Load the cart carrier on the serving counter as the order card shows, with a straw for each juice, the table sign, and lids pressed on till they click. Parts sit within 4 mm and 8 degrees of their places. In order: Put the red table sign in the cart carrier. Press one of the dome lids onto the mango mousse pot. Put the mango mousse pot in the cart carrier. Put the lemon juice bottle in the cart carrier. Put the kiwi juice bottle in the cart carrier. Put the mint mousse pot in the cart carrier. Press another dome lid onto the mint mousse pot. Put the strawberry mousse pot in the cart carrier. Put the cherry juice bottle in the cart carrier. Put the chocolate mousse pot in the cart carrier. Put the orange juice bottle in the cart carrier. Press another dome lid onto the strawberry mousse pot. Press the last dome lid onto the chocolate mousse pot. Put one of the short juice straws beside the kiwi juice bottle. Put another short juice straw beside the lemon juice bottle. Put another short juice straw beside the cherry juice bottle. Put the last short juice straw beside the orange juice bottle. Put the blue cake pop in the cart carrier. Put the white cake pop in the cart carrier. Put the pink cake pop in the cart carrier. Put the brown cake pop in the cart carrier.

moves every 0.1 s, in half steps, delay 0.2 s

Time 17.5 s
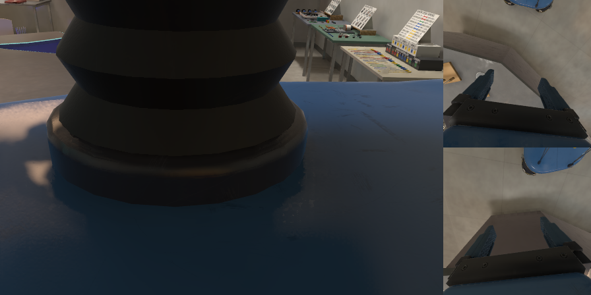C526 R562686397500600500406500467094e544646321 L449641427500600500406500467094e445607351

hold
B501499500
B504497499
R500500500 B508494498
B512492498
B516489497
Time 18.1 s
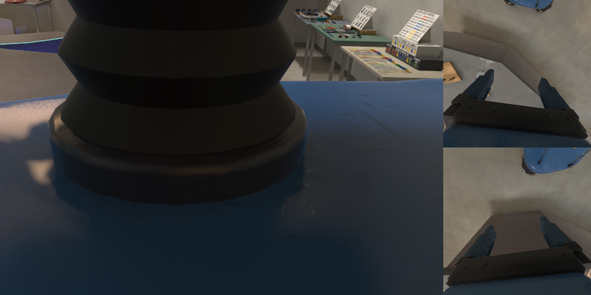C526 R562686398500600500406500467094e544646322 L450641428500600500406500467094e445607352

B519486496
B522483496
B525482496
B528480495
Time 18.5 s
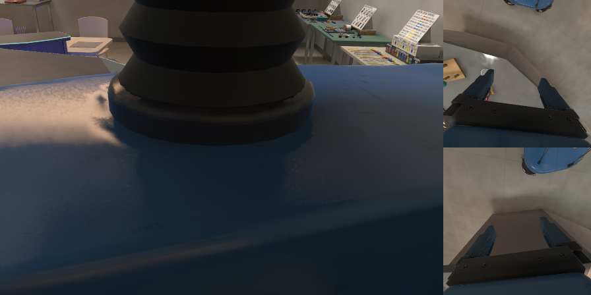C526 R566686406500600500405500468094e547646329 L454641438500600500405500468094e448607360

B530478494
B532477494
B533476493
B534475493
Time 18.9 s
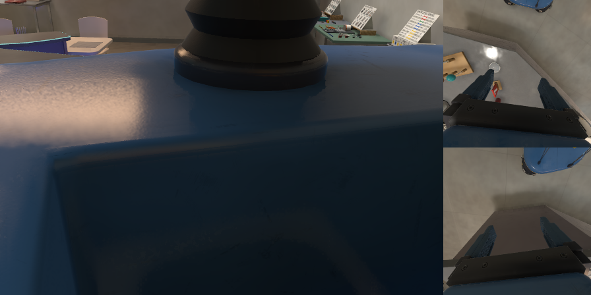C526 R573686420500600500405500469094e552646343 L461641453500600500405500469094e454607375

B534475493
B534475494
L500498498 B534475494
B533476494
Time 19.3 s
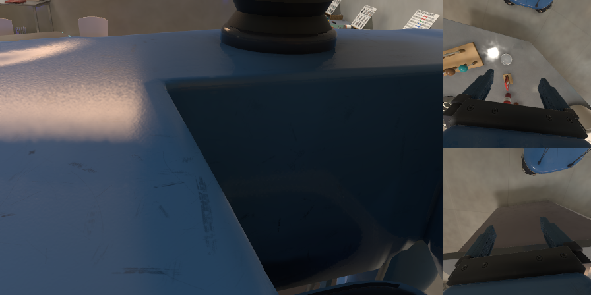C526 R581686436500600500404500471094e559646359 L470641472500600500404500471094e461607394

B532477493
B530478494
B528479495
B525481495
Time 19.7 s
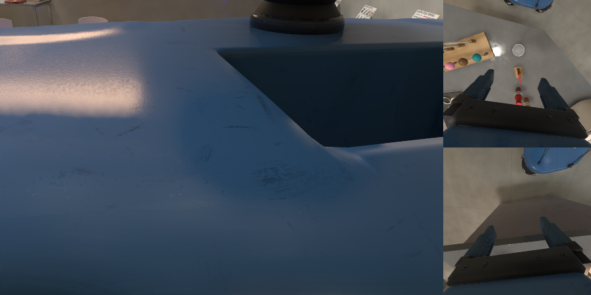C526 R589686452500600500404500473094e566646375 L479641490500600500404500473094e469607412

B522484495
B519486496
B516489497
B512491498
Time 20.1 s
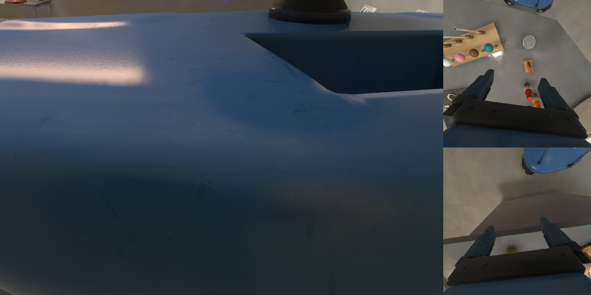C526 R596687463500600500403500475094e571646388 L487641503500600500403500475094e475606426

B508494499
B504497499
hold
hold
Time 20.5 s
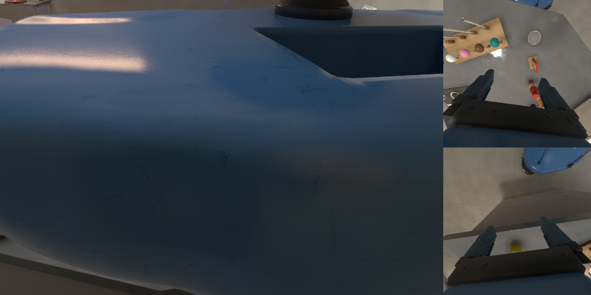C526 R599687468500600500403500475094e574646394 L489641508500600500403500475094e478606432

hold
hold
hold
hold
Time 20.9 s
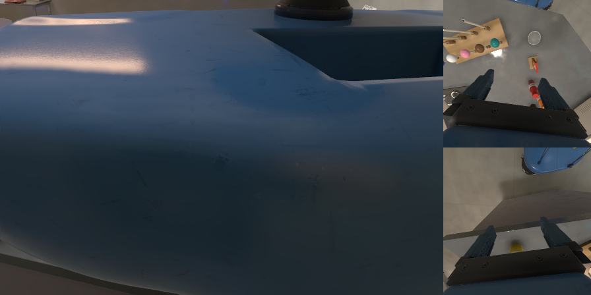C526 R599686467500600500403500475094e574646394 L489641508500600500403500475094e478606433

L496506500502506500472
L488514499504512500500
L480522500506520497500
L476528500508526497500
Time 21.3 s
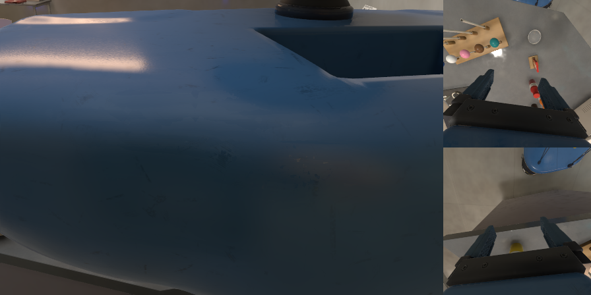C526 R599686468500600500403500475094e574646394 L489642508500600501402500478094e478607432

L474532503510530497500
L476534504512534497500
L478532502510534497500
L478532500510534497500
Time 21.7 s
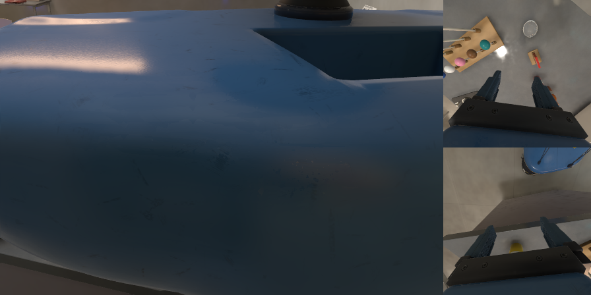C526 R599686468500600500403500475094e574646394 L484648508503600506400503495066e475612429

L478532500510534497500
L476532500510534497500
L476534500510534497500
L474536501510536497500
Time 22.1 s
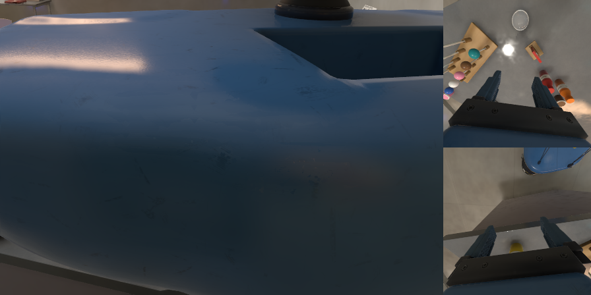C526 R599686468500600500403500475094e574646394 L479656509508599513403505525066e471617425

L474540501510536497500
L470544501510534497500
L468550501510534497500
L468552501510534497500
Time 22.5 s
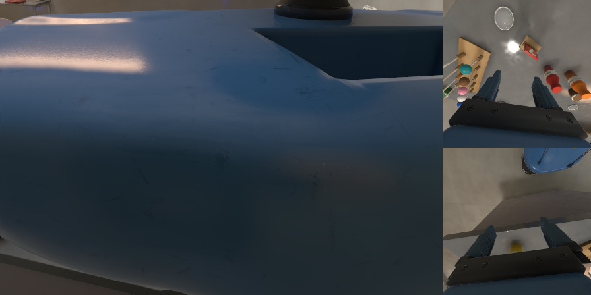C526 R599686468500600500403500475094e574646394 L473664509514597517414504551066e467621421

L472548501508532497500
L478544500508530497500
L488532499508524497500
L496522498506516499500
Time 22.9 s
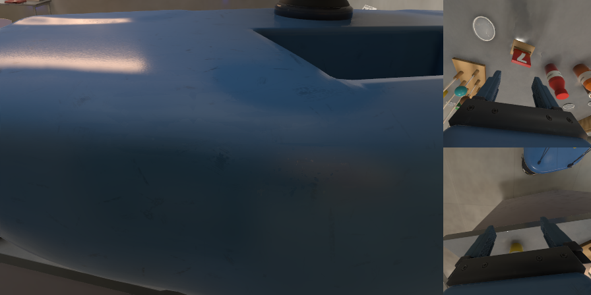C526 R599686468500600500403500475094e574646394 L467675510521596518430502571066e462623419

hold
L500502498500502500500
L500500500
hold
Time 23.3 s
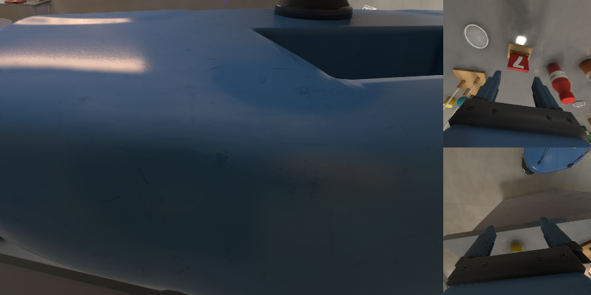C526 R599686468500600500403500475094e574646394 L466680510524595519437500578066e460623419

L500502500
L500516498
L500532496500502500500
L500544498
L498546500
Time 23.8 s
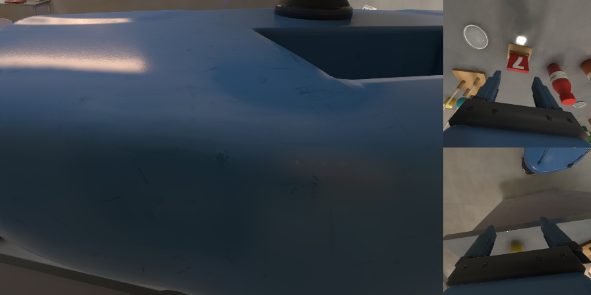C526 R599686468500600500403500475094e574646394 L466681510524595519437500578066e460623419

L500536500
L500524500
L500512500
hold
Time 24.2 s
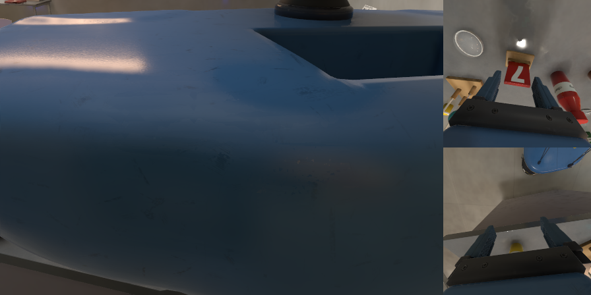C526 R599686468500600500403500475094e574646394 L465691509524595519438500579066e460622420

hold
L500498500500500500460
L500498500500500500460
L500498500500500500460
L500500498500500500460
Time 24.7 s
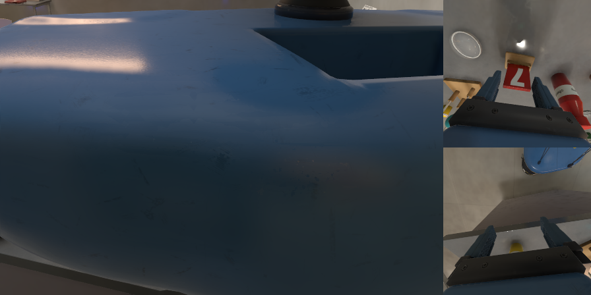C526 R599686468500600500403500475094e574646394 L466692509524595519438500579066e460622420

L500500498500500500490
L500500500500500500490
L500500500500500500490
hold
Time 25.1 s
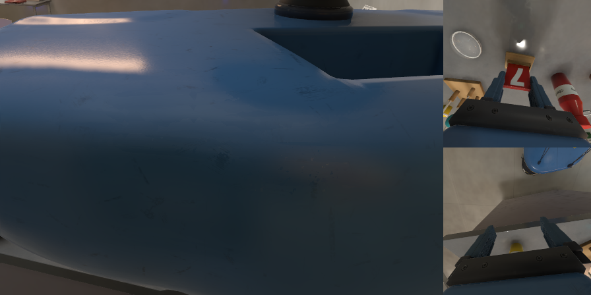C526 R599686468500600500403500475094e574646394 L465692509524595519438500579049e460622420

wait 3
R482500500502498500477 L500484500
R462500500502494500500 L500468500
R440498500504490500500 L498466498500496500500
R420498502506488501500 L495472492502490500500
R404500504504488502500 L488478479502482500500
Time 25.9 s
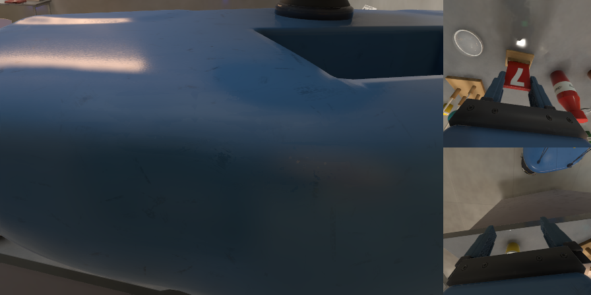C526 R595687468500600501404500473094e573646392 L466689509524595519438500579049e460623419

R396500505502488502500 L480482466502474500500
R394500505502488504500 L475486450502468500500
R396500505500490504500 L468488439502466500500
R394500507498492502500 L465490431502464500500
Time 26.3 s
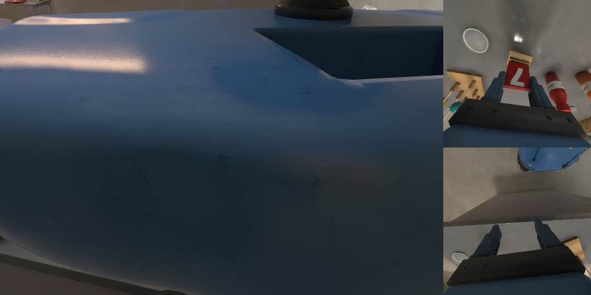C526 R575686469500600504407501465071e572646389 L463683505521595523428499570049e460628412

R394502509498494502500 L463490429500464498500
R395502513498496502500 L463492433500464498500
R395502515498496502500 L466496439502464500500
R395502515500496502500 L470496447502466500500
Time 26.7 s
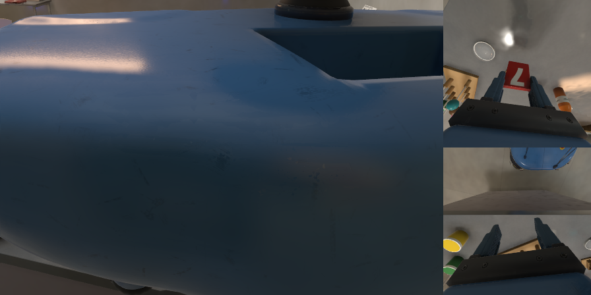C526 R552687470499600503409500459071e570646392 L455681491515594530412499548049e460638396

R395504517 L475496454500466500500
R395504517500498500500 L478496462500464500500
R395504519500496500500 L479498468500464498500
R395504519 L479498468498464498500
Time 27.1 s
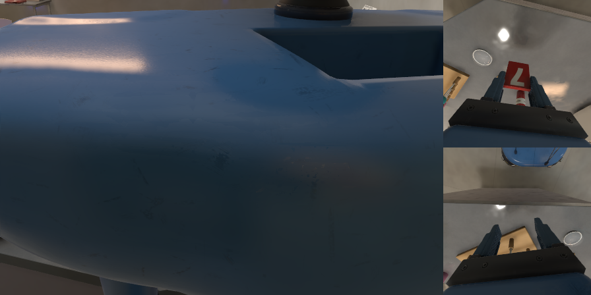C526 R529688473499600503410500456071e564645401 L449680479506594534403499523049e462643383

R395506519500498502500 L478498464498466498500
R395508519500498502500 L478498458498468500500
R397508519502496502500 L477498456496470500500
R403508518 L482498464496474498500
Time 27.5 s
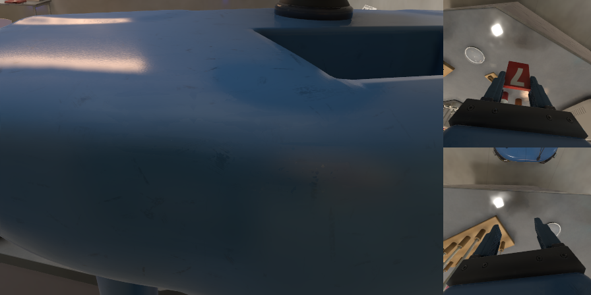C526 R506689477499600503411501454071e553641411 L444679471498594534400500495049e463644376

R413510517502496502500 L487498475498482498500
R435514515502496504500 L495500488498492500500
R459514510 L500500498
R481508506500498502500
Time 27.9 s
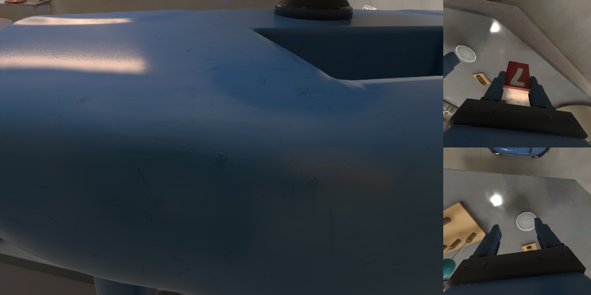C526 R487691480499600504412501452071e540633419 L440679464493595531403500477049e464645371

hold
hold
hold
R502512502502500500500
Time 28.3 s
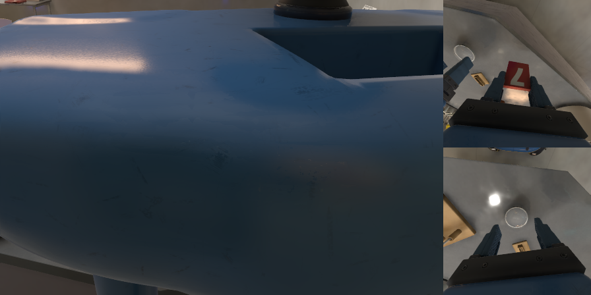C526 R479694482498600504413500451071e536631422 L440679463492595530403500476049e464645371

R502526504
R500534504
R500534502
R500534500
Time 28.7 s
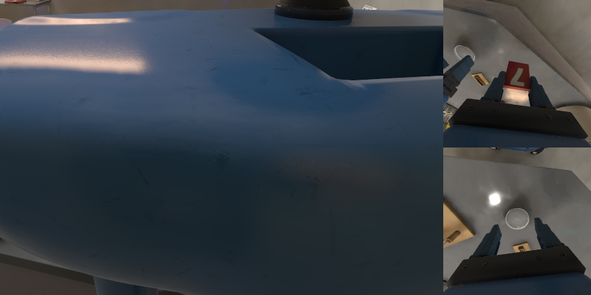C526 R479696482498600505413500451071e536631422 L440679463492595530403500476049e464645371

R500532500
R500524500
R500514500
hold
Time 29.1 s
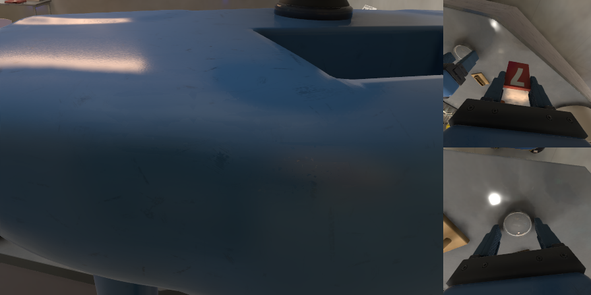C526 R479704482498600505413500451071e535630423 L440679463492595530403500476049e464645371

hold
hold
R502500498500500500483
hold
R500500500
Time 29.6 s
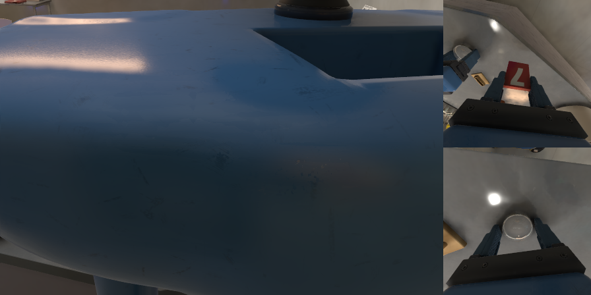C526 R479706482498600505413500451071e535629423 L440679463492595530403500476049e464645371

hold
hold
hold
hold
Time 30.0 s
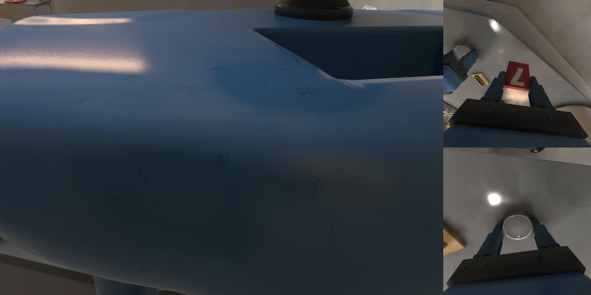C526 R479706482498600505413500451059e535629423 L440679463492595530403500476049e464645371

hold
hold
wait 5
R500482500 L500486500
R502464502502498502500 L500472500
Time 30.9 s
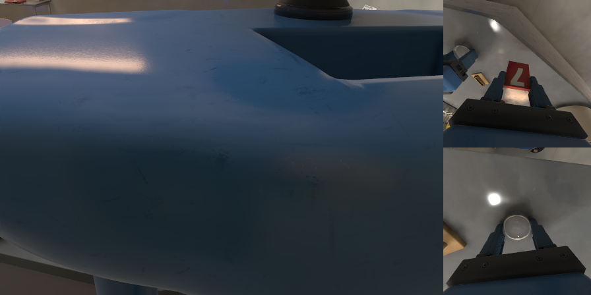C526 R479706482497600505413500451055e535629423 L440679463492595530403500476049e464645371

R507450513504496504500 L500460500
R517438524504496504500 L502452498
R524422538506496503500 L502454498
R529414545506496503500 L502466500498498500500
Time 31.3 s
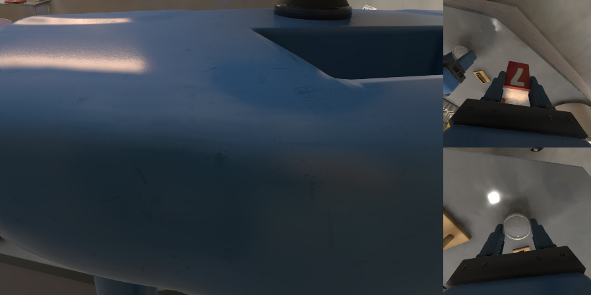C526 R480699483496600506414500449055e537631422 L440674463492595530403500476049e463645373

R531410551507496505500 L500482502
R532408553507494505500 L500494500
R534408553506494503500
R533408551509494505500
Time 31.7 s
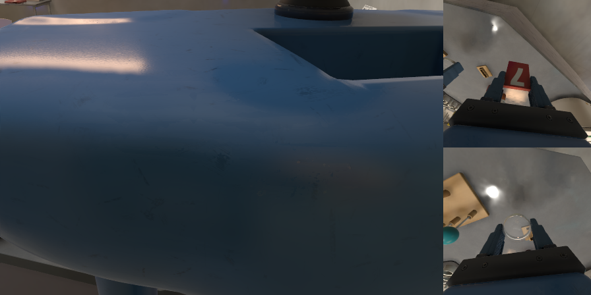C526 R486681493492599511415499447055e540631424 L440666463492595530403500475049e463645376

R531410551513490507500
R532408555515488509500
R532412553513488509500
R529420547511488509500
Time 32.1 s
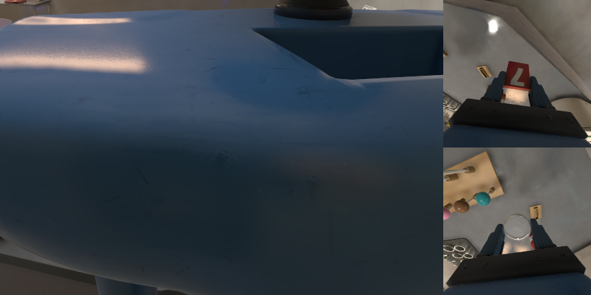C526 R493661505487598518419500441055e542629431 L440666463492595530403500475049e463645376

R524438536509490507500
R517454526507494505500
R509476513
hold
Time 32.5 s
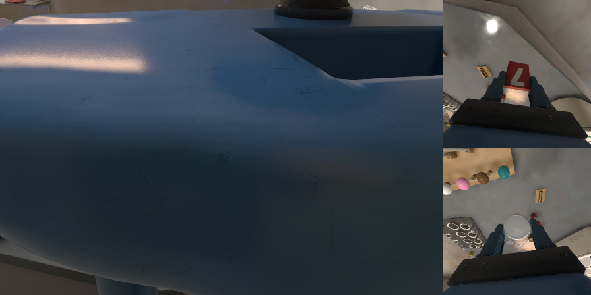C526 R499645514479595524424500435055e544625437 L440666463492595530403500475049e463645376

hold
hold
hold
R500498500
hold
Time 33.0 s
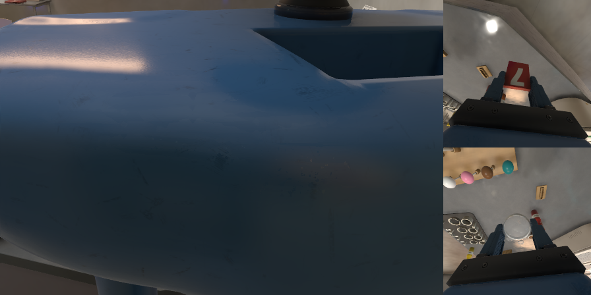C526 R500640517477594525425500434055e545624439 L440666463492595530403500475049e463645376

L500498500
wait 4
B500497501
B499493502
B498490504
B498487505
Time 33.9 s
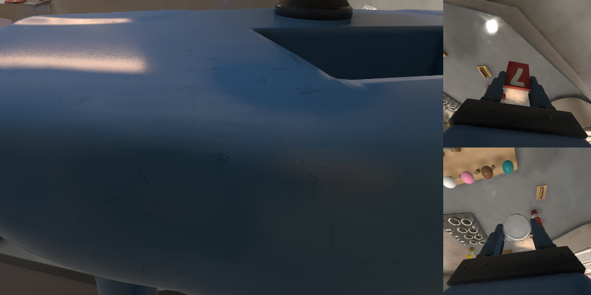C526 R500640517477594525425500434055e545624439 L440666463492595530403500475049e463645376

B498484506
B498481507
B497478508
B496475509
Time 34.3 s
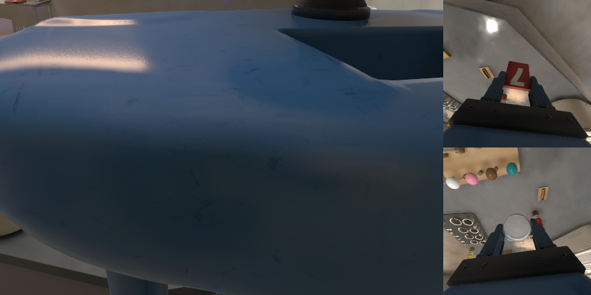C526 R503640517477594525426500433055e549624440 L444666462492595529404500474049e468645375

B496472510
B496469511
B496466512
B495463513
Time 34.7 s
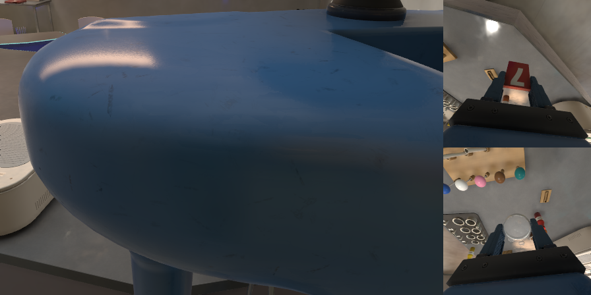C526 R509640517477594524428500431055e558624442 L451666462491595529404500471049e478645375

B495460514
B495458515
B494456516
B494454517
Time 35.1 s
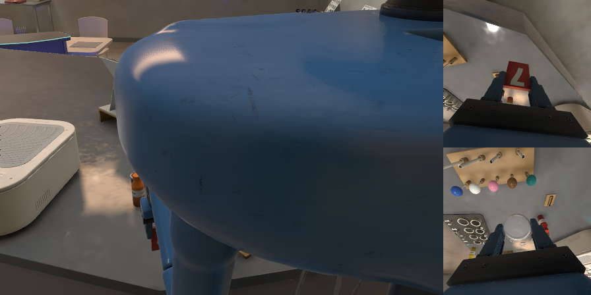C526 R519640519475594523431500428055e570624445 L464666461490595529406500467049e494645376

B494451518
B494449518
B493448519
B493446519
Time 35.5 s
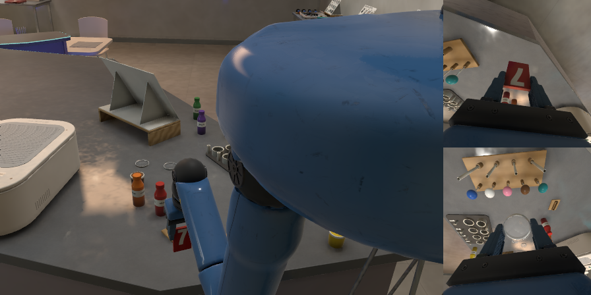C526 R531640521474594522434500424055e586624450 L479666460488595528407500462049e513645377

B493444520
B493443521
B493442521
B493441521
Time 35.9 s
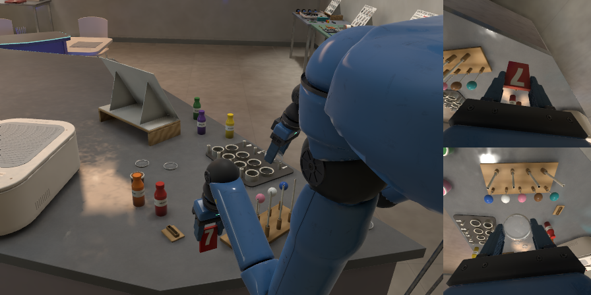C526 R545640525473594521439500421055e604624457 L496666461486595527410500457049e535645379

B493440521
B492439522
B492438522
B493439522
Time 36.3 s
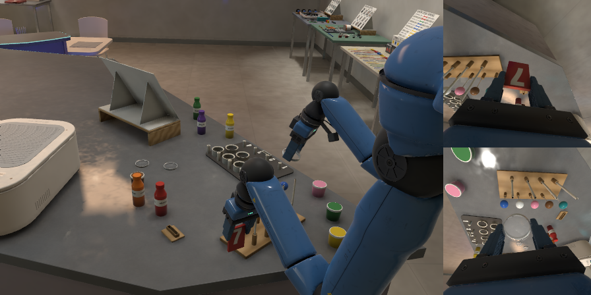C526 R560640529472594519444500417055e623624466 L515666462485595527413500451049e559645384

B493438522
B492438523
B492439523
R500500500 B493439522
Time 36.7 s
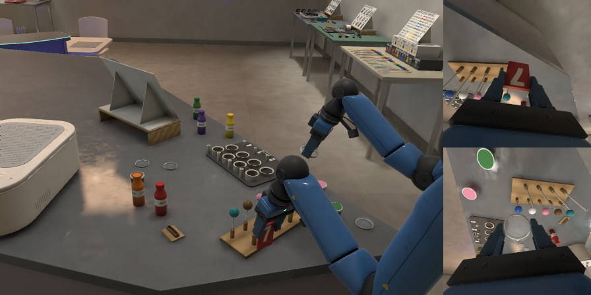C526 R575640535470594517450500413055e642624476 L535666465483595525416500445049e584645390

B493439521
B492439522
B492440522
B493441521
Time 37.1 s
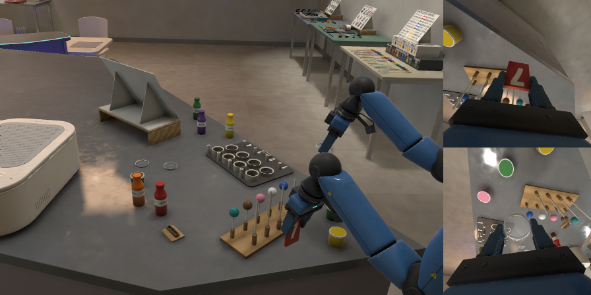C526 R587640541469594515455500410055e660624488 L552666469481595524420500440049e609645398

B493443520
B493444520
B493446520
B494447519
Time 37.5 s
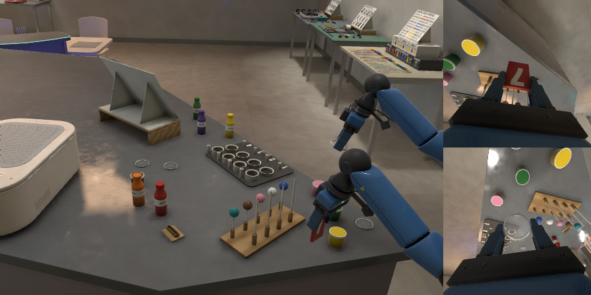C526 R601640549468594513461500408055e677624500 L571666475480595523424500435049e632645407

B494449518
B494451518
B494454517
B494455516
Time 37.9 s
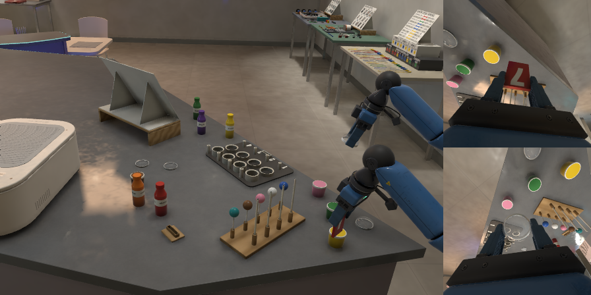C526 R614640558468594511468500405055e691624512 L589666481478595522428500430049e652645417

B494457515
B495460514
B495463513
B496466513
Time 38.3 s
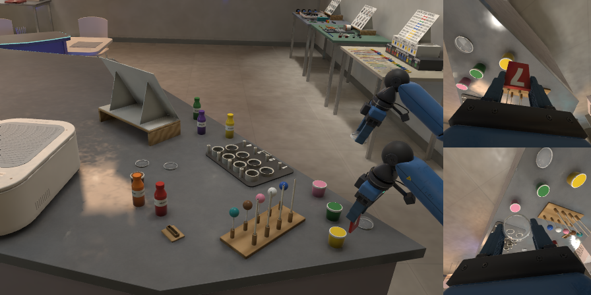C526 R623640564467594509472500404055e703624523 L601666486477595521432500427049e668645426

B496469512
B496471510
B496474509
B497477509
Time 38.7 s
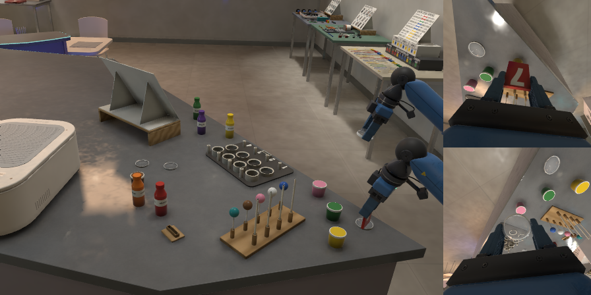C526 R631640570467594508476500403055e712624532 L612666492476595520435499424049e680645433

B498480507
B498483506
B498487505
B498490504
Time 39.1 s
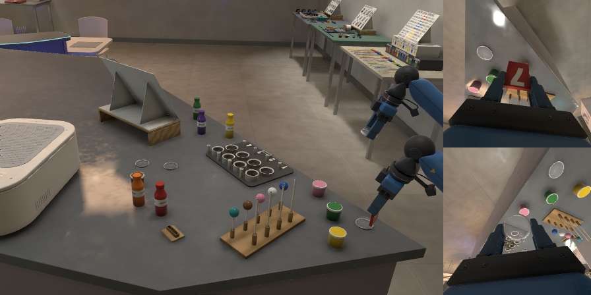C526 R636640574467594507479500402055e717624538 L619666496476595519437499422049e689645438

B499493502
hold
B500499501
B502497502
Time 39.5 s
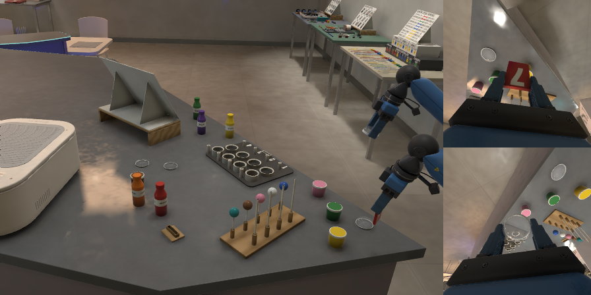C526 R638640576467594507480500402055e720624541 L622666497476595519438499422049e692645441

B504494503
L500500502 B506492505
B508489507
B510485508
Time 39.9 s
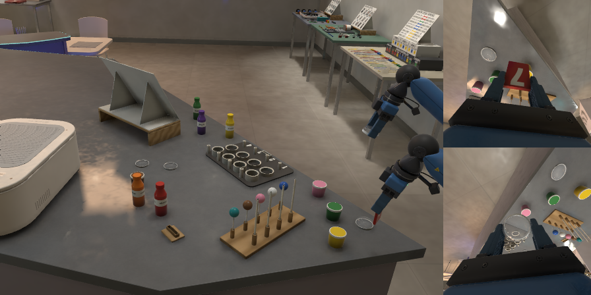C526 R637640576467594507481500402055e720624542 L622666497476595519438500421049e693645442

B512482510
B514480512
B516478514
B517475515
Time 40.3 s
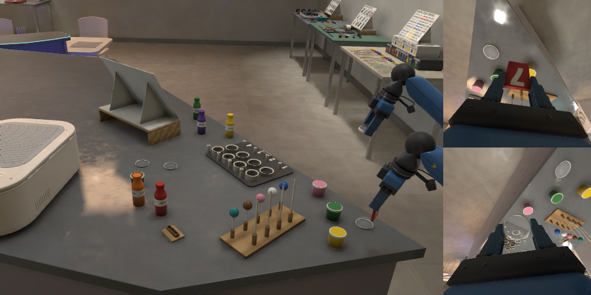C526 R635640581466594506483500401055e718624549 L622666502475595518440500420049e694645448

B519472517
B521470519
B523468520
B524465521
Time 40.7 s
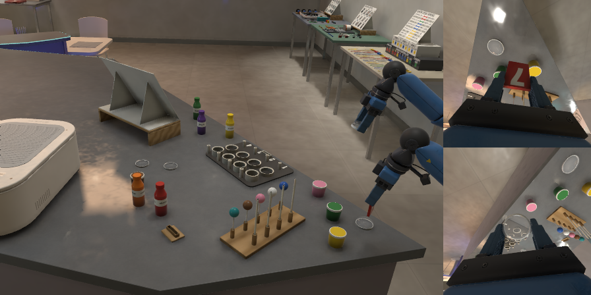C526 R630640589466594504488500401055e715624560 L620666509474595517444500417049e695645458

B526463522
B528461523
B529459525
B530457526
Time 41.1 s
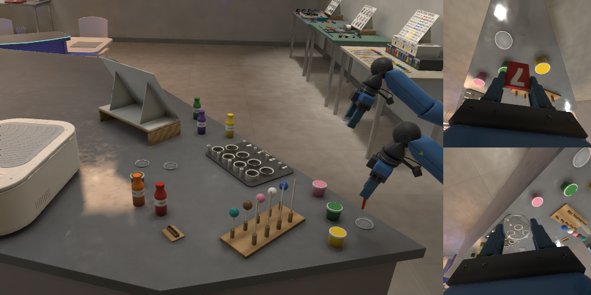C526 R623640599466594502494500400055e709624576 L618666518473595515450500414049e696645473

B532456527
B533455528
B534453529
B535451530
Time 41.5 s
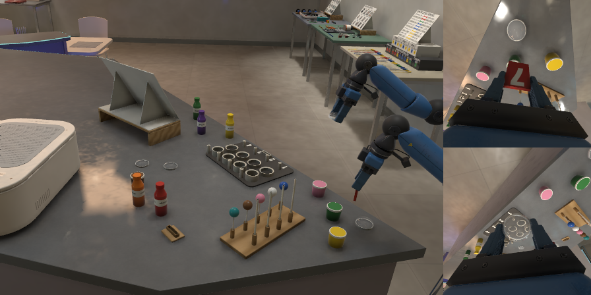C526 R613640611466594499502500400055e701624595 L615666530472595513457500410049e696645491

B535450530
B536450530
B537449531
B537448532
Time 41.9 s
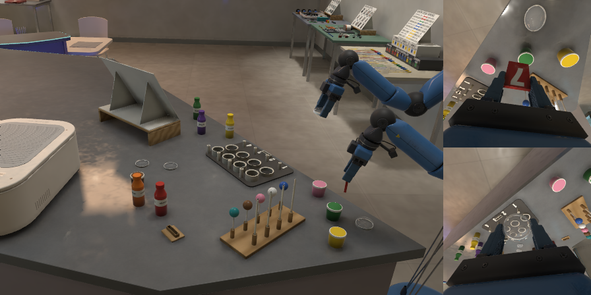C526 R601640624466594496511500401055e690624615 L610666544471595510465500406049e694645512

B537448532
B538448532
B538447533
B538447533
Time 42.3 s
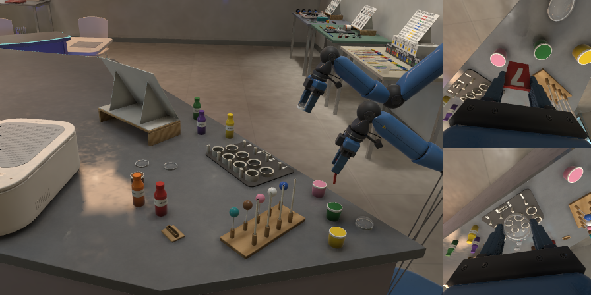C526 R586640636467594493521500402055e676624636 L603666557470595508474500403049e690645534

B538447532
B538448531
B537448531
B537449531
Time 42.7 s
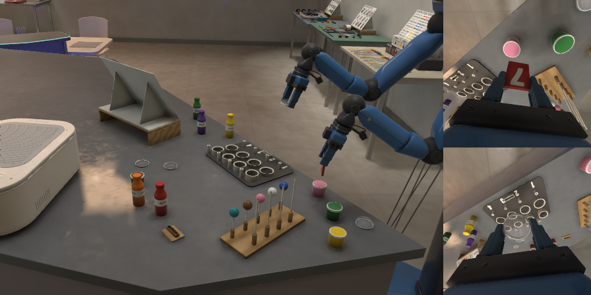C526 R570640647468594489530500405055e659624656 L595666570470595504484500401049e684645556

B536450531
B536451531
B535451530
B534452529
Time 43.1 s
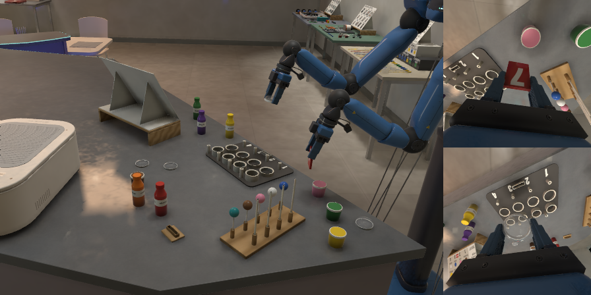C526 R554640656469594486539500408055e641624674 L586666582469595501494500400049e676645576

B532454528
B532456527
B530457526
B529459525
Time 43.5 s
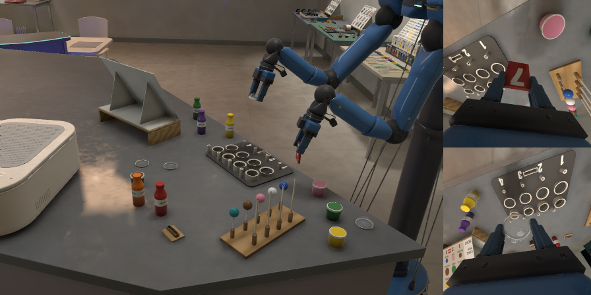C526 R538640663470594484547500412055e624624689 L576666592469595499503499400049e667645594

B528461524
B526464522
B524465521
B523467520
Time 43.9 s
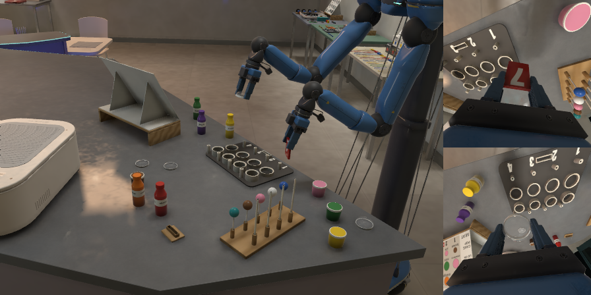C526 R524640668472594481554500416055e607624700 L568666600470595496510500401049e657645609

B522469519
B519472517
B518475515
B516478513
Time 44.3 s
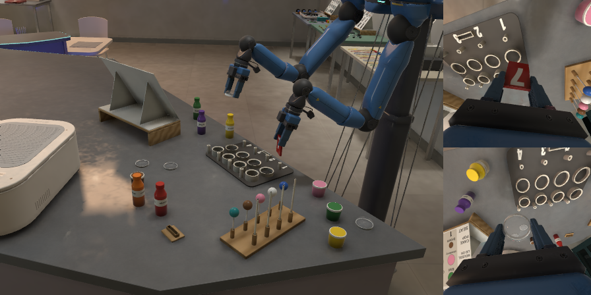C526 R512640671473594480559500419055e593624708 L560666606470595494516499401049e649645621

B514480512
B512482511
B510485509
B508488507
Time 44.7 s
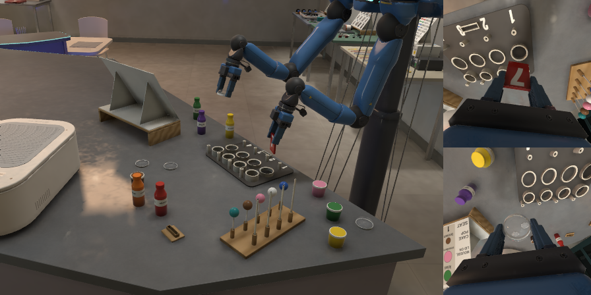C526 R504641673474594478563500422055e583624713 L554666610470595493521500402049e643645629

B506491505
B504494504
hold
hold
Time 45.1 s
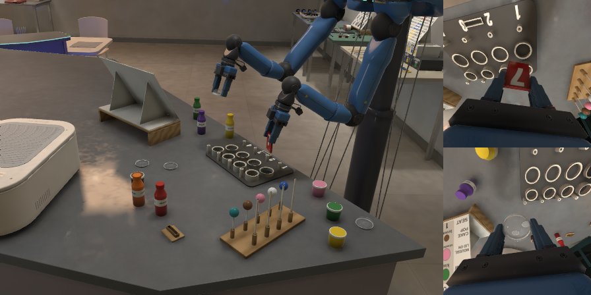C526 R499641674474594478564500423055e578624716 L552666612470595493523499403049e639645633

L502500502
L504506516500496500500
L505512534500490500500
L506522558500482500500
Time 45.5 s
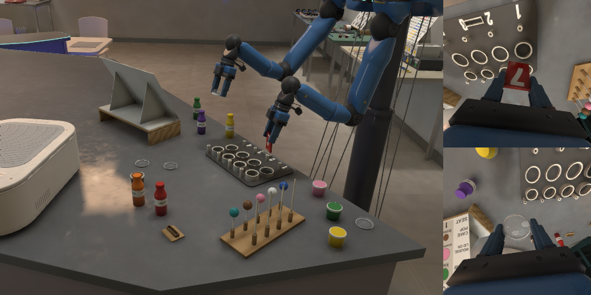C526 R499640673474594478565500424055e577624716 L551666612470595492523500403049e639645633

L506528578500474500500
L509534590502472500500
L510538594502472502500
L511542589502478502500
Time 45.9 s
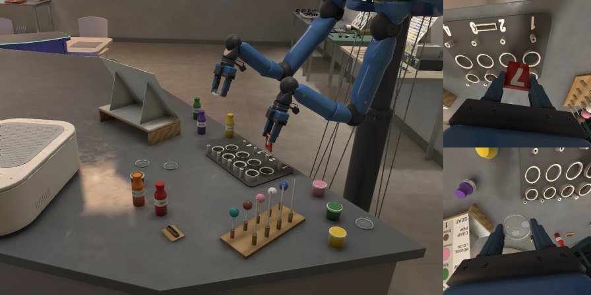C526 R499640673474594478565500424055e577624716 L552671624472595488536499407049e643645636

L510544581502484502500
L506540560502486500500
L504534536502488500500
L502520516
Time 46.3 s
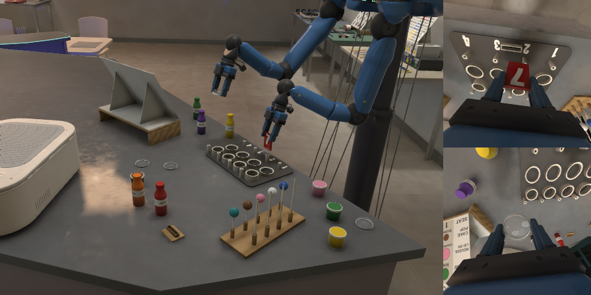C526 R499640673474594478565500424055e577624716 L555680643473595484552500414049e646646639

hold
L502500498500500500500
L500498498
L500500500
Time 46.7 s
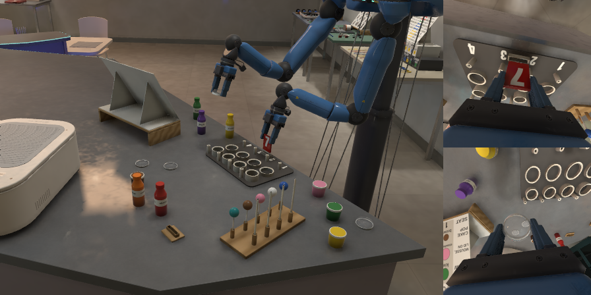C526 R499640673474594478565500424055e577624716 L555685648474595483556501417049e646646640

L500506502
L500512504498500498500
L500514504
L500514502
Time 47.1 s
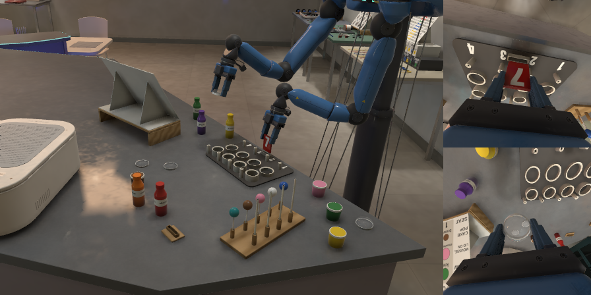C526 R499640673474594478565500424055e577624716 L555686648474595483556501417049e646646640

L502518500
L502518500
L500514498
L500510498
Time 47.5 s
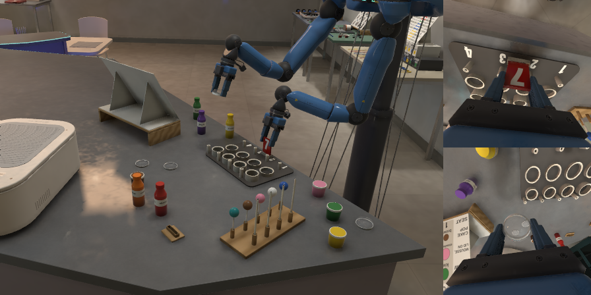C526 R499640673474594478565500424055e577624716 L555689649475595482556499417049e646646640

hold
hold
hold
L502500500500500500517
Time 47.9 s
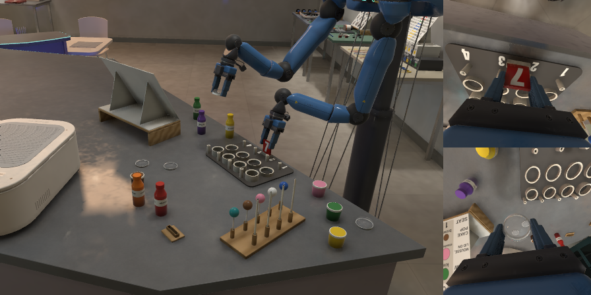C526 R499640674474594478565500424055e577624716 L555692649475595483556500417049e647646640

hold
hold
hold
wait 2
L500490500
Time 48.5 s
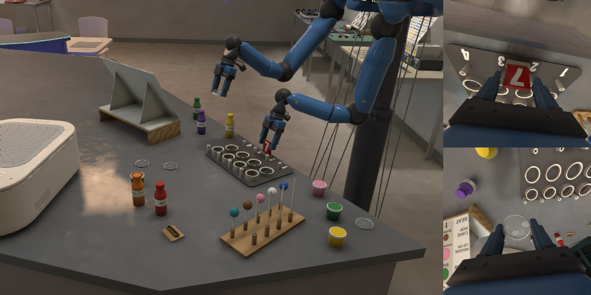C526 R499640673474594478565500424055e577624716 L555692649475595483556500417066e647646640

L500474500
L502460496500498500504
L503452488498498502500
L509454467498498502500
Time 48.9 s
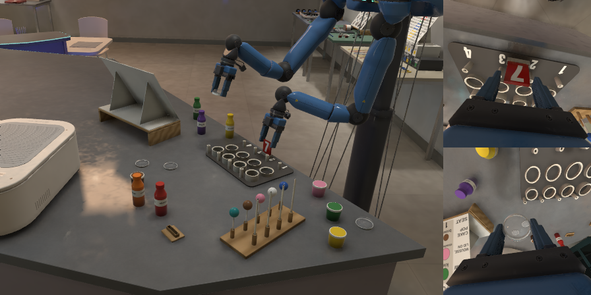C526 R499640673474594478565500424055e577624716 L555688649475595483556500417066e647646640

L518462438500496502500
L524470417500496502500
L526480405498496502500
L530486400498496502500
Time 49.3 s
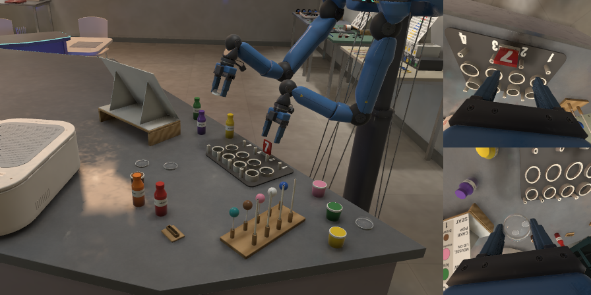C526 R499640674474594478565500424055e577624716 L557680641474595482558501419070e648646639

L530488400498496502500
L532490398498496502500
L532492398498494502500
L534494400496492500500
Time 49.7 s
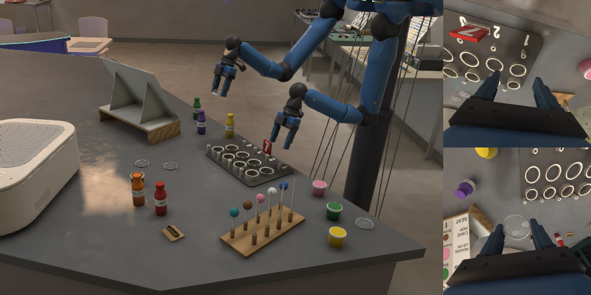C526 R499640673474594478565500424055e577624716 L564676617472594481561502420070e655646637

L532498398496492500500
L530502396498492500500
L528504397498492498500
L528504397498494498500
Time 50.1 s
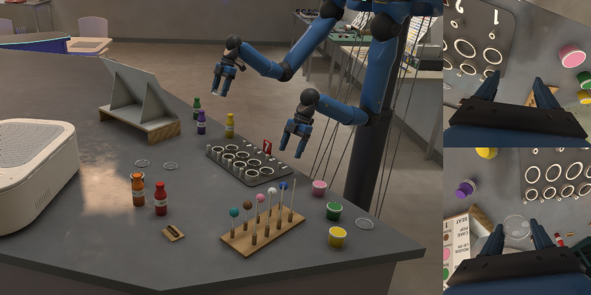C526 R499640673474594478565500424055e577624716 L572675595473594478565501424070e657646637

L528506397498496498500
L528508397498494498500
L526508397
L526508397498496498500
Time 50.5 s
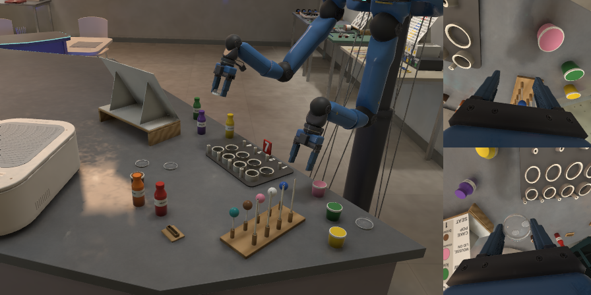C526 R499640673474594478565500424055e577624716 L577676575474594477567500426070e653646634

L526508397500494498500
L526508397
L526508397500496500500
L526510399500494498500
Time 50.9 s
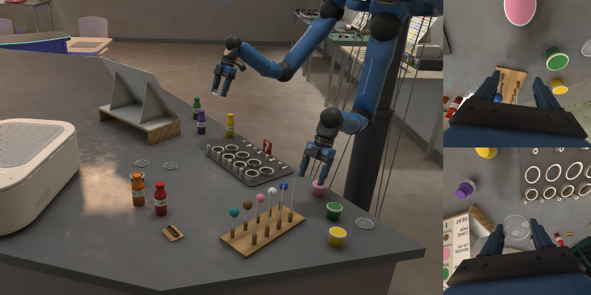C526 R499640673474594478565500424055e577624716 L584678549476594476570500429070e646645625

L526510399
L526510397500496500500
L526512397500494500500
L526514401500494498500
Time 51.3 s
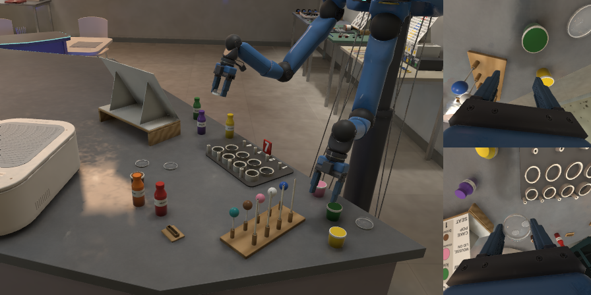C526 R499640673474594478565500424055e577624716 L590680527477594476572500431070e642641611

L523514409500496498500
L519514426500496500500
L513514448500496500500
L507510471500496498500
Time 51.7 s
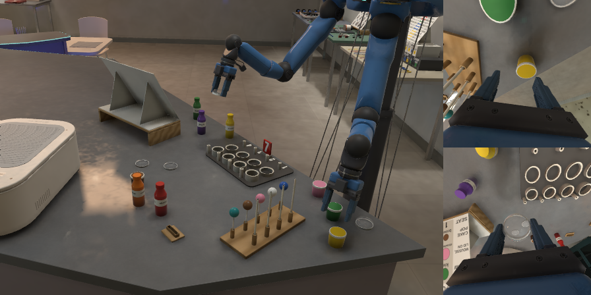C526 R499640673474594478565500424055e577624716 L595684506479595476575500434070e639634596

L501504490
hold
hold
hold
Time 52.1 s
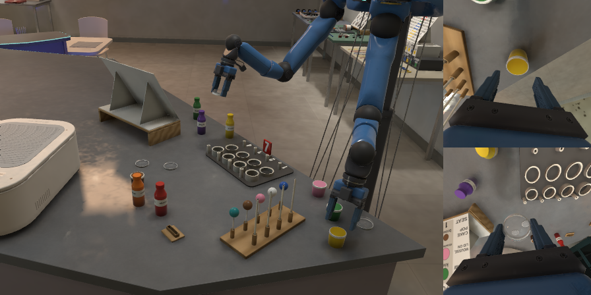C526 R499640673474594478565500424055e577624716 L597686501480595476576500435070e638630589

L498518500
L498538500502500502500
L498548502
L500548500
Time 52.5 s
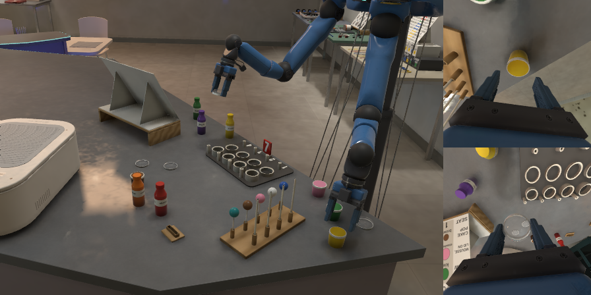C526 R499640673474594478565500424055e577624716 L596688501480595476576500435070e637630589

L500538500
L500524500
L500512502
hold
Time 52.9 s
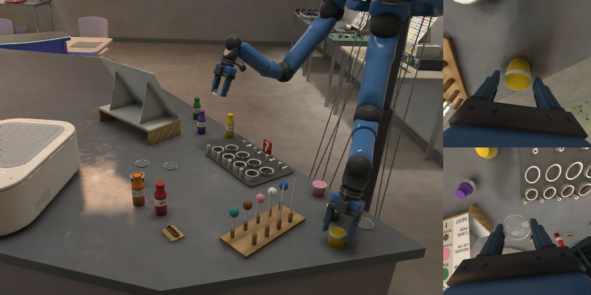C526 R499640673474594478565500424055e577624716 L596698501479595477576501435070e637629588

hold
L502498500500500500460
L502500500500500500460
L500500500500500500460
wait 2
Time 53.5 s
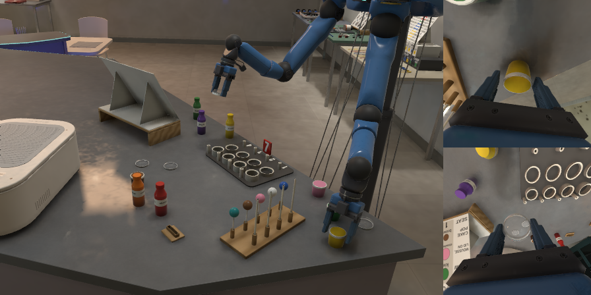C526 R499640673474594478565500424055e577624716 L596699501479595477576501435070e637629588

L500498500500500500460
L500498500500500500490
L500498500500500500490
L502500500500500500490
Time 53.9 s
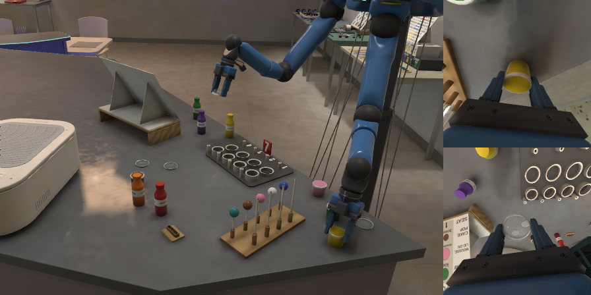C526 R499640673474594478565500424055e577624716 L596699501480595477576501435053e637629588

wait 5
L500484500
L498472504500502500500
L490472519498506500500
L480480538498510500500
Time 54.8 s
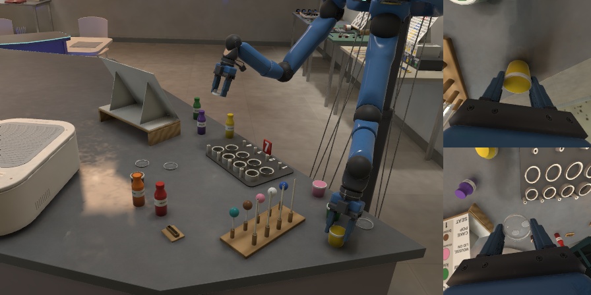C526 R499640673474594478565500424055e577624716 L596697501479595477576500435053e637629588

L468484564498512500500
L458484583498512502500
L451486593498512502500
L450486598500514500500
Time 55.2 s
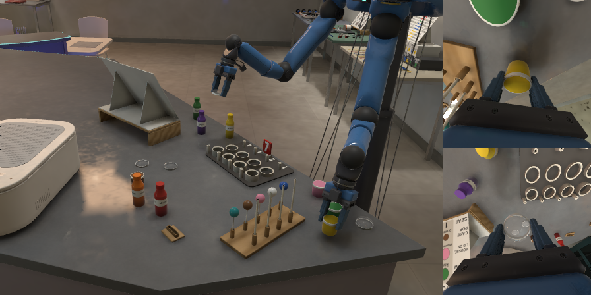C526 R499640673474594478565500424055e577624716 L591692511478595477571500430053e638634595

L450488600500512500500
L450488600500512502500
L450490600500512502500
L450490598500512502500
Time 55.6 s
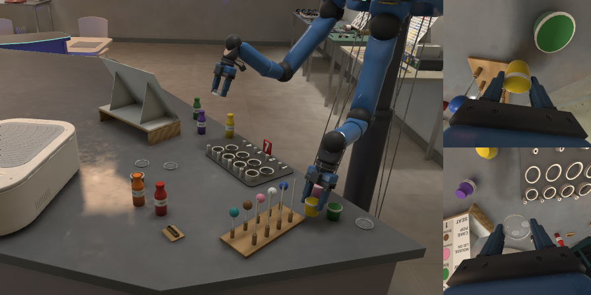C526 R499640673474594478565500424055e577624716 L580690533475594478564499423053e639640610

L450490600500512502500
L448490600500512502500
L448490600502512502500
L450488600502512500500
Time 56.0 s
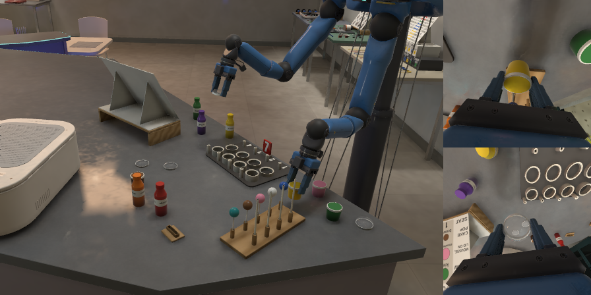C526 R499640673474594478565500424055e577624716 L569687555472594480557499418053e641643621

L450490600502514500500
L450490600502516502500
L450490602502520500500
L452490601502524498500
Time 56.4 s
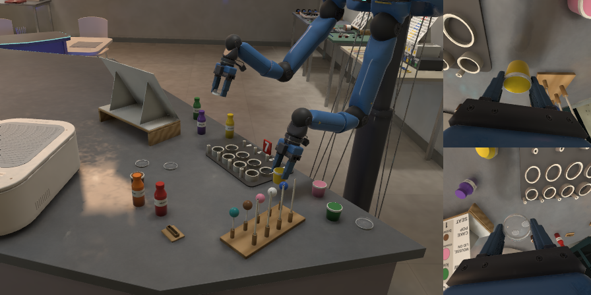C526 R499640673474594478565500424055e577624716 L557685577471594483549500413053e641644627

L452492599502528498500
L452496599504530496500
L450500602504524496500
L448504600502516498500
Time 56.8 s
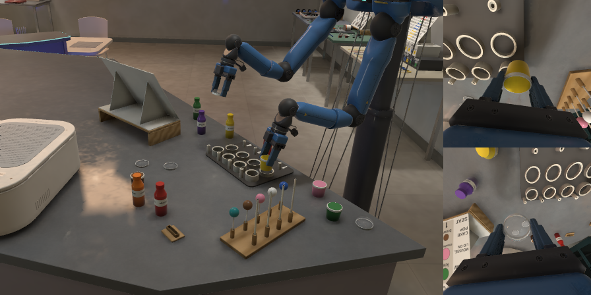C526 R499640673474594478565500424055e577624716 L548683596469595488534500406053e639644630

L450506600502510500500
L450504600500508500500
L450502600500506500500
L450504600502506500500
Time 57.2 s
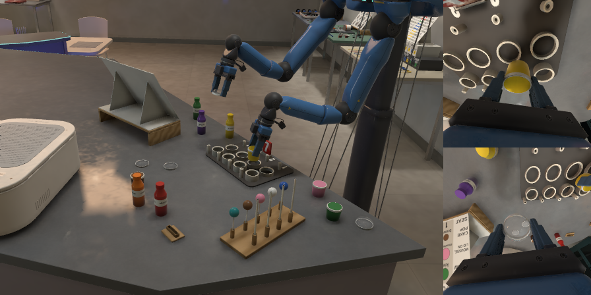C526 R499640673474594478565500424055e577624716 L535685621471595494521500402053e632643633

L450506598502506502500
L450506598500508502500
L451508593500508502500
L456510585500508502500
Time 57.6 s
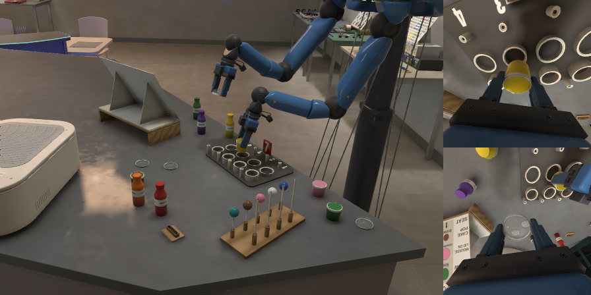C526 R499640673474594478565500424055e577624716 L524686643470595495516500401053e622640639

L468512564502510502500
L480512540502510502500
L490508519
L498502504500502500500
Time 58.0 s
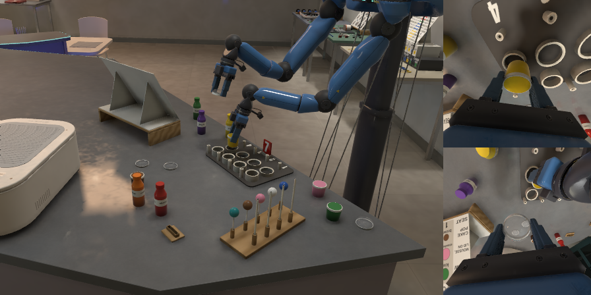C526 R499640674474594478565500424055e577624716 L516688658470595497510500401053e613635645

hold
hold
L502504500
L504510500
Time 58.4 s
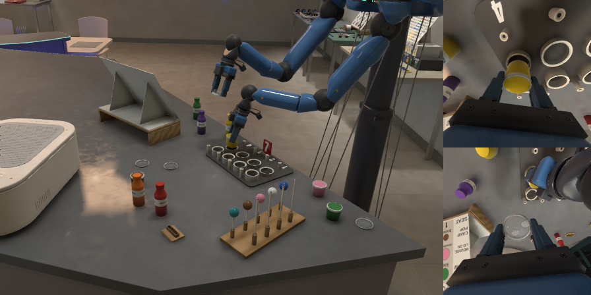C526 R499640673474594478565500424055e577624716 L515690660469595498507500400053e611634646

L502514500
L502516500
L502518500
L500520500
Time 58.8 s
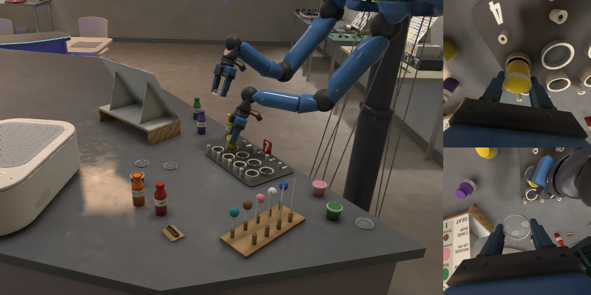C526 R499640673474594478565500424055e577624716 L515692661469595498507500400053e612634646

L500516500
L500508500
hold
L502500500
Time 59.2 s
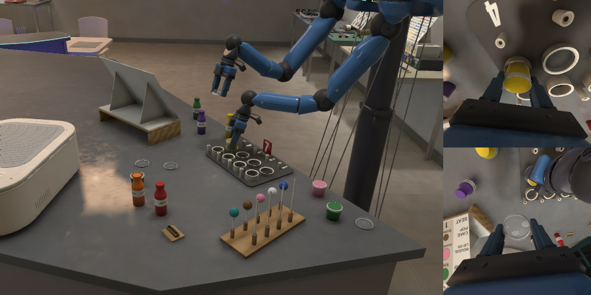C526 R499640673474594478565500424055e577624716 L515696660469595498507500400053e612634646

hold
hold
L500500500500500500518
hold
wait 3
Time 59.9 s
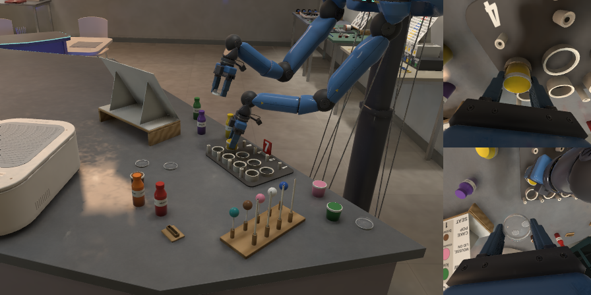C526 R499640673474594478565500424055e577624716 L515697660469595498507500400053e612634646

hold
L500496500
L502480500
L502466498
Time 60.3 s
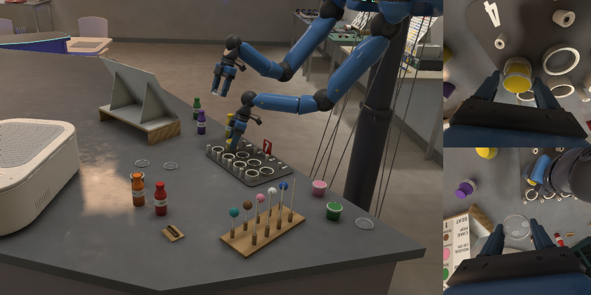C526 R499640673474594478565500424055e577624716 L515696660469595498507500400071e612634646

L507462491502494500500
L516462478502488498500
L534470454502484498500
R502502500 L549480431502480498500
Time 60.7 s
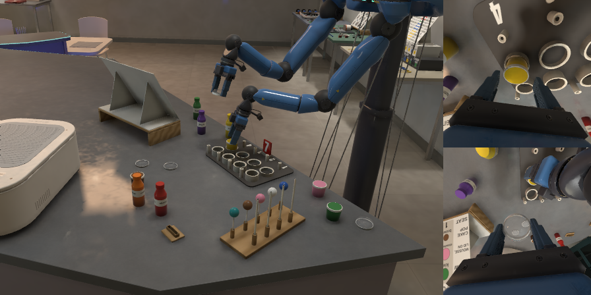C526 R499640673474594478565500424055e577624716 L516690660469595498509501400071e612634646

R508514495502502498500 L560488417502480496500
R515530488504502496500 L563490411502482496500
R522550484507504493500 L565494409502482498500
R528568481509508489500 L565498409500482498500
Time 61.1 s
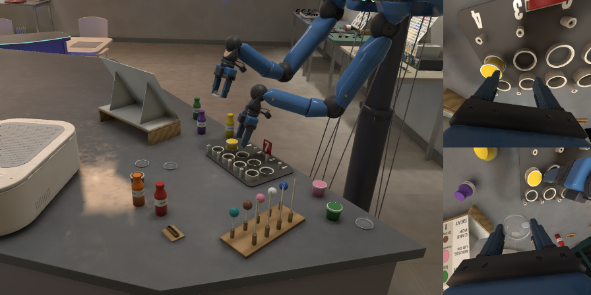C526 R500643673475594479564500423055e578624716 L527685644472596495524502403071e621639641

R534582476509508487500 L565500409500482496500
R537588472511506487500 L565502409502484496500
R537590472511506487500 L563502409502484498500
R537590472509506487500 L563502409500484498500
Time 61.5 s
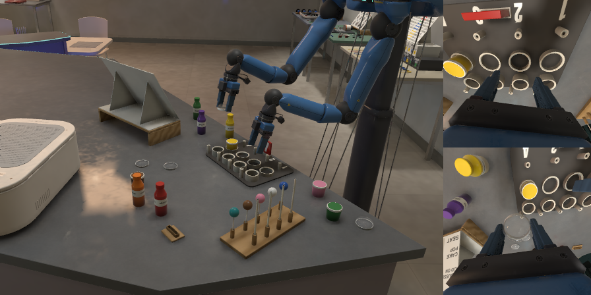C526 R506659668482597486560500420055e582626714 L541684624474596493537503407071e633643636

R536584474507504489500 L565502409500484498500
R532576479507504491500 L565502409500482498500
R523562486507504491500 L565504409500482496500
R513544493505502491500 L563504411500482496500
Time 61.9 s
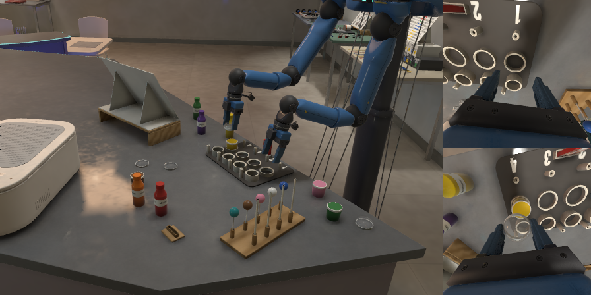C526 R514678662491599494557500418055e585627711 L556685604476597491548504412071e643645633

R506522497 L563504409500482498500
R500506500 L561502407500482498500
L563502409500480496500
R500498500 L565502409500480496500
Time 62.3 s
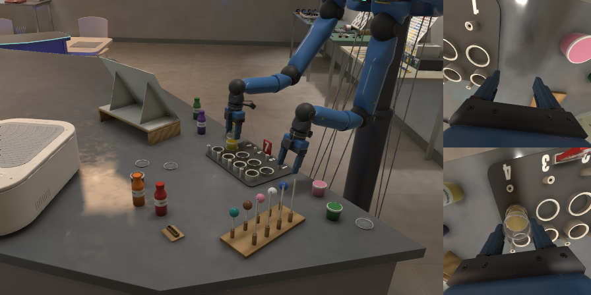C526 R517686661496600497556500417055e585626709 L570685584479597489559504420071e648646632

R500498500500500500496 L563502407500480496500
R500500500500500500509 L563502407500480496500
L563504409500480496500
L563502409502480496500
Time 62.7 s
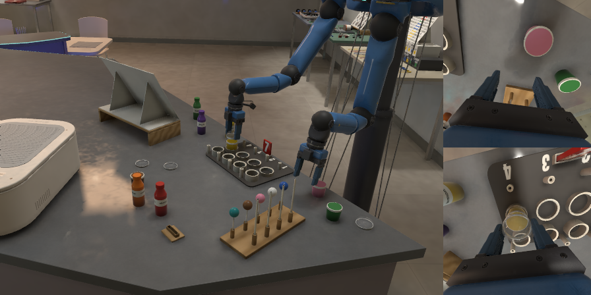C526 R517686661496600497556500417058e584625709 L584686564483598487571503429071e648646629

R502498500500500500509 L559500412503478494500
L556500420503478494500
L546500437503482494500
L534500454503486494500
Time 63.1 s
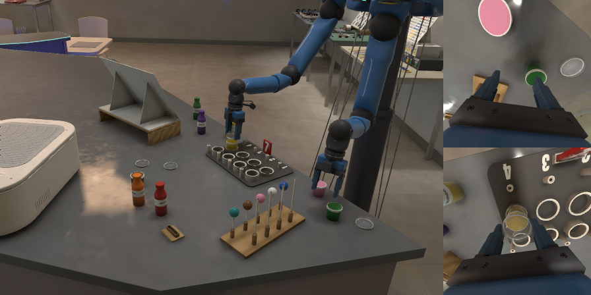C526 R517686661496600497556500417058e584626709 L596686547488598487580502440071e646644621

L518500476502490496500
R498500502500500500509
hold
hold
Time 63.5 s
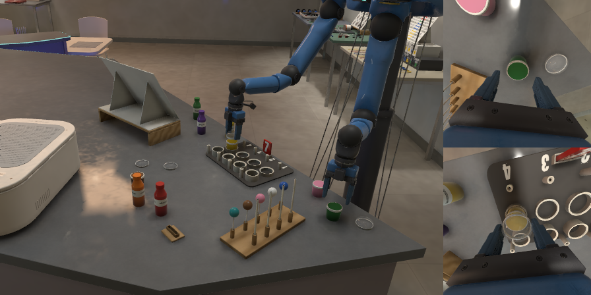C526 R517686660496600497556500417059e585626709 L604687537493599489586500450071e644642613

hold
hold
R500512500
R500526500
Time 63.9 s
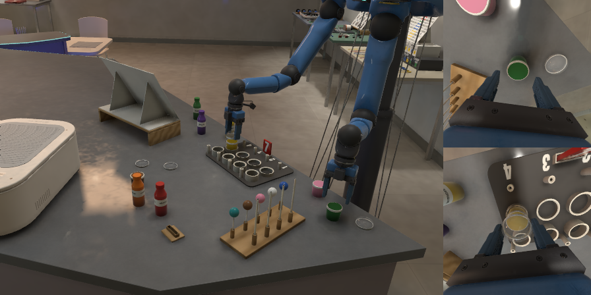C526 R517686661496600497556500417059e584625709 L603687537493599488586500449071e644642613

R500524500
R500516500
R500512502
R500508500
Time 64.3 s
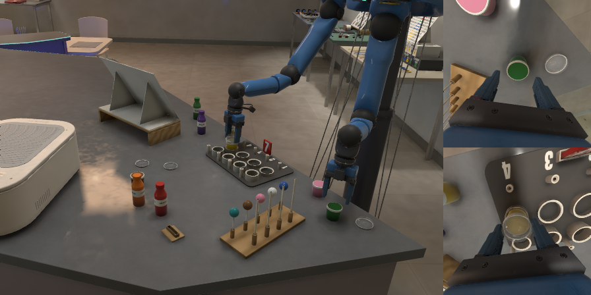C526 R516691661496600497556500417059e584625708 L603687537493599488586500449071e644642613

R502506500
R502504500
hold
hold
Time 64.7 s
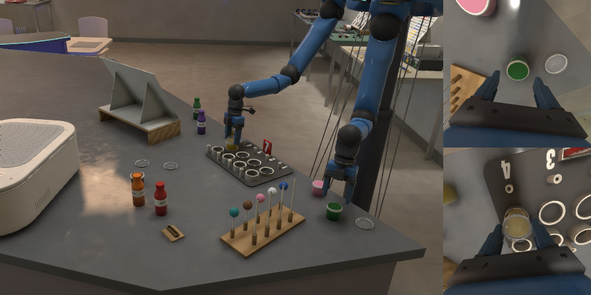C526 R517693661496600497556500417059e584625708 L603687537493599488586500449071e644642613

hold
R500500500500500500490
R500502500
R500504500
R500506500
R500510500
R500514502
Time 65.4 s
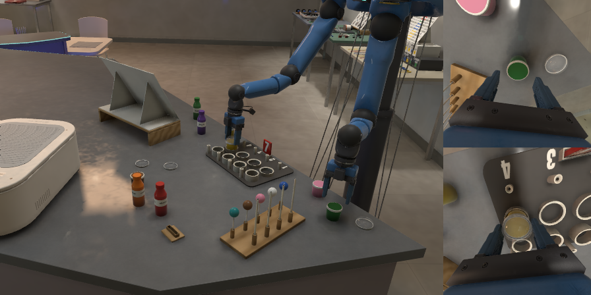C526 R516693661496600497556500417059e584625708 L603687537493599488586500449071e644642613

R500520502
R500526502
hold
hold
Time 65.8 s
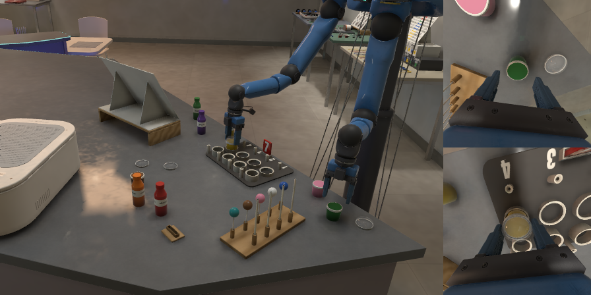C526 R516693661495600497556500417058e583624708 L604686537493599488586500449071e644642613

R500516502
R502510502
R502502502
R502498502
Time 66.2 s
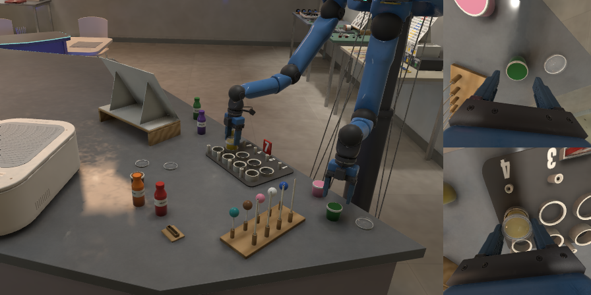C526 R516693660495600497556500417058e584625708 L604687537493599488586500449071e644642613

R500496502
hold
hold
R502498500
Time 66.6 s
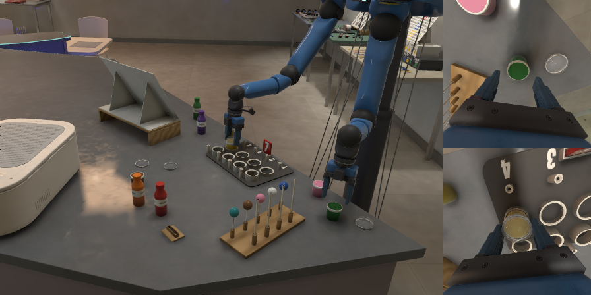C526 R516693661496600497556500417058e584625708 L603687537493599488586500449071e644642613

hold
hold
R500500500500500500513
hold
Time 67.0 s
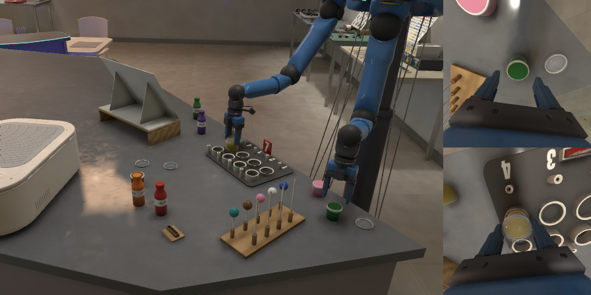C526 R517693661496600497556500417058e584625708 L603687537493599488586500449071e644642613

hold
hold
hold
hold
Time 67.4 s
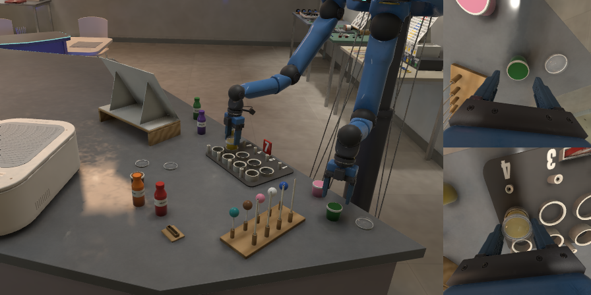C526 R516693661496600497556500417065e584625708 L603687537493599488586500449071e644642613

R500492500
R500476500
R500464504500502502481
R501460508498502504500
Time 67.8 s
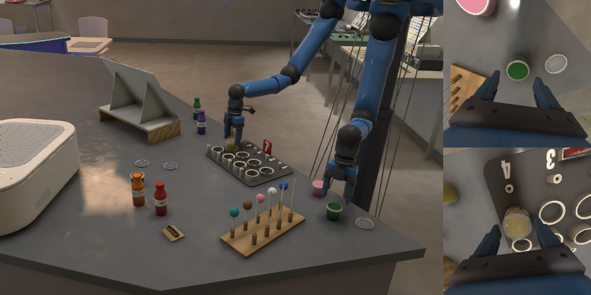C526 R516691661495600497556500417071e584625708 L603687537493599488586500449071e644642613

R498456520497502506500
R492452541493504511500
R491454553491506513500
R491460553491506513500
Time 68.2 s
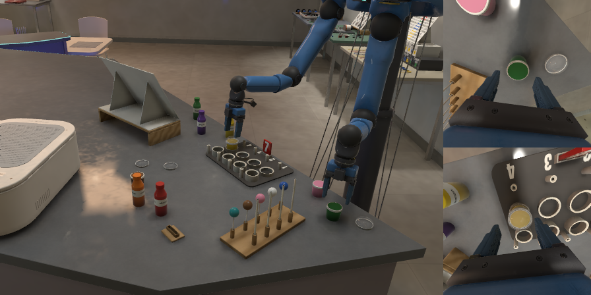C526 R516682664491599495555501416066e586628711 L603687537493599488586500449071e644642613

R493466551491504513500
R496472555493504513500
R499474566495504511500
R500472580495502509500
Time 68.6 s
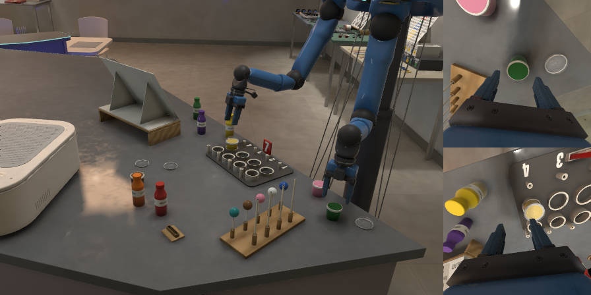C526 R514674676481597488551500414052e592634719 L603687537493599488586500449071e644642613

R501472586495502509500
R500476582497502508500
R499486566497500506500
R499500544497500508500
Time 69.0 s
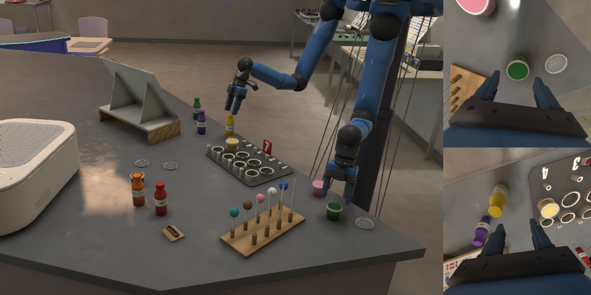C526 R514667693474595485550500413052e599639728 L603687537493599488586500449071e644642613

R498506522497502508500
R499504508
hold
hold
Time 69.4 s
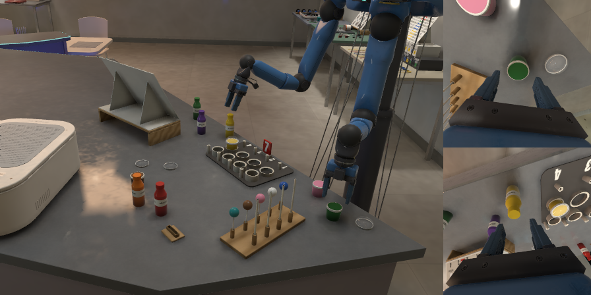C526 R514667701469593483549500413052e603641733 L603687537493599488586500449071e644642613

hold
R500518504500500498500
R501536508
R503546506
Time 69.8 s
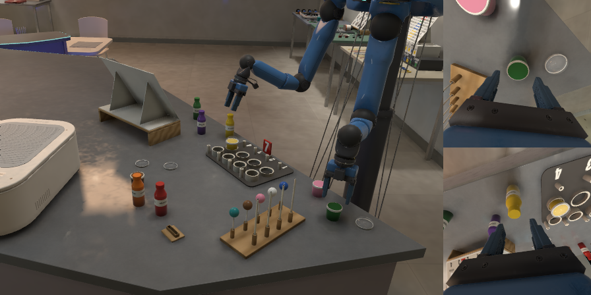C526 R514668701468593483549500413052e604641733 L603687537493599488586500449071e644642613

R502548502
R502538500
R500526500
hold
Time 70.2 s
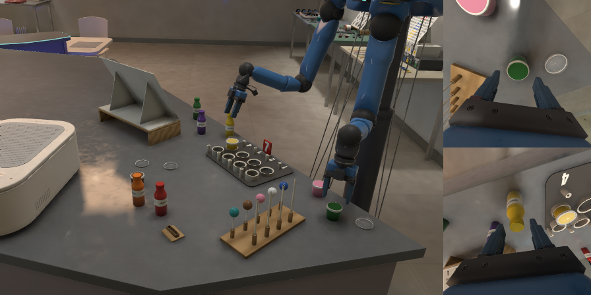C526 R514678702469594483549500413052e606642734 L603687537493599488586500449071e644642613

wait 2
R502500500500500500460
R500500500500500500460
R500500500500500500460
hold
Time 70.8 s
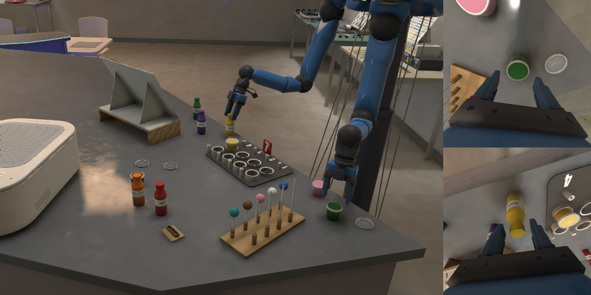C526 R514680702469593483549500413052e607643735 L603687537493599488586500449071e644642613

hold
R500500500500500500460
hold
hold
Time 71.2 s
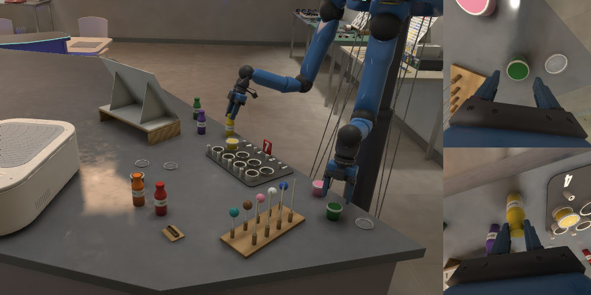C526 R514680702469593483549500413029e607643735 L603687537493599488586500449071e644642613

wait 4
R500484500
R500468496
R492460481498498502500
R486458461498498504500
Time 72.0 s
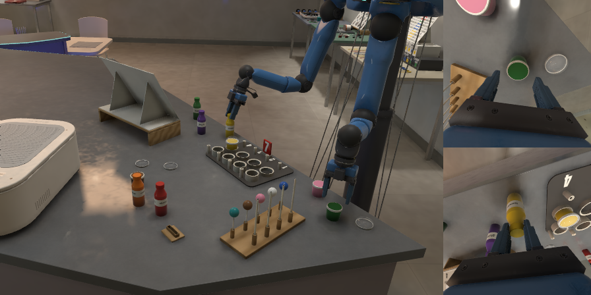C526 R514679702469594483549500413029e607642735 L603687537493599488586500449071e644642613

R480452438499498506500
R474450420497498506500
R471450411496498504500
R470450407496498504500
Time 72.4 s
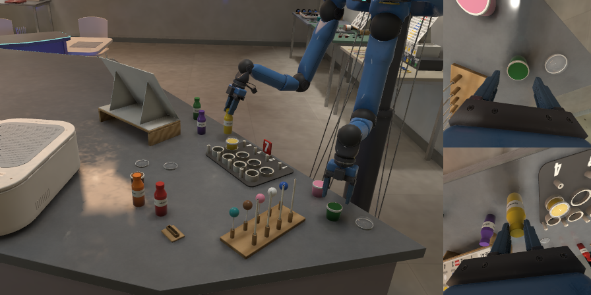C526 R511670694467592481550501413029e602641731 L603687537493599488586500449071e644642613

R472452406496496504500
R478456404496496504500
R490472403496496502500
R504492401
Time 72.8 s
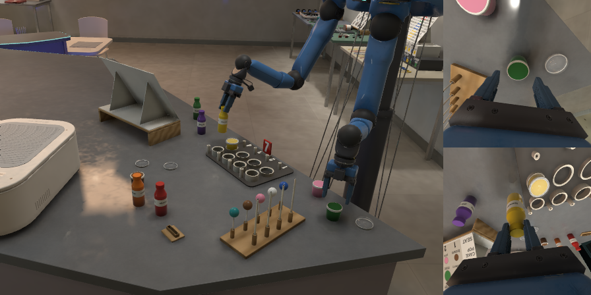C526 R505661676464591479551500414029e592634721 L603687537493599488586500449071e644642613

R516510400500496498500
R526522401502496496500
R529532407504498496500
R528536417503498494500
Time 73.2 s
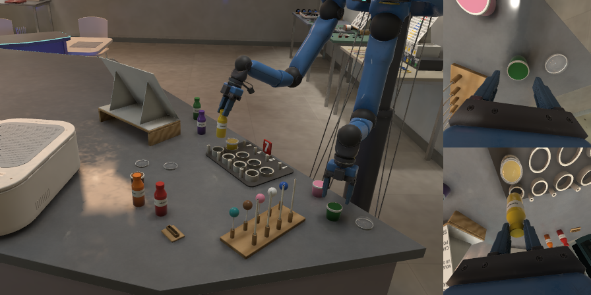C526 R504657652465591477554499416029e587628710 L603687537493599488586500449071e644642613

R522534441503498494500
R515530466504498496500
R509518485
hold
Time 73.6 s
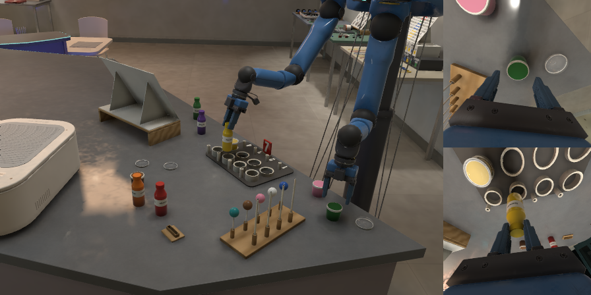C526 R510665634469593479555500417029e586622700 L603687537493599488586500449071e644642613

R502500502
hold
hold
R500506502502500498500
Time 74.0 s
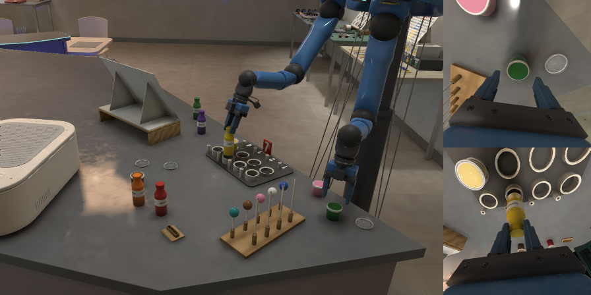C526 R511667632470593480556500417029e586621699 L603687537493599488586500449071e644642613

R502514502
R502516502
R502518502
R500524500
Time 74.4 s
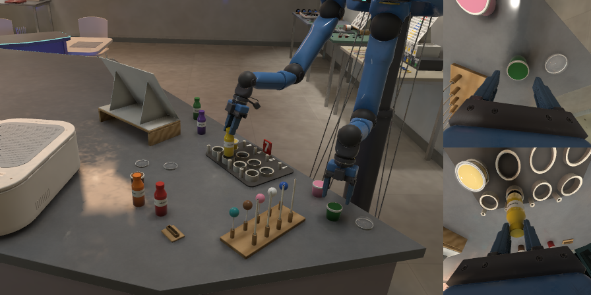C526 R511669632471594481556500417029e586621699 L603687537493599488586500449071e644642613

R500530500
R502528502
R502522502
R502512502
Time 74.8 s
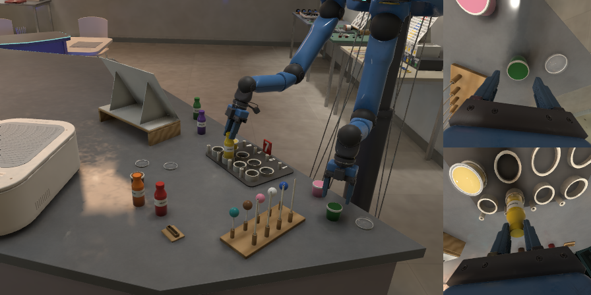C526 R511675632471594481556500417029e586621699 L603687537493599488586500449071e644642613

hold
hold
R500502500500500498523
hold
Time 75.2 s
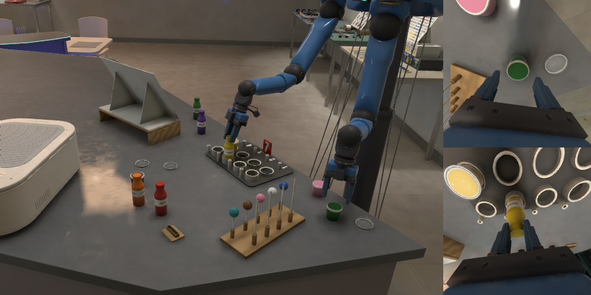C526 R511678632470593480556500417029e587622699 L603687537493599488586500449071e644642613

hold
hold
hold
hold
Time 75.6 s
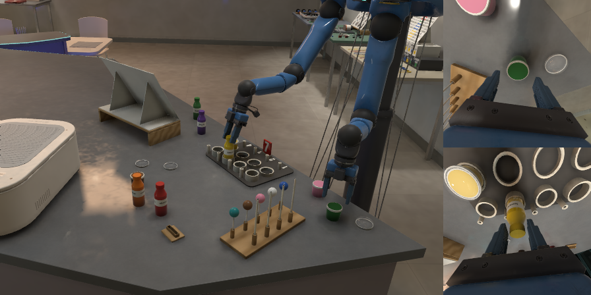C526 R511678632471594480556500417049e586621699 L603687537493599488586500449071e644642613

R500488502
R500472502
R499460506500502502500
R495456515498506504500
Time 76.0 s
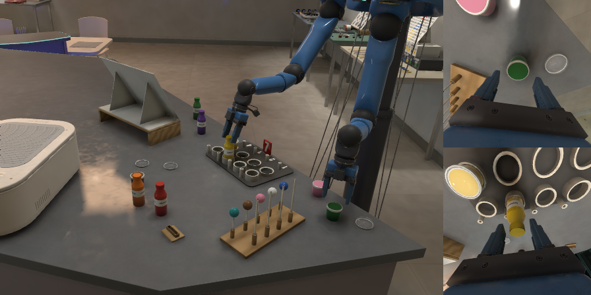C526 R511676632471594480556499417052e586621699 L603687537493599488586500449071e644642613

R488460535498512504500
R476462563497518506500
R469468586497522508500
R466472598497524508500
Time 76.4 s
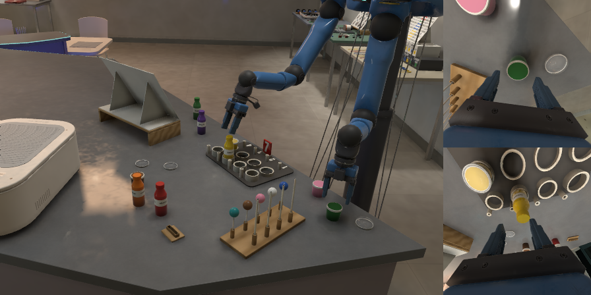C526 R509667638467593481550500413052e587623701 L603687537493599488586500449071e644642613

R462480602499524506500
R460488603500522504500
R462494602500518504500
R464500602500512504500
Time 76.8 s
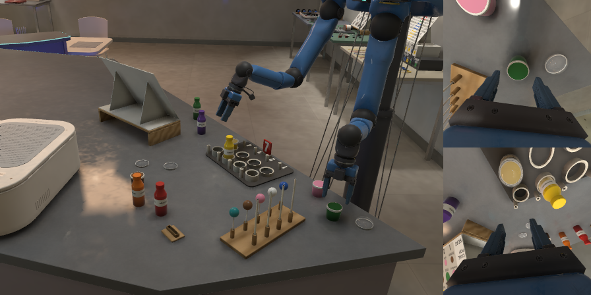C526 R502662656460590485536500407052e589629711 L603687537493599488586500449071e644642613

R464504604500508502500
R464502604500506500500
R466502604500504500500
R466502604500504502500
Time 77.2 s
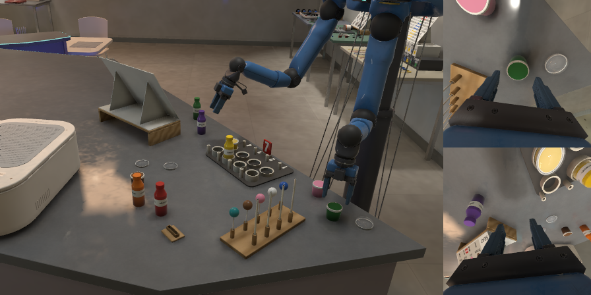C526 R494662679457589489526501404052e588632720 L603687537493599488586500449071e644642613

R468504604
R468504604500502502500
R468504604498504502500
R468502604
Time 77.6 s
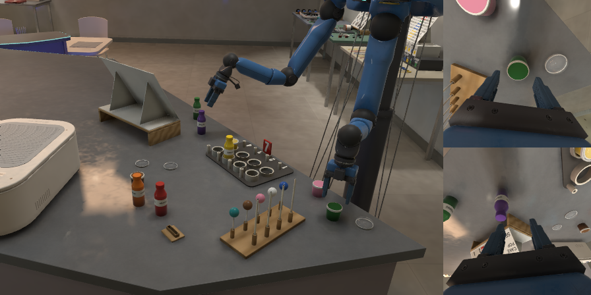C526 R487663702456589490524500403052e586633729 L603687537493599488586500449071e644642613

R468502604
R468504604500502502500
R468506604500504502500
R468506604
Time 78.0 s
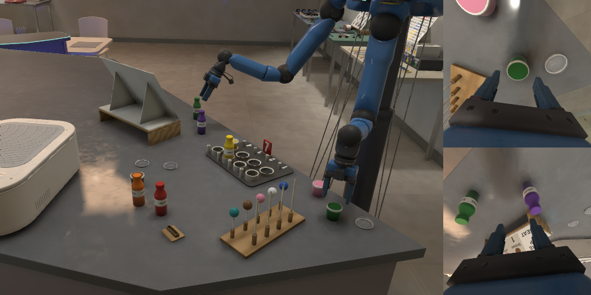C526 R479664728455589489522500402052e583632738 L603687537493599488586500449071e644642613

R468506600500502502500
R471508593500504504500
R478510577500506504500
R484512556500506504500
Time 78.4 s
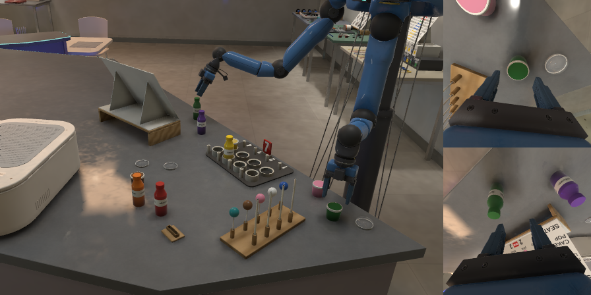C526 R471665750453588490520500402052e578628747 L603687537493599488586500449071e644642613

R491510531
R497504512
R500498502
hold
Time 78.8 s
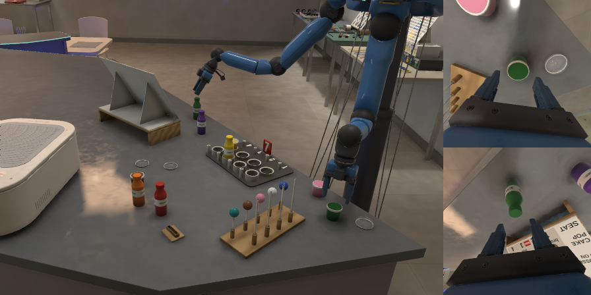C526 R468668761452587491517500401052e575626752 L603687537493599488586500449071e644642613

hold
R502516498
R504534498498500502500
R504544498
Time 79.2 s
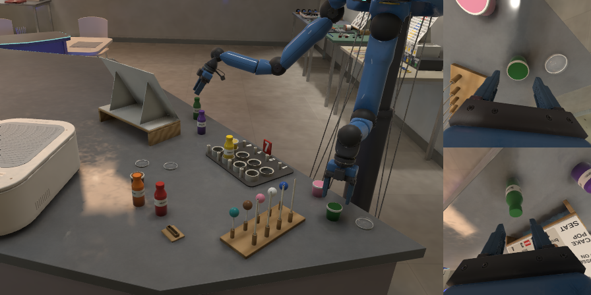C526 R468668761451587492517500401052e575626752 L603687537493599488586500449071e644642613

R502544500
R500536500
R500524500
R500512500
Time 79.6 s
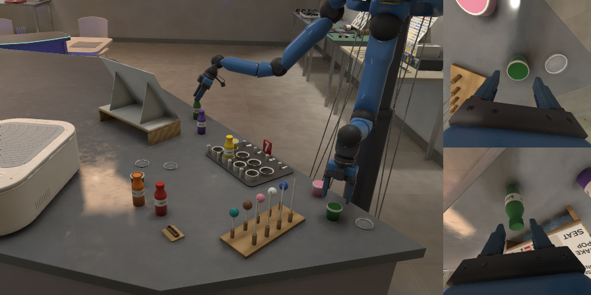C526 R469677760451587491517500401052e577627752 L603687537493599488586500449071e644642613

hold
hold
R502498500500500500460
R502498500500500500460
R500498500500500500460
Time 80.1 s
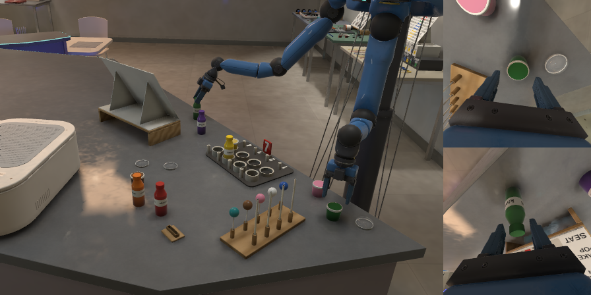C526 R469680760451586491517500401052e577627752 L603687537493599488586500449071e644642613

hold
hold
R500500500500500500460
hold
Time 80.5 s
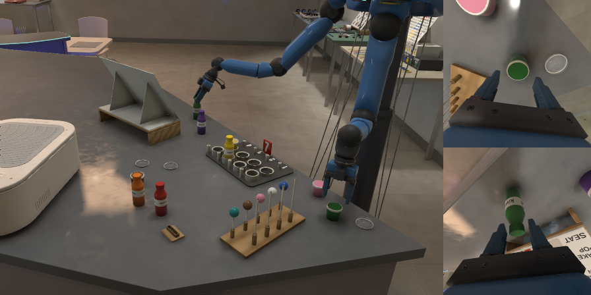C526 R469680760451586491517500401039e577627752 L603687537493599488586500449071e644642613

hold
hold
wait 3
R500486500
R502472498
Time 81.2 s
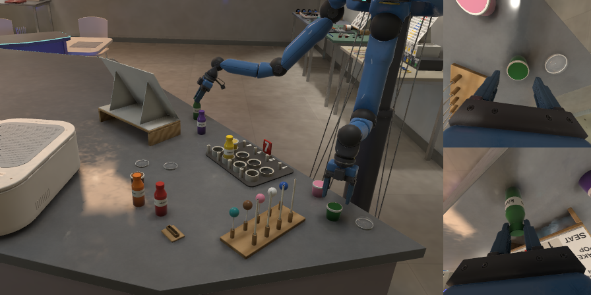C526 R469680760451587491517500401029e576627752 L603687537493599488586500449071e644642613

R509470485500494498500
R517474468500486498500
R529472447500484498500
R541470427500486498500
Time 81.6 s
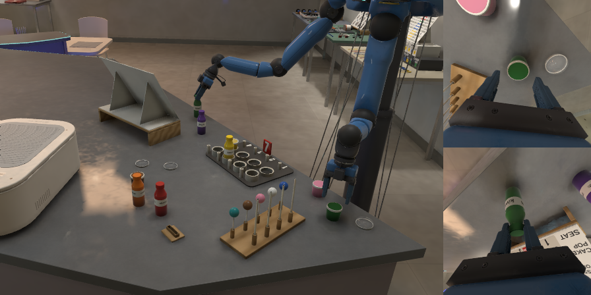C526 R470675758452587489520499402029e577627751 L603687537493599488586500449071e644642613

R548474415500488496500
R551474408500488496500
R551474406500490498500
R551476408500490498500
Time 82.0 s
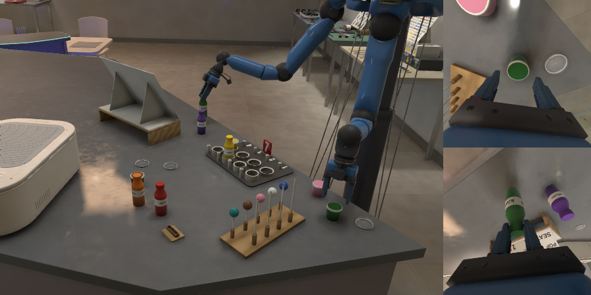C526 R478670744455588485529499404029e583632746 L603687537493599488586500449071e644642613

R549478409500490498500
R551478408500490498500
R551478408500490498500
R551478406500490498500
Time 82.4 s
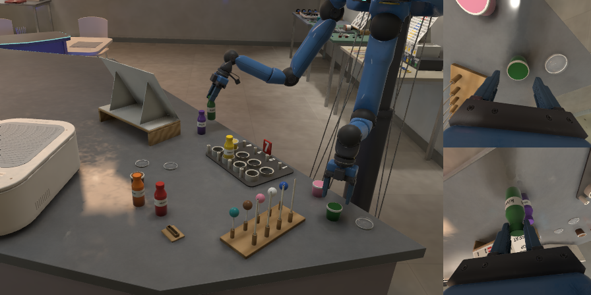C526 R490664722457589482537499407029e590636739 L603687537493599488586500449071e644642613

R551480406500488498500
R551478408502486498500
R549478409502486498500
R549480407500484498500
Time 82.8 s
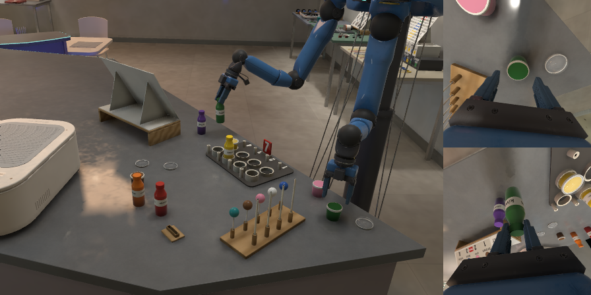C526 R501660701460589479545499411029e595638733 L603687537493599488586500449071e644642613

R549482405500480500500
R547486405500478500500
R542488403498478500500
R540492399498478500500
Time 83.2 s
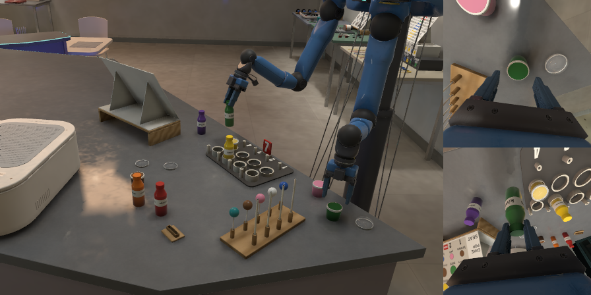C526 R512656681464590475556500417029e598638727 L603687537493599488586500449071e644642613

R536498398500476500500
R532502398500476500500
R530506398498478500500
R528508399498478500500
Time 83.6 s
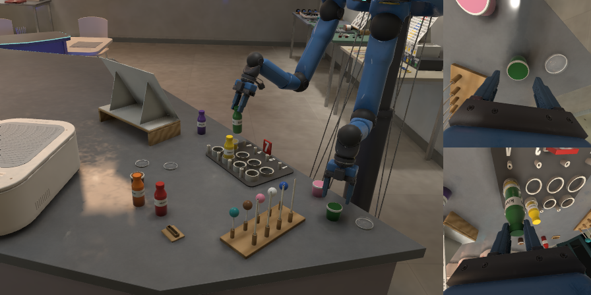C526 R521655658469590469570499429029e598637719 L603687537493599488586500449071e644642613

R526510399498478500500
R524512397496480502500
R524516397496480502500
R522516397498478502500
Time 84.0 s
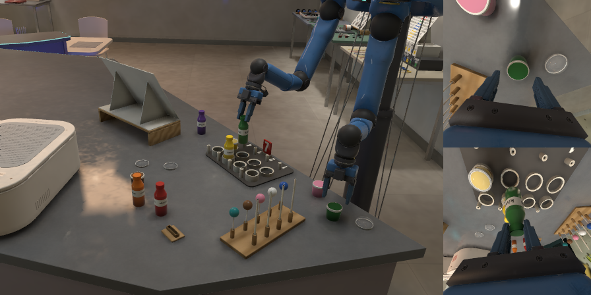C526 R526657639474590464580499439029e596633710 L603687537493599488586500449071e644642613

R522518397498478502500
R520520399496478500500
R518522406494476501500
R518522416494476503500
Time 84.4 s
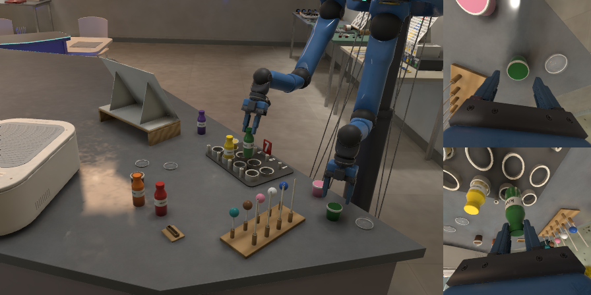C526 R531661616479589459588500453029e594626699 L603687537493599488586500449071e644642613

R512520442496480502500
R505514469498484502500
R501508490498490502500
hold
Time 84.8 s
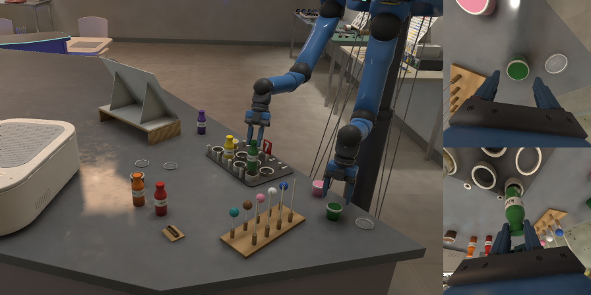C526 R535666598485587453595499469029e592617689 L603687537493599488586500449071e644642613

hold
hold
R500498500
hold
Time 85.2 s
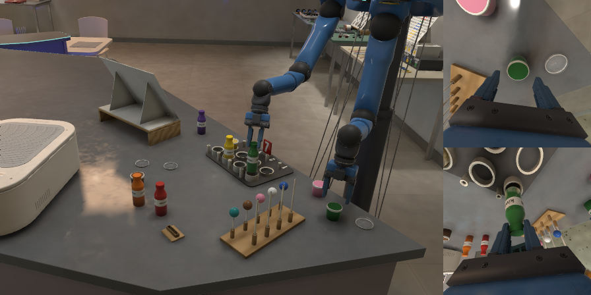C526 R535668596487587452596500473029e591616688 L603687537493599488586500449071e644642613

R502502500
R504508502
R504512502
R502514502
R500520502
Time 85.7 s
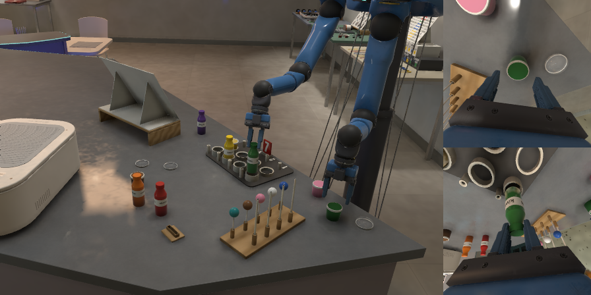C526 R535669596487587452596500473029e591617688 L603687537493599488586500449071e644642613

R500528500
R500530500
R500526500
R500516502
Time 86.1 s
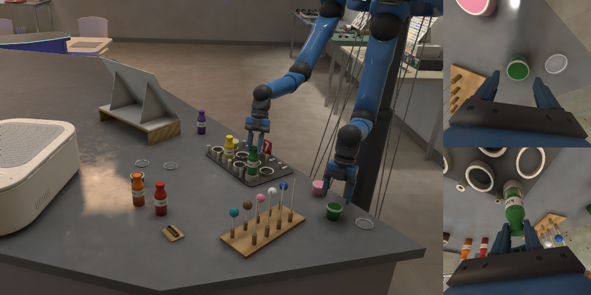C526 R535673596487587452596500473029e591616688 L603687537493599488586500449071e644642613

hold
hold
hold
hold
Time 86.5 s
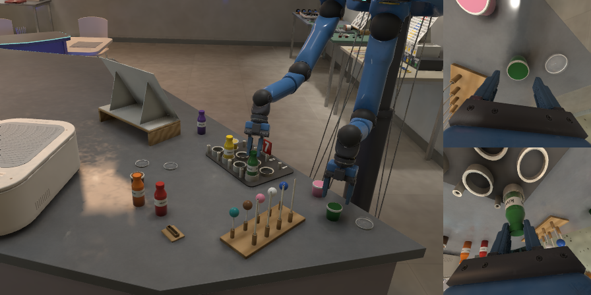C526 R535677596487587452596500473029e591616688 L603687537493599488586500449071e644642613

R500500500500500498523
hold
hold
hold
hold
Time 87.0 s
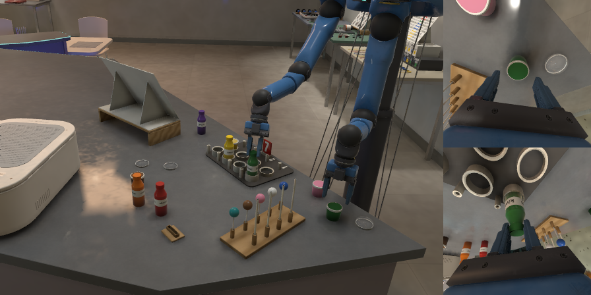C526 R535677596487587452596499473029e591616688 L603687537493599488586500449071e644642613

hold
hold
hold
R500490500
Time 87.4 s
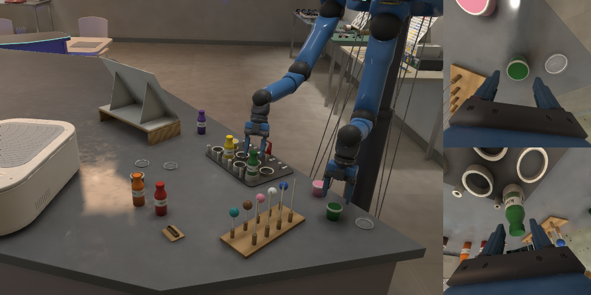C526 R535677596487587452596499473052e591616688 L603687537493599488586500449071e644642613

R500474500
R500464504500502500519
R497462510498508502500
R493464529498514502500
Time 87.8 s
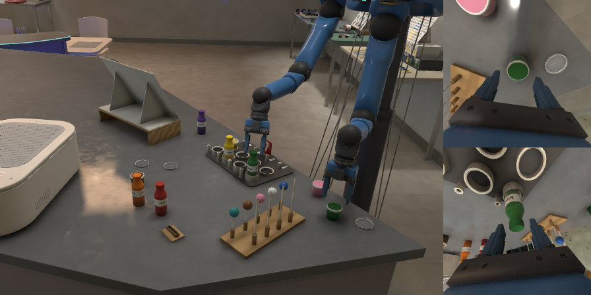C526 R535674596487587452596499473052e591616688 L603687537493599488586500449071e644642613

R488464556500518500500
R482462580500520500500
R480462595500522500500
R480464601500524500500
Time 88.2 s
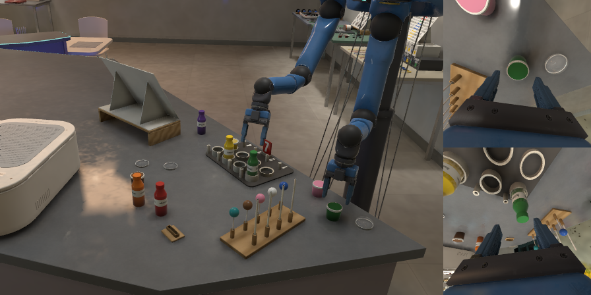C526 R534667603482586453593500464067e594622693 L603687537493599488586500449071e644642613

R478466603500526500500
R478468603502528498500
R478468603504532498500
R478470601502534498500
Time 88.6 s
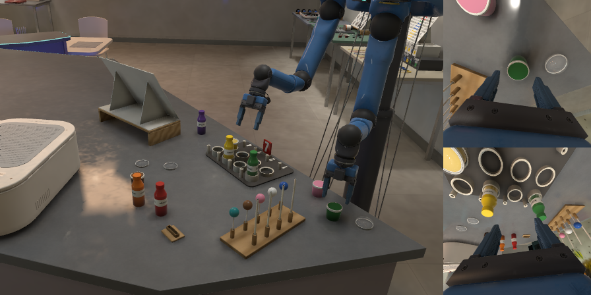C526 R529658627473586457584499445071e597631706 L603687537493599488586500449071e644642613

R478472597502532500500
R480476584502528500500
R484482564502522500500
R490490539500514500500
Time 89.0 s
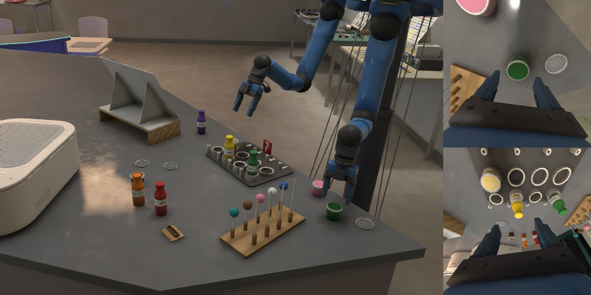C526 R524651648464587465569499427071e600636714 L603687537493599488586500449071e644642613

R496496517
R498498502
hold
hold
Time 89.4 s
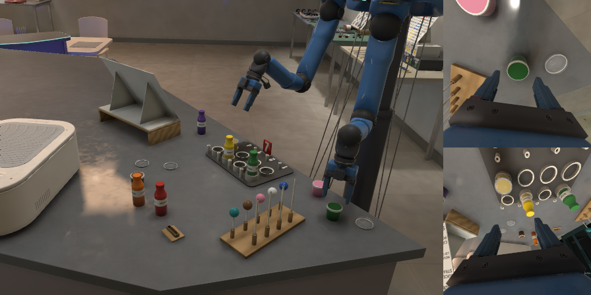C526 R522649656461587468562499421071e600637717 L603687537493599488586500449071e644642613

L500516498
L500534498
L502542500
L502544500
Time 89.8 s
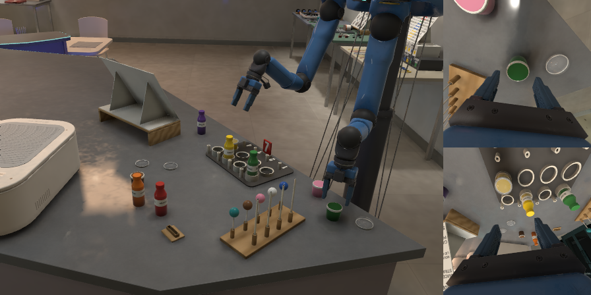C526 R522649655461587469562499422071e600637717 L603689537493599488586500449071e644642613

L500536500
L500524500
L500510500
hold
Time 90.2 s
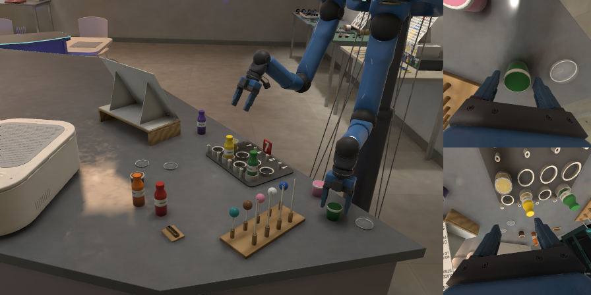C526 R522649655461587469562499422071e600637717 L603698536493599488586500449071e644642614

hold
L500500500498500500460
L500500500498500500460
L500500500500500500460
L500498500500500500460
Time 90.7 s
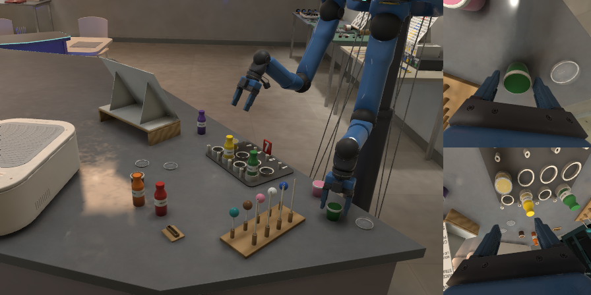C526 R522649655461587469562499422071e600637717 L603699536493599488586500449071e645643614

L500498500500500500460
L500500500500500500490
L500500500500500500490
L500498500500500502490
hold
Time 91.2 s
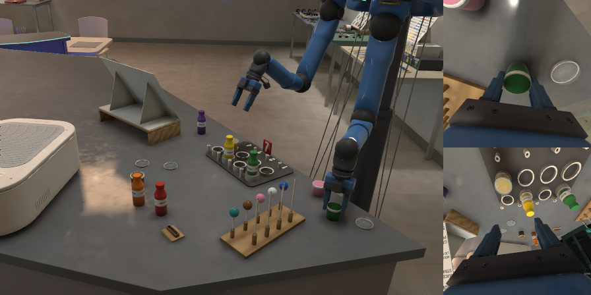C526 R522649655461587469562499422071e600637717 L603699536493599488586500449052e645643614

hold
hold
L500500502
hold
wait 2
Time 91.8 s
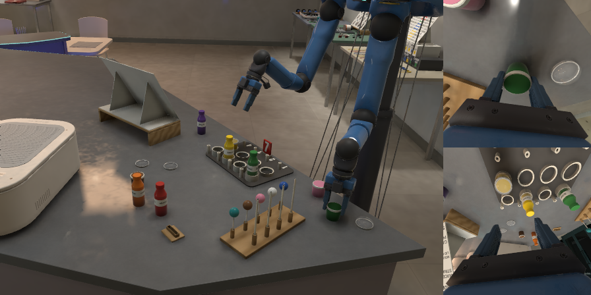C526 R522649655461587469562499422071e600637717 L603699536492599488586500449052e645643614

L500486500
L498472502500502500500
L489470513498506500500
L479476528498510500500
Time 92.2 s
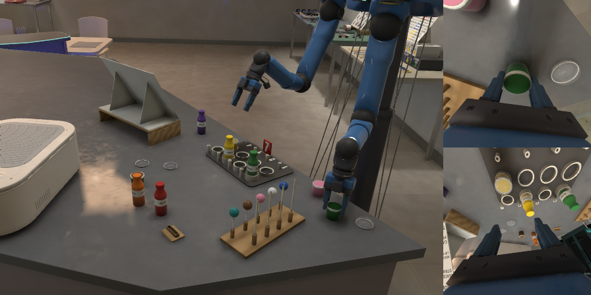C526 R522649655461587469562499422071e600637717 L603698537492599488586500449052e645643615

L465478550498512502500
L451478567498514502500
L442478578498514502500
L438480583498514502500
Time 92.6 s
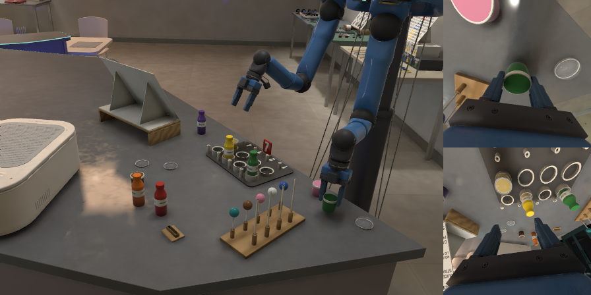C526 R522649655461587469562499422071e600637717 L600693541491599487583500445052e645644618

L436482583498514502500
L436484583500514502500
L436482583500516502500
L436484585500520502500
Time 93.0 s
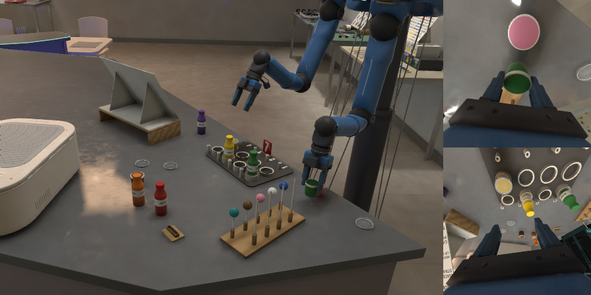C526 R522649655461587469562499422071e600637717 L587688558489598486577500436052e646645626

L437488587502524502500
L439492587504526500500
L439496587504524498500
L441500588502520498500
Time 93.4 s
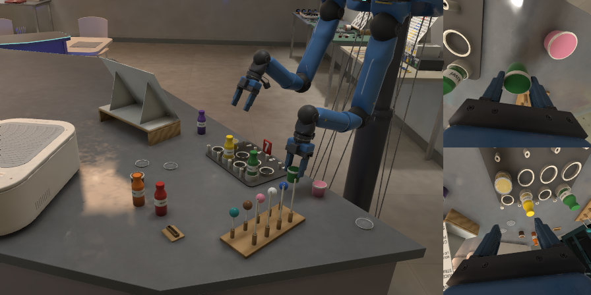C526 R522649655461587469562499422071e600637717 L571685579486598488566500425052e644645629

L441504588502516500500
L441504588502512500500
L441506590502510498500
L443506588502510498500
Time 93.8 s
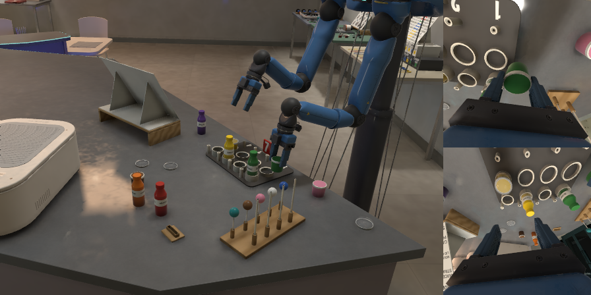C526 R522649655461587469562499422071e600637717 L558685598486599491553500416052e639644631

L446508582502510500500
L451510573502510500500
L463514554502510500500
L477516534502510498500
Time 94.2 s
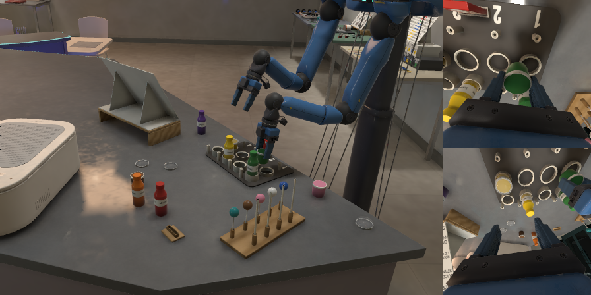C526 R522649655461587469562499422071e600637717 L545686617487599493547500412052e631643633

L490510517
hold
hold
hold
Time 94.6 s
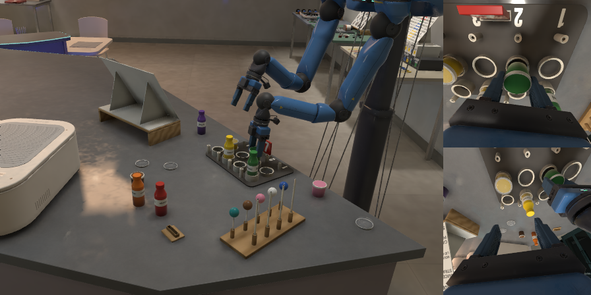C526 R522649655461587469562499422071e600637717 L540689626488599494541500409052e626641635

L500504498500502502500
L500512496
L500516498500500502500
L500518500
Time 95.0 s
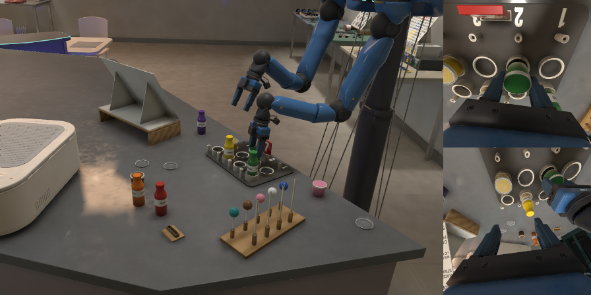C526 R522649655461587469562499422071e600637717 L540690626487599495541500409052e626641635

L500520500
L500518500
L502514500
L500510500
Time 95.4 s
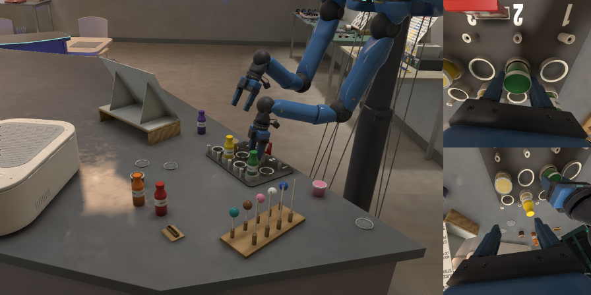C526 R522649655461587469562499422071e600637717 L539693625486599495541501409052e627641635

hold
hold
L500500500500500500518
hold
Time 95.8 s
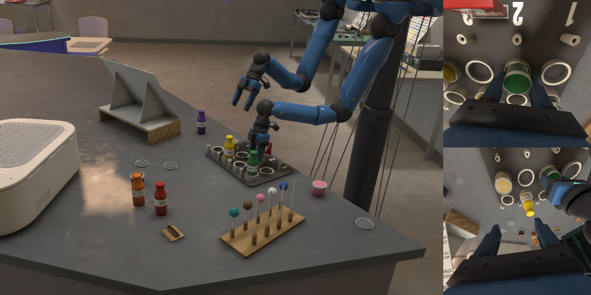C526 R522649655461587468562499422071e600637717 L539696625486599495541501409052e627641635

hold
hold
hold
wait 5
L502496502
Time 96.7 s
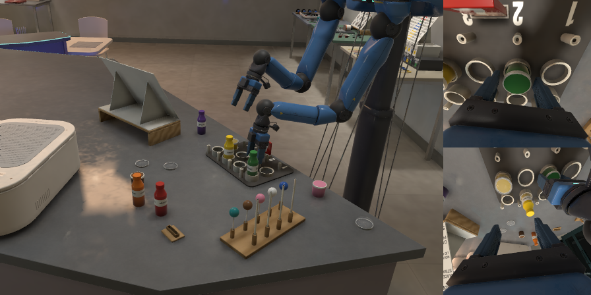C526 R522649655461587469562499422071e600637717 L539696625486599495541501409070e627641635

L502482502
L502466500
L507462491498496502500
L516464482498492502500
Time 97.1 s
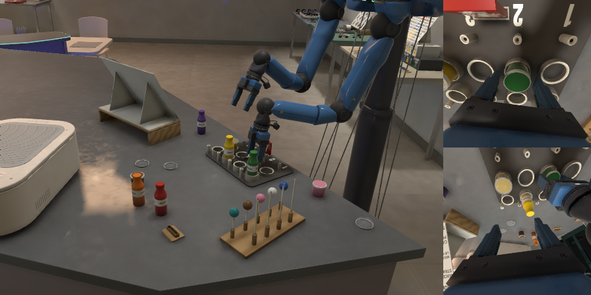C526 R522649655461587469562499422071e600637717 L540695626486599495541501409070e627641635

L535470466498490502500
L553474446498488502500
L568480433500488502500
L575482426500488502500
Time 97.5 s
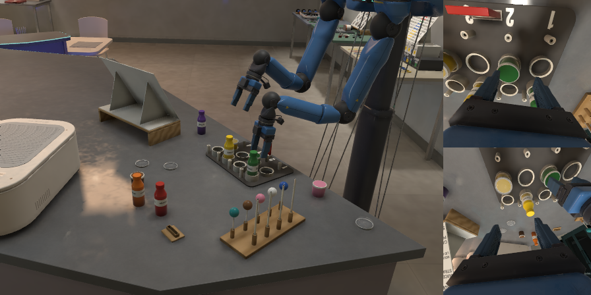C526 R522649656461587468562499422071e600637717 L545686620485599492546500411070e631643634

L577486424498488502500
L577488424496488502500
L575490426496488500500
L577490424496488500500
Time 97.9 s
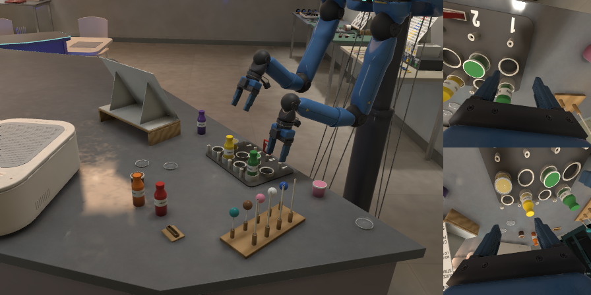C526 R522649655461587468562499422071e600637717 L561683604483598491554501416070e643645633

L576492422496488500500
L576492422498486500500
L574496422498480500500
L574502420496478500500
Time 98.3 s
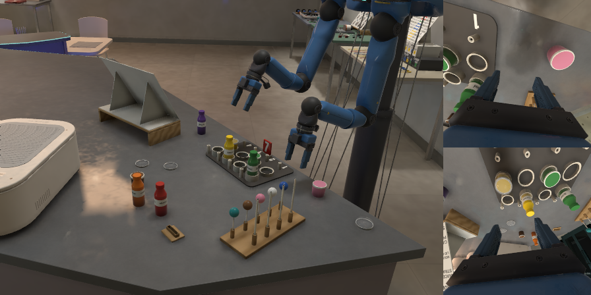C526 R522649655461587468562499422071e600637717 L578681587483598487562501421070e652646635

L572508416496478500500
L570512414496480500500
L568516417498484498500
L568516415498488498500
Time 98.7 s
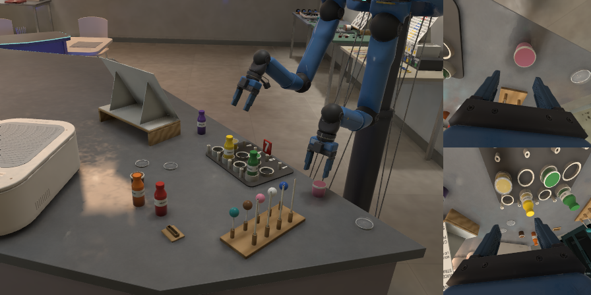C526 R522649655461587468562499422071e600637717 L594681569484597484573500432070e655646636

L567516413500490498500
L568518415500490498500
L568518415500490498500
L568518417500490498500
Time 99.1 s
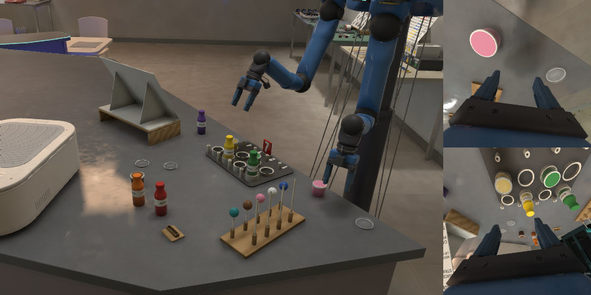C526 R522649655461587468562499422071e600637717 L609685551486597482579500439070e654646632

L564520421500490498500
L557522428500490500500
L543522445500490500500
L529518465500492498500
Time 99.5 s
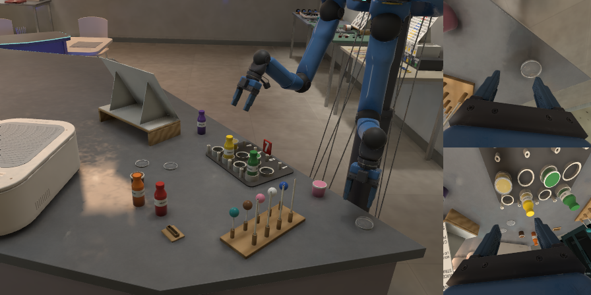C526 R522649655461587468562499422071e600637717 L624689534488598482583500445070e652645622

L514510482500494498500
R500500502
hold
hold
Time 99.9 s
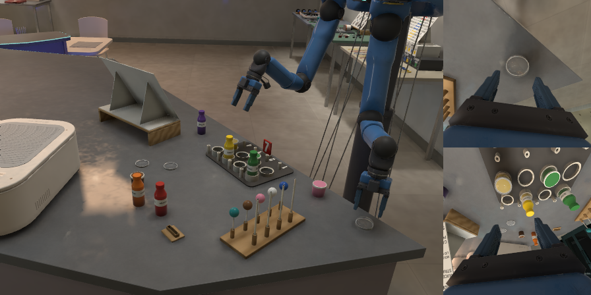C526 R522649655461587469562499422071e600637717 L629693527489598482586500450070e652644616

L498514498
L496528498
L496534498
L498534500
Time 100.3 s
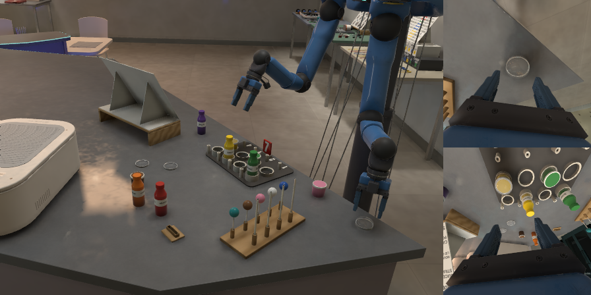C526 R522649656461587468562499422071e600637717 L629695527490598482586500450070e652644616

L500534500
L500532500
L502524500
L502514500
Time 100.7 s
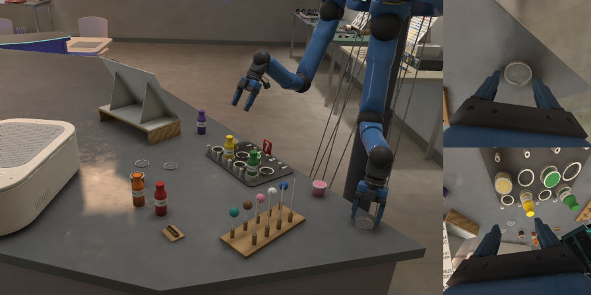C526 R522649655461587469562499422071e600637717 L628703527490598482586500450070e652644616

L500506500
hold
hold
L500500502500500500484
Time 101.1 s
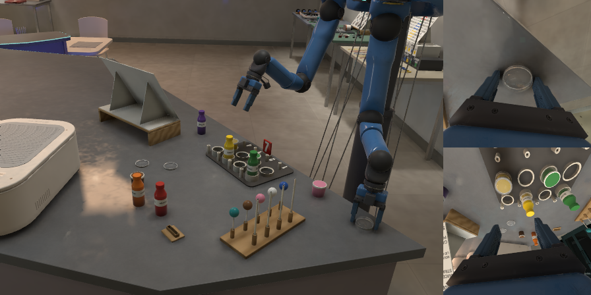C526 R522649655461587469562499422071e600637717 L628705527490598482586500450070e652644616

hold
hold
hold
hold
hold
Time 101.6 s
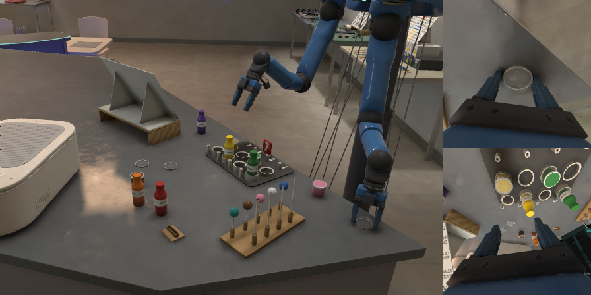C526 R522649656461587469562499422071e600637717 L628706527490598482586500450067e652644616

hold
hold
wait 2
L500486500
L498472502500502500500
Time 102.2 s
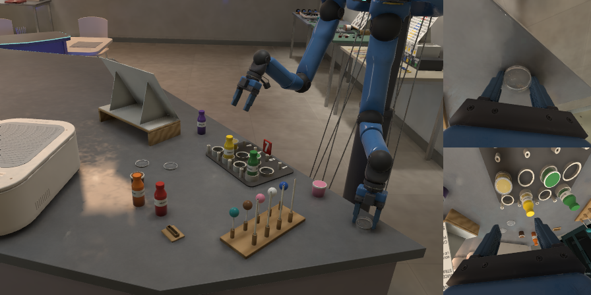C526 R522649655461587469562499422071e600637717 L628706527490598482586500450055e652644616

L489470511500506500500
L475472527498510500500
L456472545498514500500
L444470560500516500500
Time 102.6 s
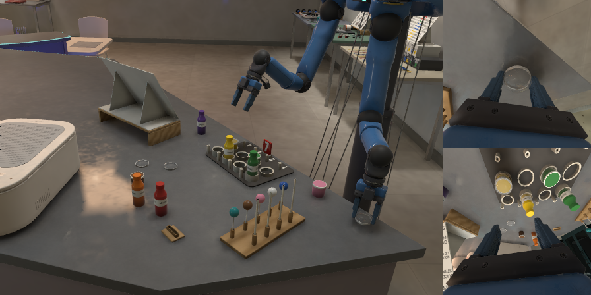C526 R522649655461587469562499422071e600637717 L627700529489598482585500447055e652644617

L435470569500516500500
L431470571498516502500
L429472574500516502500
L429472576502516500500
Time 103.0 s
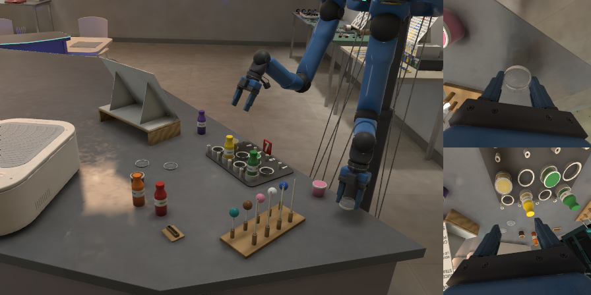C526 R522649656461587469562499422071e600637717 L614694542487598482578499437055e652645625

L427474574500518500500
L427474574500522502500
L427478576502526502500
L428484578504528500500
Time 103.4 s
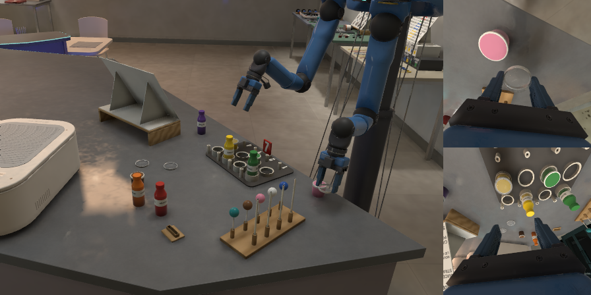C526 R522649655461587469562499422071e600637717 L598688558485597483569499428055e653646631

L430492580504524498500
L430496582502518500500
L430498582502512500500
L430498582502508500500
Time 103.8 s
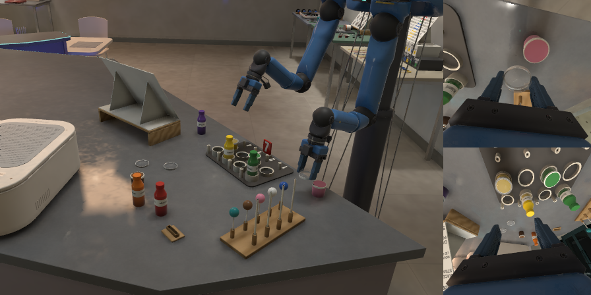C526 R522649655461587469562499422071e600637717 L582685576483598488555499416055e652646633

L430498582502506500500
L430498582
L430496582500504502500
L430498584500506502500
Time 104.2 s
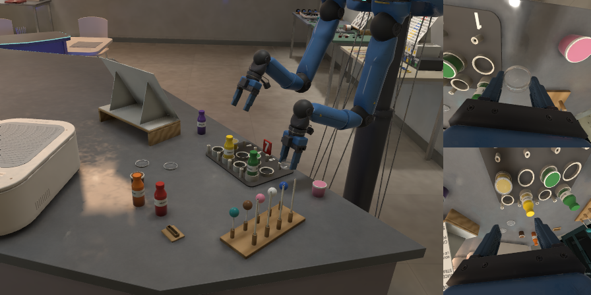C526 R522649656461587469562499422071e600637717 L567684593483598489550499413055e648646633

L430500582
L430500582502504502500
L436502577502506502500
L443504568500508500500
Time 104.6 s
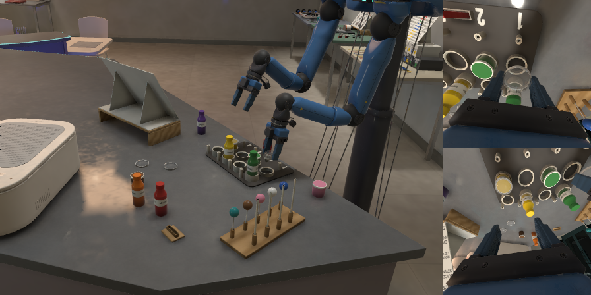C526 R522649655461587469562499422071e600637717 L552684611482598489547499412055e640645633

L457508551500508500500
L471510533502506502500
L486506516502504502500
hold
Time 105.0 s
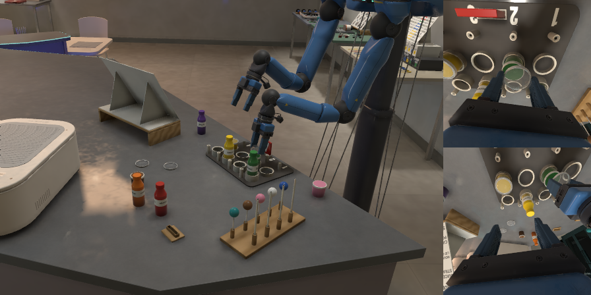C526 R522649656461587469562499422071e600637717 L541686625482598490542499409055e631643635

hold
L502500500
L500502500500500500496
L500514500500500500509
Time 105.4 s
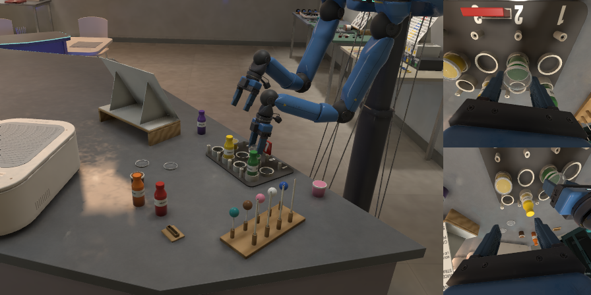C526 R522649655461587469562499422071e600637717 L540686626481598491541500409057e629642636

L500524500
L500522500
L500516500
L502512500
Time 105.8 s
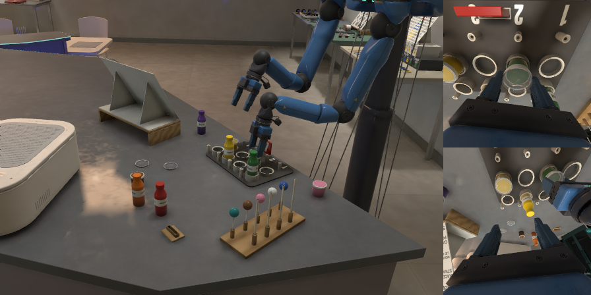C526 R522649656461587468562499422071e600637717 L540690626481598491541500409058e630642636

L500508500
L500508500
L500506500
hold
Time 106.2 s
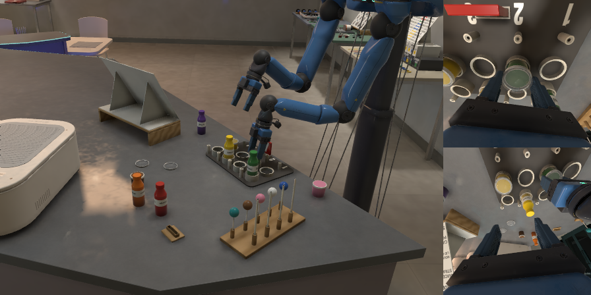C526 R522649656461587469562499422071e600637717 L540692626481598491541500409059e630642636

hold
L502502500500500500490
L502504500
L502506500
L502508500
L502512500
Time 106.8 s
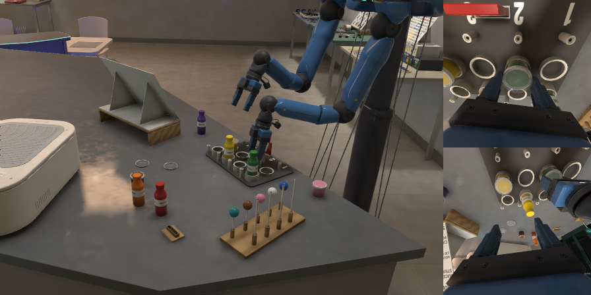C526 R522649656461587468562499422071e600637717 L540692626481598491541500409059e630642636

L502518500
L502522500
L502528500
hold
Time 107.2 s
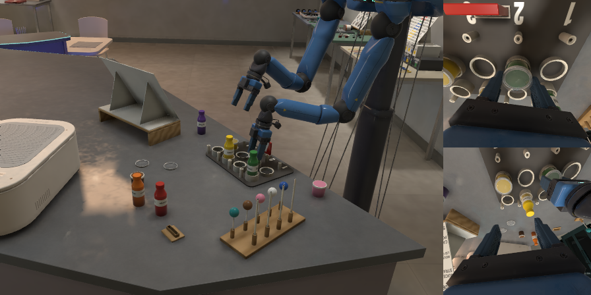C526 R523649656461587468562499422071e600637717 L540692626480598491541500409058e630642636

hold
L502520500
L504514500
L504506500
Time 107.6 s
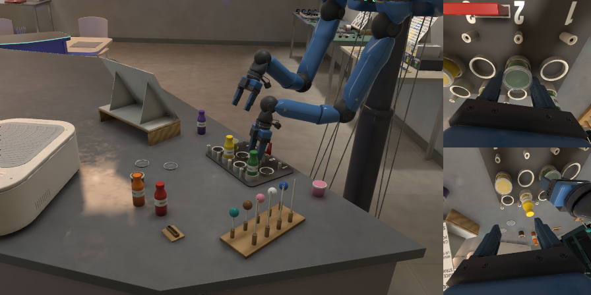C526 R523649656461586468562499422071e600637717 L539693626480597491541500409058e630642636

L502500500
hold
hold
hold
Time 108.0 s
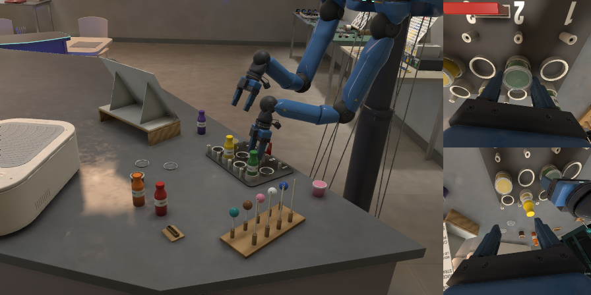C526 R522649656461587469562499422071e600637717 L539693626480598491541500409058e630643636

L502500500
hold
L502500500500500500513
hold
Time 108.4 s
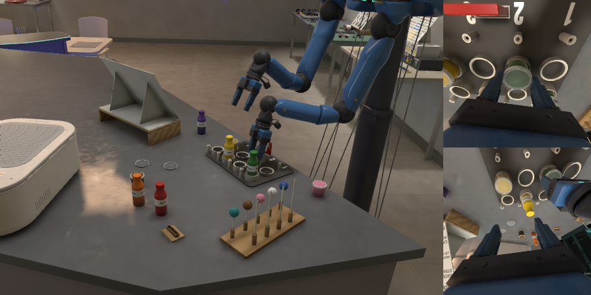C526 R522649656461587468562499422071e600637717 L540693626481598491541500409058e630642636

hold
hold
hold
hold
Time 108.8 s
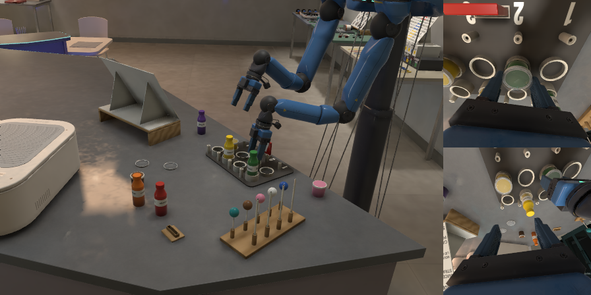C526 R522649656461587468562499422071e600637717 L540693626480598491541500409064e631643636

L498492500
L500476500
L502466498
L506466495500500498500
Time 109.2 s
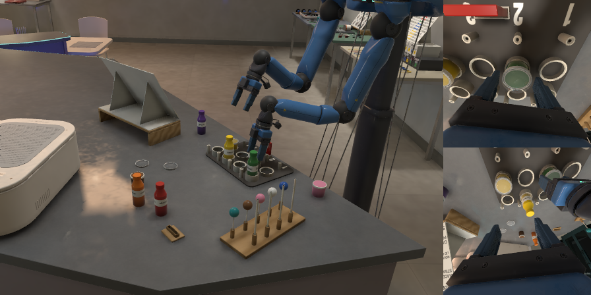C526 R522649655461587469562499422071e600637717 L540692626481598491541500409071e631642636

L518468484502498498500
L535472466502498498500
L551478453502496496500
L564480441
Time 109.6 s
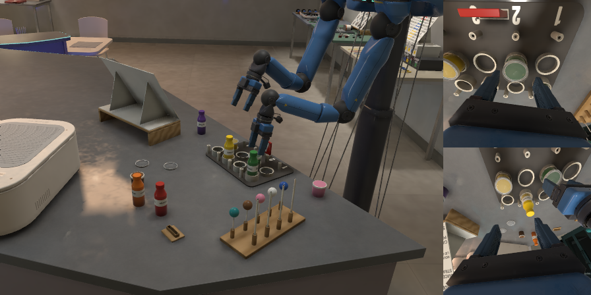C526 R522649656461587468562499422071e600637717 L541685624481598492542500409071e631643635

L571482432502496498500
L575486432500496498500
L577492432500496498500
L578500434500496498500
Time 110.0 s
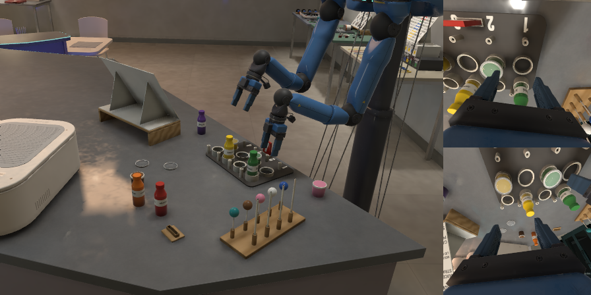C526 R522649655461587468562499422071e600637717 L555680612483598493544501410071e639645633

L578506434500496500500
L577508432500496498500
L577510432
L575512430
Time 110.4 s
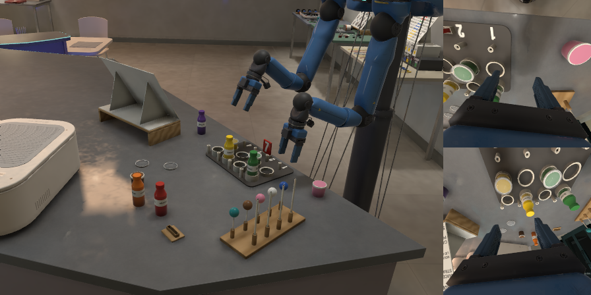C526 R522649656461587468562499422071e600637717 L570679599484598493546501411071e650646634

L573514432500498496500
L568514439
L557518450500498496500
L541520464500498496500
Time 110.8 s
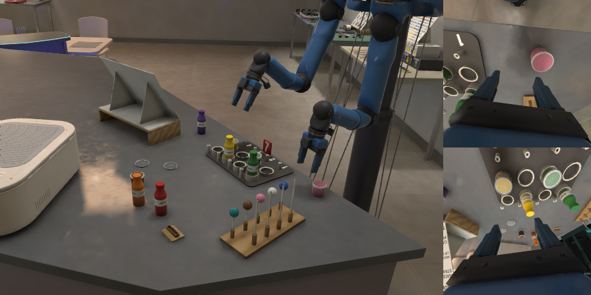C526 R522649655461587468562499422071e600637717 L589682582485599493548501412071e655646636

L524518477500498496500
L509508491500498498500
L502502498
hold
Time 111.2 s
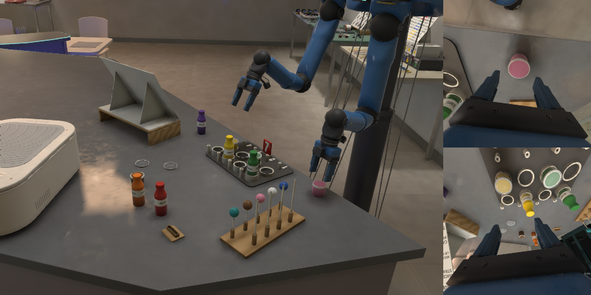C526 R522649655461587468562499422071e600637717 L598686574488599494549500413071e656646636

hold
L502516502
L502534504
L502546504
L500546500
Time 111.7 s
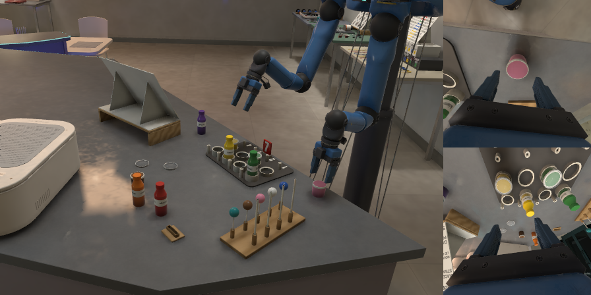C526 R522649656461587469562499422071e600637717 L598688574488599493549500413071e656646637

L500536500
L500524500
L500512500
hold
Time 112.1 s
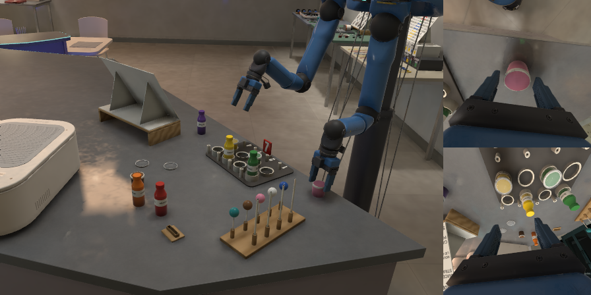C526 R522649655461587469562499422071e600637717 L598697574488599493549500413071e657646638

hold
L500498500500500500460
L500500500500500500460
L500500500500500500460
hold
L502498500500500500460
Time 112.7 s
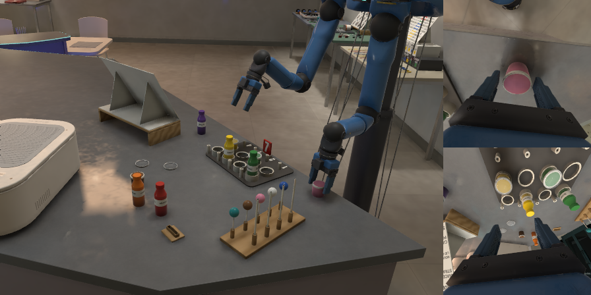C526 R522649656461587469562499422071e600637717 L598699574488599493549500413071e657646638

L502498500500500500460
L500500500500500500490
L500500502500500500490
L500498502498500500490
L500498500
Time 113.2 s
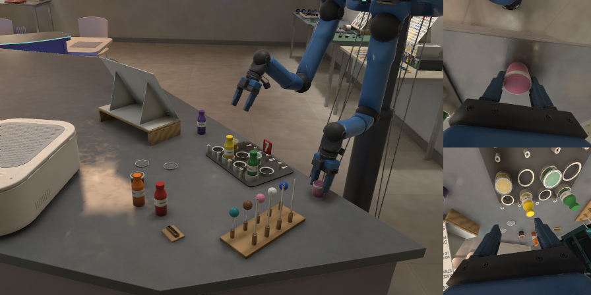C526 R522649655461587469562499422071e600637717 L599699574488599493549500413053e657646638

L500500500500500500500
L500500500
hold
hold
L500484500
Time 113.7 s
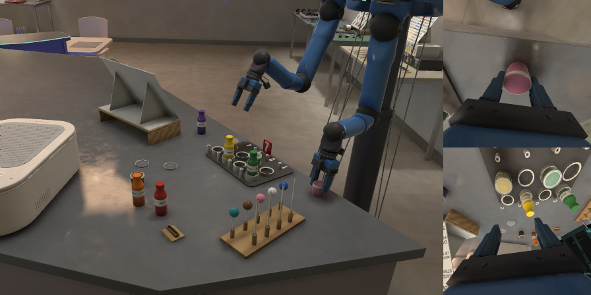C526 R522649656461587469562499422071e600637717 L598699574488599493549500413053e658646638

L498472502500502500500
L489470509500508500500
L476474519500514500500
L453476535502520500500
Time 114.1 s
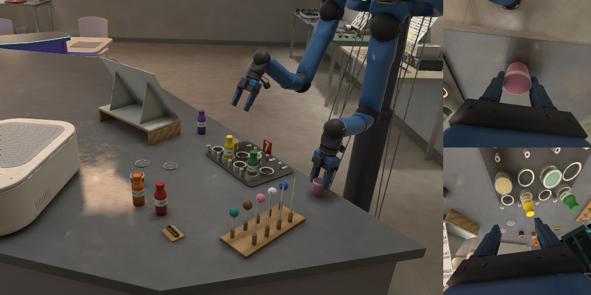C526 R522649655461587469562499422071e600637717 L598695574488599493548500412053e658646638

L435478549502524500500
L423478556500526500500
L420482560500528500500
L420484560502530500500
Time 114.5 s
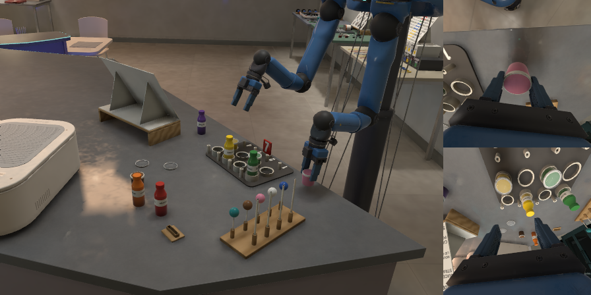C526 R522649655461587469562499422071e600637717 L589691581488599495536500407053e655646636

L420486560502532500500
L420488560502530502500
L420492560500528502500
L423498556500524502500
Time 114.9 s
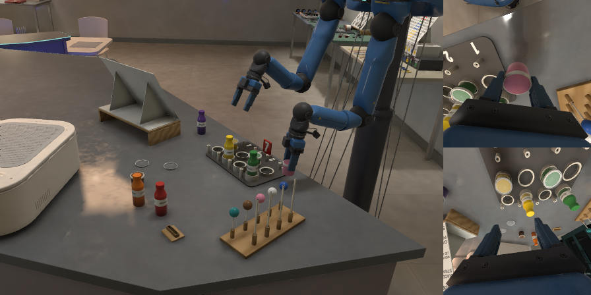C526 R522649655461587469562499422071e600637717 L569687596488599498511500401053e647646632

L434506547500520502500
L455512533500516502500
L476514519500512502500
L491510507502508502500
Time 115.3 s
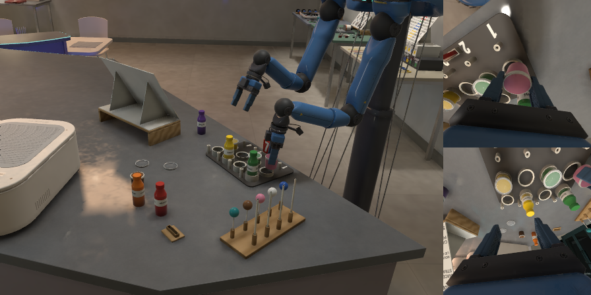C526 R522649656461587469562499422071e600637717 L553687607486599500494499400053e637644631

hold
L500498498500500500500
L500498500
L500500502
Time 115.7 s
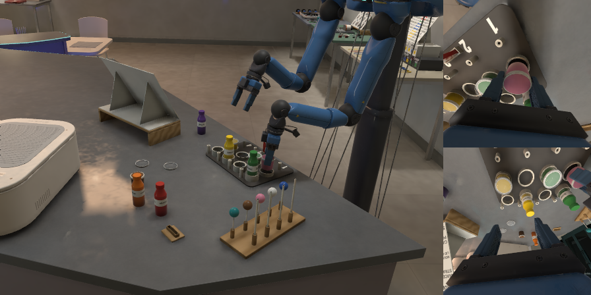C526 R522649655461587469562499422071e600637717 L551689609486599502489500401053e635644631

L502508502
L502514500
L500516498
L500518500
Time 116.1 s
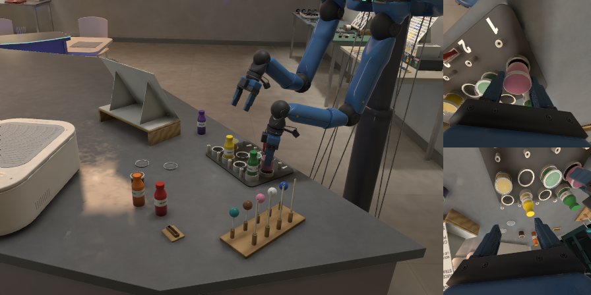C526 R522649656461587469562499422071e600637717 L551690609486599502489500401053e635644631

L500518500
L500520500
L500514500
L502510500
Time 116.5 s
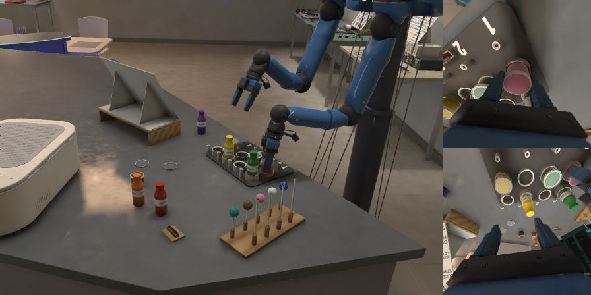C526 R522649655461587469562499422071e600637717 L551695609486599502489500401053e636644631

hold
hold
hold
L500500500500500500518
hold
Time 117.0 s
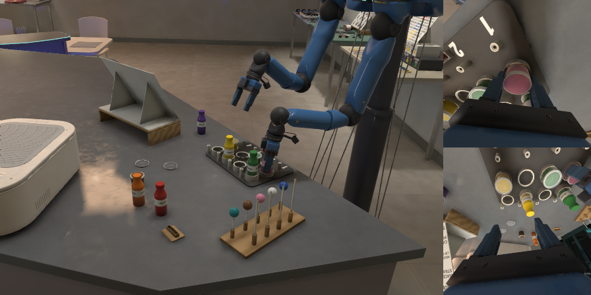C526 R522649656461587468562499422071e600637717 L551697609486599502489500401053e636644631

hold
hold
hold
hold
L500498502
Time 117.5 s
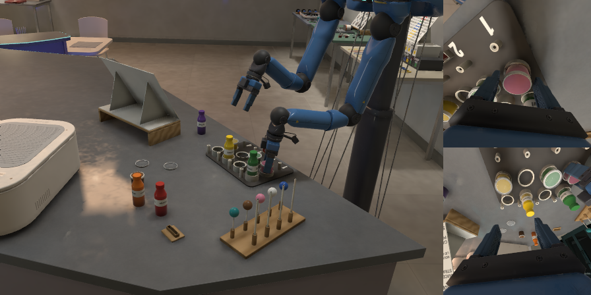C526 R522649655461587469562499422071e600637717 L551697608486599502489500401071e636644631

L500484502
L500468500500498500482
L500452502498492504500
L502438504499484506500
L507430509499478508500
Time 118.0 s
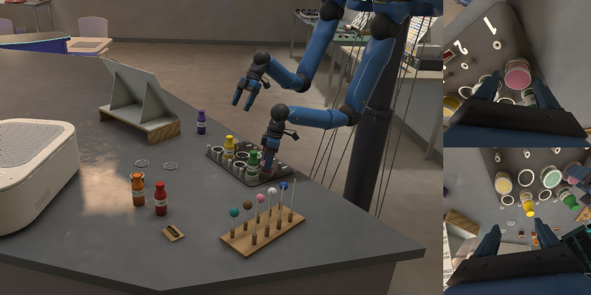C526 R522649655461587469562499422071e600637717 L551693609486599502490500401071e636644631

L511430513499472510500
L512434515501472510500
L510438515501474508500
L507452511501480506500
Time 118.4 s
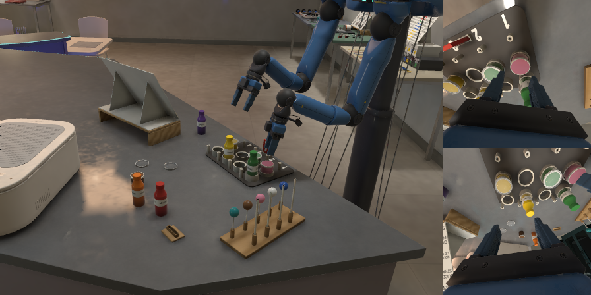C526 R522649655461587468562499422071e600637717 L553677611478598497509499400053e638644632

L505468508500486504500
L503484506500492502500
L500494502
hold
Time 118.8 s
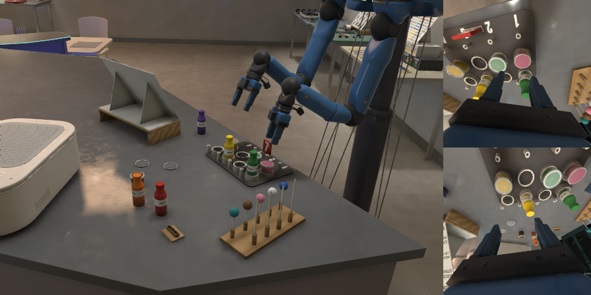C526 R522649656461587468562499422071e600637717 L554667613475597494523500403053e639645633

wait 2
B501501495
B501503485
B502506473
B502508463
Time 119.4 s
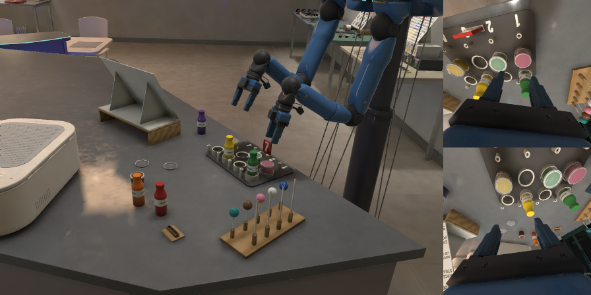C526 R522649656461587469562499421071e600637717 L554667614475597494523500403053e639645633

B503510453
B504511445
B504513438
B505515431
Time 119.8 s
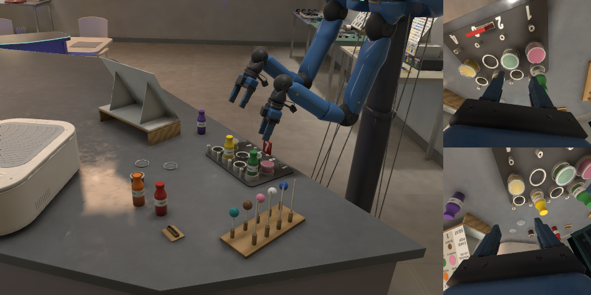C526 R518649668458587473553499415071e603637721 L545667623474597497512500401053e632645633

B505516426
B506516424
B505516423
B506516423
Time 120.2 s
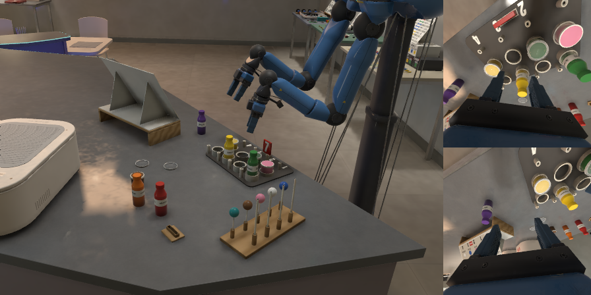C526 R515649692453587482534499406071e609637726 L532667642474597502491500400053e619645634

B505516424
B505515428
B505514433
B504513440
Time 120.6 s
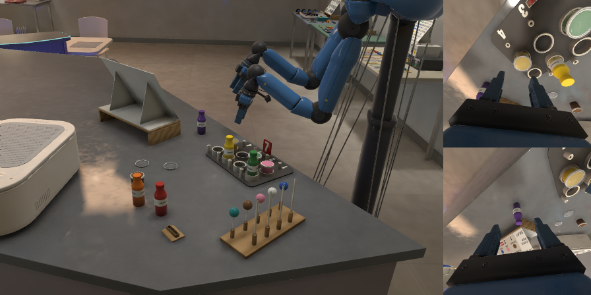C526 R518649719450587494511499401071e616637731 L522667667475597508468500405053e605645638

B503511448
B503509457
B503507467
B501505477
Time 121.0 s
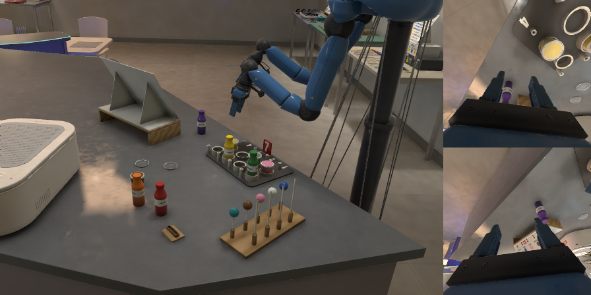C526 R524649738450587502494499400071e623637733 L519667685477597512453500412053e595645644

B500502488
hold
hold
hold
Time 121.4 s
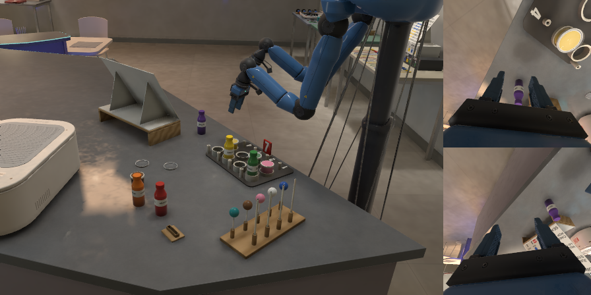C526 R528649748451587507485499401071e626637733 L519667696478597514445500417053e592645647

hold
hold
R500506500 L500506500
R500518500e500518500 L500518500e500518500
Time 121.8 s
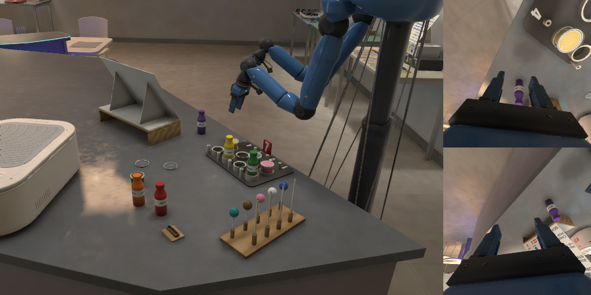C526 R528649748450587507485499401071e626637733 L519667696478597514445500417053e592645647

R502534500e500536500 L500534500e500536500
R502546500e502544500 L500544500e500544500
R500548500e504544500 L500548500e502542498
R500546500e502542500 L500546500e502542498
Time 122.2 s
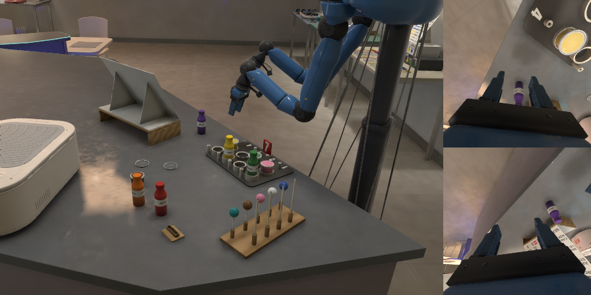C526 R528653748451587507485499401071e627641733 L519672696478597514445500417053e592648647

R500542500e500540500 L500542500e500540500
R500536500e498540500 L500536500e498540500
R500524500e494538501 L502524500e494538503
hold
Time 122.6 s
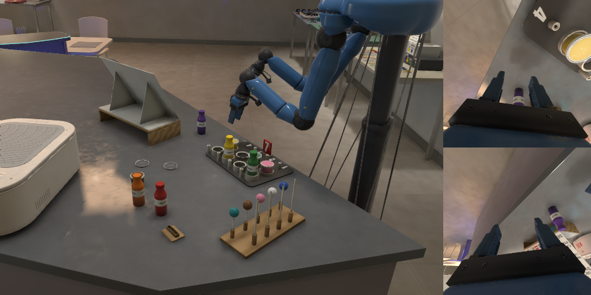C526 R528664748451587507485499401071e627650733 L519682696478597514445500417053e592658647

R500500500 L500500500
hold
hold
hold
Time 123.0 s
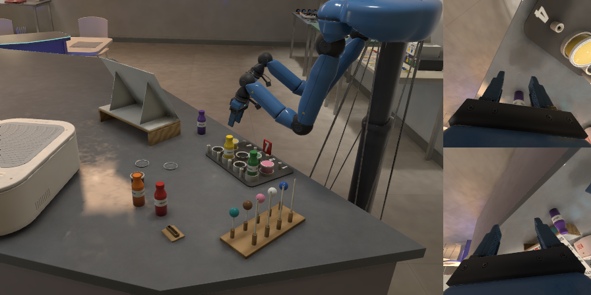C526 R528667748450587507485499401071e626655733 L519685696478597514445500417053e592663647

L492498485500498500500
L484494465500494502500
L476488442500490504500
L466484423500488504500
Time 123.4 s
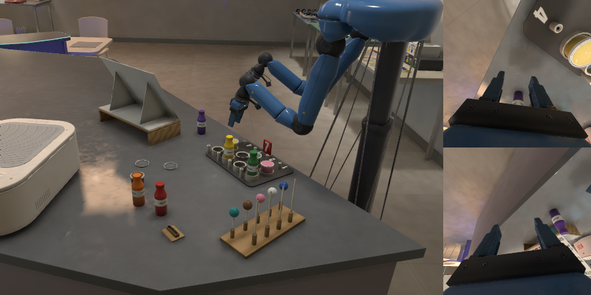C526 R528667748450587507485499401071e626655733 L518685694478597514445500416053e592663647

L461482410500488504500
L458482404501486506500
L458482402501486506500
L456480402499486506500
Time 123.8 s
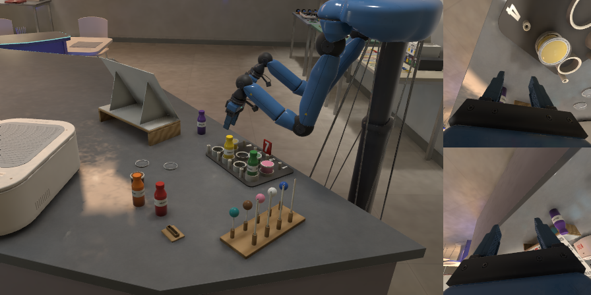C526 R528667748450587507485499401071e626655733 L512682679474596513452499412053e592663644

L456478402499484508500
L456478400499480508500
L454478400499472508500
L452480400499468508500
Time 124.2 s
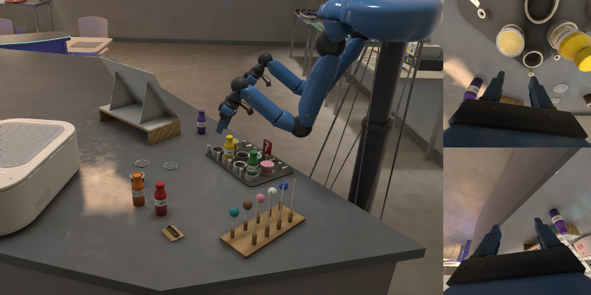C526 R528667748450587507485499401071e626655733 L502678657469594510462498407053e589662640

L454482400499468508500
L454484400499470508500
L454486400499472506500
L456488400501476506500
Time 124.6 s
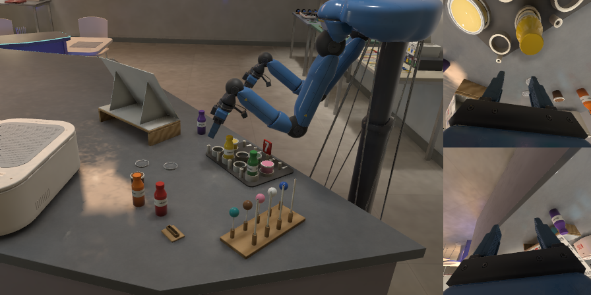C526 R528667748450587507485499401071e626655733 L492673635462592503483496401053e582661636

L456488400501478506500
L456488400498480504500
L456488400498482504500
L456490400498484504500
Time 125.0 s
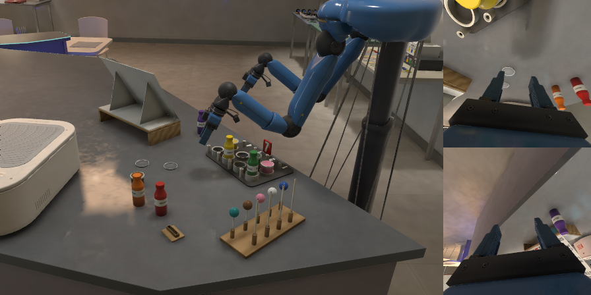C526 R528667748450587507485499401071e626655733 L484671616458591497500497400053e574658630

L456490400498484504500
L458490400500484504500
L458490402500484504500
L456490402500484504500
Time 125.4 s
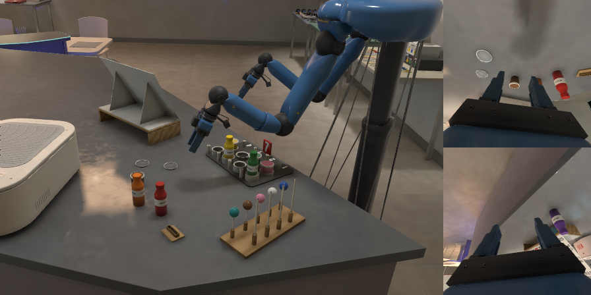C526 R528667748450587507485499401071e626655733 L473669591457590490515496401053e565652622

L456490400498484504500
L458492400498484504500
L458494402500484504500
L456494402500484504500
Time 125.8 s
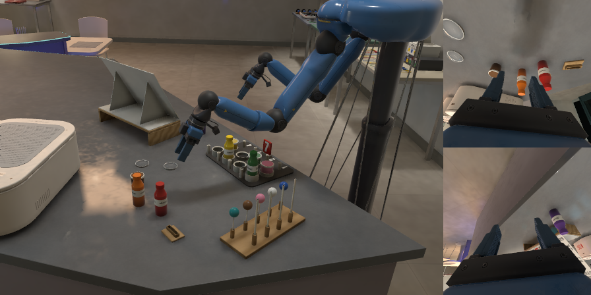C526 R528667748450587507485499401071e626655733 L464667571456589486526497403053e555644611

L458496406500482504500
L463498415500480504500
L472502439498482504500
L482504462498484504500
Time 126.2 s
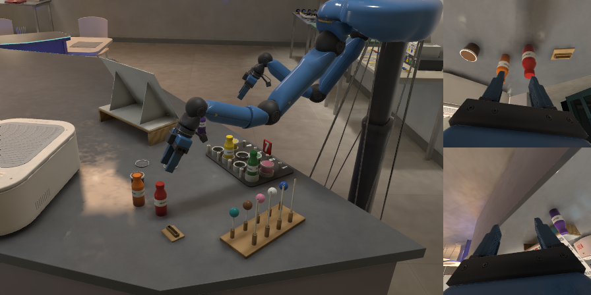C526 R528667748450587507485499401071e626655733 L455666549456588481537498407053e546630600

L490504485
hold
L500500502
hold
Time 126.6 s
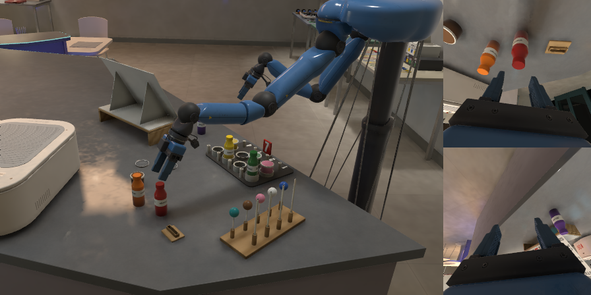C526 R528667748451587507485499401071e626655733 L450667537457587475549500413053e542622595

L500502500
L500516500500500502500
L500534502
L500546502
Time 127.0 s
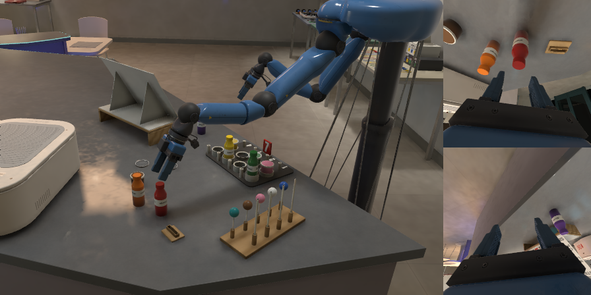C526 R528667748451587507485499401071e626655733 L450667537457587475549499413053e542622595

L500544500
L500536500
L500524500
L500510500
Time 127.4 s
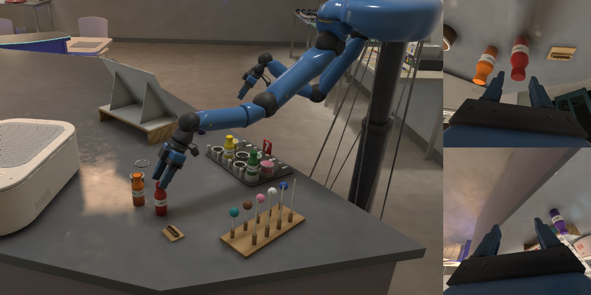C526 R528667748451587507485499401071e626655733 L450676537456586475549500413053e542623595

hold
hold
L500500500500500500460
L500500500500500500460
L500500500500500500460
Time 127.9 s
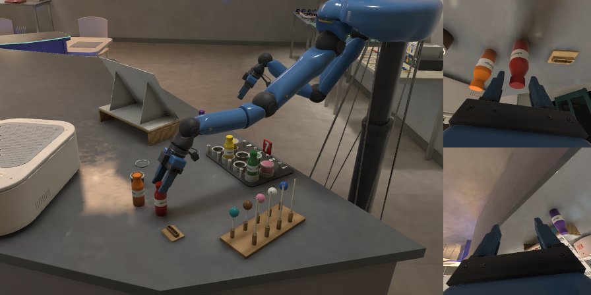C526 R528667748451587507485499401071e626655733 L450680537456586475549500413053e542622595

hold
L502498500500500500463
hold
L500498500
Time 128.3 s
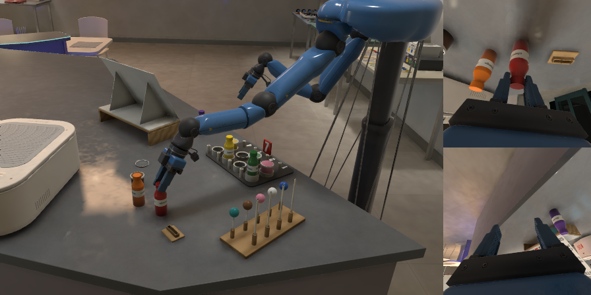C526 R528667748451587507485499401071e626655733 L450680537456586475549500413030e542622595

hold
hold
hold
hold
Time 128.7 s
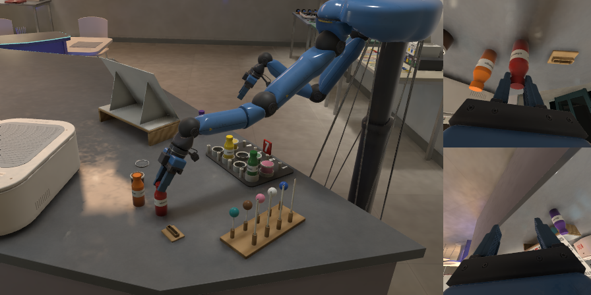C526 R528667748451587507485499401071e626655733 L450680537456586475549500413029e542622595

hold
hold
L500496502
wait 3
L502484500
L502470502
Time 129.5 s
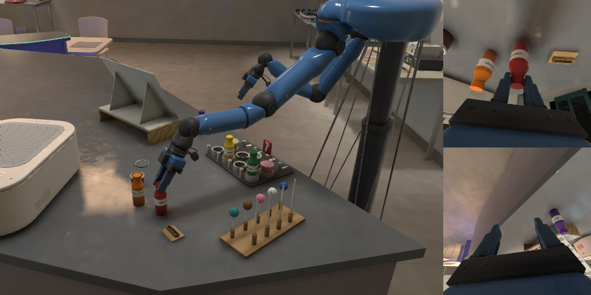C526 R528667748451587507485499401071e626655733 L450680537456586475549500413029e542622595

L508472515502504500500
L515478533502508500500
L526482558500508498500
L532480579500508498500
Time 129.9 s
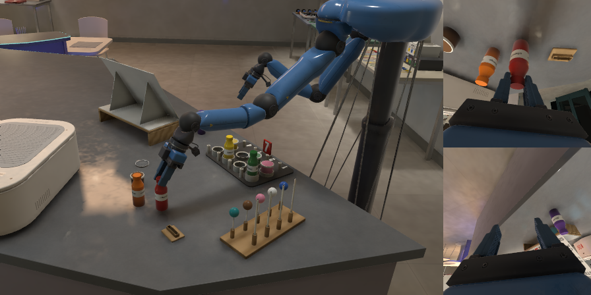C526 R528667748451587507485499401071e626655733 L450675538456587476548501412029e543624596

L538482593502508498500
L542482596502508498500
L544484598500506498500
L542486598500506500500
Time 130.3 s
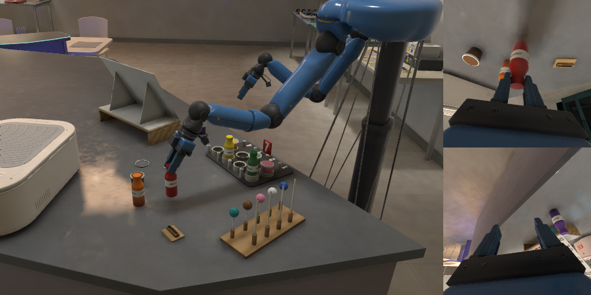C526 R528667748451587507485499401071e626655733 L457671554456587480542500409029e551638605

L542486598502506500500
L542486598502506498500
L542486598500508498500
L542488600500508498500
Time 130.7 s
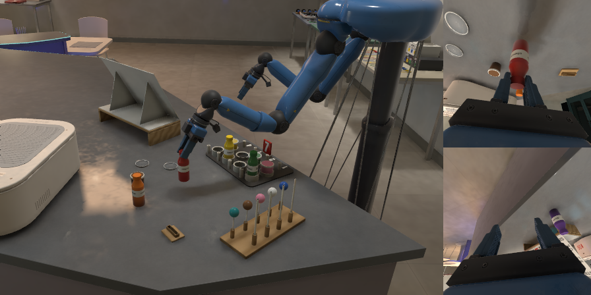C526 R528667748451587507485499401071e626655733 L467667578455588482538501407029e560648616

L542488600502508498500
L542488598502510500500
L542488600500514500500
L542488600500518500500
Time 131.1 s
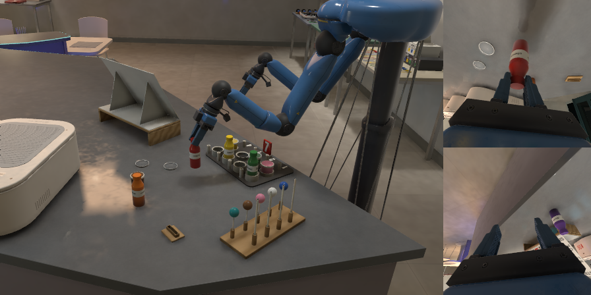C526 R528667748451587507485499401071e626655733 L477665600455588485532500405029e567655626

L544490600500522500500
L545492602500526500500
L545494602500528502500
L546496598500526502500
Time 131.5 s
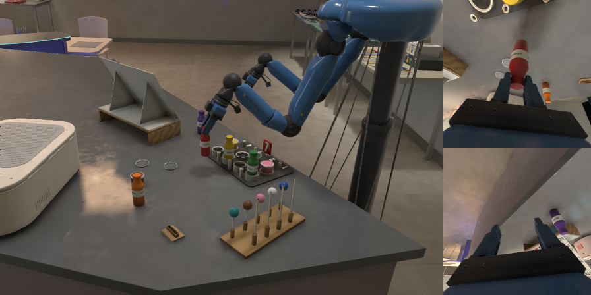C526 R528667748451587507485499401071e626655733 L486662622453588491518500402029e576659633

L544502594502524502500
L539510584502522502500
L528522559500520502500
L516528537500516502500
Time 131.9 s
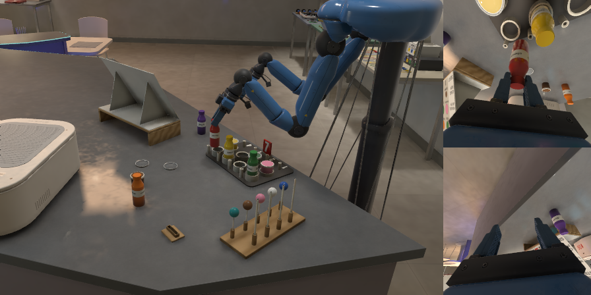C526 R528667748451587507485499401071e626655733 L495662641451587499501500400029e585662638

L508518517
hold
hold
hold
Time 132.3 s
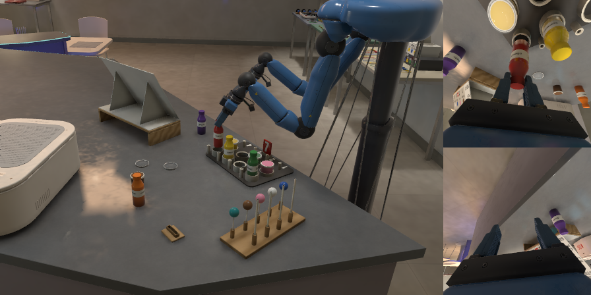C526 R528667748451587507485499401071e626655733 L499667650450587505490500400029e592663639

L500508500500502502500
L500518500
L500520500
L500520500
L500524500
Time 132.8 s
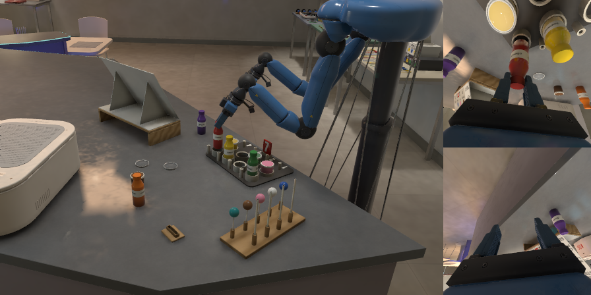C526 R528667748451587507485499401071e626655733 L499669650450586506489500401029e594663639

L500530500
L500528500
L502520500
L502510500
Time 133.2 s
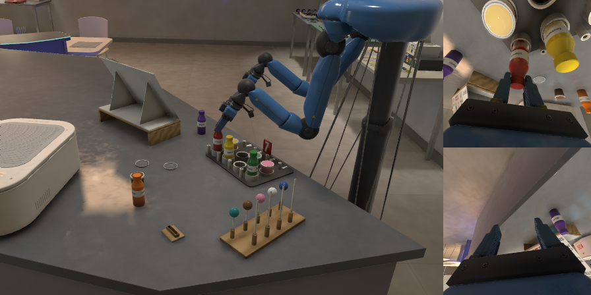C526 R528667748451587507485499401071e626655733 L499673650450586506489500401029e597664639

L500504500
hold
hold
L500500500500500500523
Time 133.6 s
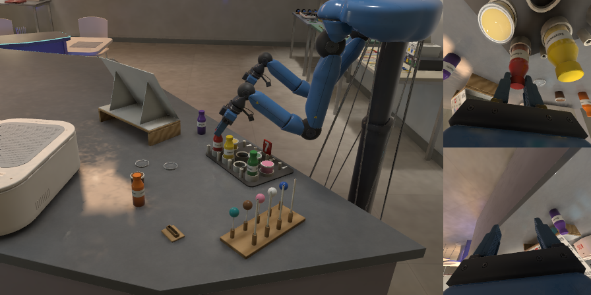C526 R528667748451587507485499401071e626655733 L499678650450586506489500401029e599664638

hold
hold
hold
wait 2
R500498500 L502496500
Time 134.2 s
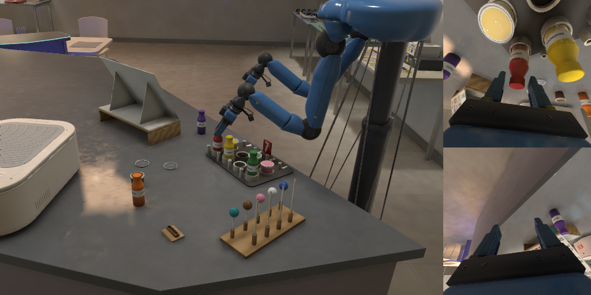C526 R528667748451587507485499401071e626655733 L499678650450586506489500401049e599664638

R502486500 L502480500
R502472500 L498462498500498500518
R500466500 L489454491500494500500
R498468500 L478452480500490500500
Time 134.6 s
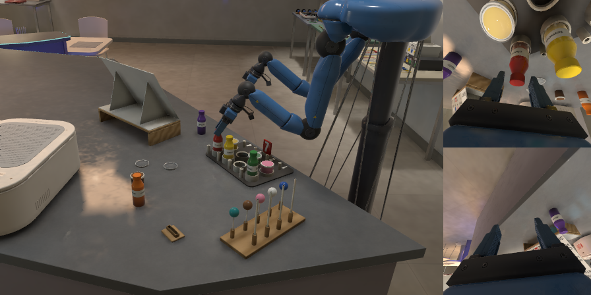C526 R528665748450587507485499401071e626655733 L499675650450586505490500401052e598664638

R500480500 L454456462498488502500
L432462447498488502500
L421470436500486500500
L416476430500486502500
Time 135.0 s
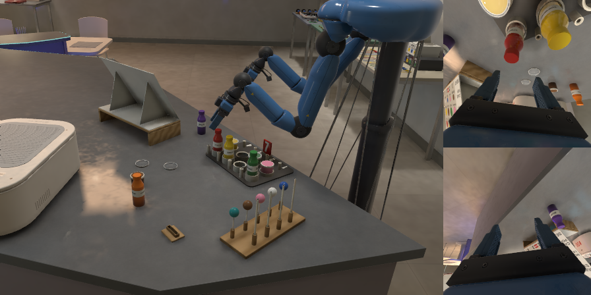C526 R528660748450587507485499401071e623653734 L491665644448586501497499400070e588662639

L416480430498486502500
L416482428498486502500
L414482428498484502500
L416482426498480504500
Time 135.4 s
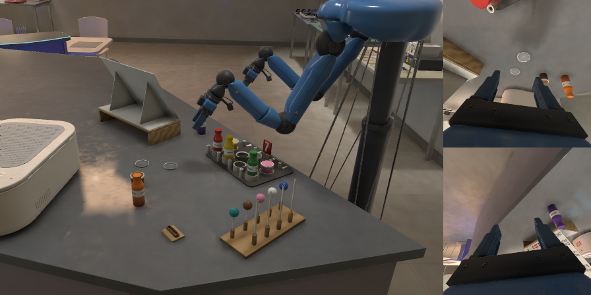C526 R528660748450587507485499401071e623653734 L473660629448585496507499400070e571657636

L416484426497474506500
L416484424497472506500
L418484424497472508500
L418484424497476508500
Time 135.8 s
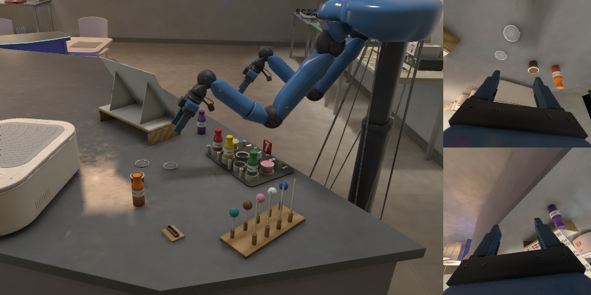C526 R528660748450587507485499401071e623653734 L454657612447584486524499403070e555648631

L418484424499480508500
L420482424499482508500
L422482428497484508500
L429484433497486508500
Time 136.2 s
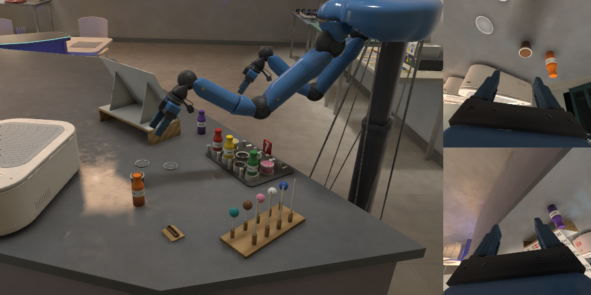C526 R528660748450587507485499401071e623653734 L438654597447581477539499408070e542636625

L445488449499490506500
L462492466498494504500
L480494484
hold
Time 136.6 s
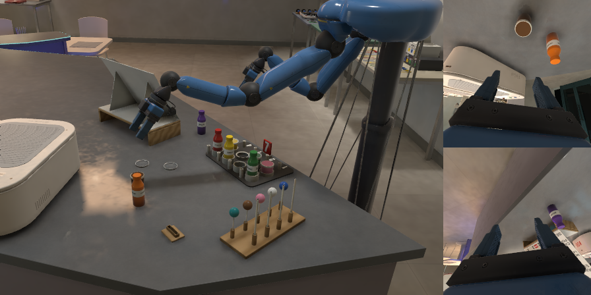C526 R528660748450587507485499401071e623653734 L422650582446579470549500413070e531621619

L500500502
hold
hold
hold
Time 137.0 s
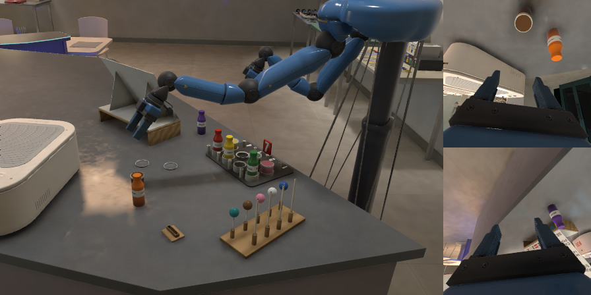C526 R528660748450587507485499401071e623653734 L421650581446578469549500413070e529617618

hold
L498500500
hold
hold
hold
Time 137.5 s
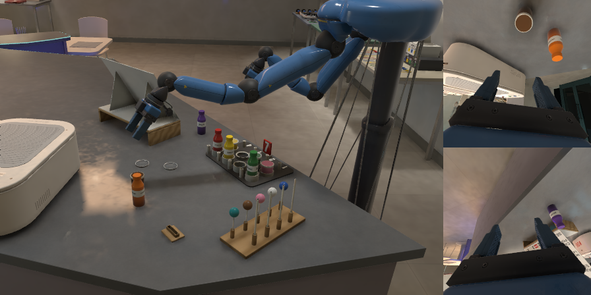C526 R528660748451587507485499401071e623653734 L420650581445578469549500413070e529617618

hold
R500506500e500508500 L502508500e502510500
R500518500e500520500 L502520500e500522500
R500532500e500532500 L500532500e500534500
R500542500e502540500 L498540500e500540500
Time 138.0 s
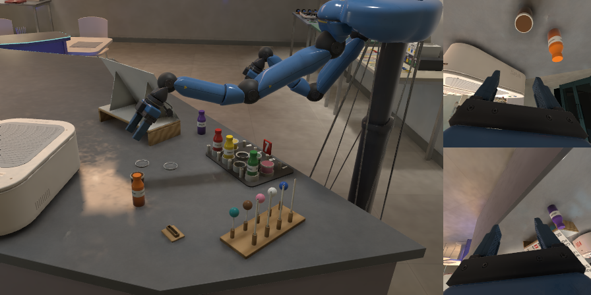C526 R528661748450587507485499401071e623654734 L420652581445578469549500413070e529617618

R500552500e506544499 L500550500e502544502
R500548500e504542500 L500548500e502544502
R500542500e502542500 L502544500e500542500
R502538500e500540500 L500538500e500542500
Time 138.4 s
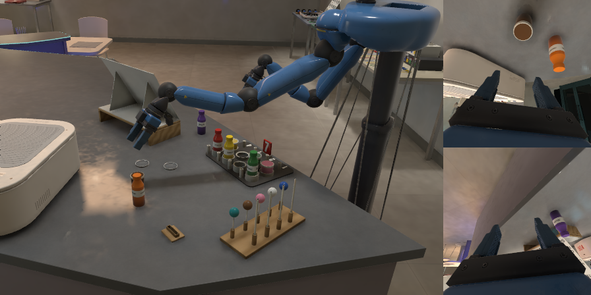C526 R528671748451587507485499401071e624662734 L420662581445578469549500413070e529626618

R502538500e500542500 L500538500e500542500
R500542500e500542500 L500540500e500544500
R500540500e500542500 L500540500e500544500
R500542500e500542500 L500542500e500544500
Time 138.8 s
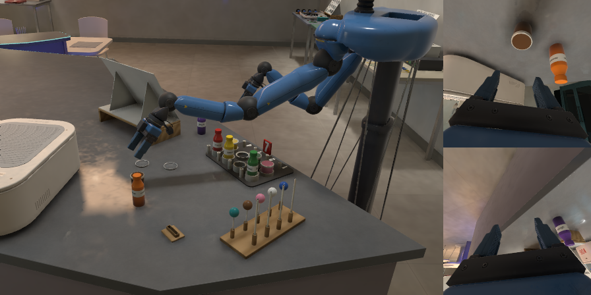C526 R528680748450587507485499401071e624671734 L420671581445578469549500413070e529635618

R500542500e500542500 L500542500e500544500
R500542500e500542500 L502542500e500544500
R500536500e498540500 L502536500e500542500
R502528500e494538501 L500528500e500540500
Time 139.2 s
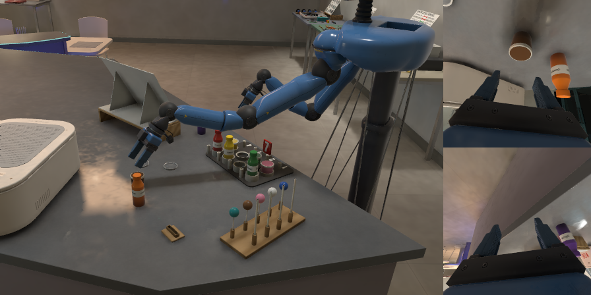C526 R528690748451587507485499401071e624681734 L420680581445578469549500413070e529645618

R502516500e496524500 L500516500e498524500
R500504500
hold
hold
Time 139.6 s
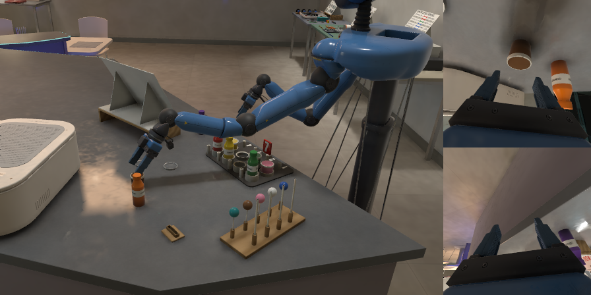C526 R528695748451587507485499401071e623689734 L420686581446578469549500413070e529652618

hold
hold
L498518500
L498536500
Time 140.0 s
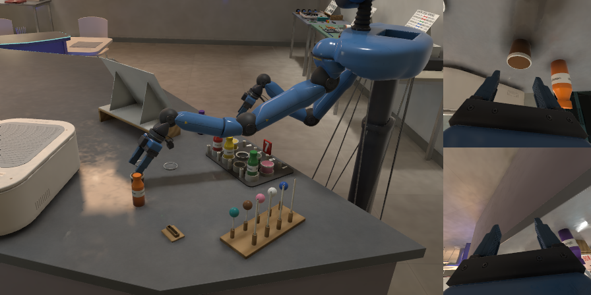C526 R528695748450587507485499401071e623688734 L420685581445578469549500413070e529652618

L500544502
L500544502
L500536500500500502500
L500526500
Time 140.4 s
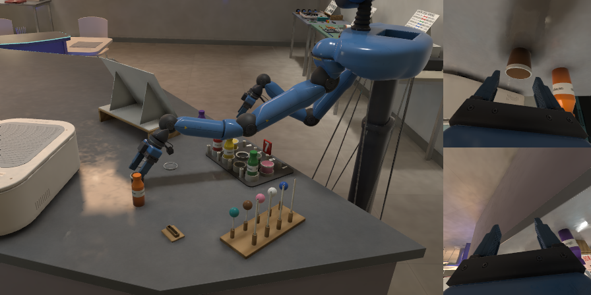C526 R528695748451587507485499401071e623688734 L420693581446578469549500413070e529653618

L502514500
hold
hold
L500498500500500500460
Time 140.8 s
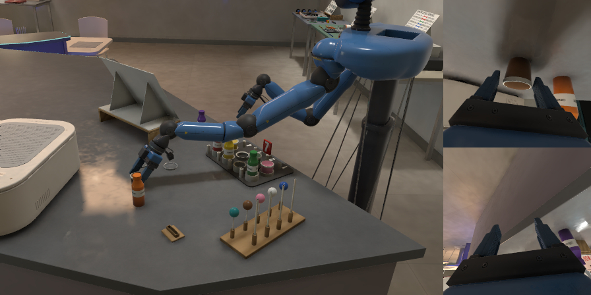C526 R528695748451587507485499401071e623688734 L420698581445578469549500413070e530654618

L500498500500500500460
L500498500500500500460
hold
L502500500500500500460
L502500500500500500490
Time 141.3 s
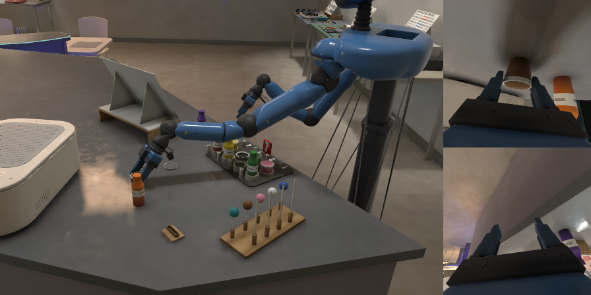C526 R528695748451587507485499401071e623688734 L420698581445578469549500413053e530654618

L500500500500500500490
L500500500500500500490
hold
hold
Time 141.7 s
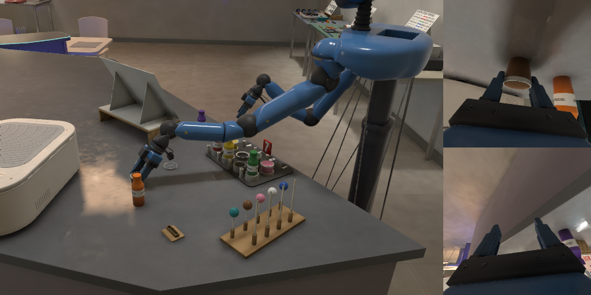C526 R528695748450587507485499401071e623688734 L420698581445578469549500413052e530654618

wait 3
R500494500 L500496500
R500482500e500484500 L500484500e498482500
R500466500e502466500 L500464500e498464500
R502454500e500456500 L502450500e500454500
R504448500e498454500 L504444500e500456500
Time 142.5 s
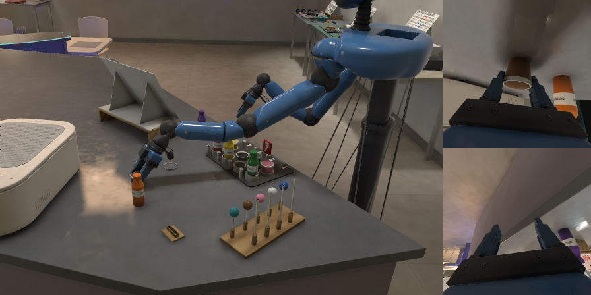C526 R528693748451587507485499401071e623687734 L420697581445578469549500413052e530653618

R502448500e496456500 L502448500e500456500
R500454500e498458500 L500456500e498456500
R500466500e504460500 L500466500e500458500
R500482500e506472499 L500480500e500468500
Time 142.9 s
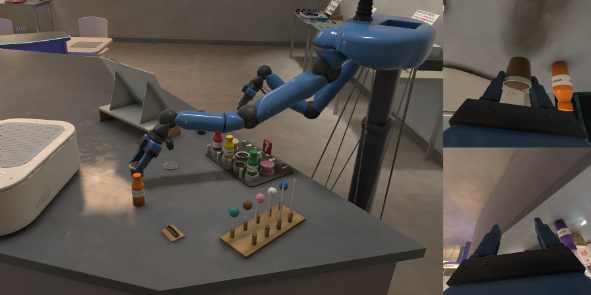C526 R528683748450587507485499401071e622677734 L420686581445577469549500413052e530643618

hold
hold
hold
hold
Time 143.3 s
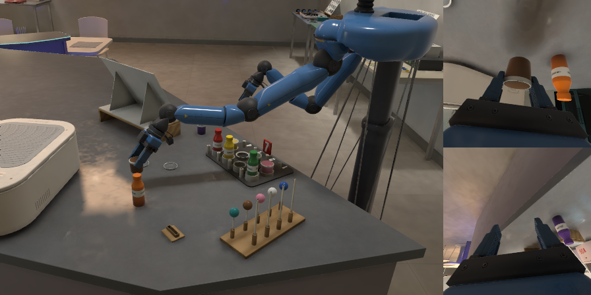C526 R528678748451587507485499401071e623671734 L420681581445578469549500413052e530636618

L500496504
L502496518498500498500
L502496536
L502494560494502497500
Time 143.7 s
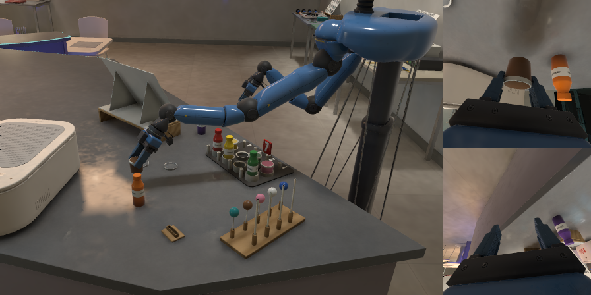C526 R528678748451587507485499401071e623671734 L420681581445578469549500413052e530637618

L504494580491504495500
L508494596492502497500
L512494601490502497500
L518492601490502497500
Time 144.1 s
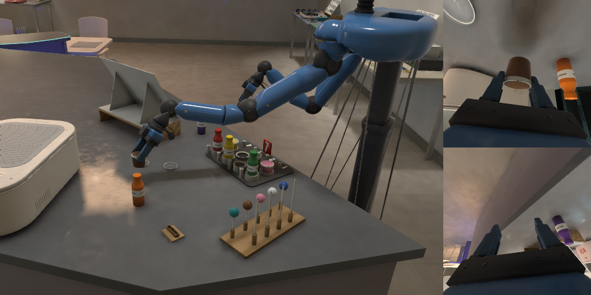C526 R528678748451587507485499401071e623671734 L420680593447578467548495412052e531640625

L524492600490500499500
L530494599492500501500
L534494599492500503500
L538494597492498503500
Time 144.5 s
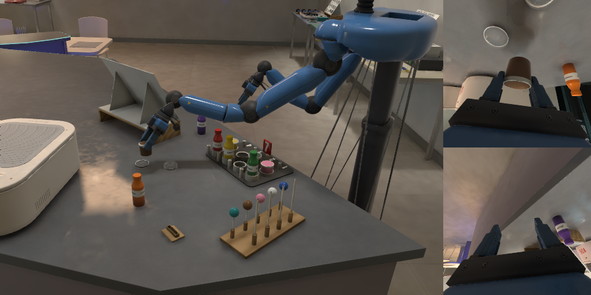C526 R528678748451587507485499401071e623671734 L423679613447576462547489412052e534646638

L542494594492498505500
L547492590495498507500
L553492587497498508500
L561490584499496510500
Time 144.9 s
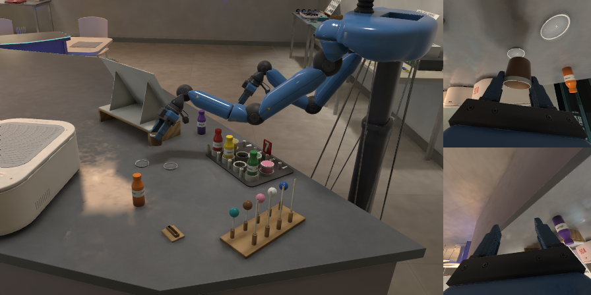C526 R528678748451587507485499401071e623671734 L432678637446572457548484414052e541653649

L566490580501496510500
L570488575505496510500
L575488569507494511500
L583488562509494513500
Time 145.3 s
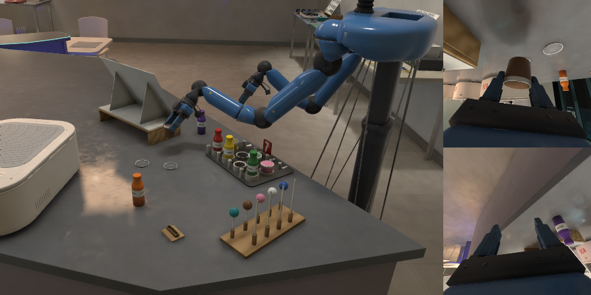C526 R528678748451587507485499401071e623671734 L445676656442568455551487415052e551661657

L590488551511496513500
L594488539515496511500
L599486526517494508500
L602488510517494506500
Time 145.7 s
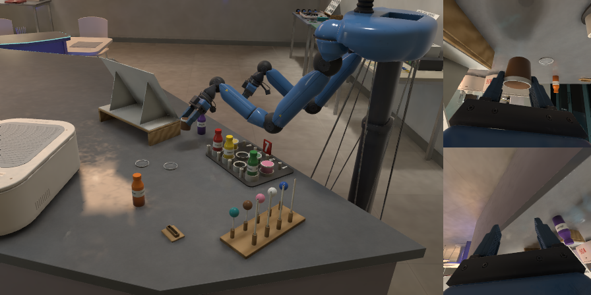C526 R528678748451587507485499401071e623671734 L463673670437565458554498416052e564669660

L602490494515496505500
L600492476512498499500
L596494460510498495500
L591496446507498493500
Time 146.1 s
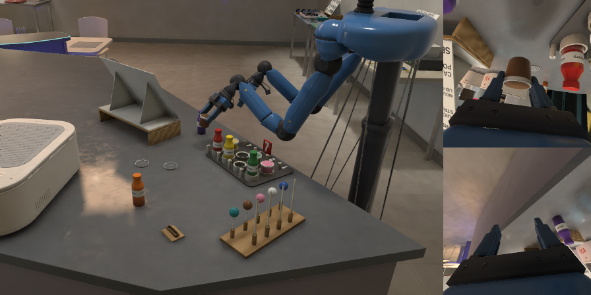C526 R528678748451587507485499401071e623671734 L483671673435566463557510418052e579676656

L586500437503500490500
L581504431501502488500
L577510428499502486500
L573522428494502484500
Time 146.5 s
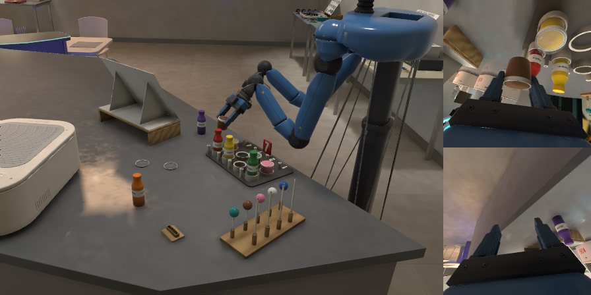C526 R528678748451587507485499401071e623671734 L506669662438571467557513419052e592681647

L566536433492502485500
L547552447493502489500
L529564465493502493500
L514560482
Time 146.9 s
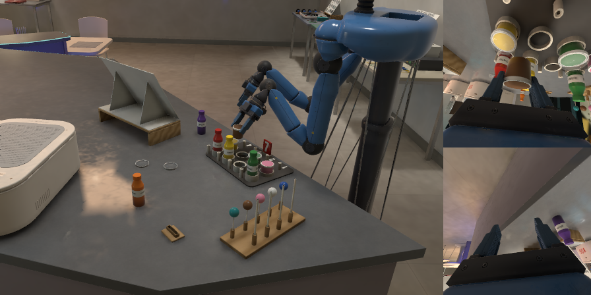C526 R528678748451587507485499401071e623671734 L522674647445576467557505418052e607682637

L505548493500500498500
L502526498500500498500
hold
hold
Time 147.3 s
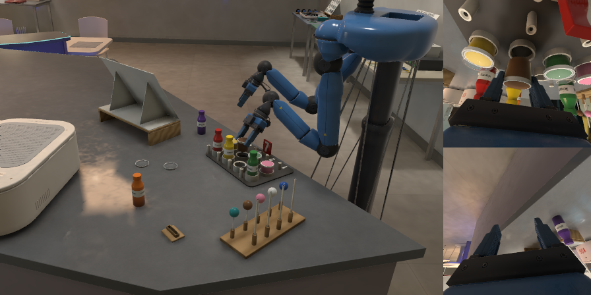C526 R528678748450587507485499401071e623671734 L526686642447577465556501417052e618681631

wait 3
L500498500
hold
hold
L502508498
L502518498
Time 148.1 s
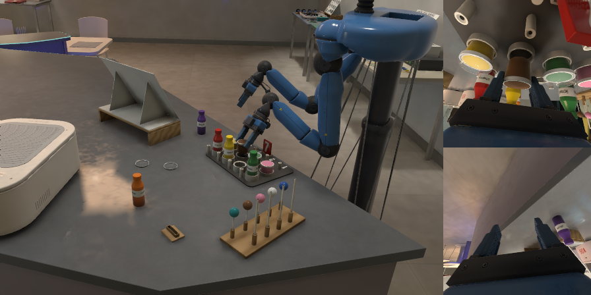C526 R528678748451587507485499401071e623671734 L526688642448578465556500417052e619681631

L502520498
L500518500
L500518500
L500520500
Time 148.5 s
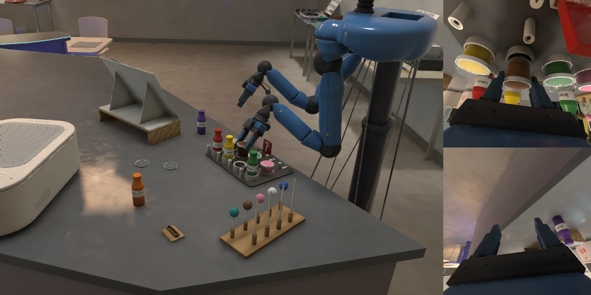C526 R528678748451587507485499401071e623671734 L526691642448578464556500417052e621681630

L500516500
L500508500
hold
hold
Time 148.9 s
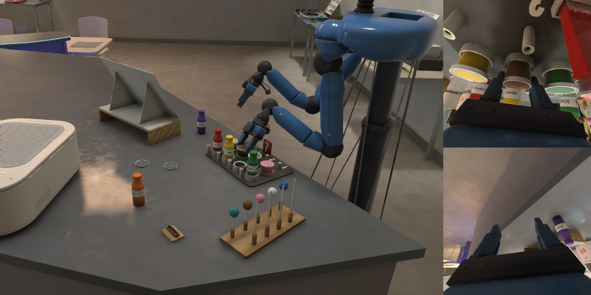C526 R528678748451587507485499401071e623671734 L526695642448578464556500417052e622680629

L500500500
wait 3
L502500500500500500518
hold
hold
L500500500
hold
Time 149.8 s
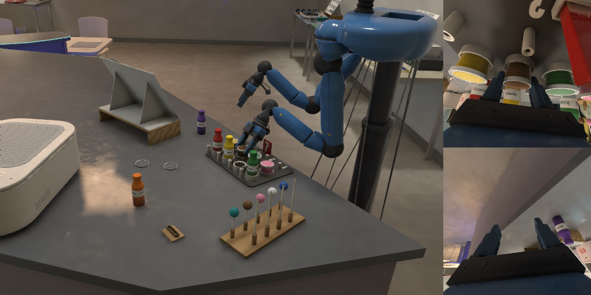C526 R528678748450587507485499401071e623671734 L526696642448577465556500417052e623680629

hold
L500490500
L500474500
L500456500
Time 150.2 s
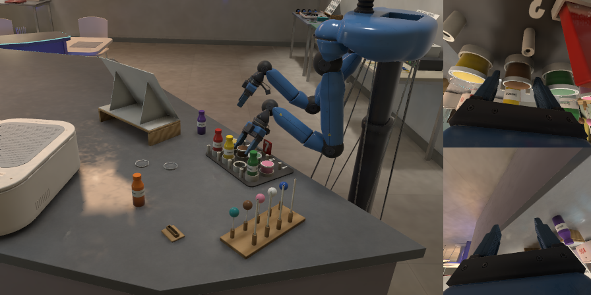C526 R528678748451587507485499401071e623671734 L526696642448578465556500417070e623680629

L500440500
L496440496500500500482
L489450493500500498500
L474456485498502496500
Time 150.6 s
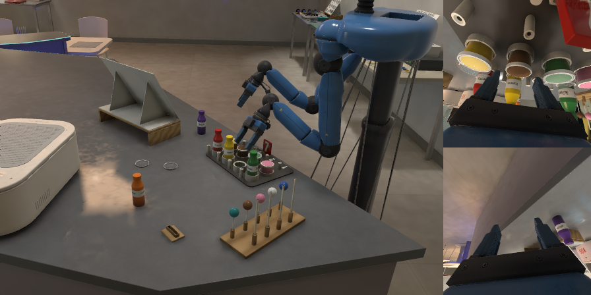C526 R528678748450587507485499401071e623671734 L526689642448578465556500417070e619681631

L455454472
L438450462498502500500
L429448453
L428450443496502504500
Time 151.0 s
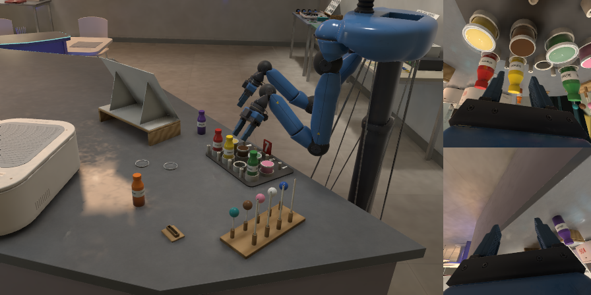C526 R528678748450587507485499401071e623671734 L521676638449578465555499417052e607682637

L429452437495502511500
L432458429496502517500
L436466420494502523500
L437474414492502525500
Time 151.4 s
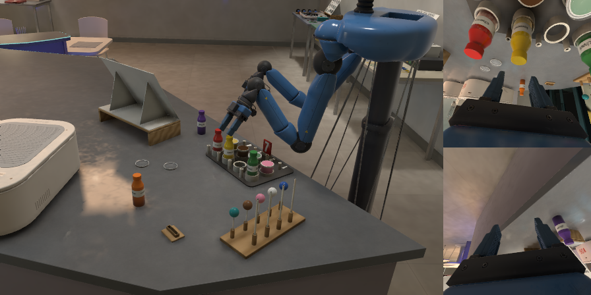C526 R528678748451587507485499401071e623671734 L507667628446576464554498416052e589681640

L439482414492502523500
L435490416492502521500
L432496421492502517500
L430498423493500511500
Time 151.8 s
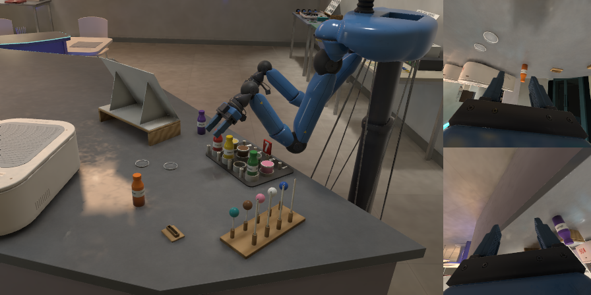C526 R528678748450587507485499401071e623671734 L492660610435566462552503415052e584680635

L426500425495500507500
L424502429
L423502432498502502500
L421502432
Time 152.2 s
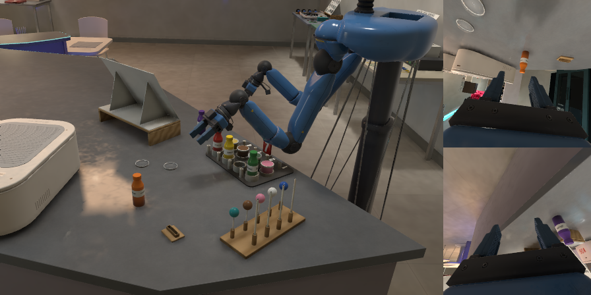C526 R528678748450587507485499401071e623671734 L477659592429557460551504414052e576677630

L421506434498500500500
L421506436500500498500
L421508438500502498500
L419510438500502496500
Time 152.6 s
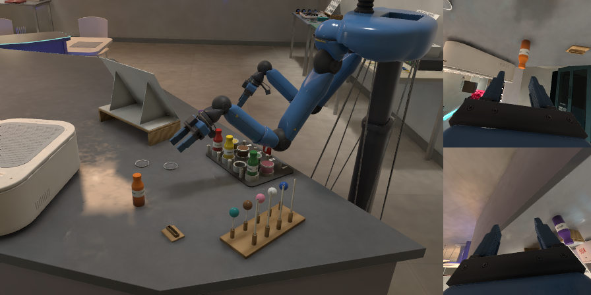C526 R528678748450587507485499401071e623671734 L458659575428556459551502414052e563670622

L419512438502502496500
L424514441504502496500
L430520447503500494500
L444522460503500492500
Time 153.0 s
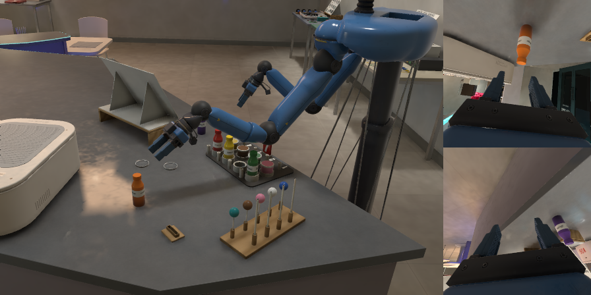C526 R528678748450587507485499401071e623671734 L442661562429558460550501413052e549658613

L464524478503502492500
L481520492
L494510501502500498500
hold
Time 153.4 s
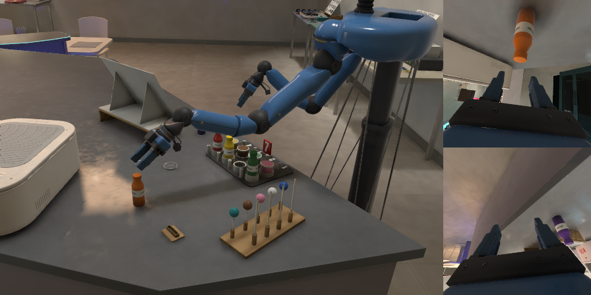C526 R528678748450587507485499401071e623671734 L429665551432563462550500413052e539643606

hold
hold
hold
hold
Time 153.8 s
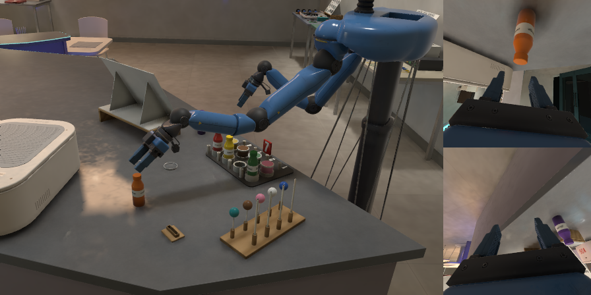C526 R528678748450587507485499401071e623671734 L427666550433564463549500413052e538642605

L500502500
L500502500
hold
hold
L500516500
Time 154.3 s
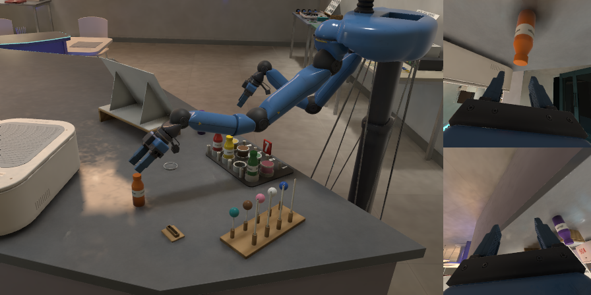C526 R528678748451587507485499401071e623671734 L427667550433564463549500413052e538642605

L500534500498500500500
L500544500
L500544500
L500534500
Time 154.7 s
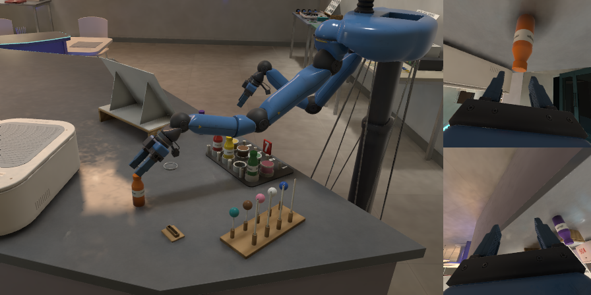C526 R528678748450587507485499401071e623671734 L427672550433564462549500413052e538642606

L502522500
L502510500
hold
hold
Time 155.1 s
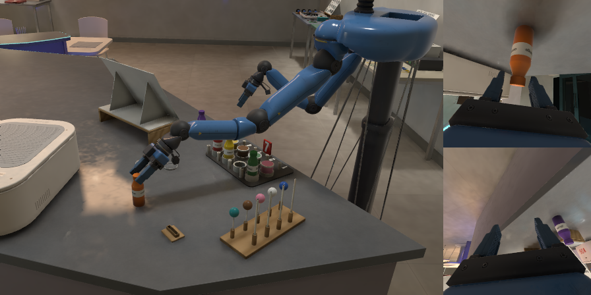C526 R528678748451587507485499401071e623671734 L427679550433564462549500413052e539643606

L500500500500500500460
L500500500500500500460
L500498500500500500460
L500498500500500500460
L500498500500500500465
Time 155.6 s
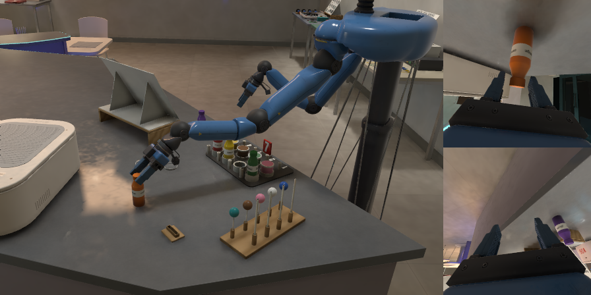C526 R528678748451587507485499401071e623671734 L427679550433564462549500413043e539643606

hold
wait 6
L502498500
L502496500
hold
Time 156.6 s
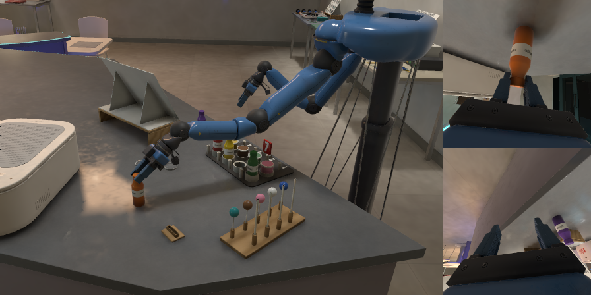C526 R528678748451587507485499401071e623671734 L427679550433564462549500413031e539643606

hold
R502482500 L502482500
R502464500 L504470502500502500500
R500444500 L513468513500504500500
R500432500 L527472527500504500500
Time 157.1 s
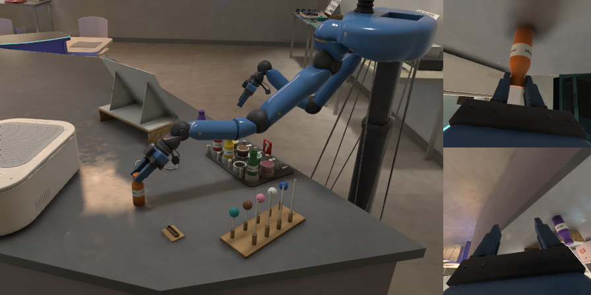C526 R528676748451587507485499401071e622671734 L427678550433564462549500413031e539643606

R500436500 L543472546500506500500
R502452502 L558470560500506500500
R502474502 L568470571500506502500
L572470575500506502500
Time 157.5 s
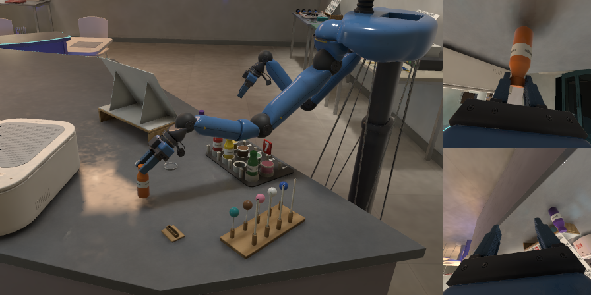C526 R528663748450587507485499401071e615666735 L433671556432564464546500411031e544651609

L574470575500506500500
L574472575500506500500
L574474575500506502500
L572474575498506504500
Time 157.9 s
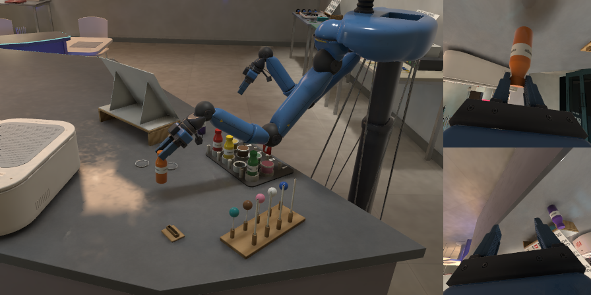C526 R528660748451587507485499401071e614665735 L448665572430564468542500409030e555664617

L572472575499508506500
L572470577497512508500
L570470577495516513500
L570470577496518517500
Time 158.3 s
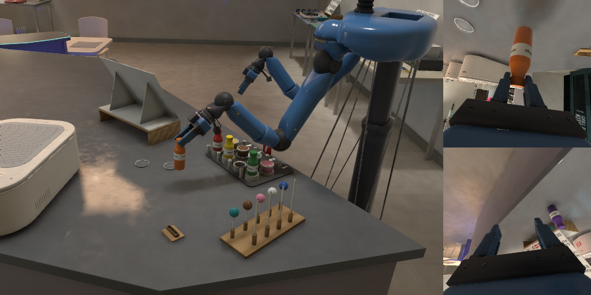C526 R528660748451587507485499401071e614665735 L464659588427561471537500407030e567672625

L568470571496516517500
L563472566495516515500
L550478553497512510500
L534484539499508506500
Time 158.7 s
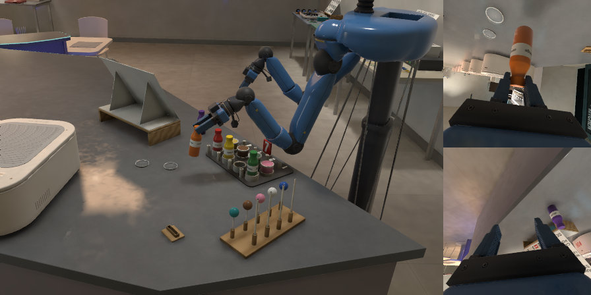C526 R528660748451587507485499401071e614665735 L479652604417552478526500403030e582679631

L518490520
L505496506500502502500
L500500500
hold
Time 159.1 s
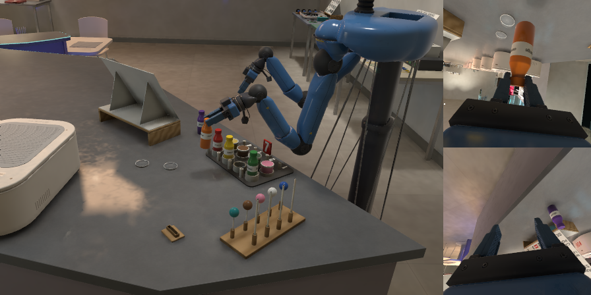C526 R528660748450587507485499401071e614665735 L487649613414547482520500402030e590681634

hold
hold
R502498502
L500498500
hold
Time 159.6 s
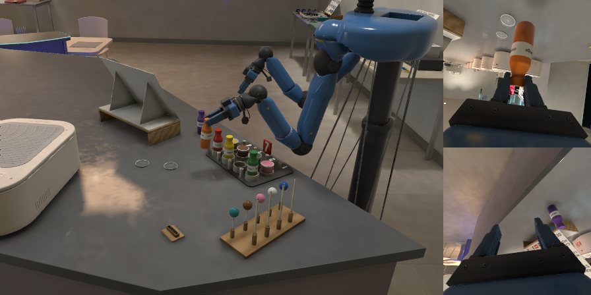C526 R528660748451587507485499401071e614665735 L487649613413547483520500402030e590681634

hold
hold
B500499502
B500497507
B501494514
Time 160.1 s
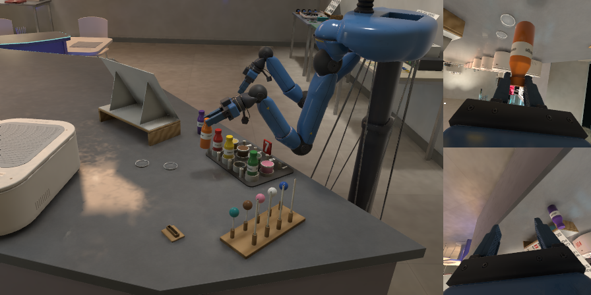C526 R528660748451587507485499401071e614665735 L487649613413547483520500402030e590681634

B502492520
B502490525
B502488530
B502486535
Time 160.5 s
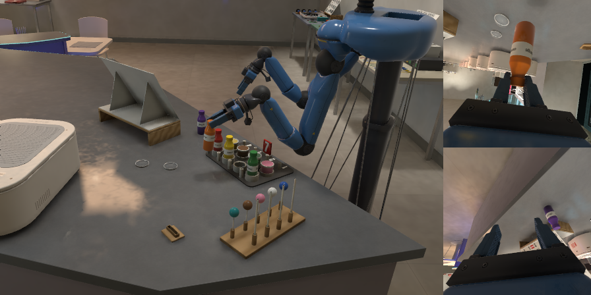C526 R526660745450587504490499401071e612665736 L491649608414547479524500403030e593681634

B503484540
B503482545
B503480550
B504479554
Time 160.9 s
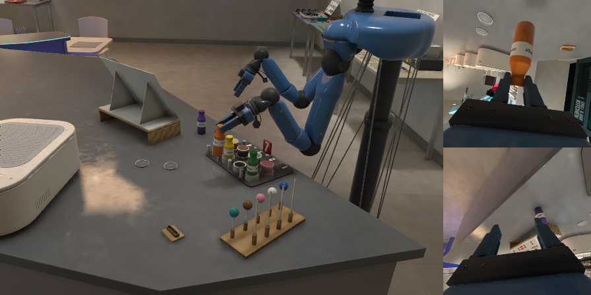C526 R521660736450587499501499400071e608665737 L502649596417547469535500406030e599681633

B505477559
B505475563
B505474567
B506473570
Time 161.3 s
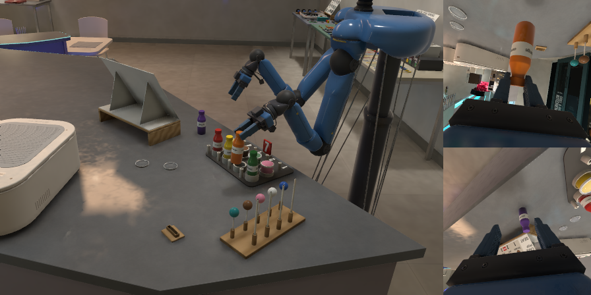C526 R515660721451587490518499402071e601665737 L521649580424547455551500414030e610681634

B506471572
B506470575
B506469578
B507469580
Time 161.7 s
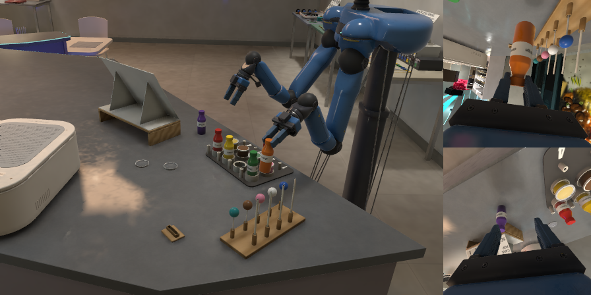C526 R512660702454587480539499408071e592665737 L548649566435547440568500427030e623681637

B507468582
B507468583
B507467584
B508467585
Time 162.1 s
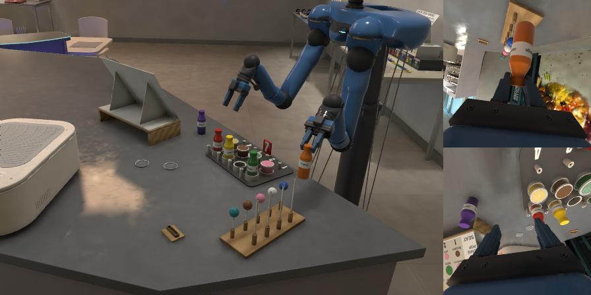C526 R513660680461587469561499421071e583665733 L582649557452547426584500446030e637681644

B507466585
B507467585
B507467585
B507467583
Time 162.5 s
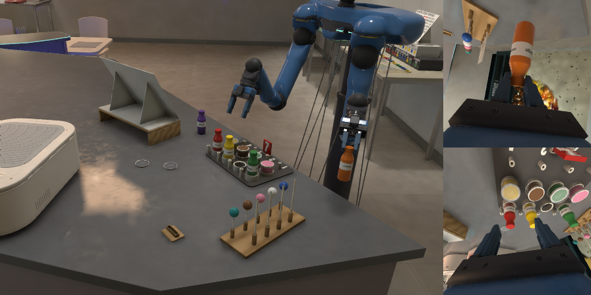C526 R520660658470587460579499439071e574665727 L619649556473547416595500469030e649681655

B507468581
B507469580
B507469579
B506470576
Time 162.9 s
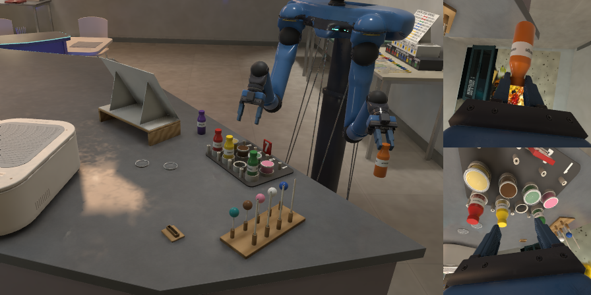C526 R533660639481587454592499461071e567665719 L653649565495547412600500494030e658681669

B506471573
B505473570
B505474567
B505475563
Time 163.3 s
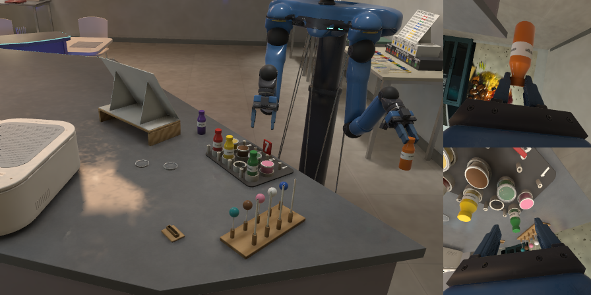C526 R546660626491587451598499480071e563665711 L679649579513547413599500515030e663681683

B505476559
B504478555
B504480550
B503482546
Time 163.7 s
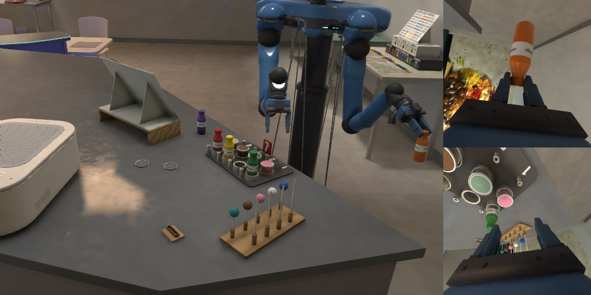C526 R560660617500587450600499500071e561665703 L700649596530547417594500534030e664681695

B503484541
B502486536
B502488531
B502490525
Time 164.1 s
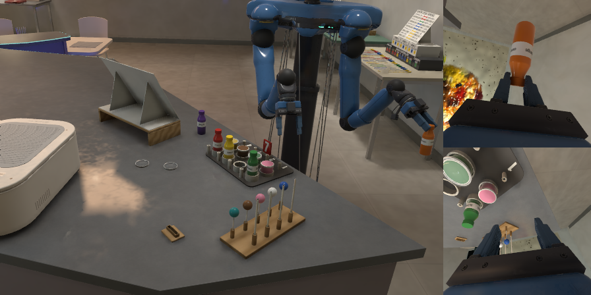C526 R573660611508587451599499515071e560665697 L715649613542547422588500548030e664681704

B501492519
B501495514
B501497509
hold
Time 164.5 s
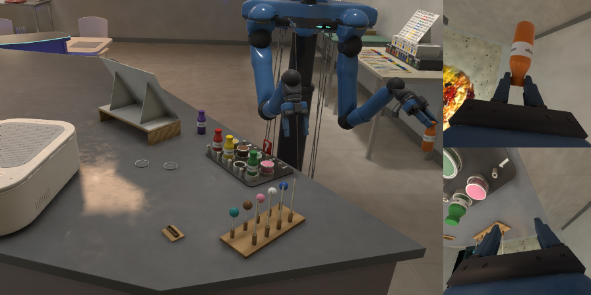C526 R579660610512587452597499523071e560665694 L720649621548547426584500554030e663681709

hold
hold
hold
R480502502500504500500 L481500496500504500500
R460508504500508500500 L459504488500510498500
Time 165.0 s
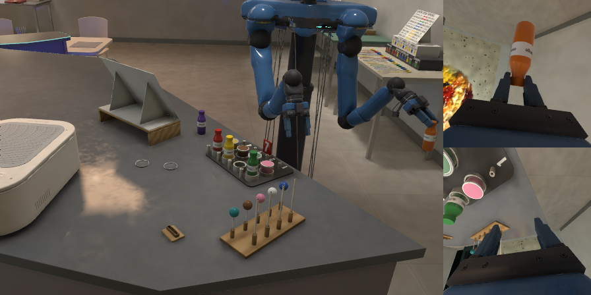C526 R581660609512587452597499524071e560665693 L721649622549547426583500555030e663681710

R434512505500512500500 L433506479500516498500
R412516507502516500500 L411508473500522498500
R396520509502520500500 L396508470500526498500
R390520509502522500500 L390510471502526498500
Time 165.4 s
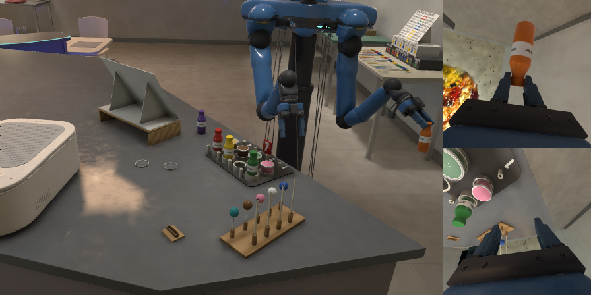C526 R573661610510587451598499518071e557667695 L713650619544547423587499549030e660681712

R390522509502522500500 L388508471502526498500
R392522509502522500500 L389508473500528498500
R392522509502522500500 L387506477500528500500
R390520509504522500500 L386504482502528500500
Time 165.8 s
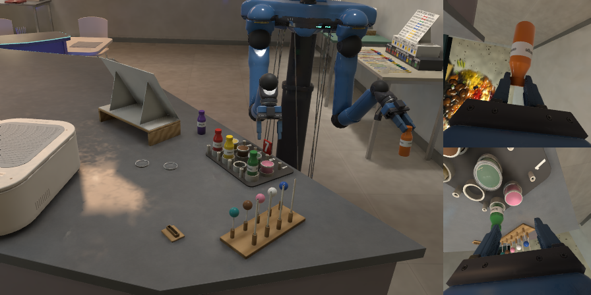C526 R549666611503587451600499503071e548669698 L690652613530547417595497532030e656682715

R391520511504522500500 L384502486504528498500
R391522511504522500500 L384500488504528498500
R391522511504522500500 L385498492504528500500
R393520511504520500500 L385496496504528500500
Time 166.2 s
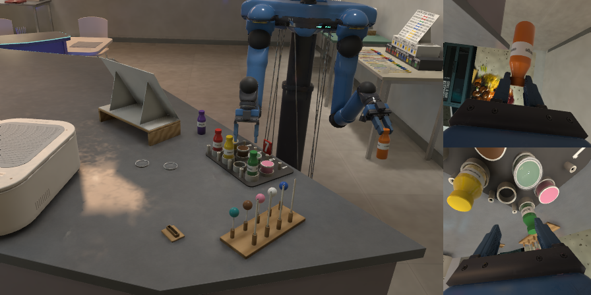C526 R528670613496589454599498488071e539670701 L668653609514547413599496514030e654682716

R393520511504520500500 L385494500504528500500
R393520511504520500500 L384494502504528500500
R391520511502520500500 L384494504506526499500
R391520513502520500500 L384492504506526499500
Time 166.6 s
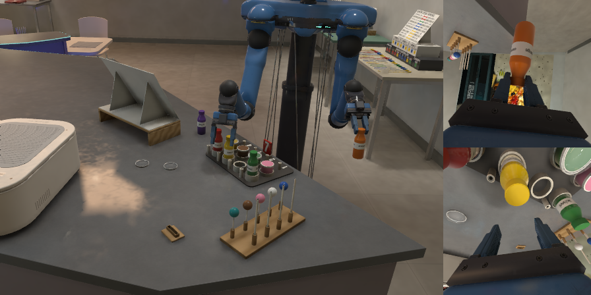C526 R501676616490590458596497471071e531669701 L639653607495550414600495491030e652681712

R393520513504520500500 L384490506504526500500
R393522511504520500500 L386492508504526498500
R393520511502522502500 L386492508506526497500
R393518513500522502500 L386492508506526499500
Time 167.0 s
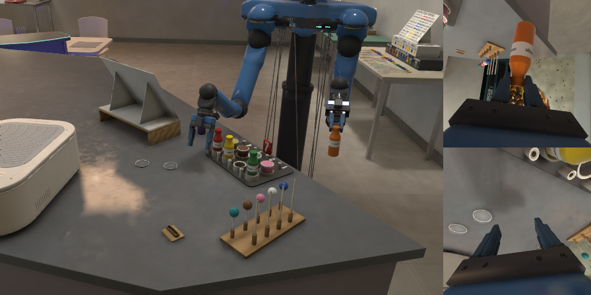C526 R477681618484591462590497456071e522666700 L614652608479554418596495472030e646680705

R393520513500522502500 L386492508504526500500
R391520511502524502500 L386492508504526500500
R391518511500524502500 L386492508504526498500
R393518511500522502500 L386494508504526498500
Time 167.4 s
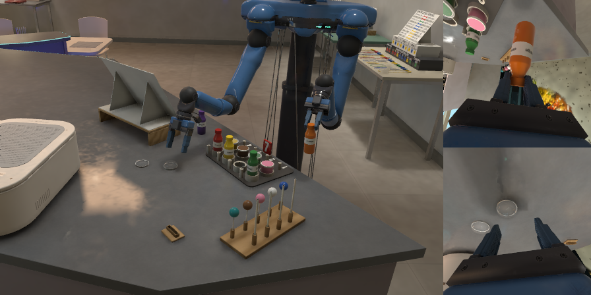C526 R453686621479592467582498442071e512661699 L588650609465557426589495454030e637677697

R399518512500522502500 L386496508504526500500
R404516510498522504500 L388498507504526500500
R424512508498516504500 L388502507504528500500
R448506505500512502500 L388508507504528500500
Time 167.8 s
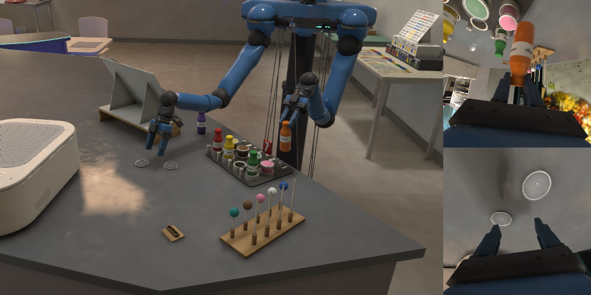C526 R429690623473592472570499429071e500651696 L563650611452560436578496438030e627672691

R474502503 L390516507504530500500
L396526509504532500500
L410542507504532500500
L428556507504532500500
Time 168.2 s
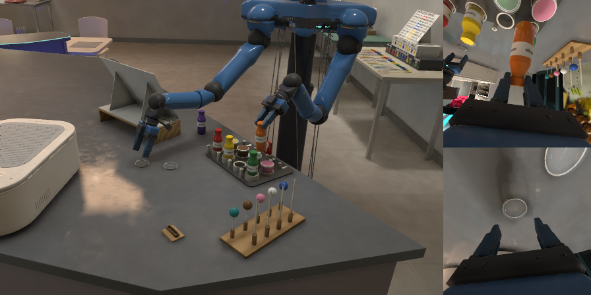C526 R417692624469592474563500423071e494644694 L538652612441563449563497422030e617666686

L458556504502526500500
L484546502502518500500
L498526500
hold
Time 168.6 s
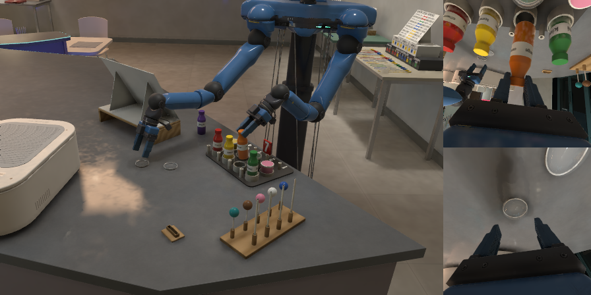C526 R417692624469591474563500423071e494644694 L522662614432564464546499411030e613662684

L502500502
hold
hold
hold
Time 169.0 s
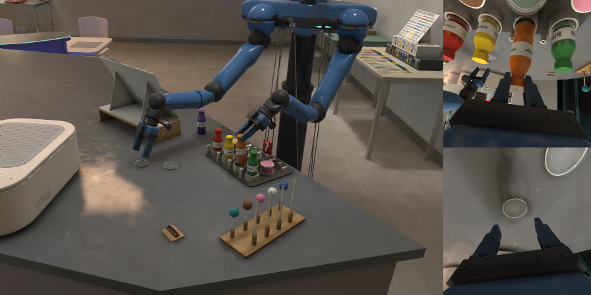C526 R417692624469591474563500423071e494644694 L521666614430564469541500409030e614663684

L502500500
R502498498
hold
hold
hold
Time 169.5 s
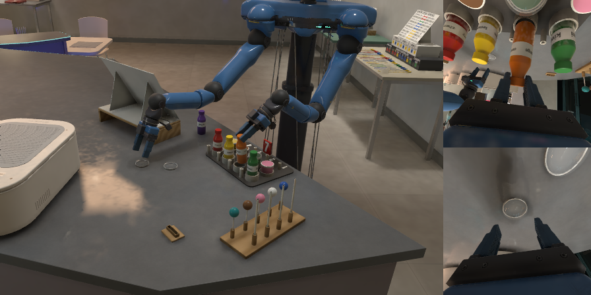C526 R417692624469592474563500423071e494644694 L521667614430564469541500409030e614663684

L502502502497500508500
L504504502495500513500
L504504502495500511500
L502504500
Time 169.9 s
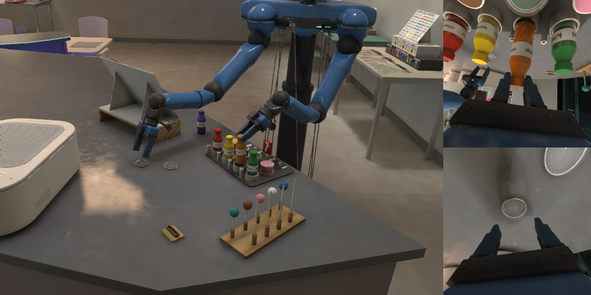C526 R417693624469592474563500423071e494644694 L522668614428562468541500409030e615664684

L500510500
L500516500
L500524500
L502530502
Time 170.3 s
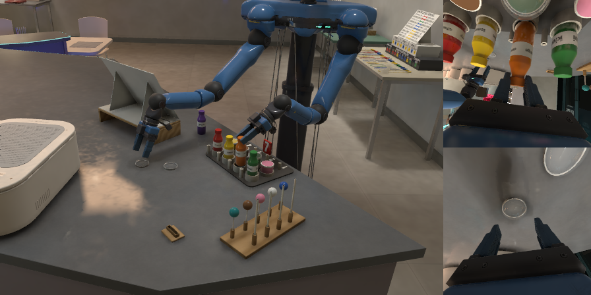C526 R417692624469591474563500423071e494644694 L522669614426559467541500409030e617666686

L504532502502500498500
L504522502
L502512502
hold
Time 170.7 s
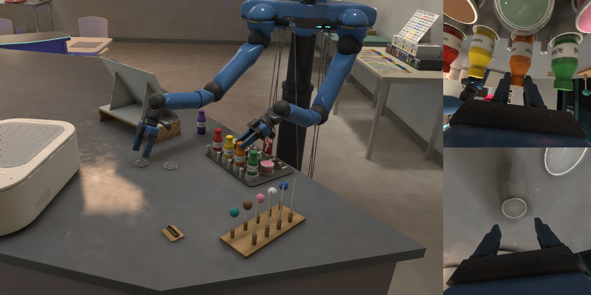C526 R417692624469592474563500423071e494644694 L522675614426558467541500409030e618667687

hold
L502502500500500498522
hold
hold
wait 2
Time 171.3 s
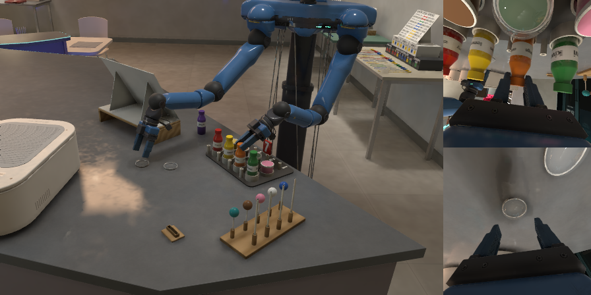C526 R417692624469591474563500423071e494644694 L522676614426558467541500409030e619667688

hold
hold
hold
L500490500
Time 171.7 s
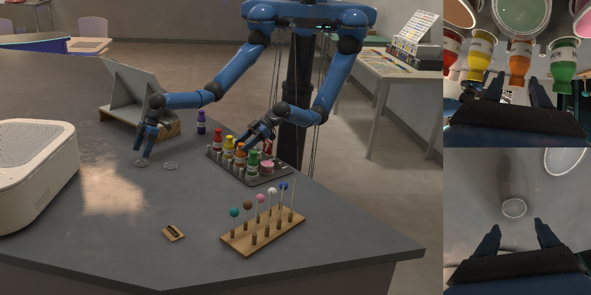C526 R417692624469591474563500423071e494644694 L522677614426559467541500409052e619667688

L500474500
L502464502500498500472
L508466501498494502500
L529476505498490504500
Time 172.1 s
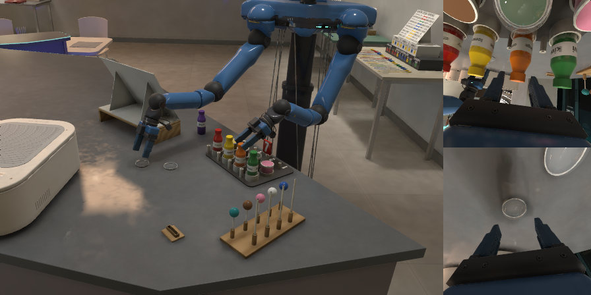C526 R417692624469591474563500423071e494644694 L522674614426559467541500409052e618667687

L555486510496486504500
L578496514496484504500
L594504516496482504500
L603508520496480504500
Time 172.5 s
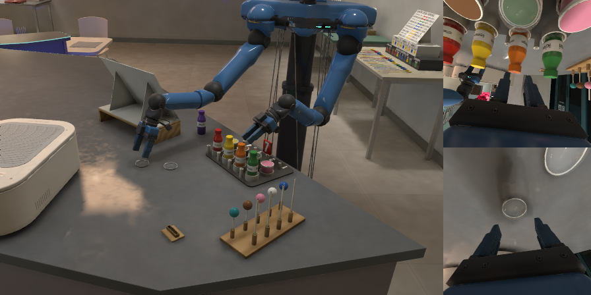C526 R417693624469592474563500423071e494644694 L531669616428556459549499413024e621670690

L607512519494476505500
L607514519496472504500
L605516519498468504500
L603516520498470502500
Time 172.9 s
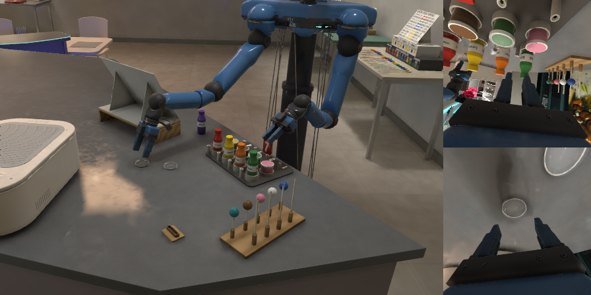C526 R417692624469591474563500423071e494644694 L553671620434552446563498422024e636678703

L599516520498474502500
L584514518500480502500
L564512514500486500500
L537506508500492498500
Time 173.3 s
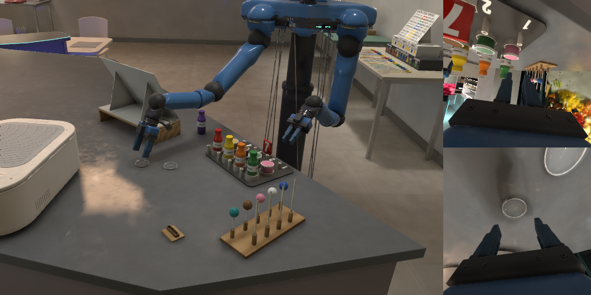C526 R417692624469591474563500423071e494644694 L573673624444551434576499435024e649682718

L515504505
hold
L500500500
hold
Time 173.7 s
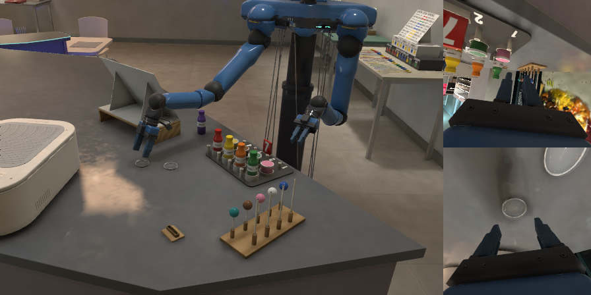C526 R417692624469591474563500423071e494644694 L582675626449551431580499440024e654682724

R500506502
R500518502
R498530502
R498534502
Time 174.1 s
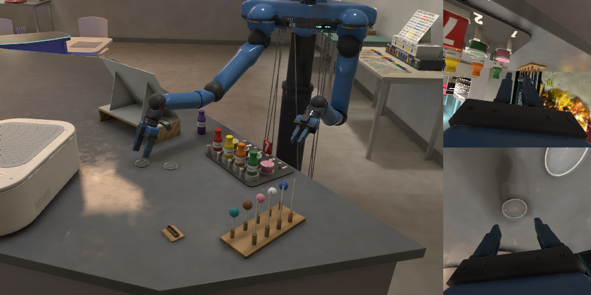C526 R417694624469592474563500423071e494644694 L582675626449551431580499440024e654682724

R500534500
R500534500
R500526500
R500516500
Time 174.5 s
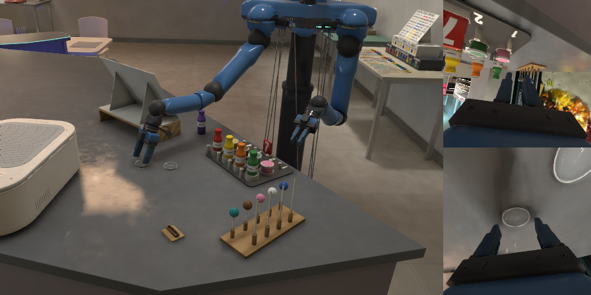C526 R417701624469592475563500423071e494644694 L582675626449551431580499440024e654682724

R500508500
hold
hold
R500500500498500500483
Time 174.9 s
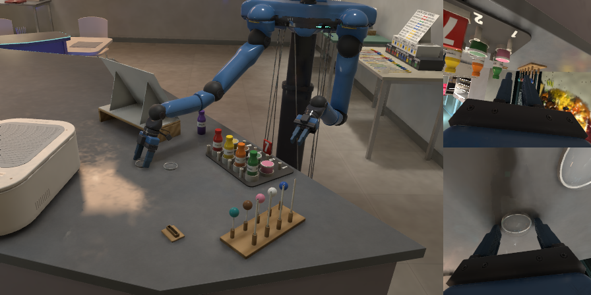C526 R417705624469591474563500423071e493643694 L582675626449551431580499440024e654682724

hold
hold
hold
hold
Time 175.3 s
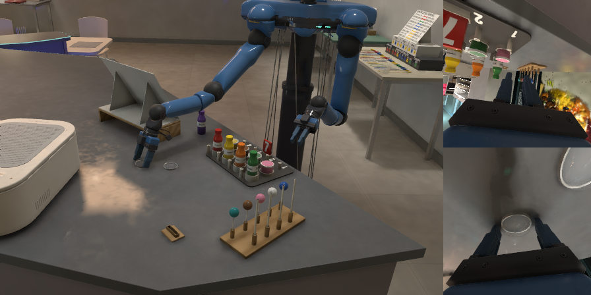C526 R417705624469591474563499423071e494644694 L582675626449551431580499440024e654682724

hold
hold
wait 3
R502486500
R504470500500498500500
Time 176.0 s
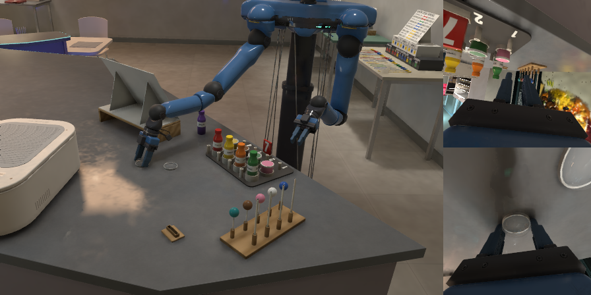C526 R417705624469591474563499423055e493644694 L582675626449551431580499440024e654682724

R518466498500494500500
R538466494502490500500
R561462490500488500500
R581458486500488502500
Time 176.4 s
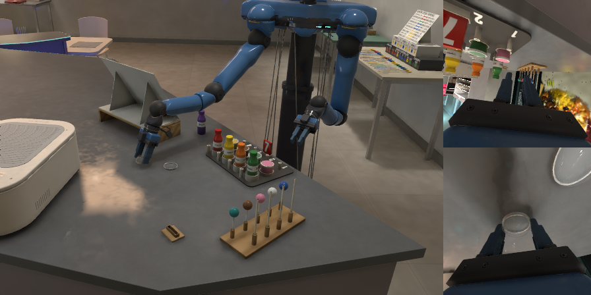C526 R418700624469591473565499424055e495646695 L582675626449551431580499440024e654682724

R595456484500490502500
R599456482498490500500
R601458484496490500500
R601458484496490502500
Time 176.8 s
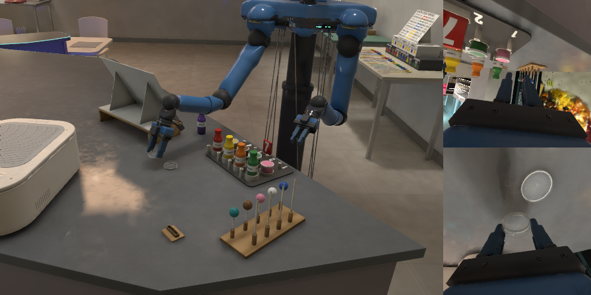C526 R435691621470591471571500430055e505655697 L582675626449551431580499440024e654682724

R603458485494488505500
R603460485492486505500
R603462485489484507500
R605462487487480507500
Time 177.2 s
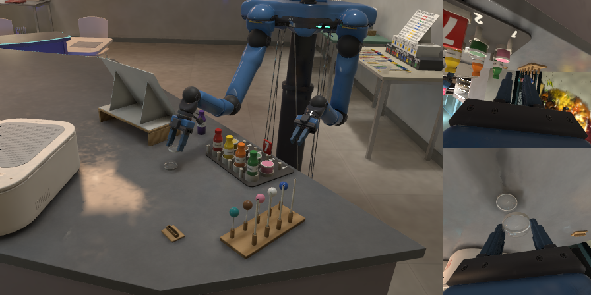C526 R454683618471589466576500435055e516663698 L582675626449551431580499440024e654682724

R607466489487478507500
R607470487488478505500
R607472485492478503500
R609474485496480500500
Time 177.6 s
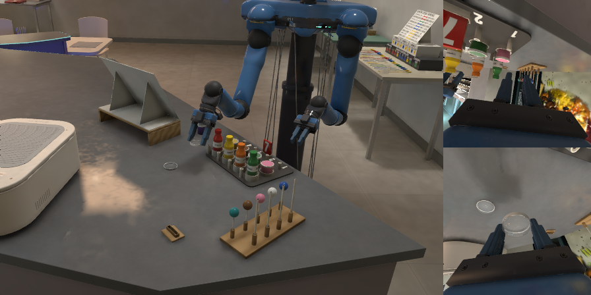C526 R480673616472584453585499447055e527669702 L582675626449551431580499440024e654682724

R611476485500482498500
R611478485502482498500
R609480483504482498500
R609486483508484495500
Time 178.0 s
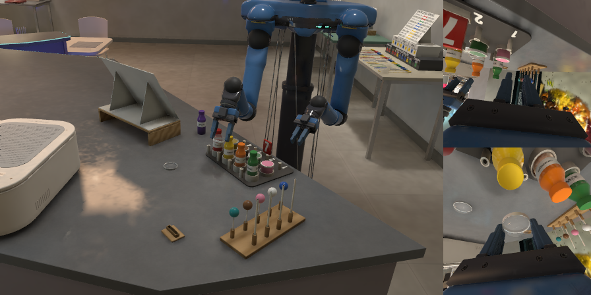C526 R501668613477581446591499459055e535671703 L582675626449551431580499440024e654682724

R611496485510484495500
R611506485510482497500
R603526485512482499500
R593544488514482499500
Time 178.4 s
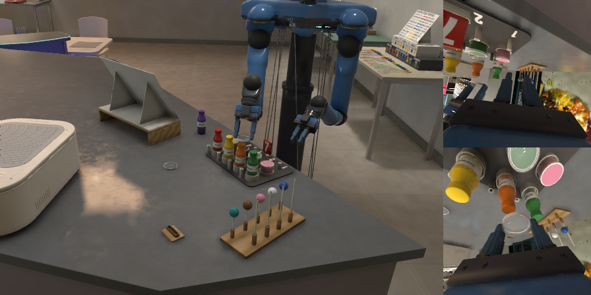C526 R525665610486584447596498471055e543669698 L582675626449551431580499440024e654682724

R570564493514484499500
R546576495512488499500
R524570498508492499500
R510552501506494499500
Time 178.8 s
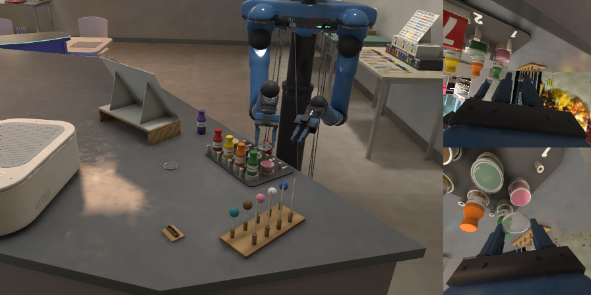C526 R548674607493589456599500485055e550669697 L582675626449551431580499440024e654682724

R502528502
hold
hold
hold
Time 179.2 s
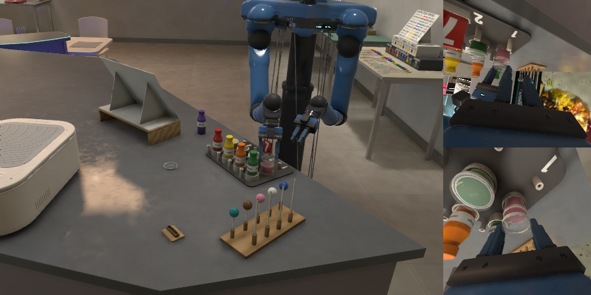C526 R552686606496591460599500490055e550671700 L582675626449551431580499440024e654682724

R500510502500500498496
R498518504500500498509
R498518502
R500514500
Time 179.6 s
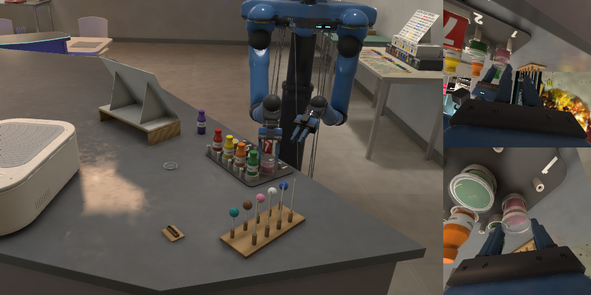C526 R552688607496591460599499490057e550671701 L582675626449551431580499440024e654682724

R500512500
R500508500
R500506500
R500504500
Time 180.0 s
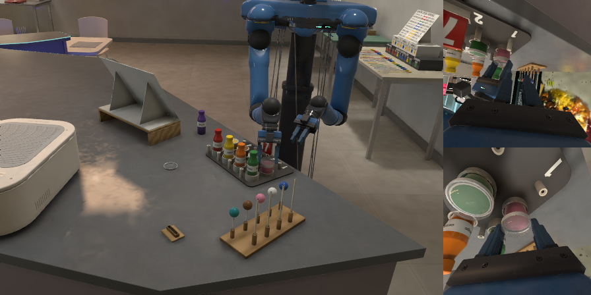C526 R552691607496591460599499490058e550672702 L582675626449551431580499440024e654682724

R500502502
hold
hold
hold
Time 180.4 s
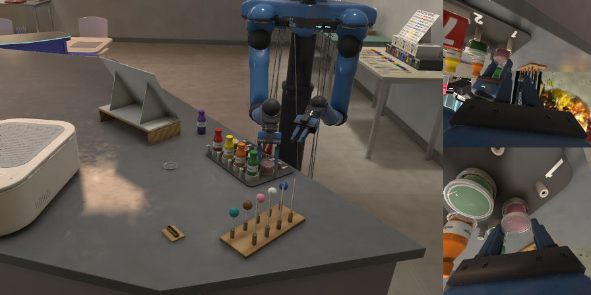C526 R552691607496591460599499490058e550672703 L582675626449551431580499440024e654682724

R500500500500500500490
R500502500
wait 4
R500504500
hold
R500508500
R500514500
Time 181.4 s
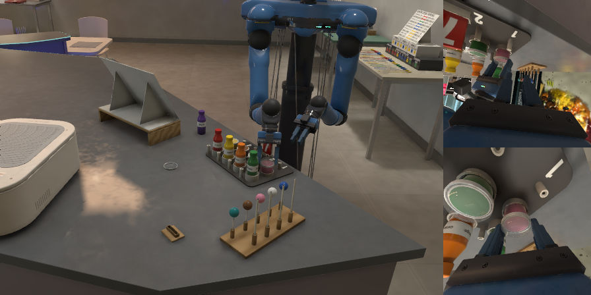C526 R552692607496591459599499490058e550672703 L582675626449551431580499440024e654682724

R500518500
R500524500
R500526500
R500526500
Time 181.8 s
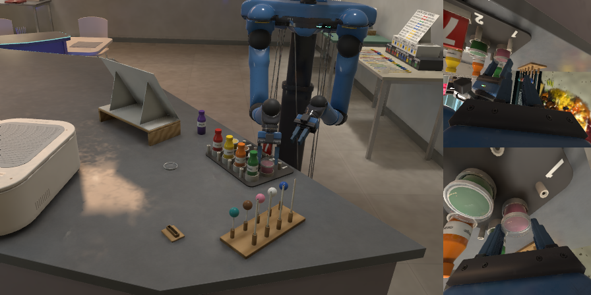C526 R552692607496591458599499490058e550672703 L582675627449551431580499440024e654682724

R500522500
R500516500
R500508500
R500502500
R502498500
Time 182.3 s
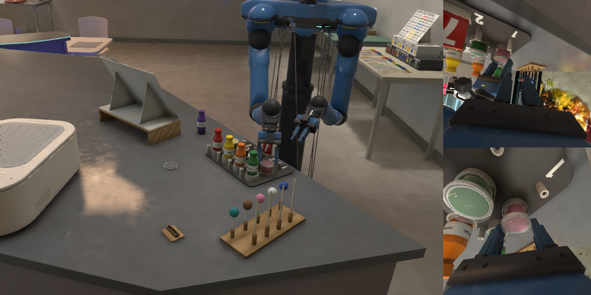C526 R552692607496591458599500490058e550672703 L582675627449551431580499440024e654682724

hold
hold
hold
R500498502500500500513
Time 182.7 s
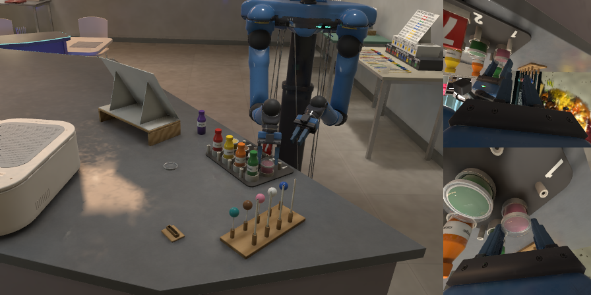C526 R552692607496591460599499490058e550672703 L582675626449551431580499440024e654682724

hold
hold
hold
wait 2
R500490500
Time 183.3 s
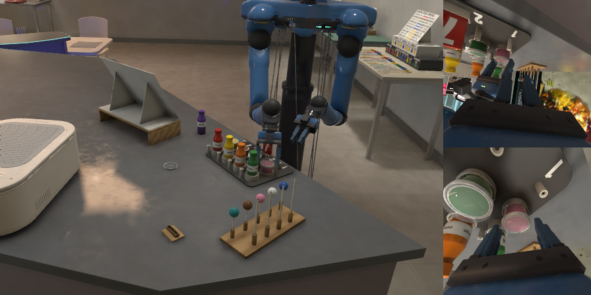C526 R552692607496591460599499490071e550672703 L582675626449551431580499440024e654682724

R500476500
R496454500496502498500
R492430501488504497500
R478416504482508498500
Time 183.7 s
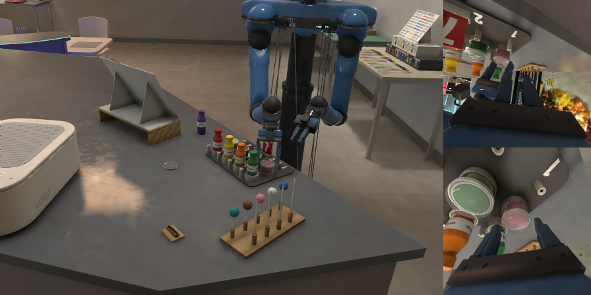C526 R552688607496591459599499489071e550672702 L582675626449551431580499440024e654682724

R457416512479512496500
R435426517479512496500
R418444520484512500500
R407464518492512501500
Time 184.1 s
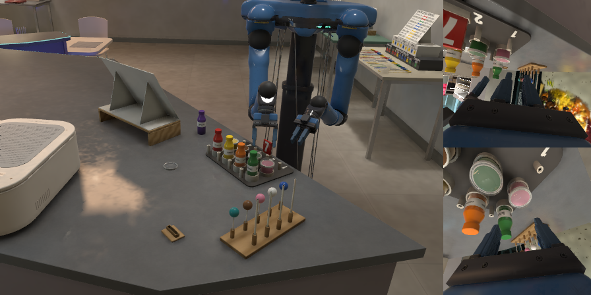C526 R545670609496585447598495483071e548671701 L582675626449551431580499440024e654682724

R401484514500512502500
R397500513506512501500
R397512511510512501500
R398520508514512501500
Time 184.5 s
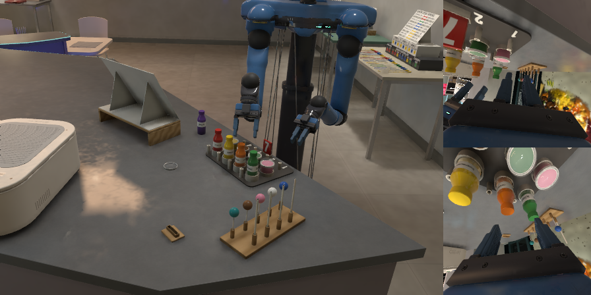C526 R524664612490582444597494475071e541671702 L582675626449551431580499440024e654682724

R400524508516510500500
R400526508516510498500
R400528508518510498500
R403528510518508496500
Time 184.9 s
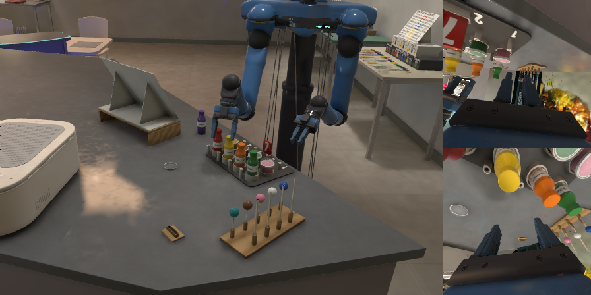C526 R504668614487587453595497467071e532668699 L582675626449551431580499440024e654682724

R403528512518508496500
R401530514518508496500
R403530514517508494500
R405532514517510494500
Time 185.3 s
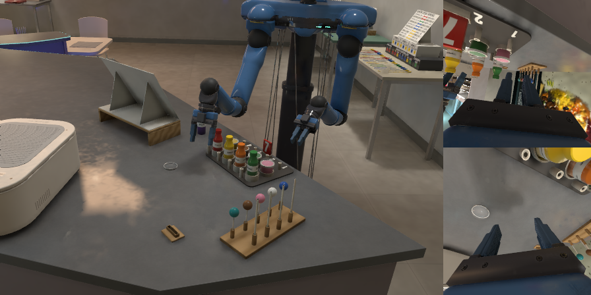C526 R482674616487593466592499461071e522663695 L582675626449551431580499440024e654682724

R407536514517510492500
R417542513519508492500
R429548511519508490500
R451548511517508490500
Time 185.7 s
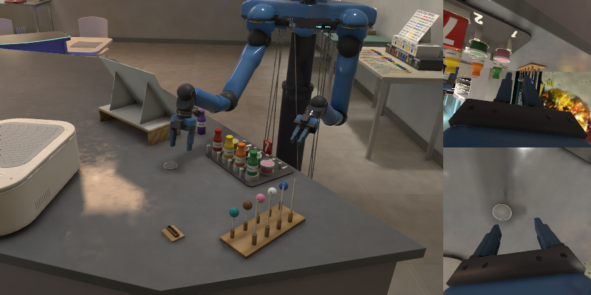C526 R459683619492598482589499454071e510654691 L582675626449551431580499440024e654682724

R477540508513506493500
R492526503508504497500
R498510500504502500500
hold
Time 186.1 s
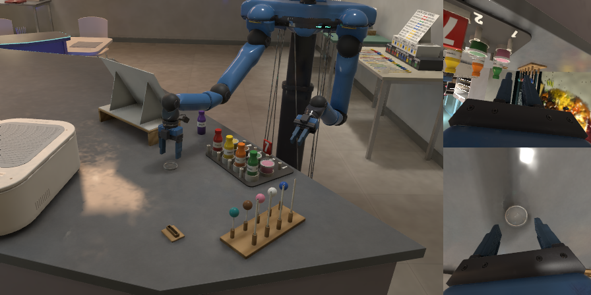C526 R450693621498600494587499450071e501644687 L582675626449551431580499440024e654682724

hold
hold
R502514500
R502528500
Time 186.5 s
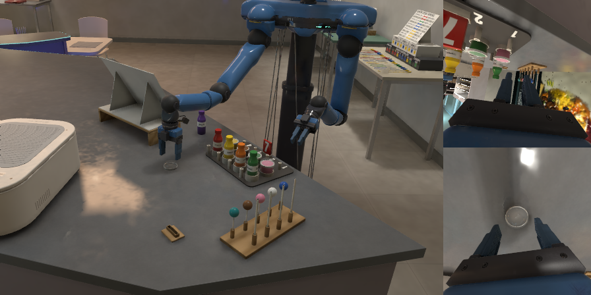C526 R449694621498600495586500449071e501642686 L582675626449551431580499440024e654682724

R502534500
R500532500
R500532500
R500532500
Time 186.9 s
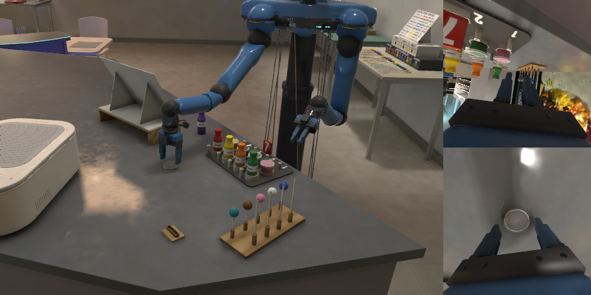C526 R450700621498600495586500449071e501643686 L582675626449551431580499440024e654682724

R500524500
R500514500
hold
hold
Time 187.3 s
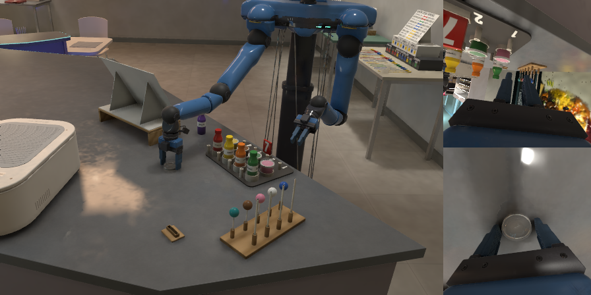C526 R450706621498600495586500449071e501643686 L582675626449551431580499440024e654682724

R500500500500500500483
hold
hold
hold
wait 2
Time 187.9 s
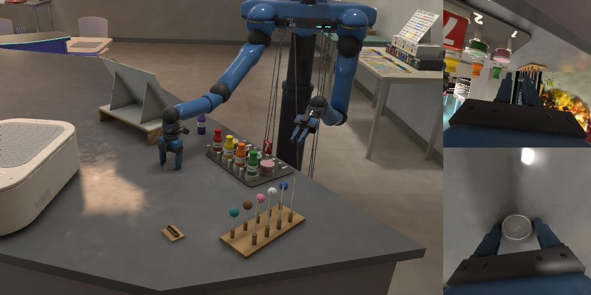C526 R450706621498600496586500449065e501643686 L582675626449551431580499440024e654682724

hold
hold
hold
hold
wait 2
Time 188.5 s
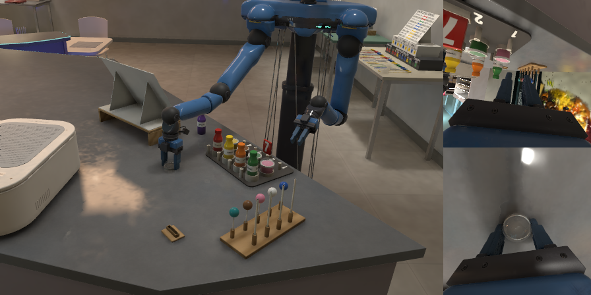C526 R450706621498600496586500449055e501643686 L582675626449551431580499440024e654682724

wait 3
R500494500 L500494500
R500484500e500484500 L500484500e500484500
R500472500e500468500 L500472500e500468502
R500458502e500460500 L500460502e500460502
R500450502e500460500 L502450502e498460496
R500448500e500460500 L500446500e495460494
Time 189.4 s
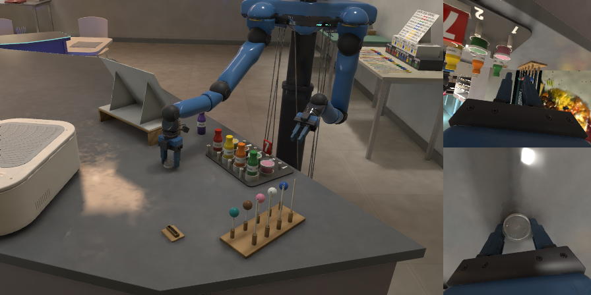C526 R449703621498600495586500449055e501639686 L582672626449551431580499440024e654679724

R500454500e500460500 L500456500e498460498
R500460500e500460500 L500460500e500460500
R500464500e500460500 L500464500e502460502
R500462500e500460500 L500462500e502460502
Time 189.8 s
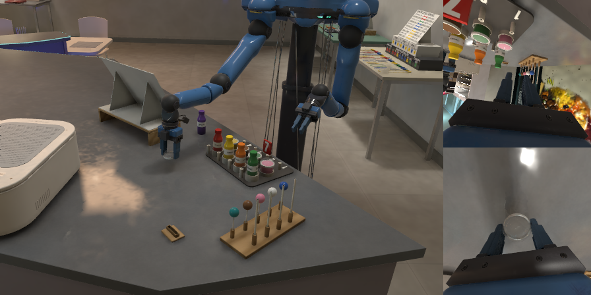C526 R450692621498600495586500449055e501631686 L582661626449551431580499440024e653670723

R502456502e500460500 L500460502e500460500
R502458502e500460500 L500458502e500460500
R500460500e500460500 L500460500e500460500
R500460500e500460500 L500460500e500460500
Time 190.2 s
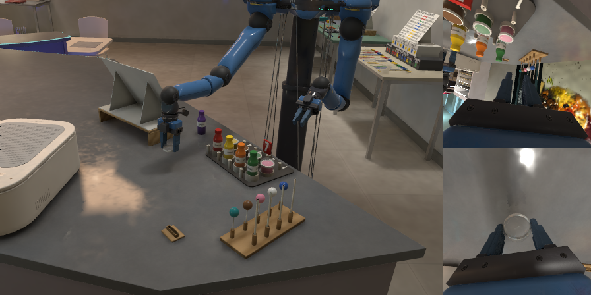C526 R450683621498600496586500449055e501622686 L582652626449551431580499440024e653661723

R500460500e500460500 L502460500e500460502
R500464500e500460500 L502464500e502460502
R500472500e500458498 L500474500e505460506
R500486500e500474500 L500486502e505476506
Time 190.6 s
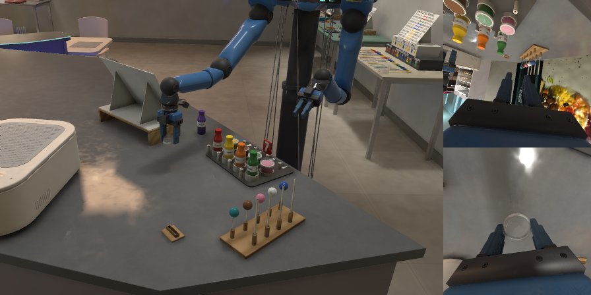C526 R450674621498600496586500449055e501613686 L582644626449551431580499440024e653652723

L500496502
hold
hold
R500498500
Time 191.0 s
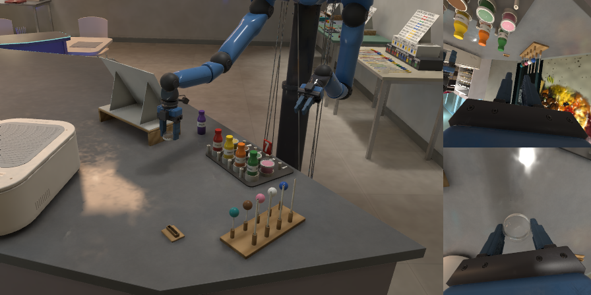C526 R450671621498600496586500449055e501607686 L582640626449551431580499440024e654647724

hold
hold
R504496504
R511492505498500500500
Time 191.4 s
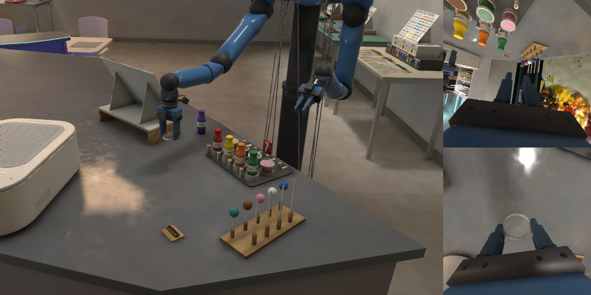C526 R450671621498600496586500449055e501607686 L582640626449551431580499440024e654647724

R519488510496502502500
R528484515494502505500
R538476522492502505500
R549468527490502505500
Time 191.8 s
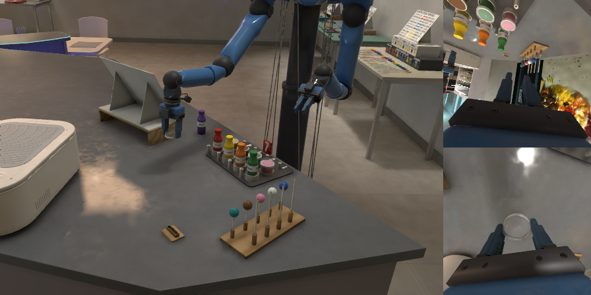C526 R452669623496600493586500449055e503612689 L582640626449551431580499440024e654647724

R556464533489504507500
R560462534487504509500
R560462534483504512500
R555464531481504512500
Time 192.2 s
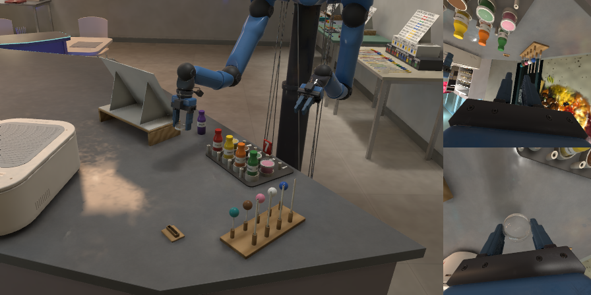C526 R463662629491598485585500447055e513626698 L582640626449551431580499440024e654647724

R545470526483502510500
R534476519489500507500
R519486510492500505500
hold
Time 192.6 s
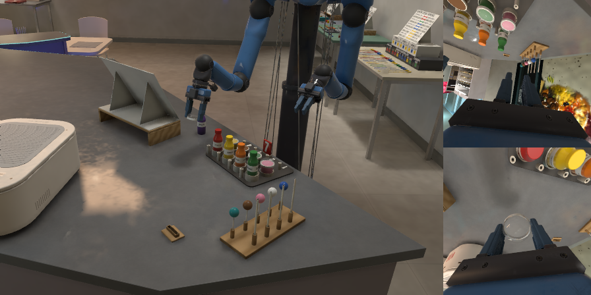C526 R474654635482594473584500445055e524636709 L582640626449551431580499440024e654647724

hold
R500500500
hold
hold
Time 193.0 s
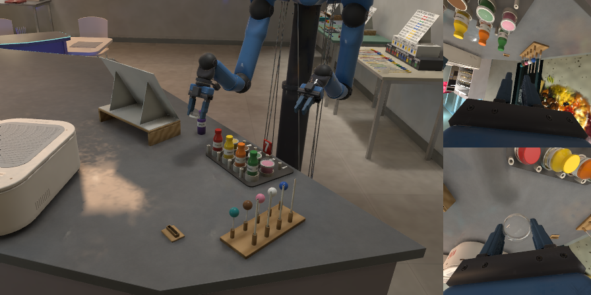C526 R476653636480594471584500445055e526638711 L582640626449551431580499440024e654647724

hold
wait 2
R500500498
hold
hold
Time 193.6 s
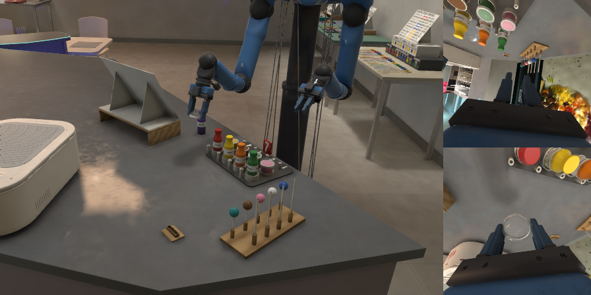C526 R476653636481594471584500445055e526638711 L582640626449551431580499440024e654647724

hold
B500501498
B501505492
B502510484
B504516476
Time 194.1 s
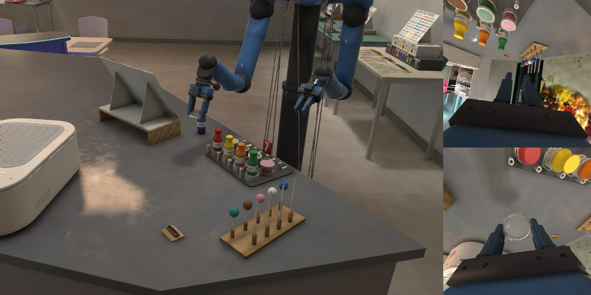C526 R476653636481594471583500445055e526638711 L582640626449551431580499440024e654647724

B505521468
B506526459
B507530452
B509534446
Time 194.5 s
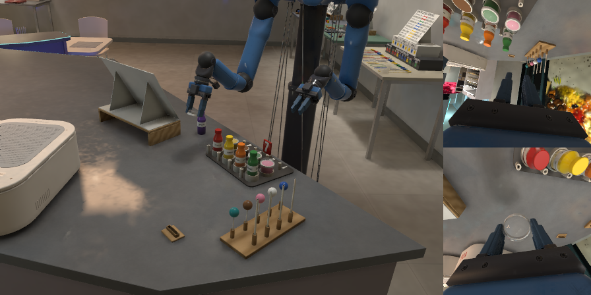C526 R473653644478594472578500438055e529638714 L578640625443551435575499433024e658647717

B510538440
B511541434
B512544429
B513547426
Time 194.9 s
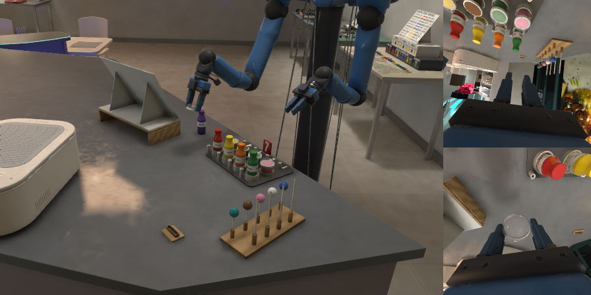C526 R471653659474594476568500427055e537638720 L572640625434551444564499423024e665647702

B513549423
B514549420
B515550419
B515551419
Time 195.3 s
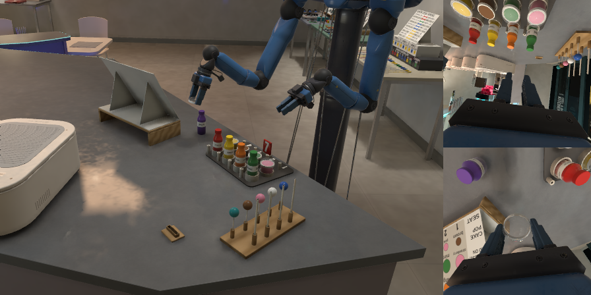C526 R472653684469594483548500412055e550638726 L561640625422551463542499409024e670647680

B514550419
B514549420
B513548423
B512546426
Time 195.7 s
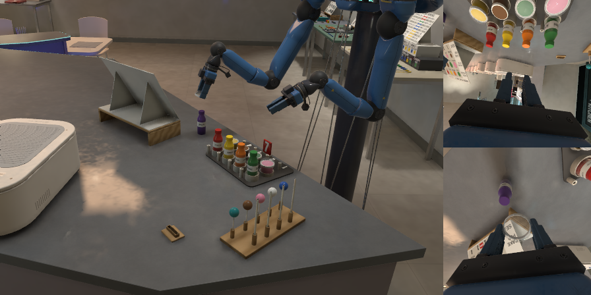C526 R478653704466594490527500404055e564638729 L551640628416551481522499402024e670647654

B512543430
B511541435
B510538440
B508533447
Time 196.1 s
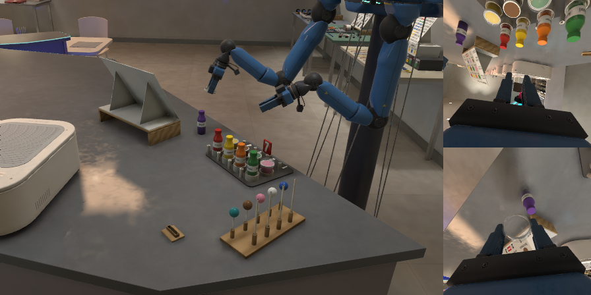C526 R490653726465594499502500400055e578638728 L542640633414551503496499400024e664647632

B507528454
B506524461
B505520469
B503515477
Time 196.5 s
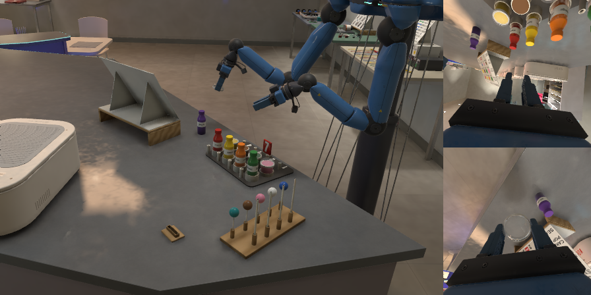C526 R499653737465594505487500401055e588638726 L537640638415551516481499402024e657647617

B502509485
hold
hold
hold
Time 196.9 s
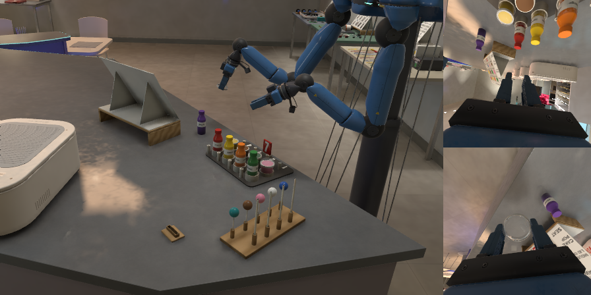C526 R504653741465594507481500402055e592638724 L535640640417551521475499403024e652647610

hold
hold
hold
L500502480500498498500
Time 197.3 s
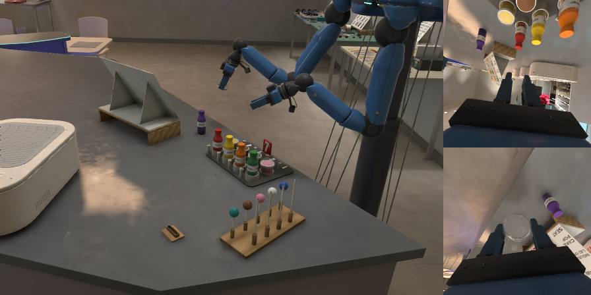C526 R504654742465594507481500402055e592638724 L535640641417551521475499403024e652647610

L500504460499494494500
L499506436501490490500
L497506416501488486500
L498508402502484482500
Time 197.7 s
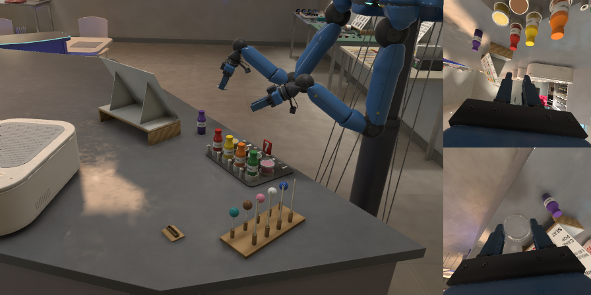C526 R504653742465594507481500402055e592638724 L535641634418554519478500402024e652647610

L499510392502480480500
L501512387502478480500
L501512387502474478500
L499512390502472478500
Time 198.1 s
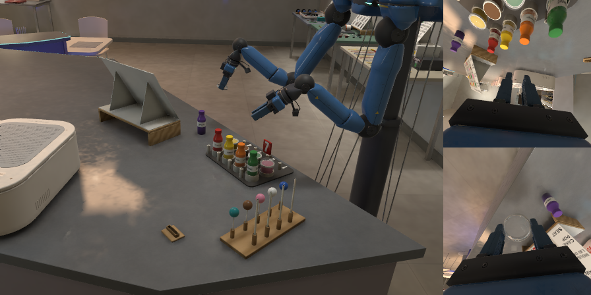C526 R504653742465594507481500402055e592638724 L534643612424564510490504401024e648647610

L499510390502470480500
L499510390500472484500
L499508388499474488500
L501508387499478490500
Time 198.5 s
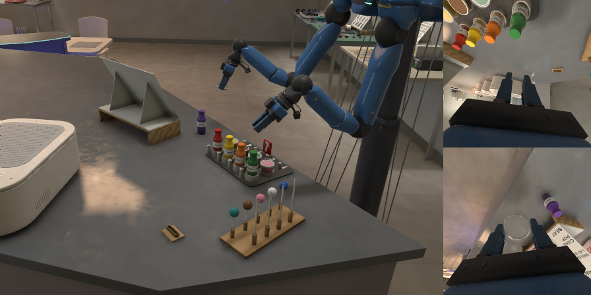C526 R504653742465594507481500402055e592638724 L534645588434575497512506401024e638646607

L501508389499482492500
L499506392499486492500
L499506394499488494500
L499506392499490494500
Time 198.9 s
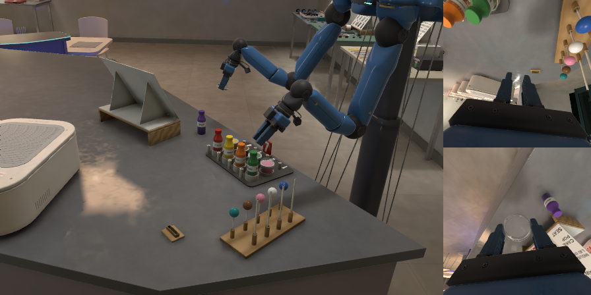C526 R504653742465594507481500402055e592638724 L534647563440579487527504404024e631644601

L499508392499490494500
L501508393499490494500
L501508393499492494500
L499508394499492494500
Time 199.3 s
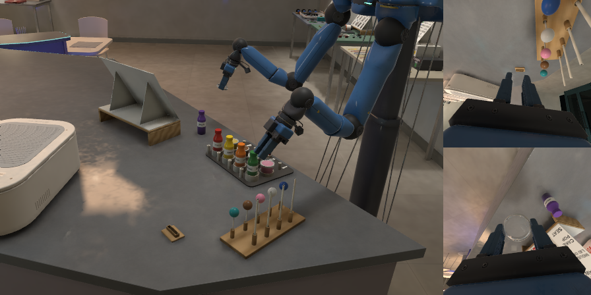C526 R504653742465594507481500402055e592638724 L534649542445582484533504406024e624640591

L499510396501490492500
L500512401501490492500
L501514409501490492500
L501516434501488490500
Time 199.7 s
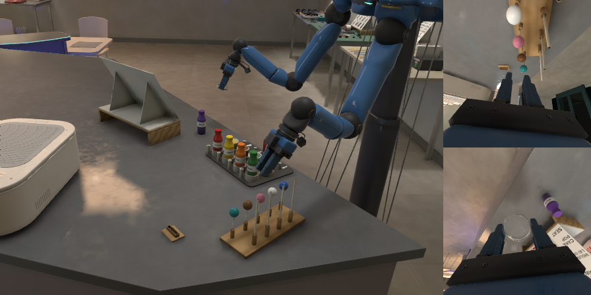C526 R504653742465594507481500402055e592638724 L534651516451585481540502408024e617634579

L502516460499488492500
L500508484500494496500
L500500498500498498500
hold
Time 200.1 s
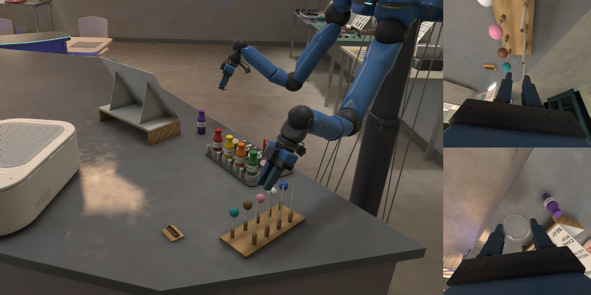C526 R504653742465594507481500402055e592638724 L534655503458588478547501412024e612628570

hold
hold
hold
hold
L500500502
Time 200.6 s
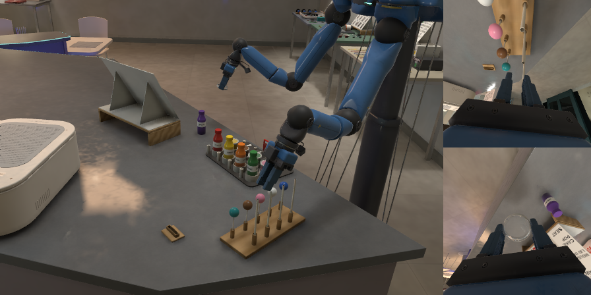C526 R504653742465594507481500402055e592638724 L534655503459588478547500412024e612627570

hold
hold
hold
L512510503
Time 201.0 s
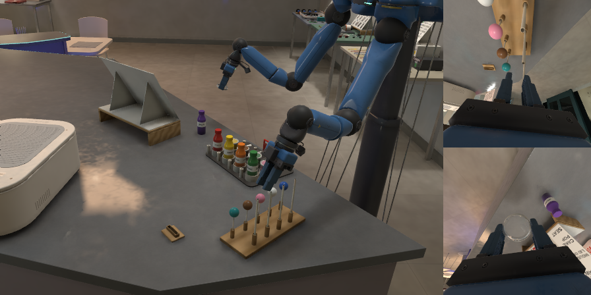C526 R504653742465594507481500402055e592638724 L534655503459588478547500412024e612628570

L525520506
L527528507
L523534506
L512536503
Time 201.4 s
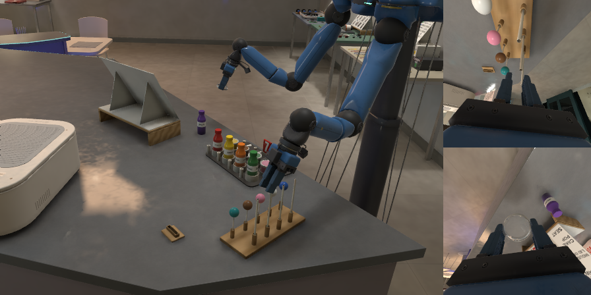C526 R504653742466594507481500402055e592638724 L537658504459588478547500412024e614629572

L504536502
L500528500
L500518500
L500508500
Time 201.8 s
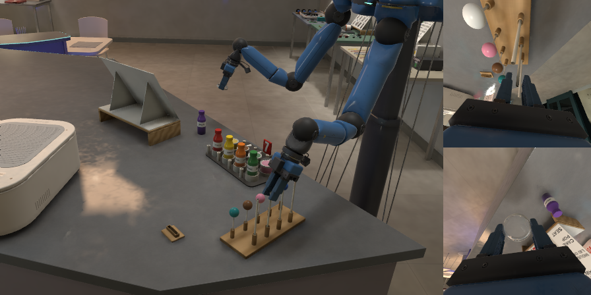C526 R504653742465594507481500402055e592638724 L540666505459588478547500412024e617632574

hold
hold
L502498500500500500476
hold
L500500500
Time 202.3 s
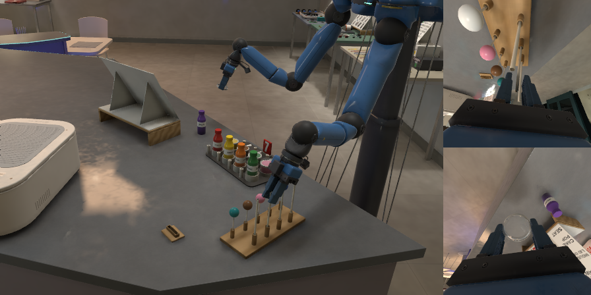C526 R504653742465594507481500402055e592638724 L540667505459588478547500412024e618632574

hold
hold
hold
hold
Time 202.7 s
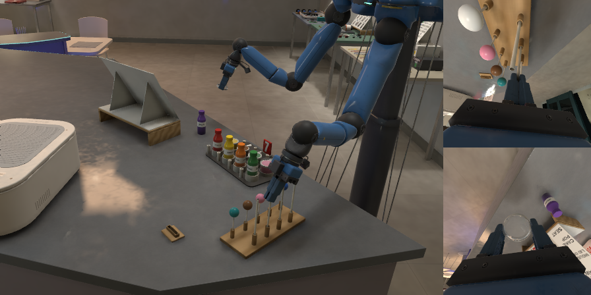C526 R504653742465594507481500402055e592638724 L540667505459588478547500412005e618632574

hold
R504504483 L500484500
R508508465500500498500 L500464500
R512512444 L500450500
R517516428500498496500 L500444500
R519522414500498496500 L500438500498502502500
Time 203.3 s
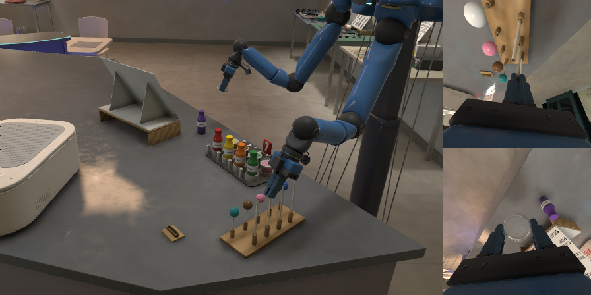C526 R505655737466594507481500402055e593638723 L540662505459588478547500412005e617632574

R520524403500500496500 L498434502494504505500
R522524401497500494500 L492424517489506511500
R522524403497498494500 L483414534486510516500
R520524405497498494500 L476420557484510518500
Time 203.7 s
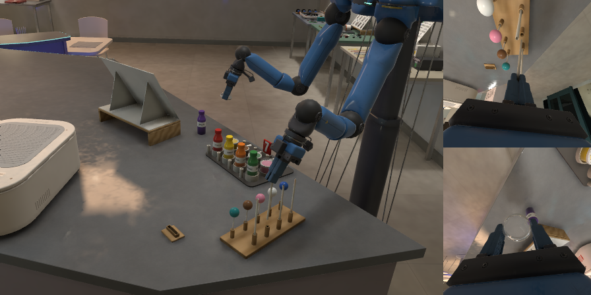C526 R509659717469595507481501402055e598640716 L539648505456586476546498411005e616630572

R520524403497498494500 L472434575486510520500
R522526403497498494500 L467456590490510517500
R522528403497498492500 L466478598493512515500
R522528403497498490500 L468498600495512511500
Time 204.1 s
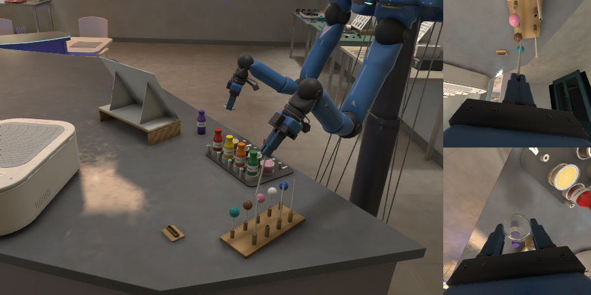C526 R514665695473596505482500402055e600641710 L534632519443576470540494408005e616633578

R522526403497496490500 L470510600497510508500
R522528403497496490500 L470520602501510508500
R522530403497498490500 L474526601503512506500
R522528403497498490500 L476530601504512502500
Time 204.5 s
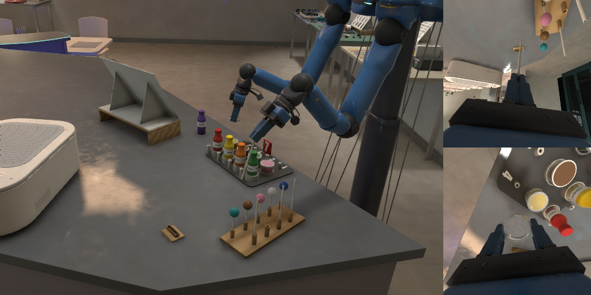C526 R519671674480598503484500401055e600640703 L527632541435571473533494406005e619638589

R524530405497496488500 L478532601504512498500
R521534411497496488500 L482536600505514493500
R518538424497498488500 L486538602507516487500
R515538448497498490500 L492540601506516483500
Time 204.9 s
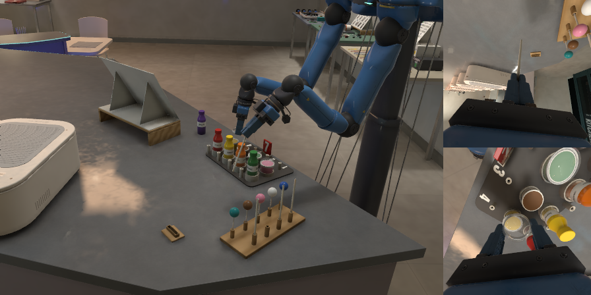C526 R524678653488599502486500401055e597638695 L521639563433571480524496403005e623641598

R509534471497498492500 L496538603508516479500
R503520488 L500536600508516475500
L503532590506514475500
L505526570504510479500
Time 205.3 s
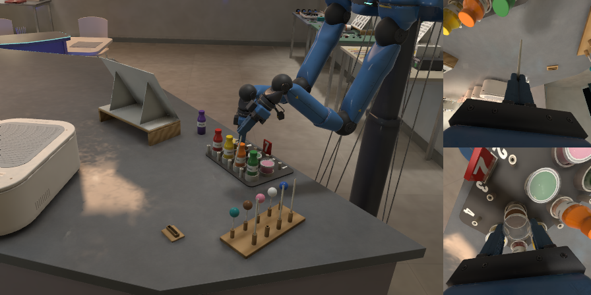C526 R526686643495600501487500401055e594635689 L520648586442581492512499401005e622642604

L505518550503506486500
R502500500500500500496 L503508526501504492500
R502500500500500500509
hold
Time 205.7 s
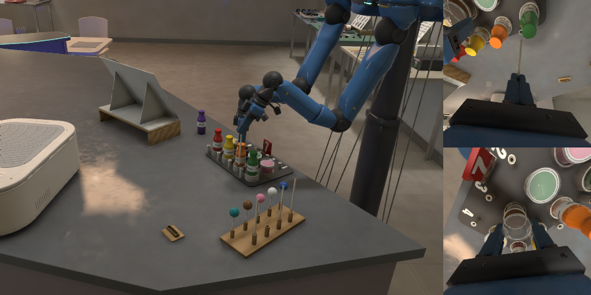C526 R526686643495600500488499401057e594634689 L520653600453588497506500400005e618641607

hold
R500498500500500500509
L500500500
hold
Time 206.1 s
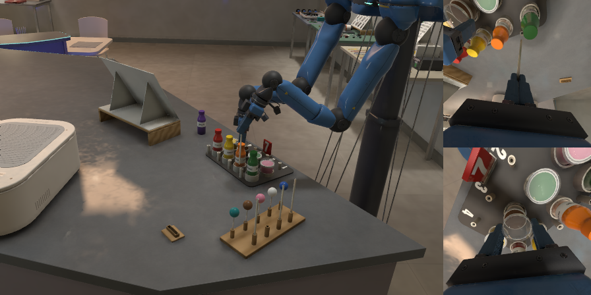C526 R527687643495600500488500401058e594635689 L520653600453588497505500400005e617640607

hold
R506510503
R513518505
R511518505
R504512502
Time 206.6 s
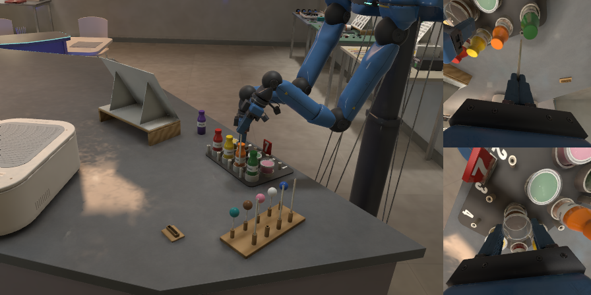C526 R527688643495600500488500401058e595635690 L520653600453588497505500400005e617640607

R502512500
R500512500
R500510500
R500508500
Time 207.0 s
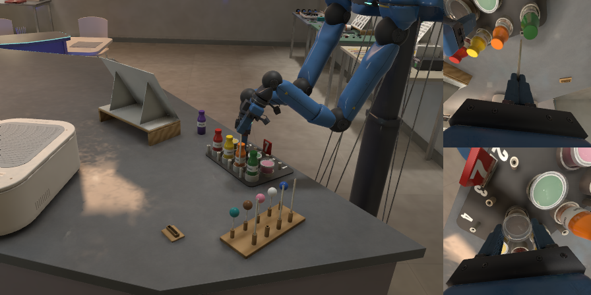C526 R528691643495600500488500401058e596636690 L520653600453588497505500400005e617640607

R500506500
R500504500
R500502500
hold
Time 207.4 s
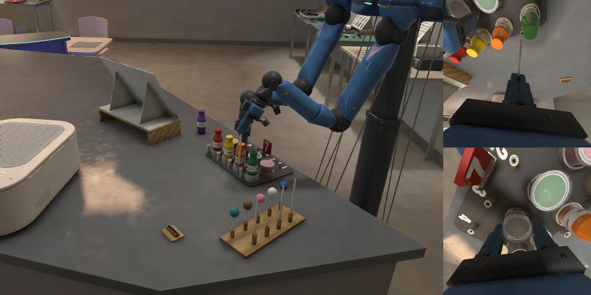C526 R528693643495600500488500401058e596636690 L520653600453588497505500400005e617640607

hold
R500504502502500500490
hold
R502506500
R502508500
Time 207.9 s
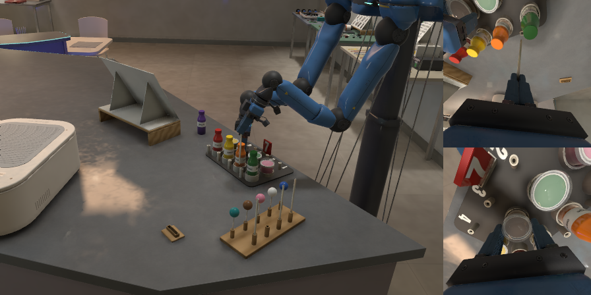C526 R528693643495600500488500401058e596636690 L520653600453588497505500400005e617640607

R502512502
R500518502
R500524502
R502528502
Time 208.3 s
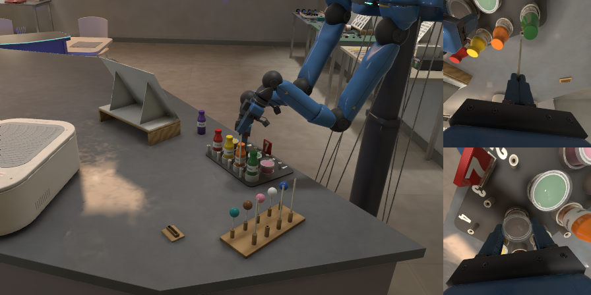C526 R528693643494600501487500401058e596635690 L521653600453588497505500400005e617640607

hold
hold
R502520502
R502514502
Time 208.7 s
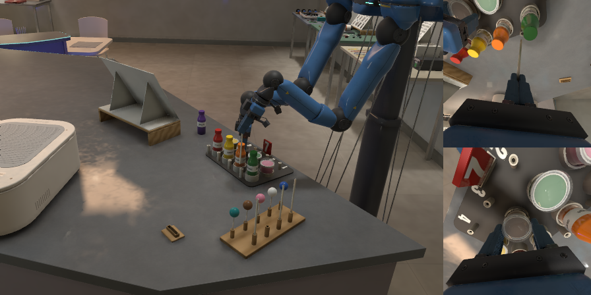C526 R528693643494600501487500401058e596635690 L521653600453588497505500400005e618640607

R502506502
R502502502
R502500502
hold
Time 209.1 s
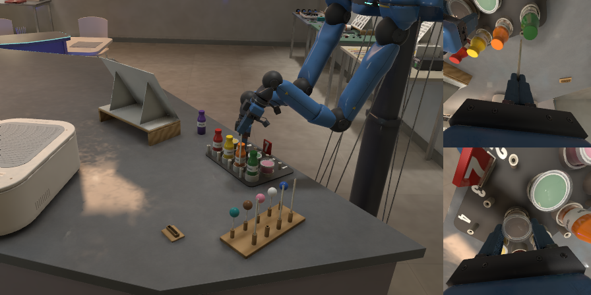C526 R528693643494600501487500401058e596636690 L521653600453588497505500400005e617640607

hold
hold
hold
R500500504
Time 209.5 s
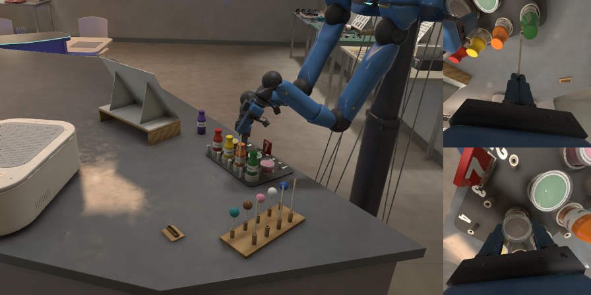C526 R528693643495600501488500401058e596636690 L520653600453588497505500400005e617640607

hold
hold
hold
L512510503
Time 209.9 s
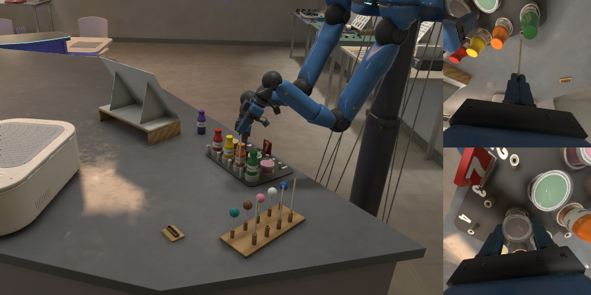C526 R528693644495600501488500401058e596636690 L520653600453588497505500400005e617640607

L521520504
L514518503
L504512502
L500514502
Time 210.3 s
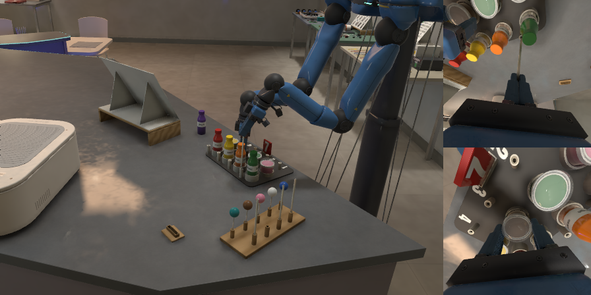C526 R528693644495600500488500401058e596636690 L523656600453588497505500400005e620641608

L500516502
L500524500
L500534500
L500536500
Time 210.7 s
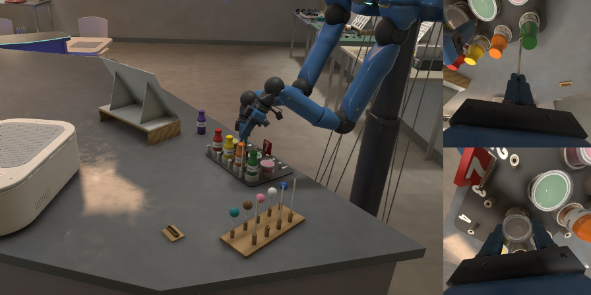C526 R528693644495600500488500401058e596636690 L523660600453588497505500400005e622642608

L502534502
L502526502
L500516502
L500508500
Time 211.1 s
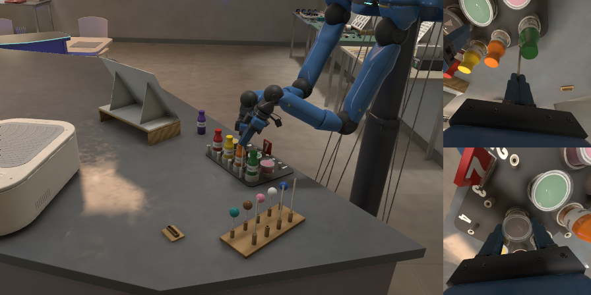C526 R528693644495600500488500401058e596636690 L523667600453588497505500400005e625643608

hold
hold
L500500502
hold
hold
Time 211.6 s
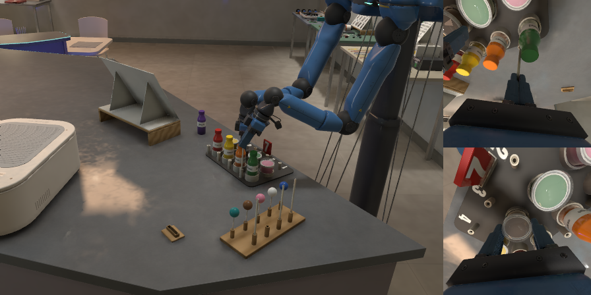C526 R528693644495600500488500401058e596636690 L523669600453588498505500400005e626643608

L500500500
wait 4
R502500502500500500513 L500500502500500500519
hold
hold
hold
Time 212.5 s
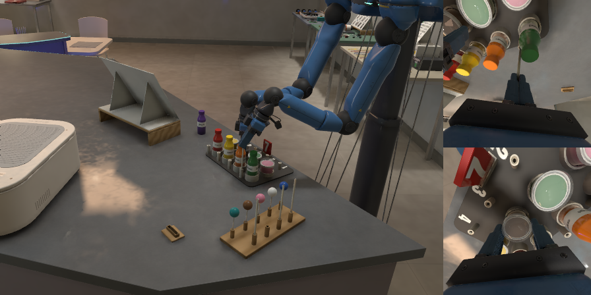C526 R528693644494600500488499401058e596636691 L523669600453588497505500400005e626643608

hold
L500498500
R500496500 L500494500
R500480500 L500480500
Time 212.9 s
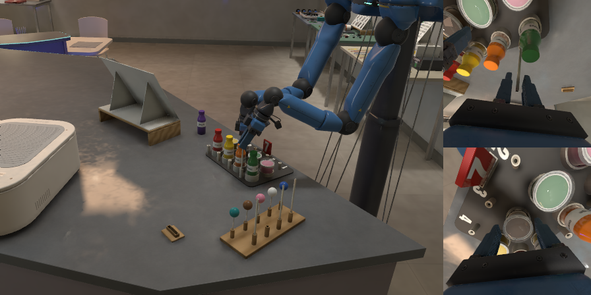C526 R528693644495600500488500401071e596636691 L523669601453588497505500400024e626643608

R500466500 L502466498
R498458502500498500500 L507450491500496498500
R499458508500496500500 L512440479502494496500
R501468526500494504500 L526446457501492494500
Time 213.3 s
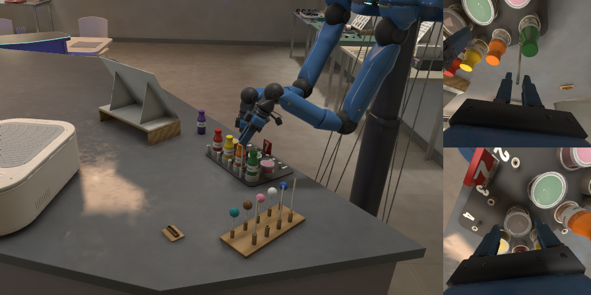C526 R528688644495600500488500401071e596636691 L523663600453588497505500400024e624643608

R503480550501490506500 L540460436501492494500
R504486576501488506500 L550474418502490496500
R503492592501488508500 L553486410500486496500
R504500602503486508500 L553494406500480498500
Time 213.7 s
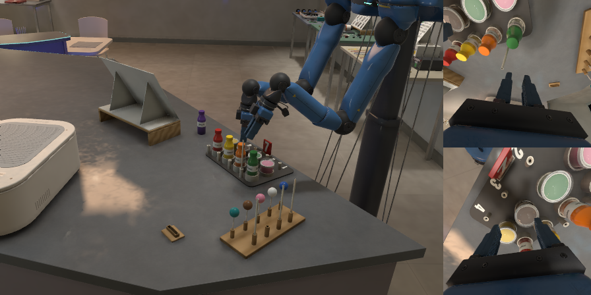C526 R528682652491600500494499400071e599638694 L530653589457590496511501401024e622642605

R503508604503484508500 L549498405500476502500
R500520602501482508500 L546500403498478502500
R498532599501482508500 L544502401498482502500
R499538589501484510500 L544502401498484502500
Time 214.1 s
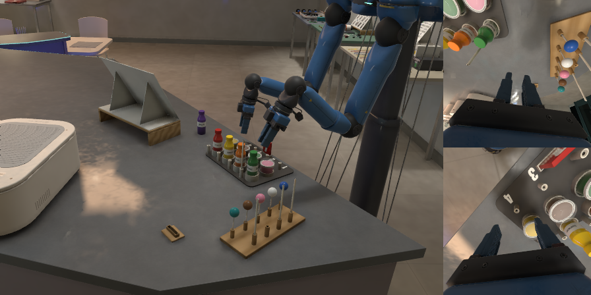C526 R529683674486599499505500400071e607643705 L541652568458590490526501403024e626643600

R500540578499488512500 L546502401498486502500
R500532560499492512500 L546502401498486502500
R498520542499494510500 L547504405498486500500
R498510522 L543508411498486500500
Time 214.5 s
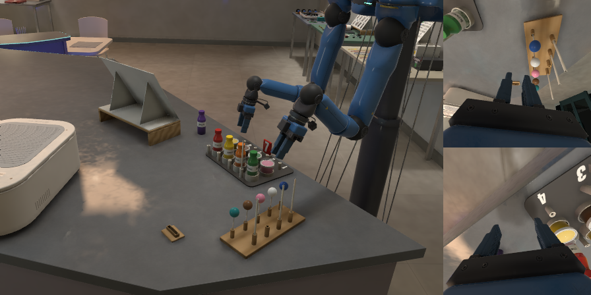C526 R529690691479598496516500401071e617646713 L550652549458589485536501407024e630643595

L536510420498486502500
L526512439498488502500
L518512462498490500500
L508508483
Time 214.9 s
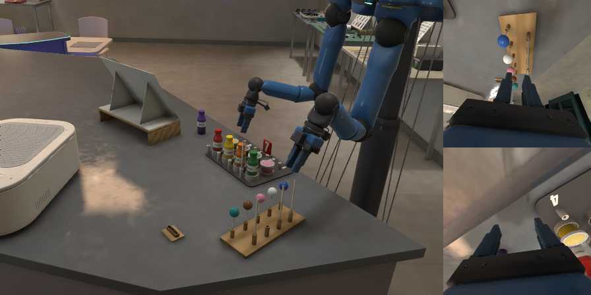C526 R529693697475597495519500402071e621646714 L560654528458589480546501411024e632643590

hold
hold
hold
hold
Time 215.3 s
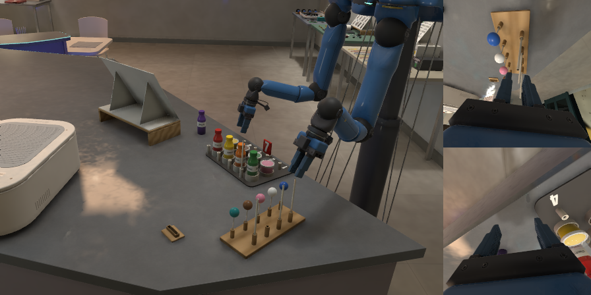C526 R529693697475597495518500402071e621646714 L562655524459588478549501413024e632642589

hold
R500500498
R500498496
R500498498
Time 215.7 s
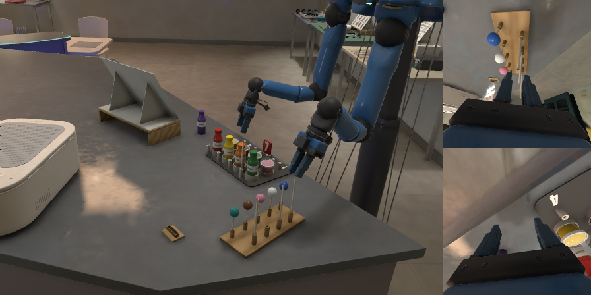C526 R528693697475597495518500402071e621646714 L562655524459588478549501413024e632642589

hold
hold
L502502500
L502516500
L502532502498500500500
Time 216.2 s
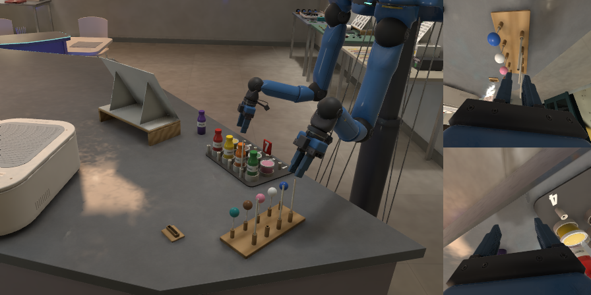C526 R528693697475597495518500402071e621646714 L562655524459588478549501413024e632643589

L500542502
L500544502
L500536500
L500524500
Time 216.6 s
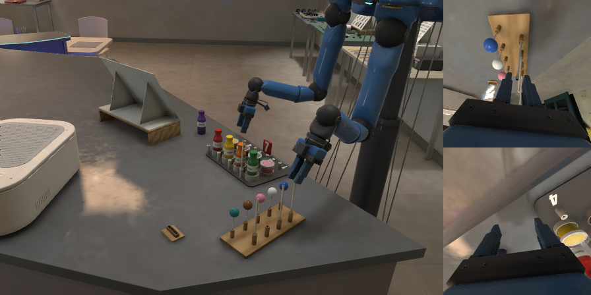C526 R528693697475597495518500402071e621646714 L562663525459588477549500413024e635644592

L500512500
hold
hold
L502500502500500500476
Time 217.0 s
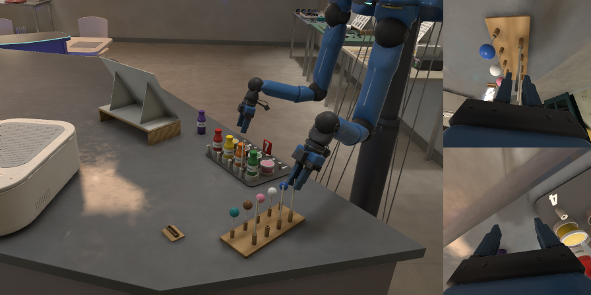C526 R528693697475597495518500402071e621646714 L562667525459588477549500413024e636644593

hold
L500498500
hold
hold
hold
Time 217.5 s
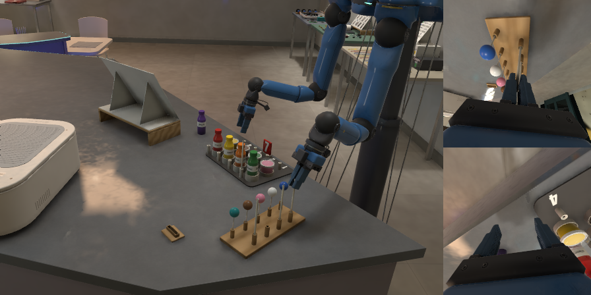C526 R528693697475597495518500402071e621646714 L562667525459588477549500413006e636644593

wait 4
L502500500
hold
hold
hold
L500482500
L500464500
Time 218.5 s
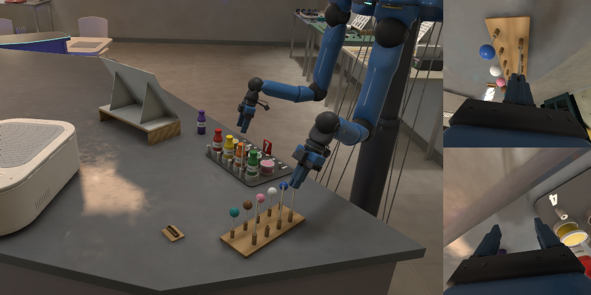C526 R528693697475597495518500402071e621646714 L562667525459588477549500413005e636644593

L500452500
L500446500
L500440500
L498438502500500502500
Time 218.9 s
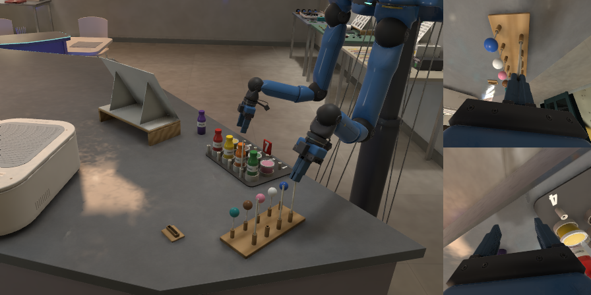C526 R528693697475597495518500402071e621646714 L562661525459588477549500413005e635644592

L491428511496504504500
L485420526495506507500
L471426547493508507500
L460440564493508509500
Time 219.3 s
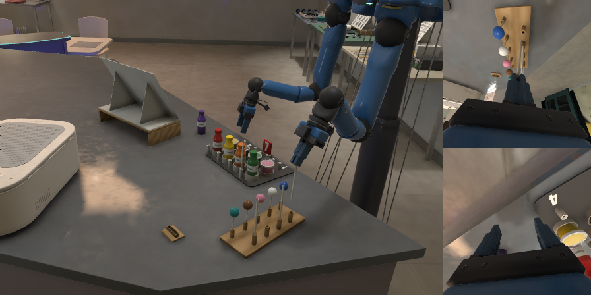C526 R528693697475597495518500402071e621646714 L561647526457587476548500412005e631642588

L452456577495508509500
L446470586497508510500
L445482588497508510500
L445490588497508510500
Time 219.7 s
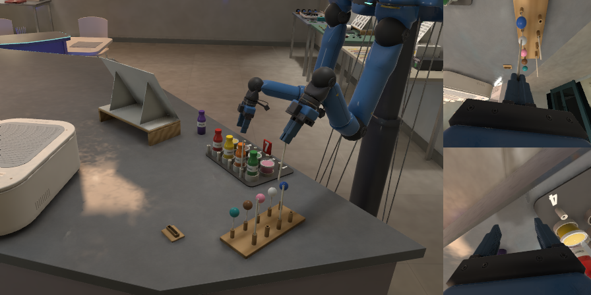C526 R528693697475597495518500402071e621646714 L551632541450583474543498410005e626641589

L445494588499508510500
L443498588501508510500
L441502588501510508500
L441504588501510508500
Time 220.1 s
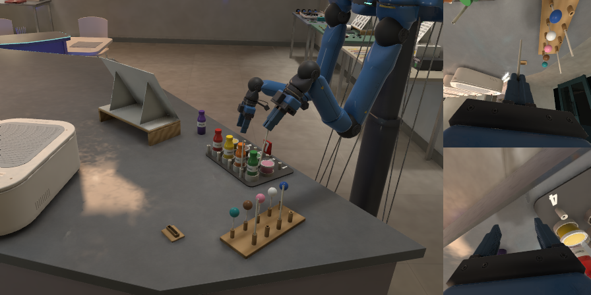C526 R528693697475597496518500402071e621646714 L541630558443579475538499408005e624642597

L443506588501510508500
L443510590503512506500
L445514590502512504500
L449518590504510502500
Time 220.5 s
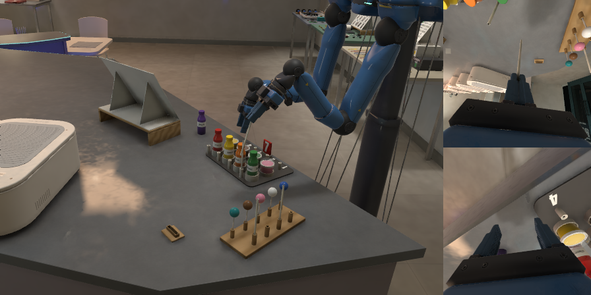C526 R528693697475597496518500402071e621646714 L526632580437575481531501405005e621642603

L451520589504510498500
L453524591504512496500
L455526591503510494500
L457528591501510492500
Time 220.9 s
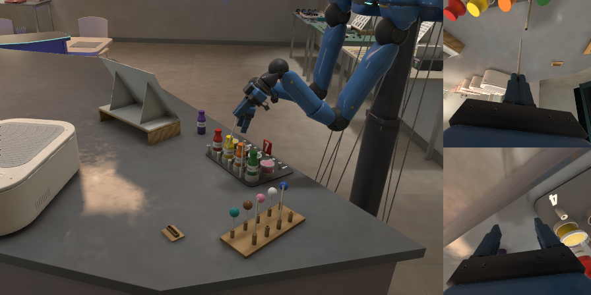C526 R528693697475597496518500402071e621646714 L514636600436576487523503403005e616640609

L459532591501512490500
L461536588501512488500
L466538582500510484500
L473540571500510482500
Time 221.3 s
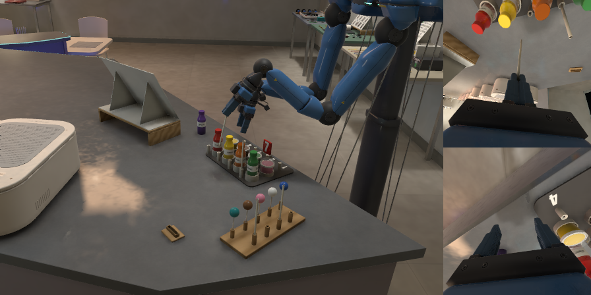C526 R528693697475597496518500402071e621646714 L505643620441580493516503401005e609636615

L483536550498510484500
L493530527499508486500
L499516508499506492500
hold
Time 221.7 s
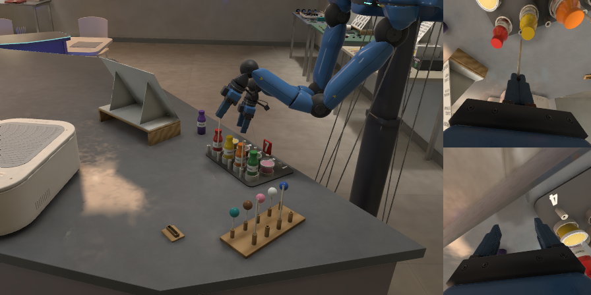C526 R528693697475597495518500402071e621646714 L499651634451587496509500400005e601631621

hold
L500498500
L500502502
L500516502
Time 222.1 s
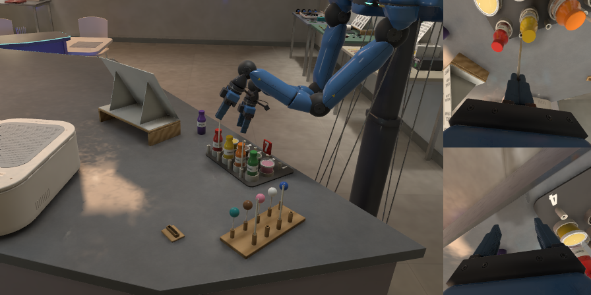C526 R528693697475597495518500402071e621646714 L499653634453588497507500400005e600630621

L502530504
L502530502
L502522500
L502524500
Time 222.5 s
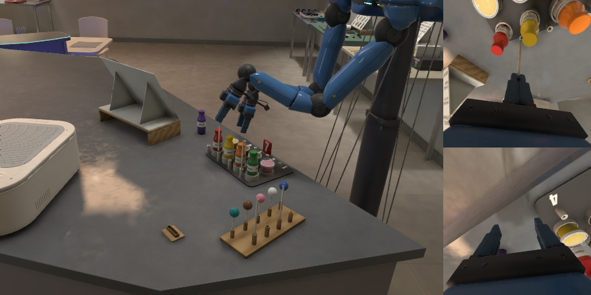C526 R528693697475597495518500402071e621646714 L499657635453588497507500400005e601631621

L502534500
L500538500500500500500
L500534500
L502526500
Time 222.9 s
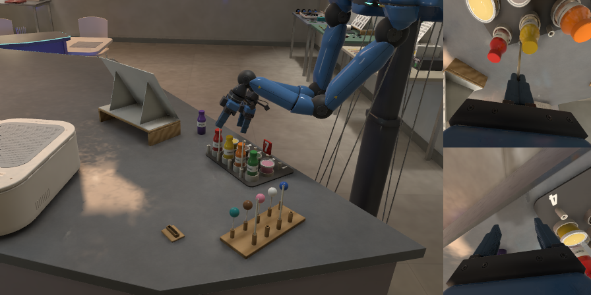C526 R528693697475597495518500402071e621646714 L500664635453588497507500400005e603632621

L502516500
L500508500
hold
hold
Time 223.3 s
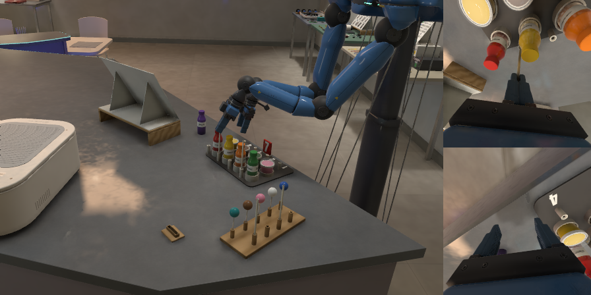C526 R528693697475597495518500402071e621646714 L500669635453588497507500400005e604633620

L500500500500500500519
hold
hold
hold
hold
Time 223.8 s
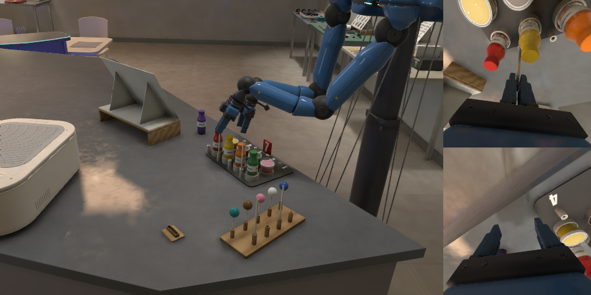C526 R528693697475597495518500402071e621646714 L500669635453588497507500400010e604633621

hold
L500496500
L500480500
L502462500
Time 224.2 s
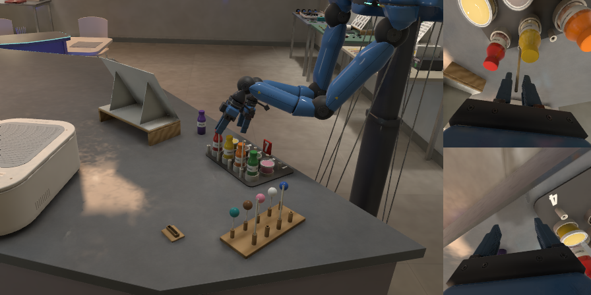C526 R528693697475597495518500402071e621646714 L500669635453588497507500400024e604633620

L505448493500498498500
L508438481500496496500
L518438456502494496500
L527448433502494496500
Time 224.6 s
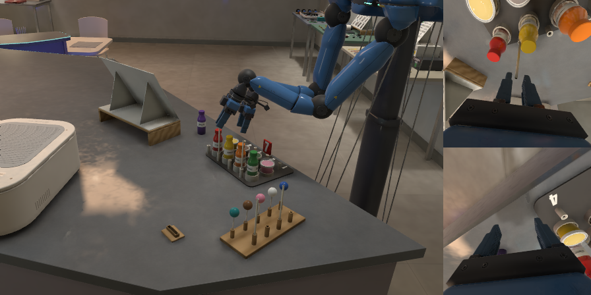C526 R528693697475597495518500402071e621646714 L500662634453588497507500400024e603632621

L536464416500494496500
L541478405500494498500
L542490401500496498500
L542494403500496496500
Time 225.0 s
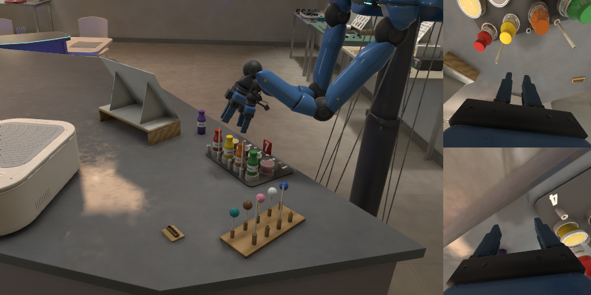C526 R528693697475597495518500402071e621646714 L507650619456590495512500401024e603633616

L542498403500494496500
L542502403502494498500
L542502401502490498500
L542500399500486498500
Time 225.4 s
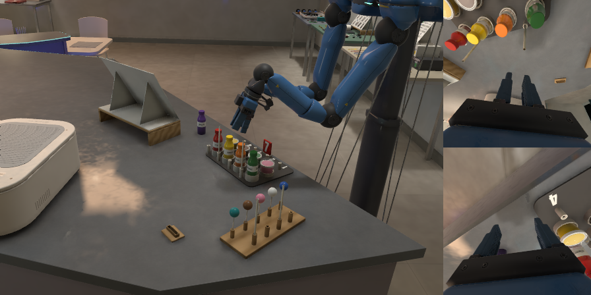C526 R528693697475597495518500402071e621646714 L516649597458590494516501401024e608636608

L540498401500484496500
L540500401500482496500
L540502401500484498500
L542504403500486496500
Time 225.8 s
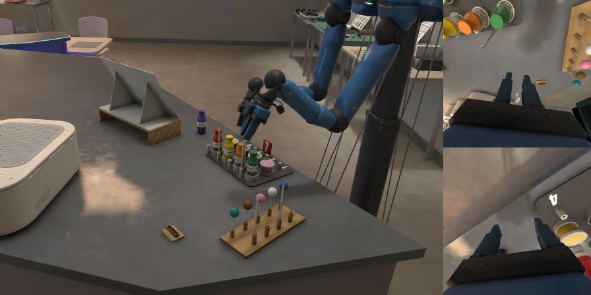C526 R528693697475597495518500402071e621646714 L525649575460591491526501403024e613638600

L542504403500488496500
L542504401500490498500
L542506401500490498500
L540506403500490496500
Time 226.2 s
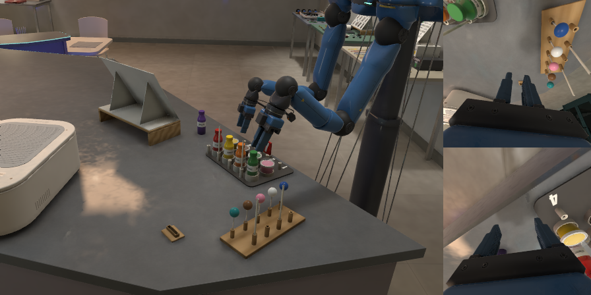C526 R528693697475597495518500402071e621646714 L534650554463592487535501406024e616638593

L540508403502490496500
L542508403502490496500
L539510410500490496500
L534512420500490496500
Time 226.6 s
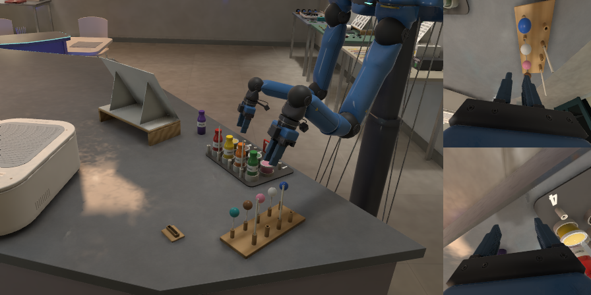C526 R528693697475597495518500402071e621646714 L544651532467593486542501409024e618636585

L528516441500492498500
L518514460500492498500
L508508481
hold
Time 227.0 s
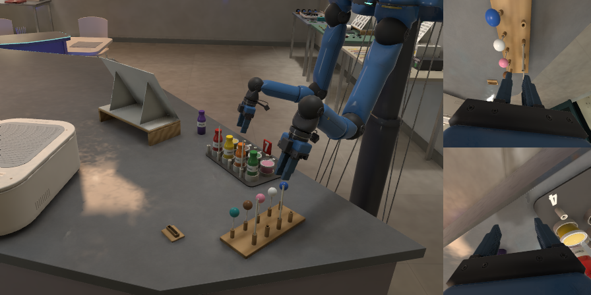C526 R528693696475597495518500402071e621646714 L551655516470594484548501412024e619634577

L500500502
hold
L502502500
L502516500
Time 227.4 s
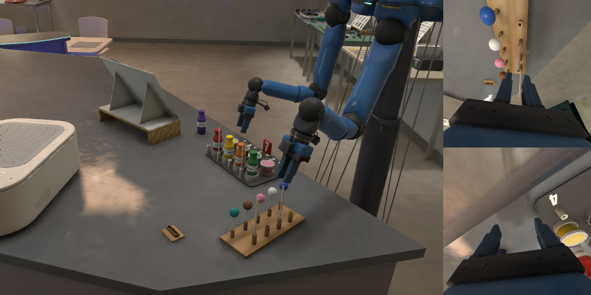C526 R528693697475597495518500402071e621646714 L551655515471594484549500413024e619634576

L500534502498500500500
L500544502
L500544500
L500536500
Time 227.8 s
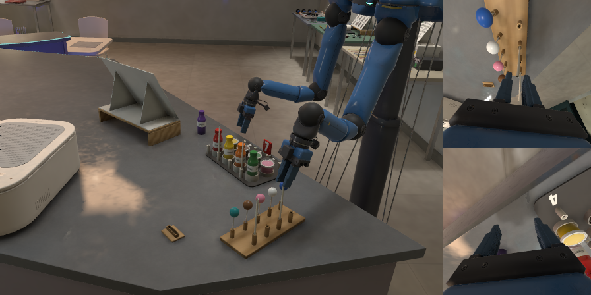C526 R528693697475597495518500402071e621646714 L551659515471594483549500413024e620635578

L500524500
L500512500
hold
hold
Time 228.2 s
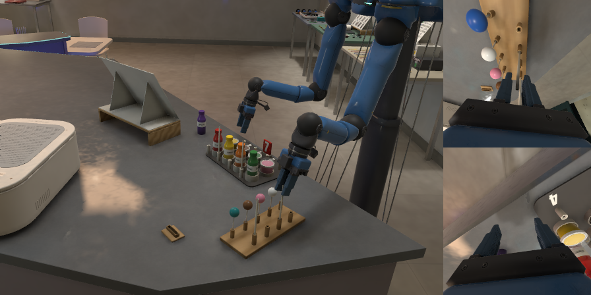C526 R528693697475597495518500402071e621646714 L551667515471594483549499413024e622636580

L502500500500500500476
hold
hold
hold
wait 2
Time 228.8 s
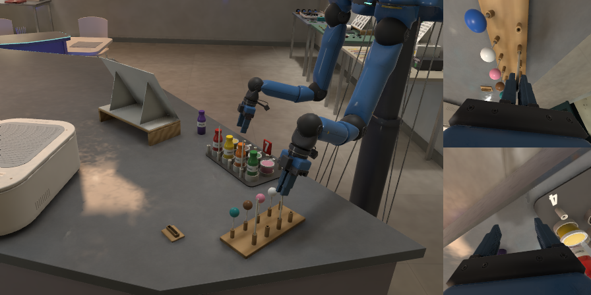C526 R528693697475597495518500402071e621646714 L551668515470594483549499413012e622636580

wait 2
L500480502
L500462500
L500448500
L500440500
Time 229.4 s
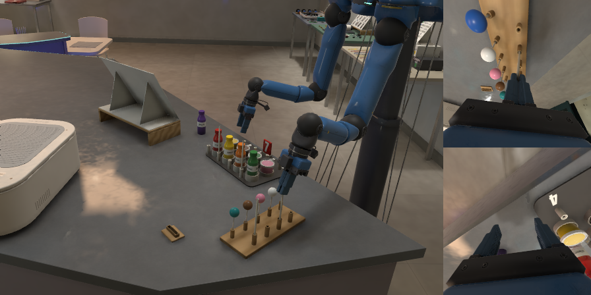C526 R528693697475597495518500402071e621646714 L551666515470594483549499413005e622636580

L498434502500500502500
L496430504498502504500
L492422517493506507500
L484418538491508509500
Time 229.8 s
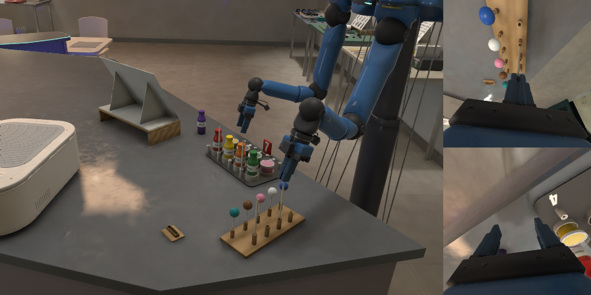C526 R528693697475597495518500402071e621646714 L551653515470594482549500413005e619634577

L474428563489508513500
L466446582491510513500
L459464595493510513500
L454480601495508513500
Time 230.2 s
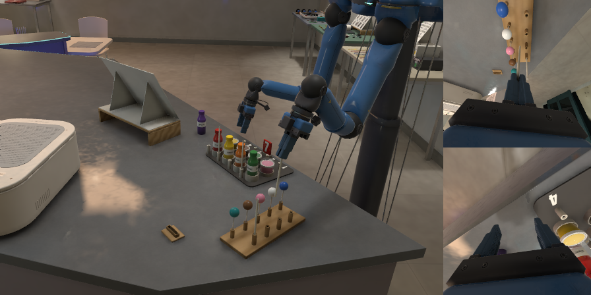C526 R528693696475597496518500402071e621646714 L548638521464591479546497411005e616634578

R500500500 L452490601497508510500
L450498600499508510500
L448502598501508510500
L448504600503508508500
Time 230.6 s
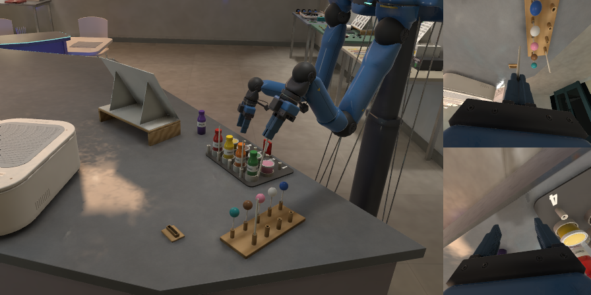C526 R528693697475597495518500402071e621646714 L539631542454586477540497408005e615636588

L446504598503508506500
L444508596504508504500
L442510596504508504500
L442512596504508504500
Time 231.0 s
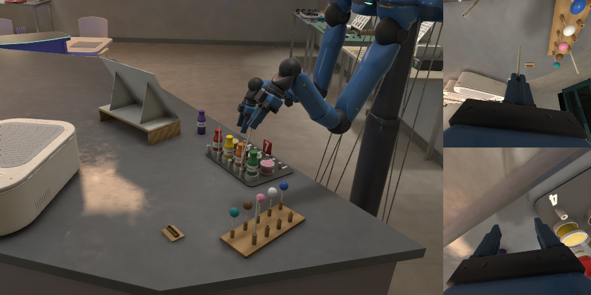C526 R528693697475597496518500402071e621646714 L526632566447583480534500406005e613637597

L444514596504508502500
L445514596504510500500
L447516596504510498500
L450518598504508496500
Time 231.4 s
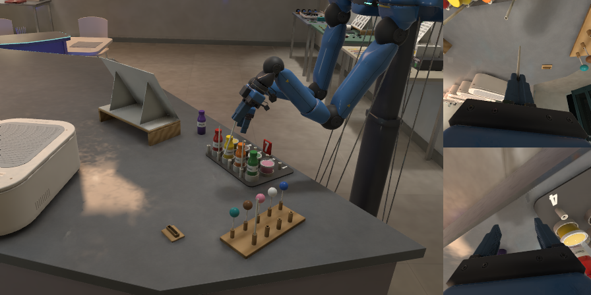C526 R528693697475597496518500402071e621646714 L513635588445582486529503404005e608636604

L454518599503508494500
L456520601503508494500
L460522601503508494500
L464522600501510492500
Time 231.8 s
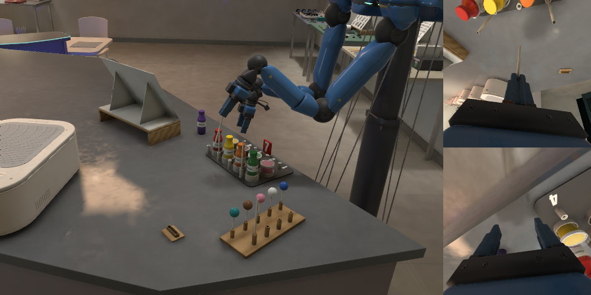C526 R528693697475597496518500402071e621646714 L502639609447584491523504403005e601631612

L466524602501510490500
L470526602501510488500
L474530597499510486500
L479530589499510486500
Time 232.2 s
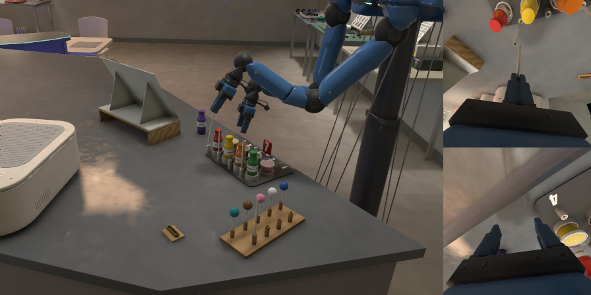C526 R528693697475597496518500402071e621646714 L493644632452588496517504401005e593625621

L486528564499510486500
L494524535499508486500
L499514514499506492500
hold
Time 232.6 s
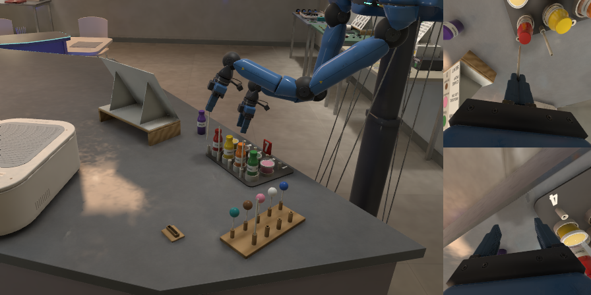C526 R528693697475597495518500402071e621646714 L488651650462592497510501400005e585615630

hold
hold
L502516498
L502532500
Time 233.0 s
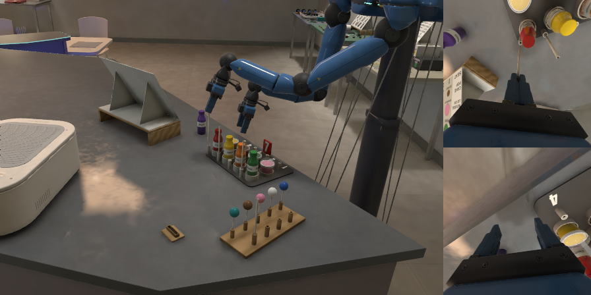C526 R528693697475597495518500402071e621646714 L488653652465594498507500400005e584613631

L500530500
L500522500
L502526498
L502532498
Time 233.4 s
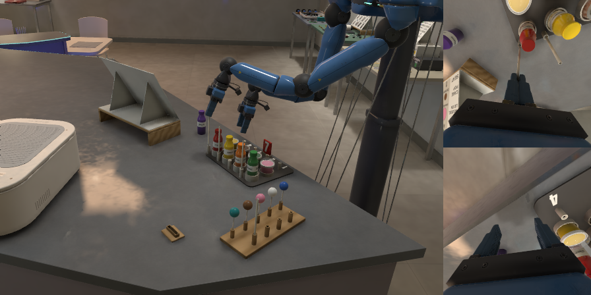C526 R528693697475597495518500402071e621646714 L488658652465594498507500400005e584614631

L500536500
L500534500
L500526500
L500516500
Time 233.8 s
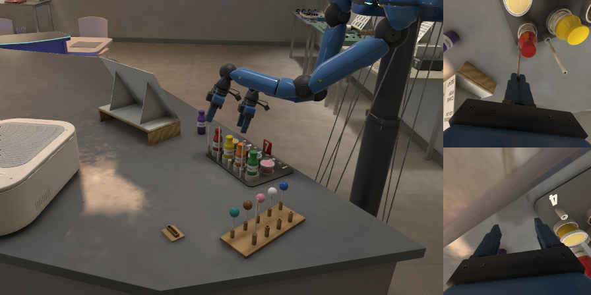C526 R528693697475597495518500402071e621646714 L488665652465594498507501400005e585615630

L500508500
hold
hold
L500500500500500500519
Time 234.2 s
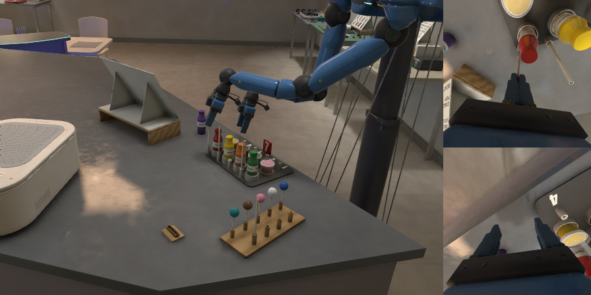C526 R528693697475597495518500402071e621646714 L488669652465594498507500400005e585615630

hold
hold
hold
hold
L502498500
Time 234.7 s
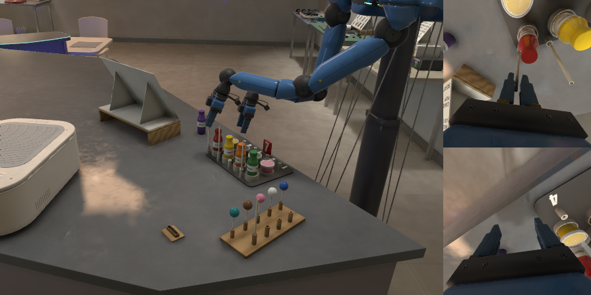C526 R528693697475597495518500402071e621646714 L488669652465594498507500400023e585615630

L502488500
L500472500
L501452494500498500500
L504436483498496500500
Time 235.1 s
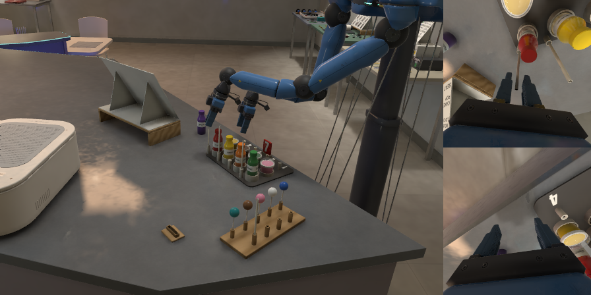C526 R528693697475597495518500402071e621646714 L488667652465594498507500400024e585615630

L510434461498496500500
L519444434500496500500
L525458411500496498500
L528470399500496498500
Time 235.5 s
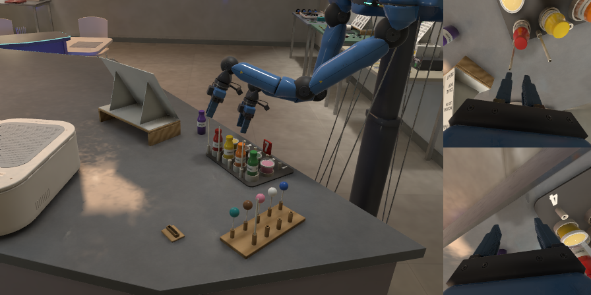C526 R528693697475597495518500402071e621646714 L490654646465594496510500400024e586616629

L529480392498496500500
L529488392
L529494392500498500500
L529496392500496500500
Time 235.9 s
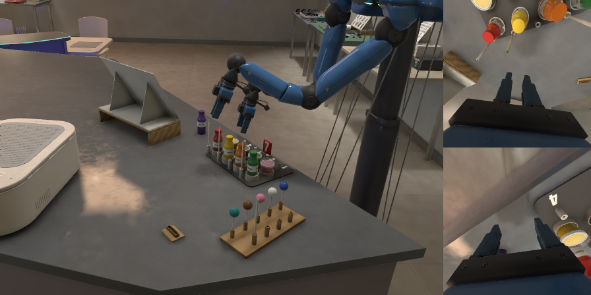C526 R528693697475597495518500402071e621646714 L495648627465594495512500401024e590622619

L529500390498496502500
L527502393498494504500
L525502391499490506500
L523502391497486510500
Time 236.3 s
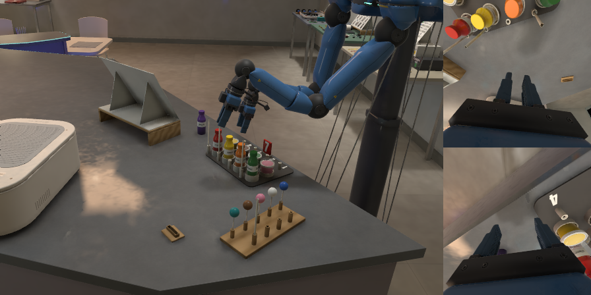C526 R528693697475597495518500402071e621646714 L502647600464593494515500401024e595627609

L523502391495482513500
L525502391495484511500
L527502393497486508500
L527504391498488504500
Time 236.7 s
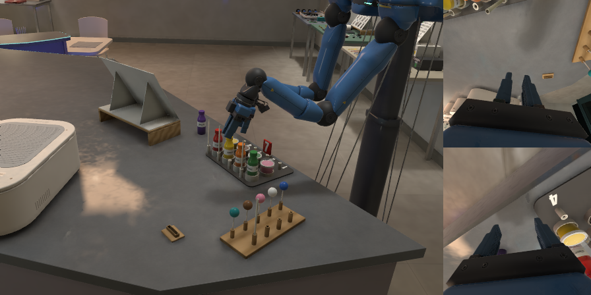C526 R528693697475597495518500402071e621646714 L508648576458590488526499403024e601631600

L527504391498490502500
L527504393498492502500
L527504393498492502500
L527502393498492500500
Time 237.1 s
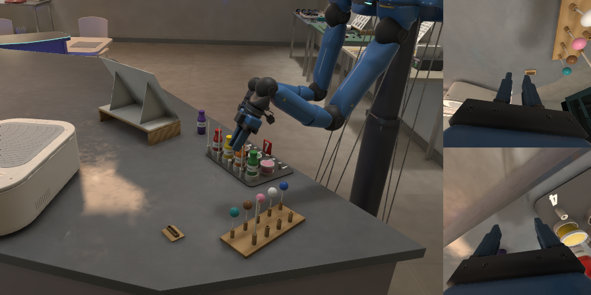C526 R528693697475597495518500402071e621646714 L513649555456588484533499406024e605632591

L529502392498492500500
L529504392500492500500
L529506392500490500500
L529506392498490500500
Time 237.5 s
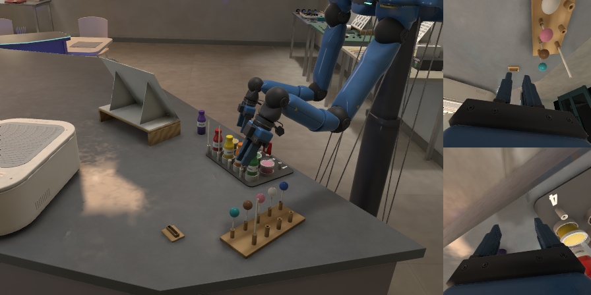C526 R528693697475597495518500402071e621646714 L520650528457588481539499408024e607630582

L528508397500492500500
L528510403500492500500
L524510421500492500500
L516512444500492500500
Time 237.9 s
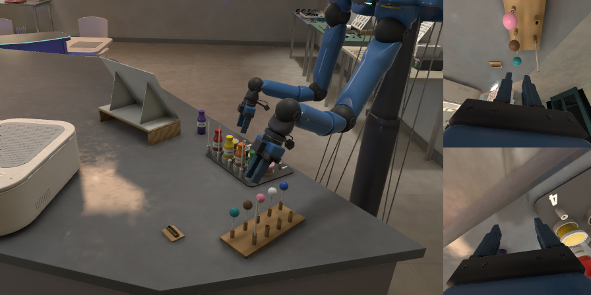C526 R528693697475597495518500402071e621646714 L526652505458588478545499411024e607625571

L509510469500494500500
L503504490
hold
L500498500
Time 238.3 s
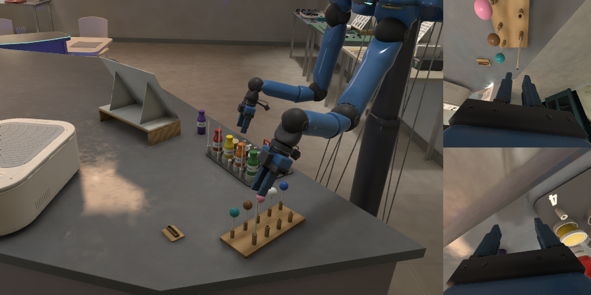C526 R528693696475597495518500402071e621646714 L529654494459588477549500413024e607621564

hold
L500510500
L496528500502500500500
L494542503
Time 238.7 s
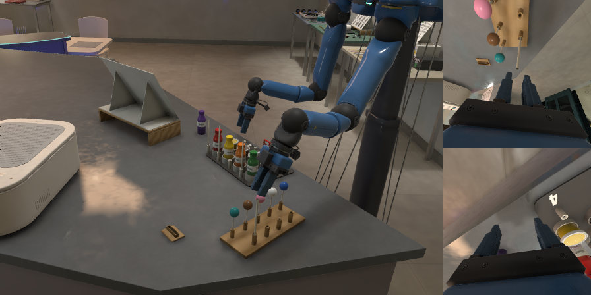C526 R528693697475597495518500402071e621646714 L529654494459588476549499413024e607621564

L496548502
L500544502
L500532500
L502520500
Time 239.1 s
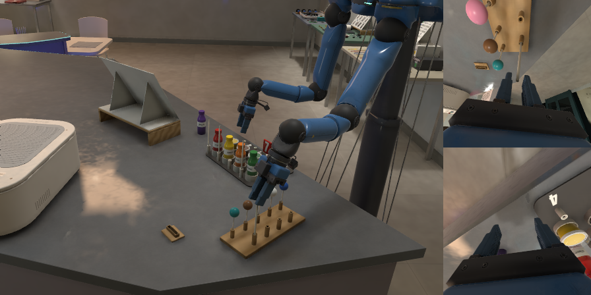C526 R528693697475597495518500402071e621646714 L528664494459589477549500413024e607621565

hold
hold
L500498500500500500476
hold
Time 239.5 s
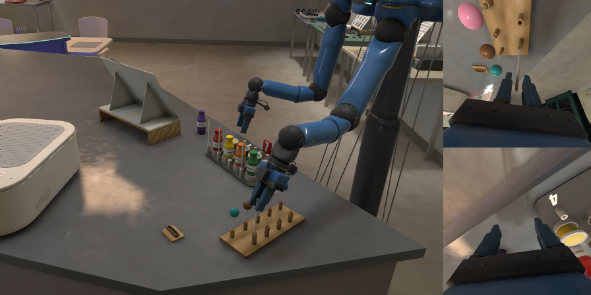C526 R528693697475597495518500402071e621646714 L528667494459588477549500413024e608622565

hold
hold
hold
hold
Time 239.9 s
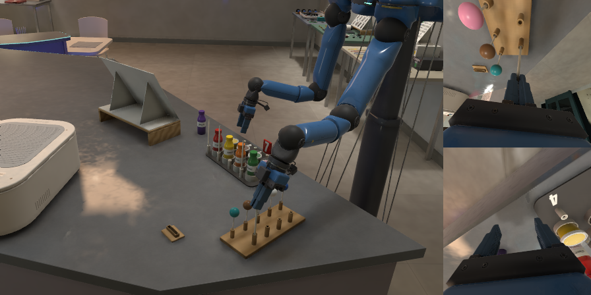C526 R528693697475597495518500402071e621646714 L528667494459588477549500413006e608622565

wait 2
L500482500
L500464500
L500450500
L500442502
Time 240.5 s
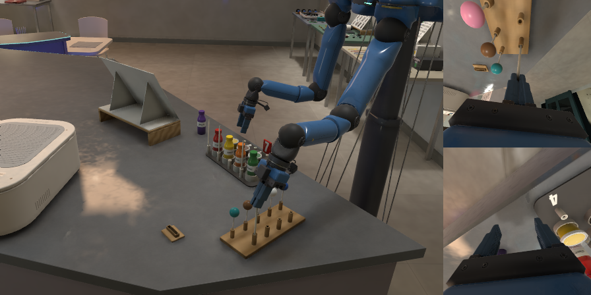C526 R528693697475597495518500402071e621646714 L528665494459588477549500413005e608622565

L500436502498500502500
L498432504496502504500
L492424519493508509500
L484416538489512511500
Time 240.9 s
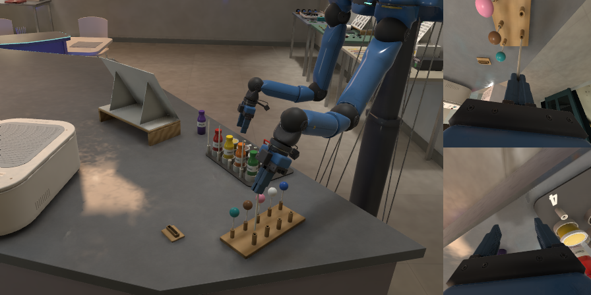C526 R528693697475597495518500402071e621646714 L528654495459588476549500413005e607620564

L478426563489512511500
L474444583491510511500
L472466597495510511500
L472484603497510508500
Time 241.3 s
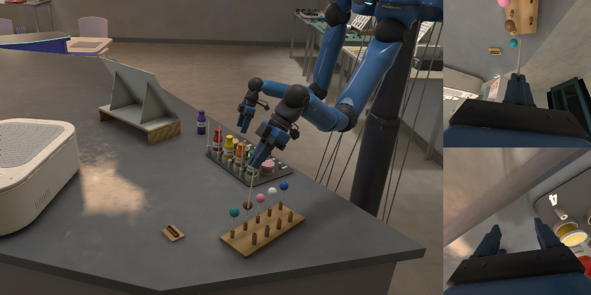C526 R528693696475597496518500402071e621646714 L525635505449582473542497409005e607623568

L477498605498508504500
L479506607500506502500
L481510607502506502500
L483514606504506502500
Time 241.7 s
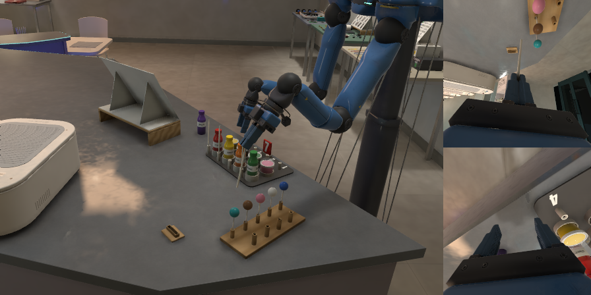C526 R528693697475597495518500402071e621646714 L519632528444579475537496407005e607629579

L485518608
L485518608504504500500
L487518606504504498500
L489520606506504497500
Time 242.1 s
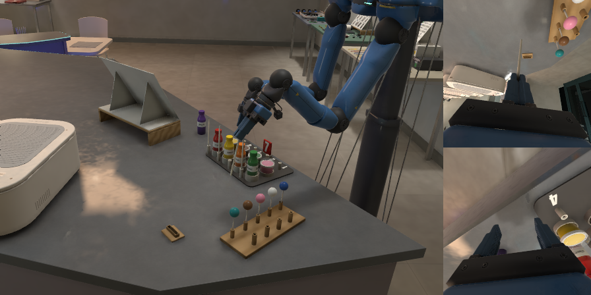C526 R528693697475597496518500402071e621646714 L515636551442579478534498406005e609634590

L491522607506504497500
L493522607504504496500
L495522605504504496500
L495522605504504496500
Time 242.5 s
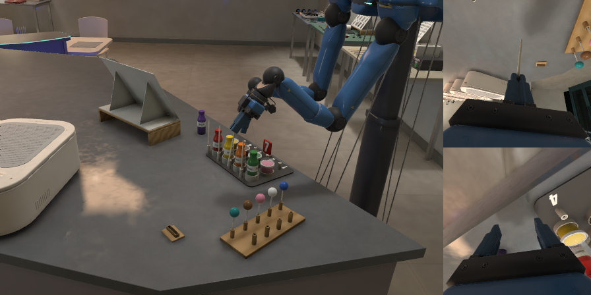C526 R528693697475597496518500402071e621646714 L513640575443581482531501405005e611637600

L495524605503504494500
L495526605503504492500
L496528601503504490500
L497528591503506490500
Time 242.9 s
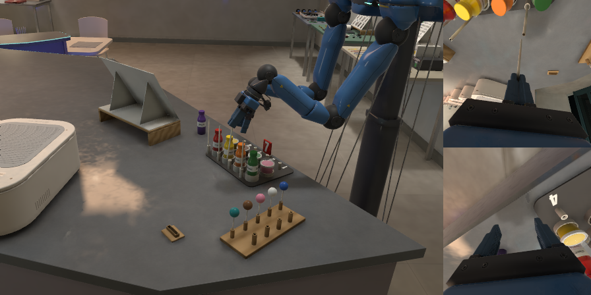C526 R528693697475597495518500402071e621646714 L511646598447583485529501404005e611638608

L499526568501506490500
L501522544501504490500
L502514520
hold
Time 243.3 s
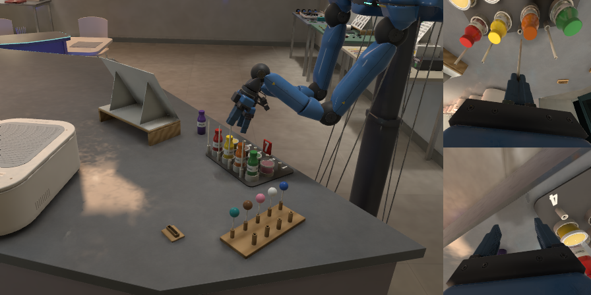C526 R528693697475597495518500402071e621646714 L511652616453587488525500403005e610637615

hold
hold
L502514500500500498500
L504530500
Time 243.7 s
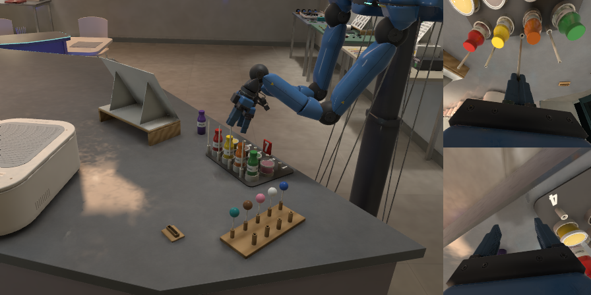C526 R528693697475597495518500402071e621646714 L511653617454588489525500403005e609636615

L502530500
L500522500
L500524500
L502532500
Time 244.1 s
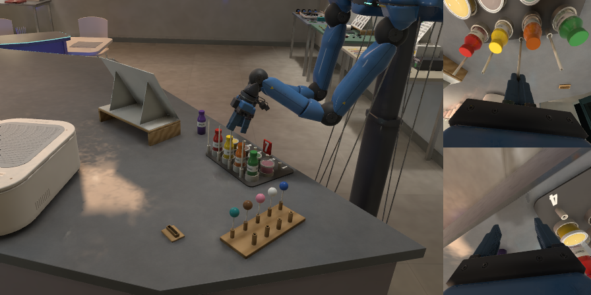C526 R528693697475597495518500402071e621646714 L511658617455589489525500403005e611637615

L502536500
L500534500
L500526500
L500516500
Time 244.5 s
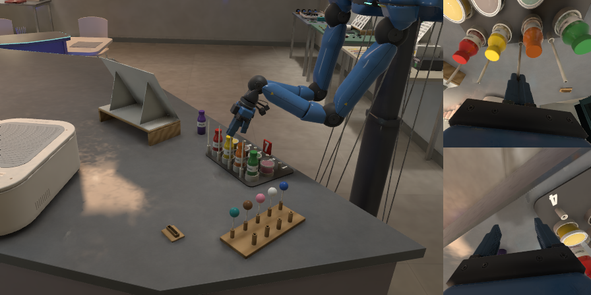C526 R528693697475597495518500402071e621646714 L511665617455589489525500403005e613638615

L502508500
hold
hold
hold
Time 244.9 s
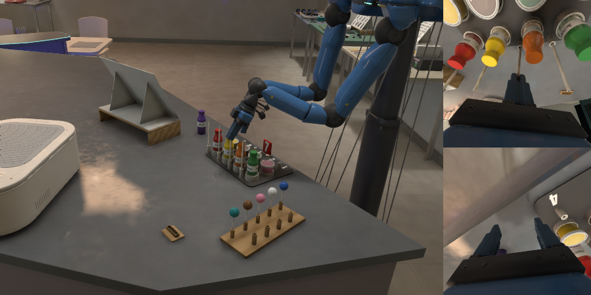C526 R528693697475597495518500402071e621646714 L511669617455588489525500403005e614639615

L500500500500500500519
hold
hold
hold
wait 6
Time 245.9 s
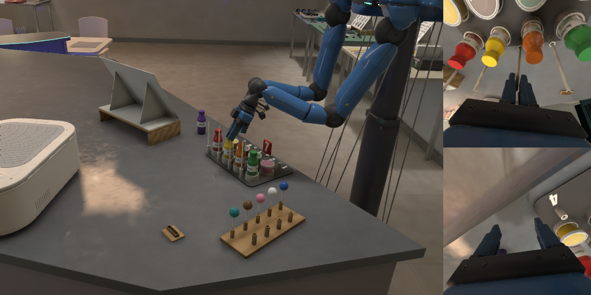C526 R528693697475597495518500402071e621646714 L511669617455588489525500403019e614639615

L500490500
L500474500
L502452498500500500522
L503432494
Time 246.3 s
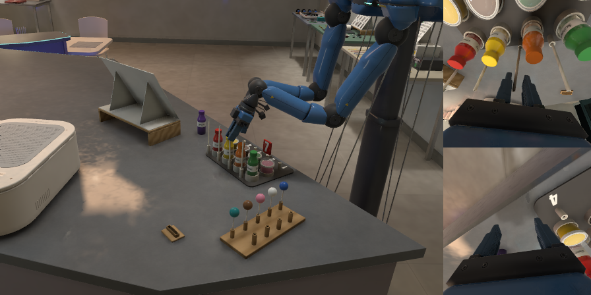C526 R528693697475597495518500402071e621646714 L511669617455589489525500403024e614639615

L510430483500500498500
L523442468500498498500
L535462448
L545484431
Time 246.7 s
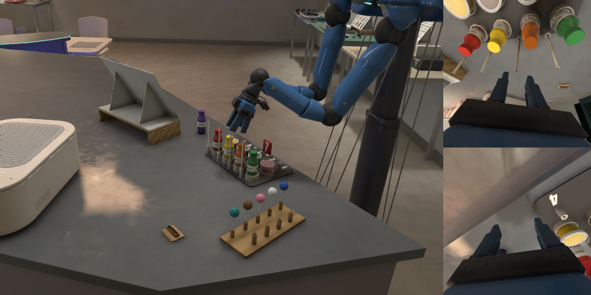C526 R528693697475597495518500402071e621646714 L512655615455589489525500403044e611637615

L552500418500498498500
L553514412500496498500
L553522412500496498500
L551522412500496498500
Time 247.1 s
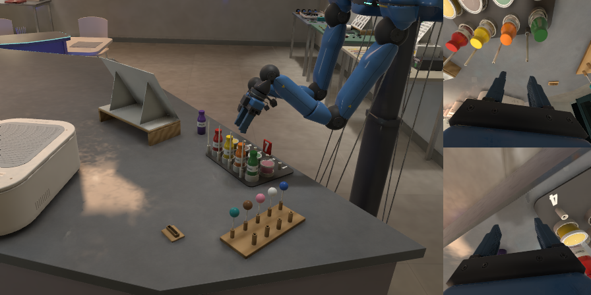C526 R528693697475597495518500402071e621646714 L522650601456589488526500403046e616640610

L549522411500496496500
L549524411
L551524412500496498500
L551524412500496498500
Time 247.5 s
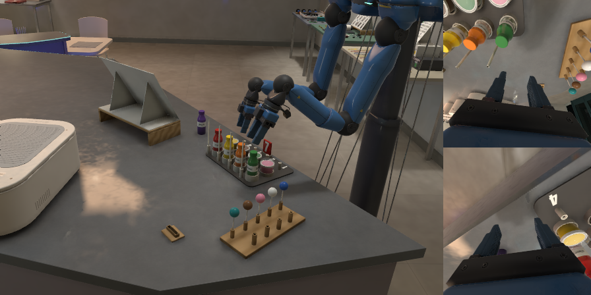C526 R528693697475597495518500402071e621646714 L533655582458590487529500404046e625643604

L551524410500498498500
L551526412500498496500
L548526417500496496500
L544526421
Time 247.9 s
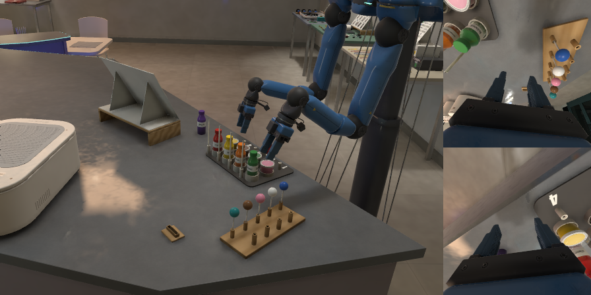C526 R528693697475597495518500402071e621646714 L544661562459590487530500405046e632644601

L538526436500498498500
L528526455500498498500
L515518474500498498500
L507508491500498498500
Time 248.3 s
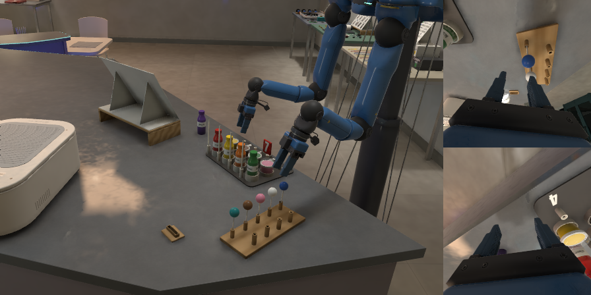C526 R528693697475597495518500402071e621646714 L554666545461591487532500405046e635645598

hold
hold
hold
L500516500
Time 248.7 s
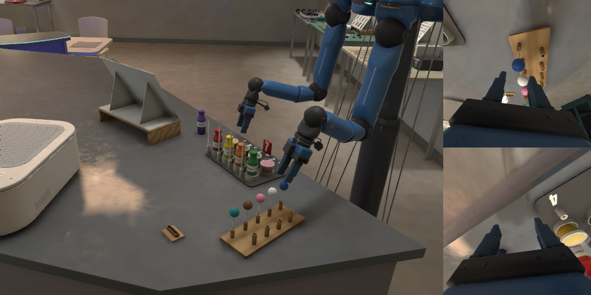C526 R528693697475597495518500402071e621646714 L556669542462592487533500406046e636645597

L500536502
L500546502
L500544500500500502500
L502536500
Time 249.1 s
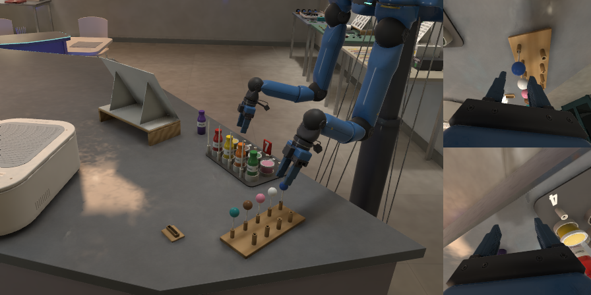C526 R528693697475597495518500402071e621646714 L556673542462592487533500406046e637645598

L502524500
L500512500
hold
hold
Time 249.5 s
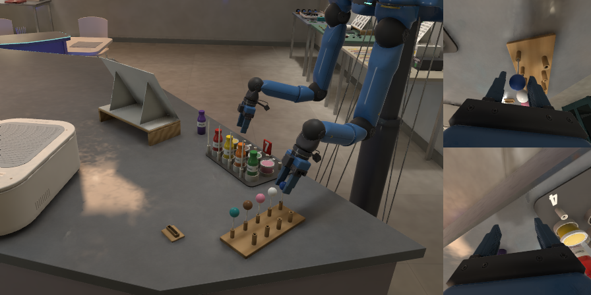C526 R528693697475597495518500402071e621646714 L556681542462591487533500406046e639646600

L500498500500500500484
hold
L500500500
hold
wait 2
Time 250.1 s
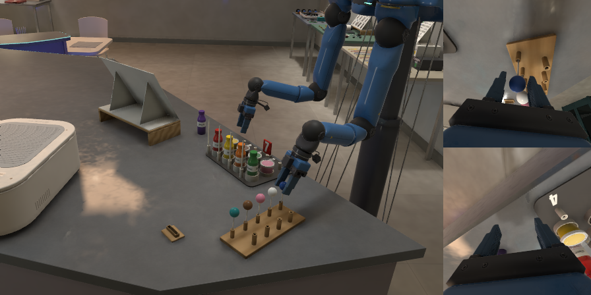C526 R528693697475597495518500402071e621646714 L556682542462591487533500406039e639646600

hold
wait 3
L500482500
L500464500
L500452500
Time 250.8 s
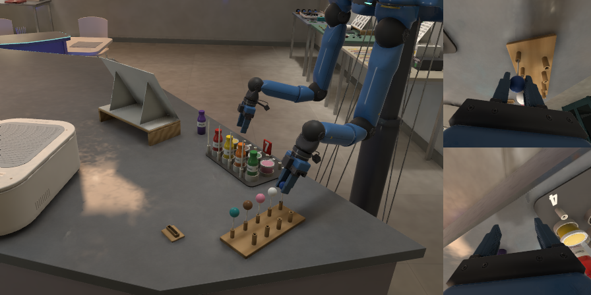C526 R528693697475597495518500402071e621646714 L556682542462591487533500406031e639646600

L500446502
L500450502500502500500
L499458508500504500500
L497470528498510500500
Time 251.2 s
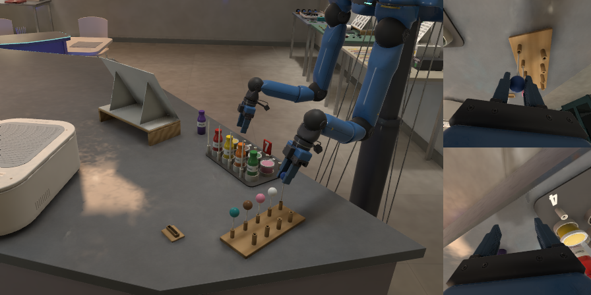C526 R528693697475597495518500402071e621646714 L556672542461591487533500406031e637645598

L493480553498514500500
L490486577498516500500
L488486596498518500500
L489488604500518500500
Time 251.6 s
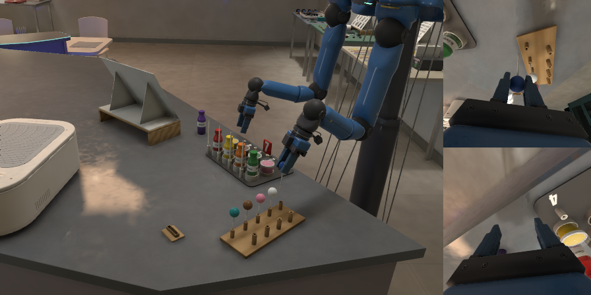C526 R528693696475597496518500402071e621646714 L555665550460591489525499403031e637645599

L487488606500516500500
L487490604500516500500
L487492606500518500500
L487494606500518500500
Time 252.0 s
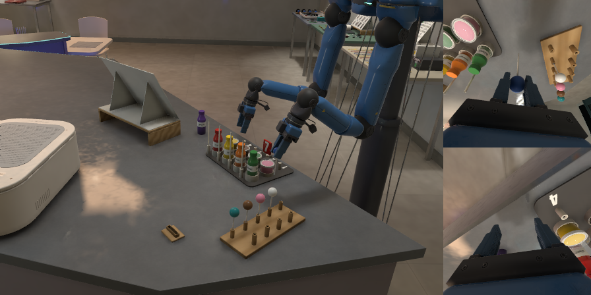C526 R528693697475597495518500402071e621646714 L552662573459591492513497401031e640646605

L487492606502518500500
L489492606502518500500
L487492606500520498500
L487494608500526496500
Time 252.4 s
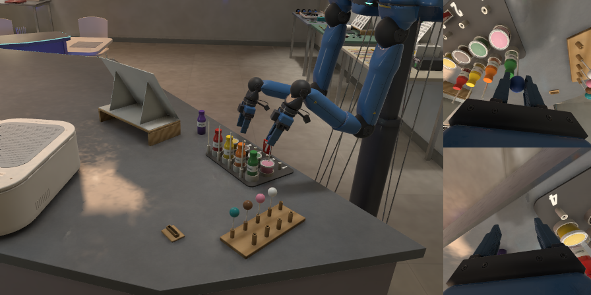C526 R528693697475597496518500402071e621646714 L549660596459591498499497400031e642647608

L487496608500530496500
L487502606500530496500
L485510604500528496500
L485516604500522498500
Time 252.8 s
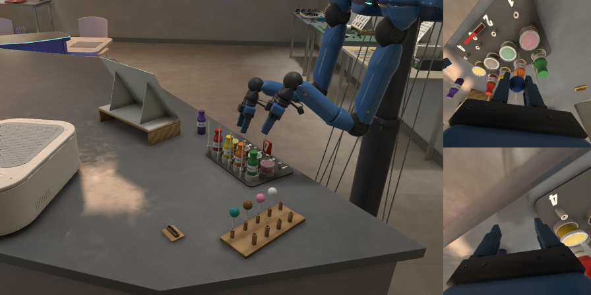C526 R528693697475597496518500402071e621646714 L547659620461592504480496402031e638646611

L485518604500518500500
L486522598502514500500
L487526586502514502500
L490528561502514504500
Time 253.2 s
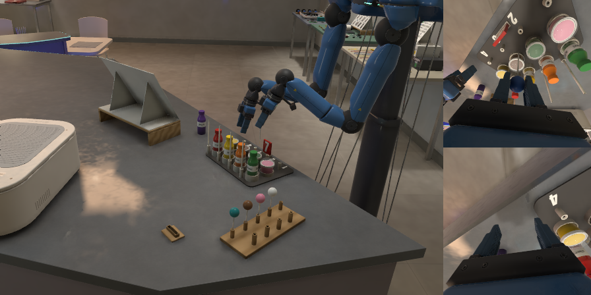C526 R528693697475597496518500402071e621646714 L543663642464593509465495406031e633645615

L494526537502512504500
L497516514500508502500
L500506502
hold
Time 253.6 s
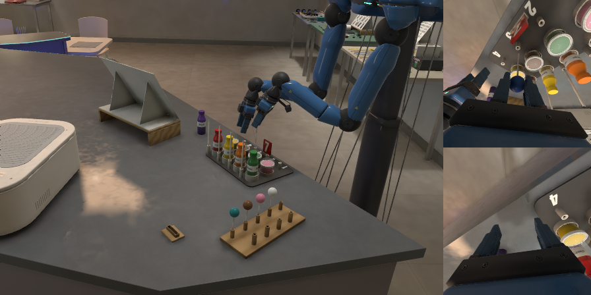C526 R528693697475597495518500402071e621646714 L541669654463592513457495410031e632645618

hold
L500518500504500500500
L500534502506500497500
L500530500
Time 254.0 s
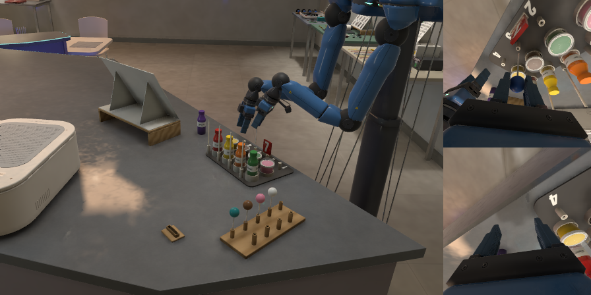C526 R528693697475597495518500402071e621646714 L541669654463592514456495410031e632645618

L500520500
L500522500
L502528500
L502530500
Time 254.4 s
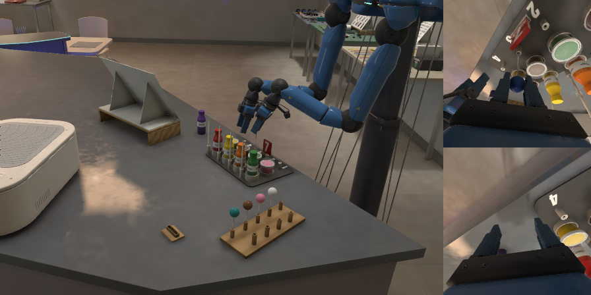C526 R528693697475597495518500402071e621646714 L541676654464592515456498410031e633645617

L500528500
L500520500
L502512500
hold
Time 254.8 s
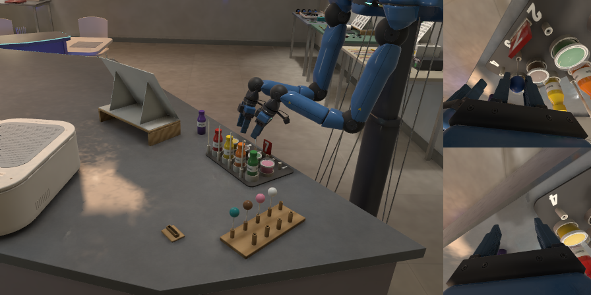C526 R528693697475597495518500402071e621646714 L541682654464592515456498410031e635645617

hold
hold
L500500500500500500516
hold
hold
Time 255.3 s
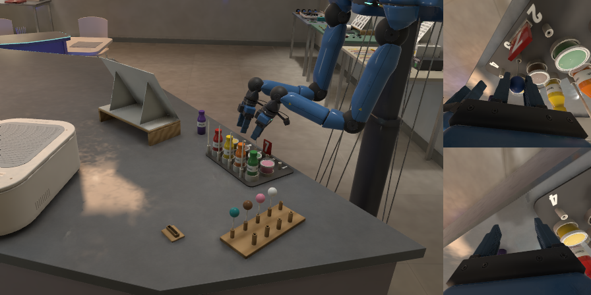C526 R528693697475597495518500402071e621646714 L542683654464592515456498410031e636645617

hold
L500496500
L500482500
L500466502
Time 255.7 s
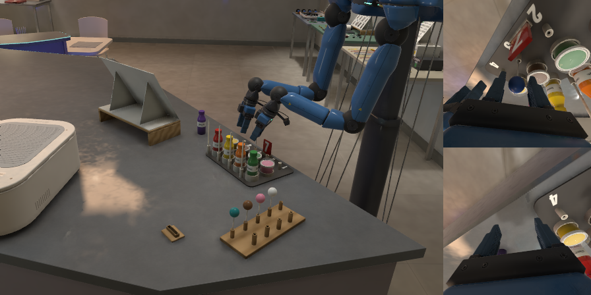C526 R528693697475597495518500402071e621646714 L542683654464592515456498410047e636645617

L500452502
L500446498500498500500
L498458484500494502500
L498474464500488502500
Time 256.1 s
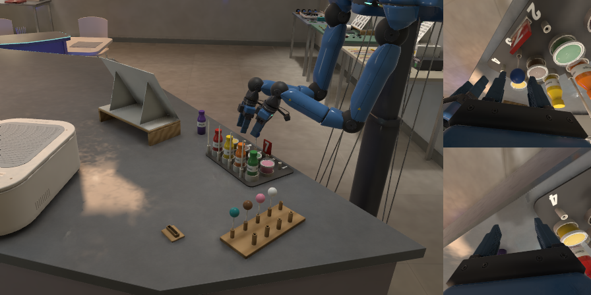C526 R528693697475597495518500402071e621646714 L542677654464592515456498410047e634645617

L502482438500484502500
L501482415502482502500
L502484401502484502500
L501484395500484502500
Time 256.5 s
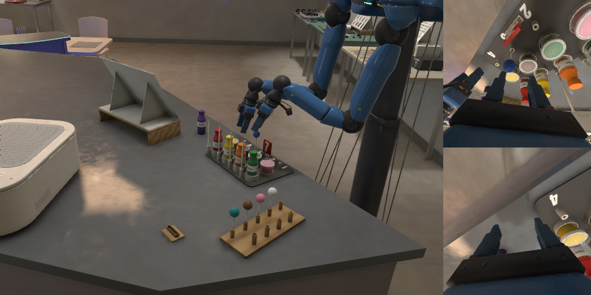C526 R528693697475597495518500402071e621646714 L541669647461591513463497407047e635645616

L501486393498484502500
L503488395498484502500
L503490395500484502500
L501490393500482500500
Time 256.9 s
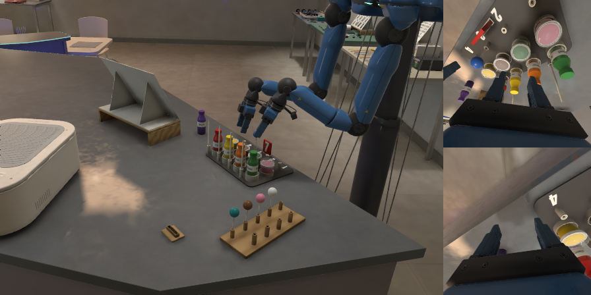C526 R528693697475597495518500402071e621646714 L542666624459591509475498403047e638646612

L501490393498478500500
L501492393498476500500
L503496391500472498500
L503500391502470496500
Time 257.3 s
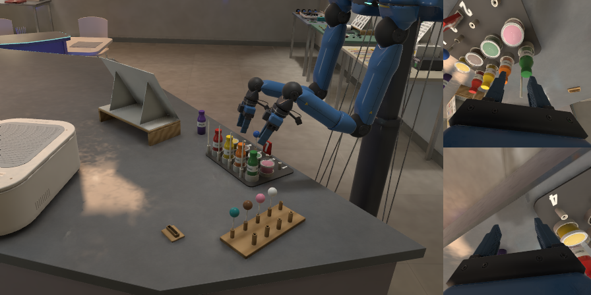C526 R528693697475597495518500402071e621646714 L542664601457590503489498401047e639646609

L503504393500474496500
L501504393500480498500
L501504393500484500500
L503506393500486500500
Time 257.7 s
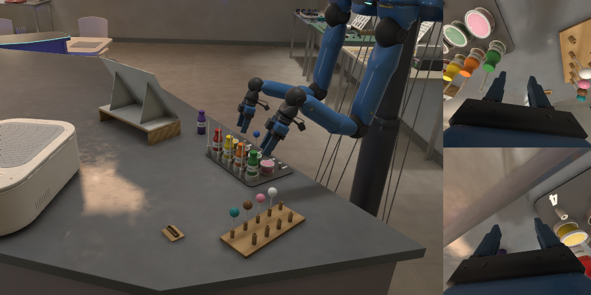C526 R528693697475597495518500402071e621646714 L543664577459591496509499400047e635645604

L503508395500486498500
L503508395498486500500
L502508401498486500500
L503512411500486500500
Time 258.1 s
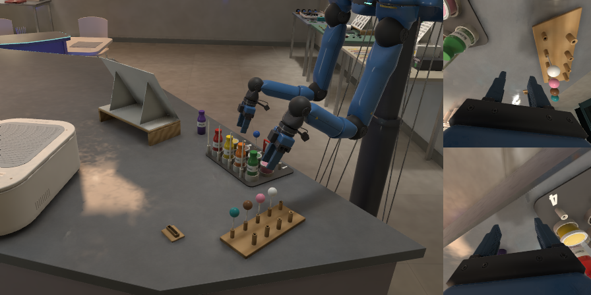C526 R528693697475597495518500402071e621646714 L544665554460591492520500402047e630643597

L501514436500486500500
L502514460498488500500
L500508482498492500500
hold
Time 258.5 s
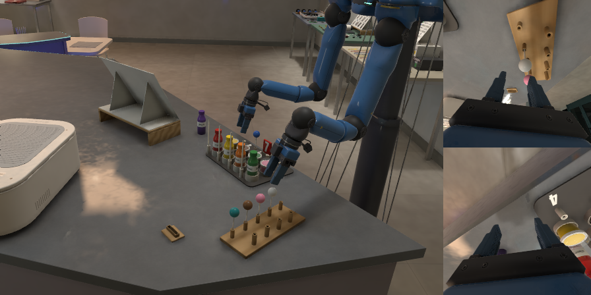C526 R528693697475597495518500402071e621646714 L544668535461591488530501405047e626641589

L500500502
hold
L500502500
L502518500
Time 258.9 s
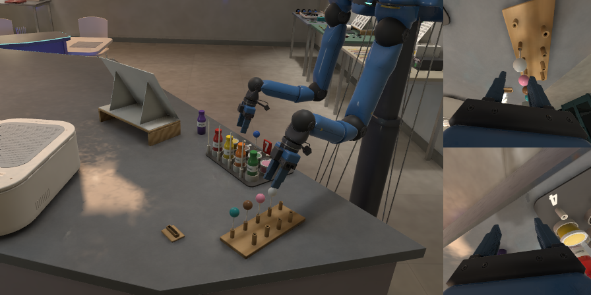C526 R528693697475597495518500402071e621646714 L544669532462591486533500406047e626641589

L504536498
L504544500
L502544500
L500538500
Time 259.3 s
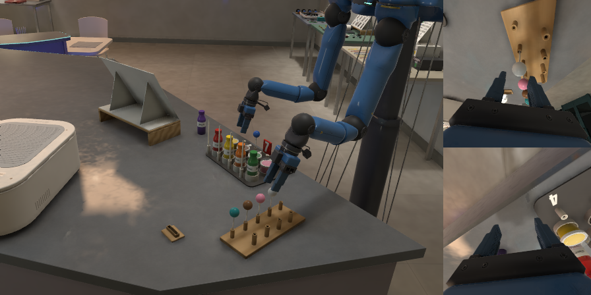C526 R528693697475597495518500402071e621646714 L545673532462591486533500406047e627641589

L500526500
L500512500
hold
hold
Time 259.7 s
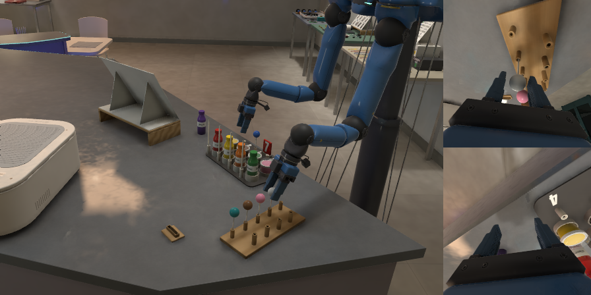C526 R528693697475597495518500402071e621646714 L545681532462591486533500406047e628642590

L502498502500500500484
hold
L500500500
hold
hold
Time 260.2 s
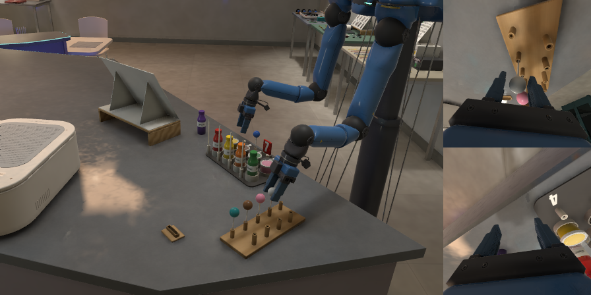C526 R528693697475597495518500402071e621646714 L545682532462591486533500406047e628642591

hold
hold
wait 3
R508500515500504500500 L500482500
R518500534500510500500 L500462500
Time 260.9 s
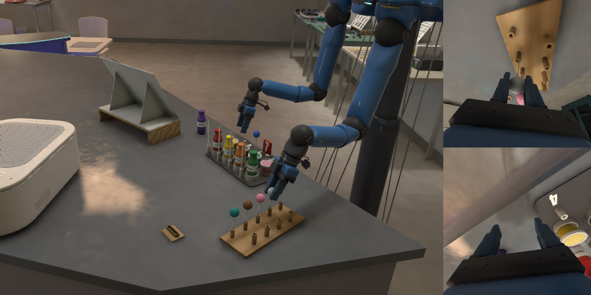C526 R528693697475597495518500402071e621646714 L545682532462591486533500406031e628642591

R532500555500516500500 L500448500
R542500572500522502500 L502444502
R547500584500526502500 L500448504500504502500
R549500589500526500500 L499456510498506504500
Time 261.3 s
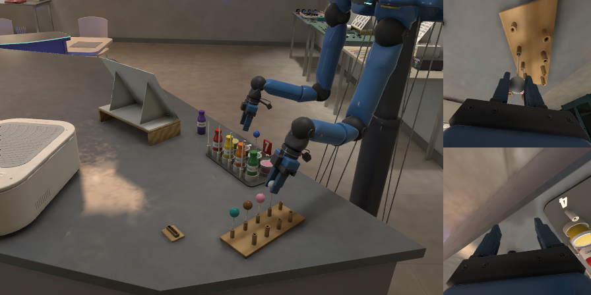C526 R533693706475597498509500400071e625647715 L545674532462591486533500406031e627641590

R549500589502526500500 L495462533496510504500
R545500582502524500500 L492466559495516507500
R535500565500520500500 L488464582495518509500
R525500546500514500500 L486462600495516507500
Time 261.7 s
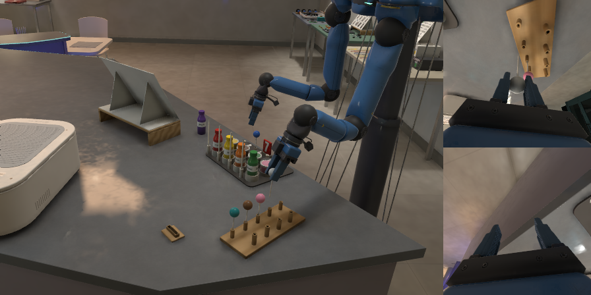C526 R544693725474597503490500401071e637647716 L544664537458590487527499404031e627641590

R513500525502508500500 L487462604497516506500
L487464604499516506500
L487468604499514506500
L487470604498514504500
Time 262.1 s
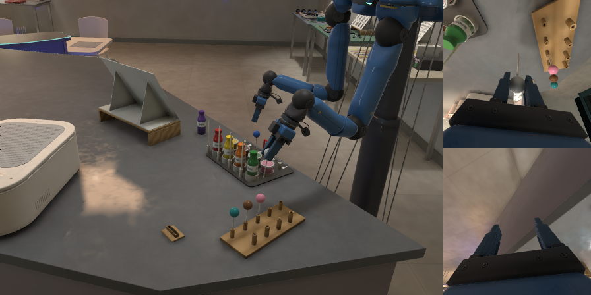C526 R548693733474596505481500402071e641647714 L542656559452587489515496401031e630644598

R500500500 L487470606500516504500
L487470608500518504500
L485476610500522502500
L485484612502526500500
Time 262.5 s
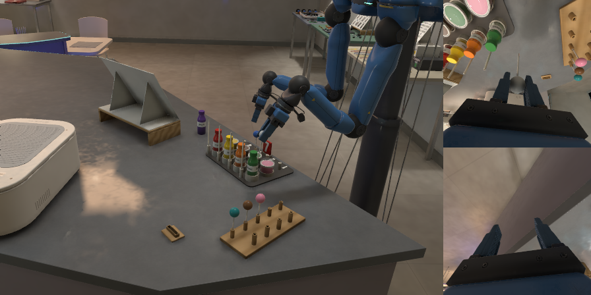C526 R548693733474596505481500402071e641647714 L538649582448585494504495400031e632645604

L485498610502530498500
L485512610500530496500
L487522608499528494500
L489528608499526494500
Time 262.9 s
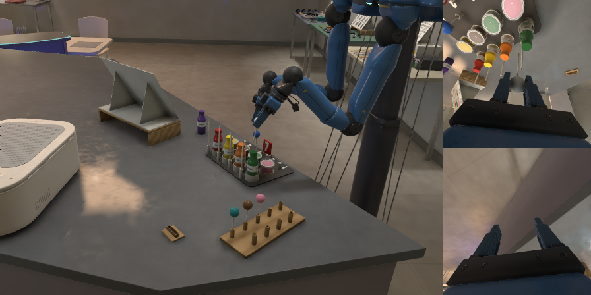C526 R548693733474596505481500402071e641647714 L535647606448585504484495401031e630644608

L491530607499522494500
L491530607499520494500
L491532607502518496500
L493532607502516496500
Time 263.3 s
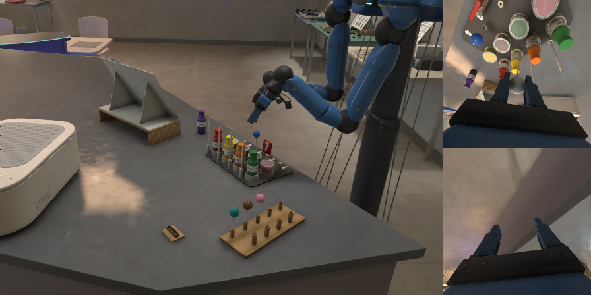C526 R548693733474596505481500402071e641647714 L533652627453587511468495405031e628644613

L493532605500516496500
L492532603500516496500
L492534599498518496500
L493534591498518496500
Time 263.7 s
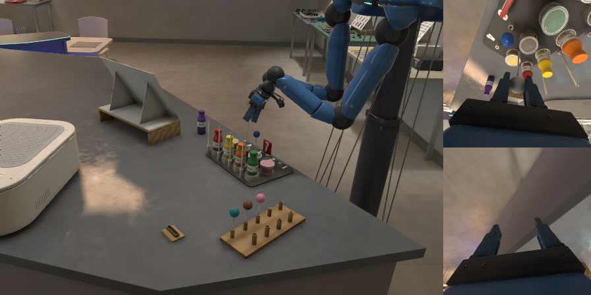C526 R548693733474596505481500402071e641647714 L531659651458589516456496410031e624642619

L497532565498518496500
L498526538500516496500
L498516516
hold
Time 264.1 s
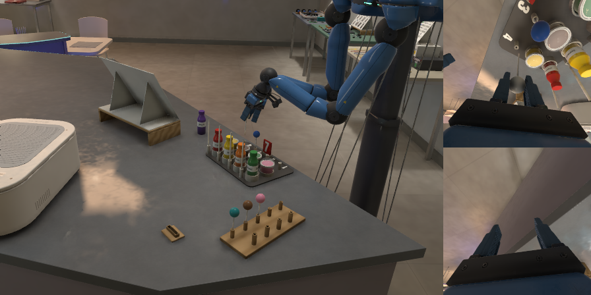C526 R548693733474597505481500402071e641647714 L530668671464591520443496418031e620640625

L500500498500500500500
hold
hold
L500518500500500498500
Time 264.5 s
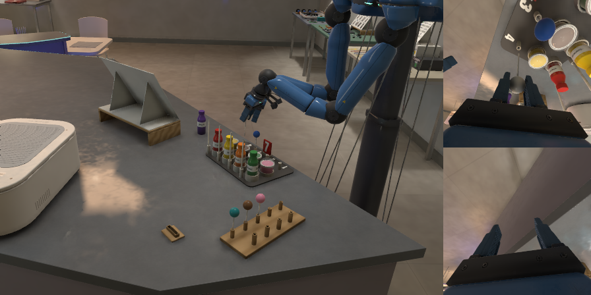C526 R548693733474596505481500402071e641647714 L530669672465591521442496419031e619640626

L500536500
L500534500
L500522500
L500522500
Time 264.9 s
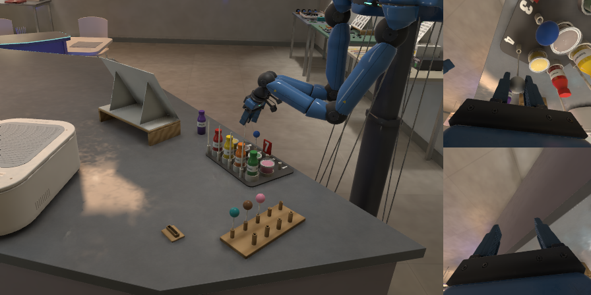C526 R548693733474597505481500402071e641647714 L530674672466592521442497419031e620640626

L500528500
L502528500
L502526498
L500520498
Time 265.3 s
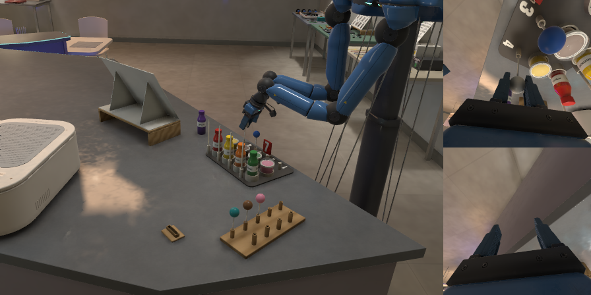C526 R548693733474596505481500402071e641647714 L530679672466592521442497419031e620640625

L500512500
L500506500
hold
hold
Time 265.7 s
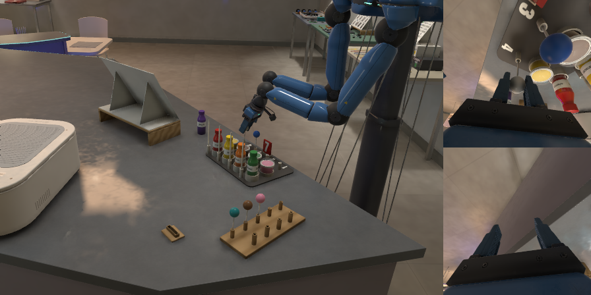C526 R548693733474597505481500402071e641647714 L530683672466592521442497419031e621641625

L500500500500500500515
hold
hold
hold
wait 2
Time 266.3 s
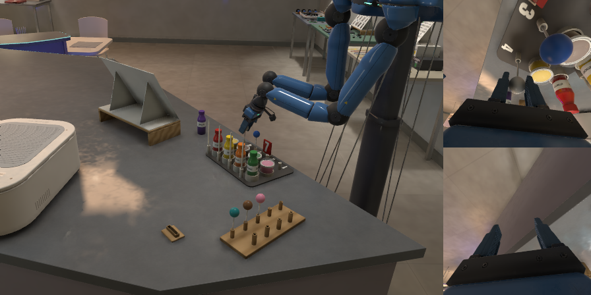C526 R548693733474597505481500402071e641647714 L530683672466592521442497419042e621641625

L500496500
L500482500
L500464500
L502446500
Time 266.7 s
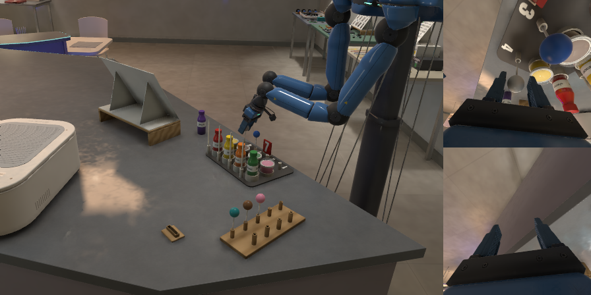C526 R548693733474596505481500402071e641647714 L530683672466592521441497419046e621641625

L502436500
L501448490500496500500
L499468474500490500500
L503478447500484498500
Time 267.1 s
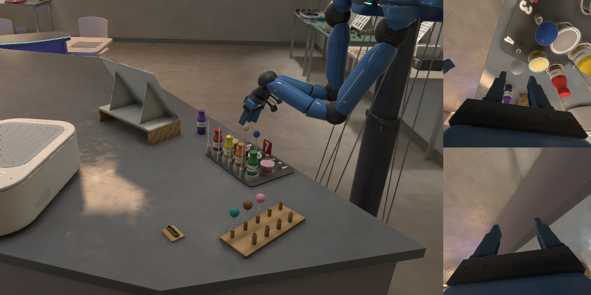C526 R548693733474596505481500402071e641647714 L530671671465591521442496419046e620640626

L506480421502482498500
L508482401502484500500
L509484393500486500500
L509486391498486500500
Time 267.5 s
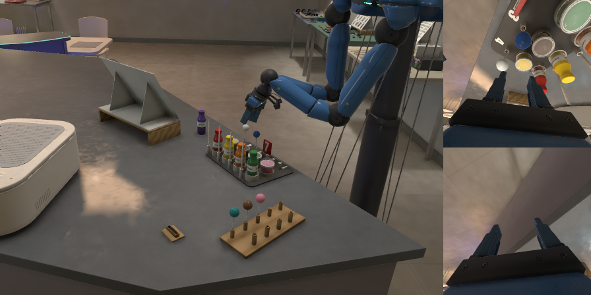C526 R548693733474597505481500402071e641647714 L531666658464592518452498413046e621641622

L507488391500484500500
L507488391500484498500
L507488391500484498500
L507488391500484500500
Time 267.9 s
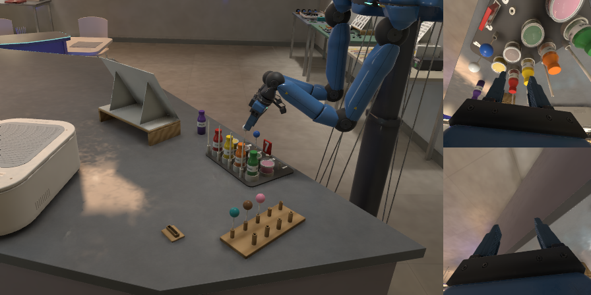C526 R548693733474596505481500402071e641647714 L533663634462591514462498408046e626643615

L507490391500482500500
L505490389498476500500
L505492387498472498500
L501498387500472500500
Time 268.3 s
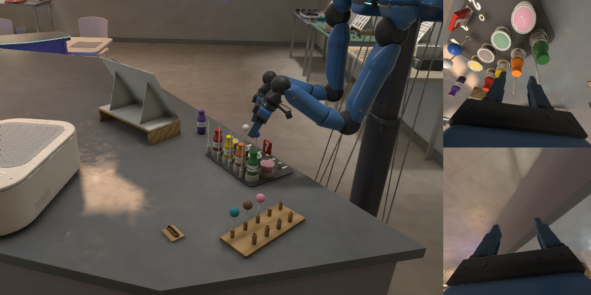C526 R548693733474596505481500402071e641647714 L534660609461591509474499403046e628644609

L499502388500470500500
L497506390500472500500
L497508390500478500500
L499510390500482500500
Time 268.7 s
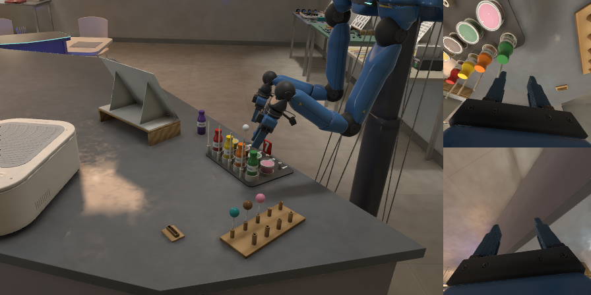C526 R548693733474596505481500402071e641647714 L535660585460592501496499400046e627643604

L497510390498482500500
L497512390498484500500
L497510390500486500500
L499510390500484500500
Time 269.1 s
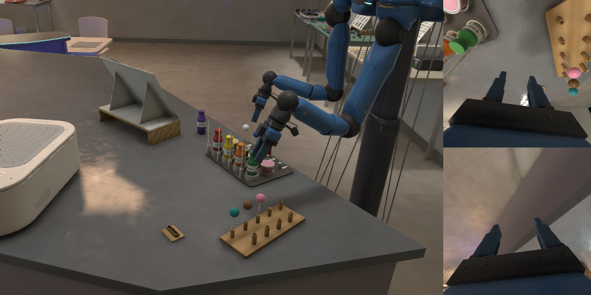C526 R548693733474596505481500402071e641647714 L534663560460592496510500401046e623641597

L499514392498484500500
L499516396498484500500
L498516404500484502500
L499518428500484502500
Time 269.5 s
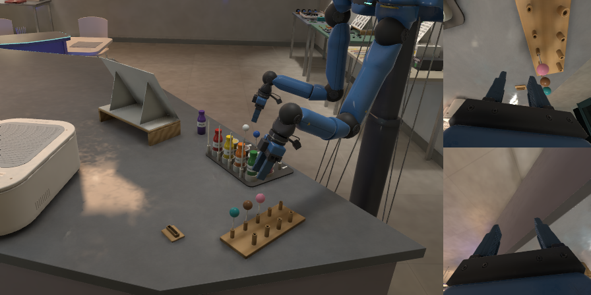C526 R548693733474596505481500402071e641647714 L534666536461592491521500402046e619638587

L499516456498484500500
L498510480498490500500
L500502496
hold
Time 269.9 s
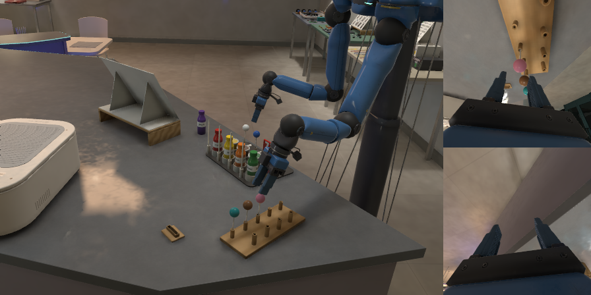C526 R548693733474596505481500402071e641647714 L534669522462592487532500405046e616634580

hold
L500518500
L502536500
L502546502
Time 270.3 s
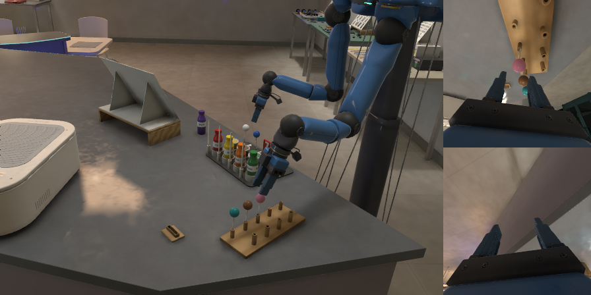C526 R548693733474597505481500402071e641647714 L534669522462591487533500406046e616634580

L500546500
L500536500
L500524502
hold
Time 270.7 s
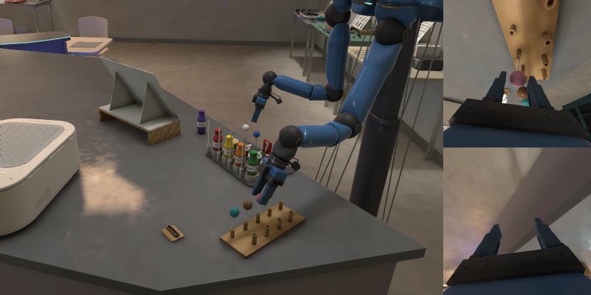C526 R548693733474596505481500402071e641647714 L534679522462591487533500406046e617635581

L502502500
hold
L500500500500500500484
hold
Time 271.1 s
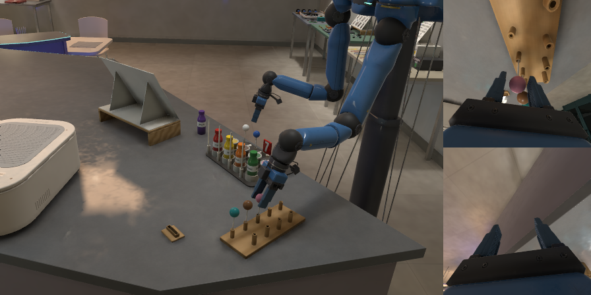C526 R548693733474596505481500402071e641647714 L534682522462591487533500406046e617635581

hold
L500500500
hold
hold
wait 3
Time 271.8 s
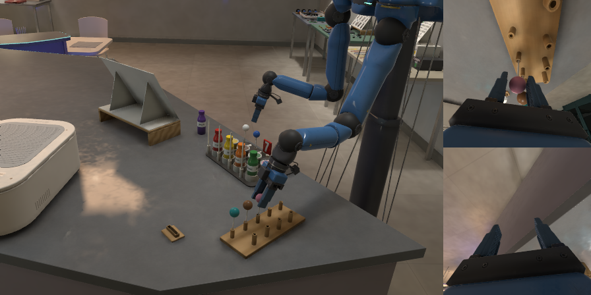C526 R548693733474596505481500402071e641647714 L534682522462591487533500406033e617635581

hold
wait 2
L500482500
L500464500
L500450500
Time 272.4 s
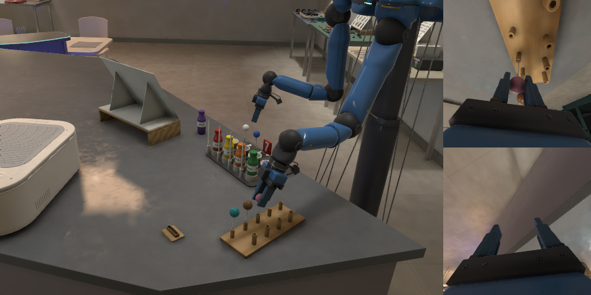C526 R548693733474596505481500402071e641647714 L534682522462591487533500406030e617635581

L500444502
L500448504
L501458510500502500500
L505470532500504500500
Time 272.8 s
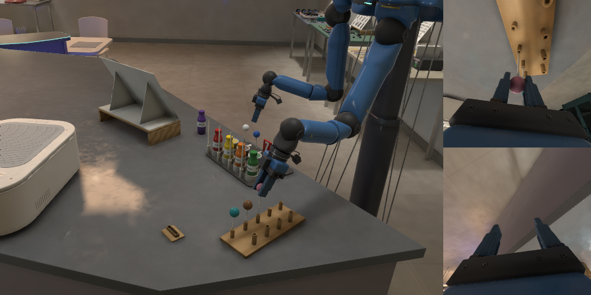C526 R548693733474596505481500402071e641647714 L534671522462591487533500406030e616635581

L510480555500504498500
L514484579500506498500
L516484597500506500500
L517486605500506500500
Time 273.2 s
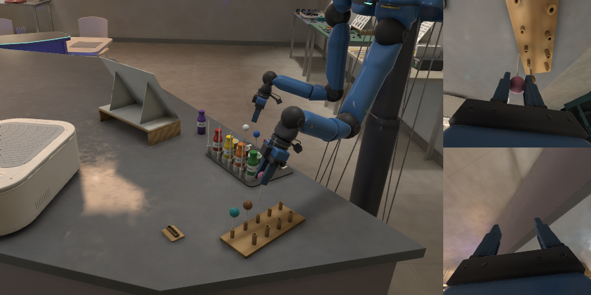C526 R548693733474597505481500402071e641647714 L535665531462592487530499405030e617636583

L517488607500506498500
L517490607500506498500
L517490605500506500500
L517490605500506500500
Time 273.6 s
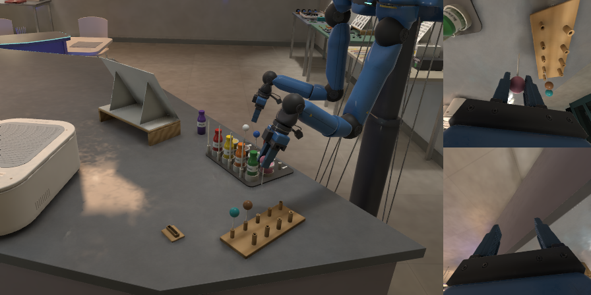C526 R548693733474597505481500402071e641647714 L539661554462592488526498403030e624641594

L517488607500506500500
L517488607500506498500
L519490607500508498500
L519490607500510500500
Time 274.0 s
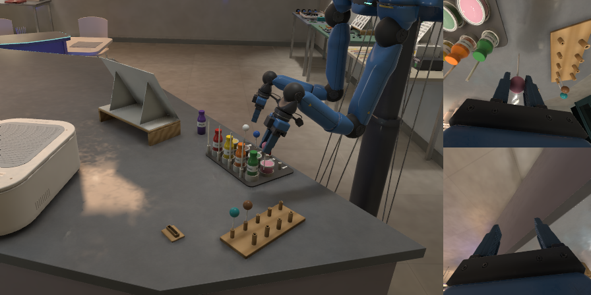C526 R548693733474597505481500402071e641647714 L543659577461592489522498402030e631644603

L519492605500510500500
L519502605500510498500
L519516605500510498500
L519524605500508500500
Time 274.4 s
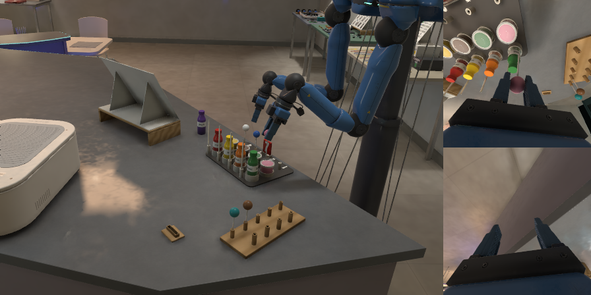C526 R548693733474597505481500402071e641647714 L547657600461592491515496401030e637646609

L517528603500506500500
L516530597
L515530587502504500500
L511530565502506500500
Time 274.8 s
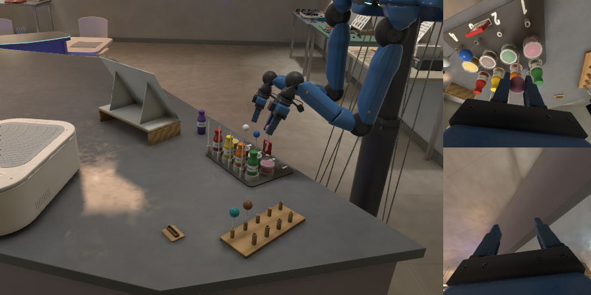C526 R548693733474596505481500402071e641647714 L551663623461592492510495401030e642647612

L506528542500506500500
L502518520
hold
hold
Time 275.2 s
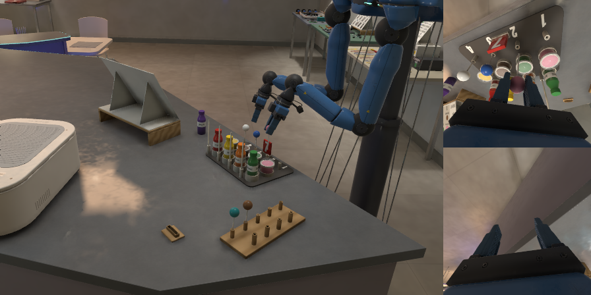C526 R548693733474597505481500402071e641647714 L553669636461592493507495400030e644647613

hold
L502518502504500500500
L504534502506500501500
L502530500
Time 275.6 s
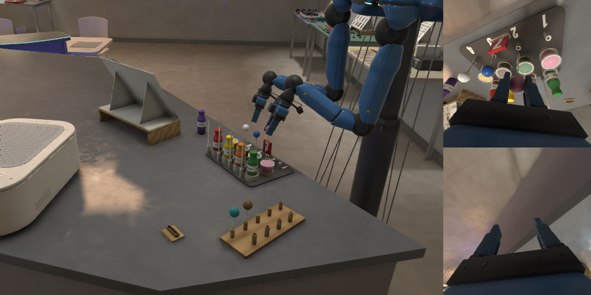C526 R548693733474596505481500402071e641647714 L553669636461592493507496400030e644647613

L502520500
L500522500
L500528500
L500530500
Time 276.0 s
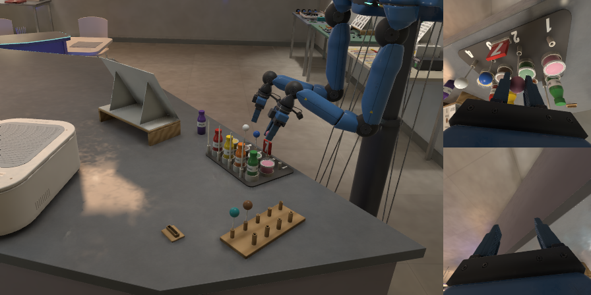C526 R548693733474596505481500402071e641647714 L553676636460592496507498400030e647647612

L500528500
L502520500
L502512500
hold
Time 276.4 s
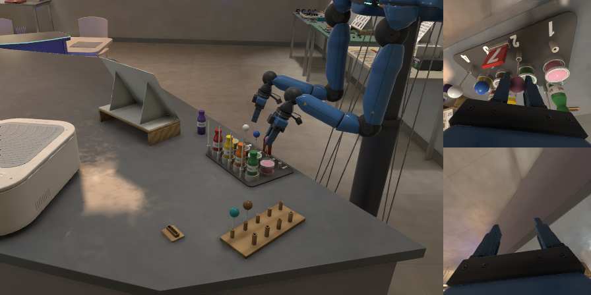C526 R548693733474597505481500402071e641647714 L553682636460592495507498400030e649647611

hold
hold
L498500500500500500516
hold
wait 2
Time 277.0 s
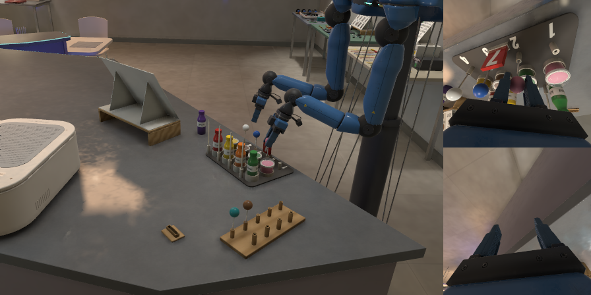C526 R548693733474596505481500402071e641647714 L553683636460592496507498400030e649647611

hold
hold
L502490502
L502472502
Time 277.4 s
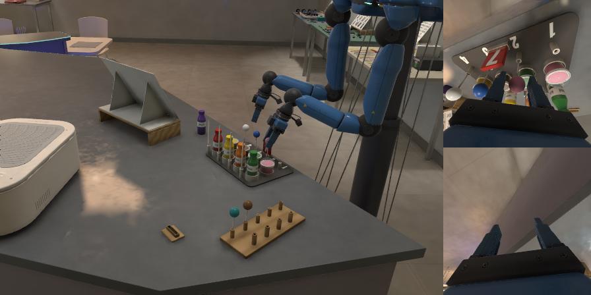C526 R548693733474596505481500402071e641647714 L553683636460592496507498400046e649647611

L500456500
L500446500
L497452488500498500500
L491466471500496500500
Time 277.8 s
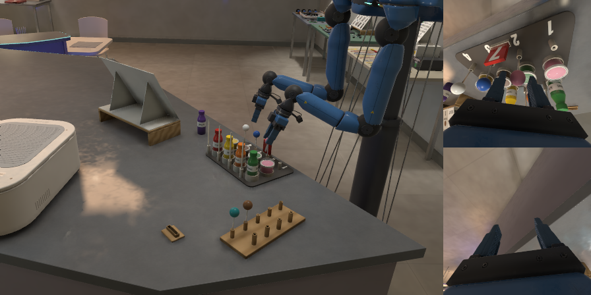C526 R548693733474596505481500402071e641647714 L553678636460592496507498400046e648647612

L485476447500494500500
L478480422500494502500
L472480404500496502500
L471480396500496500500
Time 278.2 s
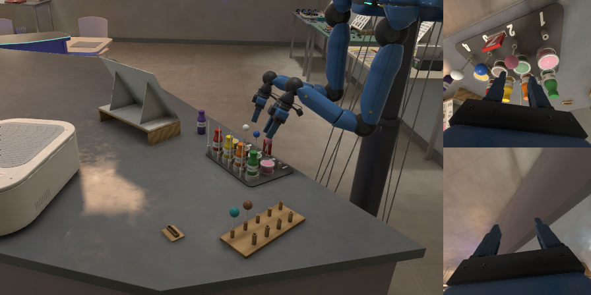C526 R548693733474596505481500402071e641647714 L552670630460592495509498400046e645647612

L471482396500494500500
L469484395498494500500
L469484395498494500500
L469484395498494502500
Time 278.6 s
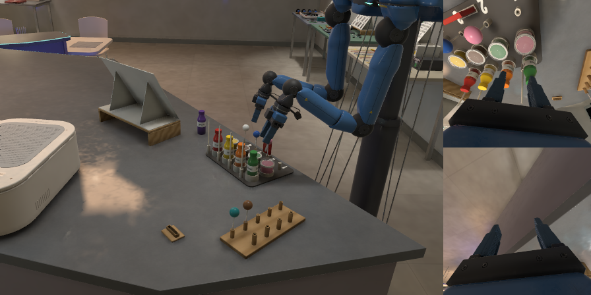C526 R548693733474596505481500402071e641647714 L545665608460591494513499401046e641646610

L469486395498494502500
L469488395500492500500
L471494392500488500500
L475502392500488500500
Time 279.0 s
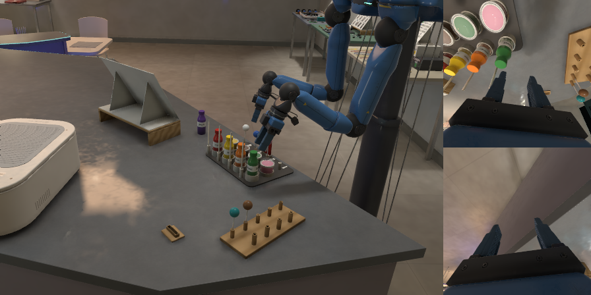C526 R548693733474596505481500402071e641647714 L539662585459591492517499401046e632645606

L477508394500490500500
L477508394500492500500
L479508392500494500500
L479508392498494500500
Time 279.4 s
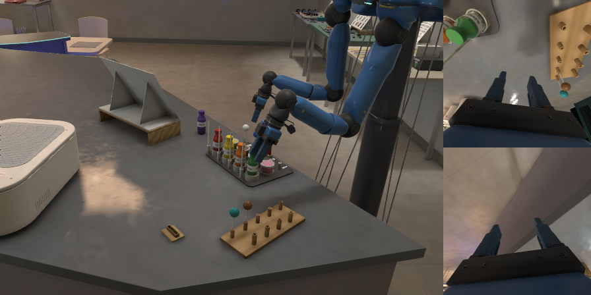C526 R548693733474596505481500402071e641647714 L533662561461591490525500403046e622641597

L479510394498494500500
L477510394
L477510396500496500500
L480512402500494500500
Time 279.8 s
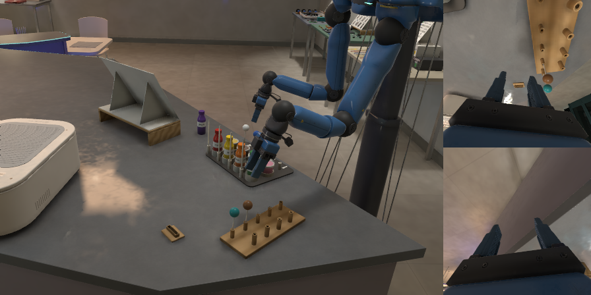C526 R548693733474596505481500402071e641647714 L528665537461591488529500404046e614635586

L484514421
L488516445498496502500
L493514469498496502500
L497506490
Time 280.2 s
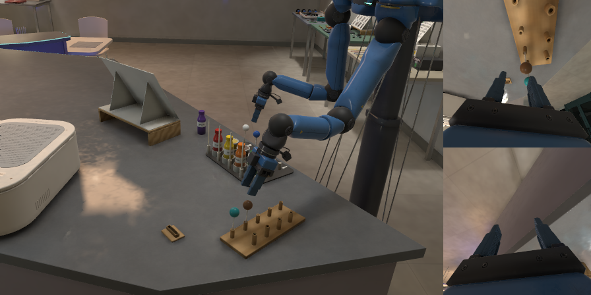C526 R548693733474596505481500402071e641647714 L524667516462592488531500405046e607626573

hold
hold
hold
hold
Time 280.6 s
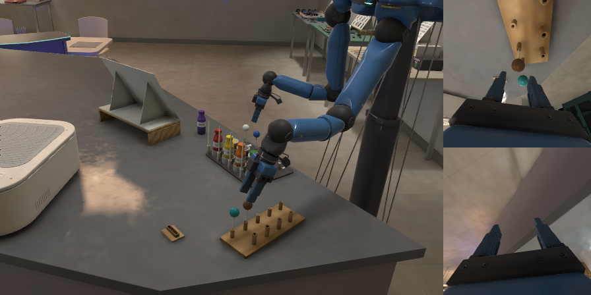C526 R548693733474596505481500402071e641647714 L523669511461591487533500406046e606624571

L500518500
L498538502
L500546502
L500546500
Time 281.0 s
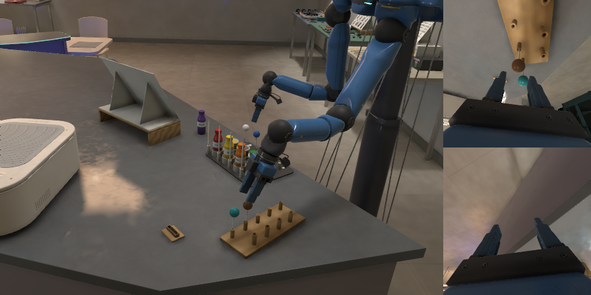C526 R548693733474596505481500402071e641647714 L523670512461591486533500406046e606625571

L500538500
L500524500
L502510502
L502502500
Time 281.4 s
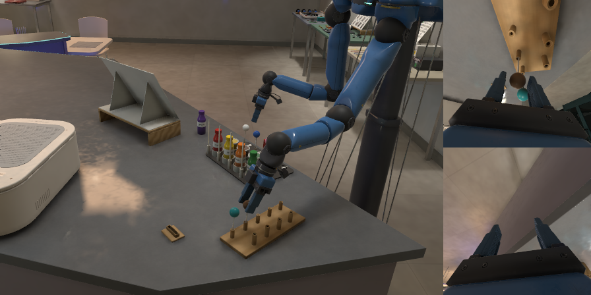C526 R548693733474596505481500402071e641647714 L523680512462591486533500406046e606625572

L500500500
L500500500500500500484
hold
hold
hold
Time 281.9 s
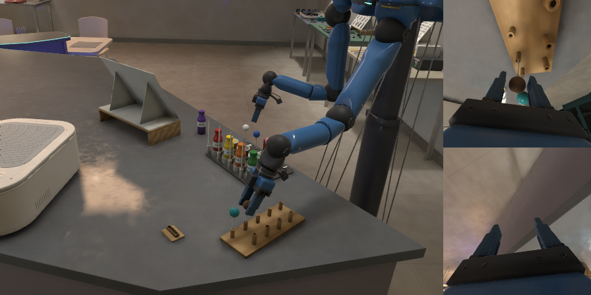C526 R548693733474596505481500402071e641647714 L523682512461591486533500406046e606625572

hold
hold
hold
hold
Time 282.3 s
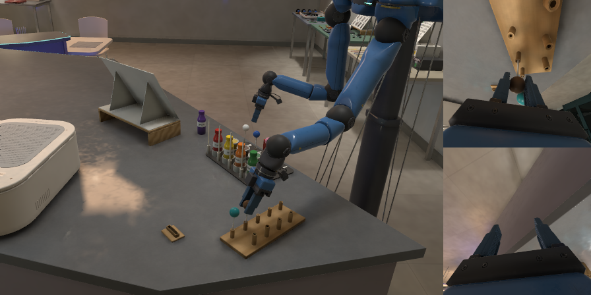C526 R548693733474596505481500402071e641647714 L523682512461591486533500406031e606625572

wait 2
L500482500
L500464500
L500450500
L500446500
L500448502
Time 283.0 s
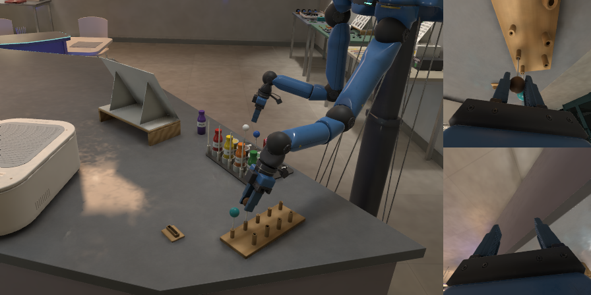C526 R548693733474597505481500402071e641647714 L523678512461591486533500406031e606625572

L503458508
L511472527500502500500
L519482548498504500500
L529488571498506500500
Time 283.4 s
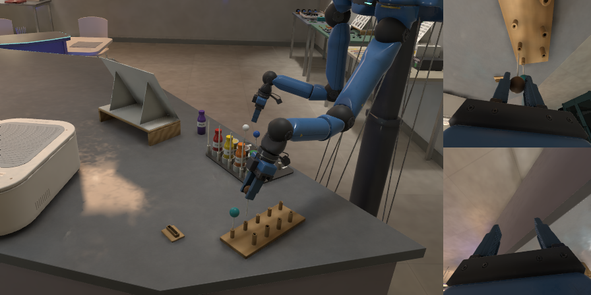C526 R548693733474596505481500402071e641647714 L523668512461591486533500406031e606625572

L537488589
L540490598500504502500
L540492598500504502500
L540496598500504500500
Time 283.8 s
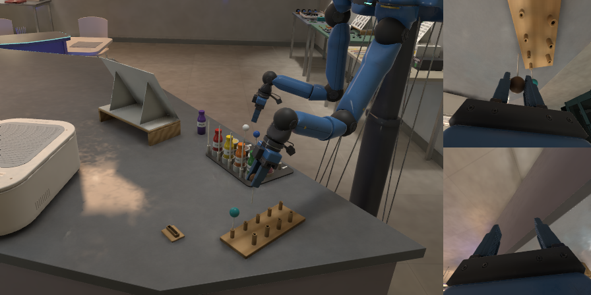C526 R548693733474597505481500402071e641647714 L529664527461591486530499405031e613633581

L540496598500504500500
L540496598500504498500
L542496598502504498500
L542498600502504498500
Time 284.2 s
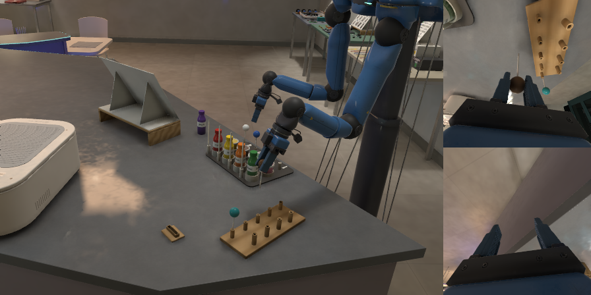C526 R548693733474597505481500402071e641647714 L538663549459590487528498404031e625642594

L542498600502506498500
L542498600502506498500
L544500598502506496500
L544502600501508494500
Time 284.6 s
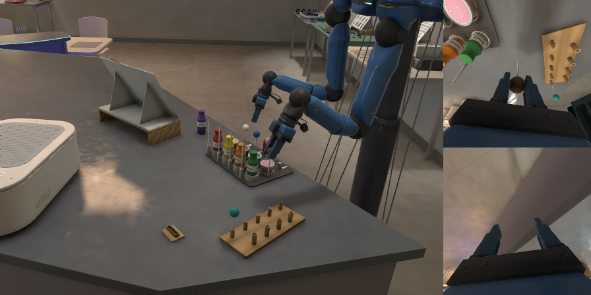C526 R548693733474597505481500402071e641647714 L547662570460591488524498403031e636646604

L542504600501508494500
L538506601501510494500
L534510601499510494500
L528514598498512498500
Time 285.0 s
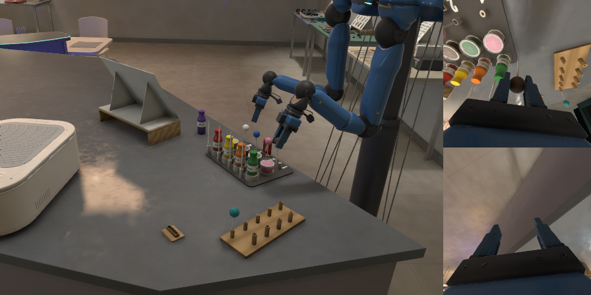C526 R548693733474597505481500402071e641647714 L556662589462592490520498402031e647647610

L523520588500512502500
L515524565500510504500
L506526542500510504500
L502518520
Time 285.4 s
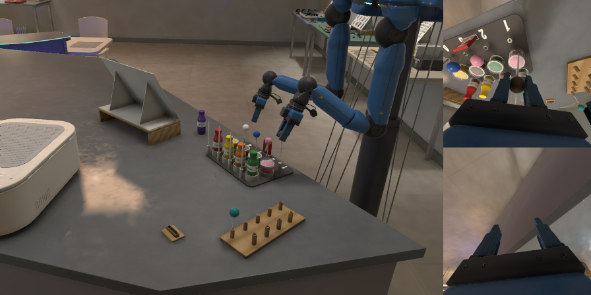C526 R548693733474597505481500402071e641647714 L563664611464593492512496401031e656647610

L501506506502502502500
hold
hold
L502522502
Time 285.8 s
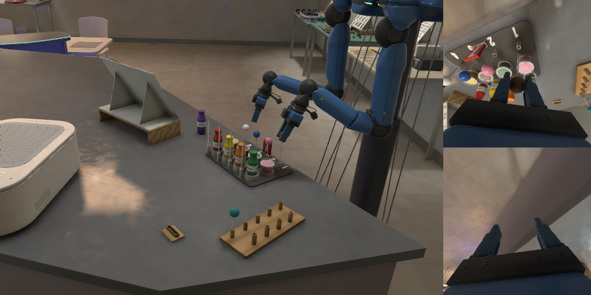C526 R548693733474596505481500402071e641647714 L564668618461592494507496400031e659647609

L504542502498500500500
L502536502
L500522500
L500522500
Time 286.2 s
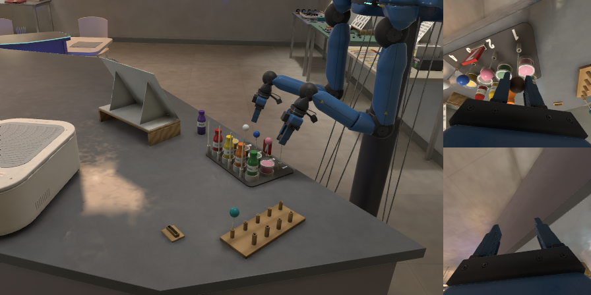C526 R548693733474597505481500402071e641647714 L565673619461592493507496400031e661647608

L502528500
L500530500
L500528500
L500520500
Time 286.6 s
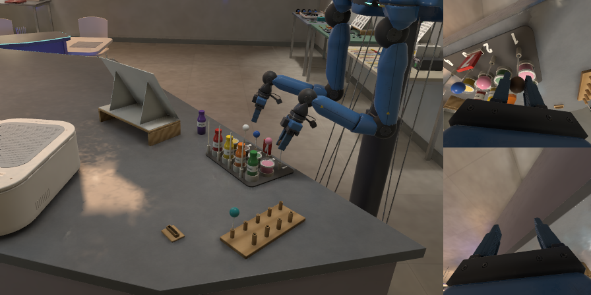C526 R548693733474596505481500402071e641647714 L565679619461592493507496400031e663646608

L500510500
L500504500
hold
hold
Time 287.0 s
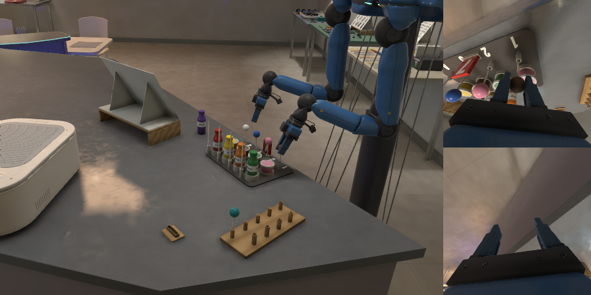C526 R548693733474596505481500402071e641647714 L565683619461592493507496400031e664646608

L502500500500500500516
hold
hold
hold
hold
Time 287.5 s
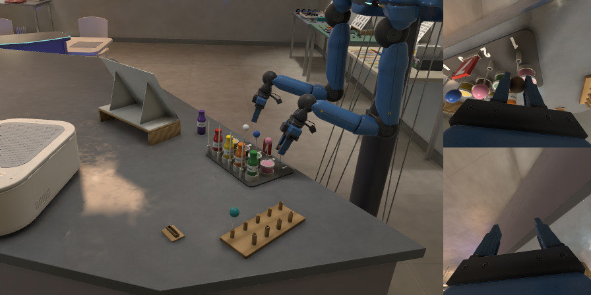C526 R548693733474596505481500402071e641647714 L565683619461592493507496400031e665646608

hold
hold
hold
R500490500 L500490500
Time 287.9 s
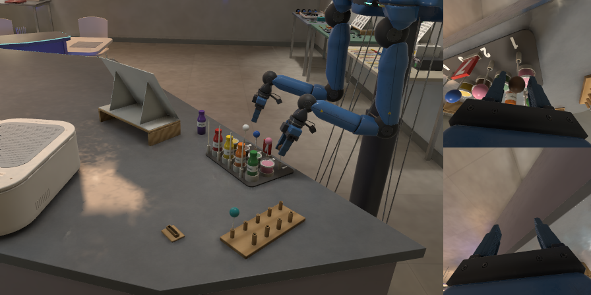C526 R548693733474596505481500402071e641647714 L565684619461592493507496400047e665646608

R500474500 L500474500
R500456500 L496452500500502504524
R500438500 L492428503503506510500
R500434500 L483416512504510518500
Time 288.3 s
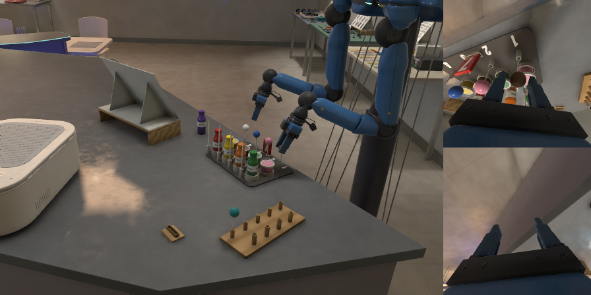C526 R548689733474596505481500402071e641647714 L565680619460592493507496400047e664646608

R500444500 L468412525504514524500
R500464500 L454416539505518526500
R500486500 L445420550505522526500
R500498500 L443426554504524524500
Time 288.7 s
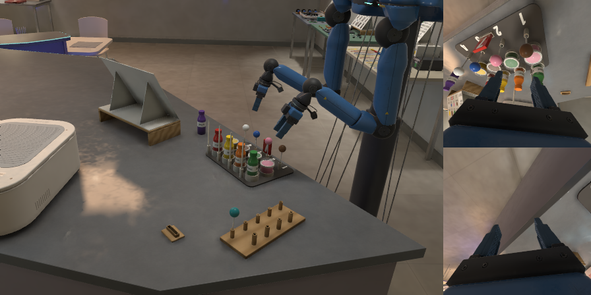C526 R548676733474596505481500402071e637647715 L560661623447585500499499400068e662647608

L445430554504526522500
L454440545504522518500
L467454534503514514500
L480472520501508508500
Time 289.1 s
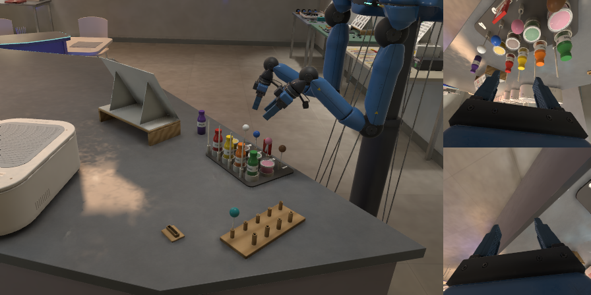C526 R548675733474596505481500402071e637647715 L547645634435574513480500402071e651647610

L491488509500504504500
hold
L502500500
hold
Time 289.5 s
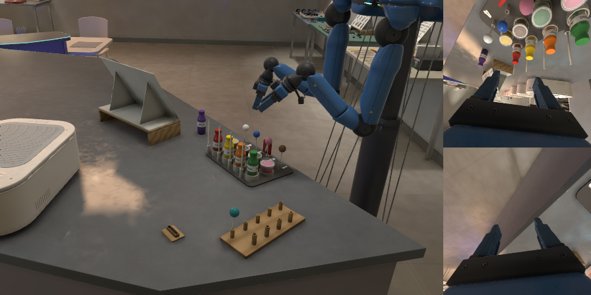C526 R548675733474596505481500402071e637647715 L544640638432571518475500403071e645647612

hold
hold
hold
hold
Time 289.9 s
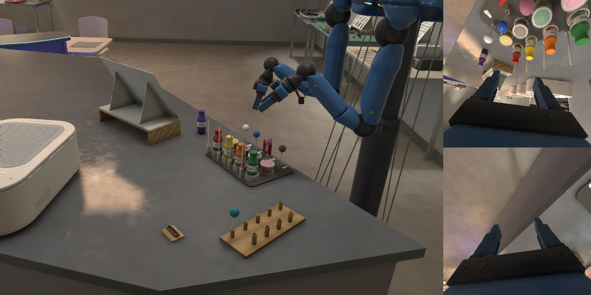C526 R548675733474596505481500402071e637647715 L544640638432571518475500403071e646647612

hold
hold
hold
hold
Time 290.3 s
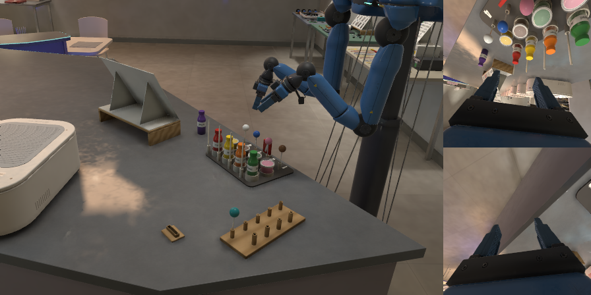C526 R548675733474596505481500402071e637647715 L544640638432571518475500403071e646647612

done
